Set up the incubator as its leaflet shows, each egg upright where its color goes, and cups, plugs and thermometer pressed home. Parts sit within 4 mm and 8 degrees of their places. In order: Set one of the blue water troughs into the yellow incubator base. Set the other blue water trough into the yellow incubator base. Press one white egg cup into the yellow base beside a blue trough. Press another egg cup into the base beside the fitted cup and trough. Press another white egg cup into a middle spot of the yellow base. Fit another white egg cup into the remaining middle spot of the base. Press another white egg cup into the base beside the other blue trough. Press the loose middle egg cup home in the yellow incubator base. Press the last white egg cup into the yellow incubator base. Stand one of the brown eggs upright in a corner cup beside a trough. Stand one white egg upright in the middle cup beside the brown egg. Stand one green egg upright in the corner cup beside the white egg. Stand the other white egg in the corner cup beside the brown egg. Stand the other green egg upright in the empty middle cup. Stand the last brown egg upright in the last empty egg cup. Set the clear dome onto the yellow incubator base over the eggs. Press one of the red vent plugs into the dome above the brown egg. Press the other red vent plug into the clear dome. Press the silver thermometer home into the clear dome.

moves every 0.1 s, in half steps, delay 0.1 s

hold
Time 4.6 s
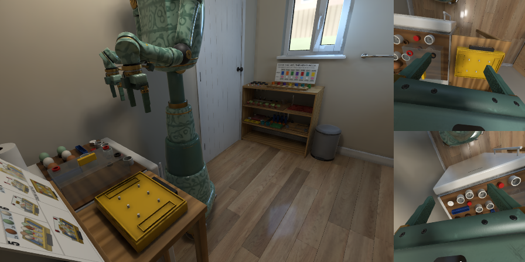C525 R381568519501600499569499427110e409519586 L438559429500600502565502424110e477516490

Re490500505
Re472500511
Re466498514
hold
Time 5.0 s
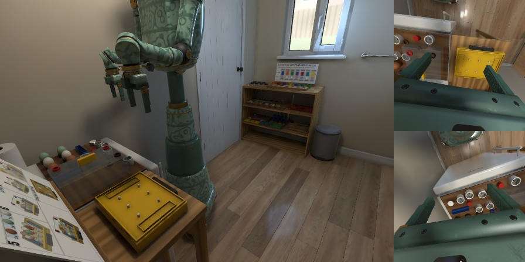C525 R381568519500600499569499427110e405519588 L438559428500600502565502424110e477516489

hold
hold
R502498501 L502498501
B501502504
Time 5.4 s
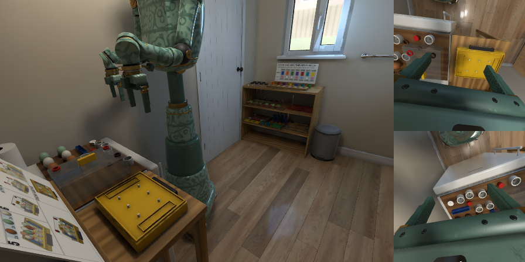C525 R381568519500600499569499427110e404519588 L438559428500600502565502424110e477516490

B503508512
B506514523
B509520533
B511526542
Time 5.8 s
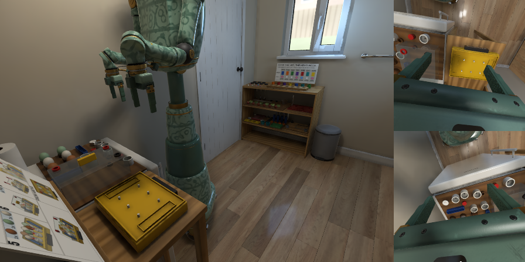C525 R386568509501600498573498432110e404519579 L448559422500600502570501428110e483516485

B512532551
B514537559
B516541566
B517545571
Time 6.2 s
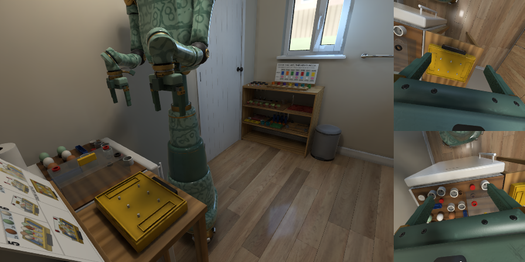C525 R405568478501600499585499448110e408519554 L483559405500600502582502443110e502516475

B517548576
B518549579
B518550580
B518551580
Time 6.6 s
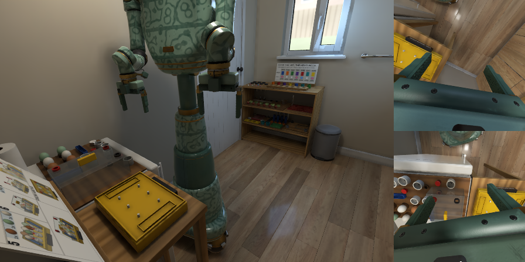C525 R431568450501600499594499466110e420519522 L523559395499600502592502462110e530516467

B518550579
B518548576
B517545572
B516541566
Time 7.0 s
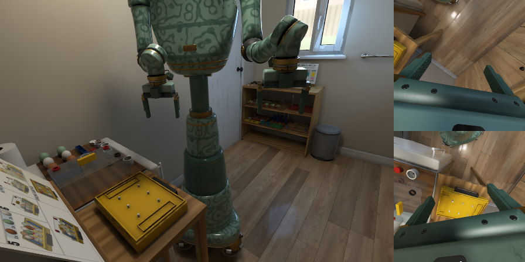C525 R466568426501600500599499489110e439519494 L568559394498600502599502484110e558516466

B514537560
B512532552
B511527543
B509521534
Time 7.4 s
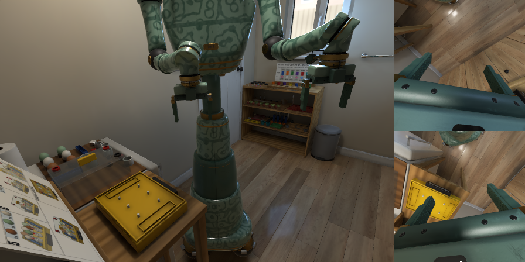C525 R495568415501600500600499506110e456519478 L601559400498600501600502501110e577516469

B506515524
B503508513
hold
hold
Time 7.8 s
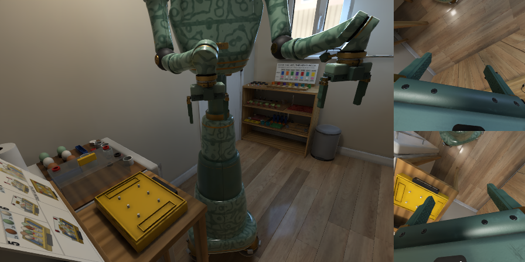C525 R501568413501600500600499509110e461519473 L608559402498600501600502504110e583516470

hold
hold
hold
hold
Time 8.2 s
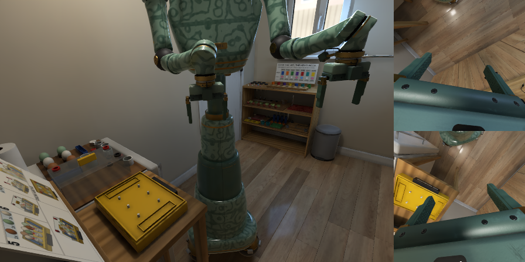C525 R501568413501600500600499509110e461519474 L607559402498600501600502504110e583516470

hold
hold
L499502502
R500498500e503510502 L500510500e500510500
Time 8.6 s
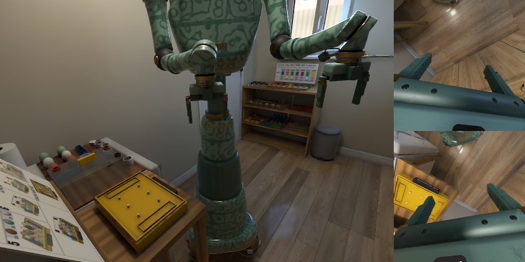C525 R500568413501600500600499509110e461519474 L607559402498600501600502504110e583516471

Re510520504 L500518500e498520499
Re514528504 L500524500e498528499
Re516530505 L500528500e500530500
Re515528502 L500528500e500528500
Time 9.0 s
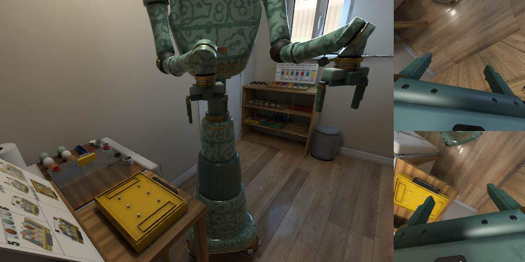C525 R500568413502600500600499509110e463524475 L607565402498600501600502504110e583521470

R500500500e513522501 L500520500e500522500
L500510500
hold
hold
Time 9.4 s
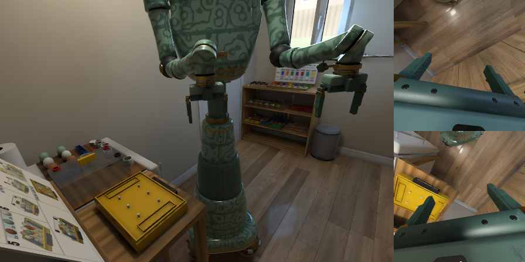C525 R501568413501600500600499509110e465527475 L607567402498600501600502504110e583524470

hold
hold
R492494497500502500497
R483488494500504500491
R471478489500504500500
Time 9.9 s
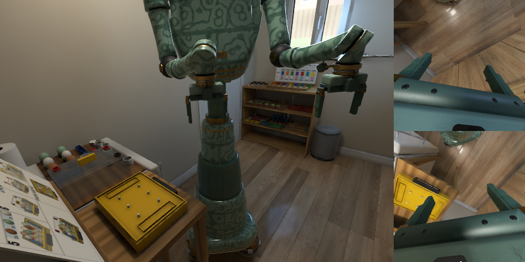C525 R499567413501600500600499508100e465527475 L607567402498600501600502504110e583524470

R460470485500506500491
R449460480500510500500e504500493
R444454480500510500500e495500485
R462468486e465498476
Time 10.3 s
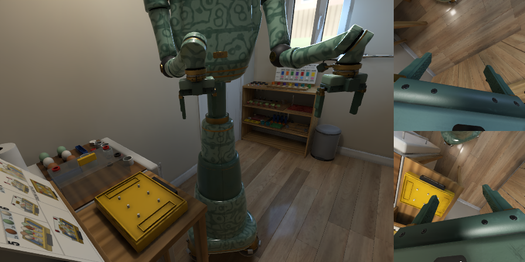C525 R490560409502600499600498503092e465527473 L607567402498600501600502504110e583524470

Re435496469
Re415490462
Re411482457
R499500502500502500500e413474451
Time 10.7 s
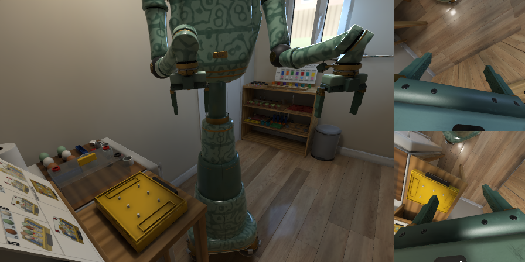C525 R487557408501600499600499502092e449525466 L607567402498600501600502504110e583524470

Re418466447
Re423458445
Re431450444
R499500502501500498490e439446446
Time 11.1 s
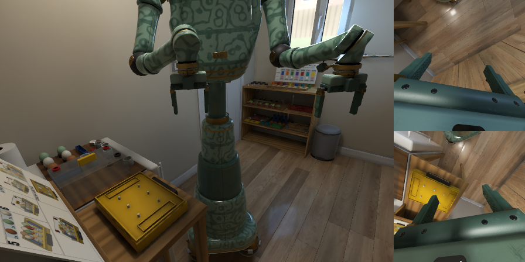C525 R487557408501600499600499501092e433516454 L607567402498600501600502504110e583524470

R478484494501504498500e444450458
R449460483501508498480
R434446478501512498500
R428444476501514498490
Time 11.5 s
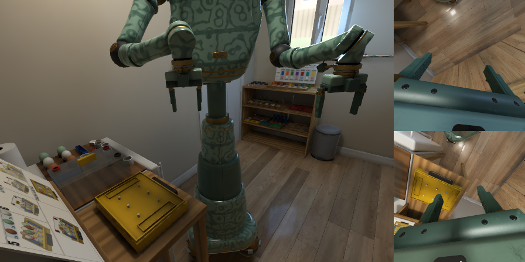C525 R480552405501600499600499497072e421507448 L607567402498600501600502504110e583524470

R425448477503514499500
R423452480502514501491
R420460486500514500500e448466515
R414468491500516500491
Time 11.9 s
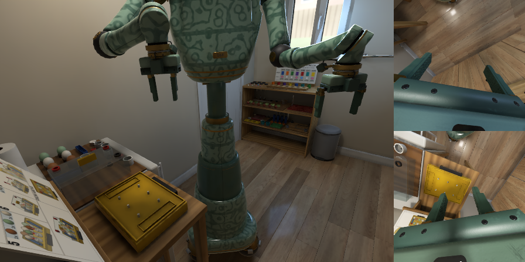C525 R463541401501600499599499486053e409498449 L607567402498600501600502504110e583524470

R410474494502516501500
R410474494502516501491
R413476493500516500500e458468530
R417476493500516500495
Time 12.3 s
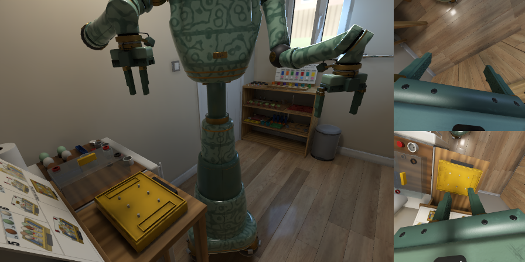C525 R444535399501600499597498474035e398490455 L607567402498600501600502504110e583524470

R425478496500514500500
R438478497500512500500
R454484498501508503500
R468490499501506503500
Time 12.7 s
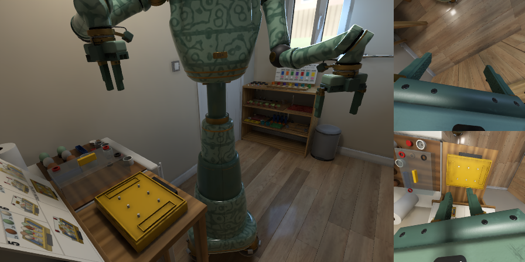C525 R429530398502600499594498465030e392484459 L607567402498600501600502504110e583524470

R482494498
R493498500500502500503
hold
R500500500500500500494
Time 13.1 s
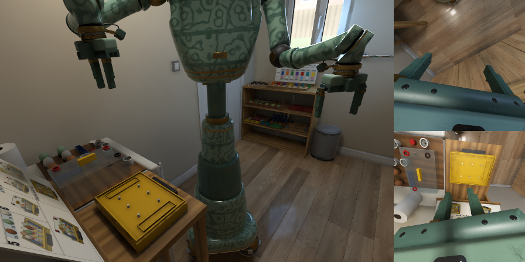C525 R426530397501600499593499463033e391483460 L607567402498600501600502504110e583524470

hold
hold
hold
R501500503 L499502502
R501508503e496500500 L499510502e500510500
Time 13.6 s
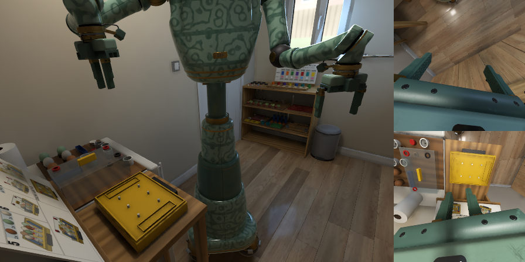C525 R426530397501600499593499463027e391483460 L607568402498600501600502504110e583524470

R499518502e491502499 L502520501e500520500
R500528500e492510497 L502528501e498530499
R500536500e492518497 L500536500e500536500
R500544500e494526499 L500544500e502542501
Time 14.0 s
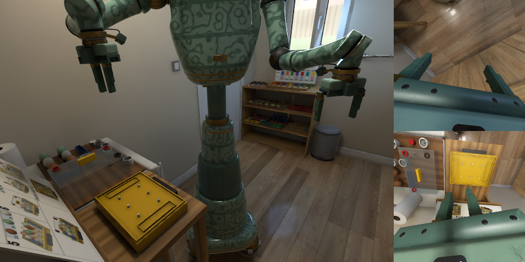C525 R426535397501600499593499463027e390485460 L607572402498600501600502504110e583530471

R500550500e496532500 L500552500e505544503
R502550501e496534500 L499550502e503544502
R500542500e496534500 L500544500e500544500
R499542502e497536501 L500542500e500544500
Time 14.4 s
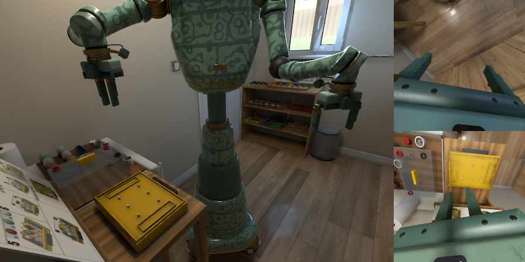C525 R426546397501600499593499463027e389492459 L607584402498600502600502504110e584540471

R499544502e497536501 L502542501e500542500
R500540500e498534499 L502540501e500542500
R500538500e498536499 L500540500e500542500
R502540501e498536499 L500540500e498542499
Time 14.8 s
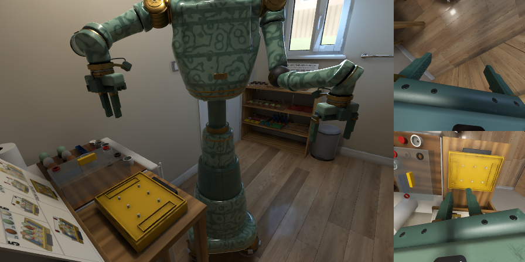C525 R426554397501600499593499463027e388500459 L607593402498600501600502504110e584549471

R502542501e498536499 L499542502e500542500
R500540500e498536499 L499540502e500542500
R500538500e498536499 L502538501e498542499
R499540502e498536499 L502540501e498542499
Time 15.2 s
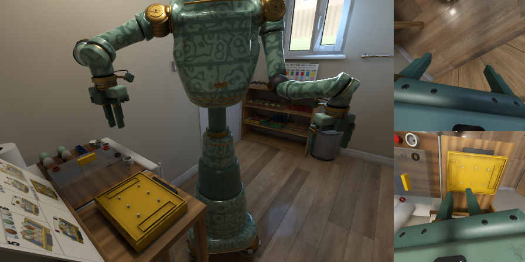C525 R426565397501600499593499463027e388508459 L607602402498600501600502504110e583558471

R499540502e497536501 L500540500e498542499
R500540500e498536499 L499540502e500542500
R502538501e497534498 L500538500e498542499
R502540501e497536498 L500542500e500542500
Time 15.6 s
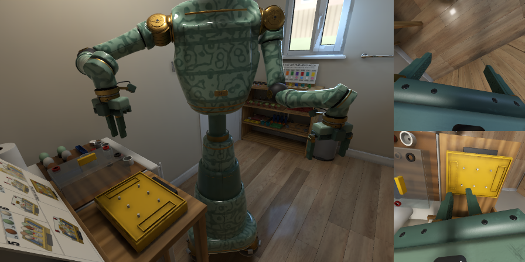C525 R426573397501600499593499463027e387516458 L607611402498600501600502504110e583567471

R500542500e498538499 L500542500e500542500
R500540500e498536499 L499540502e498542499
R500538500e497534498 L499538502e498542499
R499538502e497534498 L500538500e498542499
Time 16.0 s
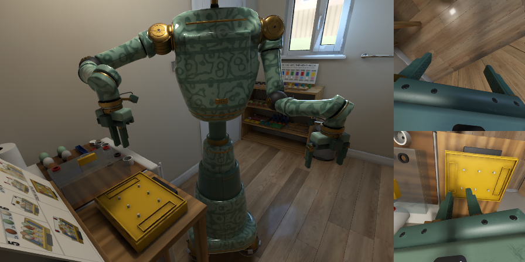C525 R426582397501600499593499463027e387524458 L607620402498600501600502504110e583576471

R499540502e497536498 L502540501e499542497
R500540500e497536498 L500540500e498542499
R502536501e497534498 L500536500e497542498
R502526501e497530498 L500528500e491542495
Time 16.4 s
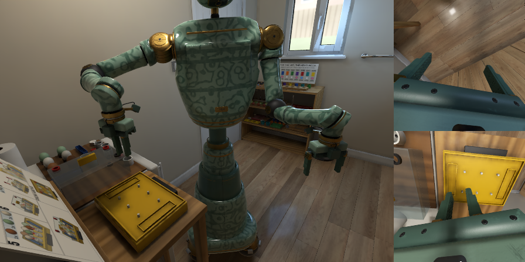C525 R426590397501600499593499463027e386531458 L607628402498600502600502504110e583585470

R500516500e497520498 L500518500e493532496
hold
hold
hold
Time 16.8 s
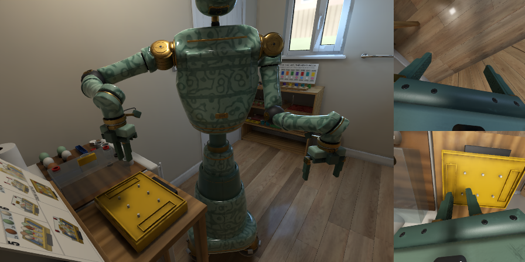C525 R426593397501600499593499463027e386534457 L607631402498600501600502504110e582589470

hold
R500502500
hold
R492500505
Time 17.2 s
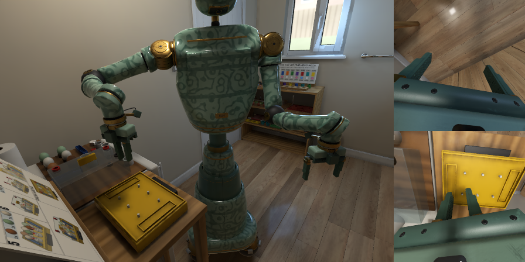C525 R426593397501600499593499463027e386534457 L607631402498600501600502504110e582589470

R481500507500502500503
R464500516500504500500
R449502522500504500494
R433502529500506500500
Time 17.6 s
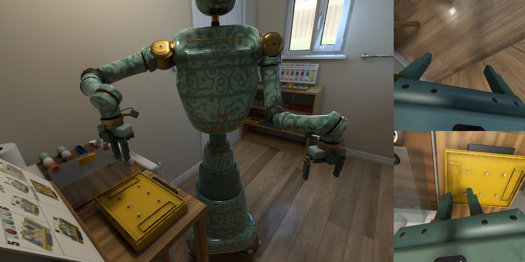C525 R420593399501600499592499461030e383530462 L607631402498600501600502504110e582589470

R422502532500508500493
R413500533500510500500
R409500538500510500500
R406500538500510500500
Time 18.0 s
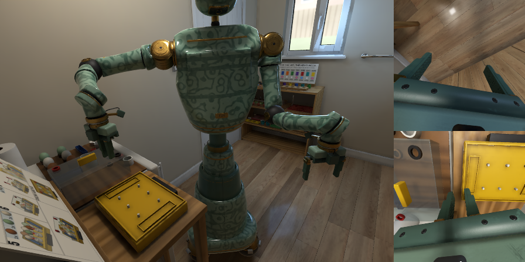C525 R403594406501600499590499455021e379518473 L607631402498600501600502504110e582589470

R404500537500510500497
R406500538500510500507
R405500540500510500500
R405502540499510502500
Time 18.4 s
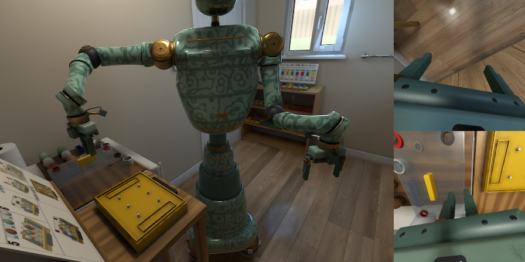C525 R382594414501600499586498449018e379508480 L607631402498600501600502504110e582589470

R408500539499510502496
R409500540500510500500
R409502540500510500500
R408504542500510500500
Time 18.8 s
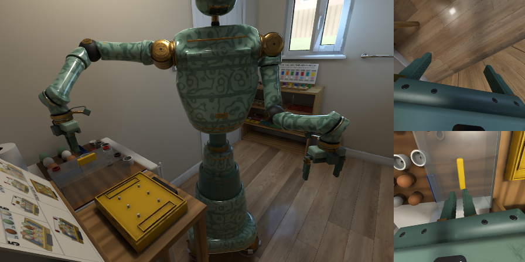C525 R360594424501600498581498442014e379504483 L607631402498600501600502504110e582589470

R408506542502510501496
R420514535501508503500
R435530526499508502500
R456550518
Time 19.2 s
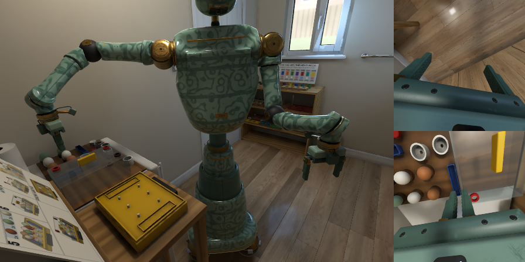C525 R344597430501600498578498437010e378507482 L607631402498600501600502504110e582589470

R477570507
R492576502
R500572500
R504556500
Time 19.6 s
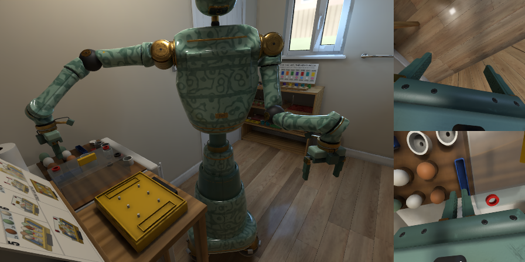C525 R339611432501600498577498436010e379518477 L607631402498600501600502504110e582589470

R504538500
R502520501
hold
hold
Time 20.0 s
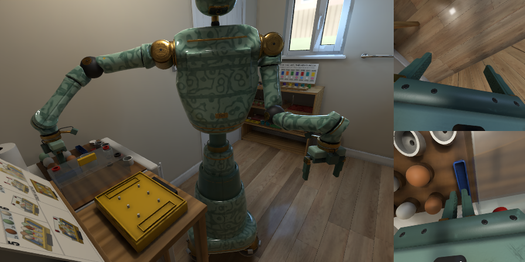C525 R339618432501600498577498436010e379522475 L607631402498600501600502504110e582589470

hold
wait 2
R501498498
hold
hold
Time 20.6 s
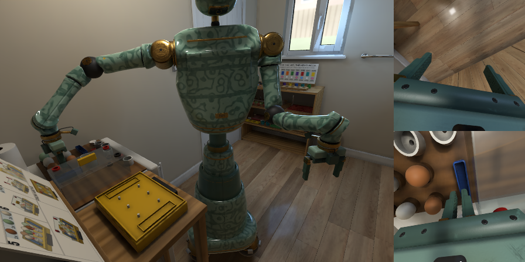C525 R339618432501600498577498436010e379521475 L607631402498600501600502504110e582589470

hold
R502502501
R502508501
R500510500
R500510500
R502510501
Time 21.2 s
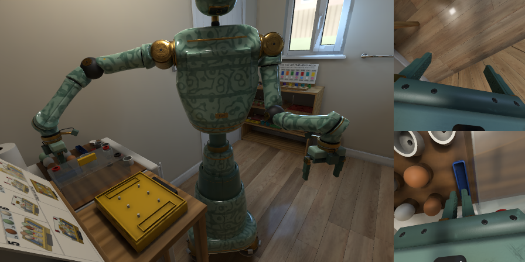C525 R339620432501600498577498436010e379523474 L607631402498600501600502504110e582589470

R501512503
R499512502502502501500
R500510500
R503510499500500500500
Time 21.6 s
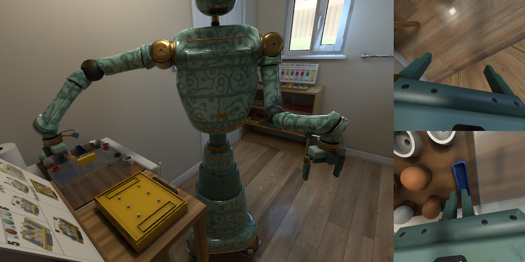C525 R339623432500600499576499435010e380525473 L607631402498600501600502504110e582589470

R502512501
R499512502
R499510502
R500510500
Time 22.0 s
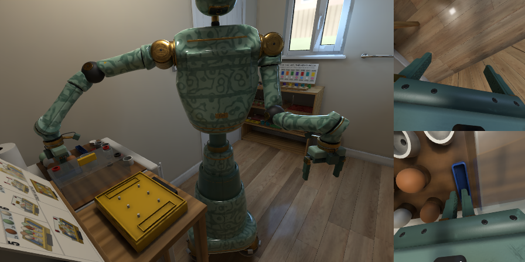C525 R339625432501600499576499436010e380527473 L607631402498600501600502504110e582589470

R500510500
R500510500
R502510501
R502510501
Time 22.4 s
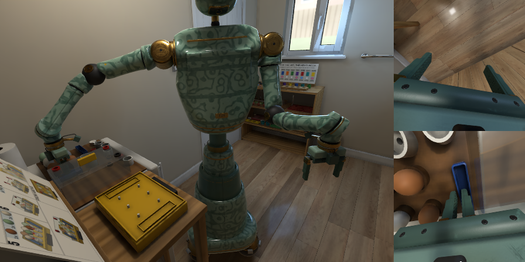C525 R339627432501600499577499436010e381529472 L607631402498600501600502504110e582589470

R501510503
hold
hold
R500498500500500500497
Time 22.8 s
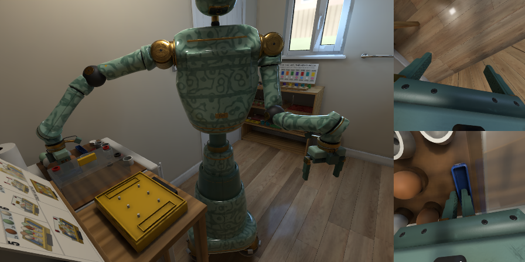C525 R339629432501600499577499436010e381530471 L607631402498600501600502504110e582589470

hold
hold
R500500500500500500497
hold
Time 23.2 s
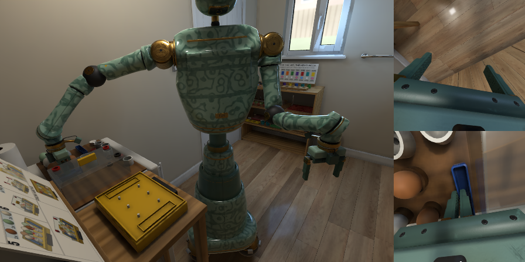C525 R339629432501600499576499436002e381530471 L607631402498600501600502504110e582589470

hold
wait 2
R502490501500500500504
R502476501
R500460500
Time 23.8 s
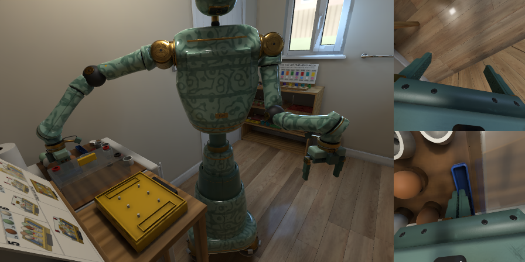C525 R339627432500600499576499436002e380528472 L607631402498600501600502504110e582589470

R500444500
R499426502
R501414503
R501408503
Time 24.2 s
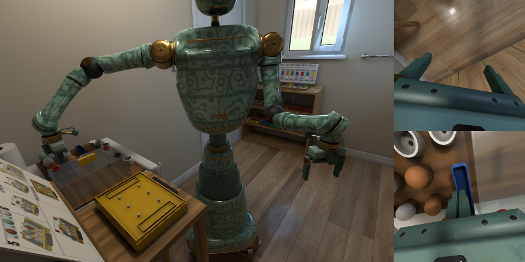C525 R339615432500600499577499436002e378516477 L607631402498600501600502504110e582589470

R504408500e499448532
R516422493
R533440485
R554466474
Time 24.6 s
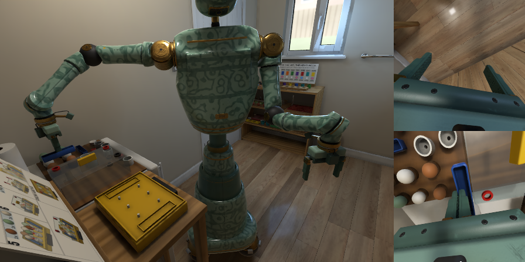C525 R342597431500600498576499436002e379506483 L607631402498600501600502504110e581590469

R571488464
R582498459
R586498457
R588500453
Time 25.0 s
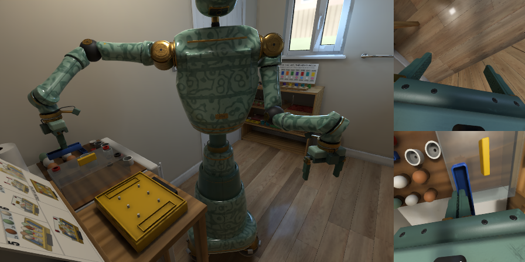C525 R357594424500600499576499436002e379505483 L607631402498600501600502504110e581590469

R588502453
R588502456
R589502459
R588500460
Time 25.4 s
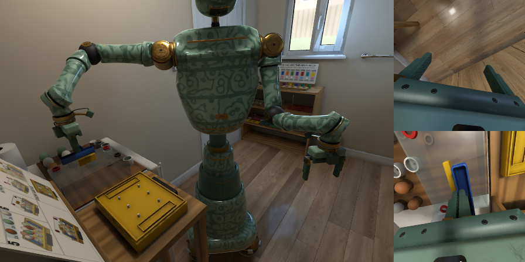C525 R376594414500600499576499436002e379510479 L607631402498600501600502504110e581590469

R588500460
R588500460
R587500458
R583504457e513556452
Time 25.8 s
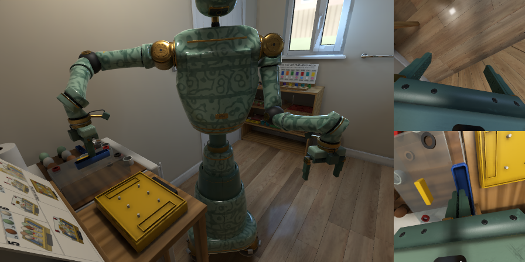C525 R395595406500600499576499436002e379521472 L607631402498600501600502504110e581590469

R582508454
R579508448
R579512445
R578516442
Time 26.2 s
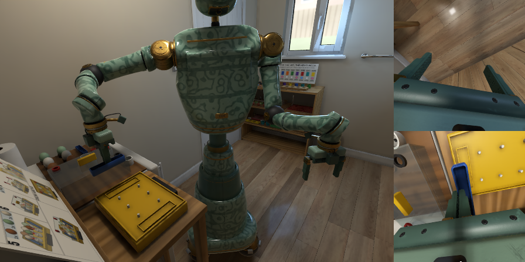C525 R413596395501600499576499436002e385534459 L607631402498600501600502504110e582590470

R578518442
R576516446
R574512445
R574514445
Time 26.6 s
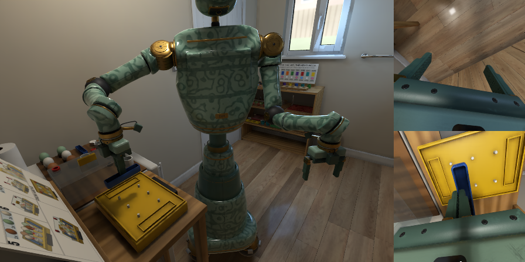C525 R429600383501600499576499436002e396543444 L607631402498600501600502504110e581590470

R576516446
R576516446
R575516447
R563528455
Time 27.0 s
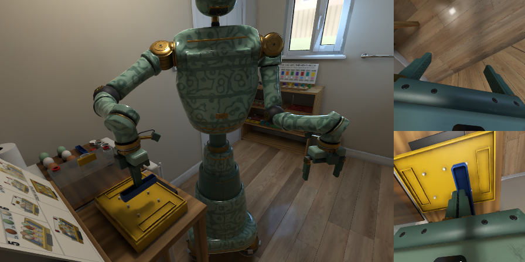C525 R448604369500600500576499436002e411548431 L607631402498600501600502504110e581590470

R547540466
R526550481
R508552495
R499544502
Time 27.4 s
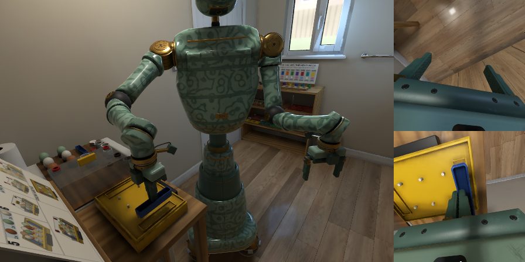C525 R455613364500600499576499436002e420553427 L607631402498600501600502504110e581590470

R498530503
R499514502
hold
hold
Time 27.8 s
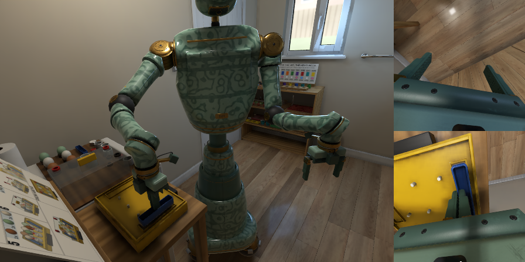C525 R455618365501600499576499436002e421555428 L607631402498600501600502504110e581590470

hold
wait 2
R497502501
R497508501
R500510500
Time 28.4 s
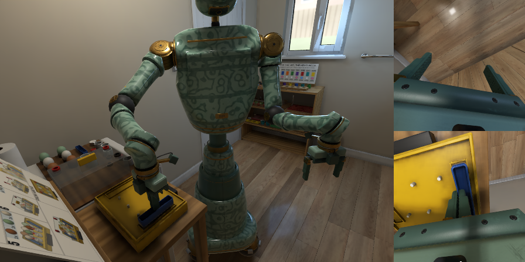C525 R454619365501600499576499436002e421555428 L607631402498600501600502504110e582590470

R500510500
R500510500
R500510500
R499510502
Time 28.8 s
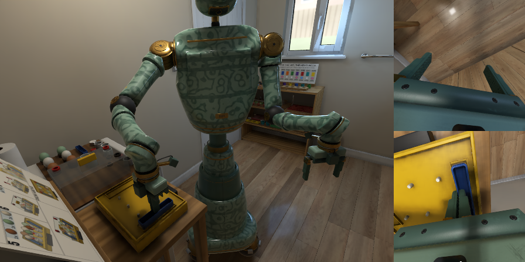C525 R454621364501600499576499436002e422556428 L607631402498600501600502504110e582590470

R500498500
hold
R500500500
hold
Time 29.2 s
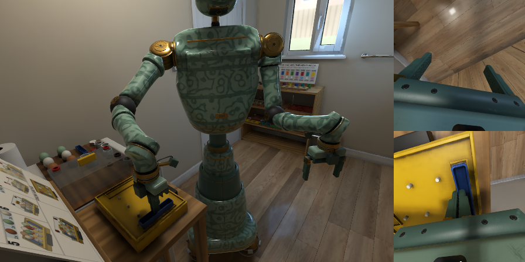C525 R454621364501600499576499436002e422556428 L607631402498600502600502504110e582590470

hold
hold
R500500500500500500514
R500500500500500500508
hold
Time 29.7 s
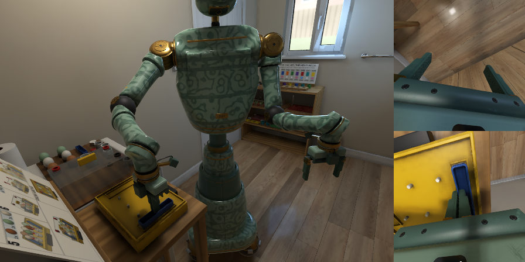C525 R454621364501600499576499436015e422556428 L607631402498600501600502504110e582590470

hold
R502496501
R502490501
R499480502
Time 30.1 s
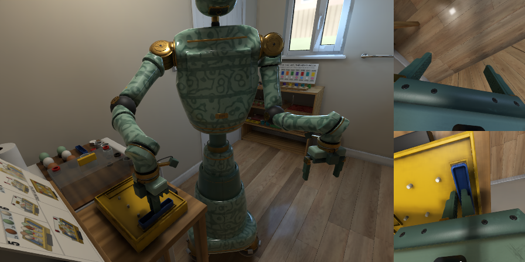C525 R455621364501600499576499436010e422556428 L607631402498600501600502504110e582590470

R500468500
R500462500
R500474500
R500490500
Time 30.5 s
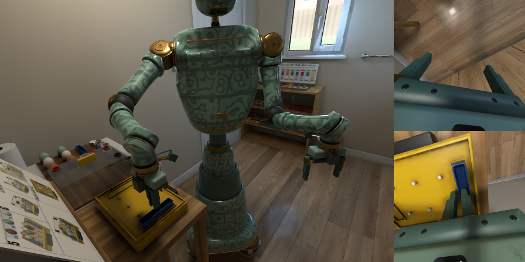C525 R454614364501600499576499436010e420553428 L607631402498600501600502504110e582590470

hold
hold
R494490506
R489480514500498500505
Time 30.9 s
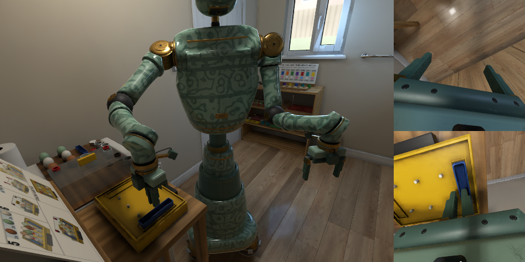C525 R454613365501600499576499436010e419553428 L607631402498600501600502504110e582590470

R479468522
R469458530502496501500
R462448538500494500500
R453446546500492500504
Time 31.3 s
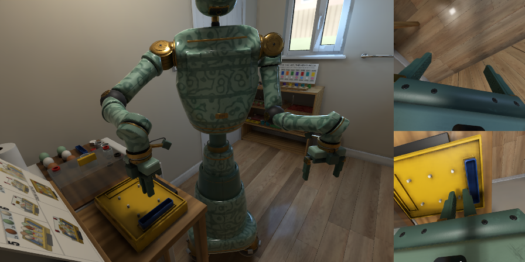C525 R447603372500600498579498439019e410549432 L607631402498600501600502504110e582590470

R444456557503486499500
R439468564503480499503
R435482568502474501500
R430492572502472501503
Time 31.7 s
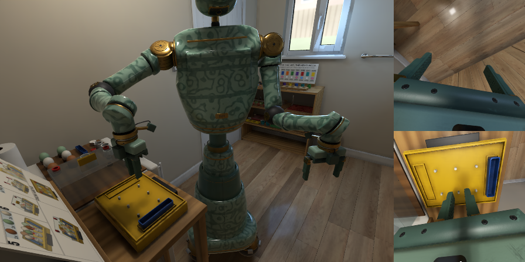C525 R433597385500600498588499452025e396542444 L607631402498600501600502504110e582590470

R428498571503472499500
R427498568501472498503
R427498568501472498500
R429496569502474501503
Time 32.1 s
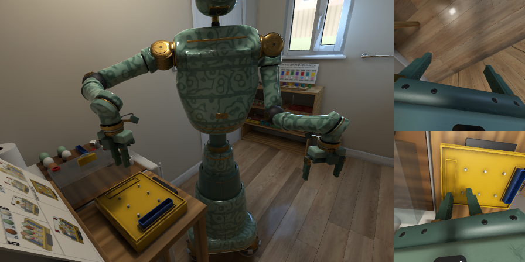C525 R420597398501600499595498469028e384533461 L607631402498600501600502504110e582590470

R429494569502474501500
R429494569502472501503
R428494571500472500500
R428494571501474498503
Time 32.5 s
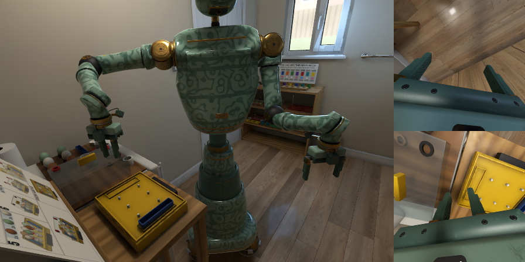C525 R404596413501600499599499489034e379515475 L607631402498600501600502504110e582590470

R428496571501474498500
R429498569500472500503
R431498570502472501500
R431496570502472501500
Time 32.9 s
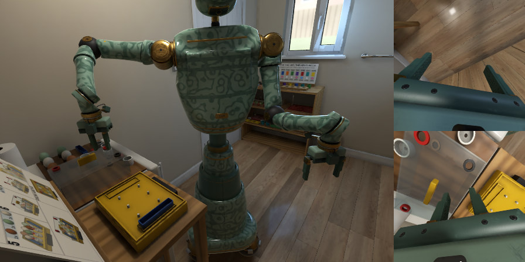C525 R389596428501600500600499509040e380499486 L607631402498600501600502504110e582590470

R431498570500472500500
R429502569500474500500
R428506571500474500500e509484539
R427508572502474501505
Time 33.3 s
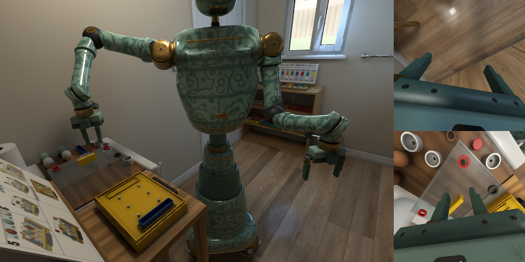C525 R373596443501600500596499528040e382491494 L607631402498600501600502504110e582590470

R427506572502474501500
R426504570500474500496
R429506569500474500500
R429506569502474501500
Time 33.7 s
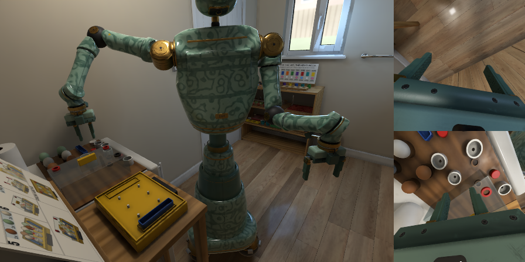C525 R357598458502600500589499546041e383492501 L607631402498600501600502504110e581590470

R429504569502474501500
R431504570500474500500
R431508570500474500500
R429510569502474501500
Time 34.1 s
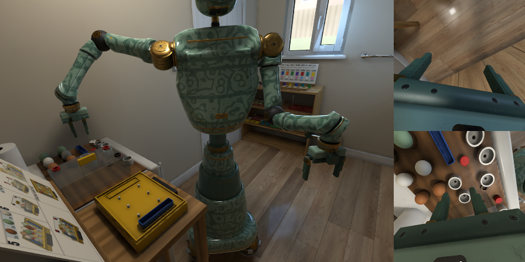C525 R340599475502600501577498564041e383497507 L607631402498600501600502504110e581590469

R431512566501474503500
R439516561499476502500
R453532549500482500500
R467550534502488501500
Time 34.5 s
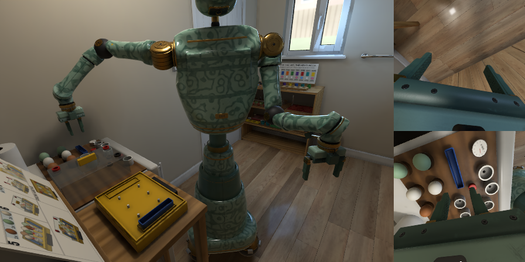C525 R328605487502600501566498575041e382507509 L607631402498600501600502504110e581590469

R481558516
R492558505e496548488
R498546499
R501532498
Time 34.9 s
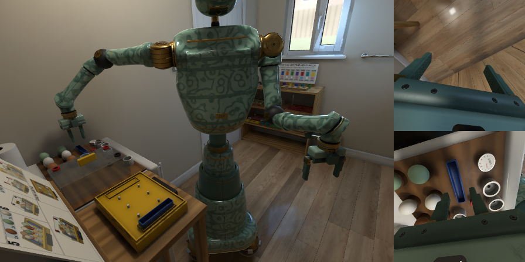C525 R326616488502600501565498576041e381517506 L607631402498600501600502504110e582590470

R500514500
hold
R500500500
hold
hold
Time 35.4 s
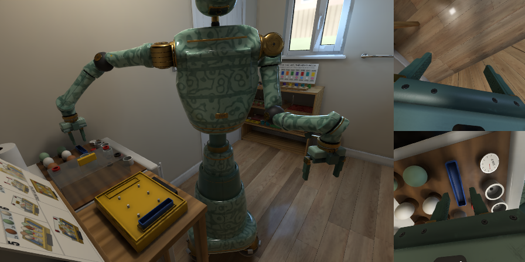C525 R326618488501600501565498576041e381518505 L607631402498600501600502504110e582590470

R499506497e501512506
R498514496
R496522495497500501500e503534502
R495530497497498501500e513560517
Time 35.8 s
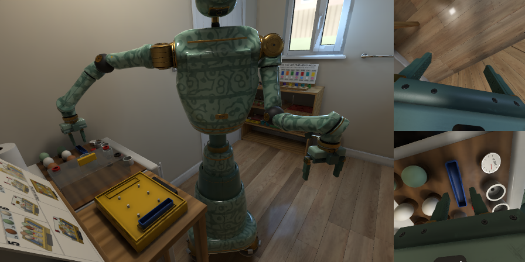C525 R326620487501600501565499576041e381523505 L607631402498600501600502504110e581590469

R497538498
R500540500
R501530498
R502520501
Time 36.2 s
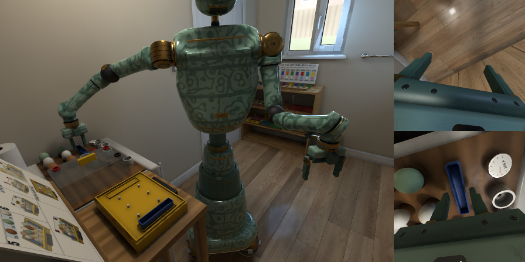C525 R326628487501600500564499577041e385537508 L607631402498600501600502504110e582589470

hold
R500502500
hold
hold
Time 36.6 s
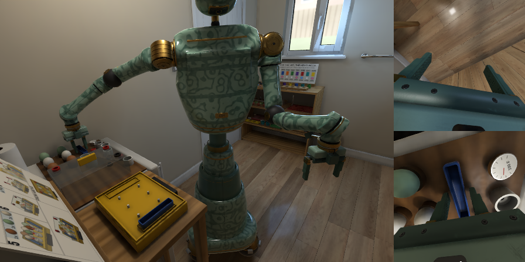C525 R326630487501600500564499577041e385539507 L607631402498600501600502504110e582589470

R500498500500500500495
hold
R500500500500500500495
hold
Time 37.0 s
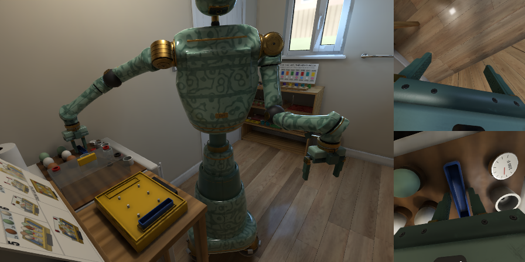C525 R326629487501600500564499577031e385539507 L607631402498600501600502504110e582589470

R502500501500500500495
hold
R499498502500500500495
hold
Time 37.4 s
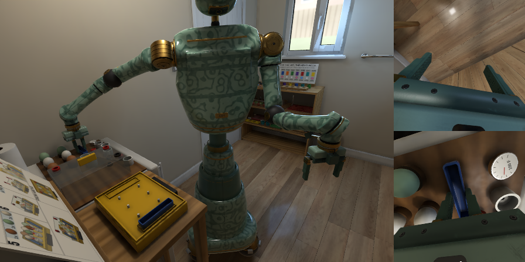C525 R326630487501600500564499577025e385539507 L607631402498600501600502504110e582589470

R500500500500500500495
hold
hold
R500488500e501498510
R501474498
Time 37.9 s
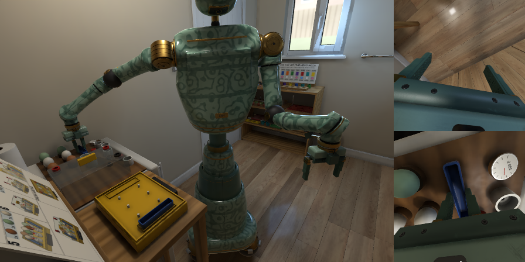C525 R326629487501600500564499577025e385539508 L607631402498600501600502504110e582589470

R501458498e501480524
R501442498
R504428498
R510422492501502498500
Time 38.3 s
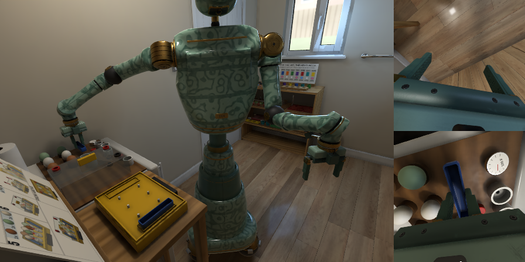C525 R326619486501600500564499577025e385532515 L607631402498600501600502504110e582590470

R522426476501510498500
R536436461500520500500
R550450446498526499500
R558460437499530497500
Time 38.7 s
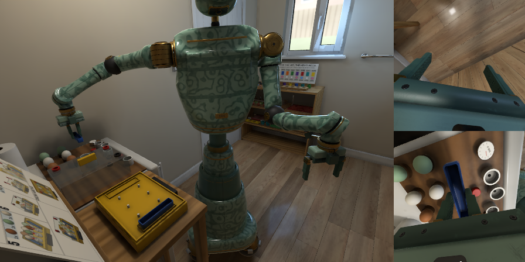C525 R333603479500600500574500568025e386520520 L607631402498600501600502504110e582590470

R563464433499532497500
R564466431499532497500
R564470434499532497500
R565474437499530497500
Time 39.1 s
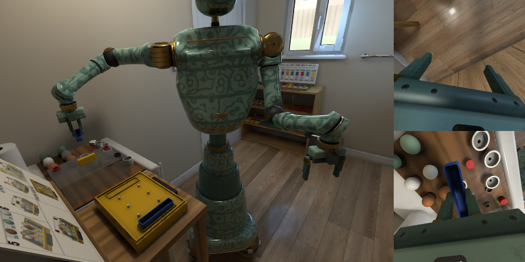C525 R344596466501600500586499551025e385512518 L607631402498600501600502504110e582590470

R563480440501530498500
R561488444501532498500
R559494442498534499500e490494475
R556498443498534499500
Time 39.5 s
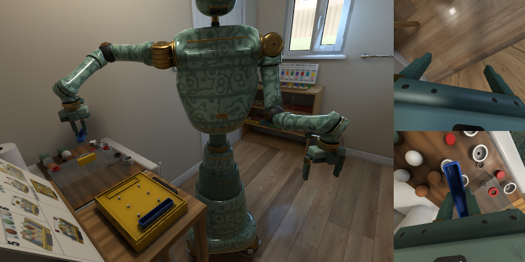C525 R358593454501600500596499530025e383508513 L607631402498600501600502504110e582589470

R556502443498532499500
R557504446500532500500
R556502443500534500500
R555502445500534500500
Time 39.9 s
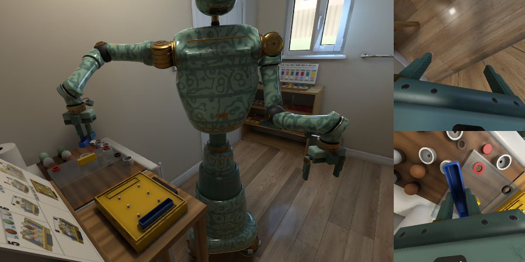C525 R370593442501600500600499505025e381507504 L607631402498600501600502504110e582589470

R554502447498532499500e490514459
R554500447498532499500
R557498446500534500500
R559498442501534498500
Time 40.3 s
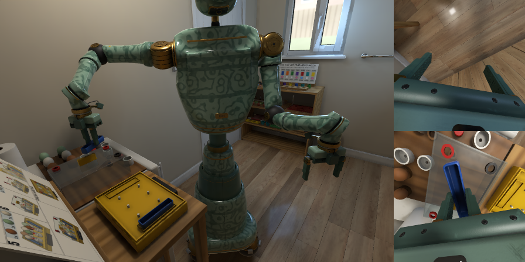C525 R382594430501600499598499481025e379510494 L607631402498600501600502504110e582590470

R557500441498532499500
R556500443498532499500
R556500448500534500500
R557500446500534500500
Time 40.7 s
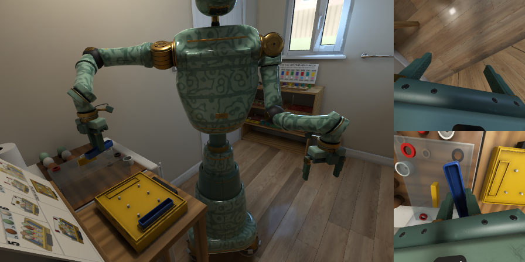C525 R394594417501600499590499457025e378514481 L607631402498600501600502504110e582590470

R559508442500528500500
R560516441498522499500
R560526441498516499500
R558534444498512499500
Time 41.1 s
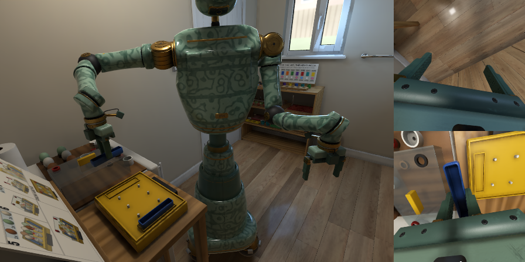C525 R409597403501600499579499439025e381521466 L607631402498600501600502504110e582590470

R548550457500508500500
R532562471500506500500
R515564488
R503560499497500501500
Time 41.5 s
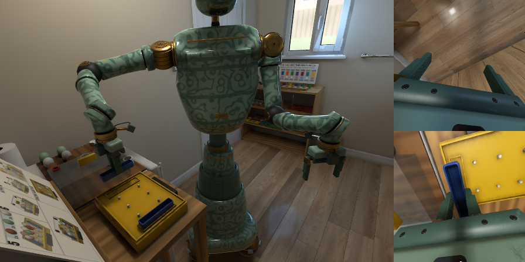C525 R416608396501600500576499435025e385528455 L607631402498600501600502504110e582590470

R498546503
R498530503e504504493
R498514503
hold
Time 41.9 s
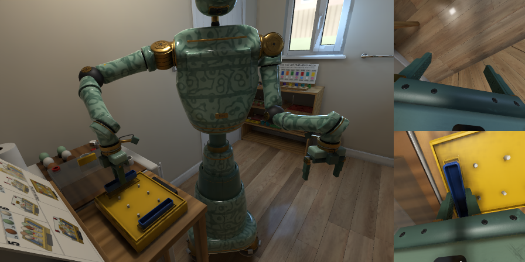C525 R416617397501600499576499436025e386530454 L607631402498600501600502504110e582589470

hold
hold
R500500500
R500504500
R501508503
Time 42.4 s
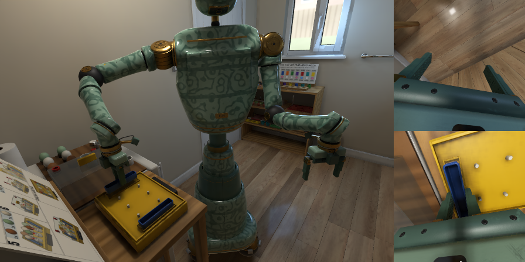C525 R416617397501600498576498436025e386530454 L607631402498600501600502504110e582589470

R500510504
R499510502
R501508503
R501508503
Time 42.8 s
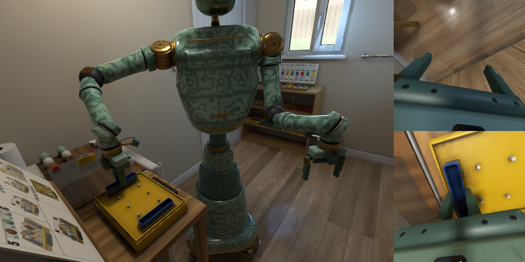C525 R416620397501600498576498436025e387531454 L607631402498600501600502504110e582589470

R501510503
R499510502
R499512502
R500496500
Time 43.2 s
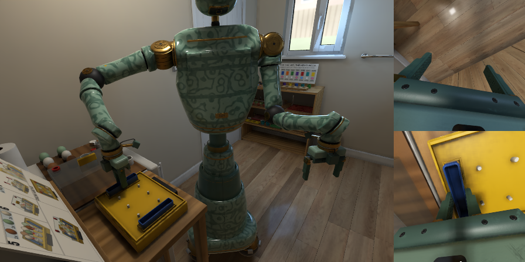C525 R416621397501600499576498436025e387531453 L607631402498600501600502504110e582589470

hold
hold
hold
hold
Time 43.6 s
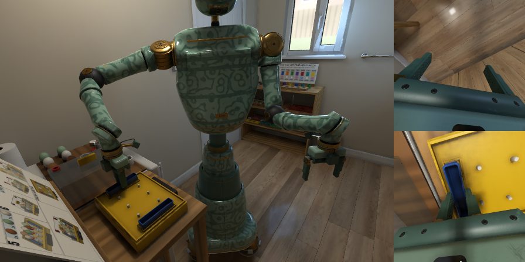C525 R416621397501600498576498436025e387531454 L607631402498600501600502504110e582589470

hold
hold
R498500499
R498502499
R500504500
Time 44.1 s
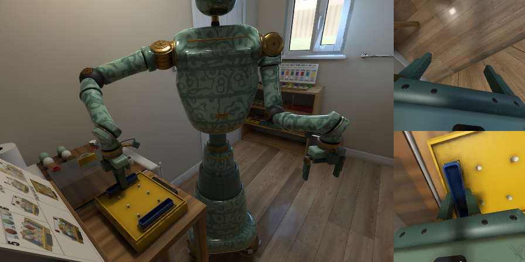C525 R416621397501600498576498436025e387531453 L607631402498600501600502504110e582589470

R500506500
R502508501
R502508501
R500508500
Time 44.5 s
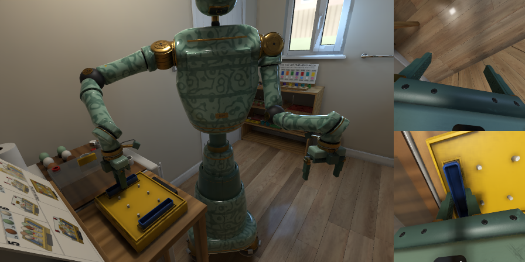C525 R416622397500600498576499436025e387532453 L607631402498600501600502504110e582589470

R500500500500500500500
hold
hold
hold
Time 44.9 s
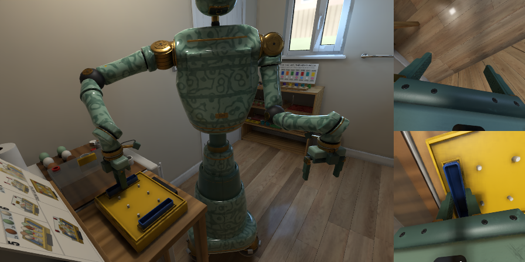C525 R416622397500600498576499436025e387532453 L607631402498600501600502504110e582589470

hold
hold
R500500500501500498515
R500500500501500498510
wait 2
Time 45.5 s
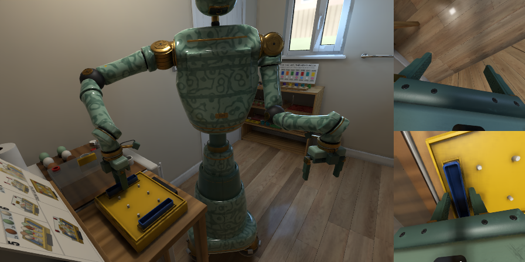C525 R416622397501600499576498436035e387532453 L607631402498600501600502504110e582589470

hold
R501494503
R501486503
R500476500
R500468500
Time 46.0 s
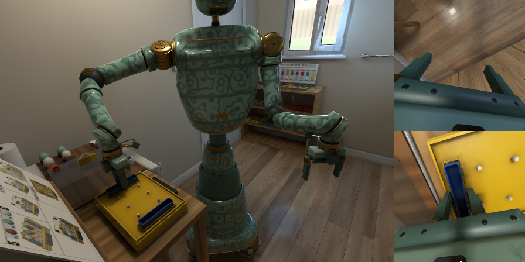C525 R416620397501600498576498436035e387531454 L607631402498600501600502504110e582589470

R500476500
R502490501
hold
hold
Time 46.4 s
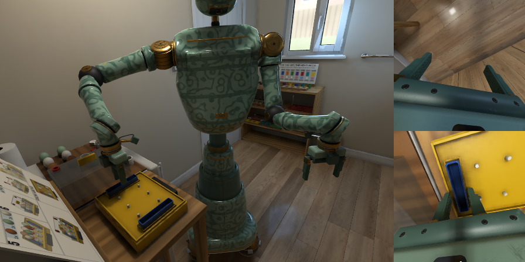C525 R416616397501600498576498435035e386529455 L607631402498600501600502504110e582589470

R501490506
R504480509500500500503
R505466515
R507458523500500500503
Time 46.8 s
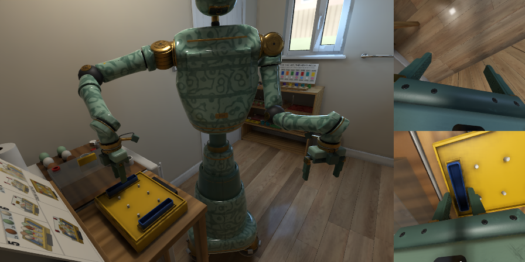C525 R417613398501600498576498436038e385527457 L607631402498600501600502504110e582589470

R502456539
R497462554502500501504
R486476572
R479490583501500498504
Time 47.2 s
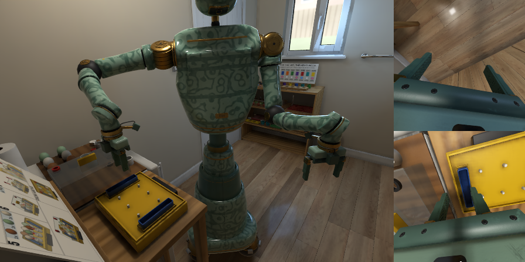C525 R417604408500600498576499436045e381522467 L607631402498600501600502504110e582589470

R476498589501500498500
R478500590502500501504
R479498588
R480498589501500498503
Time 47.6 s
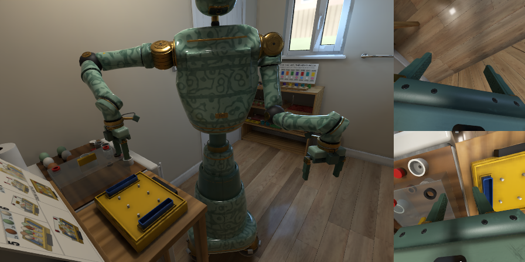C525 R412604426500600498576499436053e378514482 L607631402498600501600502504110e582589470

R480500589501500498500e504462573
R481506584
R481524566
R482544548
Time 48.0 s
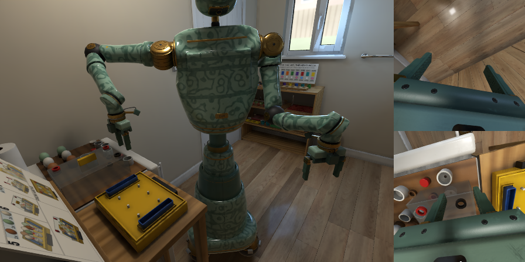C525 R407605445501600499576499436056e379507495 L607631402498600501600502504110e582590470

R484552530
R488548519500500500504
R493538512
R497526508
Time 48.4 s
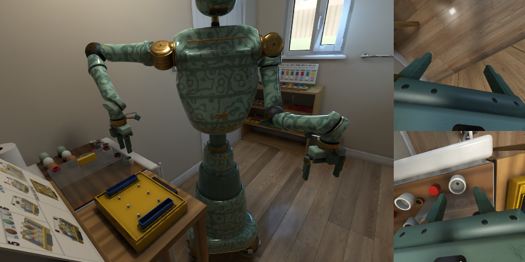C525 R404615451501600499576498436060e379509493 L607631402498600501600502504110e582590470

R498512503500500500497
hold
hold
hold
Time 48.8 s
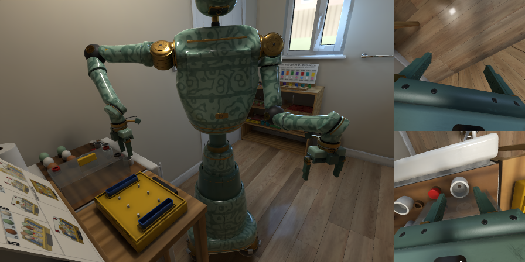C525 R404618451501600499576499436057e379509492 L607631402498600501600502504110e582590470

hold
R500506500
R498514499
R497524498
R497530498
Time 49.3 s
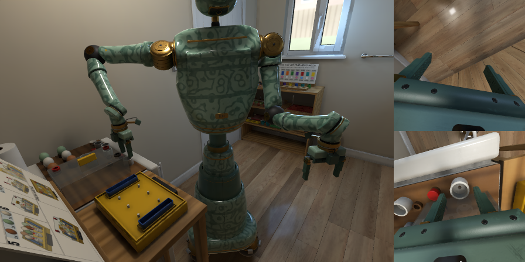C525 R403622451501600499577499436057e378511490 L607631402498600501600502504110e582590470

R498534499
R500532500
R500524500
R500518500
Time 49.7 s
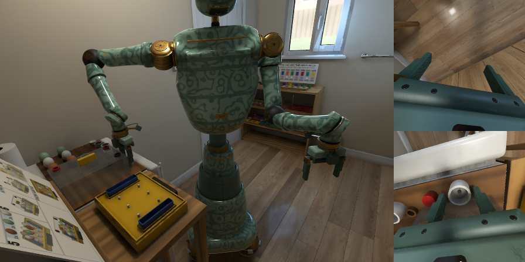C525 R403628451501600499576499436057e378515485 L607631402498600501600502504110e582590470

hold
hold
hold
R500500500500500500460
R500500500500500500460
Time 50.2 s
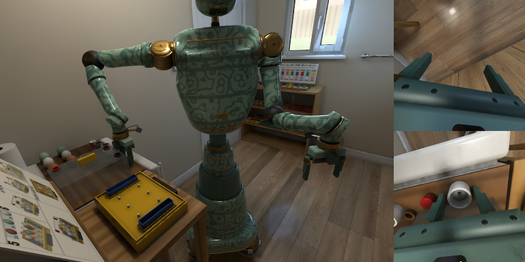C525 R403629451501600499576499436057e378516484 L607631402498600501600502504110e582590470

R502500501500500500460
R502498501500500500490
R502498501500500500490
R500500500500500500490
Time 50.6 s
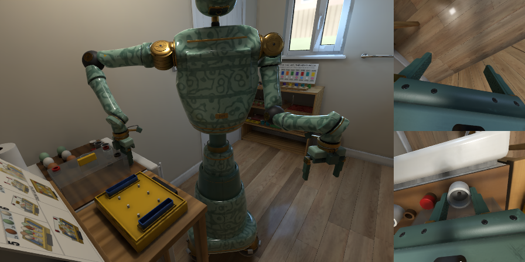C525 R403629451501600499576499436044e378516484 L607631402498600501600502504110e582590470

hold
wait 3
R499488502
R500474500
R503458499
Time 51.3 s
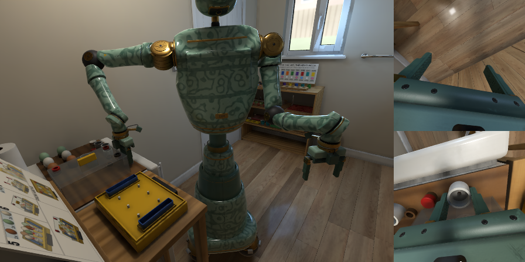C525 R403626451501600499577498436044e378514486 L607631402498600501600502504110e582590470

R503442502e503474544
R503426502
R503418502
R508428491500494500500
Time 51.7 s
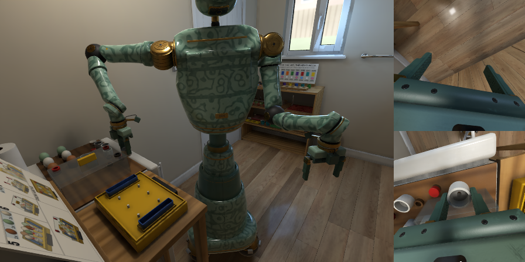C525 R404611451501600499576498436044e379507496 L607631402498600501600502504110e582590470

R513446475500486500500
R521466459502478501500
R526480450502470501500
R531486446500466500500
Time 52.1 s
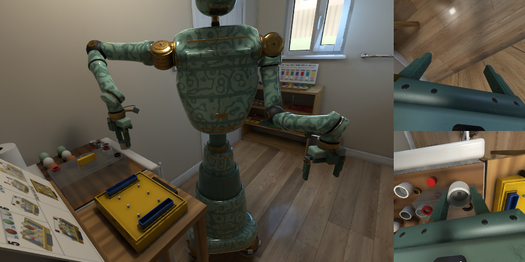C525 R408603443500600499586499448044e379507494 L607631402498600501600502504110e582590470

R532486445498466499500
R534488441498466499500
R535490439500468500500
R533492438500468500500
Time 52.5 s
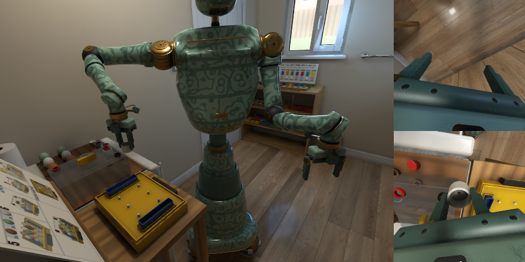C525 R415601431501600499596499472044e378513483 L607631402498600501600502504110e582590470

R531496439500466500500
R527500437500466500500
R524502435499466502500
R523502432497466501500
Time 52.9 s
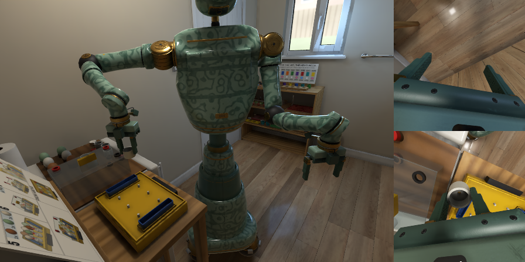C525 R422600415501600500600499500044e380521470 L607631402498600501600502504110e582590470

R524504430498466499500e518522436
R524504430500466500500
R523504432499466502500
R524506435500468500500
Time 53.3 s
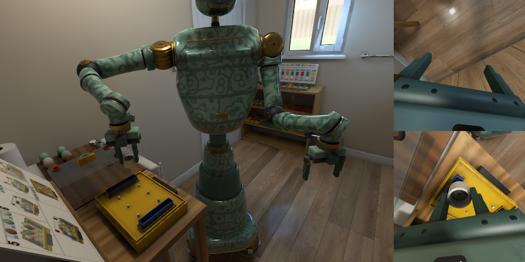C525 R427602402501600500597499523044e385526456 L607631402498600501600502504110e582590470

R522504434498468499500
R525504433497466501500
R523504432497466501500
R523504432500466500500
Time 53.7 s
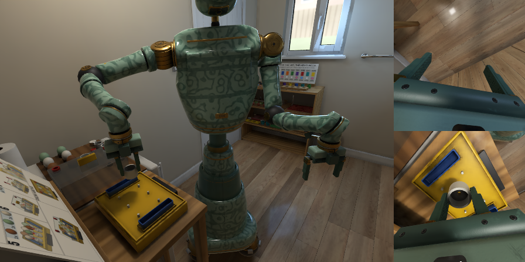C525 R432603387501600500589499546044e392530444 L607631402498600501600502504110e582590470

R523504432500466500500
R524506430497466501500
R525508433497468501500
R522512438497470501500
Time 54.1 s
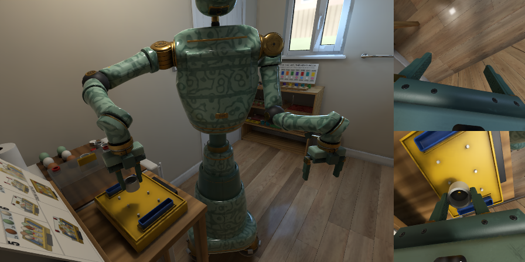C525 R437604372501600501574498567044e402534433 L607631402498600501600502504110e582590470

R519518446499472502500
R514532462499484502500
R509544477
R503542488498500499500
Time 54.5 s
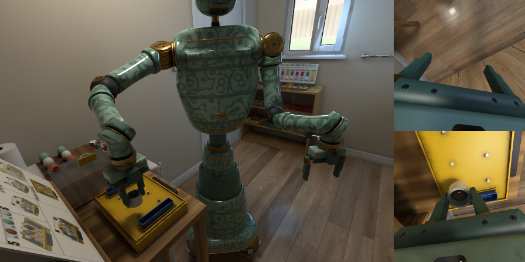C525 R441612363501600501565498576044e411538426 L607631402498600501600502504110e582590470

R501530494
R501516498
hold
hold
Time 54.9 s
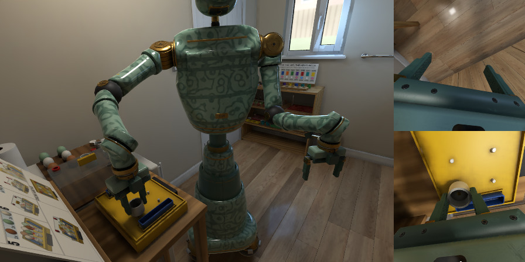C525 R441615362501600501565499576044e413541426 L607631402498600501600502504110e582590470

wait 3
R499500502
hold
R499498502
hold
hold
R500500500
R500502500
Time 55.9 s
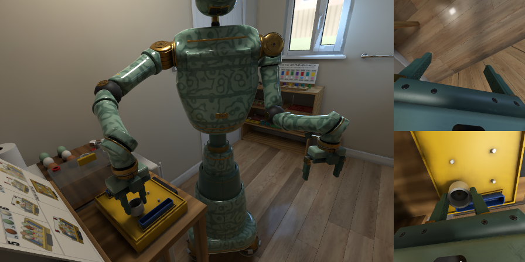C525 R441615362501600501565499576044e413541426 L607631402498600501600502504110e582590470

R500506500
R500508500
R503508499
R503506499
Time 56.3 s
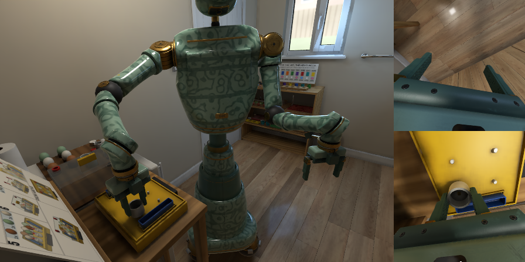C525 R441617362501600501565498576044e413541426 L607631402498600501600502504110e582590470

R500506500
R500508500
R500508500
R499506502
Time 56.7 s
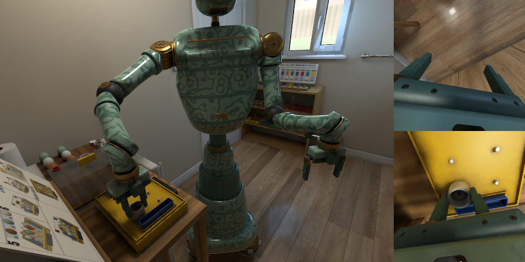C525 R441619362501600501565498576044e414542425 L607631402498600501600502504110e582590470

R501506503
R500508500
R500508500
R500508500
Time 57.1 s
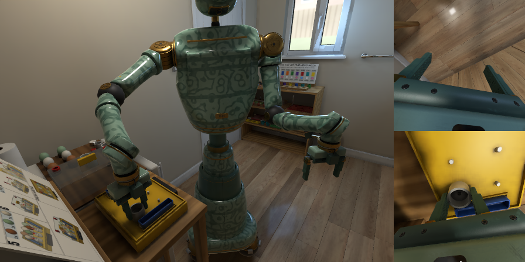C525 R441621362501600501565498576044e415543425 L607631402498600501600502504110e582590470

R500508500
R500498500
R499498502
hold
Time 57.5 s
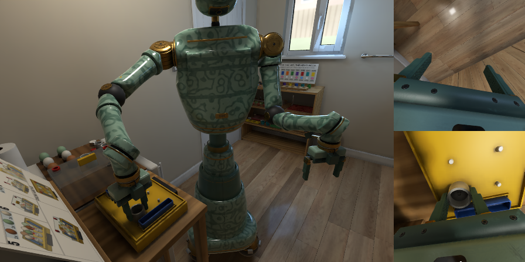C525 R441621362501600501565498576044e415544425 L607631402498600502600502504110e582590470

hold
hold
hold
hold
hold
R500496500
hold
hold
hold
hold
hold
hold
hold
R500498500
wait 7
R500500500500500500514
R500500500500500500511
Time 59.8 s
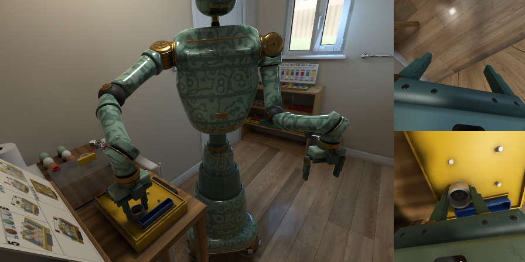C525 R441621362501600501565498576056e415544425 L607631402498600501600502504110e582590470

hold
hold
R501496503
R501490503
R499482502
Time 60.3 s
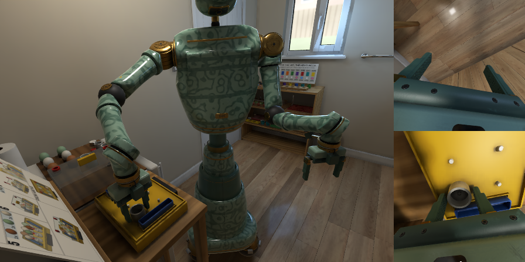C525 R441621362501600501565498576055e415543425 L607631402498600501600502504110e582590470

R499472502
R499466502
R499478502
hold
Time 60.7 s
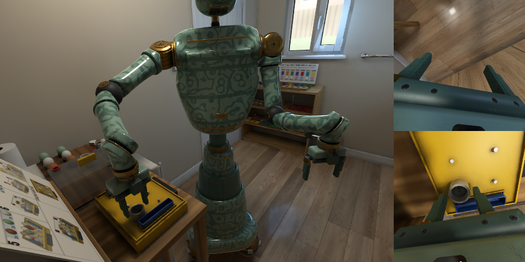C525 R441615362501600501565499576055e413541426 L607631402498600501600502504110e582590470

R500498500
hold
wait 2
R498490503
R494476506500500500505
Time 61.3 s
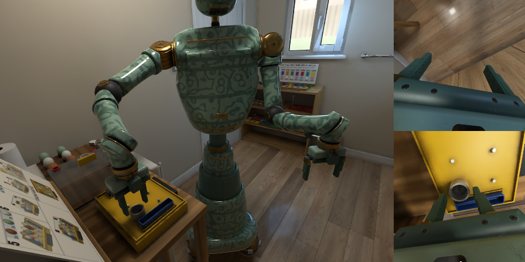C525 R441615362501600501565498576055e412540426 L607631402498600501600502504110e582590470

R491460511
R487450518
R476452535500500500497
R464458551
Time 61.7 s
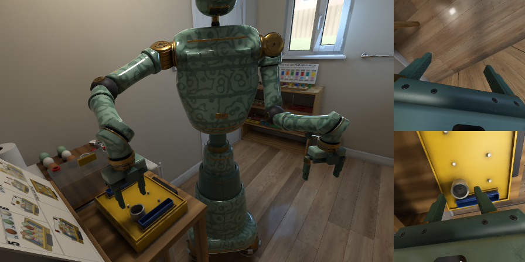C525 R438606365501600501565499576059e405536430 L607631402498600501600502504110e582590470

R453474568
R450488582
R448494588
R447494590
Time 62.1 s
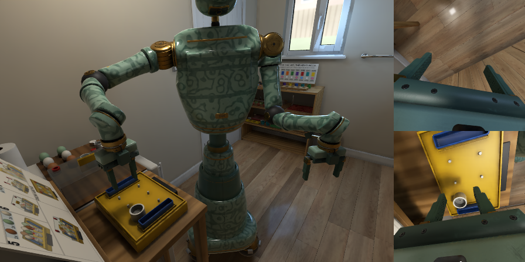C525 R428601380501600500565499576057e392531444 L607631402498600501600502504110e582590470

R447496590
R448498588
R448500588
R450500589
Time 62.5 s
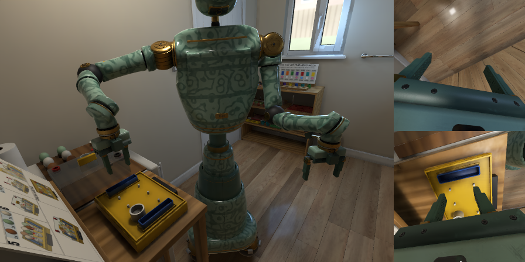C525 R417600399501600500565499576057e382524462 L607631402498600501600502504110e582590470

R449496586
R447494585
R448496588
R447498590
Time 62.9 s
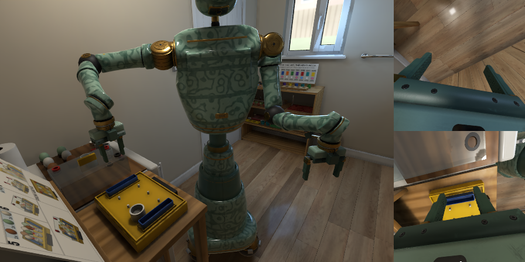C525 R404599419501600500565499576057e378514480 L607631402498600501600502504110e582590470

R447498590e502454584
R448498588
R447498585
R446498584
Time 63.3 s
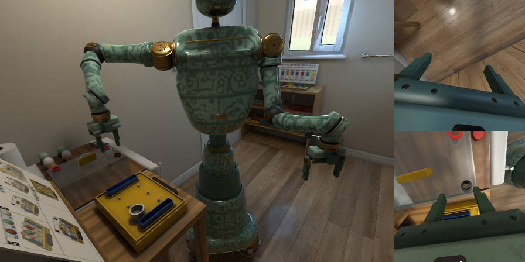C525 R394599436501600500565499576057e380504497 L607631402498600501600502504110e581590469

R444502583e518468565
R446508584
R447512585
R447514585e521484550
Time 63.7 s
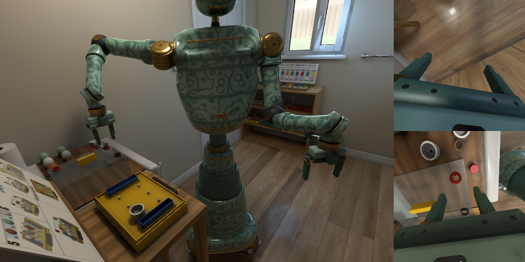C525 R381601456501600501565499576057e384498510 L607631402498600501600502504110e582590470

R448512583
R450512582
R458526568
R469542547e500522512
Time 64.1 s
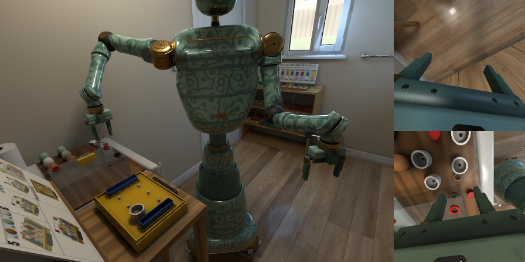C525 R371603472501600501565499576057e387496518 L607631402498600501600502504110e582589470

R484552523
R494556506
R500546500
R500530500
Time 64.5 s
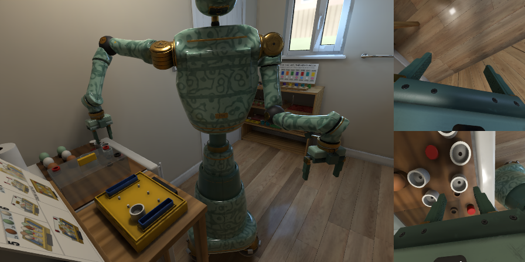C525 R368615476502600501565498576057e385503515 L607631402498600501600502504110e582589470

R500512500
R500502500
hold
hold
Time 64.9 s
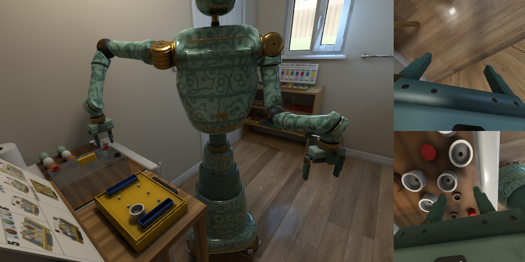C525 R368618476501600501565499576057e384504514 L607631402498600501600502504110e582589470

hold
R494502499500512500500
R488504497500524500500e498508499
R483504497500530500500
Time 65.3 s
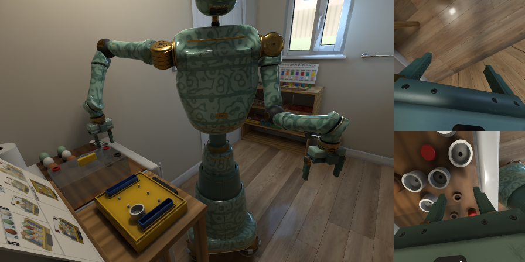C525 R367618476501600501569499572057e384505513 L607631402498600501600502504110e582589470

R480504497500534500500
R482502496500534500500
R483502497500532500500
R483502497499532502500
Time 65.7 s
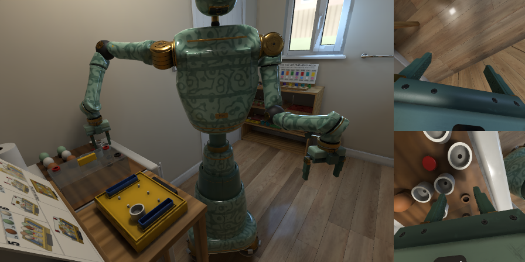C525 R363619475502600500585498553057e383506511 L607631402498600501600502504110e582589470

R483504497499532502500
R483504497500532500500
R482504498500532500500
R482502498500532500500
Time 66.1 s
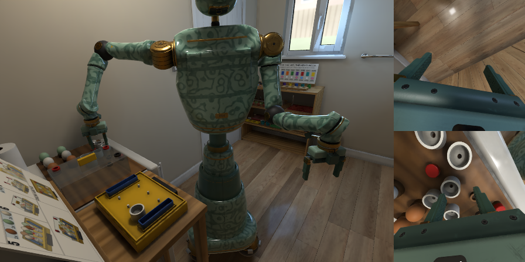C525 R360620474501600500595499531057e382506508 L607631402498600501600502504110e582589470

R484500499500532500500
R485500498500532500500e498506496
R485502498500528500500
R491502499500518500500
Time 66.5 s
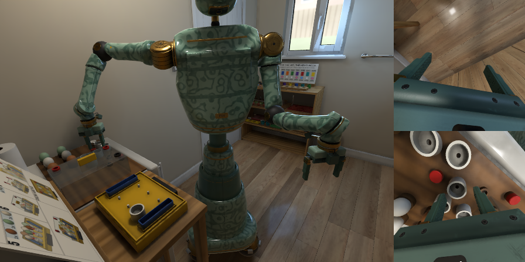C525 R356620474501600499600499507057e381507507 L607631402498600501600502504110e582589470

R497500501
hold
hold
R501504503
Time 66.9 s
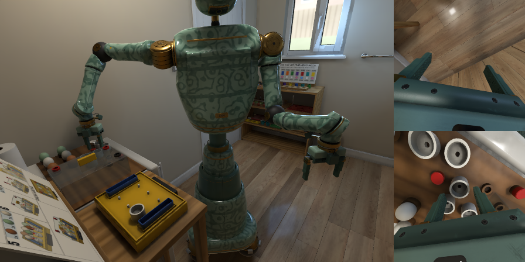C525 R355620473501600499600499502057e381507507 L607631402498600501600502504110e582589470

R501510503
R503518502
R503522502
R501524503
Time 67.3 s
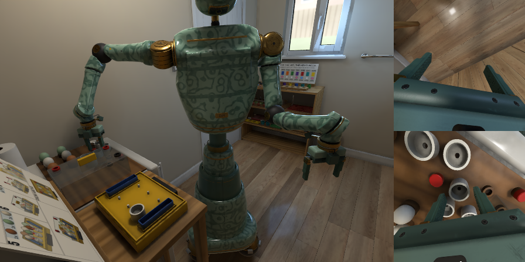C525 R356624474501600500600499502057e381509505 L607631402498600501600502504110e582589470

R499524502
R500520500
R500512500
hold
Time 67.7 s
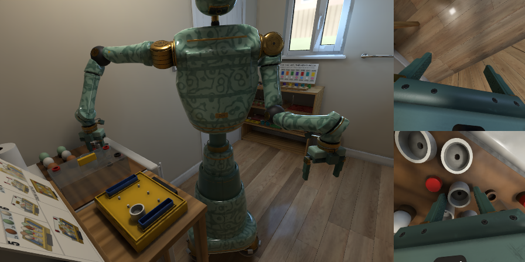C525 R355628474501600500600499502057e380512502 L607631402498600501600502504110e582589470

R500500500
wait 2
R500500500500500500460
R500500500500500500460
R502500501500500500460
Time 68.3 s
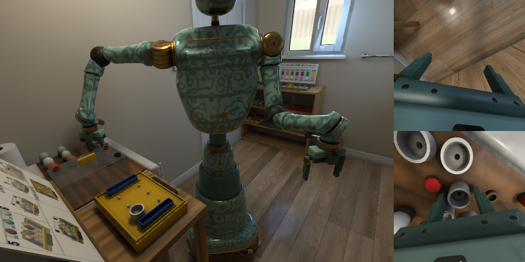C525 R355629474501600499600499502043e380512501 L607631402498600501600502504110e582589470

R501500503500500500490
R499498502500500500490
R500498500500500500490
hold
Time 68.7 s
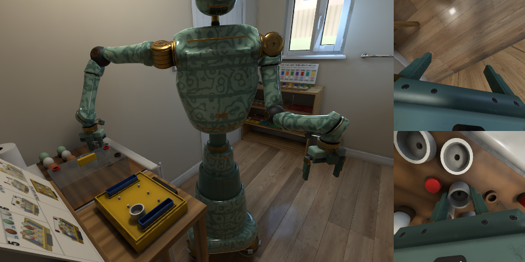C525 R355629474501600500600499502044e380512502 L607631402498600501600502504110e582589470

R500500500
hold
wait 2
R502490501
R502476501
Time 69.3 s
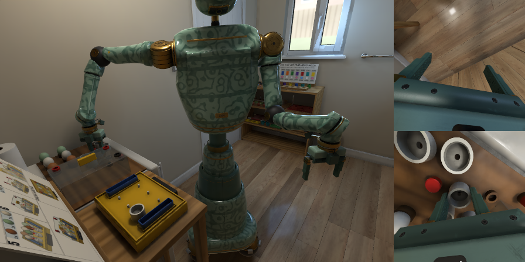C525 R355627474501600499600499502044e380511502 L607631402498600501600502504110e582589470

R502458501
R502442501
R502426501
R503416499e523456547
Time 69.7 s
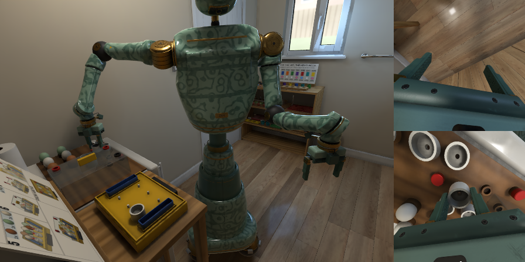C525 R356614474501600500600499502044e382504509 L607631402498600501600502504110e582589470

R508414495
R513420487500498500500
R526438474500492500500
R542458458501486498500
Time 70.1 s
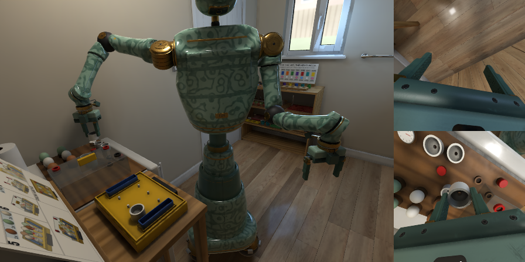C525 R359600471500600499600500505044e387495515 L607631402498600501600502504110e582589470

R557476446499480497500
R565488437498478499500e492500479
R567494433500478500500
R568494432500480500500
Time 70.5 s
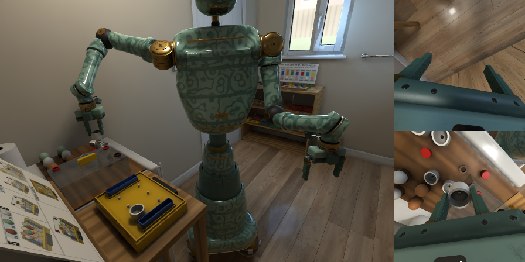C525 R372596459501600500598499520044e385493511 L607631402498600501600502504110e582589470

R568494432501480498500
R568494432499478497500e482522461
R566496431498478499500
R565496430500480500500
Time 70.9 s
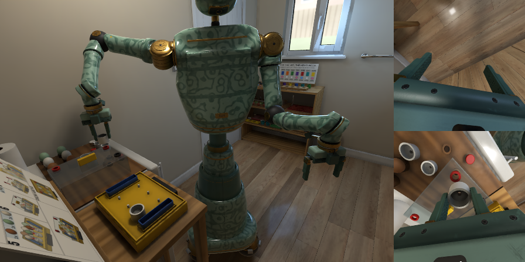C525 R388595442501600500593499537044e382497502 L607631402498600501600502504110e582589470

R568498432500480500500
R570500433498482499500
R565502432498484499500
R563504433500486500500
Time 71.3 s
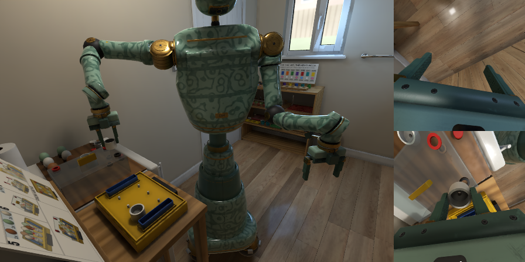C525 R403595427502600500587499549044e379506488 L607631402498600501600502504110e582589470

R567504433500486500500
R572504434500486500500
R572504434500486500500
R572506434498486499500
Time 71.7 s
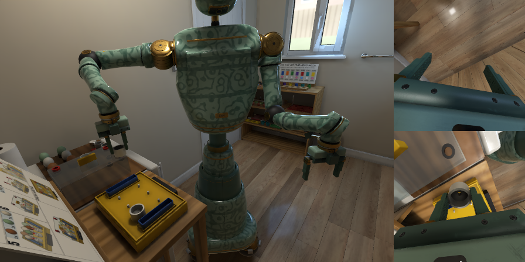C525 R416596415501600501582498557044e379519472 L607631402498600501600502504110e582589470

R570506433497486501500
R568506432499486502500
R568506429500486500500
R568508429500486500500e543538419
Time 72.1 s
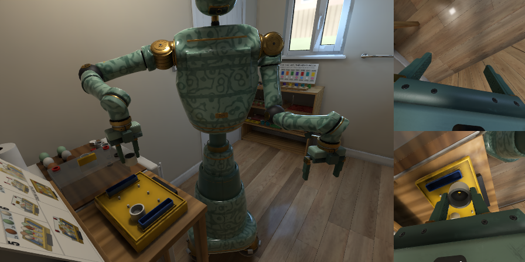C525 R431598400501600501576498565044e386531455 L607631402498600501600502504110e582589470

R568508432498486499500
R568506432497486501500
R567508433497488501500
R564514438500488500500
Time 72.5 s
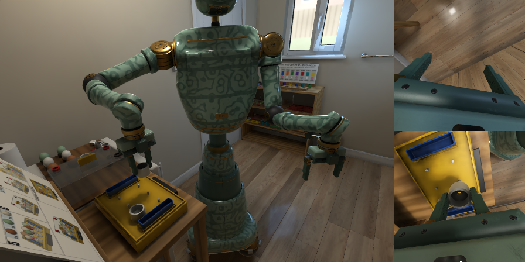C525 R448600383501600501568499573044e398537438 L607631402498600501600502504110e582590470

R551528452500490500500
R533542469497492501500
R517552484
R507554497
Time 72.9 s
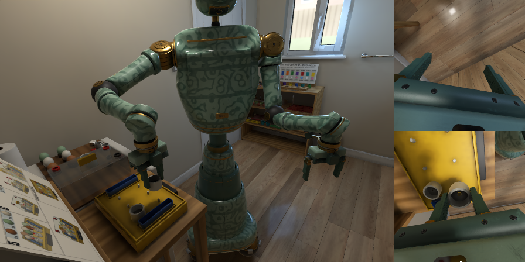C525 R454609377501600501564499577044e408543431 L607631402498600501600502504110e582590470

R501542503
R498528503
R497514501
R499506502
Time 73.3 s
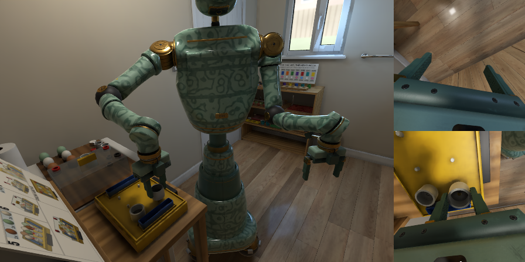C525 R454615377501600500564499577044e409547432 L607631402498600501600502504110e582590470

hold
hold
hold
R497502501
R497506501
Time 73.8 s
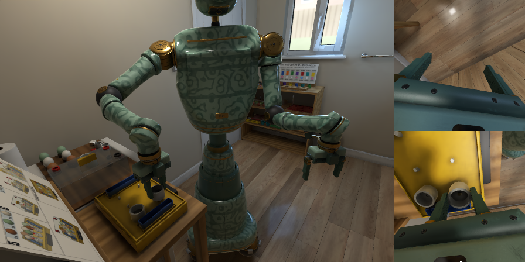C525 R454615377501600500564499577044e409547432 L607631402498600501600502504110e582590470

R499508502
R500508500
R499508502
R501508503
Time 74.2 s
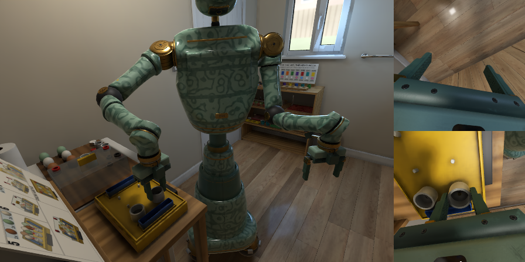C525 R454617377501600500564499576044e409548432 L607631402498600501600502504110e582590470

R501508503
R500508500
R500508500
R500508500
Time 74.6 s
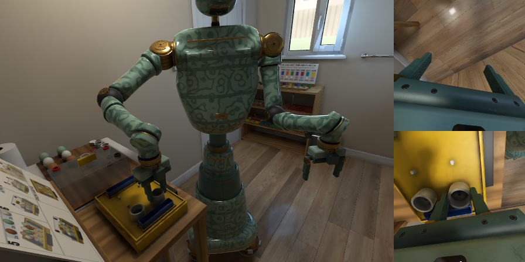C525 R454619377501600500564499576044e410549432 L607631402498600501600502504110e582590470

R500508500
R500508500
R499508502
R499506502
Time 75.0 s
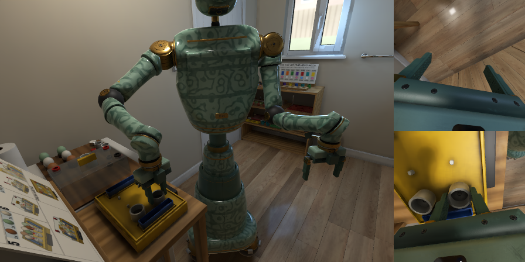C525 R454621377501600500564499577044e410549432 L607631402498600501600502504110e582589470

R500498500
R500498500500500500500
hold
hold
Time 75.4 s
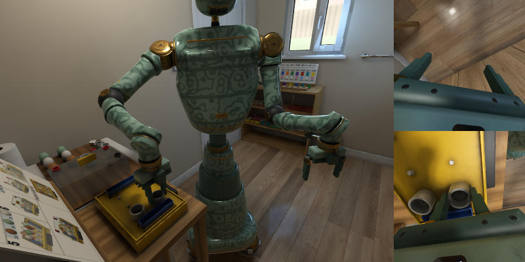C525 R454621377501600501564499577044e410549432 L607631402498600501600502504110e582590470

hold
hold
hold
R497496501
hold
hold
hold
hold
hold
R499498502
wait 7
R499498502500500500515
R499498502500500500511
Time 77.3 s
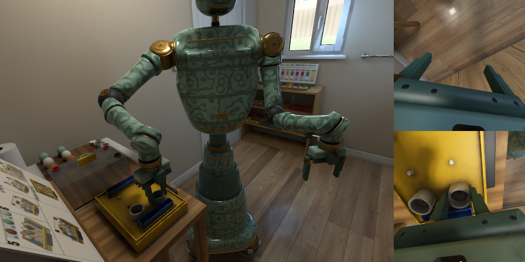C525 R454621377501600501564499577059e410549432 L607631402498600501600502504110e582590470

hold
R502500501
R502498501
R500490500
R497480501
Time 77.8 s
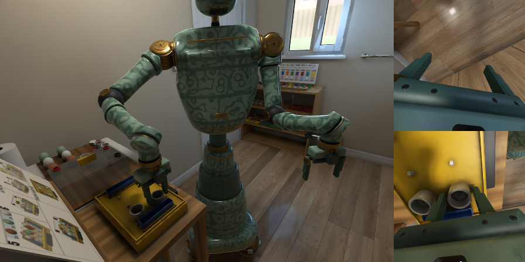C525 R454620377501600501564499577055e410549432 L607631402498600501600502504110e582590470

R499472502
R500468500
R500480500
hold
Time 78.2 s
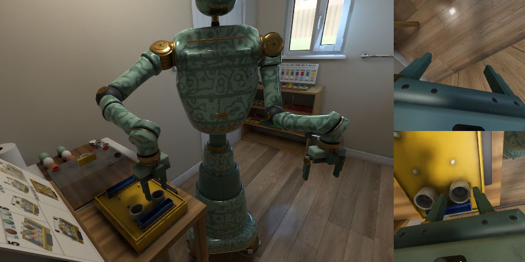C525 R454615377501600500564499577055e408546432 L607631402498600501600502504110e582589470

hold
R498488503
R495474509500500500505
R492458514
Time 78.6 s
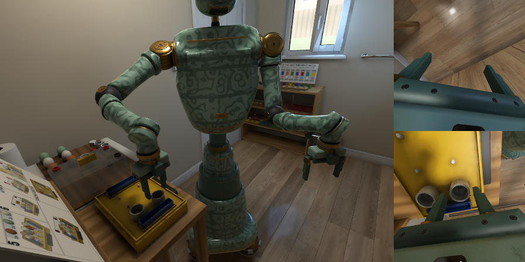C525 R453612378501600500564499576060e407545433 L607631402498600501600502504110e582590470

R486450519500500500497
R472452534
R460462550
R446476565
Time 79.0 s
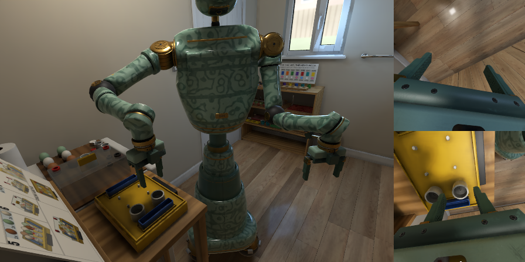C525 R448602385501600500564500576057e399539438 L607631402498600501600502504110e582590470

R437486576
R433492581
R435494582
R435494582
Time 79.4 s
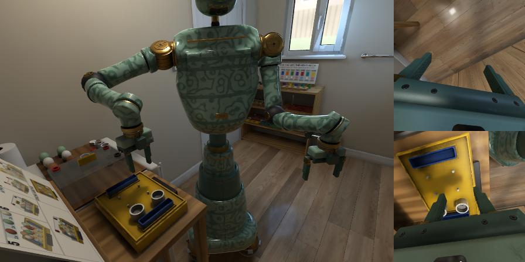C525 R435600399501600500565500576057e386532455 L607631402498600501600502504110e582590470

R435496582
R436498580
R435500578
R435498578
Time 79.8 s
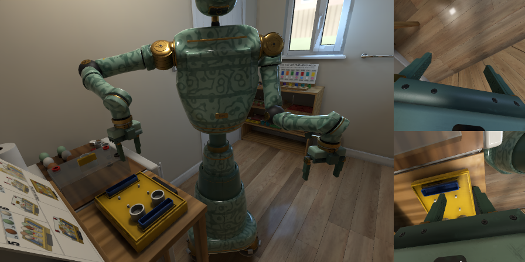C525 R421599416501600500564499576057e379519473 L607631402498600501600502504110e582590470

R437496579
R439496580
R437494579
R437494579e512440571
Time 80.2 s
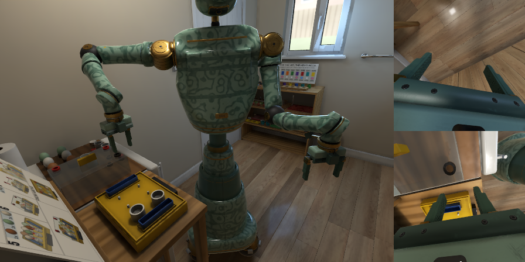C525 R406599435501600500564499576057e379504489 L607631402498600501600502504110e582590470

R436498580
R436502580
R435506578
R434506577e522470549
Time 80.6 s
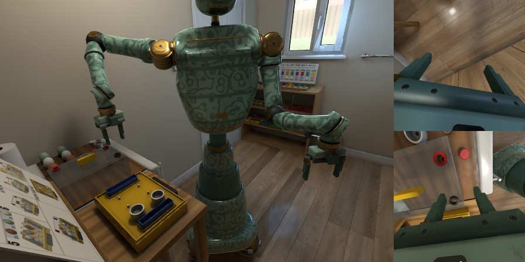C525 R394599450501600500564499577057e383493502 L607631402498600501600502504110e582589470

R434504577
R434504579
R436506580e520486540
R436506580
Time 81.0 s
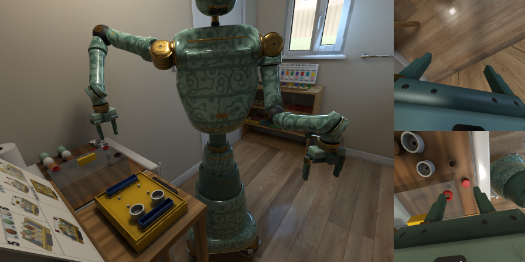C525 R379600467501600500565499576057e387488512 L607631402498600501600502504110e582589470

R435508578e515506540
R435510575
R437514572
R450526558
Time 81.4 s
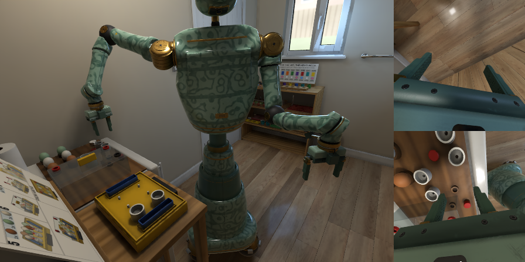C525 R365602483502600500565499576057e390491520 L607631402498600501600502504110e582589470

R466542540
R482554522
R493558507502500501500
R499546502
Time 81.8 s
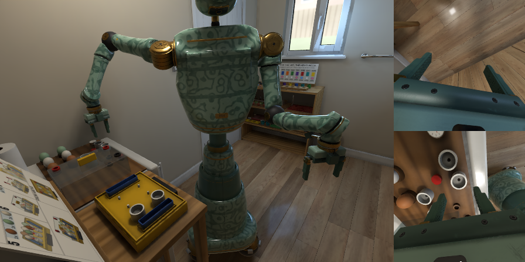C525 R359612491502600500564499576057e387499519 L607631402498600501600502504110e582589470

R500530500
R500514500
hold
hold
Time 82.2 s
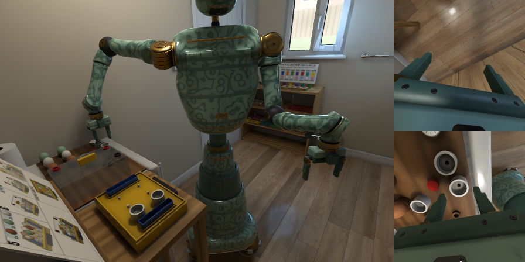C525 R359618491501600501564499576057e386502517 L607631402498600501600502504110e582589470

R499504502
R499512502
R500524500
R498530499
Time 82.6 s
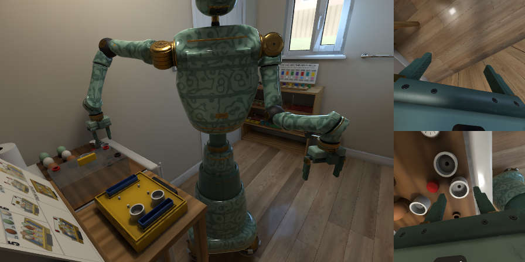C525 R358621491501600501565499576057e385504516 L607631402498600501600502504110e582589470

R498532499
R500532500
R499526502
R499516502
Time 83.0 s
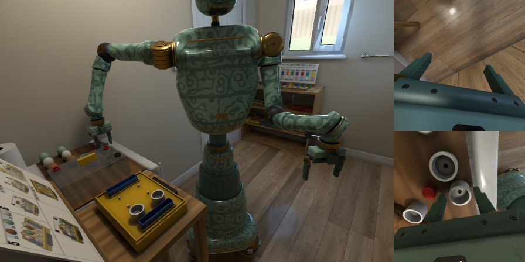C525 R358628491501600501565499576057e383509513 L607631402498600501600502504110e582589470

R499508502
R500502500
hold
hold
R500500500500500500460
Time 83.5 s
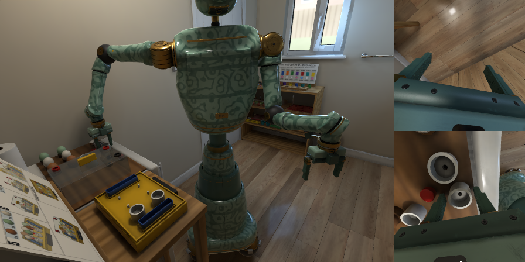C525 R358629491501600501565499576057e383510512 L607631402498600501600502504110e582589470

R500500500500500500460
R500498500500500500460
R500498500500500500490
R502500501500500500490
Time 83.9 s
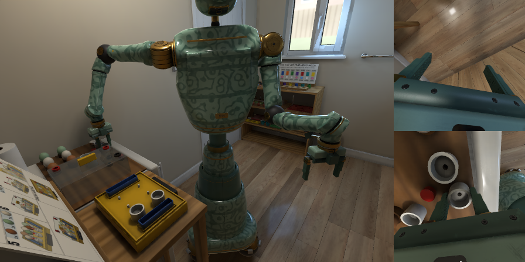C525 R358629491501600501565499576043e383510512 L607631402498600501600502504110e582589470

R502500501500500500490
hold
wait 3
R500488500
R502474501
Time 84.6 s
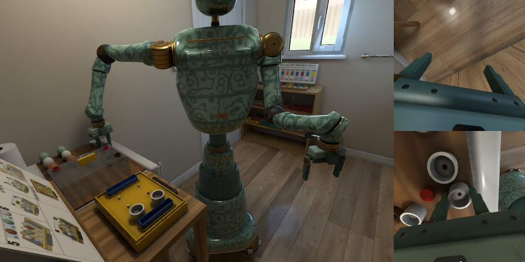C525 R358629491501600501565499576043e383509513 L607631402498600501600502504110e582589470

R502460501e513474525
R502446501
R502428501
R501414498
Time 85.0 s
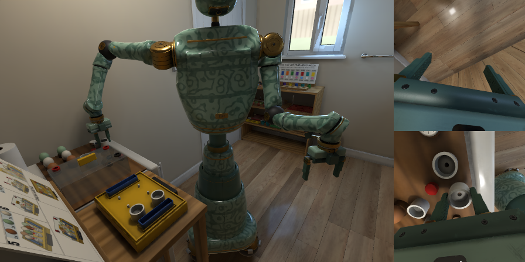C525 R358616491501600501565499576043e387501518 L607631402498600501600502504110e582590470

R504412493
R511420486
R521438470
R532458452
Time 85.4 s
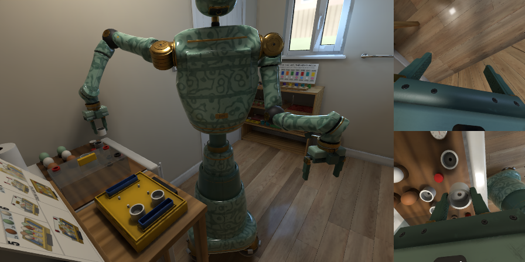C525 R360601489501600501565499576043e392490522 L607631402498600501600502504110e582590470

R541476434
R550490423e485488463
R553496418
R553496418
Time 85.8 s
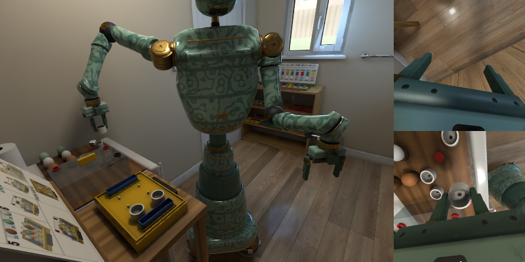C525 R369596474501600501565499576043e389486514 L607631402498600501600502504110e582590470

R553494418
R552490417
R550492418e480520460
R550496418
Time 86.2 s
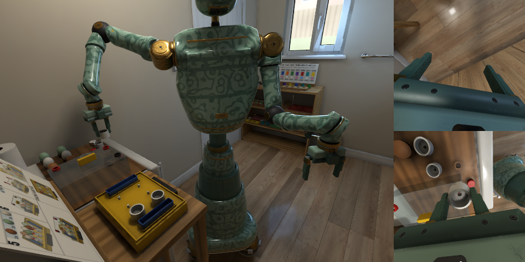C525 R382595454501600501565498576043e385488503 L607631402498600501600502504110e582590470

R550498418
R550500418
R550500418
R550500416
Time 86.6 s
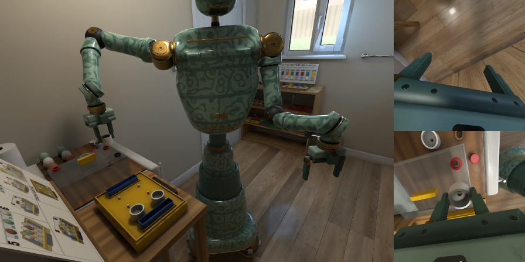C525 R392595439501600501565498576043e381496492 L607631402498600501600502504110e582590470

R547502416
R547506416
R549508417
R549510417
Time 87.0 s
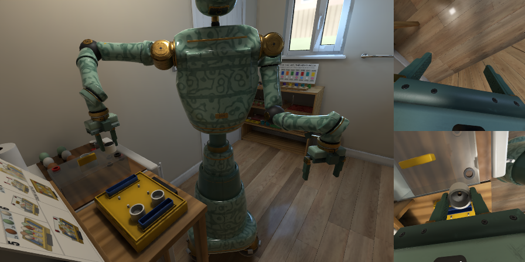C525 R402596420502600501565498576043e378511479 L607631402498600501600502504110e582590470

R549508417
R548508419
R546508418e526566427
R547506416
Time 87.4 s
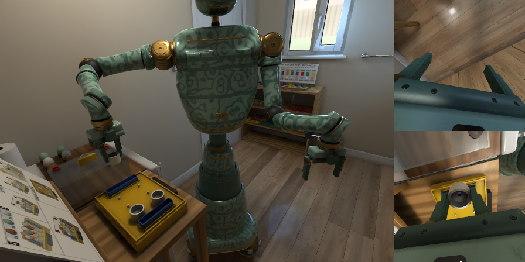C525 R414598400502600501565498576043e382528464 L607631402498600501600502504110e582590470

R548506415
R549508417
R548510419
R546514422
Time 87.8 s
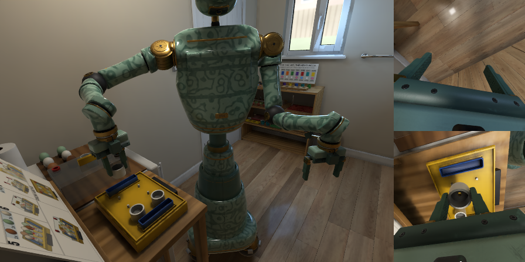C525 R424600382502600502565498576043e393539447 L607631402498600501600502504110e582589470

R534526437
R522542457
R510552480
R500552496
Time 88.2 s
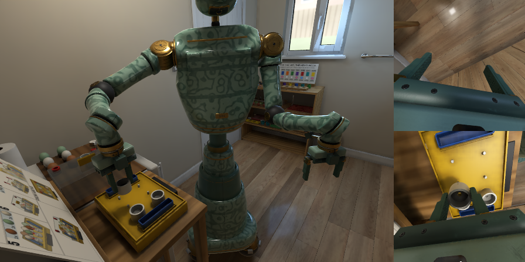C525 R430608372501600502565498576043e402545438 L607631402498600501600502504110e582589470

R496542502
R498530503
R499516502
hold
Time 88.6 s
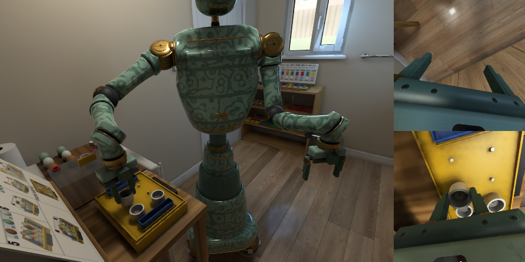C525 R430615372501600501565498576043e403548438 L607631402498600501600502504110e582589470

hold
hold
R500502500
R499504502
R497506501
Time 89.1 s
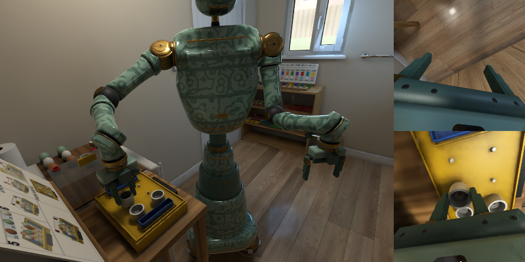C525 R430616372501600501565498576043e403548439 L607631402498600501600502504110e582589470

R494506501
R497508501
R499508502
R502508501
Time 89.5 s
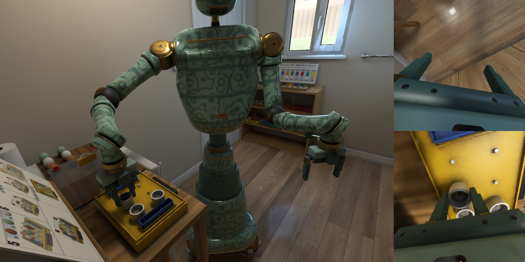C525 R429618372501600501565499576043e404549439 L607631402498600501600502504110e582589470

R502508501
R501508503
R499508502
R500510500
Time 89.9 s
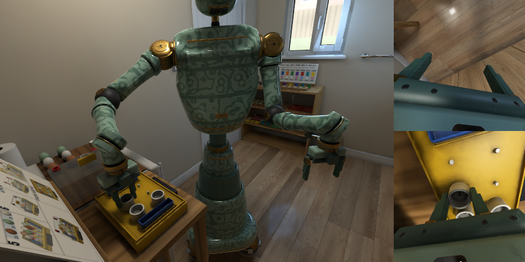C525 R429619373501600501565498576043e404550439 L607631402498600501600502504110e582589470

R500508500
R500508500
R500508500
hold
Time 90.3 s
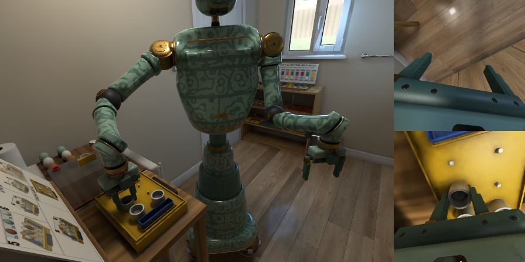C525 R429621372501600501565499576043e405551439 L607631402498600501600502504110e582589470

R500506500
R500500500
hold
hold
hold
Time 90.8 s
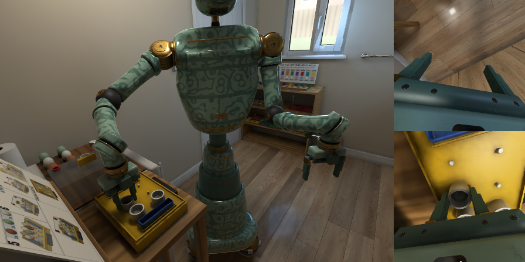C525 R429621372501600501565498576043e405551439 L607631402498600501600502504110e582589470

hold
hold
R502498501
hold
hold
hold
hold
hold
hold
R502496501
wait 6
R502498501
hold
hold
hold
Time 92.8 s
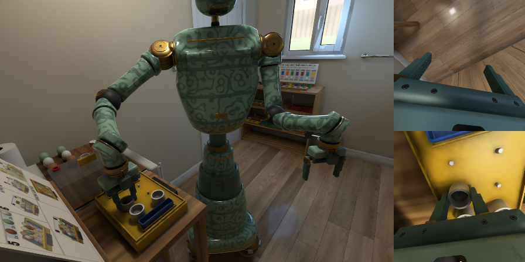C525 R429621372501600501565498576043e405551439 L607631402498600501600502504110e582589470

hold
hold
hold
hold
R500498500500500500514
R500498500500500500512
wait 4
R501498503
R501490503
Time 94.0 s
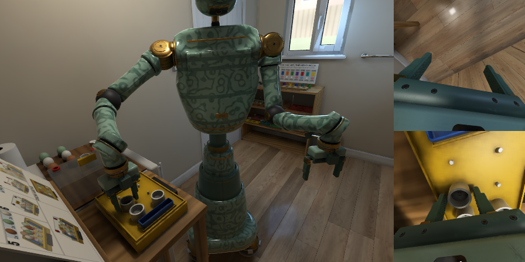C525 R429621372501600501565499576055e405550439 L607631402498600501600502504110e582589470

R500480500
R500470500
R500468500
R500480500
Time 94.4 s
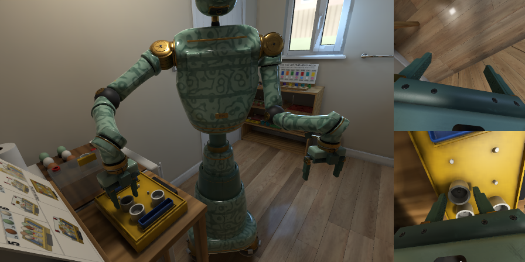C525 R429616372501600501565499576055e403548439 L607631402498600501600502504110e582589470

hold
R500498500
hold
R499496502
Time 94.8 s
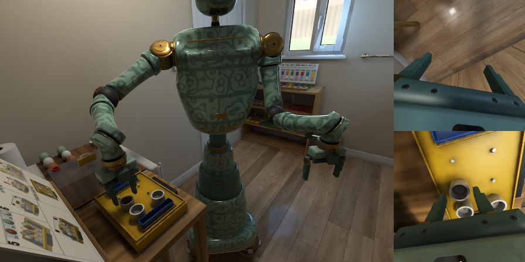C525 R429614372501600501565499576055e403548439 L607631402498600501600502504110e582589470

R497490505
R492478509500500500504
R489462514
R485454521
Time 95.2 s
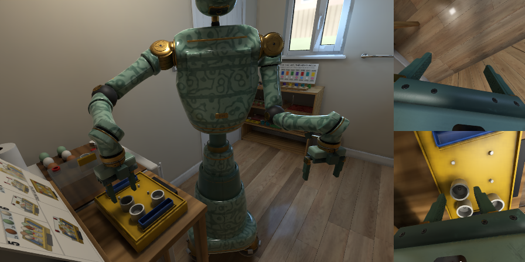C525 R428610374501600501565499576059e400545440 L607631402498600501600502504110e582589470

R479454534
R469460549
R459474566
R452486578501500498503
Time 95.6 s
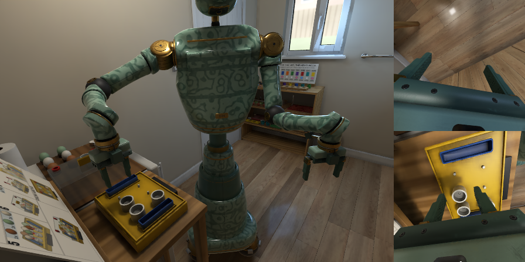C525 R422602384501600500565499576059e391539449 L607631402498600501600502504110e582589470

R448494583
R449496586500500500495
R451494587
R451492587
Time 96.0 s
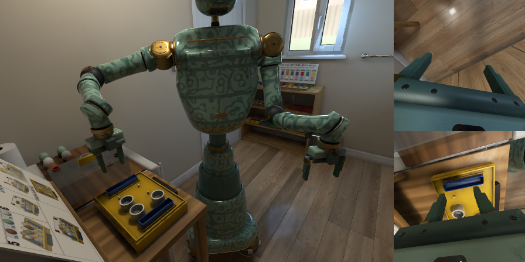C525 R411600402501600500565500576057e382527466 L607631402498600501600502504110e582589470

R451492587
R451494587
R452494585
R451494583
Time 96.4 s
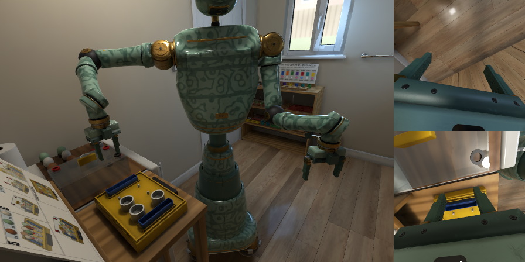C525 R400599420501600500565499576057e378509480 L607631402498600501600502504110e582589470

R451496583
R448498583e511438551
R448498583
R447502582
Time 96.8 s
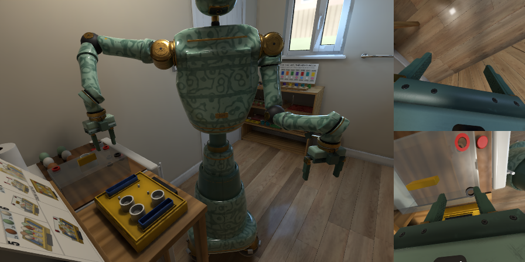C525 R389598438501600500565499576057e381495491 L607631402498600501600502504110e582589470

R443506580
R440508578
R442506579e514482539
R443504580
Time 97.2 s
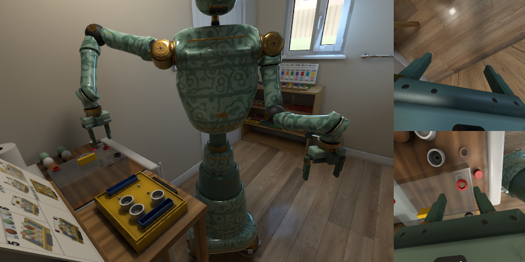C525 R376600455501600500565499576057e384488499 L607631402498600502600502504110e582589470

R444502578
R445504577
R444504578
R443504580
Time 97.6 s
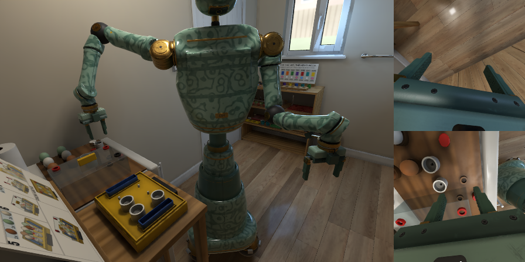C525 R362601474501600500565499576057e386487507 L607631402498600501600502504110e582589470

R443504580
R443504580
R444508578
R448514573
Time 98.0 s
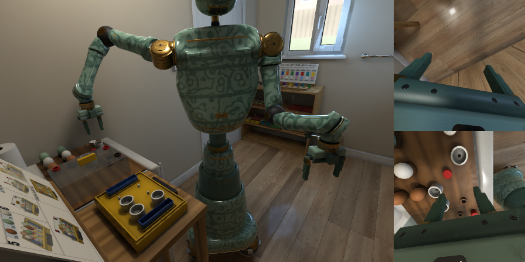C525 R350603491502600500565499576057e388492517 L607631402498600501600502504110e582589470

R457528558
R470544538
R485554517502498501500
R493554503
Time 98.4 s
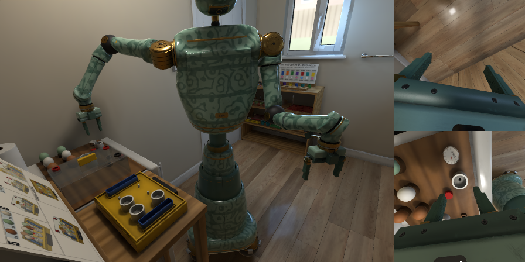C525 R345611498502600500564499577057e387502519 L607631402498600501600502504110e582589470

R498542499
R501528498
R503514499
hold
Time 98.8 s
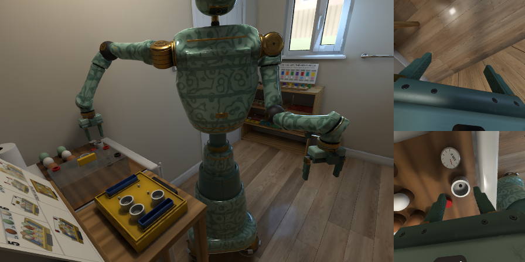C525 R345618498501600500564499577057e385507517 L607631402498600501600502504110e582589470

hold
hold
R500504500
R503510499
R503520499
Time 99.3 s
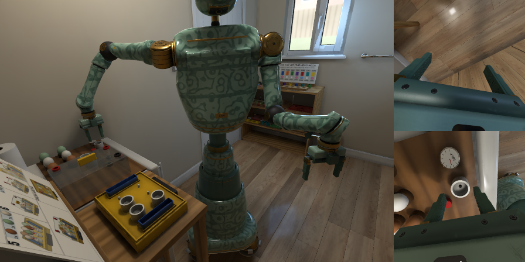C525 R345619498501600500564499577057e385508517 L607631402498600501600502504110e582589470

R502528501
R502532501
R500532500
R500524500
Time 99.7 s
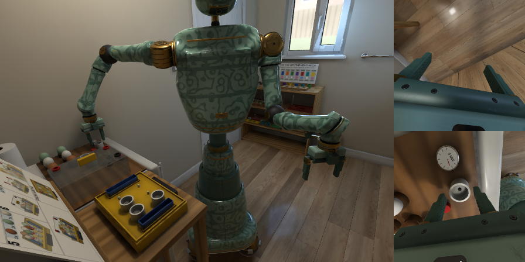C525 R345625498501600500564499577057e384513515 L607631402498600501600502504110e582589470

R500516500
R502508501
hold
hold
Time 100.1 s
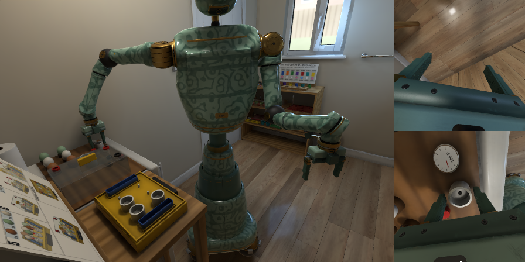C525 R345628498501600500564499577057e384515515 L607631402498600501600502504110e582589470

hold
R500500500500502500460
R500500500500502500460
R500500500500500500460
R500498500500500500490
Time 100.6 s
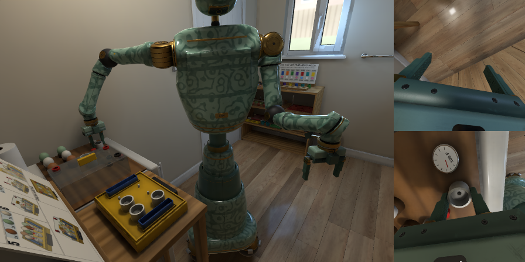C525 R345628498501600501565499576044e383515514 L607631402498600501600502504110e582589470

R500498500500500500490
R500500500500500500490
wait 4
R502488501
R501474503
R501456503
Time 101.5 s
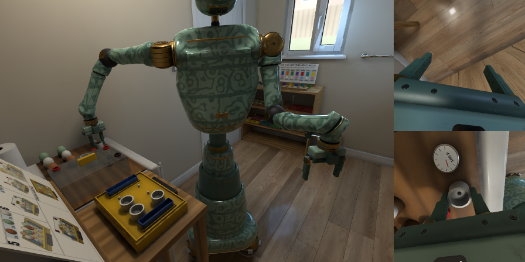C525 R345627498501600501564499576044e384513515 L607631402498600501600502504110e582589470

R500442500
R500426500
R502414501
R507412493
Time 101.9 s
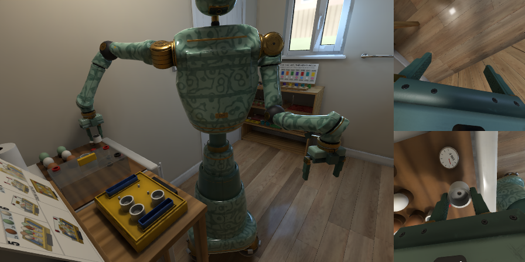C525 R345611498501600501565499576044e387501520 L607631402498600501600502504110e582589470

R515422479
R531446461
R548468445
R560484434
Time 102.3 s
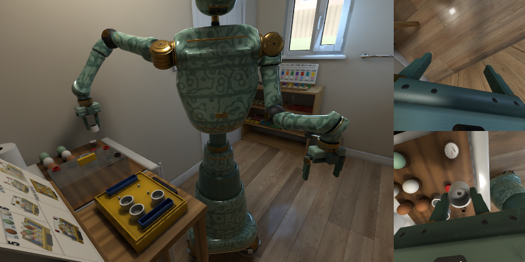C525 R350599492501600501565499576044e390490519 L607631402498600501600502504110e582589470

R567492426
R568498424
R568498424
R565496425
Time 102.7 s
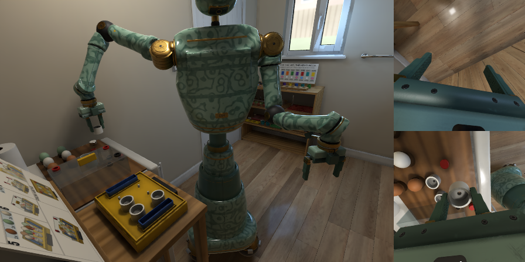C525 R366597474501600501565499576044e388483509 L607631402498600501600502504110e582589470

R567496426
R566496428
R567496426
R564494427
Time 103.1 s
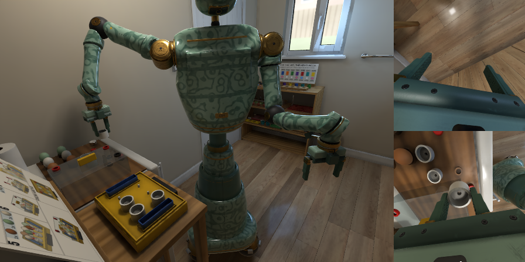C525 R378596461501600501564499576044e386482499 L607631402498600501600502504110e582589470

R563492428
R564494427
R568496424
R567498422
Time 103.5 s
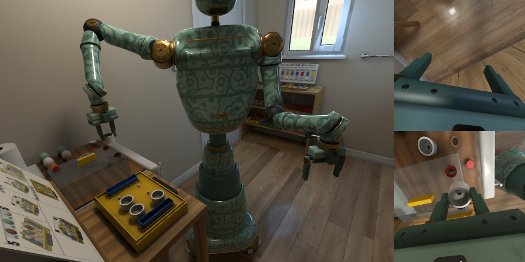C525 R393595444501600501564499576044e383488490 L607631402498600501600502504110e582589470

R566502423
R565506425
R563508424
R563508424
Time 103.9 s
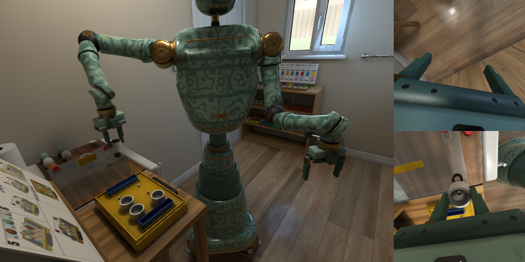C525 R407596428501600501564498576044e379504480 L607631402498600501600502504110e582589470

R566508423
R567510426
R569510427
R567508426e538602427
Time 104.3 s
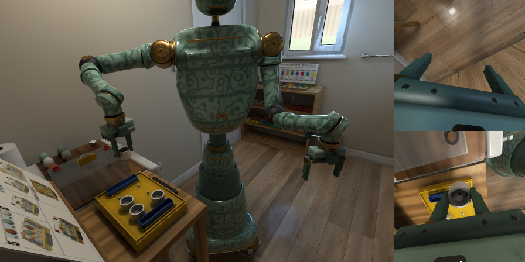C525 R421598412502600501565498576044e382531468 L607631402498600501600502504110e582589470

R568506424
R566506423
R563510428
R550524442
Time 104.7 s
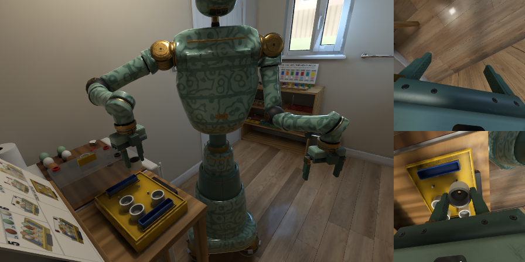C525 R436600395502600501565498576044e393546451 L607631402498600501600502504110e581590470

R536538457
R519552477
R506558494
R499548502
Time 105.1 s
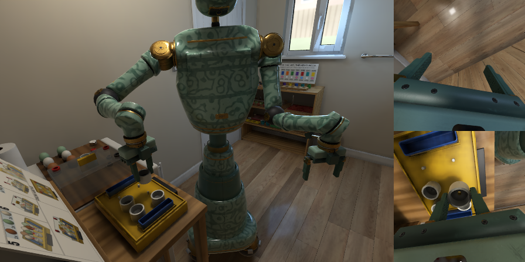C525 R443609387501600501565498576044e401553446 L607631402498600501600502504110e582590470

R498532503
R499516502
hold
hold
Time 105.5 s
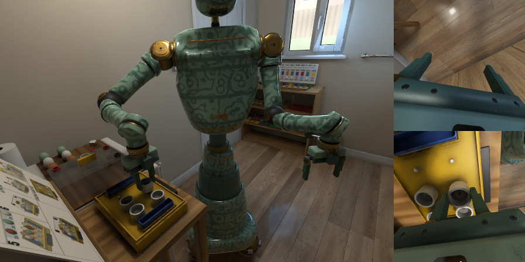C525 R443615387501600501564499576044e401555447 L607631402498600501600502504110e581590469

hold
R499502502
R499506502
R500508500
R501508498
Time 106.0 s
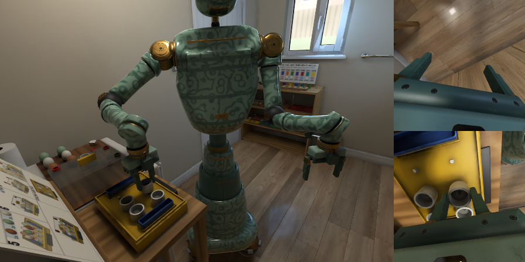C525 R443616387501600501565499576044e402556447 L607631402498600501600502504110e581590469

R500508500
R500508500
R500508500
R500508500
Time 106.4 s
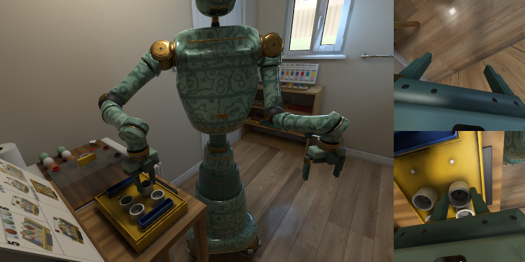C525 R443618387501600501564499576044e402557447 L607631402498600501600502504110e581590469

R499508502
R499508502
R500508500
R500508500
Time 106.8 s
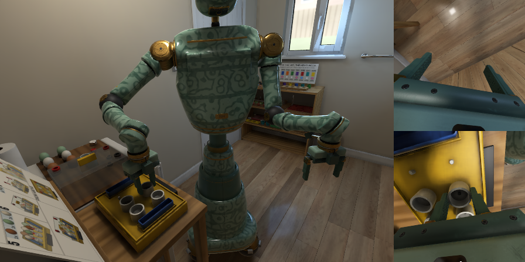C525 R443620387502600501564499576044e403558447 L607631402498600501600502504110e581590469

R500508500
R500508500
hold
R500500500
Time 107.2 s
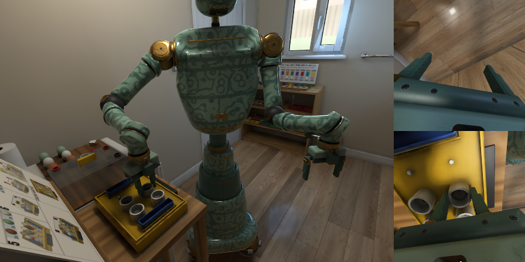C525 R443620387501600501564499576044e403558447 L607631402498600501600502504110e582590470

hold
hold
hold
hold
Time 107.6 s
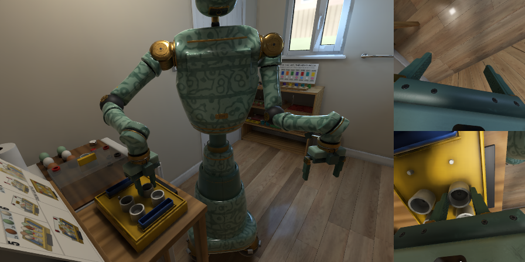C525 R443620387501600501564499576044e403558447 L607631402498600501600502504110e582590470

hold
R499498502
R500496500
R500494500
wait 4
R500498500
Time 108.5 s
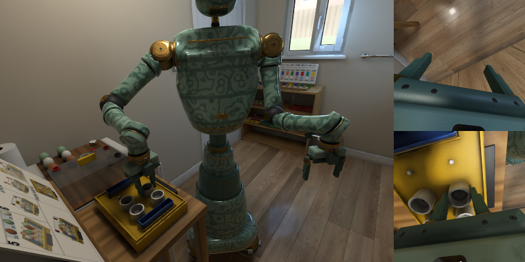C525 R443620387501600501564499576044e403558447 L607631402498600501600502504110e581590469

hold
R501502503
hold
R501500503500500500514
R501500503500500500511
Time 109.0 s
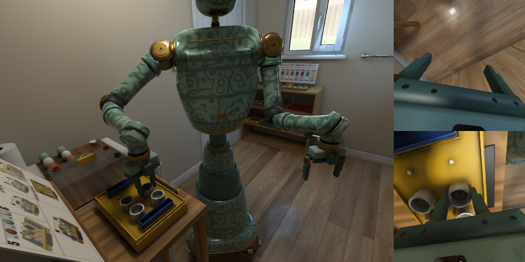C525 R443620387501600500565499576051e403558447 L607631402498600501600502504110e581590469

hold
R500500500
R498496499
R498488499
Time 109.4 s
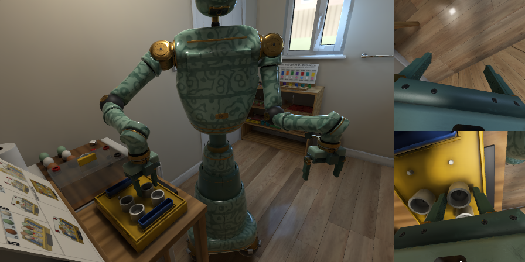C525 R443620387501600500565499576055e403558447 L607631402498600501600502504110e582590470

R498478499
R500468500
R500468500
R500482500
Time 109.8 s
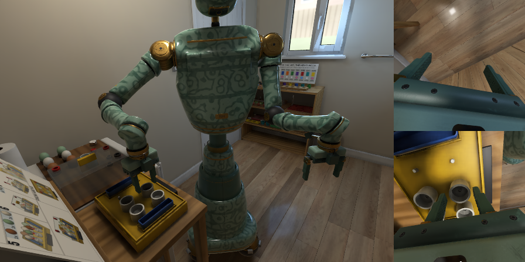C525 R443614387501600500565499576055e401555446 L607631402498600501600502504110e581590469

hold
hold
R497490505
R495476509500500500505
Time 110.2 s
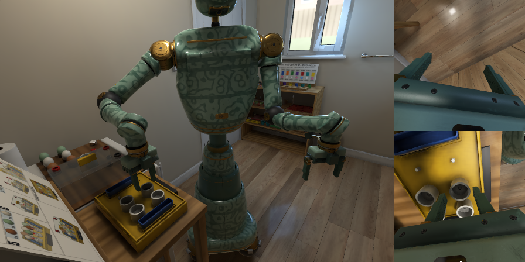C525 R442613387501600500565499576055e401554447 L607631402498600501600502504110e582590470

R488462512
R482454517500500500497
R469454528
R457462539
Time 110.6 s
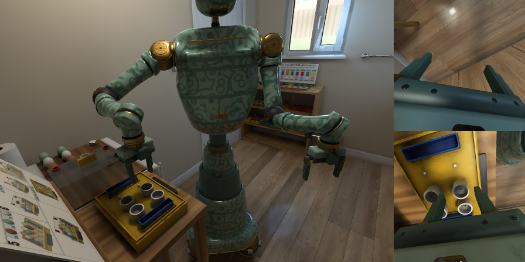C525 R437603392501600500565499576060e395548450 L607631402498600501600502504110e581590469

R441478550
R429490557
R424492559
R422492558
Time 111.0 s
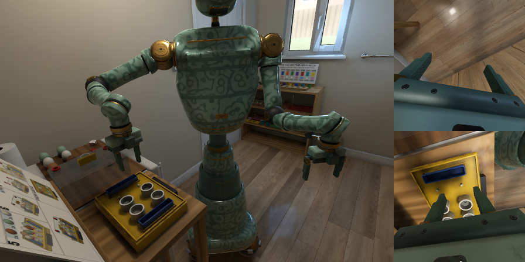C525 R424601402501600500565499576057e384536463 L607631402498600501600502504110e582590469

R423492556
R425490557502500501500
R426492558
R424494559
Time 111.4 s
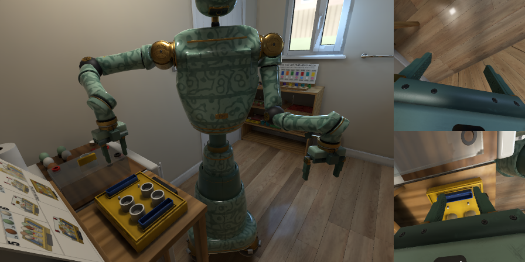C525 R407599415501600500565499576057e379516475 L607631402498600501600502504110e582590470

R421496559
R423496560
R424496559
R425498557
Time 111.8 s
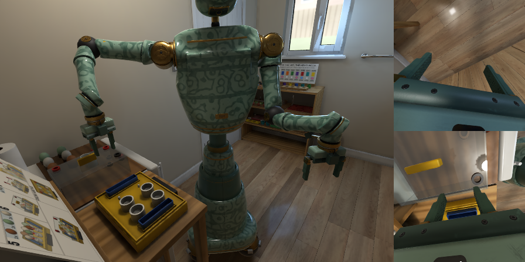C525 R390599427501600500565499576057e380498482 L607631402498600501600502504110e582590470

R424502559
R424506559
R427510561
R428512564
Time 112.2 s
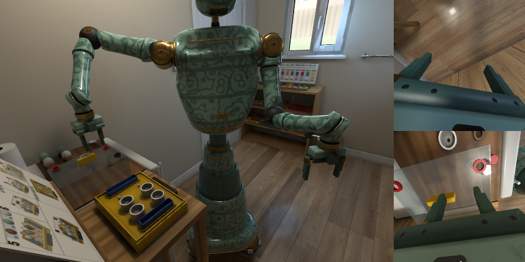C525 R374600440501600500565499576057e382492487 L607631402498600501600502504110e582590470

R429514562
R432516557
R447532545
R465548530
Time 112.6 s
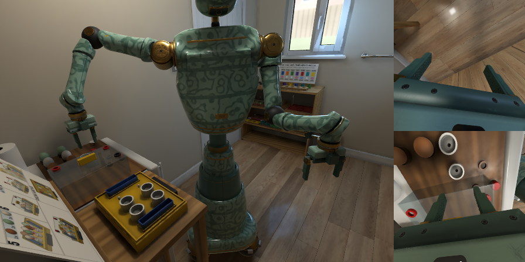C525 R360605451501600500565499576057e381493491 L607631402498600501600502504110e582590469

R482556515
R495552504
R500542500
R499528502
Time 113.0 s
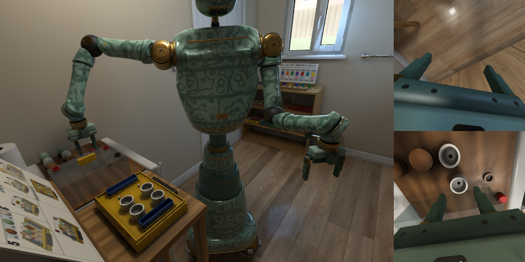C525 R358617453501600501565499576057e379501487 L607631402498600501600502504110e581590469

R499514502
hold
hold
hold
R500506500
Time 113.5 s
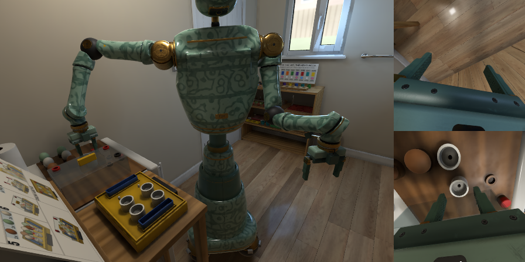C525 R357618453501600501565499576057e379503487 L607631402498600501600502504110e581590469

R501514498
R501524498
R500530500
R500534500
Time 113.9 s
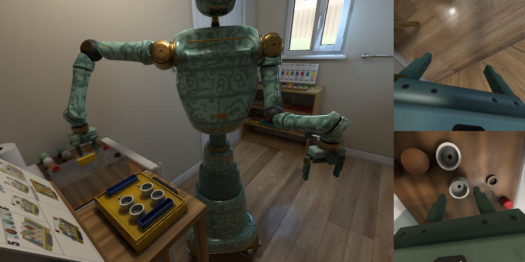C525 R357623453501600501565499576057e379507485 L607631402498600501600502504110e582590470

R500534500
R500528500
R500520500
hold
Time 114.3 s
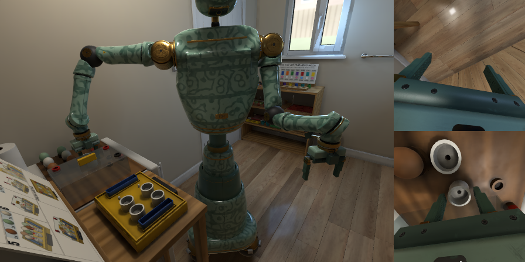C525 R357629453501600501565499576057e378512482 L607631402498600501600502504110e581590469

hold
R500498500
hold
R500500500500500500460
R500500500500500500460
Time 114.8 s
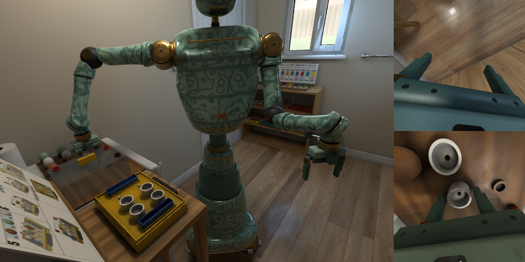C525 R357629453501600501565499576055e378512482 L607631402498600501600502504110e581590469

R500498500500500500460
R500498500500500500490
R500498500500500500490
R500500500500500500490
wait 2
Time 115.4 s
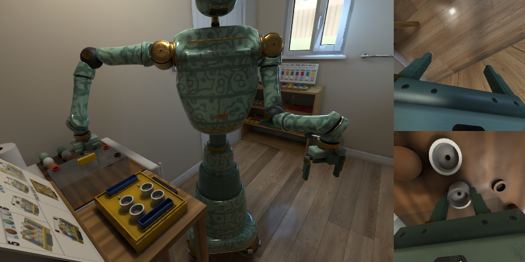C525 R357629453501600501565499576044e378512482 L607631402498600501600502504110e581590469

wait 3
R500486500
R500472500
R502456501
R501442503
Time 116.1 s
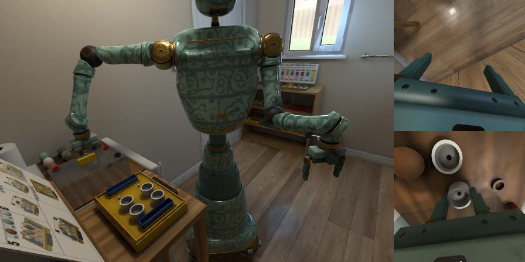C525 R357625453501600501565499576044e378508484 L607631402498600501600502504110e581590469

R501422503
R503410499
R509412494
R517422484
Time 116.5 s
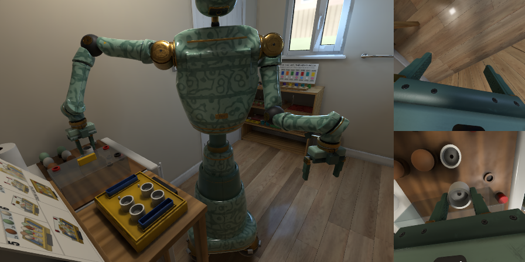C525 R358608453500600501565499576044e381494490 L607631402498600501600502504110e582590470

R531442465
R544462447
R554478432
R560488426e493516477
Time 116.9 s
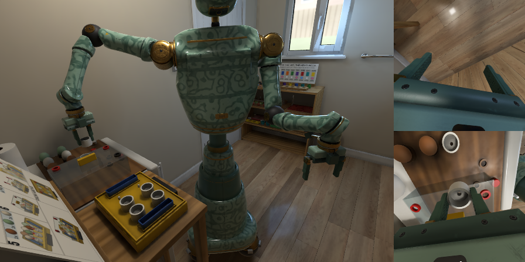C525 R365597444501600501565499576044e383490489 L607631402498600501600502504110e582590470

R565492425
R568492424
R568496424
R569500423
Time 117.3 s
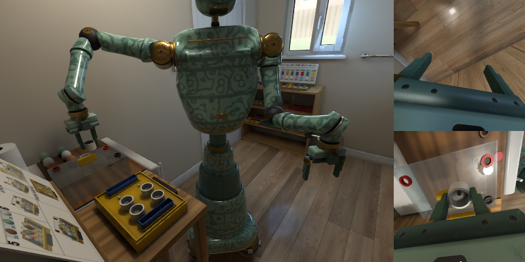C525 R379595428501600501565499576044e380497483 L607631402498600501600502504110e582590470

R566504423
R565508425
R565510425
R563512424
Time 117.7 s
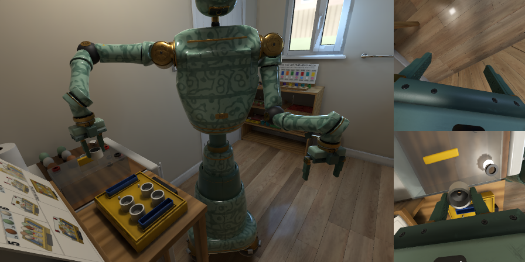C525 R395597409501600501565498576044e379516474 L607631402498600501600502504110e582590470

R563512421
R566512421
R565510422e544582426
R561514425
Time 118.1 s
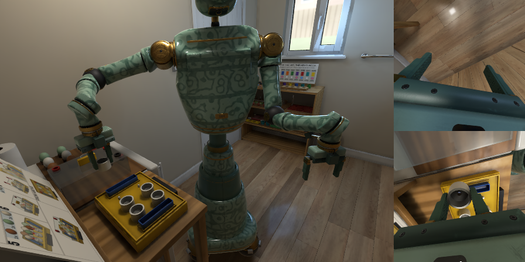C525 R408599395502600501565498576044e386539461 L607631402498600501600502504110e581590470

R550526439
R536542457
R518554478
R504558493
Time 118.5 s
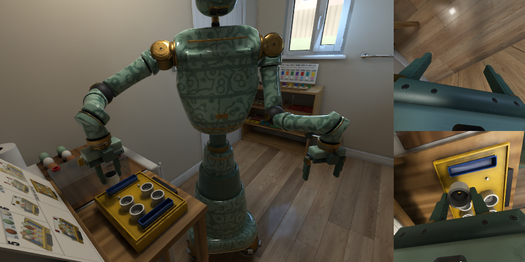C525 R418608382501600501565498576044e395549451 L607631402498600501600502504110e582590470

R499548502
R501534503
R501516503
hold
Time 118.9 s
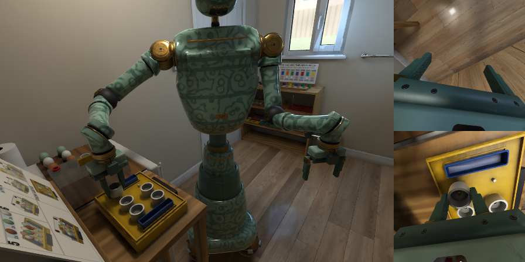C525 R418615382501600501565499576044e397552451 L607631402498600501600502504110e582590470

hold
hold
R500502500
R502504501
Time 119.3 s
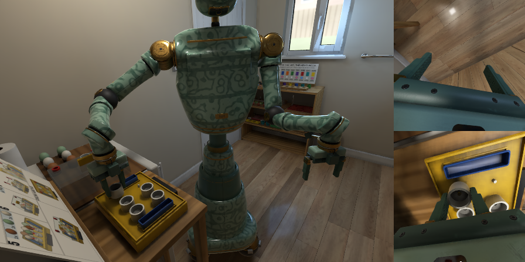C525 R418616382501600501565499576044e397553451 L607631402498600501600502504110e582590470

R504506500
R503508499
R503508499
R502508501
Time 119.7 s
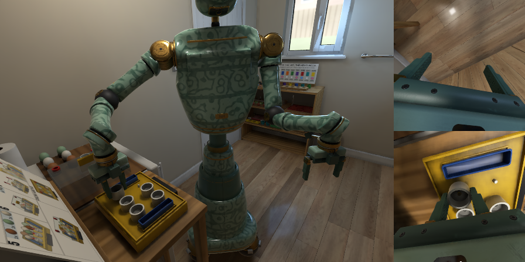C525 R418617382501600501565499576044e398553451 L607631402498600501600502504110e582590470

R500508500
R500508500
R500508500
R500510500
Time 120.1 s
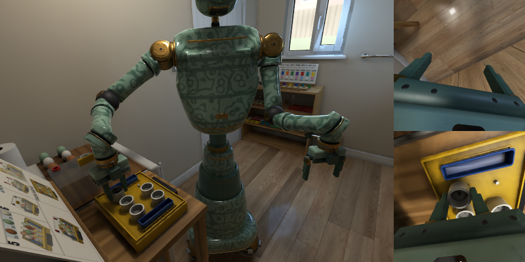C525 R418620382501600501564499576044e398554451 L607631402498600501600502504110e582590470

R500510500
R502508501
R502508501
R500508500
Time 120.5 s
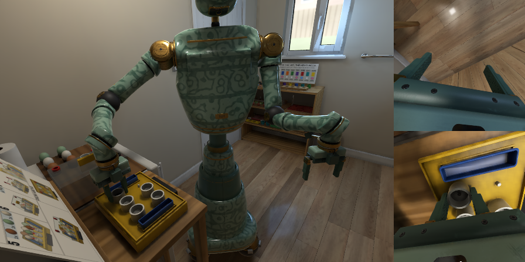C525 R418621382501600501565499576044e399555451 L607631402498600501600502504110e582590470

R500508500
R500500500
hold
hold
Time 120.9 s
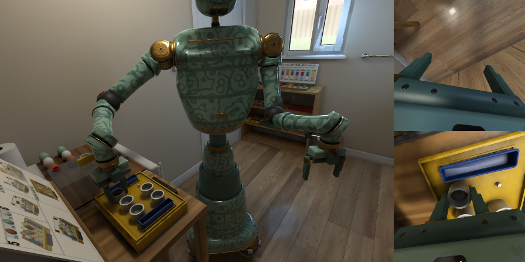C525 R418621382501600501565499576044e398555451 L607631402498600501600502504110e582590470

hold
hold
hold
R503498499
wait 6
R502496501
hold
hold
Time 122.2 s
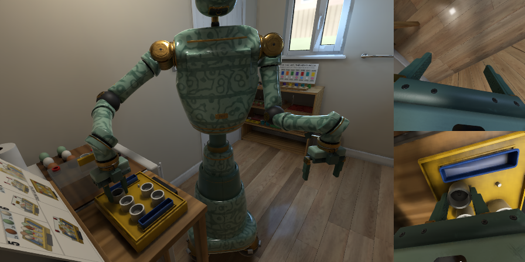C525 R418621382501600501565499576044e398555451 L607631402498600501600502504110e582590470

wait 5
R502498501500500500515
R502498501500500500511
hold
hold
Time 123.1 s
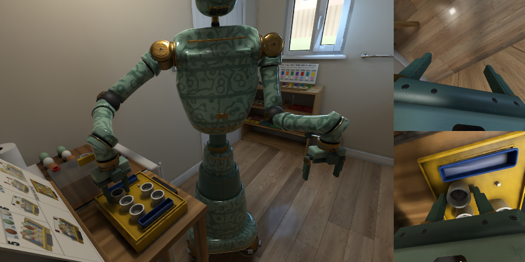C525 R419621382501600501564499576055e398555451 L607631402498600501600502504110e582590470

R500498500
R500490500
R500482500
R500468500
R501460498
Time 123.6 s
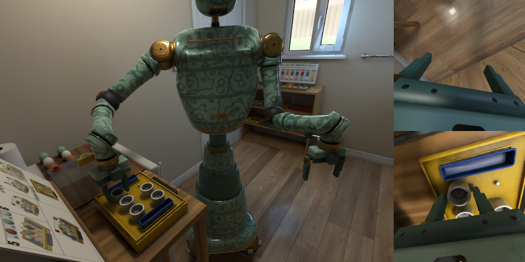C525 R419618382501600501565499576055e397553451 L607631402498600501600502504110e582590470

R499470497
R500490500
hold
hold
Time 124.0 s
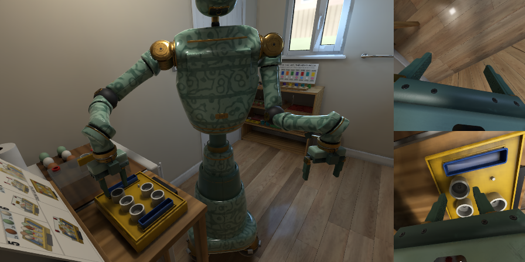C525 R418614382501600501565499576055e397552450 L607631402498600501600502504110e582590470

R510498504
R522498506500500500504
R537498509
R550498510
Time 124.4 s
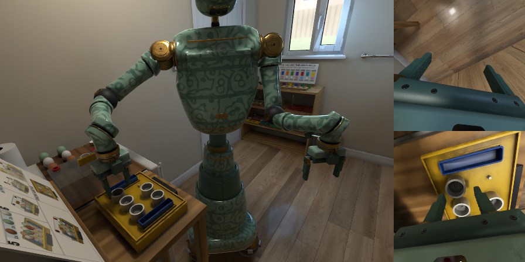C525 R423614383501600501565499576059e397552450 L607631402498600501600502504110e582590470

R562496510499500497500
R570496513
R564496514
R554498512500500500503
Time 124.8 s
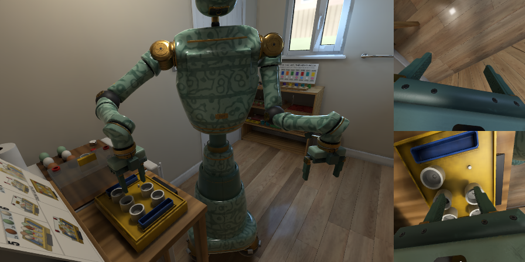C525 R438613386502600500565499576059e400554448 L607631402498600501600502504110e582590470

R539500510
R528500508
hold
R503498502500500500503
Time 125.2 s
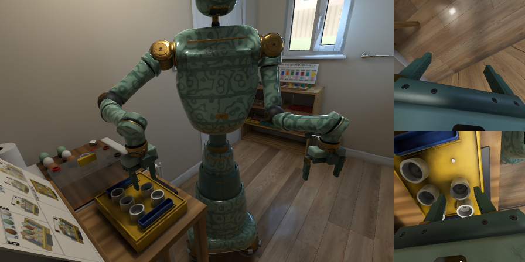C525 R443613387502600500565499576059e401556447 L607631402498600501600502504110e582590470

R500498500500500500503
R500500500500500500495
hold
hold
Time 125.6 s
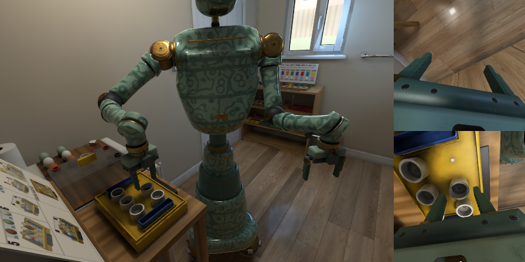C525 R443613387502600500565499576057e402556447 L607631402498600501600502504110e582590470

hold
R499504502
R499510502
R500516500
R500520500
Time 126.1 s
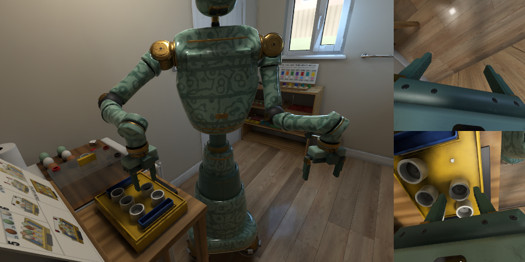C525 R443615387502600500565499576057e402557447 L607631402498600501600502504110e582590470

R499524502
R501522503
R502516501
R500512500
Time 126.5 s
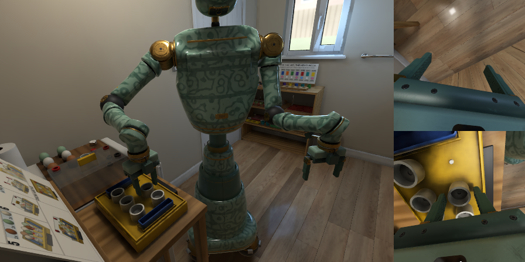C525 R443620387502600500565499576057e403559448 L607631402498600501600502504110e582590470

R500508500
hold
hold
hold
R502498501500500500460
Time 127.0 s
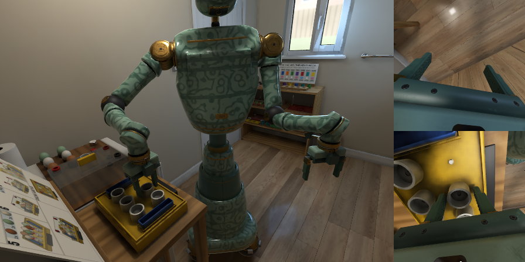C525 R443621387502600500565499576057e403559448 L607631402498600501600502504110e582590470

R502498501500500500460
R500498500500500500460
R499500502500500500490
R499500502500500500490
R500498500500500500490
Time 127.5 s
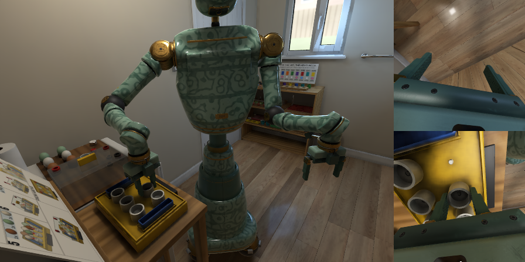C525 R443621387502600500565499576044e403559448 L607631402498600501600502504110e582590470

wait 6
R499494502
R499490502
R499488502
R500488500
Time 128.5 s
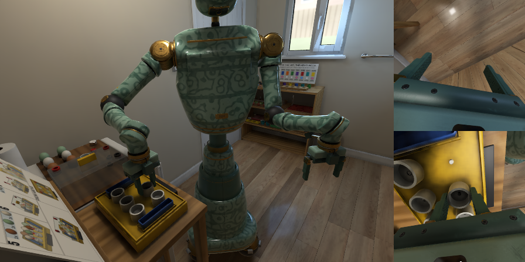C525 R443619387502600500565499576044e403558448 L607631402498600501600502504110e582590470

R500490500
R500494500
hold
hold
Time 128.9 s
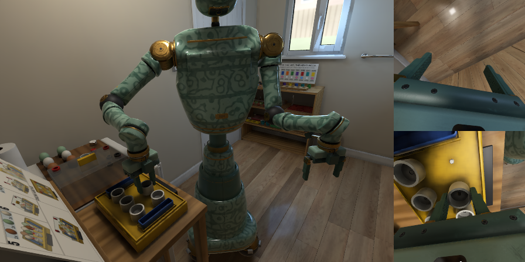C525 R443618387502600501565499576044e403558447 L607631402498600501600502504110e582590470

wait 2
R500502500
R499506502
R499506502
R499506502
R501506503
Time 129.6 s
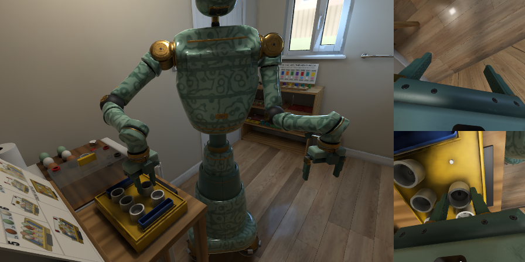C525 R443619387502600500565499576044e403558448 L607631402498600501600502504110e582590470

R502506501
R502506501
R500506500
R500506500
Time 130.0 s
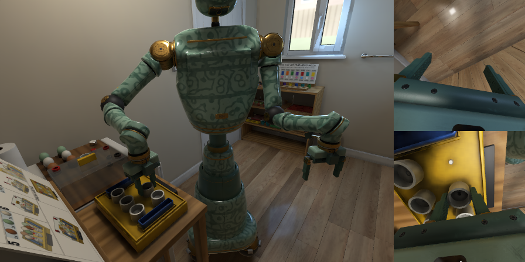C525 R443621387502600500565499576044e403559448 L607631402498600501600502504110e582590470

R500506500
R500506500
R502508501
R500500500
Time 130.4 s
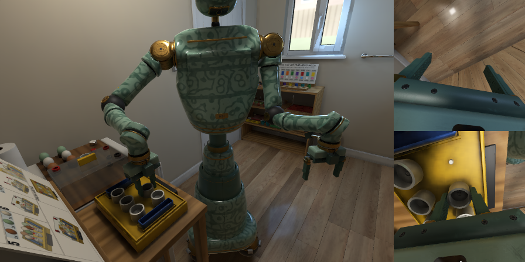C525 R443621387501600500565499576044e404559448 L607631402498600501600502504110e582590470

hold
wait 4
R499498502
hold
hold
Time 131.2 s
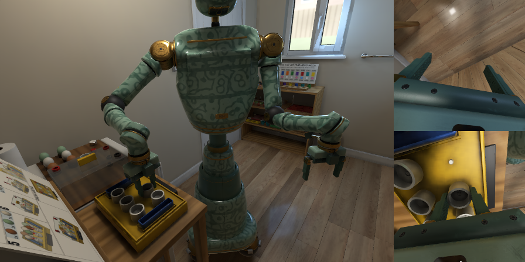C525 R443621387502600500565499576044e403559448 L607631402498600501600502504110e582590470

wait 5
R499500502500500500514
R499500502500500500511
hold
hold
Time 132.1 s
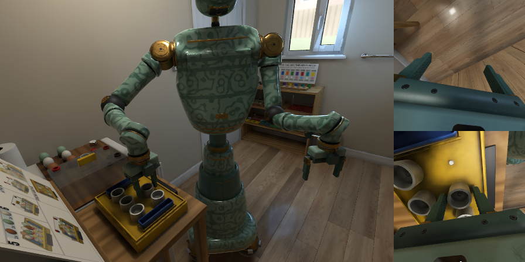C525 R443621387502600500565499576055e403559448 L607631402498600501600502504110e582590470

R500498500
R500490500
R500482500
R500474500
R500470500
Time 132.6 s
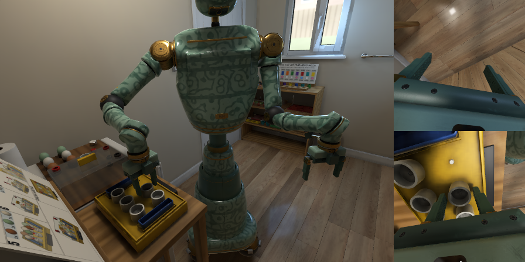C525 R443617387502600500565499576055e402557447 L607631402498600501600502504110e582590470

R502478501
hold
hold
hold
R496488502
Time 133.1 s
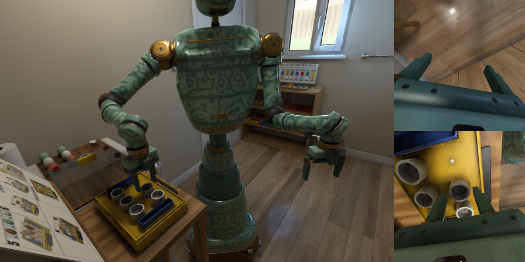C525 R443615387502600500565499576055e402556447 L607631402498600501600502504110e582590470

R493474507500500500505
R489458514
R484448518
R468448529500506500497
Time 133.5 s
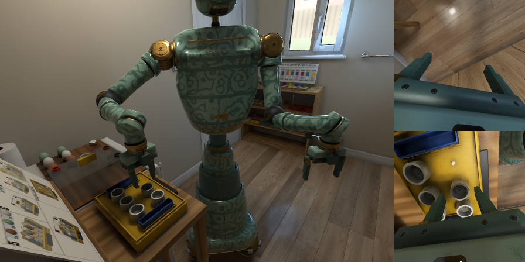C525 R440607390502600500565499576060e398551449 L607631402498600501600502504110e582590470

R450456539502514501500
R432472550503520499500
R421488555501526498500
R417494559500528500500
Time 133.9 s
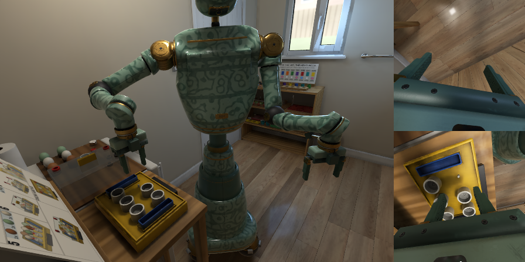C525 R429601398502600500573499568057e387540460 L607631402498600501600502504110e582590470

R417494559502528501500
R419494558503528499500
R420492557501528498500
R422492558500528500500
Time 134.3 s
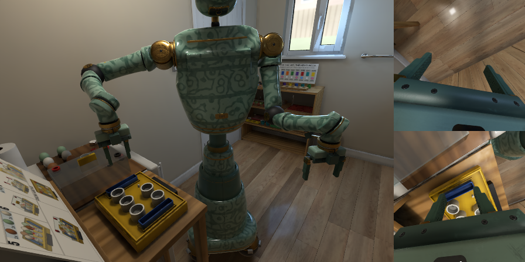C525 R411600410502600500586498551057e379520473 L607631402498600501600502504110e582590470

R424492559500528500500
R423492560502528501500
R420494561502528501500
R419496563500528500500
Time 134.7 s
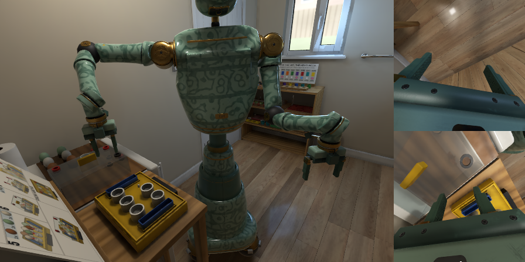C525 R394598423501600500595499532057e380500480 L607631402498600501600502504110e582590470

R418500564500526500500
R421504564500522500500
R422508562500520500500
R423508563500518500500
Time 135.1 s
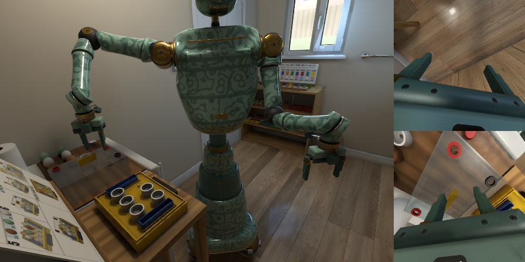C525 R377599436502600500599498514057e382491486 L607631402498600501600502504110e582590470

R421508567502516501500
R423510568502516501500
R423510568500518500500
R424510566500518500500
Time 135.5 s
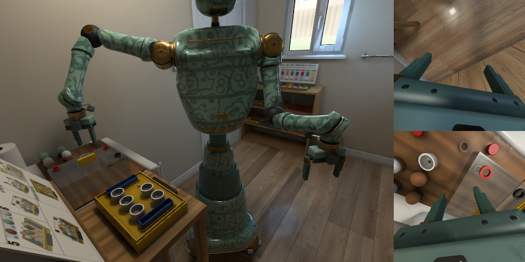C525 R360601450502600500600498501057e382491491 L607631402498600501600502504110e582590470

R428514564500516500500
R442530551502512501500
R457546535501510503500
R478554517
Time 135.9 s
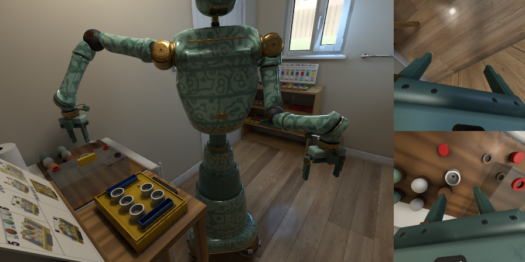C525 R345608463502600499599498489057e380498492 L607631402498600501600502504110e582590470

R491554506
R499544502
R502530501
R503514499
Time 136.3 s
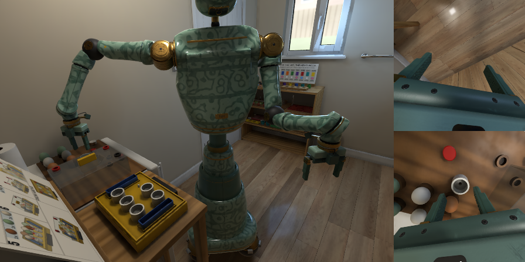C525 R344617464501600499599499489057e379505489 L607631402498600501600502504110e582590470

hold
hold
R502506501
R502514501
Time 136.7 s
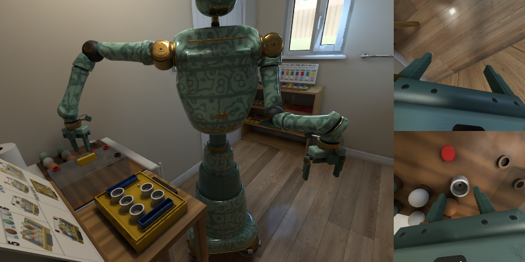C525 R344618464501600499599499489057e379506489 L607631402498600501600502504110e582590470

R502522501
R503528499
R503532499500500500500
R503534499
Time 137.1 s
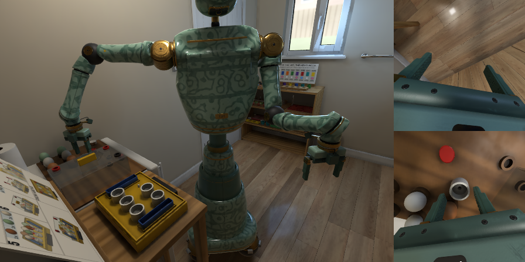C525 R344623464501600500599499489057e378510486 L607631402498600501600502504110e582590470

R500526500
R499516502
R501508503
hold
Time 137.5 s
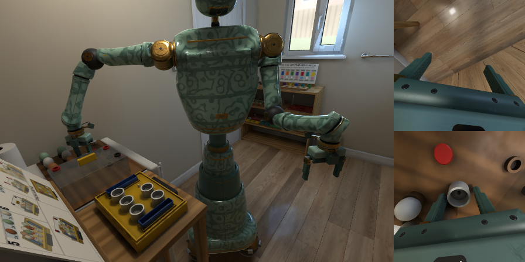C525 R344629464501600500599499489057e378514484 L607631402498600501600502504110e582590470

hold
hold
R500498500500500500460
R500498500500500500460
R500500500500500500460
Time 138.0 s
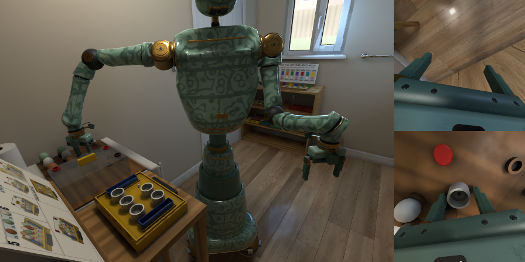C525 R344629464501600500599499489043e378514484 L607631402498600501600502504110e582590470

R500500500500500500490
R500500500500500500490
R500500500500500500490
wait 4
R500488500
R500476500
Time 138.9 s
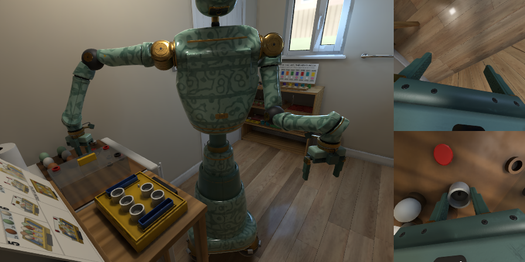C525 R344628464501600500599499489043e378513485 L607631402498600501600502504110e582590470

R499460502
R500446500
R499428502
R502416501
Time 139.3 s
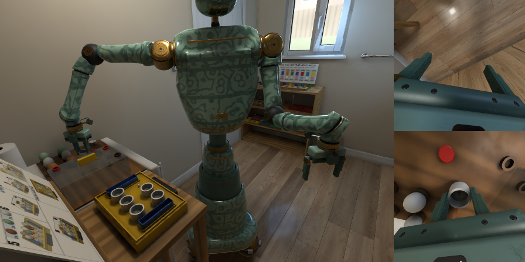C525 R344619464501600500599499489043e379504490 L607631402498600501600502504110e582590470

R507412497
R516418489
R530436474501490498500
R547458458499480497500
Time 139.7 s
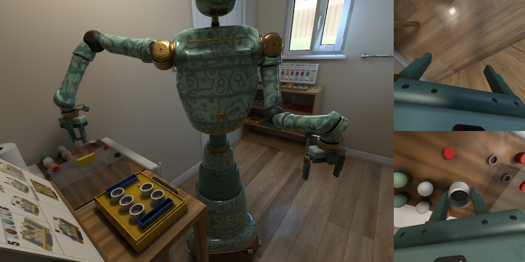C525 R346601462501600500599499489043e382491495 L607631402498600501600502504110e582590470

R561478446499476497500
R573488439500476500500
R577492437500476500500
R577492437498474499500
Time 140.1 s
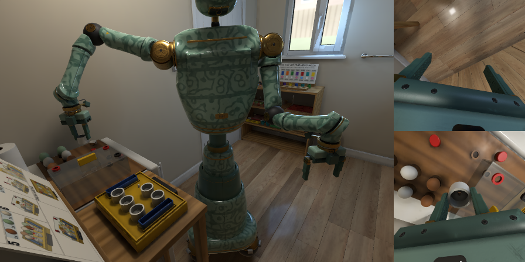C525 R360596450501600500600499507043e383487491 L607631402498600501600502504110e582590470

R578492438498474499500
R578492438500476500500
R578496438501476498500
R577498437499474497500e488534478
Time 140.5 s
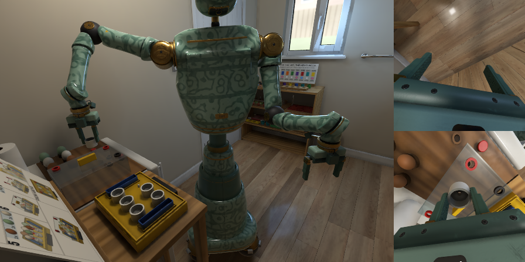C525 R377595437501600500597499526043e383489486 L607631402498600501600502504110e582590470

R576500439498474499500
R576502441500476500500
R576506441500476500500
R576508441498474499500
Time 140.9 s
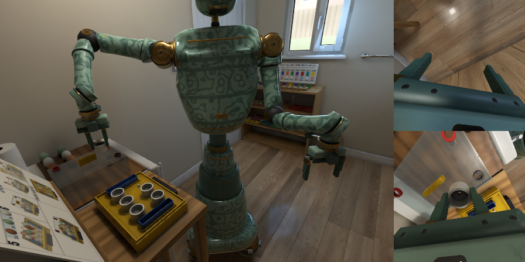C525 R396595422501600501589498546043e380500480 L607631402498600501600502504110e582590470

R576510441498474499500
R578510442500476500500
R579508441500476500500
R581508442497476501500
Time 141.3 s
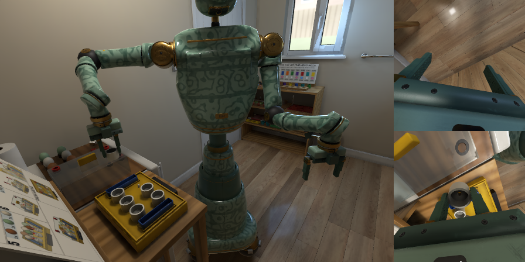C525 R410597411502600501580498560043e380525472 L607631402498600501600502504110e582590470

R580510443499474502500
R576516446500474500500
R561530458500480500500
R545544474499488502500
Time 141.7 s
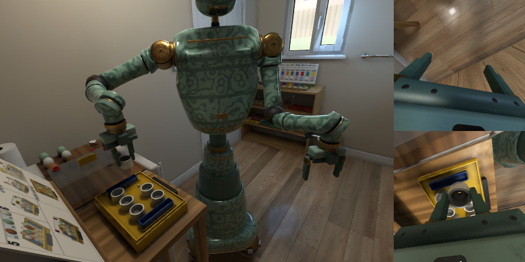C525 R428602398502600501567498575043e389545459 L607631402498600501600502504110e582590470

R523554489497494501500
R507556500
R501546503
R499532502500500500500
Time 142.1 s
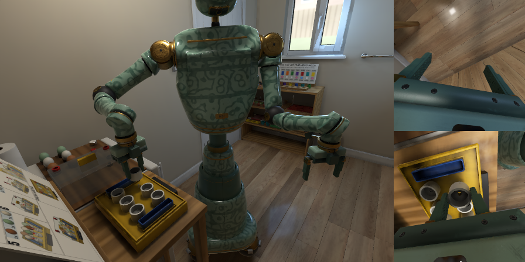C525 R432612397502600501565499576043e393552458 L607631402498600501600502504110e582590470

R499516502
hold
hold
hold
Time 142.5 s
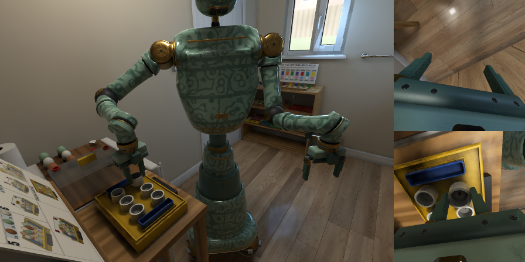C525 R431615397501600501564499576043e393553458 L607631402498600501600502504110e582590470

hold
R501504503
R501506503
R500508504
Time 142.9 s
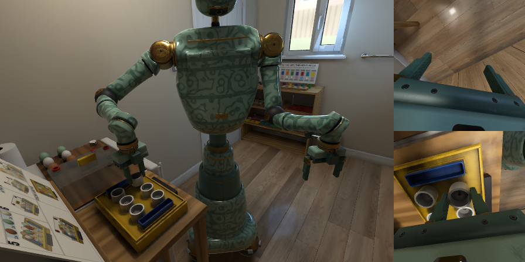C525 R431616397501600501564498576043e394554459 L607631402498600501600502504110e582590470

R500508504
R498508503
R499508502
R501508503
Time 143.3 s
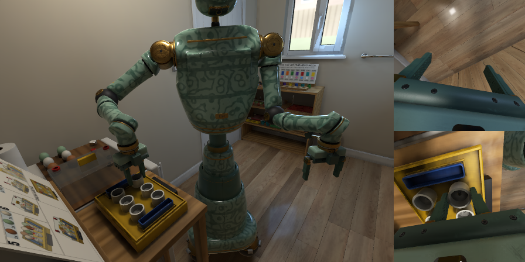C525 R431618398502600501565498576043e394554459 L607631402498600501600502504110e582590470

R501508503
R501508503
R501512503
R501512503
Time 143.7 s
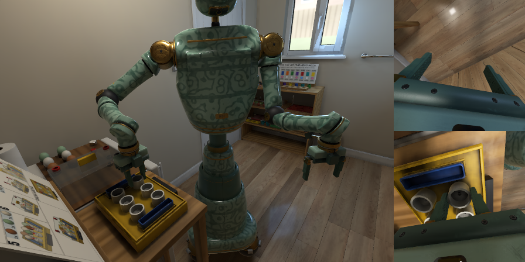C525 R431620398502600500565499576043e394555459 L607631402498600501600502504110e582590470

R501510503
R501508503
R501510503
R500500500500500500500
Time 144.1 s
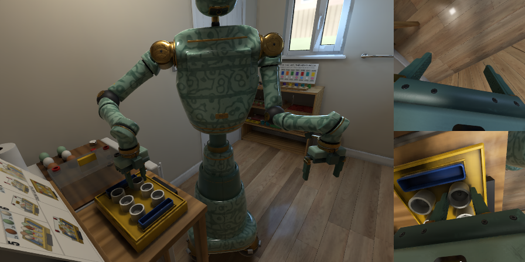C525 R431621397501600500565499576043e395556459 L607631402498600501600502504110e582590470

R501498503
hold
hold
hold
hold
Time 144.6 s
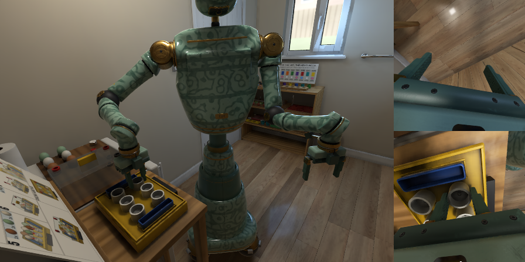C525 R431621397501600500565499576043e395556459 L607631402498600502600502504110e582590470

R500498504
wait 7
R500498504501500498514
R500498504501500498511
hold
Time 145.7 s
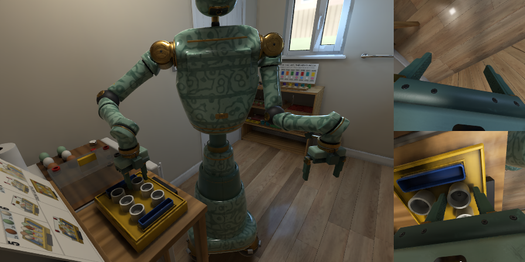C525 R431621398502600501565498576054e394555460 L607631402498600501600502504110e582590470

hold
R500498500
R500490500
R502480501
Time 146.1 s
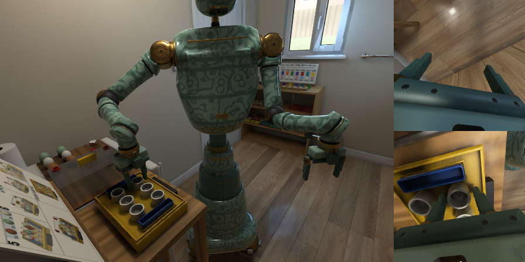C525 R431619398502600501565498576054e394555460 L607631402498600501600502504110e582590470

R502468501
R499462502
R499474502
R500490500
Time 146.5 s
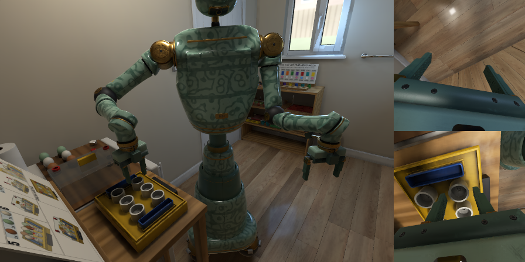C525 R431613398502600500565499576054e392552459 L607631402498600501600502504110e582590470

hold
hold
R498490503
R494476506
R489462507
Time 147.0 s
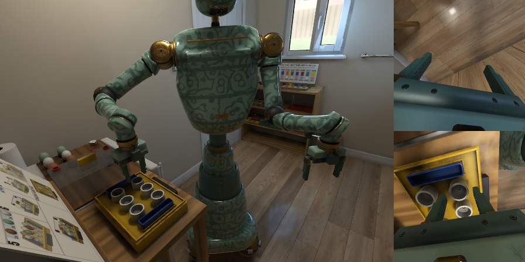C525 R431612398502600501565498576054e391550459 L607631402498600501600502504110e582590470

R484450507
R477438511
R467432519500502500500
R452440529502508501500
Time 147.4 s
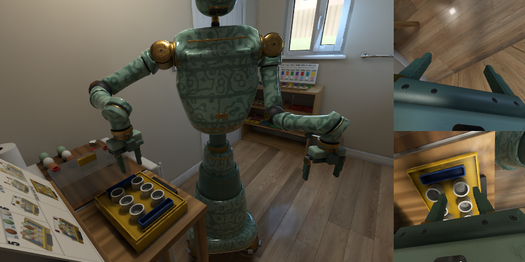C525 R427600400502600500565499576054e386540462 L607631402498600501600502504110e582590470

R438450535502514501500
R434460539503516499500
R437466541501514498500
R447472536500512500500
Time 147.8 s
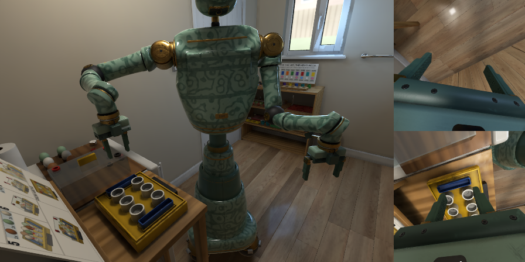C525 R412589409502600501573498569054e379521472 L607631402498600501600502504110e582590470

R456474529500510500500
R466482521500508500500
R477488514
R489494507
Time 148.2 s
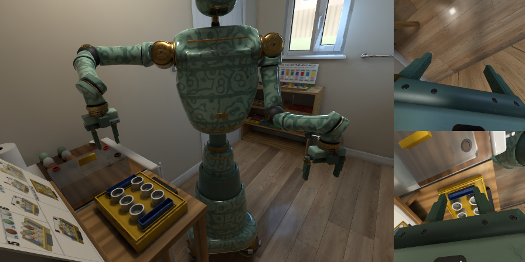C525 R405586413502600500576499565054e379507477 L607631402498600501600502504110e582590470

hold
hold
hold
R500498500500502500500
hold
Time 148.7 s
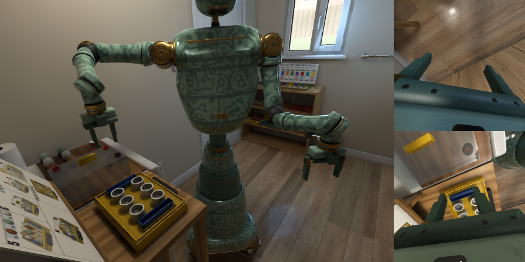C525 R404585414502600500577499564054e379507477 L607631402498600501600502504110e582590470

B498497503
B493491508
B488484514
B485478519
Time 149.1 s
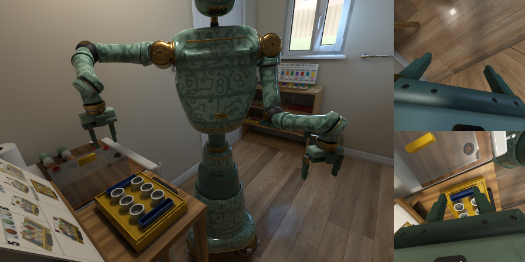C525 R403585413501600501575499566054e376507477 L606631407498600502600502506110e578590474

B482473523
B479470526
B477468527
B477467528
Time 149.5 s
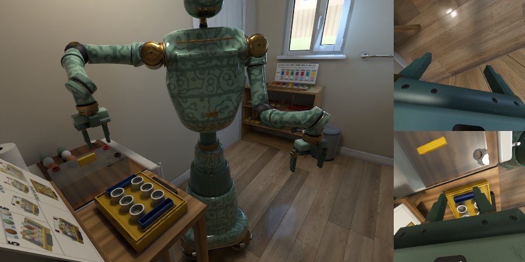C525 R395585413501600501570499572054e364507474 L598631423498600501599502515110e567590486

R499500502 B478468527
B480471525
B482475522
B485480518
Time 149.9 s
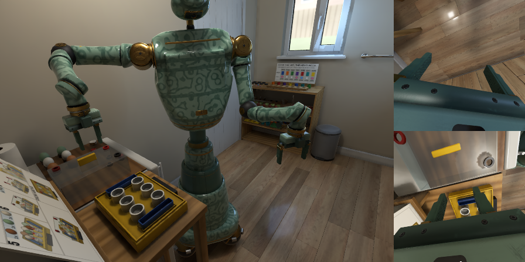C525 R389585412502600501565498576054e354507470 L591631436498600501598502521110e555590498

B490486512
B495492506
hold
hold
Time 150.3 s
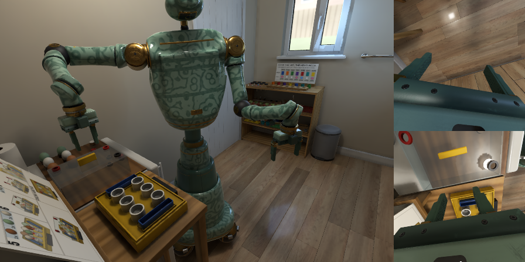C525 R387585412502600501563498578054e350507469 L588631440498600501597502524110e550590501

hold
hold
hold
hold
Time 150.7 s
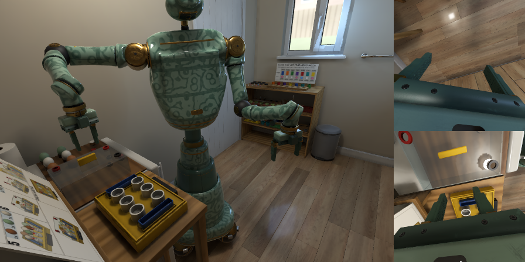C525 R387585412502600501563499578054e350507469 L588631440498600501597502524110e550590501

hold
hold
hold
R491500506
R482502515
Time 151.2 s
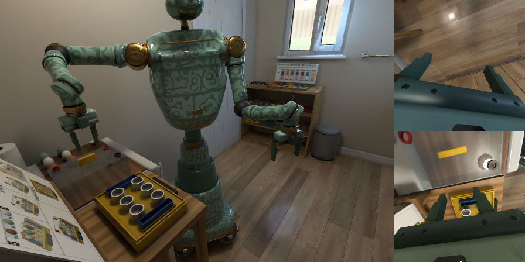C525 R387585412502600501563499578054e350506469 L588631440498600501597502524110e550590501

R471506524
R458508533
R445510544
R434510553
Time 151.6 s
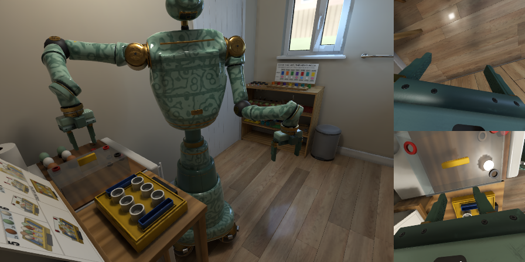C525 R380587417501600501563499578054e351496475 L588631440498600501597502524110e550590501

R429510557500502500500
R426510558500502500505
R425512560
R425512560500500500496
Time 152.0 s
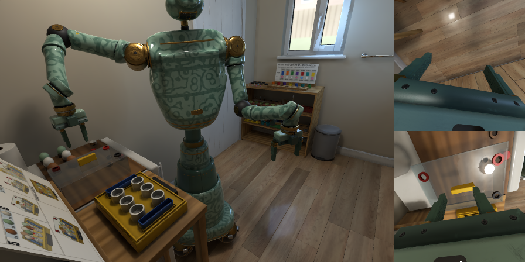C525 R364589429502600500564499577059e352486483 L588631440498600501597502524110e550590501

R425512560
R428512559
R426512558502502501500
R426514558
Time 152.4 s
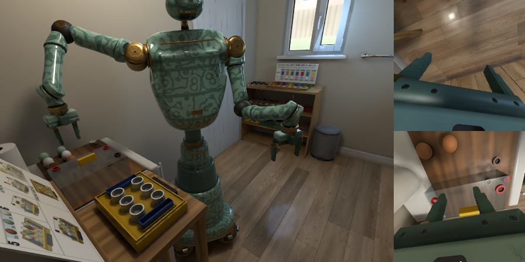C525 R348592442502600500564499577056e353484491 L588631440498600501597502524110e550590501

R435526552
R449540541499500502504
R466558528
R481568516502500501497
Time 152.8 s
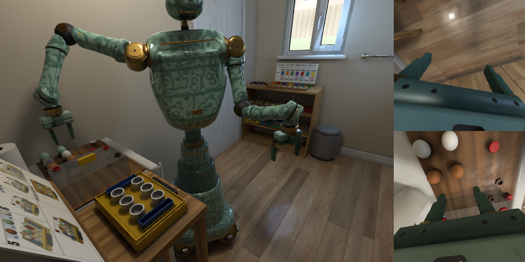C525 R335599452502600500564499576060e351489493 L588631440498600501597502524110e550590501

R490568508
R494558506
R497540505
R497526505
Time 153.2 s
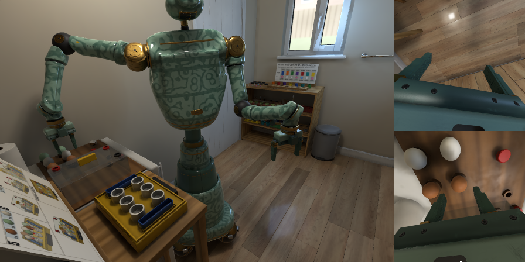C525 R333614454502600501564498577057e348498488 L588631440498600501597502524110e550590501

hold
R500504500
hold
hold
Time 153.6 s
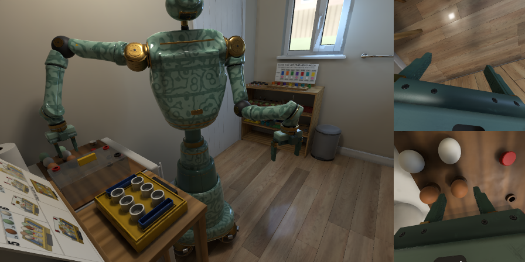C525 R333616454501600501564498577057e348499487 L588631440498600501597502524110e550590501

R500504500
R501512498
R500524496
R501530494
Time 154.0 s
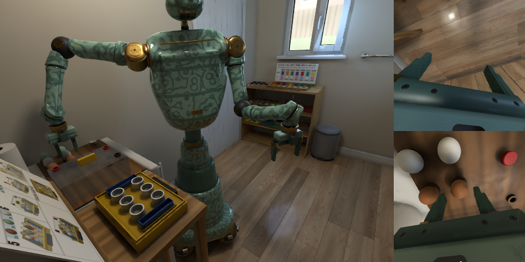C525 R333619454501600501564498577057e348501485 L588631440498600501597502524110e550590501

R500532496
R501532498
R500524500
R502516501
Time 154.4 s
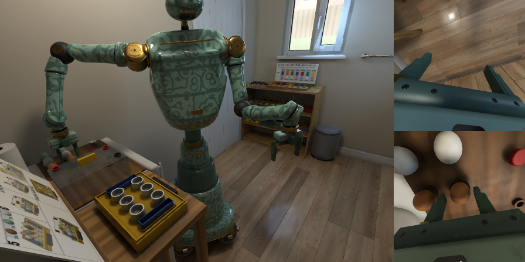C525 R333625453502600501564498577057e347506482 L588631440498600501597502524110e550590501

R500508500
hold
hold
hold
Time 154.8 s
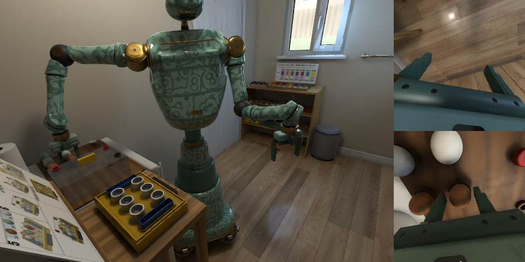C525 R333627453501600501564498577057e347507481 L588631440498600501597502524110e550590501

R502498501498500499497
hold
R500500500500500500497
hold
R500500500500500500497
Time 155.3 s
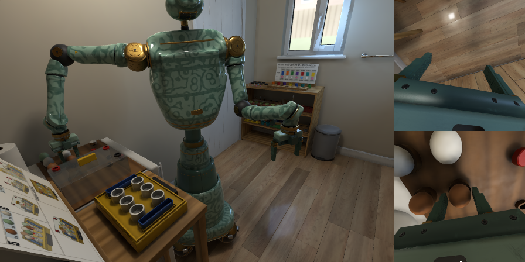C525 R333626453502600501564499576050e347507481 L588631440498600501597502524110e550590501

hold
R499498502500500500497
hold
R500500500500500500497
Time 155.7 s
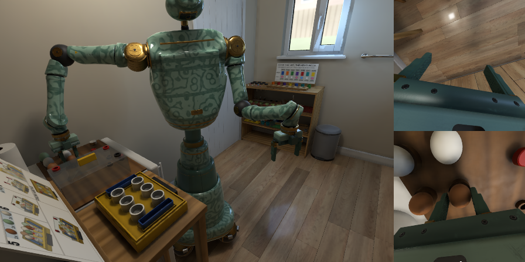C525 R333626453502600501564499576044e347507481 L588631440498600501597502524110e550590501

hold
R500500500500500500497
hold
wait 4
R500492500
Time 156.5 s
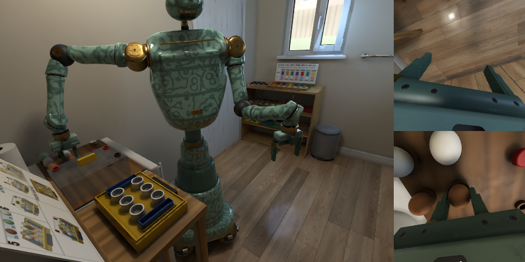C525 R333626454502600501564498576041e347507481 L588631440498600501597502524110e550590501

R500480500
R500468500
R500456500
R501442498e504462535
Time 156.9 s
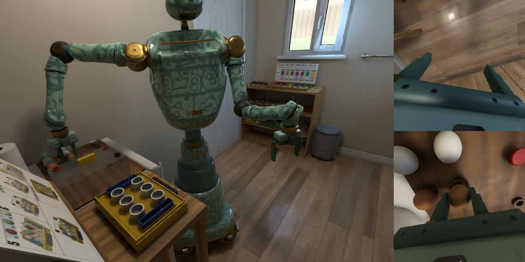C525 R333620453502600501564499576041e348502484 L588631440498600501597502524110e550590501

R501430498
R507424493
R516424486
R530438471
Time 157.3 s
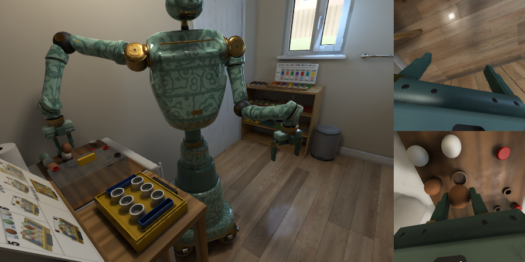C525 R334604452501600501564499576041e350492492 L588631440498600501597502524110e550590501

R542454458
R558472444
R569482434
R571486431
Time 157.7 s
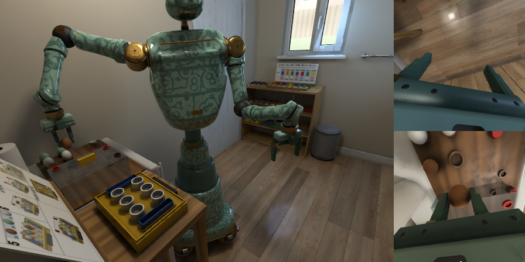C525 R346597440501600501565499576041e351489488 L588631440498600501597502524110e550590501

R569486430
R571488431
R574488430
R573490432
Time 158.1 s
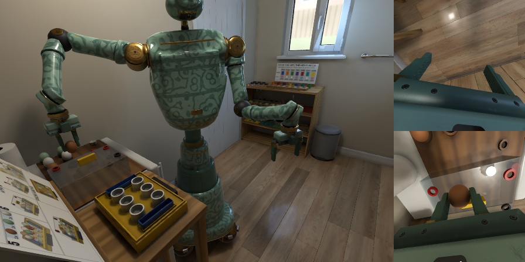C525 R362594425501600501564498576041e350494480 L588631440498600501597502524110e550590501

R573492435
R576496439
R576498439
R577502437
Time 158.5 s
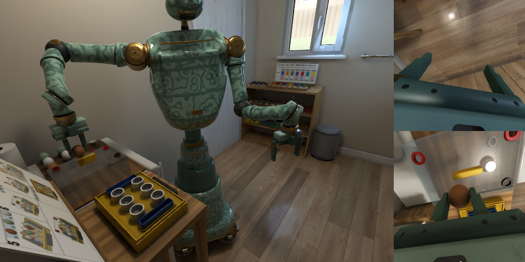C525 R378593412501600501565498576041e350508470 L588631440498600501597502524110e550590501

R579504436
R579502436
R578500438e541592438
R576502439
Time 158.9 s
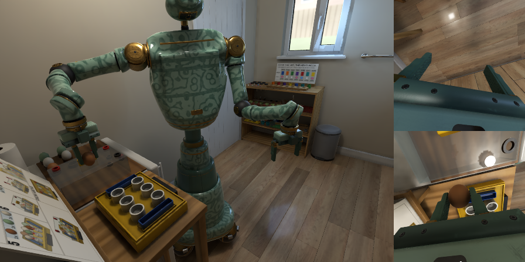C525 R395594398502600501565498576041e356530458 L588631440498600501597502524110e551590501

R576502439
R578504438
R578504438
R580504439
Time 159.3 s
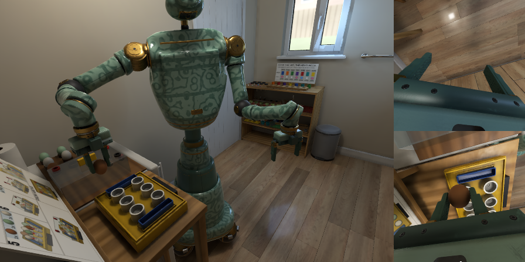C525 R412595384502600501565498576041e370542443 L588631440498600501597502524110e551589501

R579504441
R579506441
R578504438
R576504439
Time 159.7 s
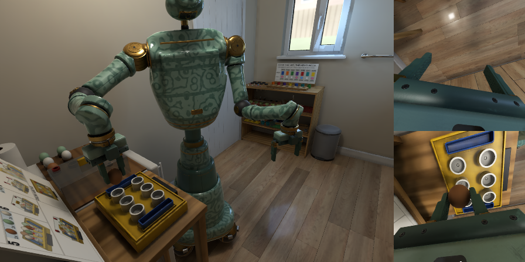C525 R431596369502600502564498576041e388546430 L588631440498600501597502524110e551589501

R570508444497500501500
R552524462
R531540477
R512548488
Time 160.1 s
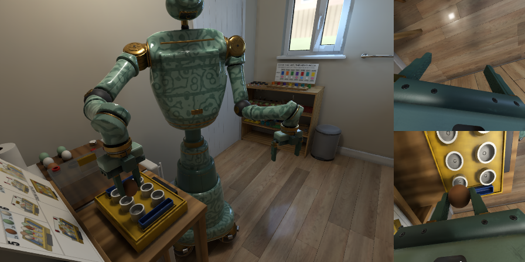C525 R441602362501600501564498576041e404548424 L588631440498600501597502524110e551589501

R500546496
R496536500
R496526502
hold
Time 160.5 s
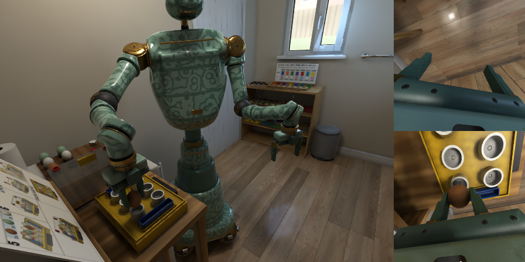C525 R441609361501600501564499576041e407550425 L588631440498600501597502524110e551589501

R499504502
hold
hold
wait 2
R500500500
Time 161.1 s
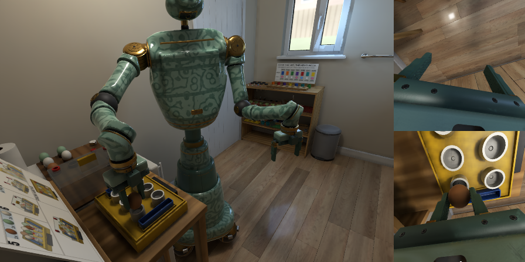C525 R441609361501600500564499576041e406551425 L588631440498600501597502524110e551589501

R500502500
R499502502
R499504502
R499506502
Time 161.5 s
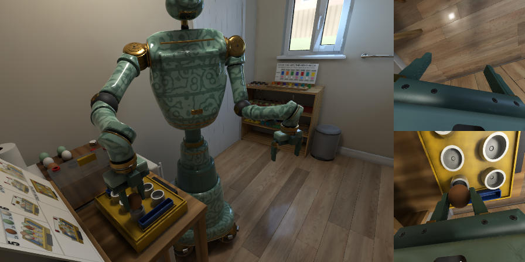C525 R441610361501600500564499576041e406551425 L588631440498600501597502524110e551589501

R499508502
R499508502
R501508503
R501508503
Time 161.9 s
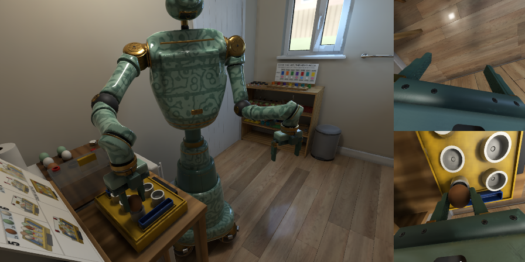C525 R441612362501600500564499576041e407552426 L588631440498600501597502524110e551589501

R499508502
R499506502
R500506500
R500506500
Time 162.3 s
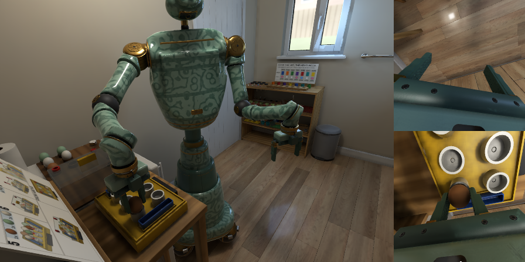C525 R441614362501600500564499576041e407552426 L588631440498600501597502524110e551589501

R500506500
R499504502
R500498500
R498496499
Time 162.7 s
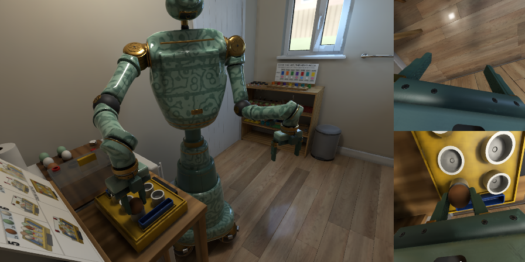C525 R441615362501600500564499576041e408553426 L588631440498600501597502524110e551589501

hold
hold
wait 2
R500498500500500500514
hold
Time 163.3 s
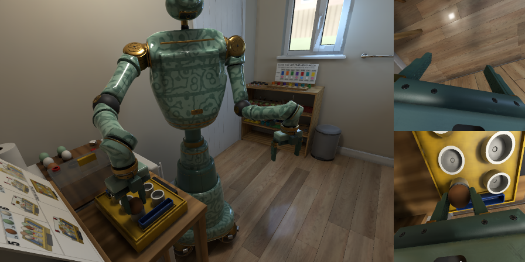C525 R441615362501600500564499576043e407553426 L588631440498600501597502524110e551589501

R500500500
hold
R499496502
R499486502
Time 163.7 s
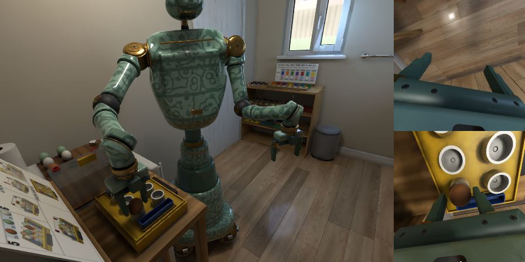C525 R441614362501600500564499576055e407552426 L588631440498600501597502524110e551589501

R499474502
R502458501
R502452501
R500470500
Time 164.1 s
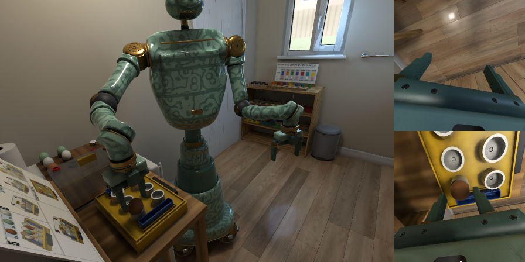C525 R441607362501600500565499576055e405550425 L588631440498600501597502524110e551589501

hold
hold
hold
R494490506
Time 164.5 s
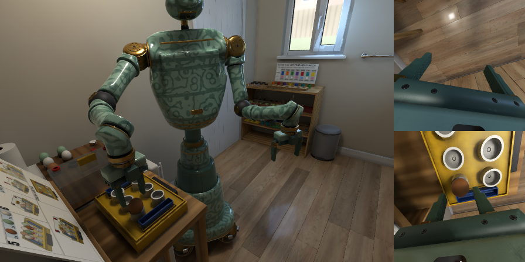C525 R441605362501600501564499576055e405550425 L588631440498600501597502524110e551589501

R486480510500500500505
R474474519
R463472529
R448478543500500500497
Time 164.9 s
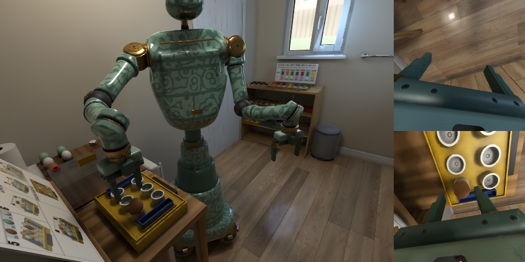C525 R436600365501600500565499576060e397549427 L588631440498600501597502524110e551589501

R435488556
R426494562
R422496565
R422498565
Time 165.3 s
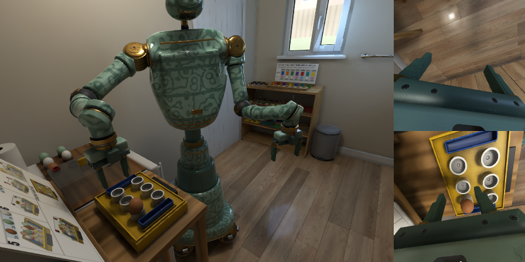C525 R421599378501600499565500576057e379547437 L588631440498600501597502524110e551589501

R422498565
R420496565
R417496566503500499500
R418498567
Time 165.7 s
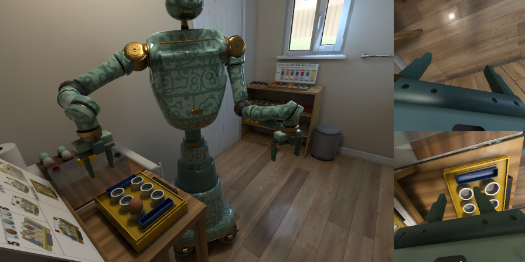C525 R403598391501600500565499576057e362538451 L588631440498600501597502524110e551589501

R421498567
R424498566
R424494566
R423492563
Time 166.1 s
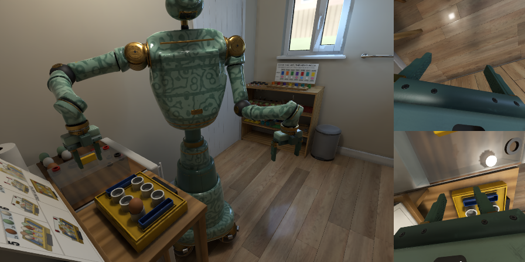C525 R385597407501600500565499576057e351520465 L588631440498600501597502524110e551589501

R423492560
R423496563
R423500563
R424504566
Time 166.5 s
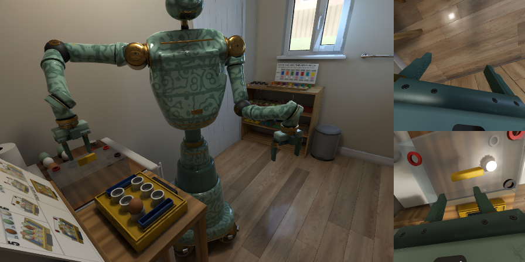C525 R370597419501600500564499576057e350499473 L588631440498600501597502524110e551589501

R427506568
R429506569
R430504567
R428504566
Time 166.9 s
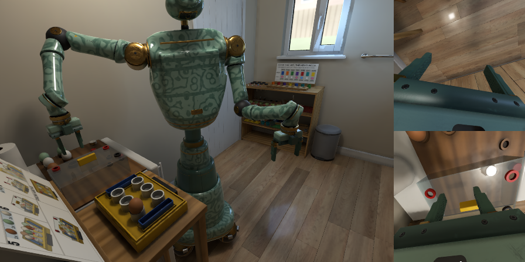C525 R354598433502600500565499576057e351489480 L588631440498600501597502524110e551589501

R429504569
R428504571
R428506571
R428506571
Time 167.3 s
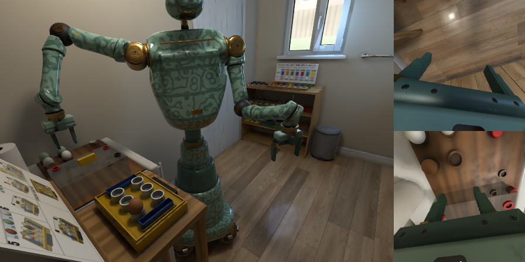C525 R339600448502600500565499576057e352487488 L588631440498600501597502524110e551589501

R429504569
R431504570
R435508568
R447524555
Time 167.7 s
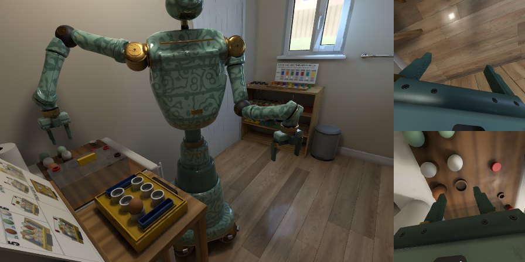C525 R324601463502600500565499576057e351489497 L588631440498600501597502524110e551589501

R464540539
R481552519
R492554505
R497544501
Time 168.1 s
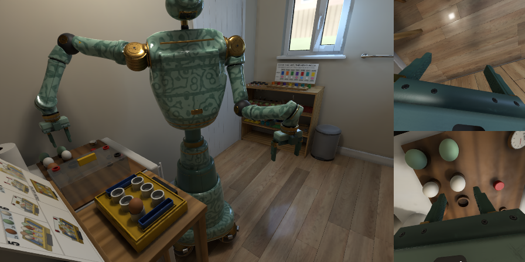C525 R318612468502600500565498576057e348498497 L588631440498600501597502524110e551589501

R498530499
R500514500
hold
hold
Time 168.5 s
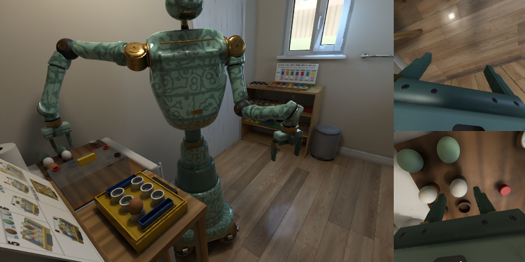C525 R318616468502600501565499576057e347501495 L588631440498600501597502524110e551589501

hold
R498506499
R499516497
R500524496
R500530496
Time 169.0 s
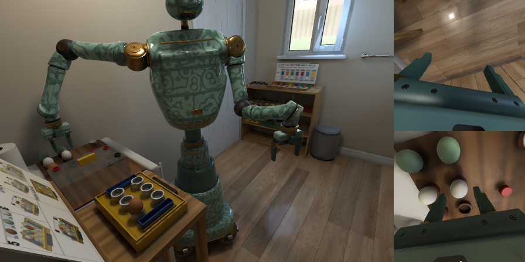C525 R318619467502600501565499576057e347504493 L588631440498600501597502524110e551589501

R498534496
R499536497
R499526497
R500516500
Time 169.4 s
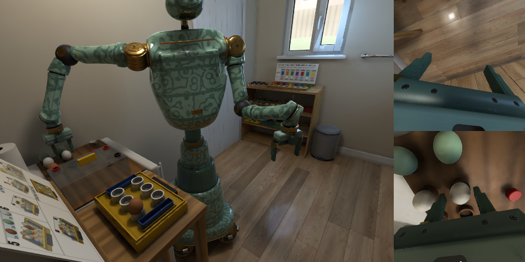C525 R318626466502600501565498576057e346509490 L588631440498600501597502524110e551589501

hold
hold
R499500502
hold
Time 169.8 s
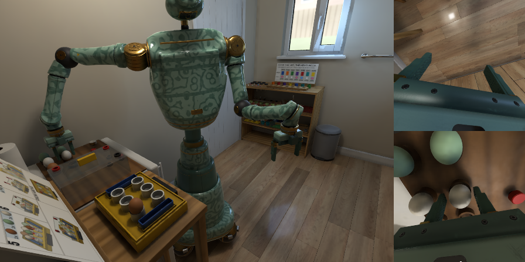C525 R318627467501600501565499576057e346510489 L588631440498600501597502524110e551589501

hold
R500498500500500500497
hold
hold
R500500500500500500497
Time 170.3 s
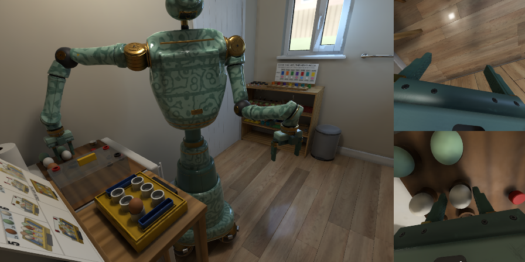C525 R318627467501600501565499576054e346510489 L588631440498600501597502524110e551589501

hold
R502500501500500500497
hold
R500498500500500500497
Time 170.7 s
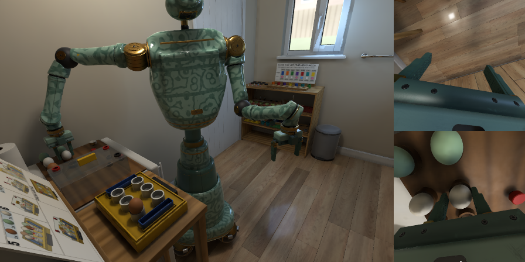C525 R318627467502600501565499576048e346510489 L588631440498600501597502524110e551589501

hold
R500500500500500500497
hold
R498500499499500502497
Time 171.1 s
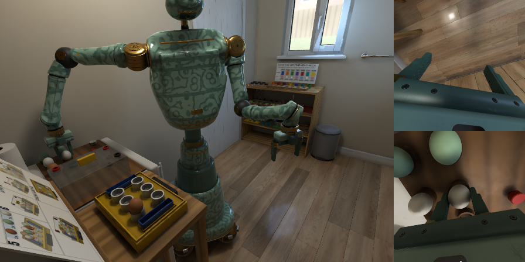C525 R318627467502600501565498576042e346510489 L588631440498600501597502524110e551589501

hold
hold
R498500499500500500500
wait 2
R498492499
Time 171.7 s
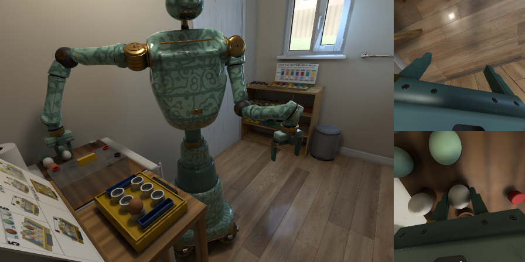C525 R318627467501600501565498576041e346510489 L588631440498600501597502524110e551589501

R500480500
R501468503
R502458501
R500446500
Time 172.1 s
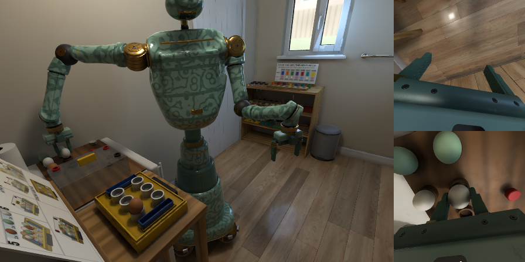C525 R318621467501600501565499576041e347505492 L588631440498600501597502524110e551589501

R500434500
R506426499
R512424491
R525436478
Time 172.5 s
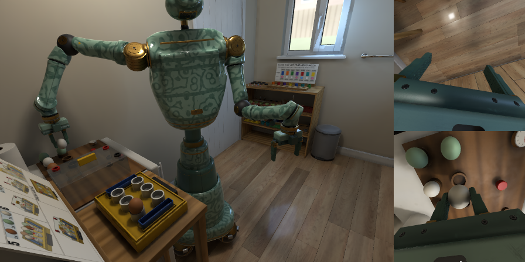C525 R319605466501600501565499576041e349494498 L588631440498600501597502524110e551589501

R539452463
R555472449
R567484438
R570490433
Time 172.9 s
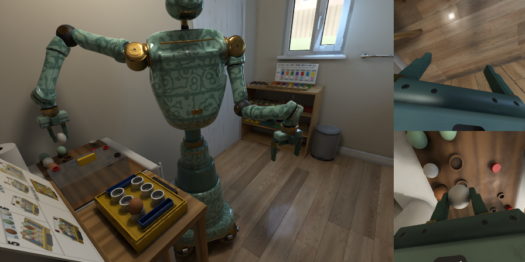C525 R332598454501600501565499576041e351486495 L588631440498600501597502524110e551589501

R569490430
R570492433
R572494434
R572492434
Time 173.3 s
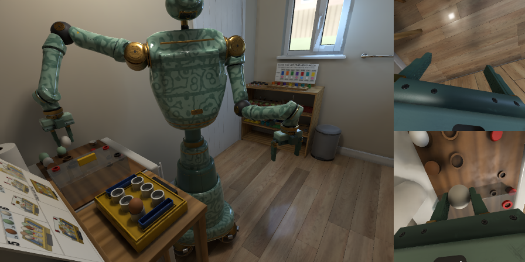C525 R347596439501600501565499576041e352486486 L588631440498600501597502524110e551589501

R572488434
R574486433
R575488431
R573490435
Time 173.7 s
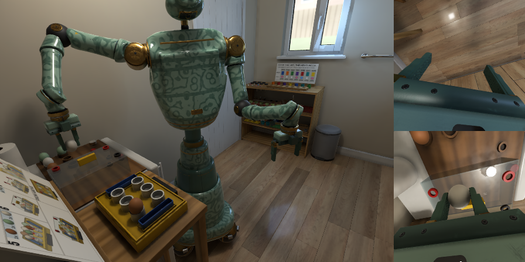C525 R363594425501600501565499576041e352489478 L588631440498600501597502524110e551589501

R572494436
R574496438
R575500436
R575502436
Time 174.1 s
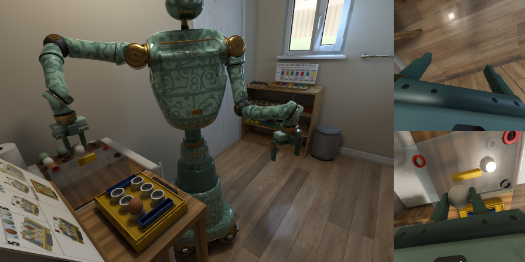C525 R377593413501600501564499576041e351503469 L588631440498600501597502524110e551589501

R577504437
R575504440
R574506442e538624450
R575506443
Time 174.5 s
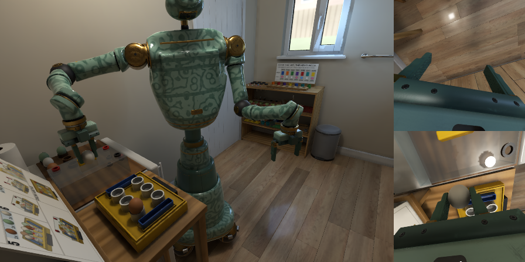C525 R395595398502600501565498576041e355532460 L588631440498600501597502524110e551590501

R577504444
R578504442
R578506442
R578506442
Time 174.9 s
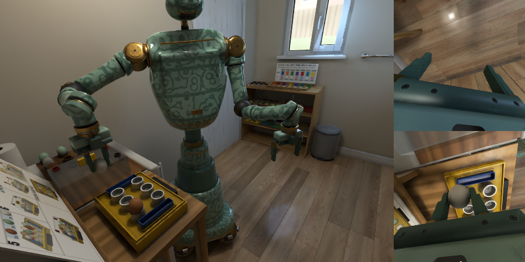C525 R410596387501600501565498576041e369546446 L588631440498600501597502524110e551590501

R575506440
R572506444
R567510449
R546526463
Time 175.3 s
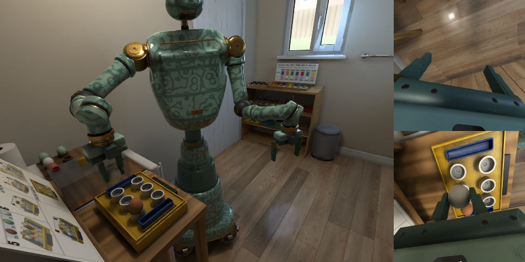C525 R428598374501600501565498576041e386551434 L588631440498600501597502524110e551590501

R523540479
R507548493
R498546499
R497534501
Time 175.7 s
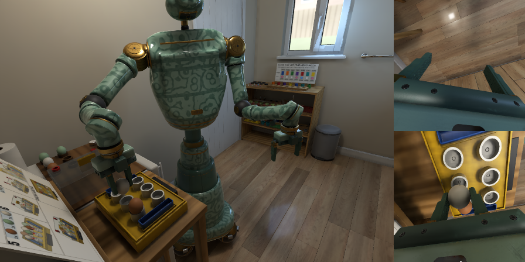C525 R429607372501600501565499576041e392555433 L588631440498600501597502524110e551590501

R497522501
R496512502
hold
R499498502
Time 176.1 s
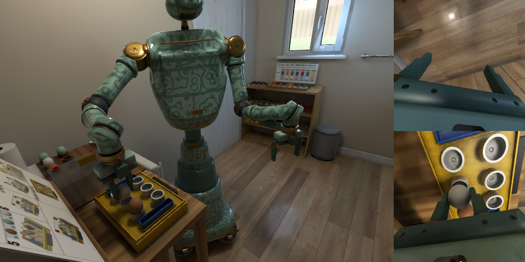C525 R429610372501600501565499576041e392556434 L588631440498600501597502524110e551590501

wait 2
R500500500
R500502500
R500504500
R499504502
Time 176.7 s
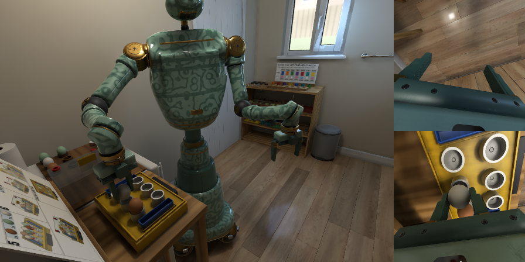C525 R429610372501600501565499576041e392556434 L588631440498600501597502524110e551590501

R501506503
R502506501
R503508502
R503508502
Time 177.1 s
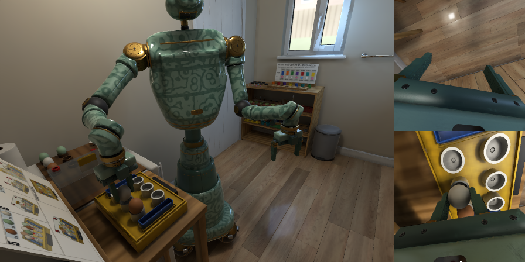C525 R429612372501600501565499576041e392557434 L588631440498600501597502524110e551590501

R502508501
R499506502
R499506502
R500508500
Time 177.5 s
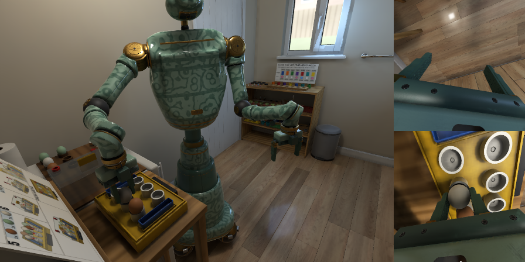C525 R429614372501600501565499576041e393557435 L588631440498600501597502524110e551590501

R500508500
R499508502
R499506502
R499504502
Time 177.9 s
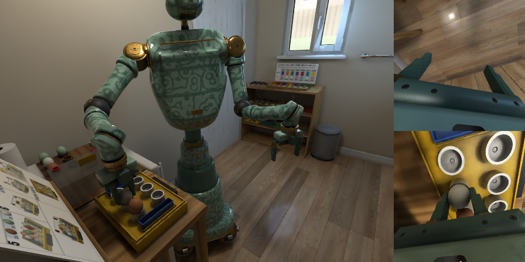C525 R430615372501600501565499576041e393558435 L588631440498600501597502524110e551590501

R499498502
hold
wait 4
R499498502500500500514
hold
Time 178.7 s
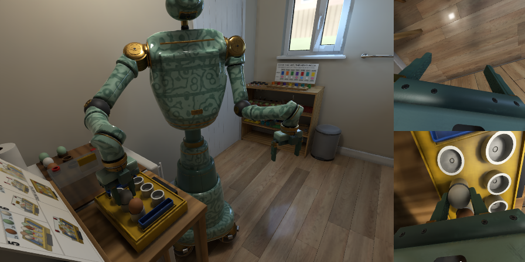C525 R430615372501600500565499576041e393558435 L588631440498600501597502524110e551590501

hold
hold
R500494500
R500484500
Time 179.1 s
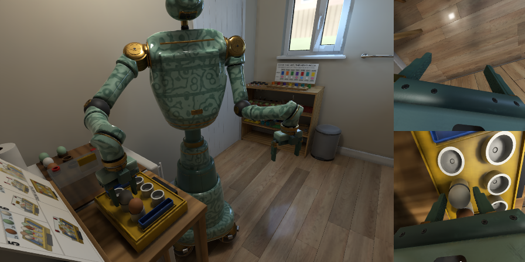C525 R429615372501600501565499576055e393558435 L588631440498600501597502524110e551590501

R500468500
R503454499
R502456501
R500476500
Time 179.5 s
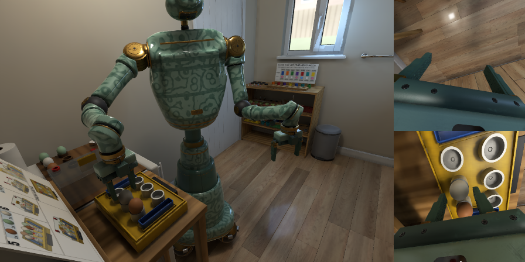C525 R430607372501600500565499576055e391555434 L588631440498600501597502524110e551590501

hold
hold
hold
R494490506
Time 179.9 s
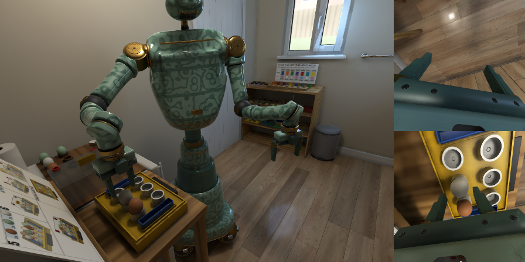C525 R430606372501600501565499576055e391554433 L588631440498600501597502524110e551590501

R488480512500500500505
R478470517
R468466525500500500497
R452474536
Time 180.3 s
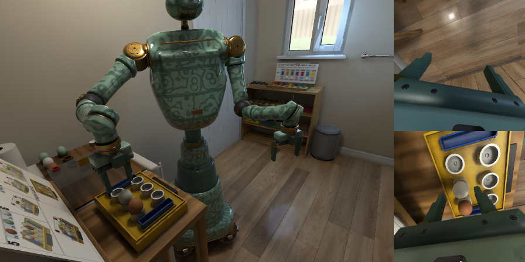C525 R425600375501600500565499576057e385552436 L588631440498600501597502524110e551590501

R436484550
R426490558
R423492560
R423496560
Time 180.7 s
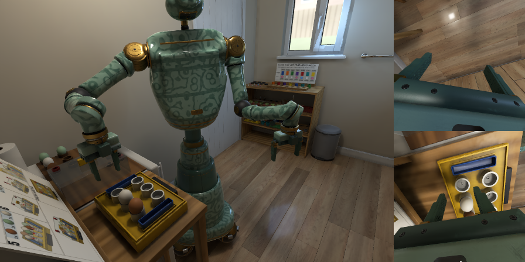C525 R410598387501600500565500576057e369546447 L588631440498600501597502524110e551590501

R422498562
R422498562
R420496561
R423496560
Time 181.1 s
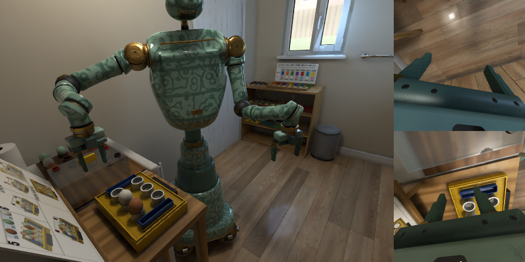C525 R393598400501600500565499576057e355532460 L588631440498600501597502524110e551590501

R425494560
R424494561
R422496562
R423498560
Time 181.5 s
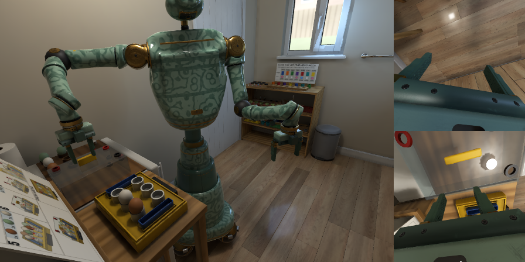C525 R377597413501600500564499576057e351504469 L588631440498600501597502524110e551590501

R425498560
R429500562
R431500566
R430498567
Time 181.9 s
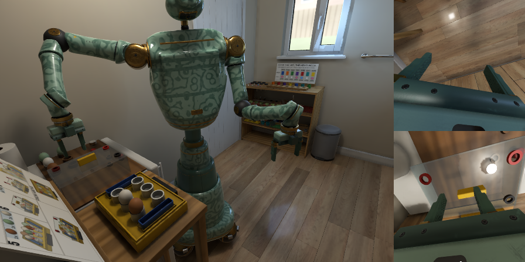C525 R359597428501600500565499576057e352490475 L588631440498600501597502524110e551590501

R427498568
R427502568
R428504566
R428502566
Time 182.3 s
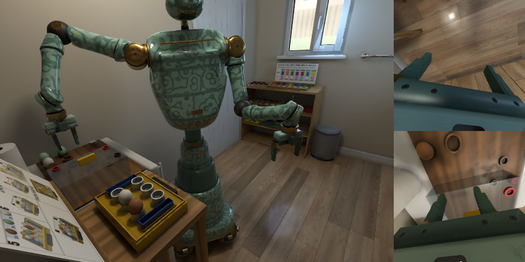C525 R343598442502600500565499576057e353485483 L588631440498600501597502524110e551590501

R432502568
R433502567
R431504566
R428502566
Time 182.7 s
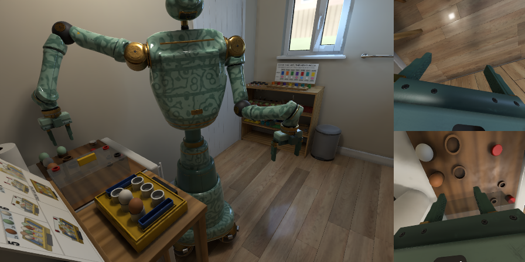C525 R330598455502600500565499576057e352486492 L588631440498600501597502524110e551590501

R428500566
R429502569
R431504570502500501500
R429504569
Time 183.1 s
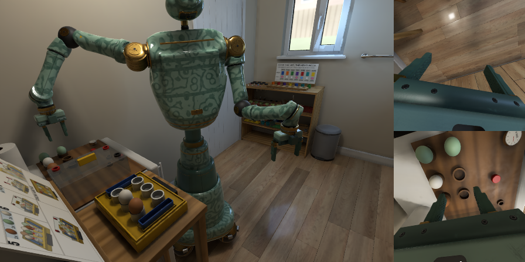C525 R315599469502600500565499576057e351491501 L588631440498600501597502524110e551590501

R431506563
R446524546e491550523
R465544530
R482556515
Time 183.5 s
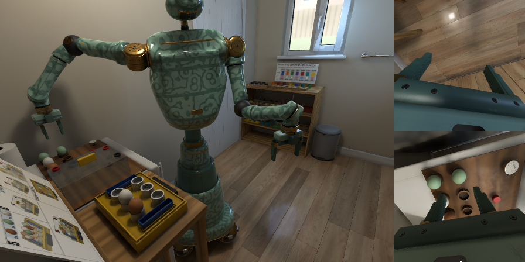C525 R303604480502600500565498576057e349501506 L588631440498600501597502524110e551590501

R493556503e491548495
R502544501
R503528502
R502514501e501512503
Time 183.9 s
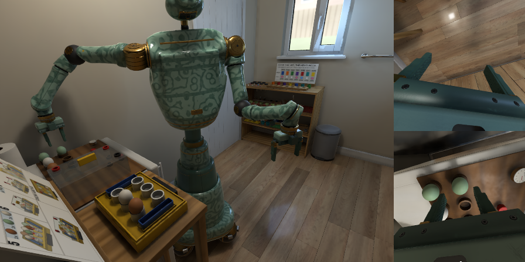C525 R303614481501600501565499576057e347509505 L588631440498600501597502524110e551589501

hold
hold
hold
R500508500
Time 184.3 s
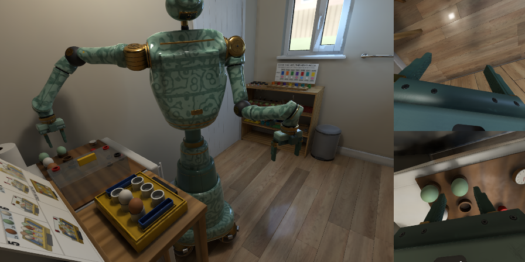C525 R303615480501600501565499576057e348510506 L588631440498600501597502524110e550590501

R500516500
R500526500
R500534500e500536504
R500538500
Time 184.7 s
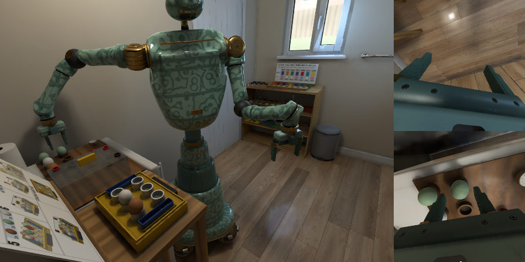C525 R303621480501600501565499576057e347515506 L588631440498600501597502524110e551589501

R500536500e501542506
R503528499
R503518499e503522507
R502510501
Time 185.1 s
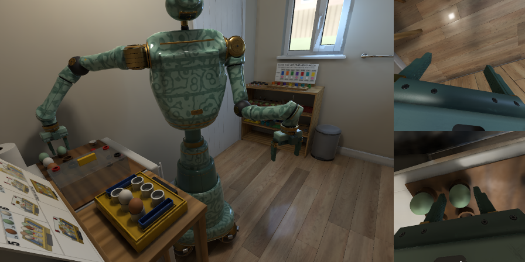C525 R303627480501600501565499576057e348522506 L588631440498600501597502524110e550590501

hold
hold
hold
R500498500500500500497
hold
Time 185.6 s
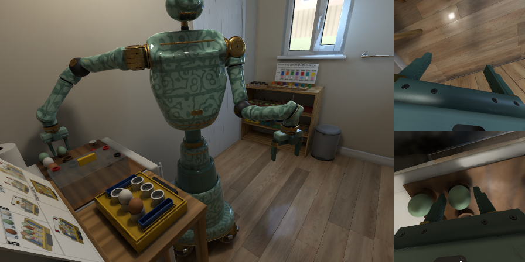C525 R303627480501600501565499576057e348523507 L588631440498600501597502524110e550590501

hold
R500500500500500500497
hold
R500500500500500500497
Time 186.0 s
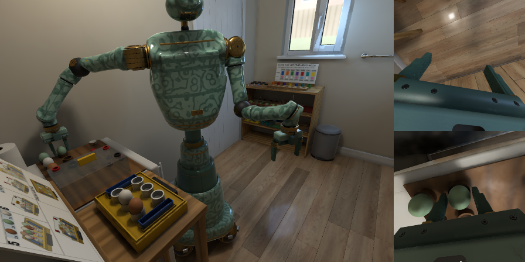C525 R303627480501600501565499576051e348523507 L588631440498600501597502524110e550590501

hold
R500498500500500500497
hold
R502500501500500500497
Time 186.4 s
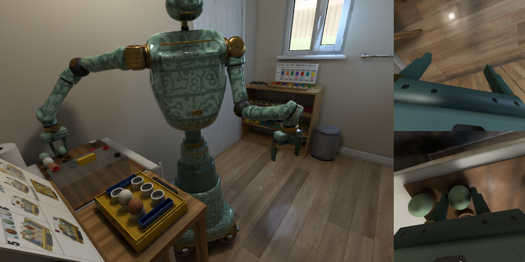C525 R303627480501600501565499576042e348523507 L588631440498600501597502524110e550590501

R502500501
R500500500500500500497
hold
hold
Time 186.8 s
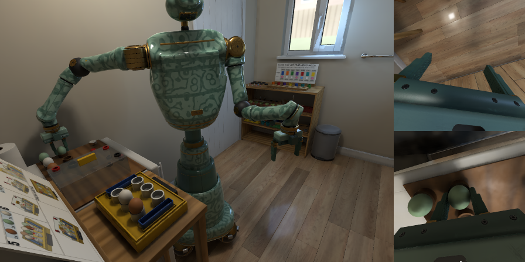C525 R303627480501600501565498576041e348523507 L588631440498600501597502524110e550590501

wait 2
R500490500
R499480502
R501466503
R501456503
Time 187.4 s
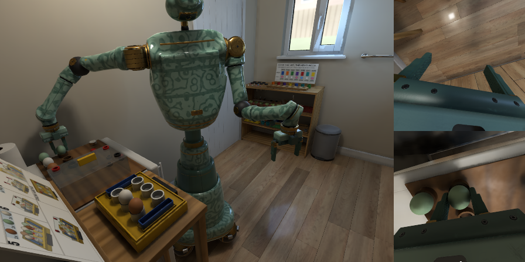C525 R303624480501600501565498576041e348519508 L588631440498600501597502524110e550590501

R501442503
R500432500
R505424496
R514424490
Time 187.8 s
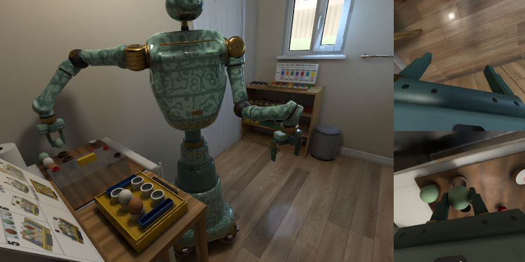C525 R303611480501600501565499576041e349509512 L588631440498600501597502524110e550590501

R529436476
R546454460
R560472445
R568486436
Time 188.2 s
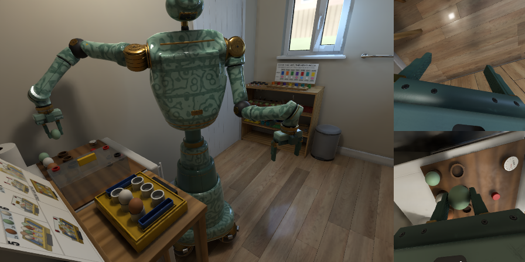C525 R310599474501600501565499576041e351498512 L588631440498600501597502524110e550590501

R573492432
R575494431
R575494431
R574494430
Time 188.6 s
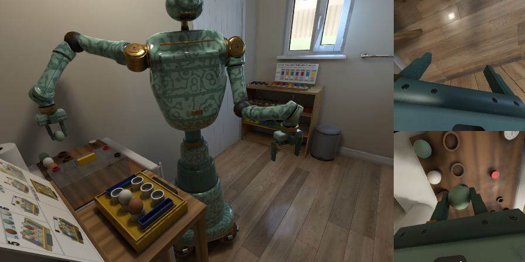C525 R326597459501600501565499576041e351493504 L588631440498600501597502524110e550590501

R574494430
R575494431
R575492431
R574492430
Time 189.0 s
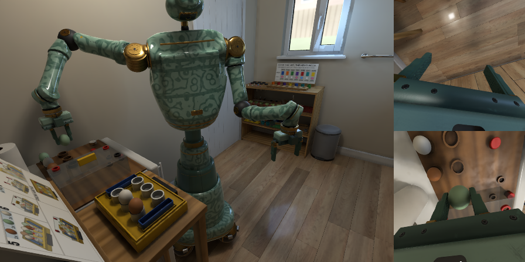C525 R342596444501600501565499576041e350492495 L588631440498600501597502524110e550590501

R573492432e491524461
R570492433
R570490433
R572492434
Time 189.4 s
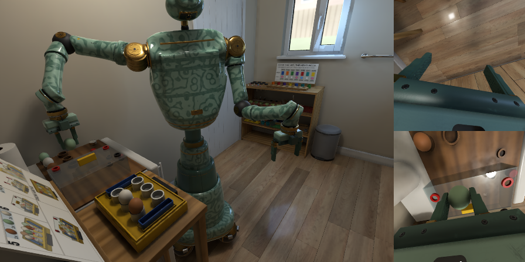C525 R360594428501600501565498576041e348498485 L588631440498600501597502524110e551590501

R573494435
R574498438
R577502440
R581504442
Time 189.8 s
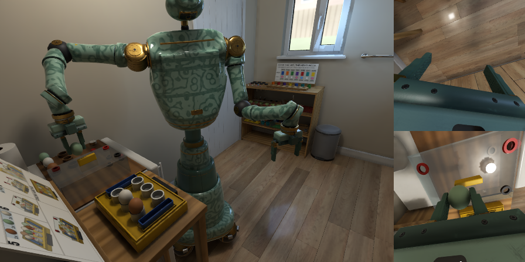C525 R374593416501600501565498576041e349508473 L588631440498600501597502524110e551590501

R581504442
R579504441
R580504439
R580506439e540562431
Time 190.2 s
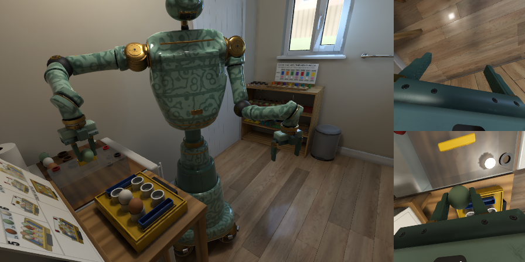C525 R391594403501600501565498576041e354524460 L588631440498600501597502524110e550590501

R580506439
R579506441
R579508445
R571512450
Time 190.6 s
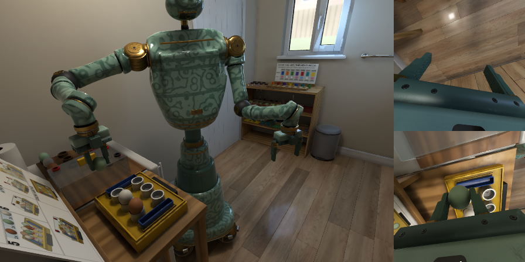C525 R408596390501600501565498576041e366535445 L588631440498600501597502524110e551590501

R551526463
R530540478
R514546492
R503544499
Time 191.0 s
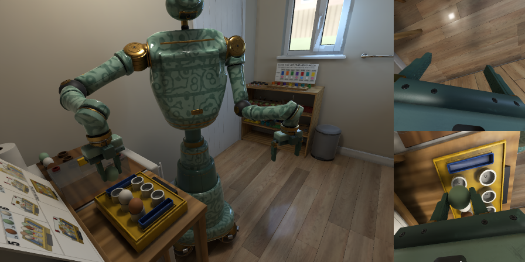C525 R418603383501600501565498576041e374541439 L588631440498600501597502524110e551590501

R499536502
R499524502
R499512502
hold
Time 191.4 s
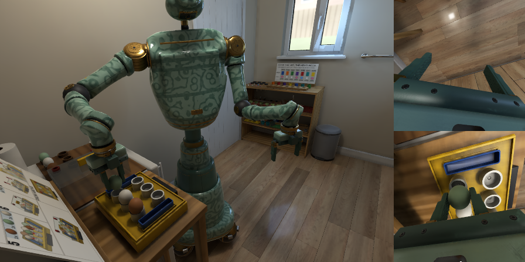C525 R419610383501600501565498576041e375544439 L588631440498600501597502524110e551590501

hold
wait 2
R500500500
R500502500
R498504499
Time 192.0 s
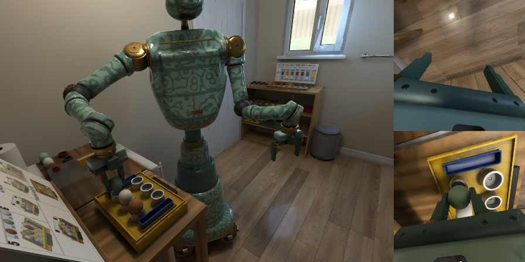C525 R419610383501600501565499576041e375544439 L588631440498600501597502524110e551589501

R498504499
R498506499
R498506499
R498506499
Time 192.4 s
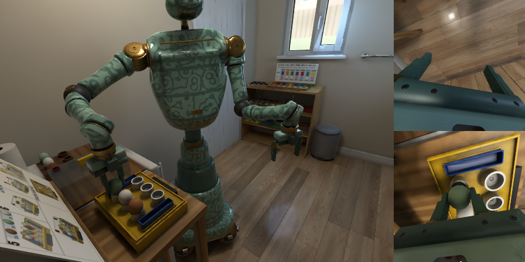C525 R418611382501600501565498576041e375545439 L588631440498600501597502524110e551590501

R497506501
R499508502
R499508502
R500508500
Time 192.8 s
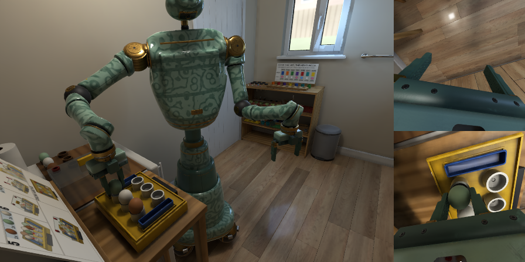C525 R418613382501600501565498576041e375545439 L588631440498600501597502524110e551590501

R500508500
R502508501
R502506501
R499506502
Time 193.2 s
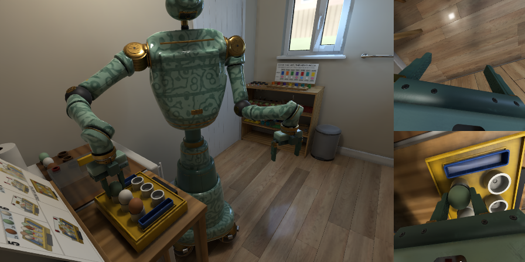C525 R418615382501600501565498576041e376546439 L588631440498600501597502524110e551589501

hold
R500500500
R498498499
hold
hold
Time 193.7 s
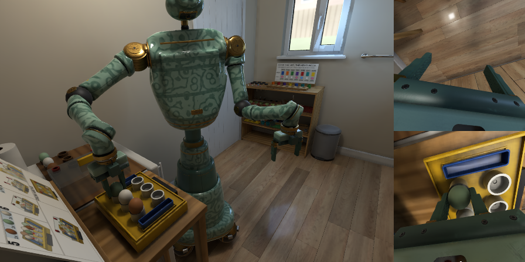C525 R418616382501600501565498576041e376547439 L588631440498600501597502524110e551590501

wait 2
R498498499498500499514
hold
R499500502
R501494503
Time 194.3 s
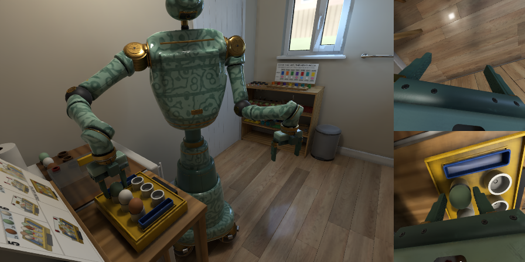C525 R418615382502600500565498576055e376546440 L588631440498600501597502524110e551589501

R500482500
R500464500
R501450503
R501458503
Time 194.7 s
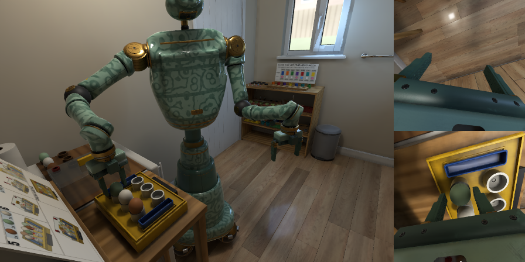C525 R418609382502600500565499576055e374543440 L588631440498600501597502524110e551589501

R502480501
hold
R500500500
hold
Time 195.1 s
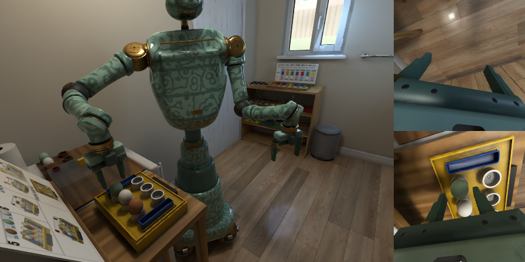C525 R418606382502600500565499576055e374542439 L588631440498600501597502524110e551590501

R495492504
R491484506500500500505
R483476513
R476470520500500500497
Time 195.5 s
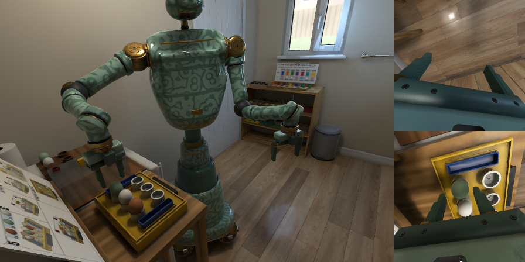C525 R417604383502600500565499576060e371540441 L588631440498600501597502524110e551590501

R460472530
R443480542
R430488553
R425494557
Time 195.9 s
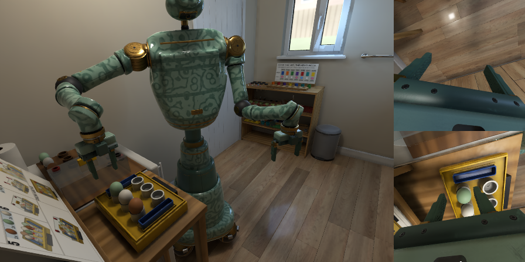C525 R407599391502600500565499576057e361533450 L588631440498600501597502524110e551589501

R425496560
R425494560502500501500
R424492559
R424494559
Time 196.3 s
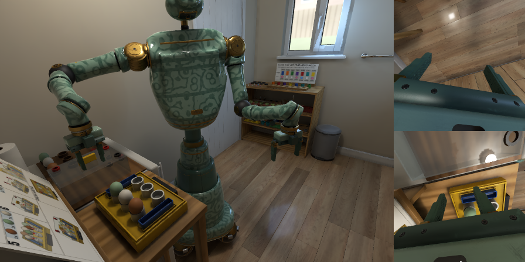C525 R390598403501600500565499576057e352521463 L588631440498600501597502524110e551589501

R425496560
R425498557
R422498553
R420500549
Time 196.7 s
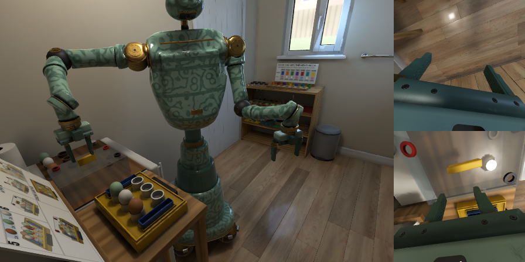C525 R374597415501600500564499576057e349506475 L588631440498600501597502524110e551589501

R417502547
R413504545e500468538
R413504545
R415502546
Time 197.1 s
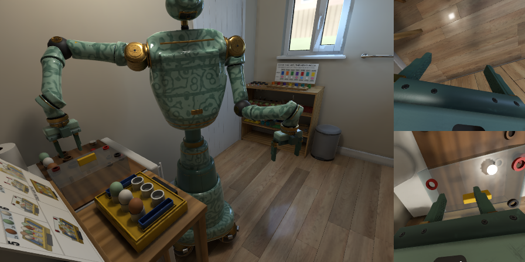C525 R355598425501600500565499576057e349498482 L588631440498600501597502524110e550590501

R415502546
R413502545
R413504545
R414504543
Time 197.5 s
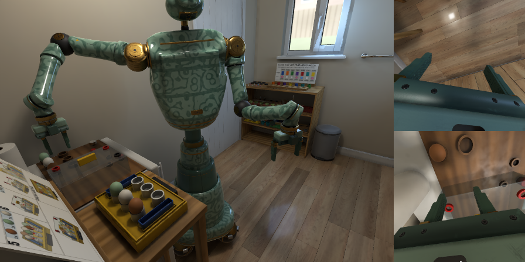C525 R337599435502600501565499576057e349496488 L588631440498600501597502524110e550590501

R416502544
R416500544
R418502546
R420506545
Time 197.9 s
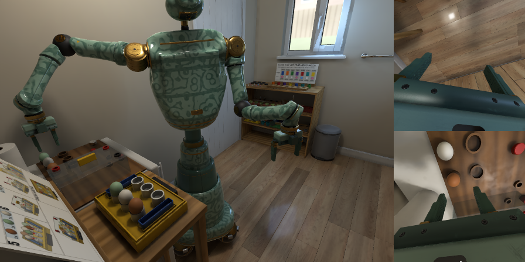C525 R318599444502600501565498576057e348499491 L588631440498600501597502524110e550590501

R432520538
R450538528
R470552514
R487556506
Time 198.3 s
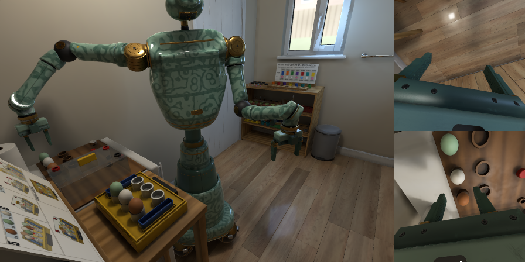C525 R305606452502600501565498576057e347507488 L588631440498600501597502524110e550590501

R497550501
R500536500
R500520500
hold
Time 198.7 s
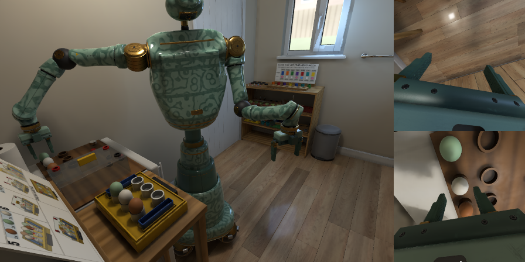C525 R304615452502600501565498576057e347512483 L588631440498600501597502524110e550590501

hold
R502500501
R502506501
R502514501
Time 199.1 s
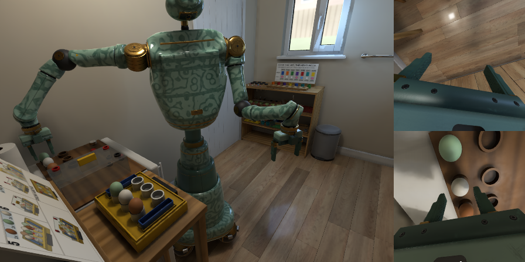C525 R304616452501600501565499576057e347512483 L588631440498600501597502524110e550590501

R502522501
R502530501
R502534501
R500534500
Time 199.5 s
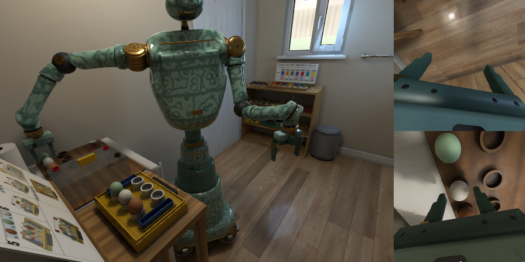C525 R305622452502600501565499576057e347516479 L588631440498600501597502524110e550590501

R500526500
R500518500
hold
hold
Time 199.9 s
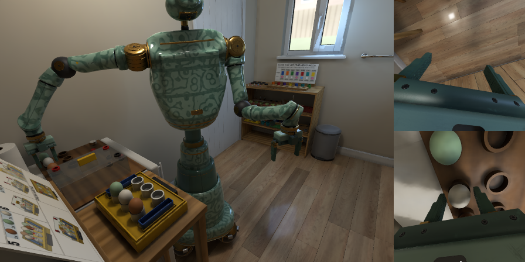C525 R305627452501600501564499576057e348520476 L588631440498600501597502524110e550590501

hold
R500500500500500500497
hold
R500498500500500500497
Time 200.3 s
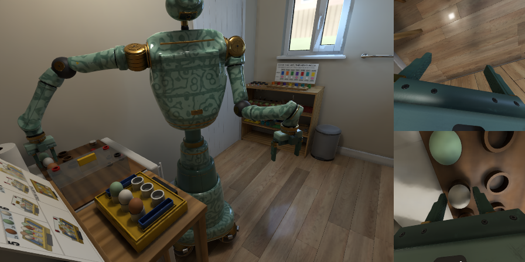C525 R305627452501600501565499576054e348520476 L588631440498600501597502524110e550590501

hold
R501500503500500500497
hold
R500500500500500500497
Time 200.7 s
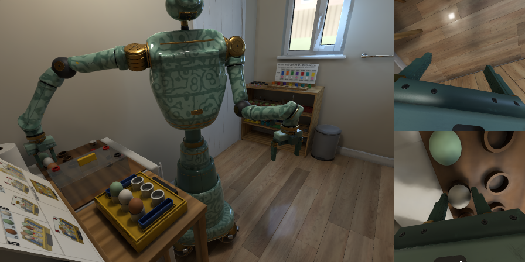C525 R305627452501600501565499576048e348520476 L588631440498600501597502524110e550590501

hold
R500498500500500500497
hold
R500500500500500500497
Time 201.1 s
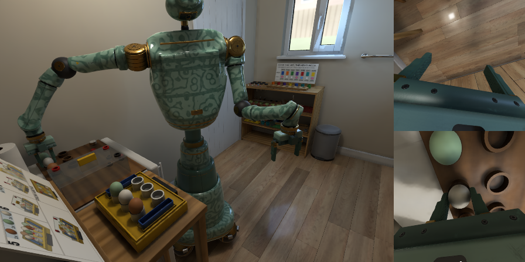C525 R305627452501600501565499576042e348520476 L588631440498600501597502524110e550590501

R500500500
hold
hold
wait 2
R500492500
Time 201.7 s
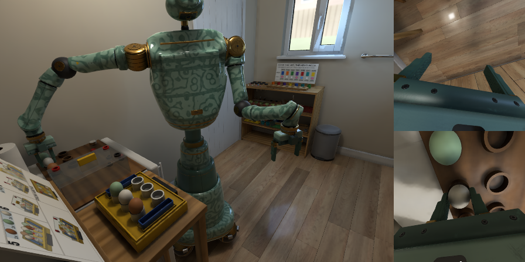C525 R305626452501600501565498576041e348520476 L588631440498600501597502524110e550590501

R500484500
R500472500
R500458500
R501444503
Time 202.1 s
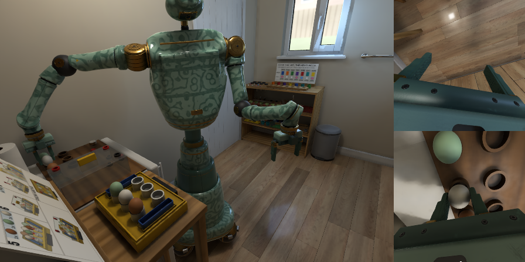C525 R305621452501600501565499576041e347516481 L588631440498600501597502524110e550590501

R501432503
R506426499
R516426493
R531434484
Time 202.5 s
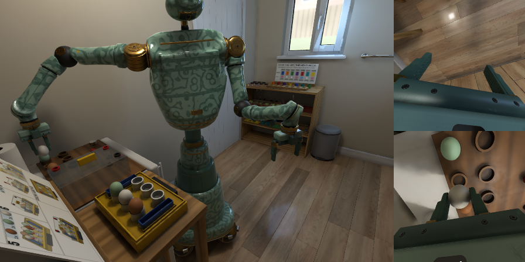C525 R306606451501600501565499576041e347506491 L588631440498600501597502524110e550590501

R548448476
R566468466
R579484460
R584490456
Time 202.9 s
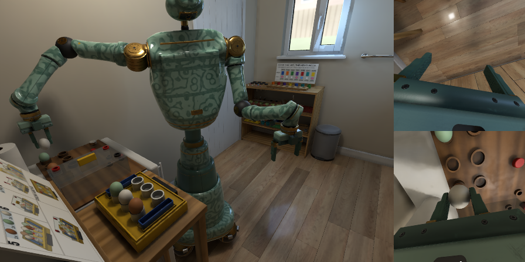C525 R321597443501600501565499576041e348498493 L588631440498600501597502524110e550590501

R585492454
R587492455
R588492456e501498487
R587490458
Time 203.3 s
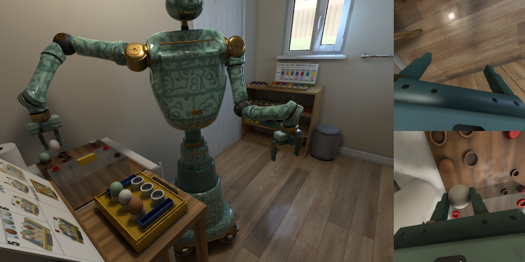C525 R338596435501600501565499576041e349496490 L588631440498600501597502524110e550590501

R586490457
R584492456
R587494455
R587494458
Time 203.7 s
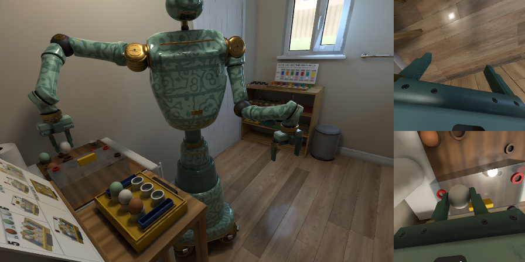C525 R356594425501600501565499576041e349498484 L588631440498600501597502524110e550590501

R589494459
R589494459
R589496459
R591500460
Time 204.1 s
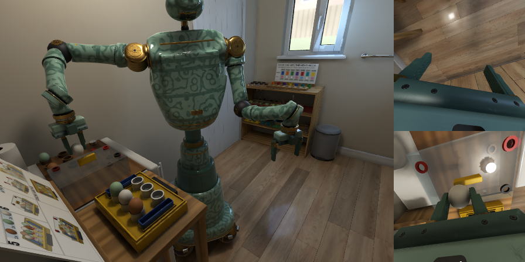C525 R375593416501600501565499576041e349506475 L588631440498600501597502524110e550590501

R590502461
R589502459
R588502456
R587504455e533568436
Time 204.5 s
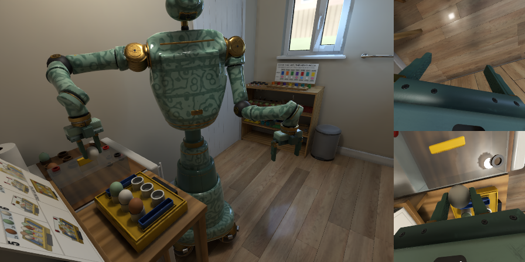C525 R395594407501600501565498576041e352521463 L588631440498600501597502524110e550590501

R586504457
R587504458
R587508458
R588506456
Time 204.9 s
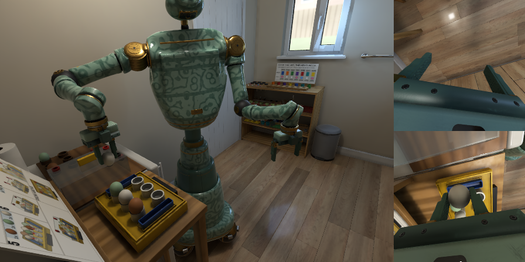C525 R414595398501600501565498576041e362534449 L588631440498600501597502524110e551589501

R589502459
R587500458
R586500457
R584502456
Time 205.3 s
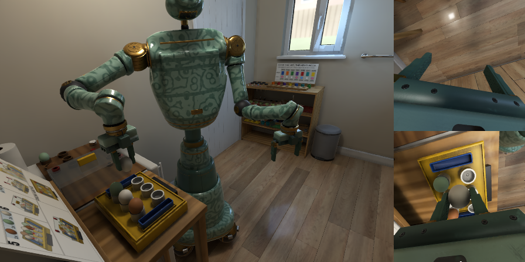C525 R433596389501600501565498576041e378542435 L588631440498600501597502524110e551589501

R581502456
R580506458
R575510462
R555524475
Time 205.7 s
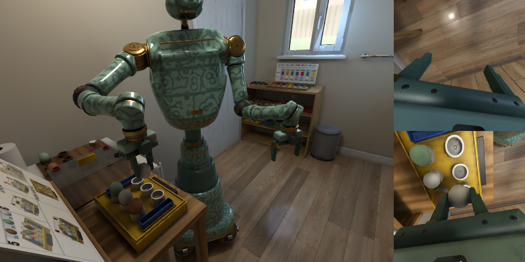C525 R450597379501600501565498576041e395545426 L588631440498600501597502524110e551589501

R532538487
R510544495
R500544500
R497536501
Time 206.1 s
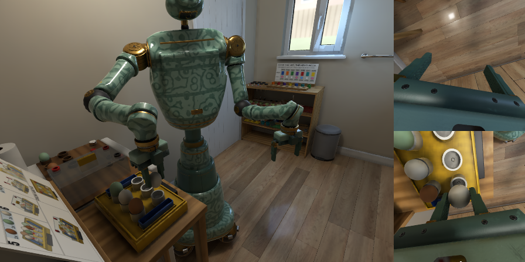C525 R454606377501600501565498576041e401549426 L588631440498600501597502524110e551589501

R497524501
R499510502
R499502502
hold
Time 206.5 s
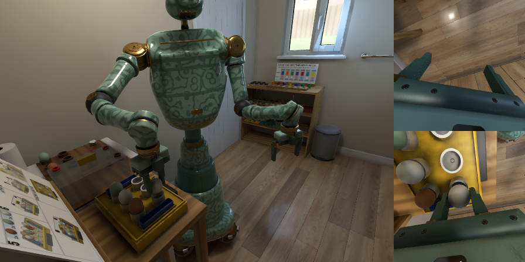C525 R454609378501600501565499576041e401550427 L588631440498600501597502524110e551589501

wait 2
R500500500
hold
R500502500
R500504500
R501506498
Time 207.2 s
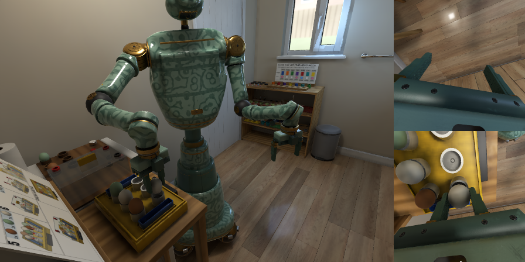C525 R454610377501600501565498576041e401551427 L588631440498600501597502524110e551589501

R501508498
R501508498
R500508500
R500508500
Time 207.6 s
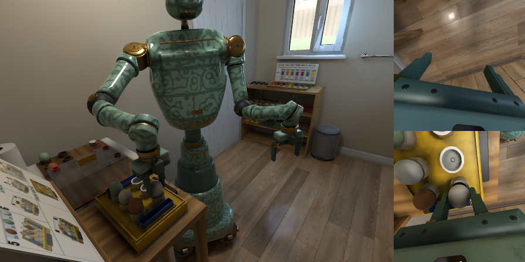C525 R454612377501600501565499576041e402552427 L588631440498600501597502524110e551589501

R502508501
R500508500
R500508500
R499506502
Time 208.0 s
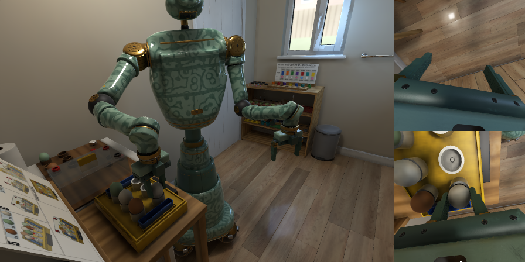C525 R454614377501600501565499576041e403552427 L588631440498600501597502524110e551589501

R499506502
R500506500
R500506500
R500498500
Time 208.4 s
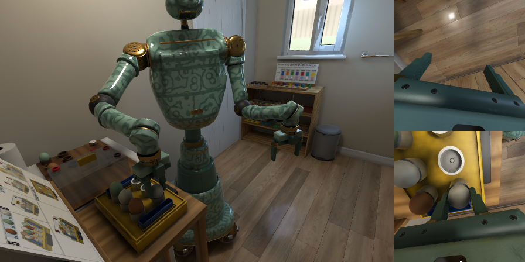C525 R454615377501600501565499576041e403553427 L588631440498600501597502524110e551589501

hold
hold
hold
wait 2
R500500500500500500514
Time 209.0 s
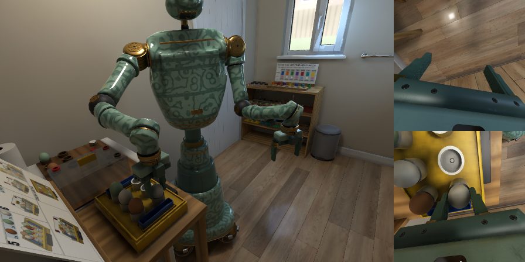C525 R454615377501600501565498576045e403553427 L588631440498600501597502524110e551589501

hold
hold
hold
R500492500
R500482500
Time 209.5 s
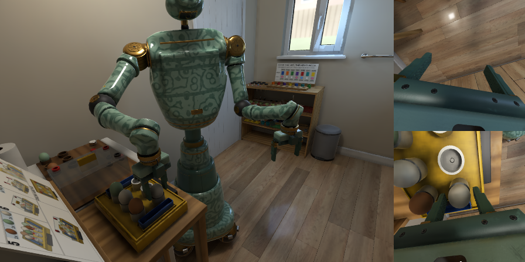C525 R454615377501600501565498576055e403553427 L588631440498600501597502524110e551589501

R499468502
R499452502
R501456503
R500478500
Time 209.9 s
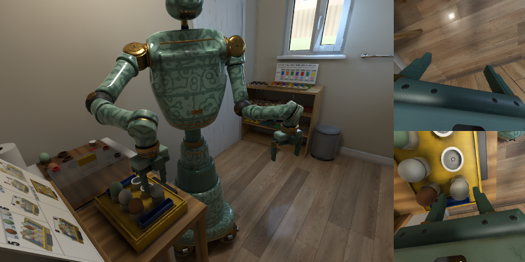C525 R454606377501600501565499576055e401549426 L588631440498600501597502524110e551589501

hold
hold
hold
R494488506
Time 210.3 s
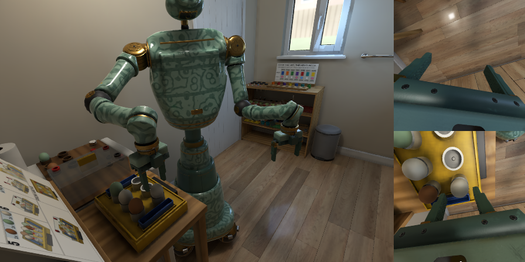C525 R454606377501600501565499576055e401549426 L588631440498600501597502524110e551589501

R485478512500500500505
R473468516
R460466522500500500497
R441474531
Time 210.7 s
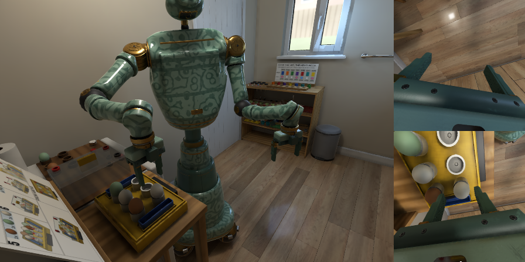C525 R449600380501600500565499576057e394546427 L588631440498600501597502524110e551589501

R421488540
R411496546
R409498547
R412498547
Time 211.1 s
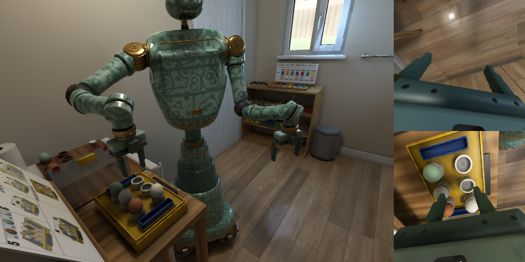C525 R429598390501600500565499576057e376542437 L588631440498600501597502524110e551589501

R412496547
R412494547
R411494546
R409494545
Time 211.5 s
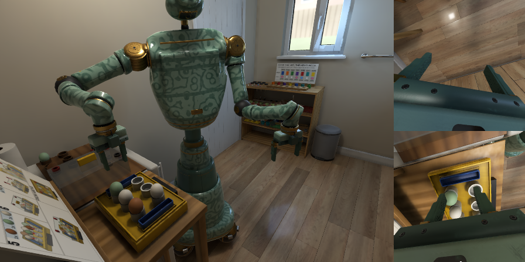C525 R412597399502600500565499576057e361534450 L588631440498600501597502524110e551589501

R408496546
R408496546
R406496545
R406496545
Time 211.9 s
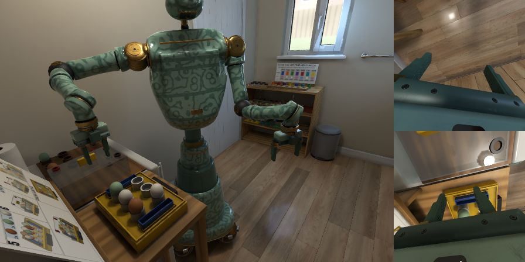C525 R392597408501600500564499576057e352519464 L588631440498600501597502524110e551589501

R408498546500500500500
R409498545
R410498543
R411500546
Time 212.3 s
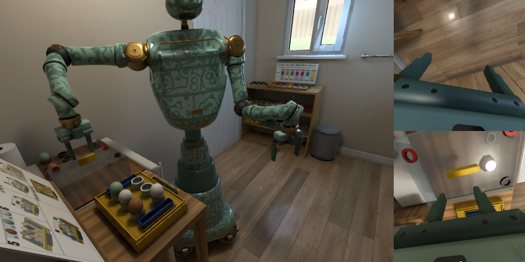C525 R370596419502600500564499576057e349504475 L588631440498600501597502524110e551589501

R411502549
R412502551
R412502551
R412502551e501482536
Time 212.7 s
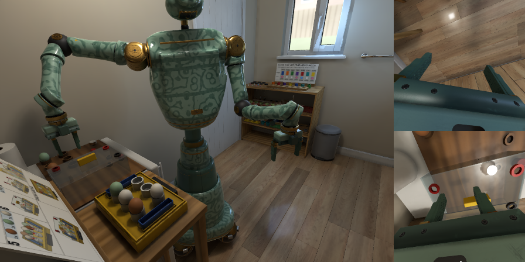C525 R353597428502600500565499576057e349495483 L588631440498600501597502524110e551589501

R412502554
R412504554
R414504555
R416502552
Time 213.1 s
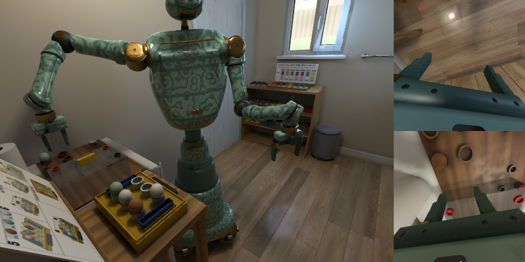C525 R334598440502600500565499576057e349494490 L588631440498600501597502524110e551590501

R416502552
R415504551
R415504551
R412504551
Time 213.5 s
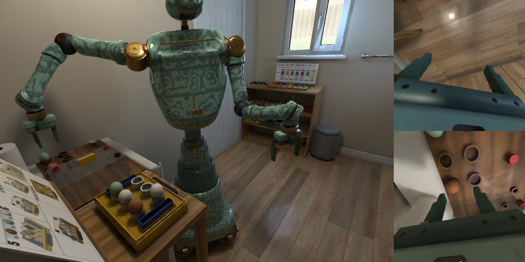C525 R315599450502600500565499576057e348497494 L588631440498600501597502524110e551590501

R411502553
R412504551
R417508547e492554505
R434524539
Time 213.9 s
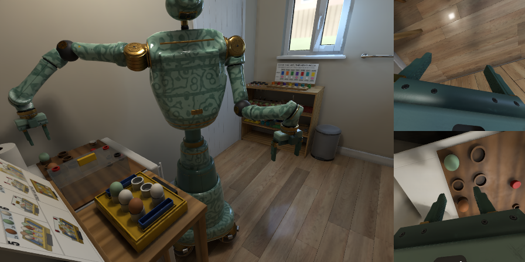C525 R296600461502600500564499576057e347506495 L588631440498600501597502524110e551589501

R453544530
R473556516
R487554502e502556478 Le500502500
R494534494499496502500e503560511
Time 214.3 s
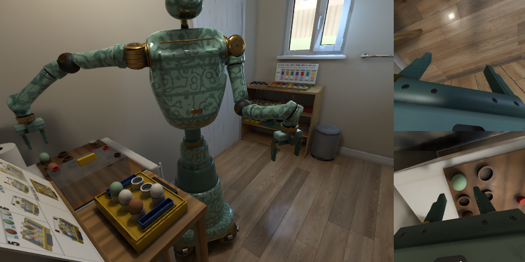C525 R289611465502600500564499576057e346519490 L588631440498600501597502524110e551589502

R498524496499498502500e507570537
R501526506502502501500e511570535
R502520504
hold
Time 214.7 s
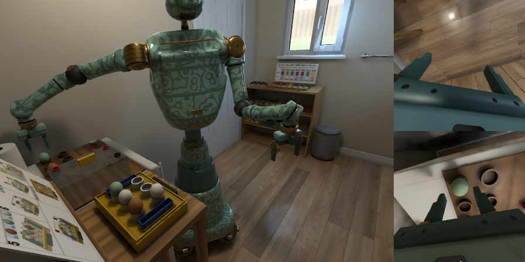C525 R289616465502600501564498577057e348532496 L588631440498600501597502524110e551590501

hold
hold
hold
R500504500
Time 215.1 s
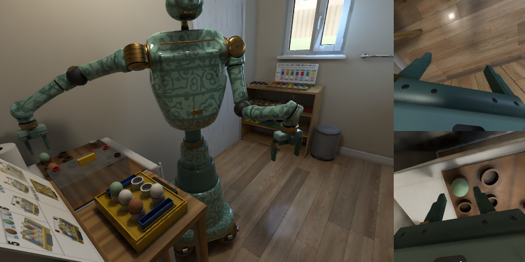C525 R289616465502600501564499577057e348531495 L588631440498600501597502524110e551590501

R503512499e504516500
R504522500500502500500
R503530502e510534495
R500534500
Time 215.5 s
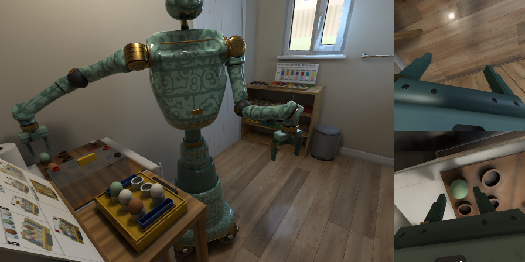C525 R290620465502600501565499576057e349536495 L588631440498600501597502524110e551590501

R500532500
R499526502
R499518502
R500508500
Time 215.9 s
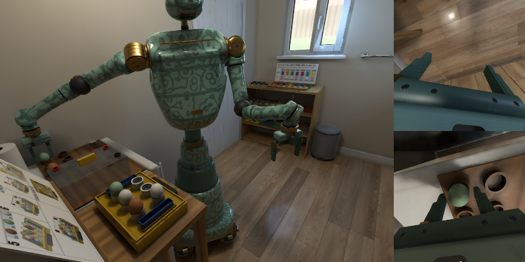C525 R290626465502600500565499576057e351543490 L588631440498600501597502524110e551590501

R500502500
hold
hold
R500498500500500500497
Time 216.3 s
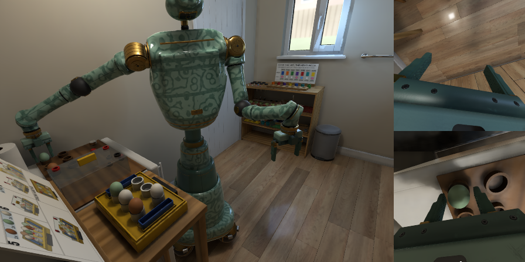C525 R290626465502600501565499576057e351543490 L588631440498600501597502524110e551590501

hold
R500500500500500500497
hold
R500500500500500500497
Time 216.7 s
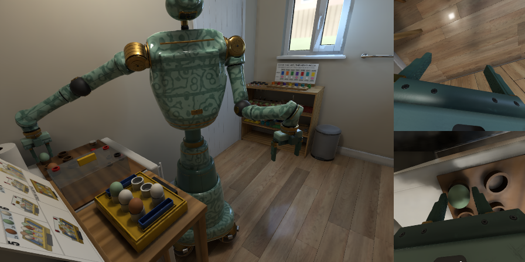C525 R290627465502600501565498576051e352544490 L588631440498600501597502524110e551590501

hold
R500498500499500502497
hold
R501500503500500500497
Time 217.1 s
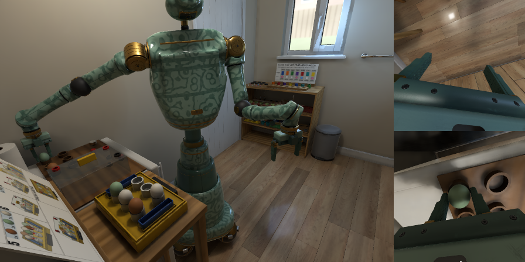C525 R290626465501600500565499576045e351543491 L588631440498600501597502524110e551590501

hold
R502500501500500500497
hold
hold
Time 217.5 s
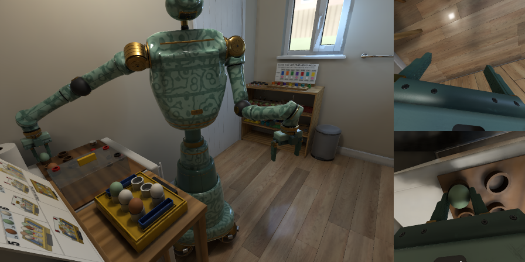C525 R290626465501600500565499576041e351543491 L588631440498600501597502524110e551590501

hold
R502492501501500498497
R501482503
R500466500500500500500
R500454500
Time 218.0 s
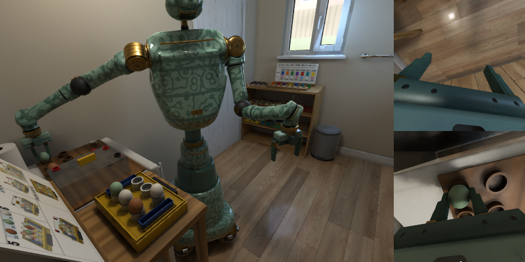C525 R290624466501600501565499576041e350541494 L588631440498600501597502524110e551590501

R500440500e492468535
R501432498
R508426495
R515426491
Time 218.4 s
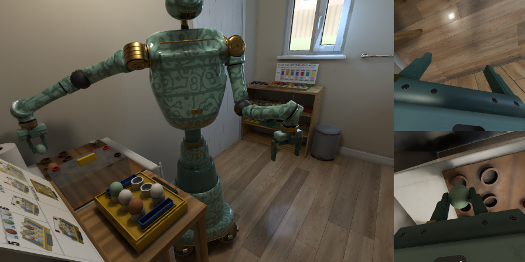C525 R290611465501600500565499576041e349532502 L588631440498600501597502524110e551589502

R532438482
R551456471
R570476459
R583488450
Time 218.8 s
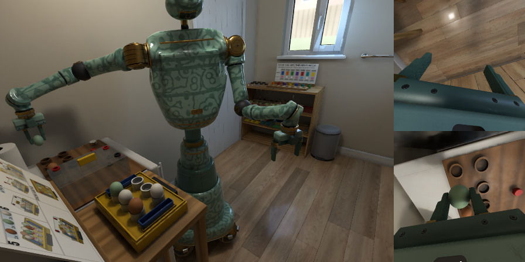C525 R300599459500600500565499576041e349525510 L588631440498600501597502524110e551589502

R586494448
R586494445e498490499
R588494446
R588494446
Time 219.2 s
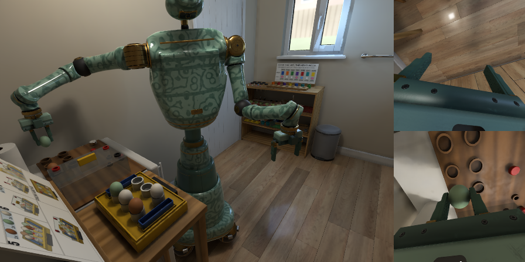C525 R316597449500600501565499576041e349522511 L588631440498600501597502524110e551589501

R588494449
R589494451e495494478
R589494451
R588494449
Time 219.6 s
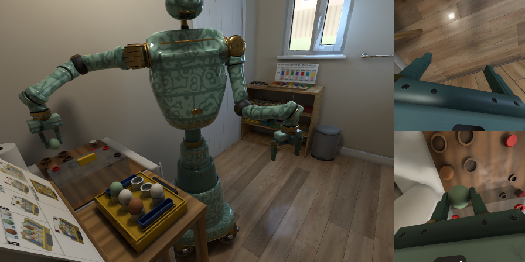C525 R337596437501600500565499576041e347519506 L588631440498600501597502524110e551589501

R588492449
R588488449e496498450
R585488449
R583490450
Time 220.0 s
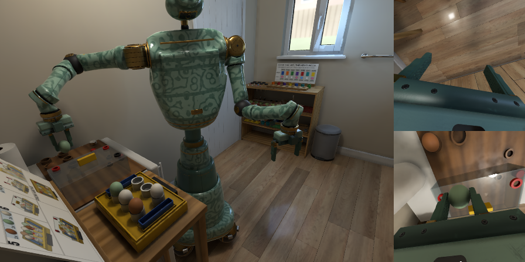C525 R354594428501600500565499576041e346518495 L588631440498600501597502524110e551590501

R583492450
R586494452
R587498458
R588500460
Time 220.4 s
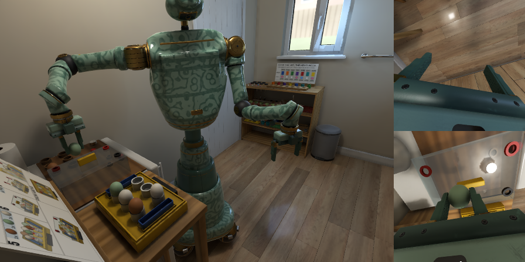C525 R375593416501600501565499576041e347517479 L588631440498600501597502524110e551590501

R590502461
R591504460
R592504461e529498415
R593504464
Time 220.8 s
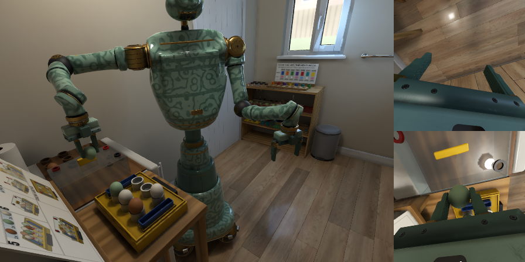C525 R392594409501600501565499576041e352518462 L588631440498600501597502524110e551589501

R591502462
R590502461e548498419
R592502458
R592504458
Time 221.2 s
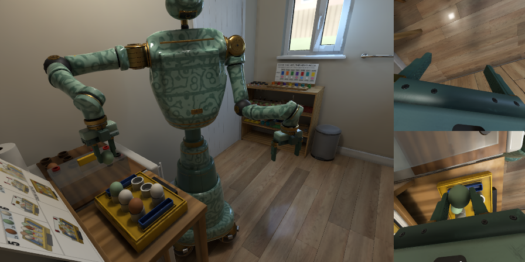C525 R412595400501600501565499576041e363517444 L588631440498600501597502524110e551589502

R591506462
R588506465
R587506467e569500442
R580506470 Le495504497
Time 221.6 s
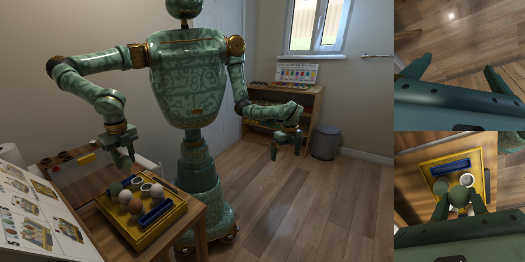C525 R431596392501600501565499576041e378518430 L588631440498600501597502524110e551589502

R559520477
R534536486
R513544494
R502544501
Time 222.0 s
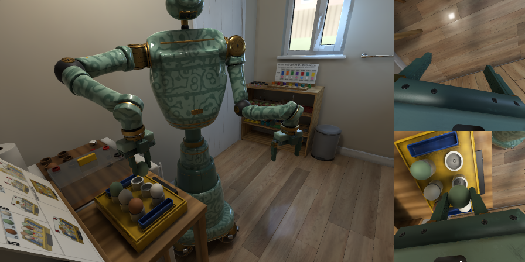C525 R443603388501600501565499576041e387522424 L588631440498600501597502524110e551589501

R499534502
R499522502
R500510500
hold
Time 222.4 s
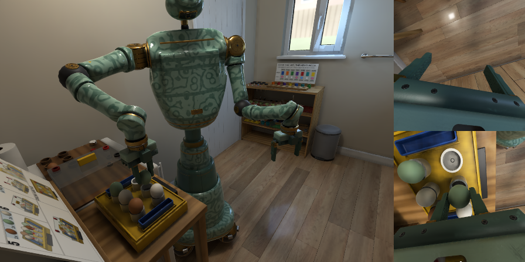C525 R443609388501600501565499576041e388525424 L588631440498600501597502524110e551589501

hold
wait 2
R499500502
R500502500
R500504500
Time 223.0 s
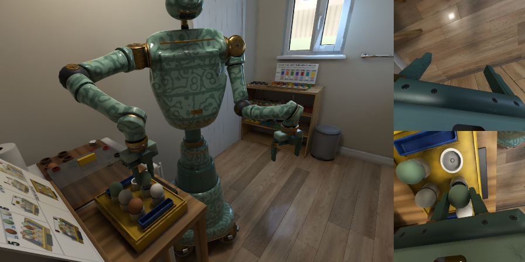C525 R443609388501600500565499576041e388525424 L588631440498600501597502524110e551589501

R501506498
R499508497
R498508499
R500506500
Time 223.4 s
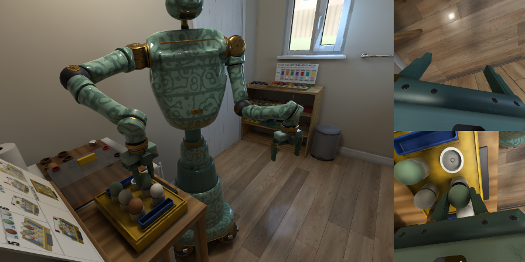C525 R443611387501600501565499576041e388526424 L588631440498600501597502524110e551589501

R500508500
R500508500
R500508500
R500506500
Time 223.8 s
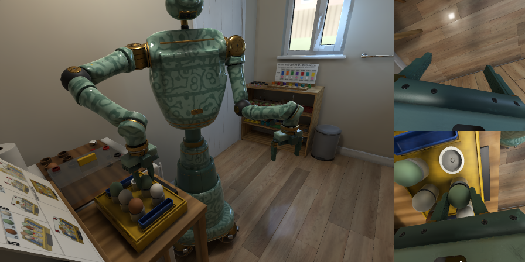C525 R443613387501600500565499576041e389527424 L588631440498600501597502524110e551589501

R500506500
R502506501
R501506503
R499506502
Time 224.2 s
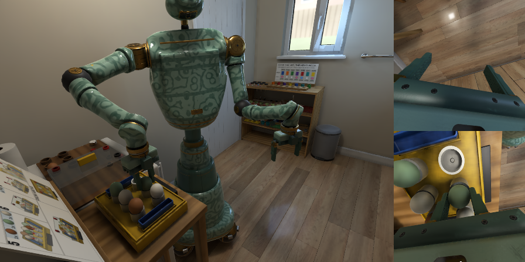C525 R443615387501600500565499576041e389528424 L588631440498600501597502524110e551589501

R500504500
R500498500
hold
hold
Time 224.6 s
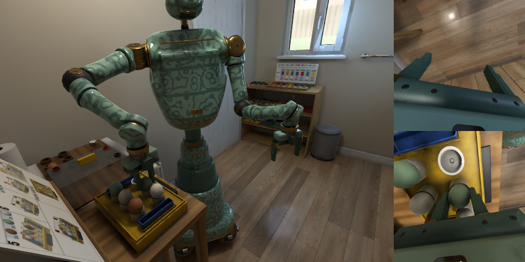C525 R443615387501600500565499576041e389528424 L588631440498600501597502524110e551589501

hold
hold
hold
R500500500500500500514
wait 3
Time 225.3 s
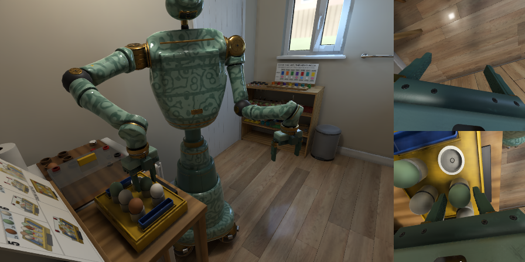C525 R443615387501600500565499576055e389528424 L588631440498600501597502524110e551589501

R499498502
R499490502
R500478500
R502460501
R501448503
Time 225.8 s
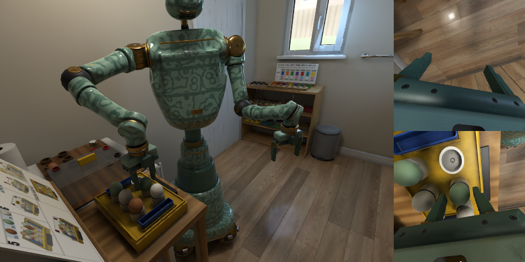C525 R443610387501600500565499576055e388526424 L588631440498600501597502524110e551589501

R501462503
hold
hold
hold
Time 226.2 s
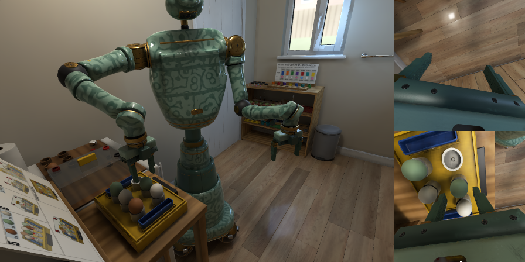C525 R443606387501600500565499576055e387524424 L588631440498600501597502524110e551589501

R495492504500498500504
R488482509
R476474516500500500500
R463472522
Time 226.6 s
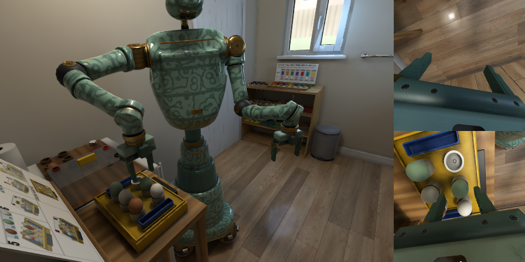C525 R440602389501600500564499577059e384522426 L588631440498600501597502524110e551589501

R444476526
R426486532
R414494536500500500503
R411496537
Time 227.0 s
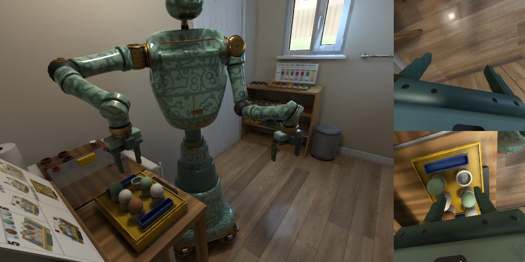C525 R425599395501600500564499577062e370520436 L588631440498600501597502524110e551589501

R413496538502500501497
R413496538
R413498538
R411498537
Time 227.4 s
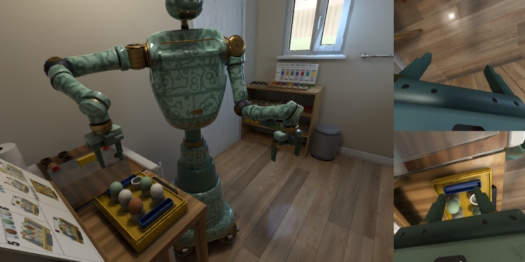C525 R406598403501600500564499577059e358519451 L588631440498600501597502524110e551589501

R413498538
R415498539
R414496536500500500503
R411496534
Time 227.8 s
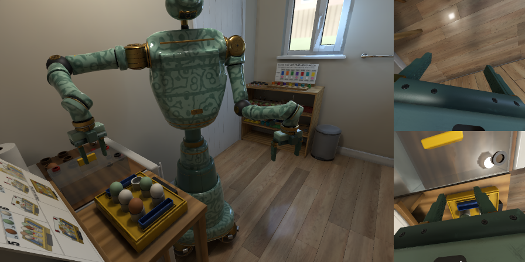C525 R387598411502600500564499577060e350517468 L588631440498600501597502524110e551589501

R410498536502500501497
R411500537e487498567
R410500536 Le500500500
R409500538e492502563
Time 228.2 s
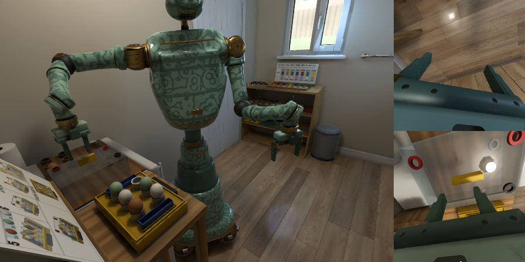C525 R365597419502600501564498577057e347516482 L588631440498600501597502524110e551590501

R410502539
R412506540
R412506540
R412508540e500506538
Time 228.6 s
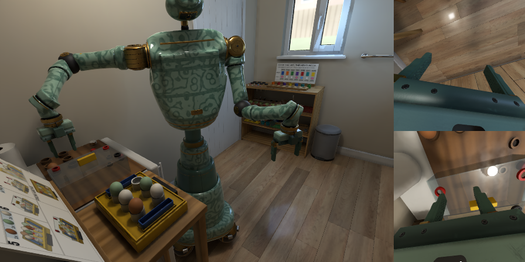C525 R348599427502600501564498577057e346516493 L588631440498600501597502524110e550590501

R410508539
R411508537
R412508535
R420510530e501512510
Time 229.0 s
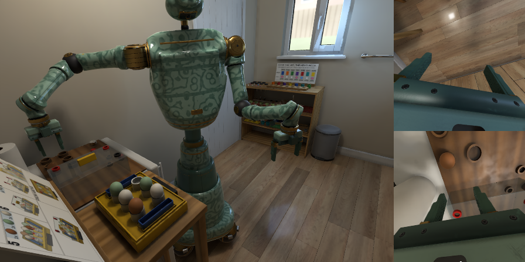C525 R329601435502600501564498577057e346517498 L588631440498600501597502524110e551590501

R438526525
R459544517
R479552508
R493554500
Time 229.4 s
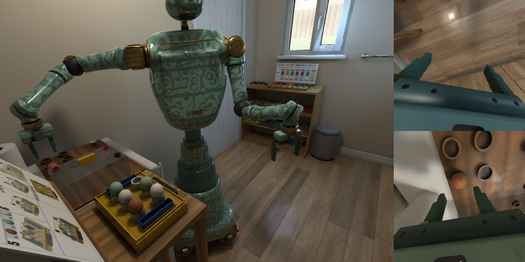C525 R319609438502600501564498577057e346520496 L588631440498600501597502524110e550590501

R500544500
R501528498
R500512500
hold
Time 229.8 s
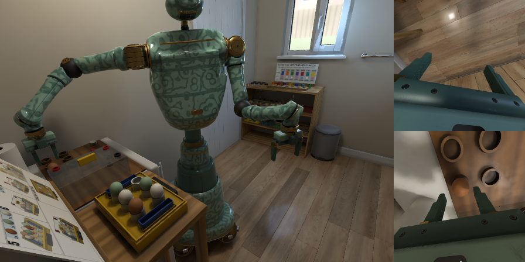C525 R319616438501600501564498577057e346522492 L588631440498600501597502524110e550590501

hold
R502506501
R503514502
R503522502
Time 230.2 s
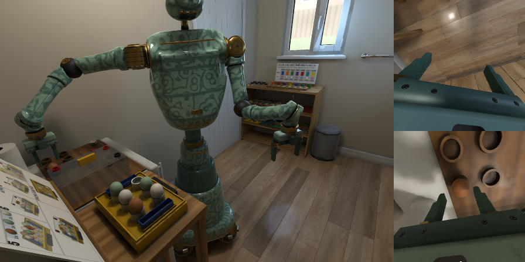C525 R319617438501600501564498577057e346522491 L588631440498600501597502524110e550590501

R502528504e502512489
R502532501
R503532499
R502524501e501496472
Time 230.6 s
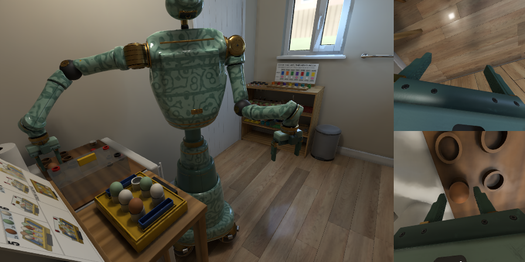C525 R320624439501600501564498577057e347524487 L588631440498600501597502524110e551589501

R500516500
R499508502
hold
hold
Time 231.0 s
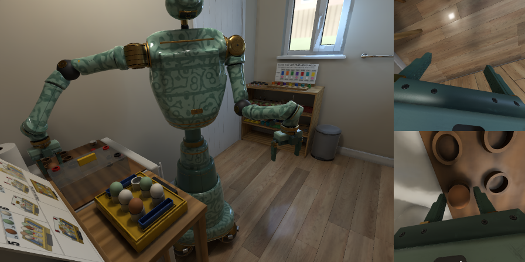C525 R320627439501600501564499577057e347523484 L588631440498600501597502524110e551589501

R502500501500500500497
hold
R500498500500500500497
hold
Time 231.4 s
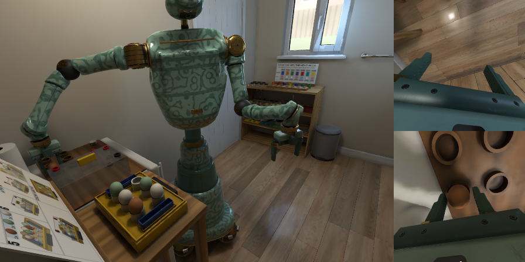C525 R320627439501600501564499577051e347523484 L588631440498600501597502524110e551589501

R499500502500500500497
hold
R500498500500500500497
hold
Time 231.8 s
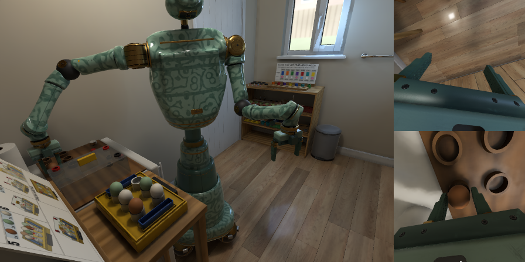C525 R320627439501600501564499577045e347522484 L588631440498600501597502524110e551589501

R502500501500500500497
hold
R502500501500500500497
hold
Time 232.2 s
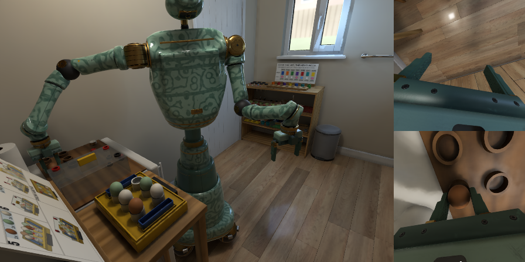C525 R320627439501600501564499577041e347522484 L588631440498600501597502524110e551589501

hold
R502500501500500500497
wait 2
R500490500
R500480500
R500468500e497486517
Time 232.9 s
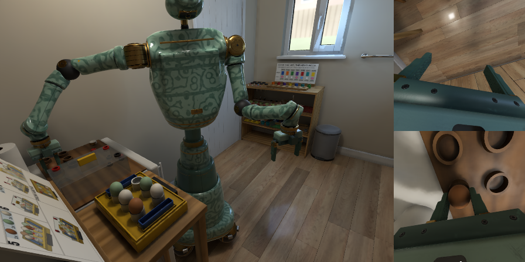C525 R320625439501600501564499577041e347522485 L588631440498600501597502524110e551589501

R499456502
R498440499
R500430500
R508424498
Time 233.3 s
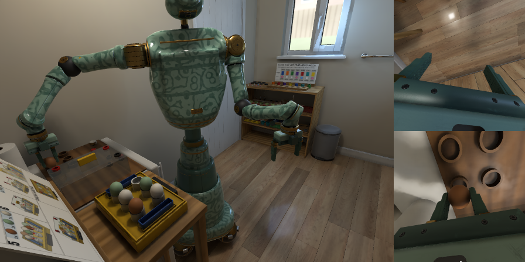C525 R319613438501600501564499577041e346518493 L588631440498600501597502524110e551589502

R519422493
R538434484
R558452475
R575468466e499496497
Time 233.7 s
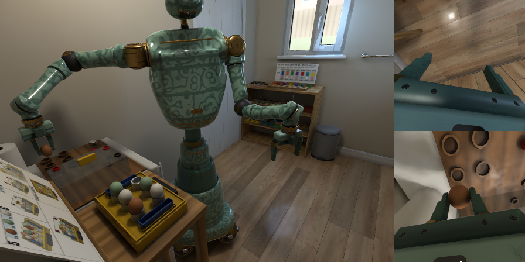C525 R325600436501600500564499577041e346513498 L588631440498600501597502524110e551589502

R585480461 Le497504498
R591486460
R591488462
R593488464
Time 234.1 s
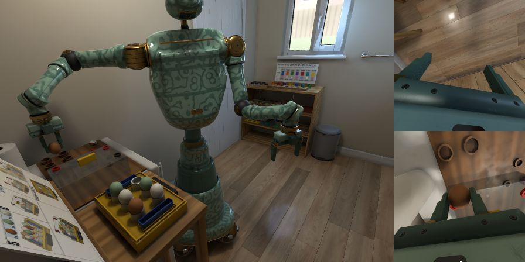C525 R344595428500600501564499577041e346513494 L588631440498600501597502524110e551589501

R595492467
R595492465
R592492461499500497500
R593494464
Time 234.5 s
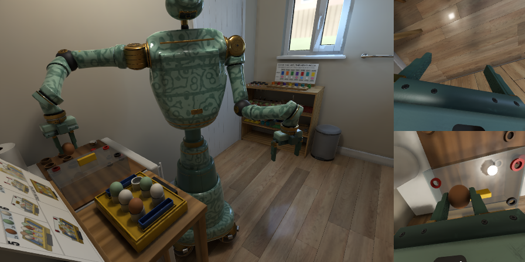C525 R366593419501600500564499577041e347513484 L588631440498600501597502524110e551589501

R595498467
R597500468
R595502467
R594502466500500500500
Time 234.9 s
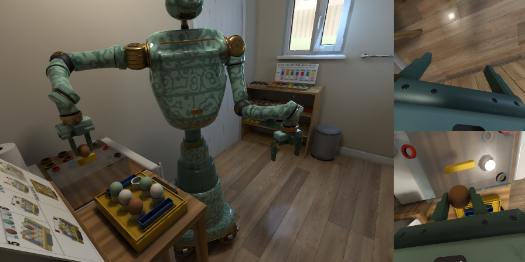C525 R384593413501600501564499577041e349516470 L588631440498600501597502524110e551589501

R592504465
R594506466
R594506469
R594506469e546510422
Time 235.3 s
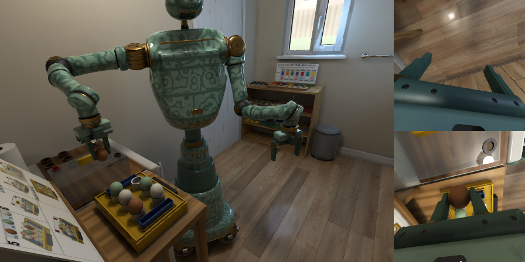C525 R405595406501600501565499576041e357521453 L588631440498600501597502524110e551589501

R592504470
R589504470
R584510474
R562526484
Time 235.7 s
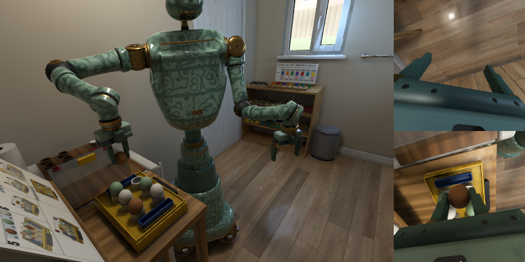C525 R425596399501600501564499576041e369523437 L588631440498600501597502524110e550590501

R536538492
R514544497
R503544499
R499536502
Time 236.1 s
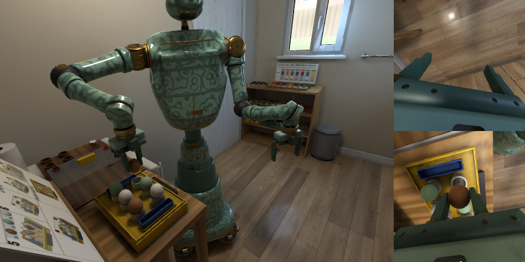C525 R432605397501600501564499576041e374527433 L588631440498600501597502524110e550590501

R499522502
R498510499
hold
hold
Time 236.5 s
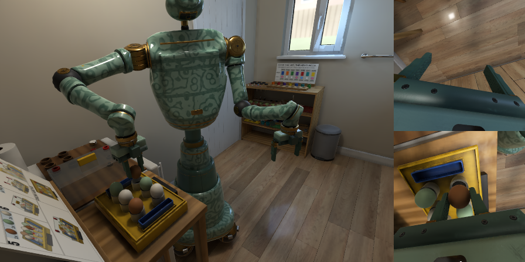C525 R431609397501600501564499576041e375529433 L588631440498600501597502524110e550590501

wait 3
R500502500
R500504500
R500506500
R500506500
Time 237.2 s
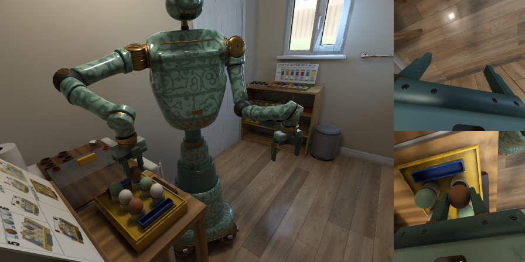C525 R431610397501600501564499576041e375529433 L588631440498600501597502524110e550590501

R500506500
R500506500
R500508500
R499508502
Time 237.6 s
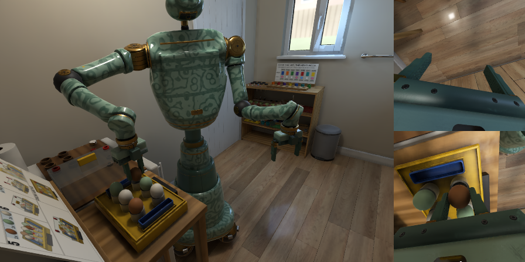C525 R431612397501600501564499576041e375530433 L588631440498600501597502524110e550590501

R499508502
R500508500
R500508500
R499506502
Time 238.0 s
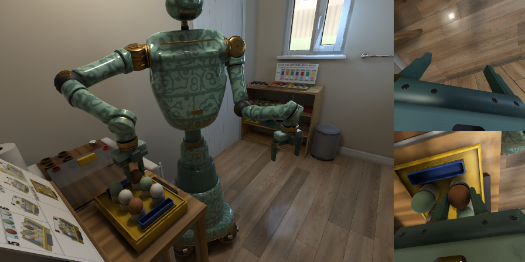C525 R431614397501600501564499576041e376531433 L588631440498600501597502524110e550590501

R499506502
R500506500
R500498500
hold
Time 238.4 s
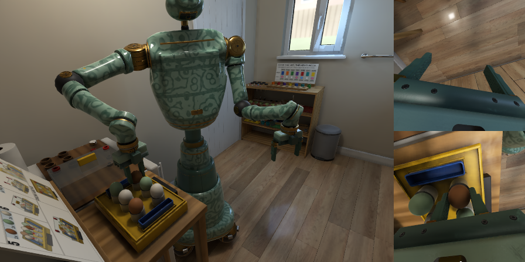C525 R431615397501600501564499577041e376531433 L588631440498600501597502524110e550590501

hold
hold
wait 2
R500500500500500500514
hold
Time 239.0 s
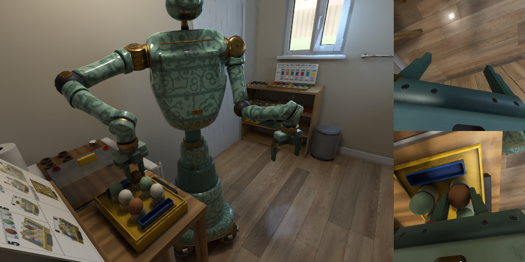C525 R431615397501600501564499576041e376531433 L588631440498600501597502524110e550590501

hold
R499492502
R499482502
R499464502
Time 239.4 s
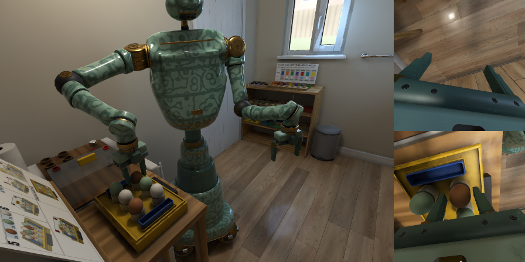C525 R431614397501600501564499576055e375530433 L588631440498600501597502524110e550590501

R499448502
R500456500
R500480500
hold
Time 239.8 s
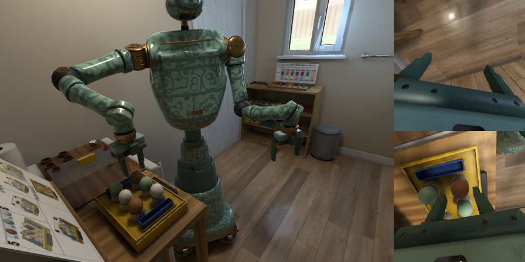C525 R431605397501600500564499576055e373527434 L588631440498600501597502524110e550590501

hold
R494492506500502500503
R486480510500506500497
R479468515500508500497
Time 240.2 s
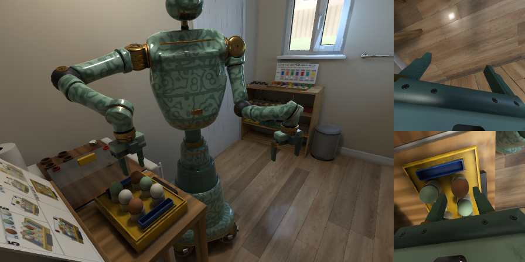C525 R430604398501600500565499576058e372526435 L588631440498600501597502524110e550590501

R472462518500510500497
R468466518500516500500
R466476517500520500497
R464486516502526501500
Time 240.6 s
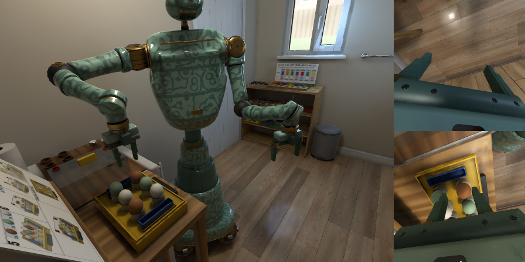C525 R424597401502600500573499569048e365522441 L588631440498600501597502524110e550590501

R463492517502532501497
R462494516500534500500
R461496518500534500500
R461498518500532500500
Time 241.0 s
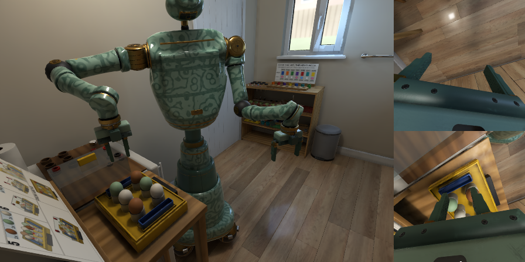C525 R415595405502600500588499547045e360521448 L588631440498600501597502524110e550590501

R461498518500532500497
R462496519500534500500
R461496521502534501500
R461498518503534499500
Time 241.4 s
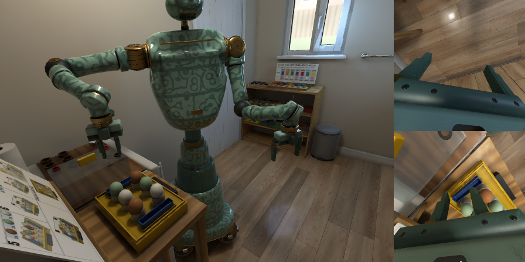C525 R408595408501600499596499527042e355520456 L588631440498600501597502524110e550590501

R459500517500534500497
R459498517500532500500
R459498517500532500500
R460498515500534500500
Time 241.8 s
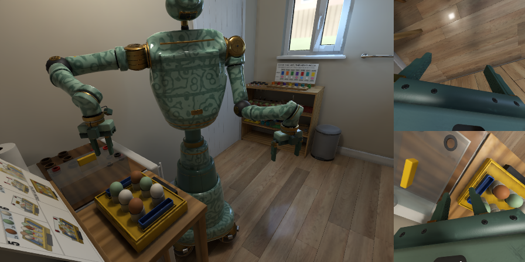C525 R399594412502600500600498502039e351518464 L588631440498600501597502524110e550590501

R462500516500534500497
R462498516500532500500
R462498519500532500500
R462496519500534500500
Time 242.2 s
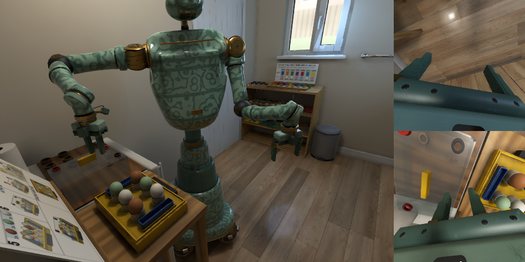C525 R390594415502600499597498477036e349516472 L588631440498600501597502524110e550590501

R462496516500534500497
R462498516502534501500
R463500517502532501500e493500531
R463500517500532500500
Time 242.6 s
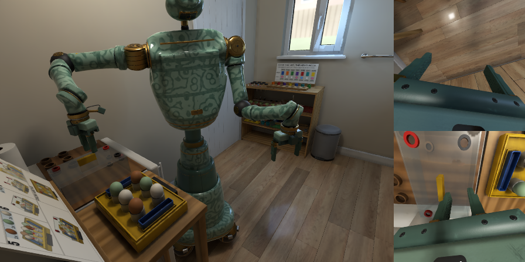C525 R382594419501600499588498453033e347515479 L588631440498600501597502524110e550590501

R464500516500532500500
R469510516500524500500
R477522514500514500503
R484526511
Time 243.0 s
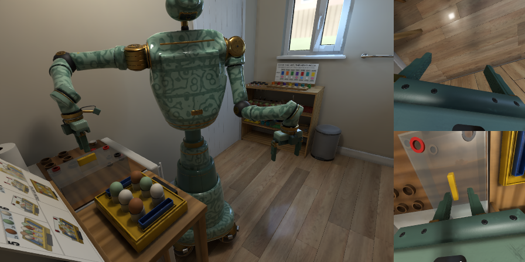C525 R375596422501600499577498436033e347514484 L588631440498600501597502524110e550590501

R490524508499500502497
R496514507
R501504503500500500500
hold
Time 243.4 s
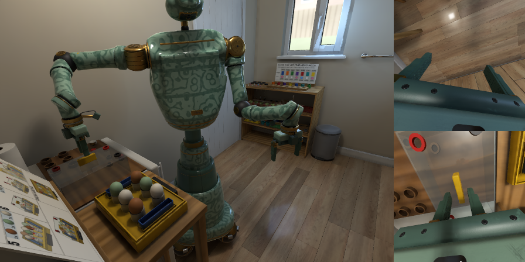C525 R373600424501600499576498435033e347514484 L588631440498600501597502524110e550590501

hold
hold
R499498502500500500503
hold
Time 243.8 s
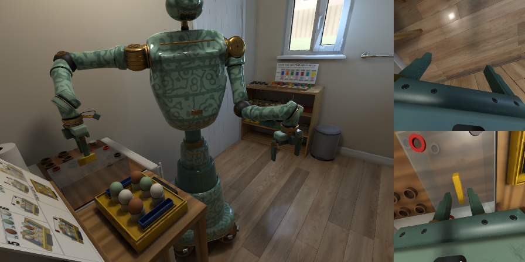C525 R373600424501600499576499435036e347514484 L588631440498600501597502524110e550590501

R500500500500500500497
hold
hold
R501504503
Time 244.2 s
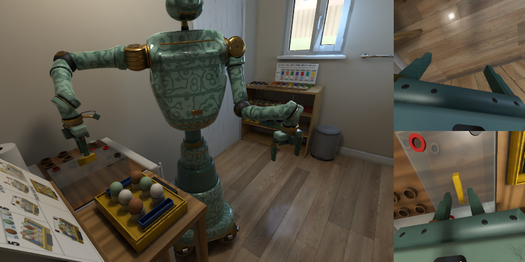C525 R373600424501600499576499435033e347514484 L588631440498600501597502524110e550590501

R501512503
R500520500
R499526497500500500503
R499528497
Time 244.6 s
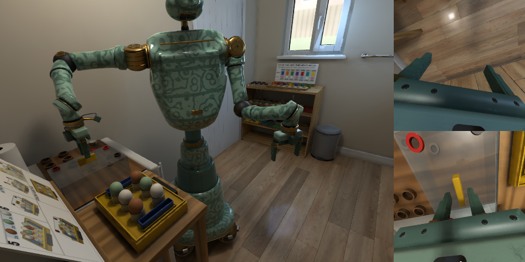C525 R373605424501600499576499435036e347515482 L588631440498600501597502524110e550590501

R500528500500500500497
R500522500
R500514500500500500497
R500506500
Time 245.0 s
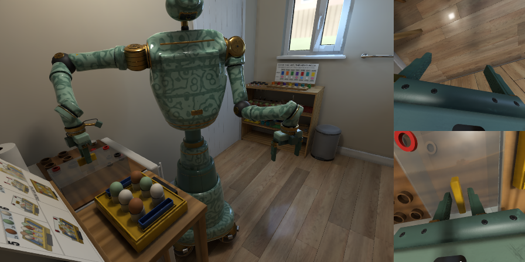C525 R373609424501600499576499435031e347516479 L588631440498600501597502524110e550590501

hold
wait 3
R500500500500500500469
hold
hold
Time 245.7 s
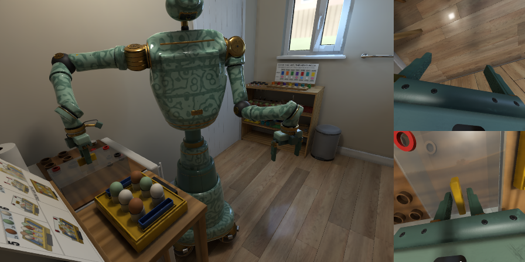C525 R373609424501600499576499435013e347516479 L588631440498600501597502524110e550590501

hold
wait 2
R501492503
R501486503
R502476501
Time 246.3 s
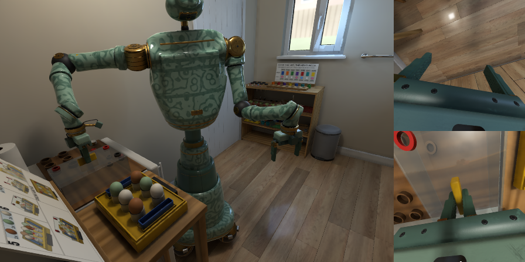C525 R373608424501600499576499435014e347516479 L588631440498600501597502524110e550590501

R501466503497500501500
R497456508e496498533
R496452514500498500500
R504448517500494500500
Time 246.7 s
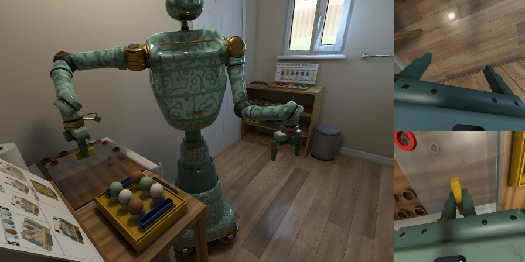C525 R373600425501600499577498436014e346515485 L588631440498600501597502524110e550590501

R515446518500490500500
R526444519500484500500
R532444517500482500500
R531448514500482500500
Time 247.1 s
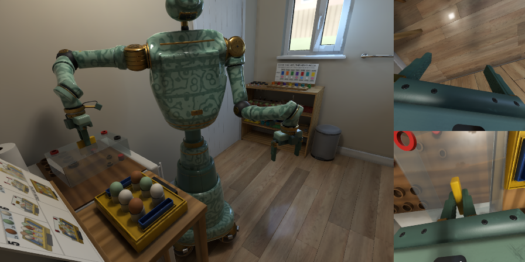C525 R377588429501600499583499444014e346512491 L588631440498600501597502524110e550590501

R529456513500484500500e500502507
R524464510500486500500 Le502496501
R521470508500488500500
R516480505500492500500
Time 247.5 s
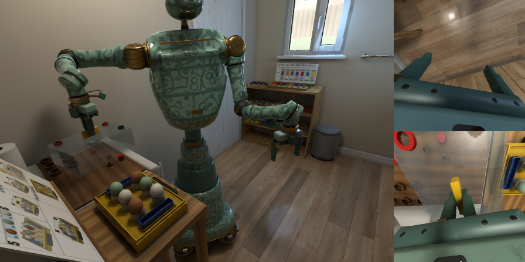C525 R383580432500600499589499454014e346513493 L588631440498600501597502524110e550590501

R511484502500496500500
hold
hold
hold
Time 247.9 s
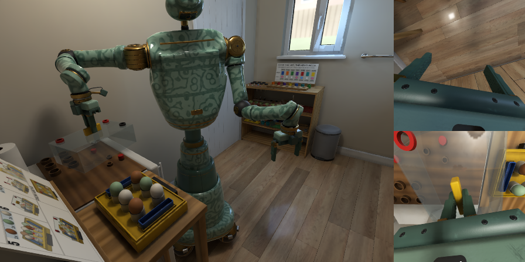C525 R384579432501600499589499455014e346513492 L588631440498600501597502524110e550590501

R507496497500494500500
R511494493500488500500
R519492488500482500500
R524490484498478499500
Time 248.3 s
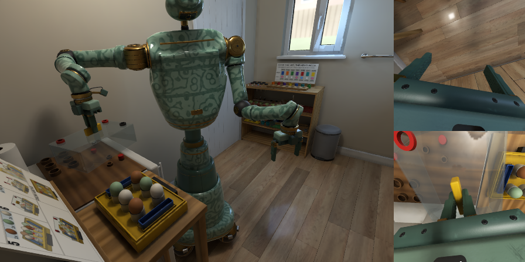C525 R386579430501600499593499463014e346513490 L588631440498600501597502524110e550590501

R528490482498476499500
R529490483500474500500
R529490483500472500500
R529490480500472500500
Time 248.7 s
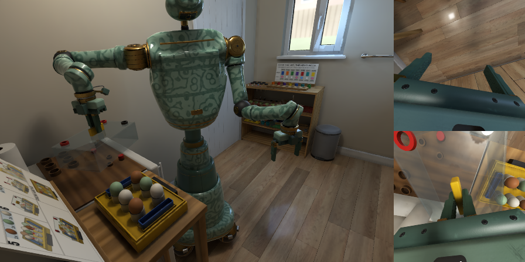C525 R392577426501600499598499482014e347514482 L588631440498600501597502524110e550590501

R529488480500474500500
R528488482500474500500
R529490480498472499500
R529490480498472499500
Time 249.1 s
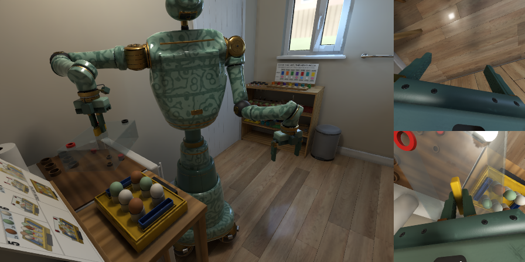C525 R399576421502600499600498506014e348515474 L588631440498600501597502524110e550590501

R528490482500472500500
R528490482500474500500
R528490482500474500500
R527490479500474500500
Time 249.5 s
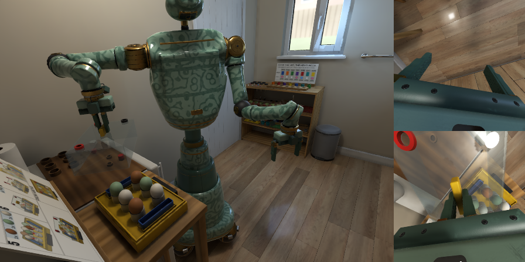C525 R405574417502600500596498527014e351516467 L588631440498600501597502524110e550590501

R527490479498474499500
R526492476498478499500
R530492471499480502500
R534494464499482502500
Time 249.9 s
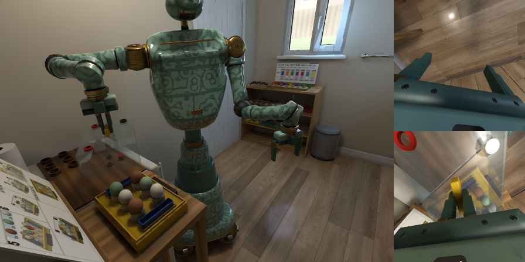C525 R410573412502600500591499541014e354517458 L588631440498600501597502524110e550590501

R538494458500480500500
R541494453500478500500
R542494451498478499500e536500445
R540496450498478499500
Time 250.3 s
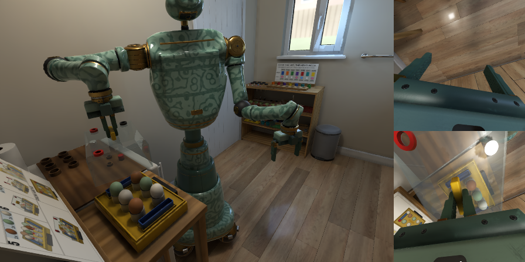C525 R420573401502600500582498557014e361518446 L588631440498600501597502524110e550590501

R539496449498478499500
R539498449500478500500
R540498450499478502500
R540500450497478501500
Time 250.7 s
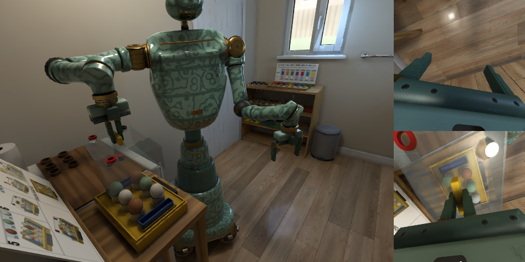C525 R427573391501600501573498569014e371519436 L588631440498600501597502524110e550590501

R540506454498482499500
R537516459498486499500
R527532467
R517544476
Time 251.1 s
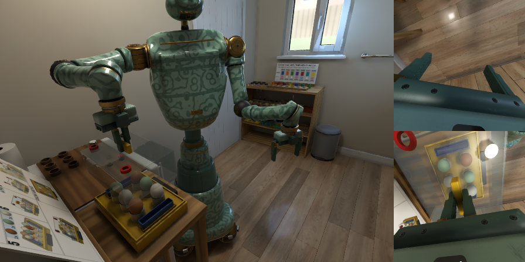C525 R435577382502600500565499576014e379522429 L588631440498600501597502524110e550590501

R506550490500500500500
R500550500
R498542503
R499532502
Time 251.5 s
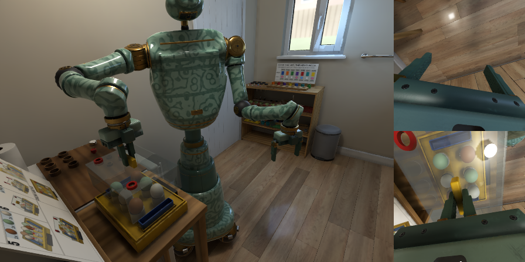C525 R436589380502600500565498576014e382528428 L588631440498600501597502524110e550590501

R500522500
R500514500
hold
hold
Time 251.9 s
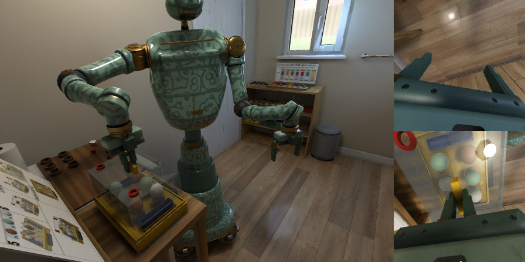C525 R436593380502600500565498576014e382529428 L588631440498600501597502524110e550590501

R499496502
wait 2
R500498500
hold
R500500500
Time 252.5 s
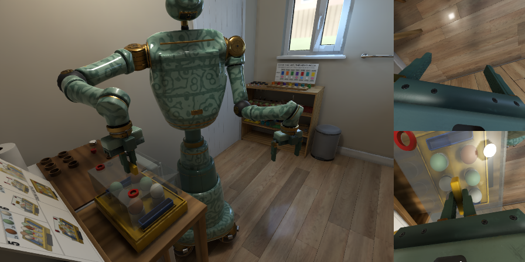C525 R436593380502600500565498576014e382530428 L588631440498600501597502524110e550590501

R500504500501498503500
R500506500
R501506498
R500506500
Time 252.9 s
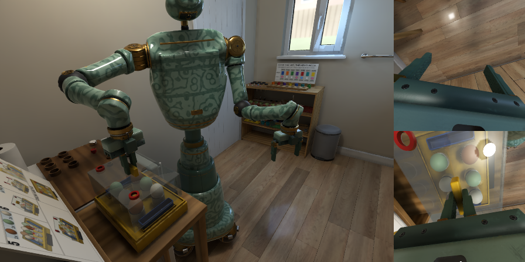C525 R436595379501600501564499577014e383530427 L588631440498600501597502524110e550590501

R500508500
R500506500
R502506501
R502506501
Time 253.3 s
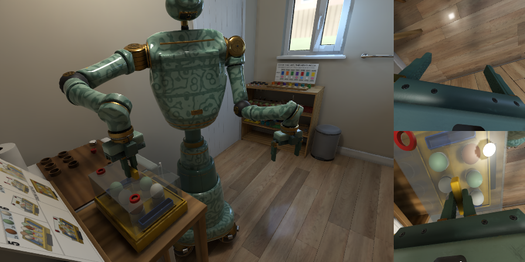C525 R436597379501600501564499577014e384532427 L588631440498600501597502524110e550590501

R499506502
R499506502
R499506502
R502506501
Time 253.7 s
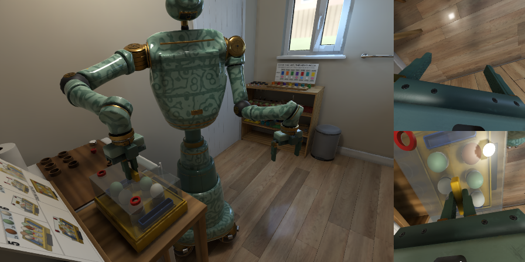C525 R436599379501600501564499577014e384533427 L588631440498600501597502524110e550590501

R501496503
hold
hold
R500496500
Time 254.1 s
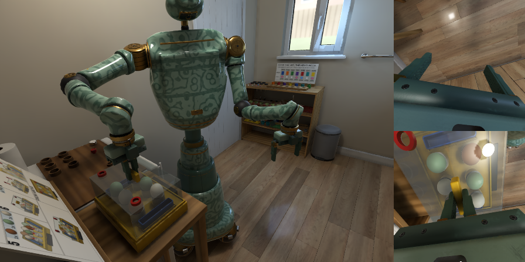C525 R436599379501600501564499577014e384533428 L588631440498600501597502524110e550590501

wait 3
R501496503
R502496504
hold
R502498501
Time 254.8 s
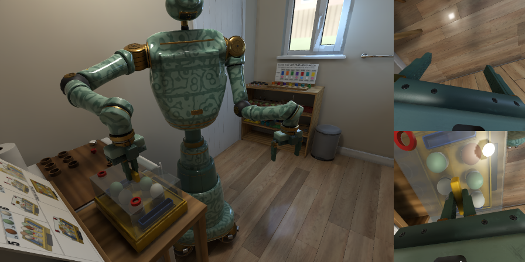C525 R436599379501600501564499577014e384533427 L588631440498600501597502524110e550590501

R502500501
R502502501
R500502500
R500502500
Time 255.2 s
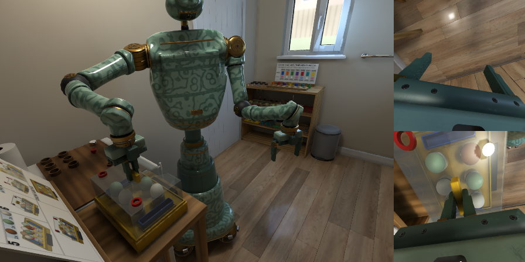C525 R437601379501600501564499577014e384533427 L588631440498600501597502524110e550590501

R502500501
R502502501
R501502503
R499504502500498500500
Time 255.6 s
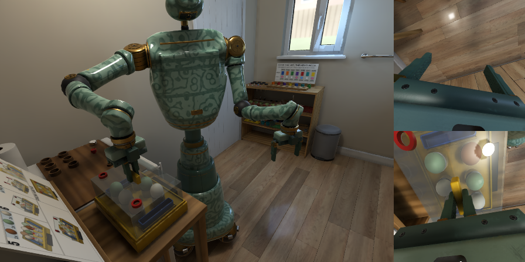C525 R437601379501600501564499577014e384534427 L588631440498600501597502524110e550590501

hold
R500496500500500500500
hold
hold
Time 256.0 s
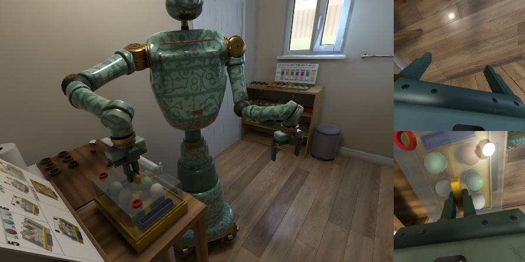C525 R437601379501600501564499577014e384534427 L588631440498600501597502524110e550590501

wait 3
R499498502500498500500
R499502502500498500524
hold
hold
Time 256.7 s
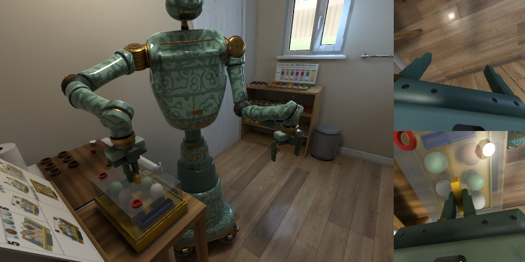C525 R437601379501600501564499577037e384534427 L588631440498600501597502524110e550590501

hold
hold
R499490502
R502478501
R503464499
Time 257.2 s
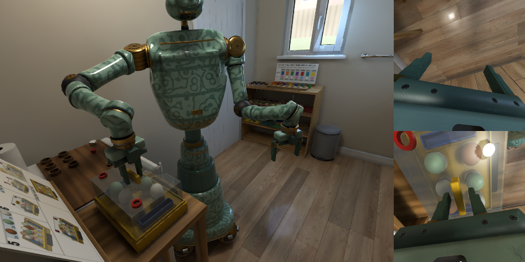C525 R436600380501600501564499577038e384533427 L588631440498600501597502524110e550590501

R503458499
R500472500
hold
hold
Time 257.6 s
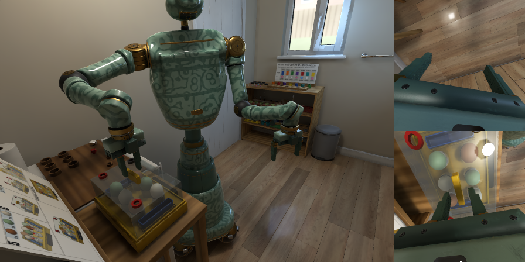C525 R437594379501600501564499577038e384530427 L588631440498600501597502524110e550590501

hold
R494496510
R483492520500500500505
R471488532
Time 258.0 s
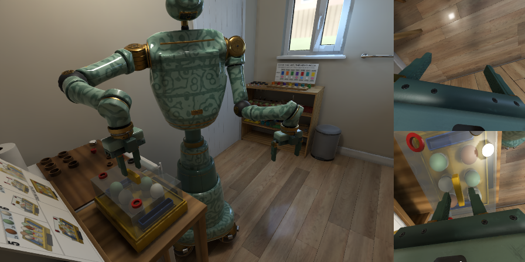C525 R434593382501600501564499577043e381530428 L588631440498600501597502524110e550590501

R462486542498502499497
R450490558
R441498572
R437504576
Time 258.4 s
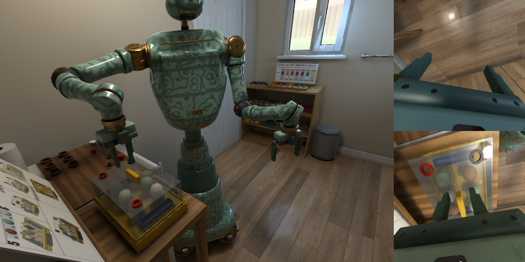C525 R423591395501600499564500577040e369527438 L588631440498600501597502524110e550590501

R434506577
R432506576
R434506577
R439510580
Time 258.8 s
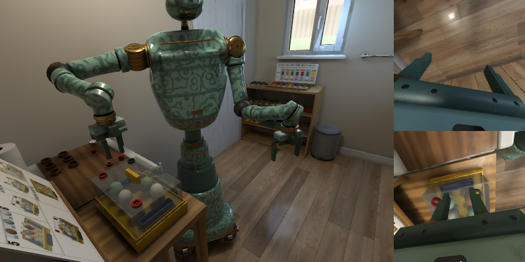C525 R409593411501600500564499577040e356522455 L588631440498600501597502524110e550590501

R446516584
R454524587
R461532586
R467536588
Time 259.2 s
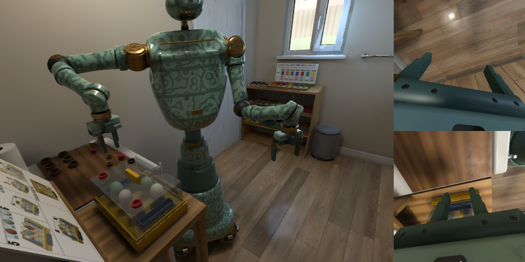C525 R400598427501600500564499577040e349516471 L588631440498600501597502524110e550590501

R472538586
R474540587e491478549
R474540587
R475542586
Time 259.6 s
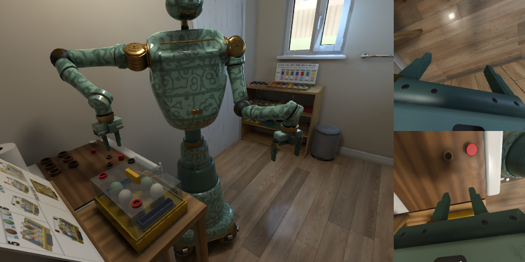C525 R394607446501600500564499577040e347510481 L588631440498600501597502524110e551589501

R478546581
R485546562
R491546541
R496538526
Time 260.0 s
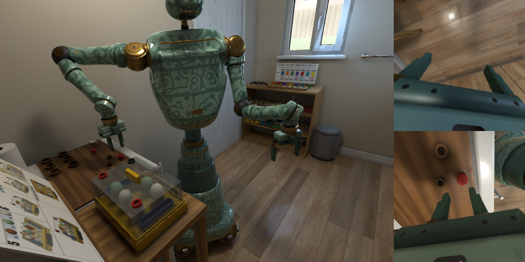C525 R390618460501600500564499577040e347510483 L588631440498600501597502524110e551589501

R497526517
R497512508
hold
hold
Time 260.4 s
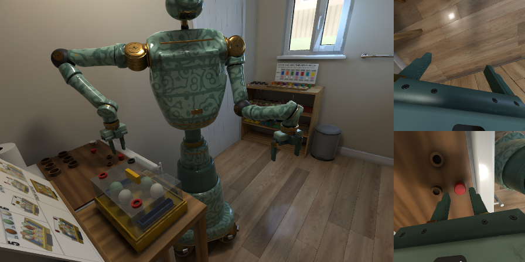C525 R390621462501600500564499577040e347511481 L588631440498600501597502524110e551589501

R502504501
R502510501
R500518500
R500522500
R500524500
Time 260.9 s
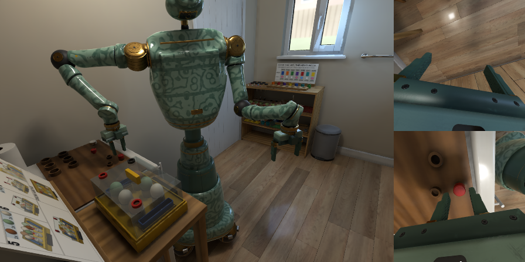C525 R390624462501600500564499577040e347514478 L588631440498600501597502524110e551589501

R500524500
R500520500
R500514500
hold
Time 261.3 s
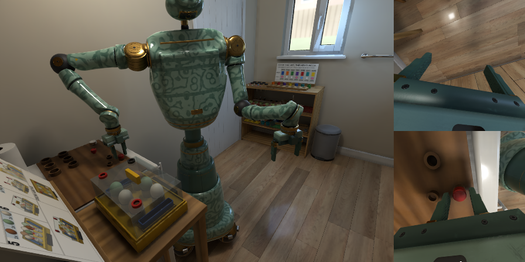C525 R390628462501600500564499577040e348517475 L588631440498600501597502524110e551589501

hold
hold
R500500500500500500460
hold
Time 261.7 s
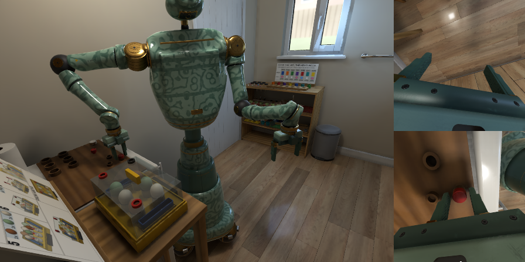C525 R390629462501600500564499577029e348517475 L588631440498600501597502524110e551589501

hold
hold
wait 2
R502490501
R502482501
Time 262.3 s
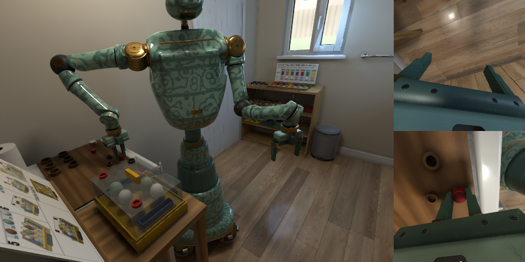C525 R390628462501600500564499577026e348517475 L588631440498600501597502524110e551589501

R502470501
R501460498
R501450487e496474537
R500446474
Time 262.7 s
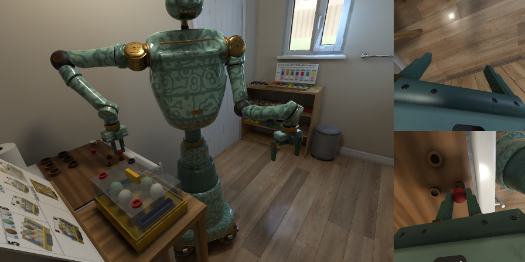C525 R391618460501600500564499577026e347512481 L588631440498600501597502524110e550590501

R500446455
R498448438
R497446425
R497442421
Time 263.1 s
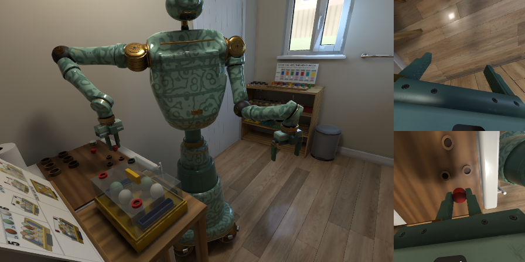C525 R390608448501600500564499577026e347508484 L588631440498600501597502524110e550590501

R503442419
R508448418
R516458413
R524464411
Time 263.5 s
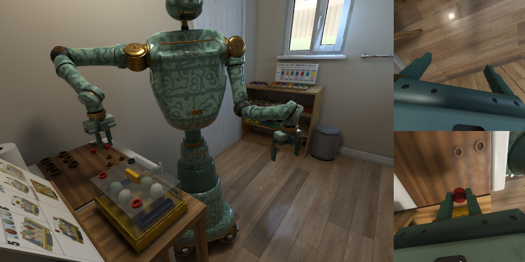C525 R392597431501600501564499577026e348511478 L588631440498600501597502524110e550590501

R527468411
R528472414500500500500
R530472413
R532474414
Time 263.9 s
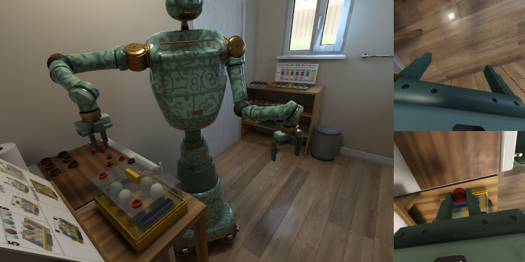C525 R398591412502600501564498577026e352518464 L588631440498600501597502524110e550590501

R539482418e535526428
R548488422
R558494425
R564498427
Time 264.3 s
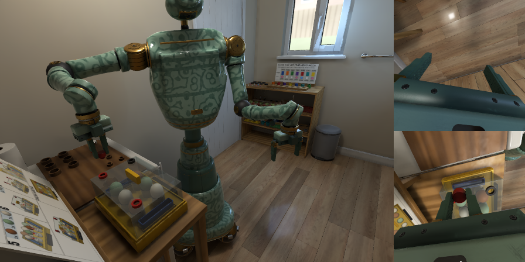C525 R408588394502600502564498577026e361524448 L588631440498600501597502524110e550589501

R566498428
R565500432e563512433
R564502431
R563502428
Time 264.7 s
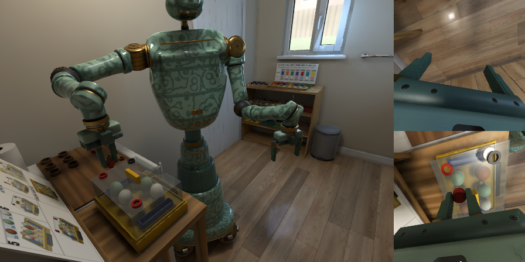C525 R424588377502600502564498577026e375528433 L588631440498600501597502524110e550590501

R563502428
R563500428
R562498430
R560498434
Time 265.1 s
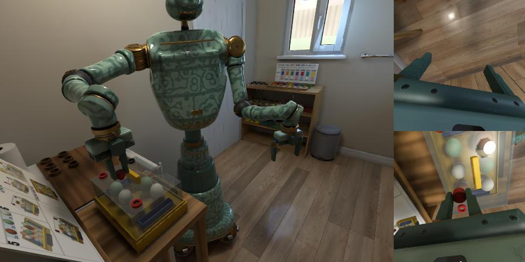C525 R438588362502600502564497577026e394530422 L588631440498600501597502524110e550590501

R554498439
R546500448
R530514467
R513524482
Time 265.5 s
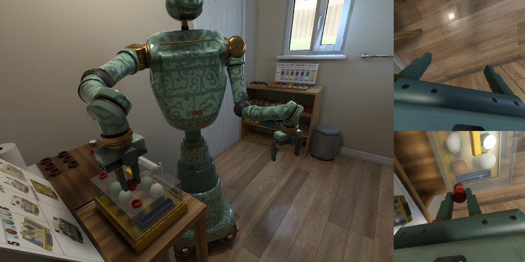C525 R447589353502600502564498577026e412530416 L589631440498600501597502524110e550590501

R503526492
R498520499
R497512501
hold
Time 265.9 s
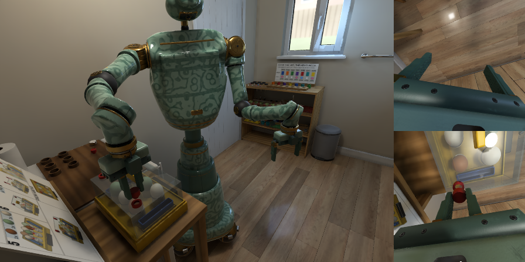C525 R447593352501600501564498577026e414532416 L588631440498600501597502524110e550590501

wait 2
R500500500
R500504500
R500506500
R500506500
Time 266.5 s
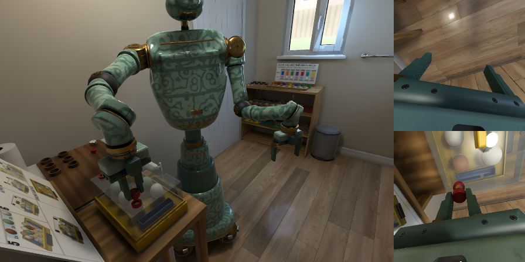C525 R447594352501600501564498576026e415532416 L588631440498600501597502524110e550590501

R499506502
R499508502
R499508502
R500508500
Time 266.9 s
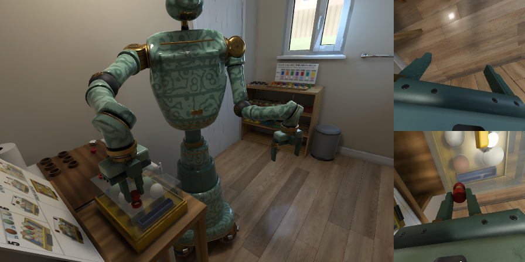C525 R447596352501600501564499577026e415533416 L588631440498600501597502524110e550590501

R500508500
R499508502
R499508502
R499508502
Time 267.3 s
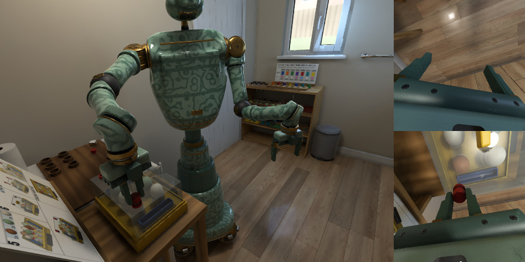C525 R447598352501600501564498577026e415534417 L588631440498600501597502524110e550590501

R502510501
R502510501
R502512501
R500500500
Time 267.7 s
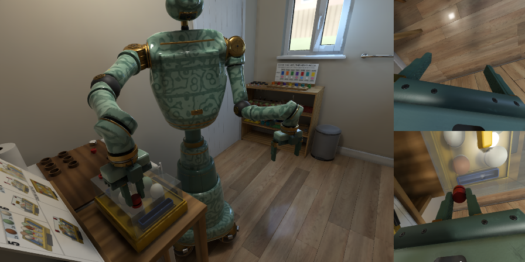C525 R447599352501600501564499577026e416534417 L588631440498600501597502524110e550590501

hold
R500496500
hold
hold
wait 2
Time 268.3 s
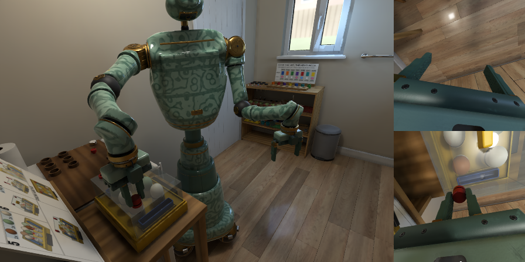C525 R447599352501600501564499577026e416534417 L588631440498600501597502524110e550590501

R502498501
hold
R502500501
R502502501
R502504501
hold
R500506500
R500508500
hold
R502510501
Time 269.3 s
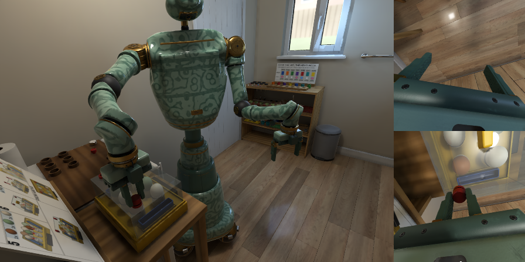C525 R447599352501600501564499577026e416535417 L588631440498600501597502524110e550590501

R502510501
R502510501
hold
hold
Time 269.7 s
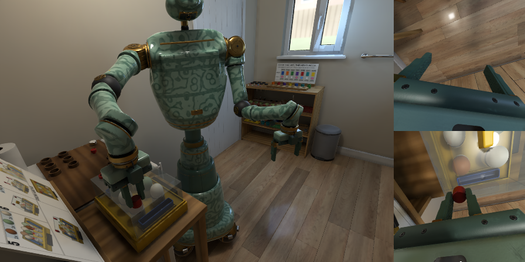C525 R447600352501600501564499577026e416535417 L588631440498600501597502524110e550590501

hold
hold
R500506500
R500504500
hold
hold
R500502500
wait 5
R500500500
R500498500
hold
hold
hold
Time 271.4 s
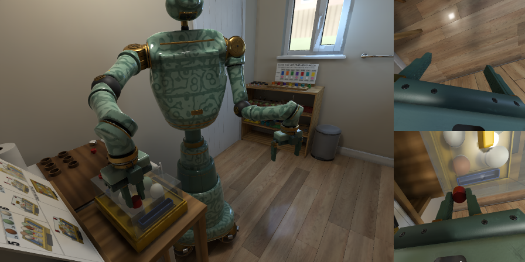C525 R447600352501600501564498577026e416535417 L588631440498600501597502524110e550590501

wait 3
R500498500500500500515
R500498500500500500514
hold
hold
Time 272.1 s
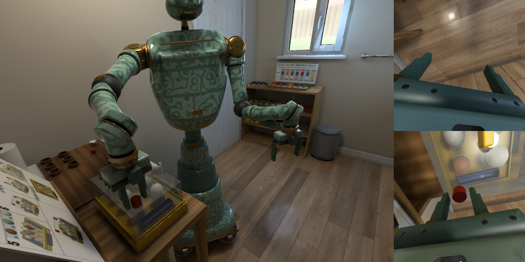C525 R447599352501600501564498577041e416535417 L588631440498600501597502524110e550590501

hold
R499492502
R501484503
R502474501
R503468499
R500476500
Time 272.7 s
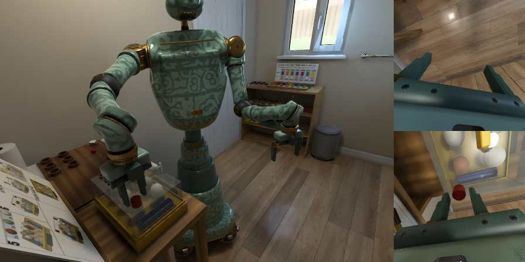C525 R447595352501600501564499577040e415533416 L588631440498600501597502524110e550590501

hold
hold
hold
R494492506
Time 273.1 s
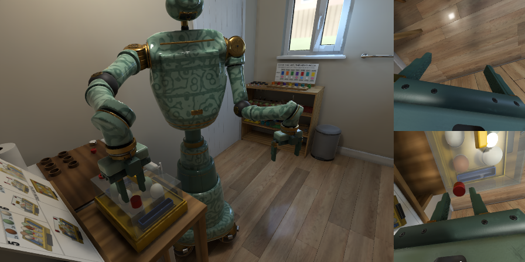C525 R447593352501600501564498577040e415532416 L588631440498600501597502524110e550590501

R486486515
R475480525
R466480536
R452486550
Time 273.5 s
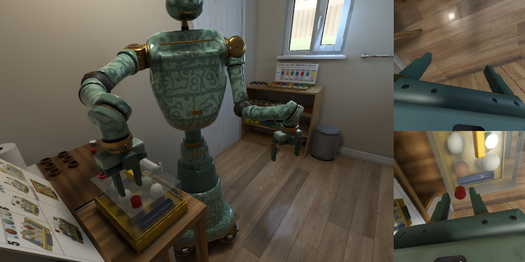C525 R441589358501600500564499577040e404531418 L588631440498600501597502524110e550590501

R441494565
R434500572
R433502574
R434504577
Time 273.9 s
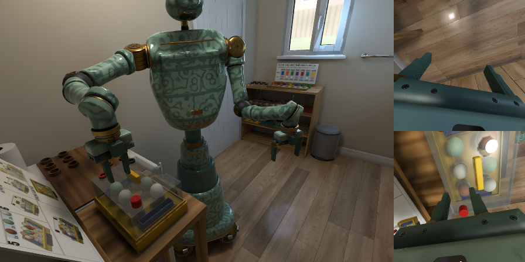C525 R429589371501600500564499577040e383531427 L588631440498600501597502524110e550590501

R434502577
R430502575
R431502573
R431502573
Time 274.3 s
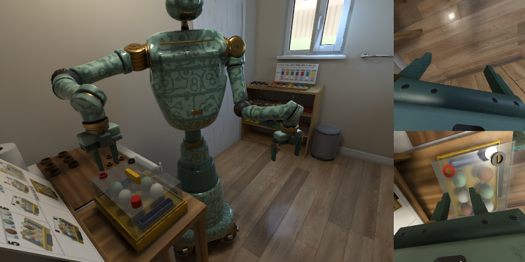C525 R414590387501600500564499577040e367528441 L588631440498600501597502524110e550590501

R430502575
R432502576
R435506575
R439512575
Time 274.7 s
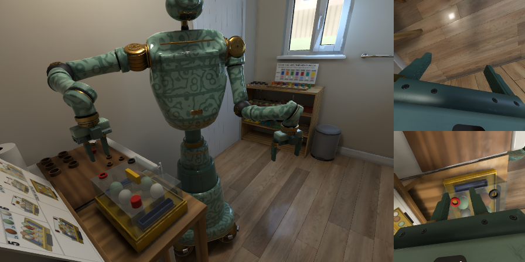C525 R398591404501600500564499577040e355522457 L588631440498600501597502524110e550590501

R441516576
R442516579
R441516581
R443514580e483458581
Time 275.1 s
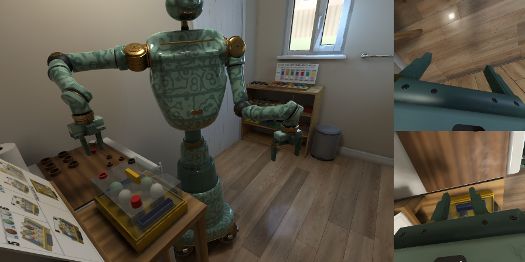C525 R385595421501600501564499577040e348512474 L588631440498600501597502524110e550590501

R447514582
R450516582
R448516583
R448518583e505466569
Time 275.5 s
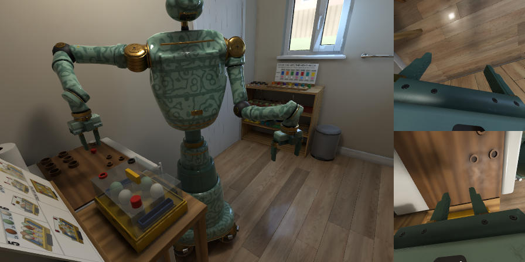C525 R375598437501600501564499577040e347503490 L588631440498600501597502524110e550590500

R448522583
R448522581
R448520581e513476560
R448518581
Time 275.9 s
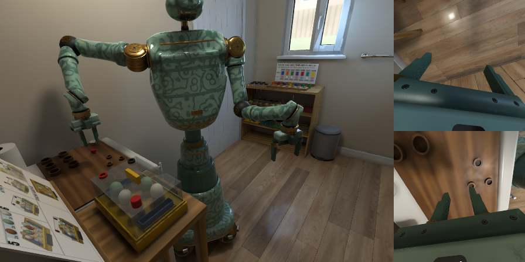C525 R363603456501600501564499577040e349497504 L588631440498600501597502524110e550590501

R446518580
R445518581e516486550
R448520581
R454530570
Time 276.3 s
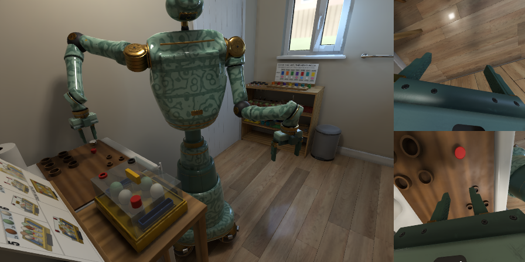C525 R352607472501600501564499577040e353494514 L588631440498600501597502524110e550590501

R463540557e500518519
R473548540
R481548526
R489538517
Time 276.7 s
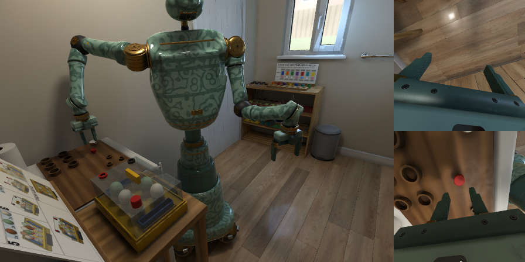C525 R346617481502600501564498577040e351499516 L588631440498600501597502524110e550590501

R494526510
R499512506
hold
hold
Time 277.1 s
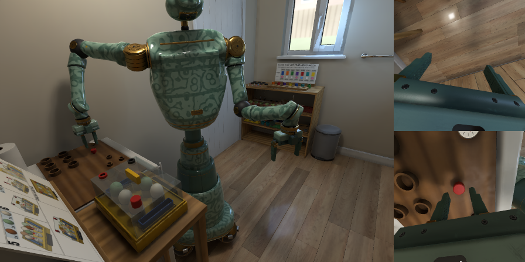C525 R345621482501600501564498577040e351502514 L588631440498600501597502524110e550590501

R500500500
hold
R498504499
R498510499
R500518500e496518500
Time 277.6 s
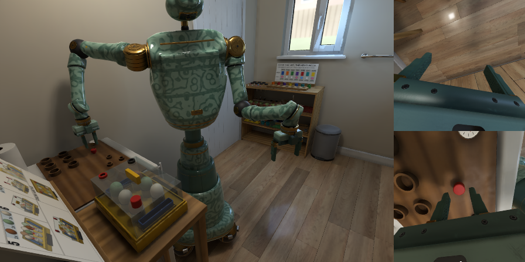C525 R345622482501600501564498577040e350503514 L588631440498600501597502524110e550590501

R501522498
R500526500
R498526499
R500520500
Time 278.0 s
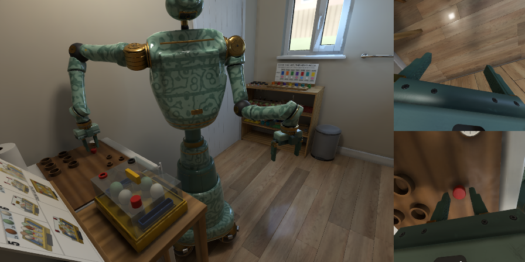C525 R345628482501600501564498577040e349507512 L588631440498600501597502524110e550590501

R500512500
R502506501
hold
hold
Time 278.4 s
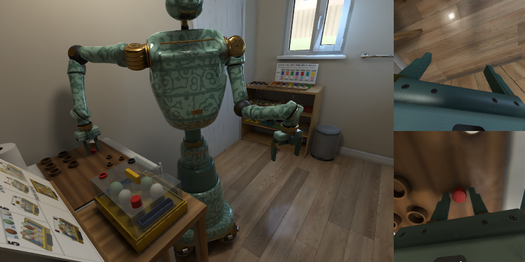C525 R345629482501600501564498577040e349509511 L588631440498600501597502524110e550590501

hold
R499500502500500500460
hold
hold
hold
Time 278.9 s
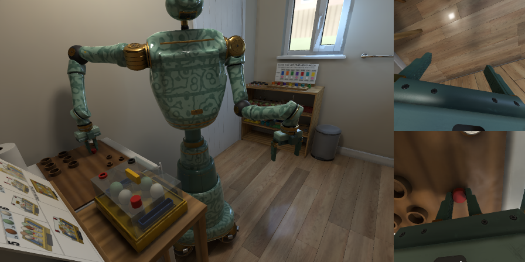C525 R345629482501600501564498576026e349509511 L588631440498600501597502524110e550590501

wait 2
R500490500
R500480500
R500466500
R500456500e511468523
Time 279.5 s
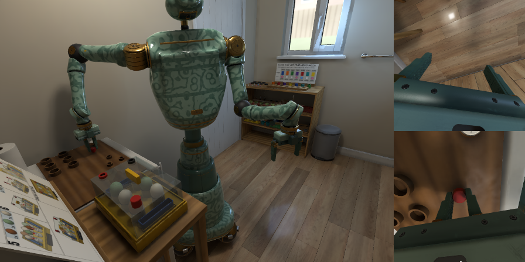C525 R345625482501600501564499576026e349505512 L588631440498600501597502524110e550590501

R505448496
R509444485
R522448464
R536454442e503482492
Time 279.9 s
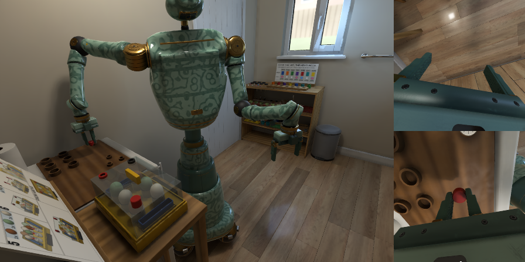C525 R348613477501600501564499577026e352497515 L588631440498600501597502524110e550590501

R545462427
R551466421
R552468419e488506462
R550468418
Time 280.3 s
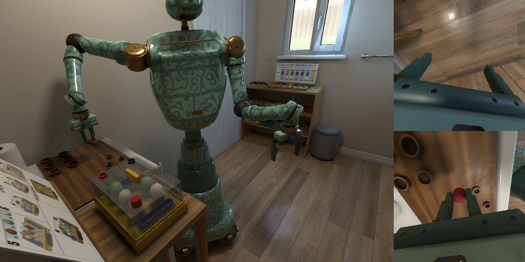C525 R358606462501600501564498576026e350497508 L588631440498600501597502524110e550590501

R550468418
R551468421
R551468421e490522451
R551466421
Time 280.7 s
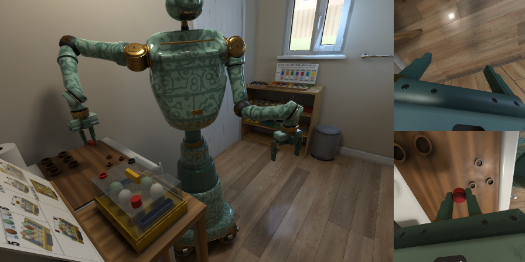C525 R370598443501600501564498576026e348500498 L588631440498600501597502524110e550590501

R552468419
R555470419
R553470418
R550472418
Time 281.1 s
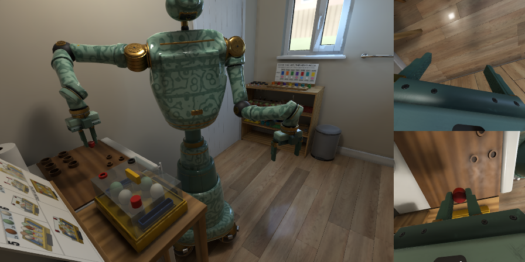C525 R380592427501600501564498576026e347506483 L588631440498600501597502524110e550590501

R549480420
R552490419
R556496417
R555496414
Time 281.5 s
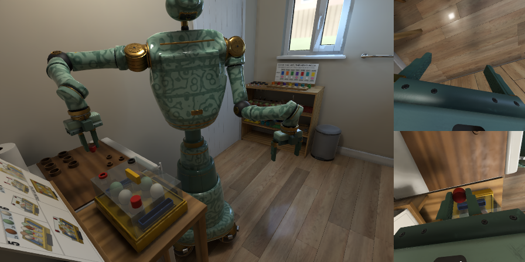C525 R392589410502600502564498576026e351517466 L588631440498600501597502524110e550590501

R555496414497500501500e538544415
R556496417
R548494426
R541498441
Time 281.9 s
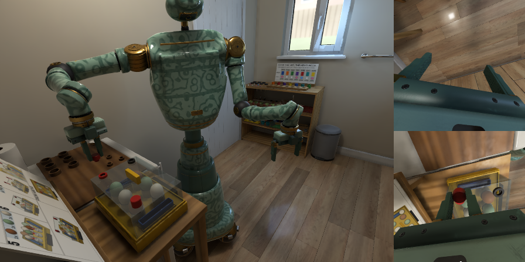C525 R403589392501600501564498576026e360525449 L588631440498600501597502524110e550590501

R527510460
R514522478
R504524493
R502518501
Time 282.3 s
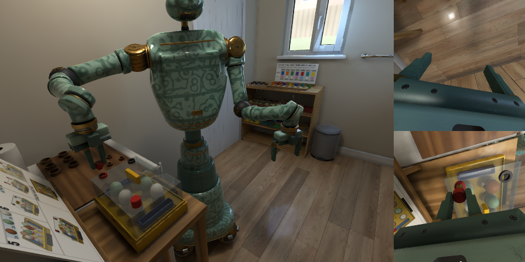C525 R408592386501600501564499576026e364529444 L588631440498600501597502524110e550590501

R501510503
hold
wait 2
R499500502
R499504502
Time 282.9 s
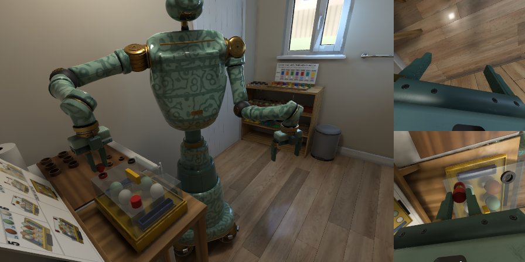C525 R408593386501600500564499576026e364529444 L588631440498600501597502524110e550590501

R500506500
R502506501
R502506501
R500506500
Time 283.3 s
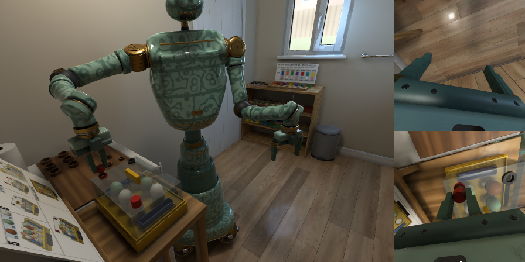C525 R408595387501600501564499576026e365530444 L588631440498600501597502524110e550590501

R500506500
R500506500
R500506500
R502508501
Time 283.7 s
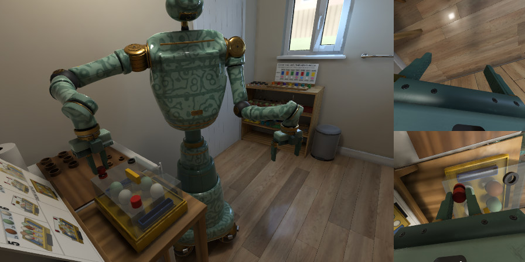C525 R408596386501600501564499576026e365530443 L588631440498600501597502524110e550590501

R502508501
R502508501
R502508501
R502508501
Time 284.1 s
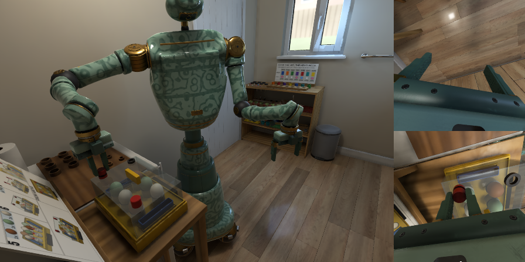C525 R408598386501600500565499576026e365531443 L588631440498600501597502524110e550590501

R502510501
R502512501
R502514501
R502516501
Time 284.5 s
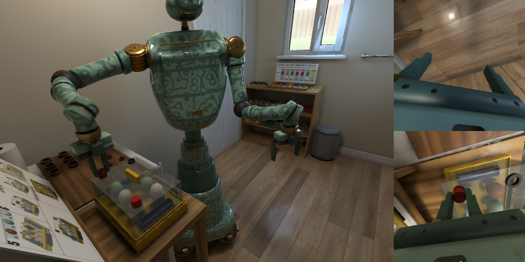C525 R408599387501600500565499576026e365531443 L588631440498600501597502524110e550590501

hold
R500500500
hold
hold
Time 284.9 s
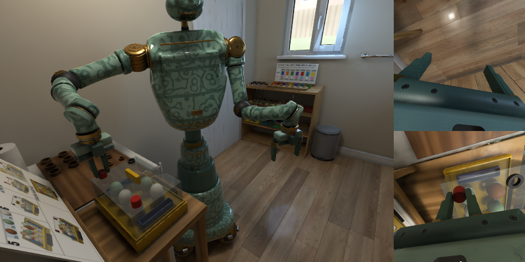C525 R408599387501600501564499576026e365531443 L588631440498600501597502524110e550590501

hold
hold
hold
R503498499
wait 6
R503496499
hold
hold
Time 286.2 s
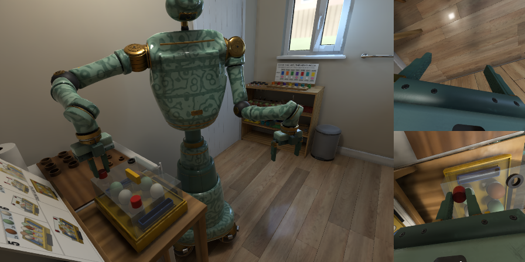C525 R408599387501600501565499576026e365531443 L588631440498600501597502524110e550590501

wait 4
R500498500
R500498500500500500515
hold
hold
R500500500
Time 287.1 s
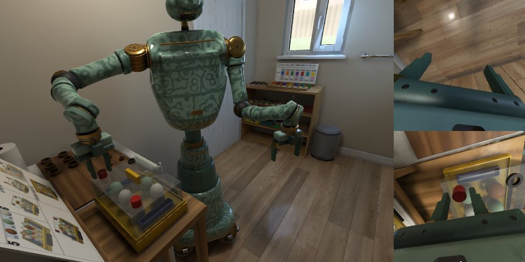C525 R408599386501600501565499576041e365531443 L588631440498600501597502524110e550590501

hold
R499494502
R499484502
R499472502
R500468500
R500478500
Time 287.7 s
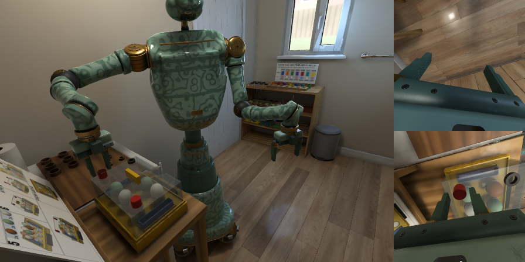C525 R408595386501600501565499576041e365530444 L588631440498600501597502524110e550590501

hold
hold
hold
R495496509500500500504
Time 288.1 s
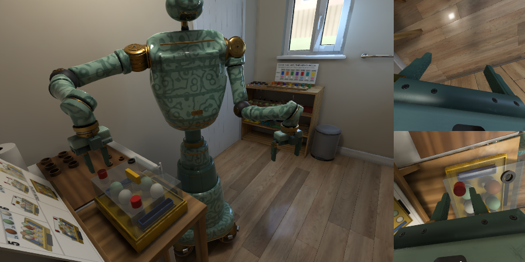C525 R408593386501600501565499576041e365529444 L588631440498600501597502524110e550590501

R487492518
R475490529
R466488540
R458494556500498500500
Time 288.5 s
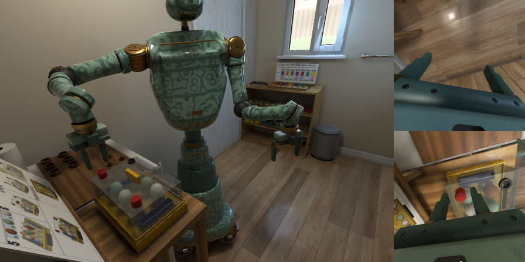C525 R403592392501600500565499576045e360526449 L588631440498600501597502524110e550590501

R452502569500494500500
R450508577500492500505
R450512582501492498503
R448514583501492498500
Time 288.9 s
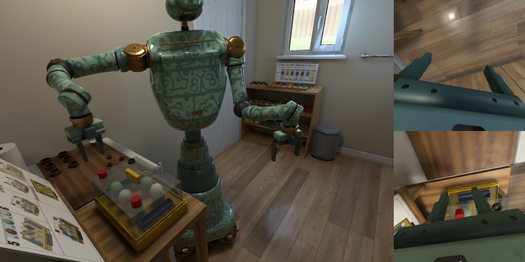C525 R391593410501600500560499580048e351519465 L588631440498600501597502524110e550590501

R447514582502492501500
R446514580502490501500
R447512578501490498500
R447512578501492498500e494458571
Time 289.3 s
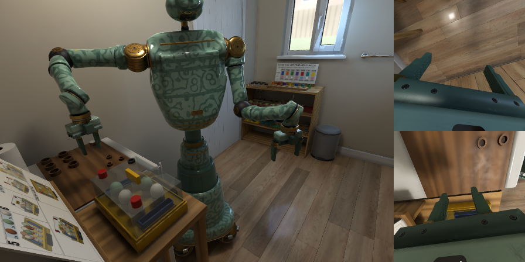C525 R380596425501600500555499584048e348508480 L588631440498600501597502524110e550590501

R449512579500492500505
R451512580500492500500
R448514581502492501497
R448512581502492501500e509470565
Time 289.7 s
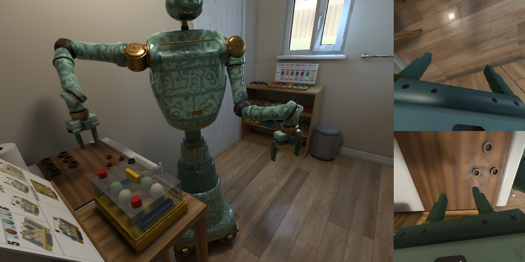C525 R369599442501600500550499587050e348499494 L588631440498600501597502524110e550590501

R448512581500492500500
R448514581500490500500
R446514580500490500500e516480554
R448514581500492500500
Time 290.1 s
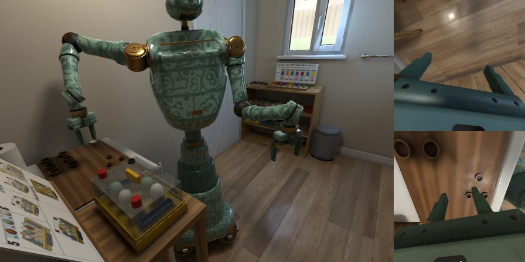C525 R356603461501600500543499590050e351494508 L588631440498600501597502524110e550590501

R450512582502492501505e520488552
R448512583502492501500
R450512582500492500497
R449512579500490500500
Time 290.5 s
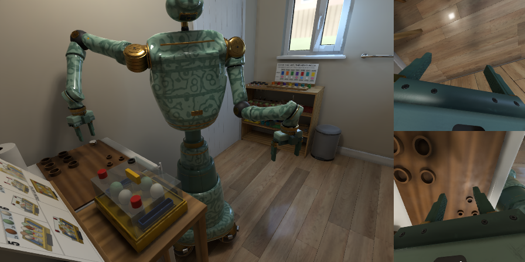C525 R346605477501600500538499592052e355492518 L588631440498600501597502524110e550591500

R453516579500490500500e510496525
R457520581500492500500e505494510
R459522581
R468528579502498501500e503514518
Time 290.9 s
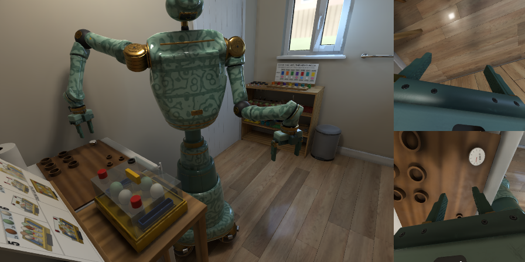C525 R337610494501600500533499594052e357492524 L588631440498600501597502524110e550590501

R477534575
R483536558
R490534539
R495528520
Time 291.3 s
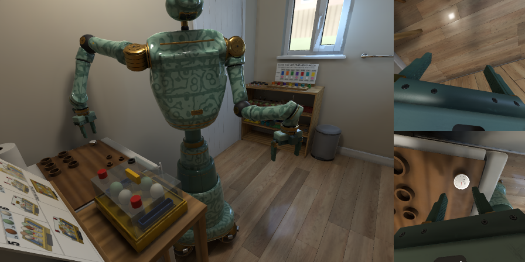C525 R333618508501600501533499594052e357499529 L588631440498600501597502524110e550590501

R496524507
hold
R500504500
hold
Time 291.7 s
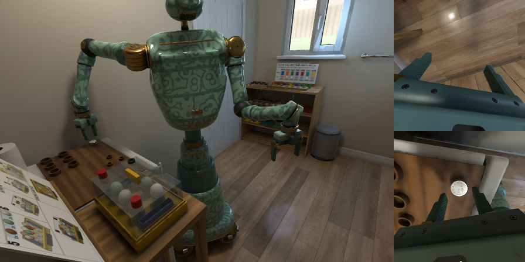C525 R332621508501600501533499595052e357501529 L588631440498600501597502524110e550590501

hold
R498504499
R497510501
R497518501
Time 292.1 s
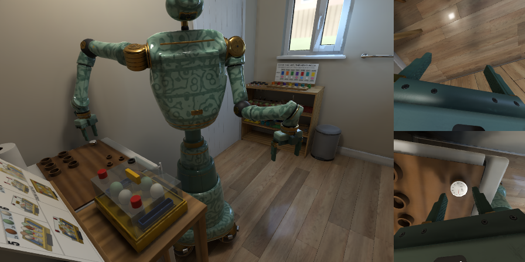C525 R332622508501600501533499595052e356503529 L588631440498600501597502524110e550590501

R498524499
R498526499
R498526499
R497520501
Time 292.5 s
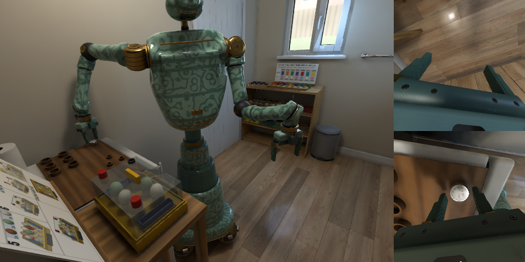C525 R332627508501600501533499595052e355508527 L588631440498600501597502524110e550590501

R500512500
R502506501e501508506
hold
hold
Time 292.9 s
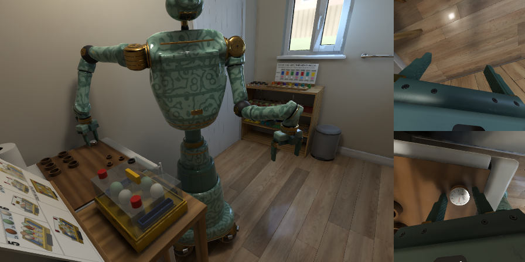C525 R332629508501600501533499595052e355510528 L588631440498600501597502524110e550590501

hold
R500498500500500500460
R500498500500500500460
R500500500500500500460
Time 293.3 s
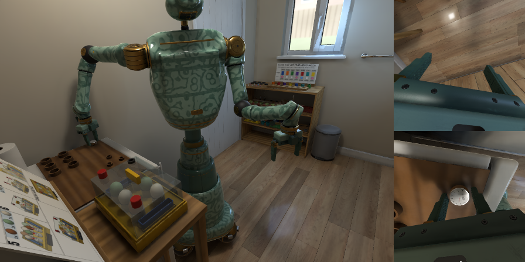C525 R332629508501600501533499595038e355509528 L588631440498600501597502524110e550590501

R500500500500500500490
R500500500500500500490
R500500500500500500490
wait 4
R500490500
R500480500
R500468500
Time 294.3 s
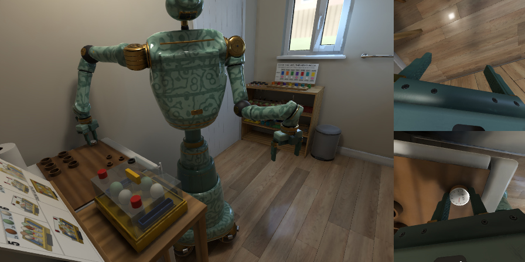C525 R332628508501600501532499595038e355508528 L588631440498600501597502524110e550590501

R501456498
R507450493
R516452477500502500500
R531458453500504500500
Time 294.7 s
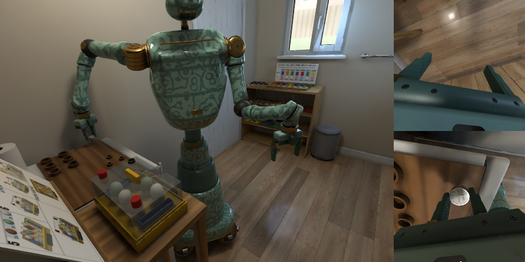C525 R333619506501600501533499594038e357498528 L588631440498600501597502524110e550590501

R544466433500506500500
R551472421498508499500
R552474419499510497500e491472445
R555474419499510497500
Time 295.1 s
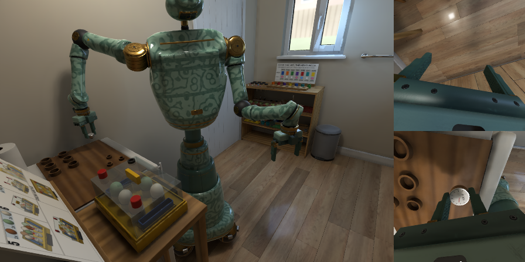C525 R342611492501600501538499593038e354489514 L588631440498600501597502524110e550590501

R557472420500510500500e497488470
R556472422500510500500
R553472422498510499500
R551474421498510499500e491506473
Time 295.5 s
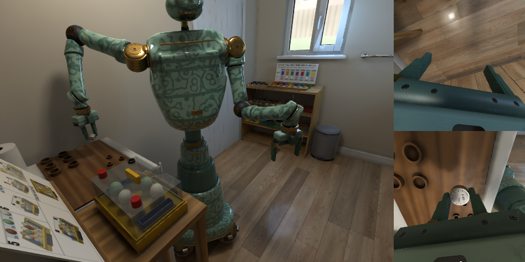C525 R355604472501600501545499589038e353487508 L588631440498600501597502524110e550590501

R548476422500510500500
R548476422500508500500
R556476422500508500500e489518460
R562476423498510499500
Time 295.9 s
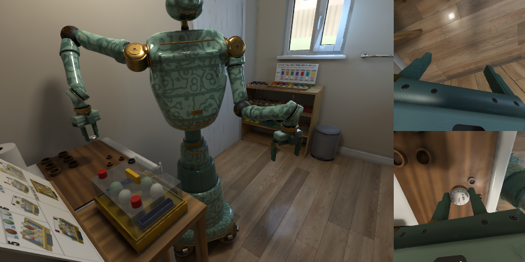C525 R365600458501600501550498587038e351490500 L588631440498600501597502524110e550590501

R569476427498510499500
R574478433500508500500
R579478436500508500500
R580478439500508500500e489552442
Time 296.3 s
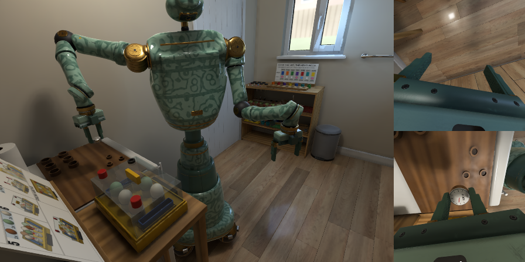C525 R380595442501600501556499583038e349497488 L588631440498600501597502524110e550591500

R579478441498508499500
R577478440498508499500
R577478440500510500500
R579480441500508500500
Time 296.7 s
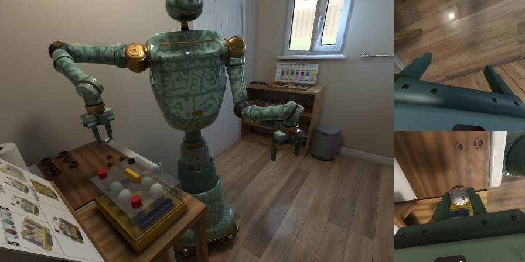C525 R397590429501600501561499579038e349510473 L588631440498600501597502524110e550591500

R579484441500506500500
R578488442500504500500
R577490444
R571494450
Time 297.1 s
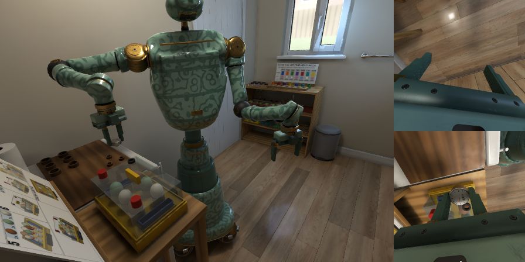C525 R414587417501600501564498577038e357528455 L588631440498600501597502524110e550591500

R560498457498500499500e544536440
R542508470
R524518480
R511522490
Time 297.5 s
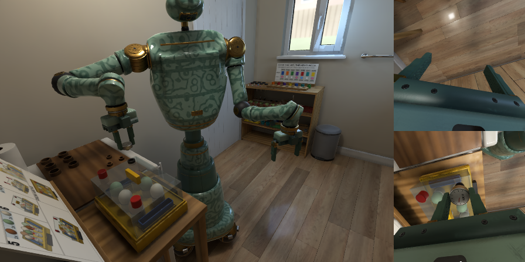C525 R426588408501600501564498577038e364534445 L588631440498600501597502524110e550591500

R504520498
R502510501
hold
hold
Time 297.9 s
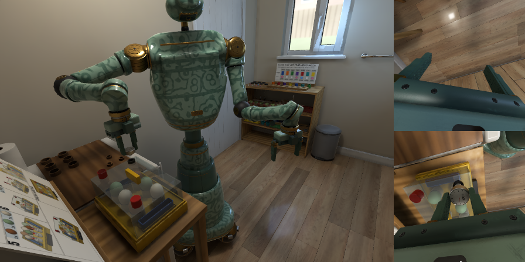C525 R427591407501600501564499577038e365536445 L588631440498600501597502524110e550591500

R499500502
R497502501
R498504499
R500506500
R500508500
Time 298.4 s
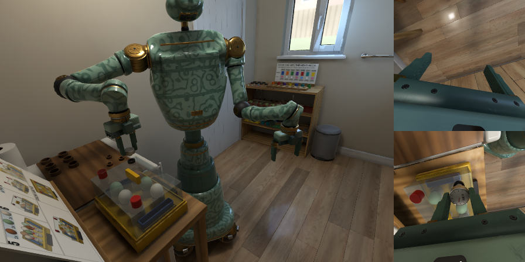C525 R426592407501600501564499577038e365536445 L588631440498600501597502524110e550591500

R499508502
R499506502
R500506500
R498506499
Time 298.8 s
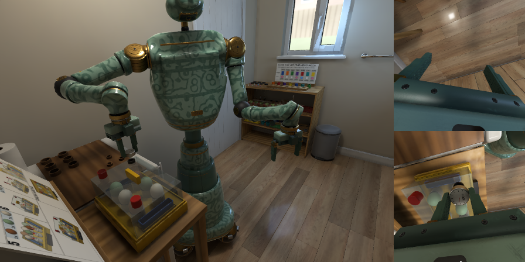C525 R426594407501600501564499577038e365537446 L588631440498600501597502524110e550591500

R497508501
R499508502
R499506502
R500506500
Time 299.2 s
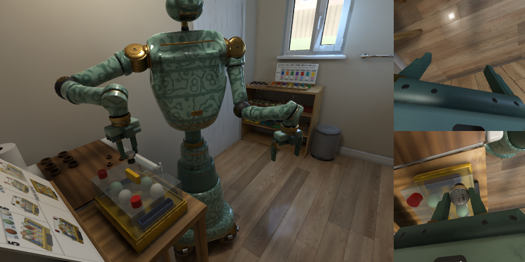C525 R426595407501600501564498577038e365537446 L588631440498600501597502524110e550591500

R500506500
R502506501
R501506503
R499506502
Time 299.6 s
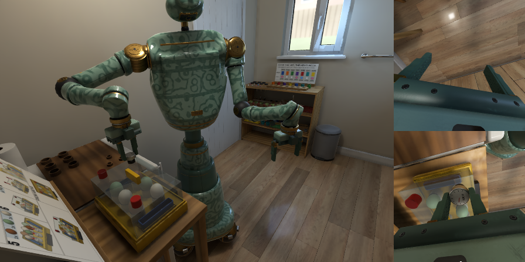C525 R426597407501600501564499577038e365538446 L588631440498600501597502524110e550591500

R500506500
R500508500
R500508500
R500510500
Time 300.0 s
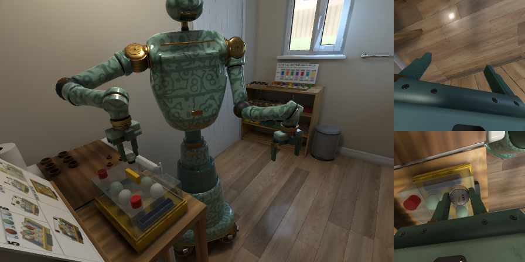C525 R426598407501600501564499577038e365538446 L588631440498600501597502524110e550591500

R500512500
R500512500
R500512500
R500512500
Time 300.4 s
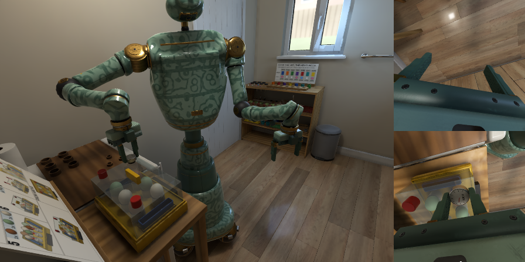C525 R426599407501600501564499577038e365539446 L588631440498600501597502524110e550591500

hold
R500500500
hold
hold
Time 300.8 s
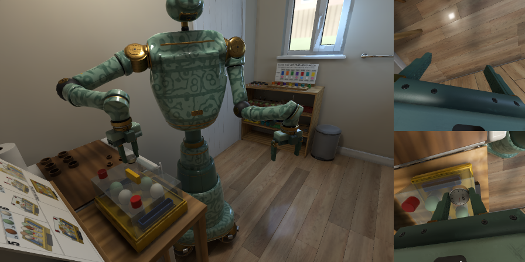C525 R426599407501600501564498577038e365539446 L588631440498600501597502524110e550591500

hold
hold
hold
R500498500
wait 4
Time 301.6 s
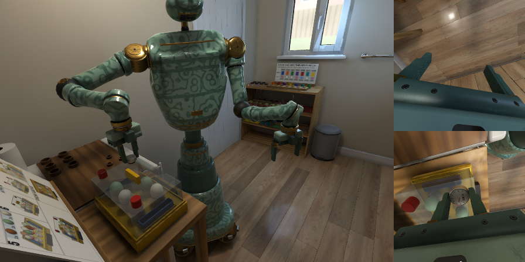C525 R426599407501600501564499577038e365539446 L588631440498600501597502524110e550591500

hold
hold
hold
R499498502500500500517
hold
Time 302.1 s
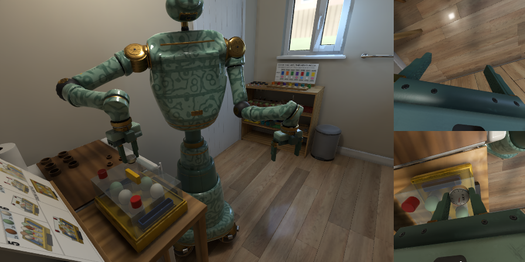C525 R426599407501600501564499577055e365539446 L588631440498600501597502524110e550591500

hold
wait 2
R500490500
R500476500500500500504
R501458503
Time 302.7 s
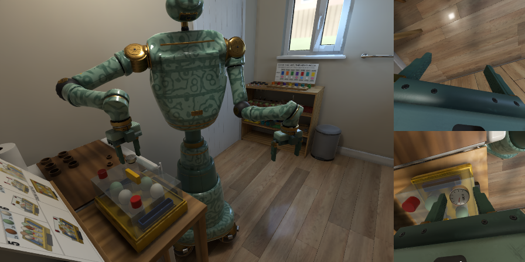C525 R426597407501600501564499577059e365538446 L588631440498600501597502524110e550591500

R497448505500500500507
R480452513
R460462527500500500509
R439478542
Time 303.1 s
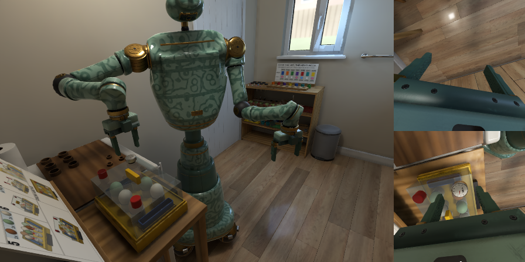C525 R423588409501600500564499577075e360531450 L589631440498600501597502524110e550591500

R423490551502500501509
R419494556
R419494556500500500509
R419494556
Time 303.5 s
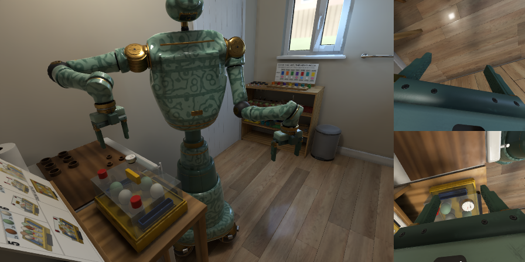C525 R405585421501600500564499577093e350516467 L588631440498600501597502524110e550591500

R419496556502500501509
R421496552
R426496548500500500505
R438496544e505454569
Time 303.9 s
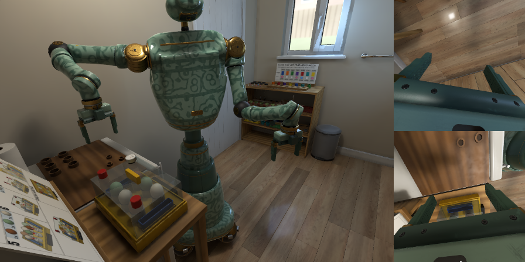C525 R388585432501600500564499577107e348499485 L588631440498600501597502524110e550591500

R450498539
R464498527
R476498516
R489500507
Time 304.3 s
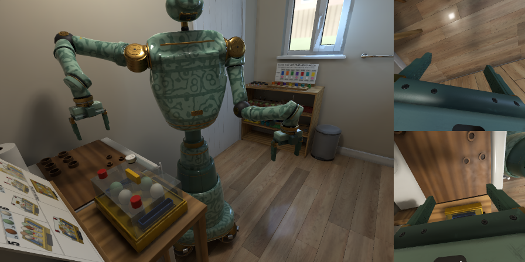C525 R380584438501600500564499577107e350494494 L588631440498600501597502524110e550591500

R496500502
hold
hold
hold
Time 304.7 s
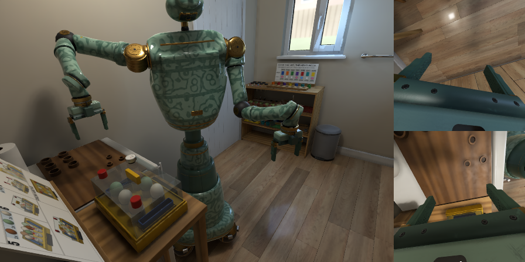C525 R379584439501600500564499577107e350494494 L588631440498600501597502524110e550591500

hold
hold
hold
hold
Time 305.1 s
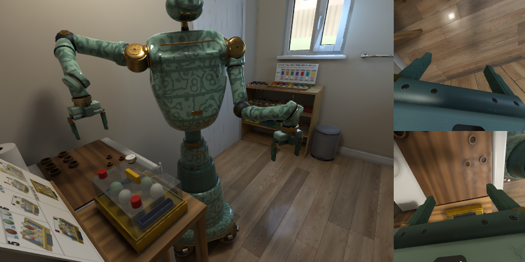C525 R379584439501600500564499577107e350494494 L588631440498600501597502524110e550591500

hold
hold
hold
hold
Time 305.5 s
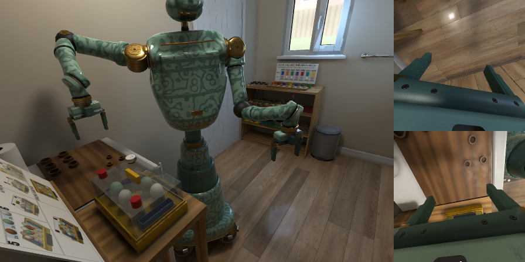C525 R379584439501600500564499577107e350494494 L588631440498600501597502524110e550591500

done
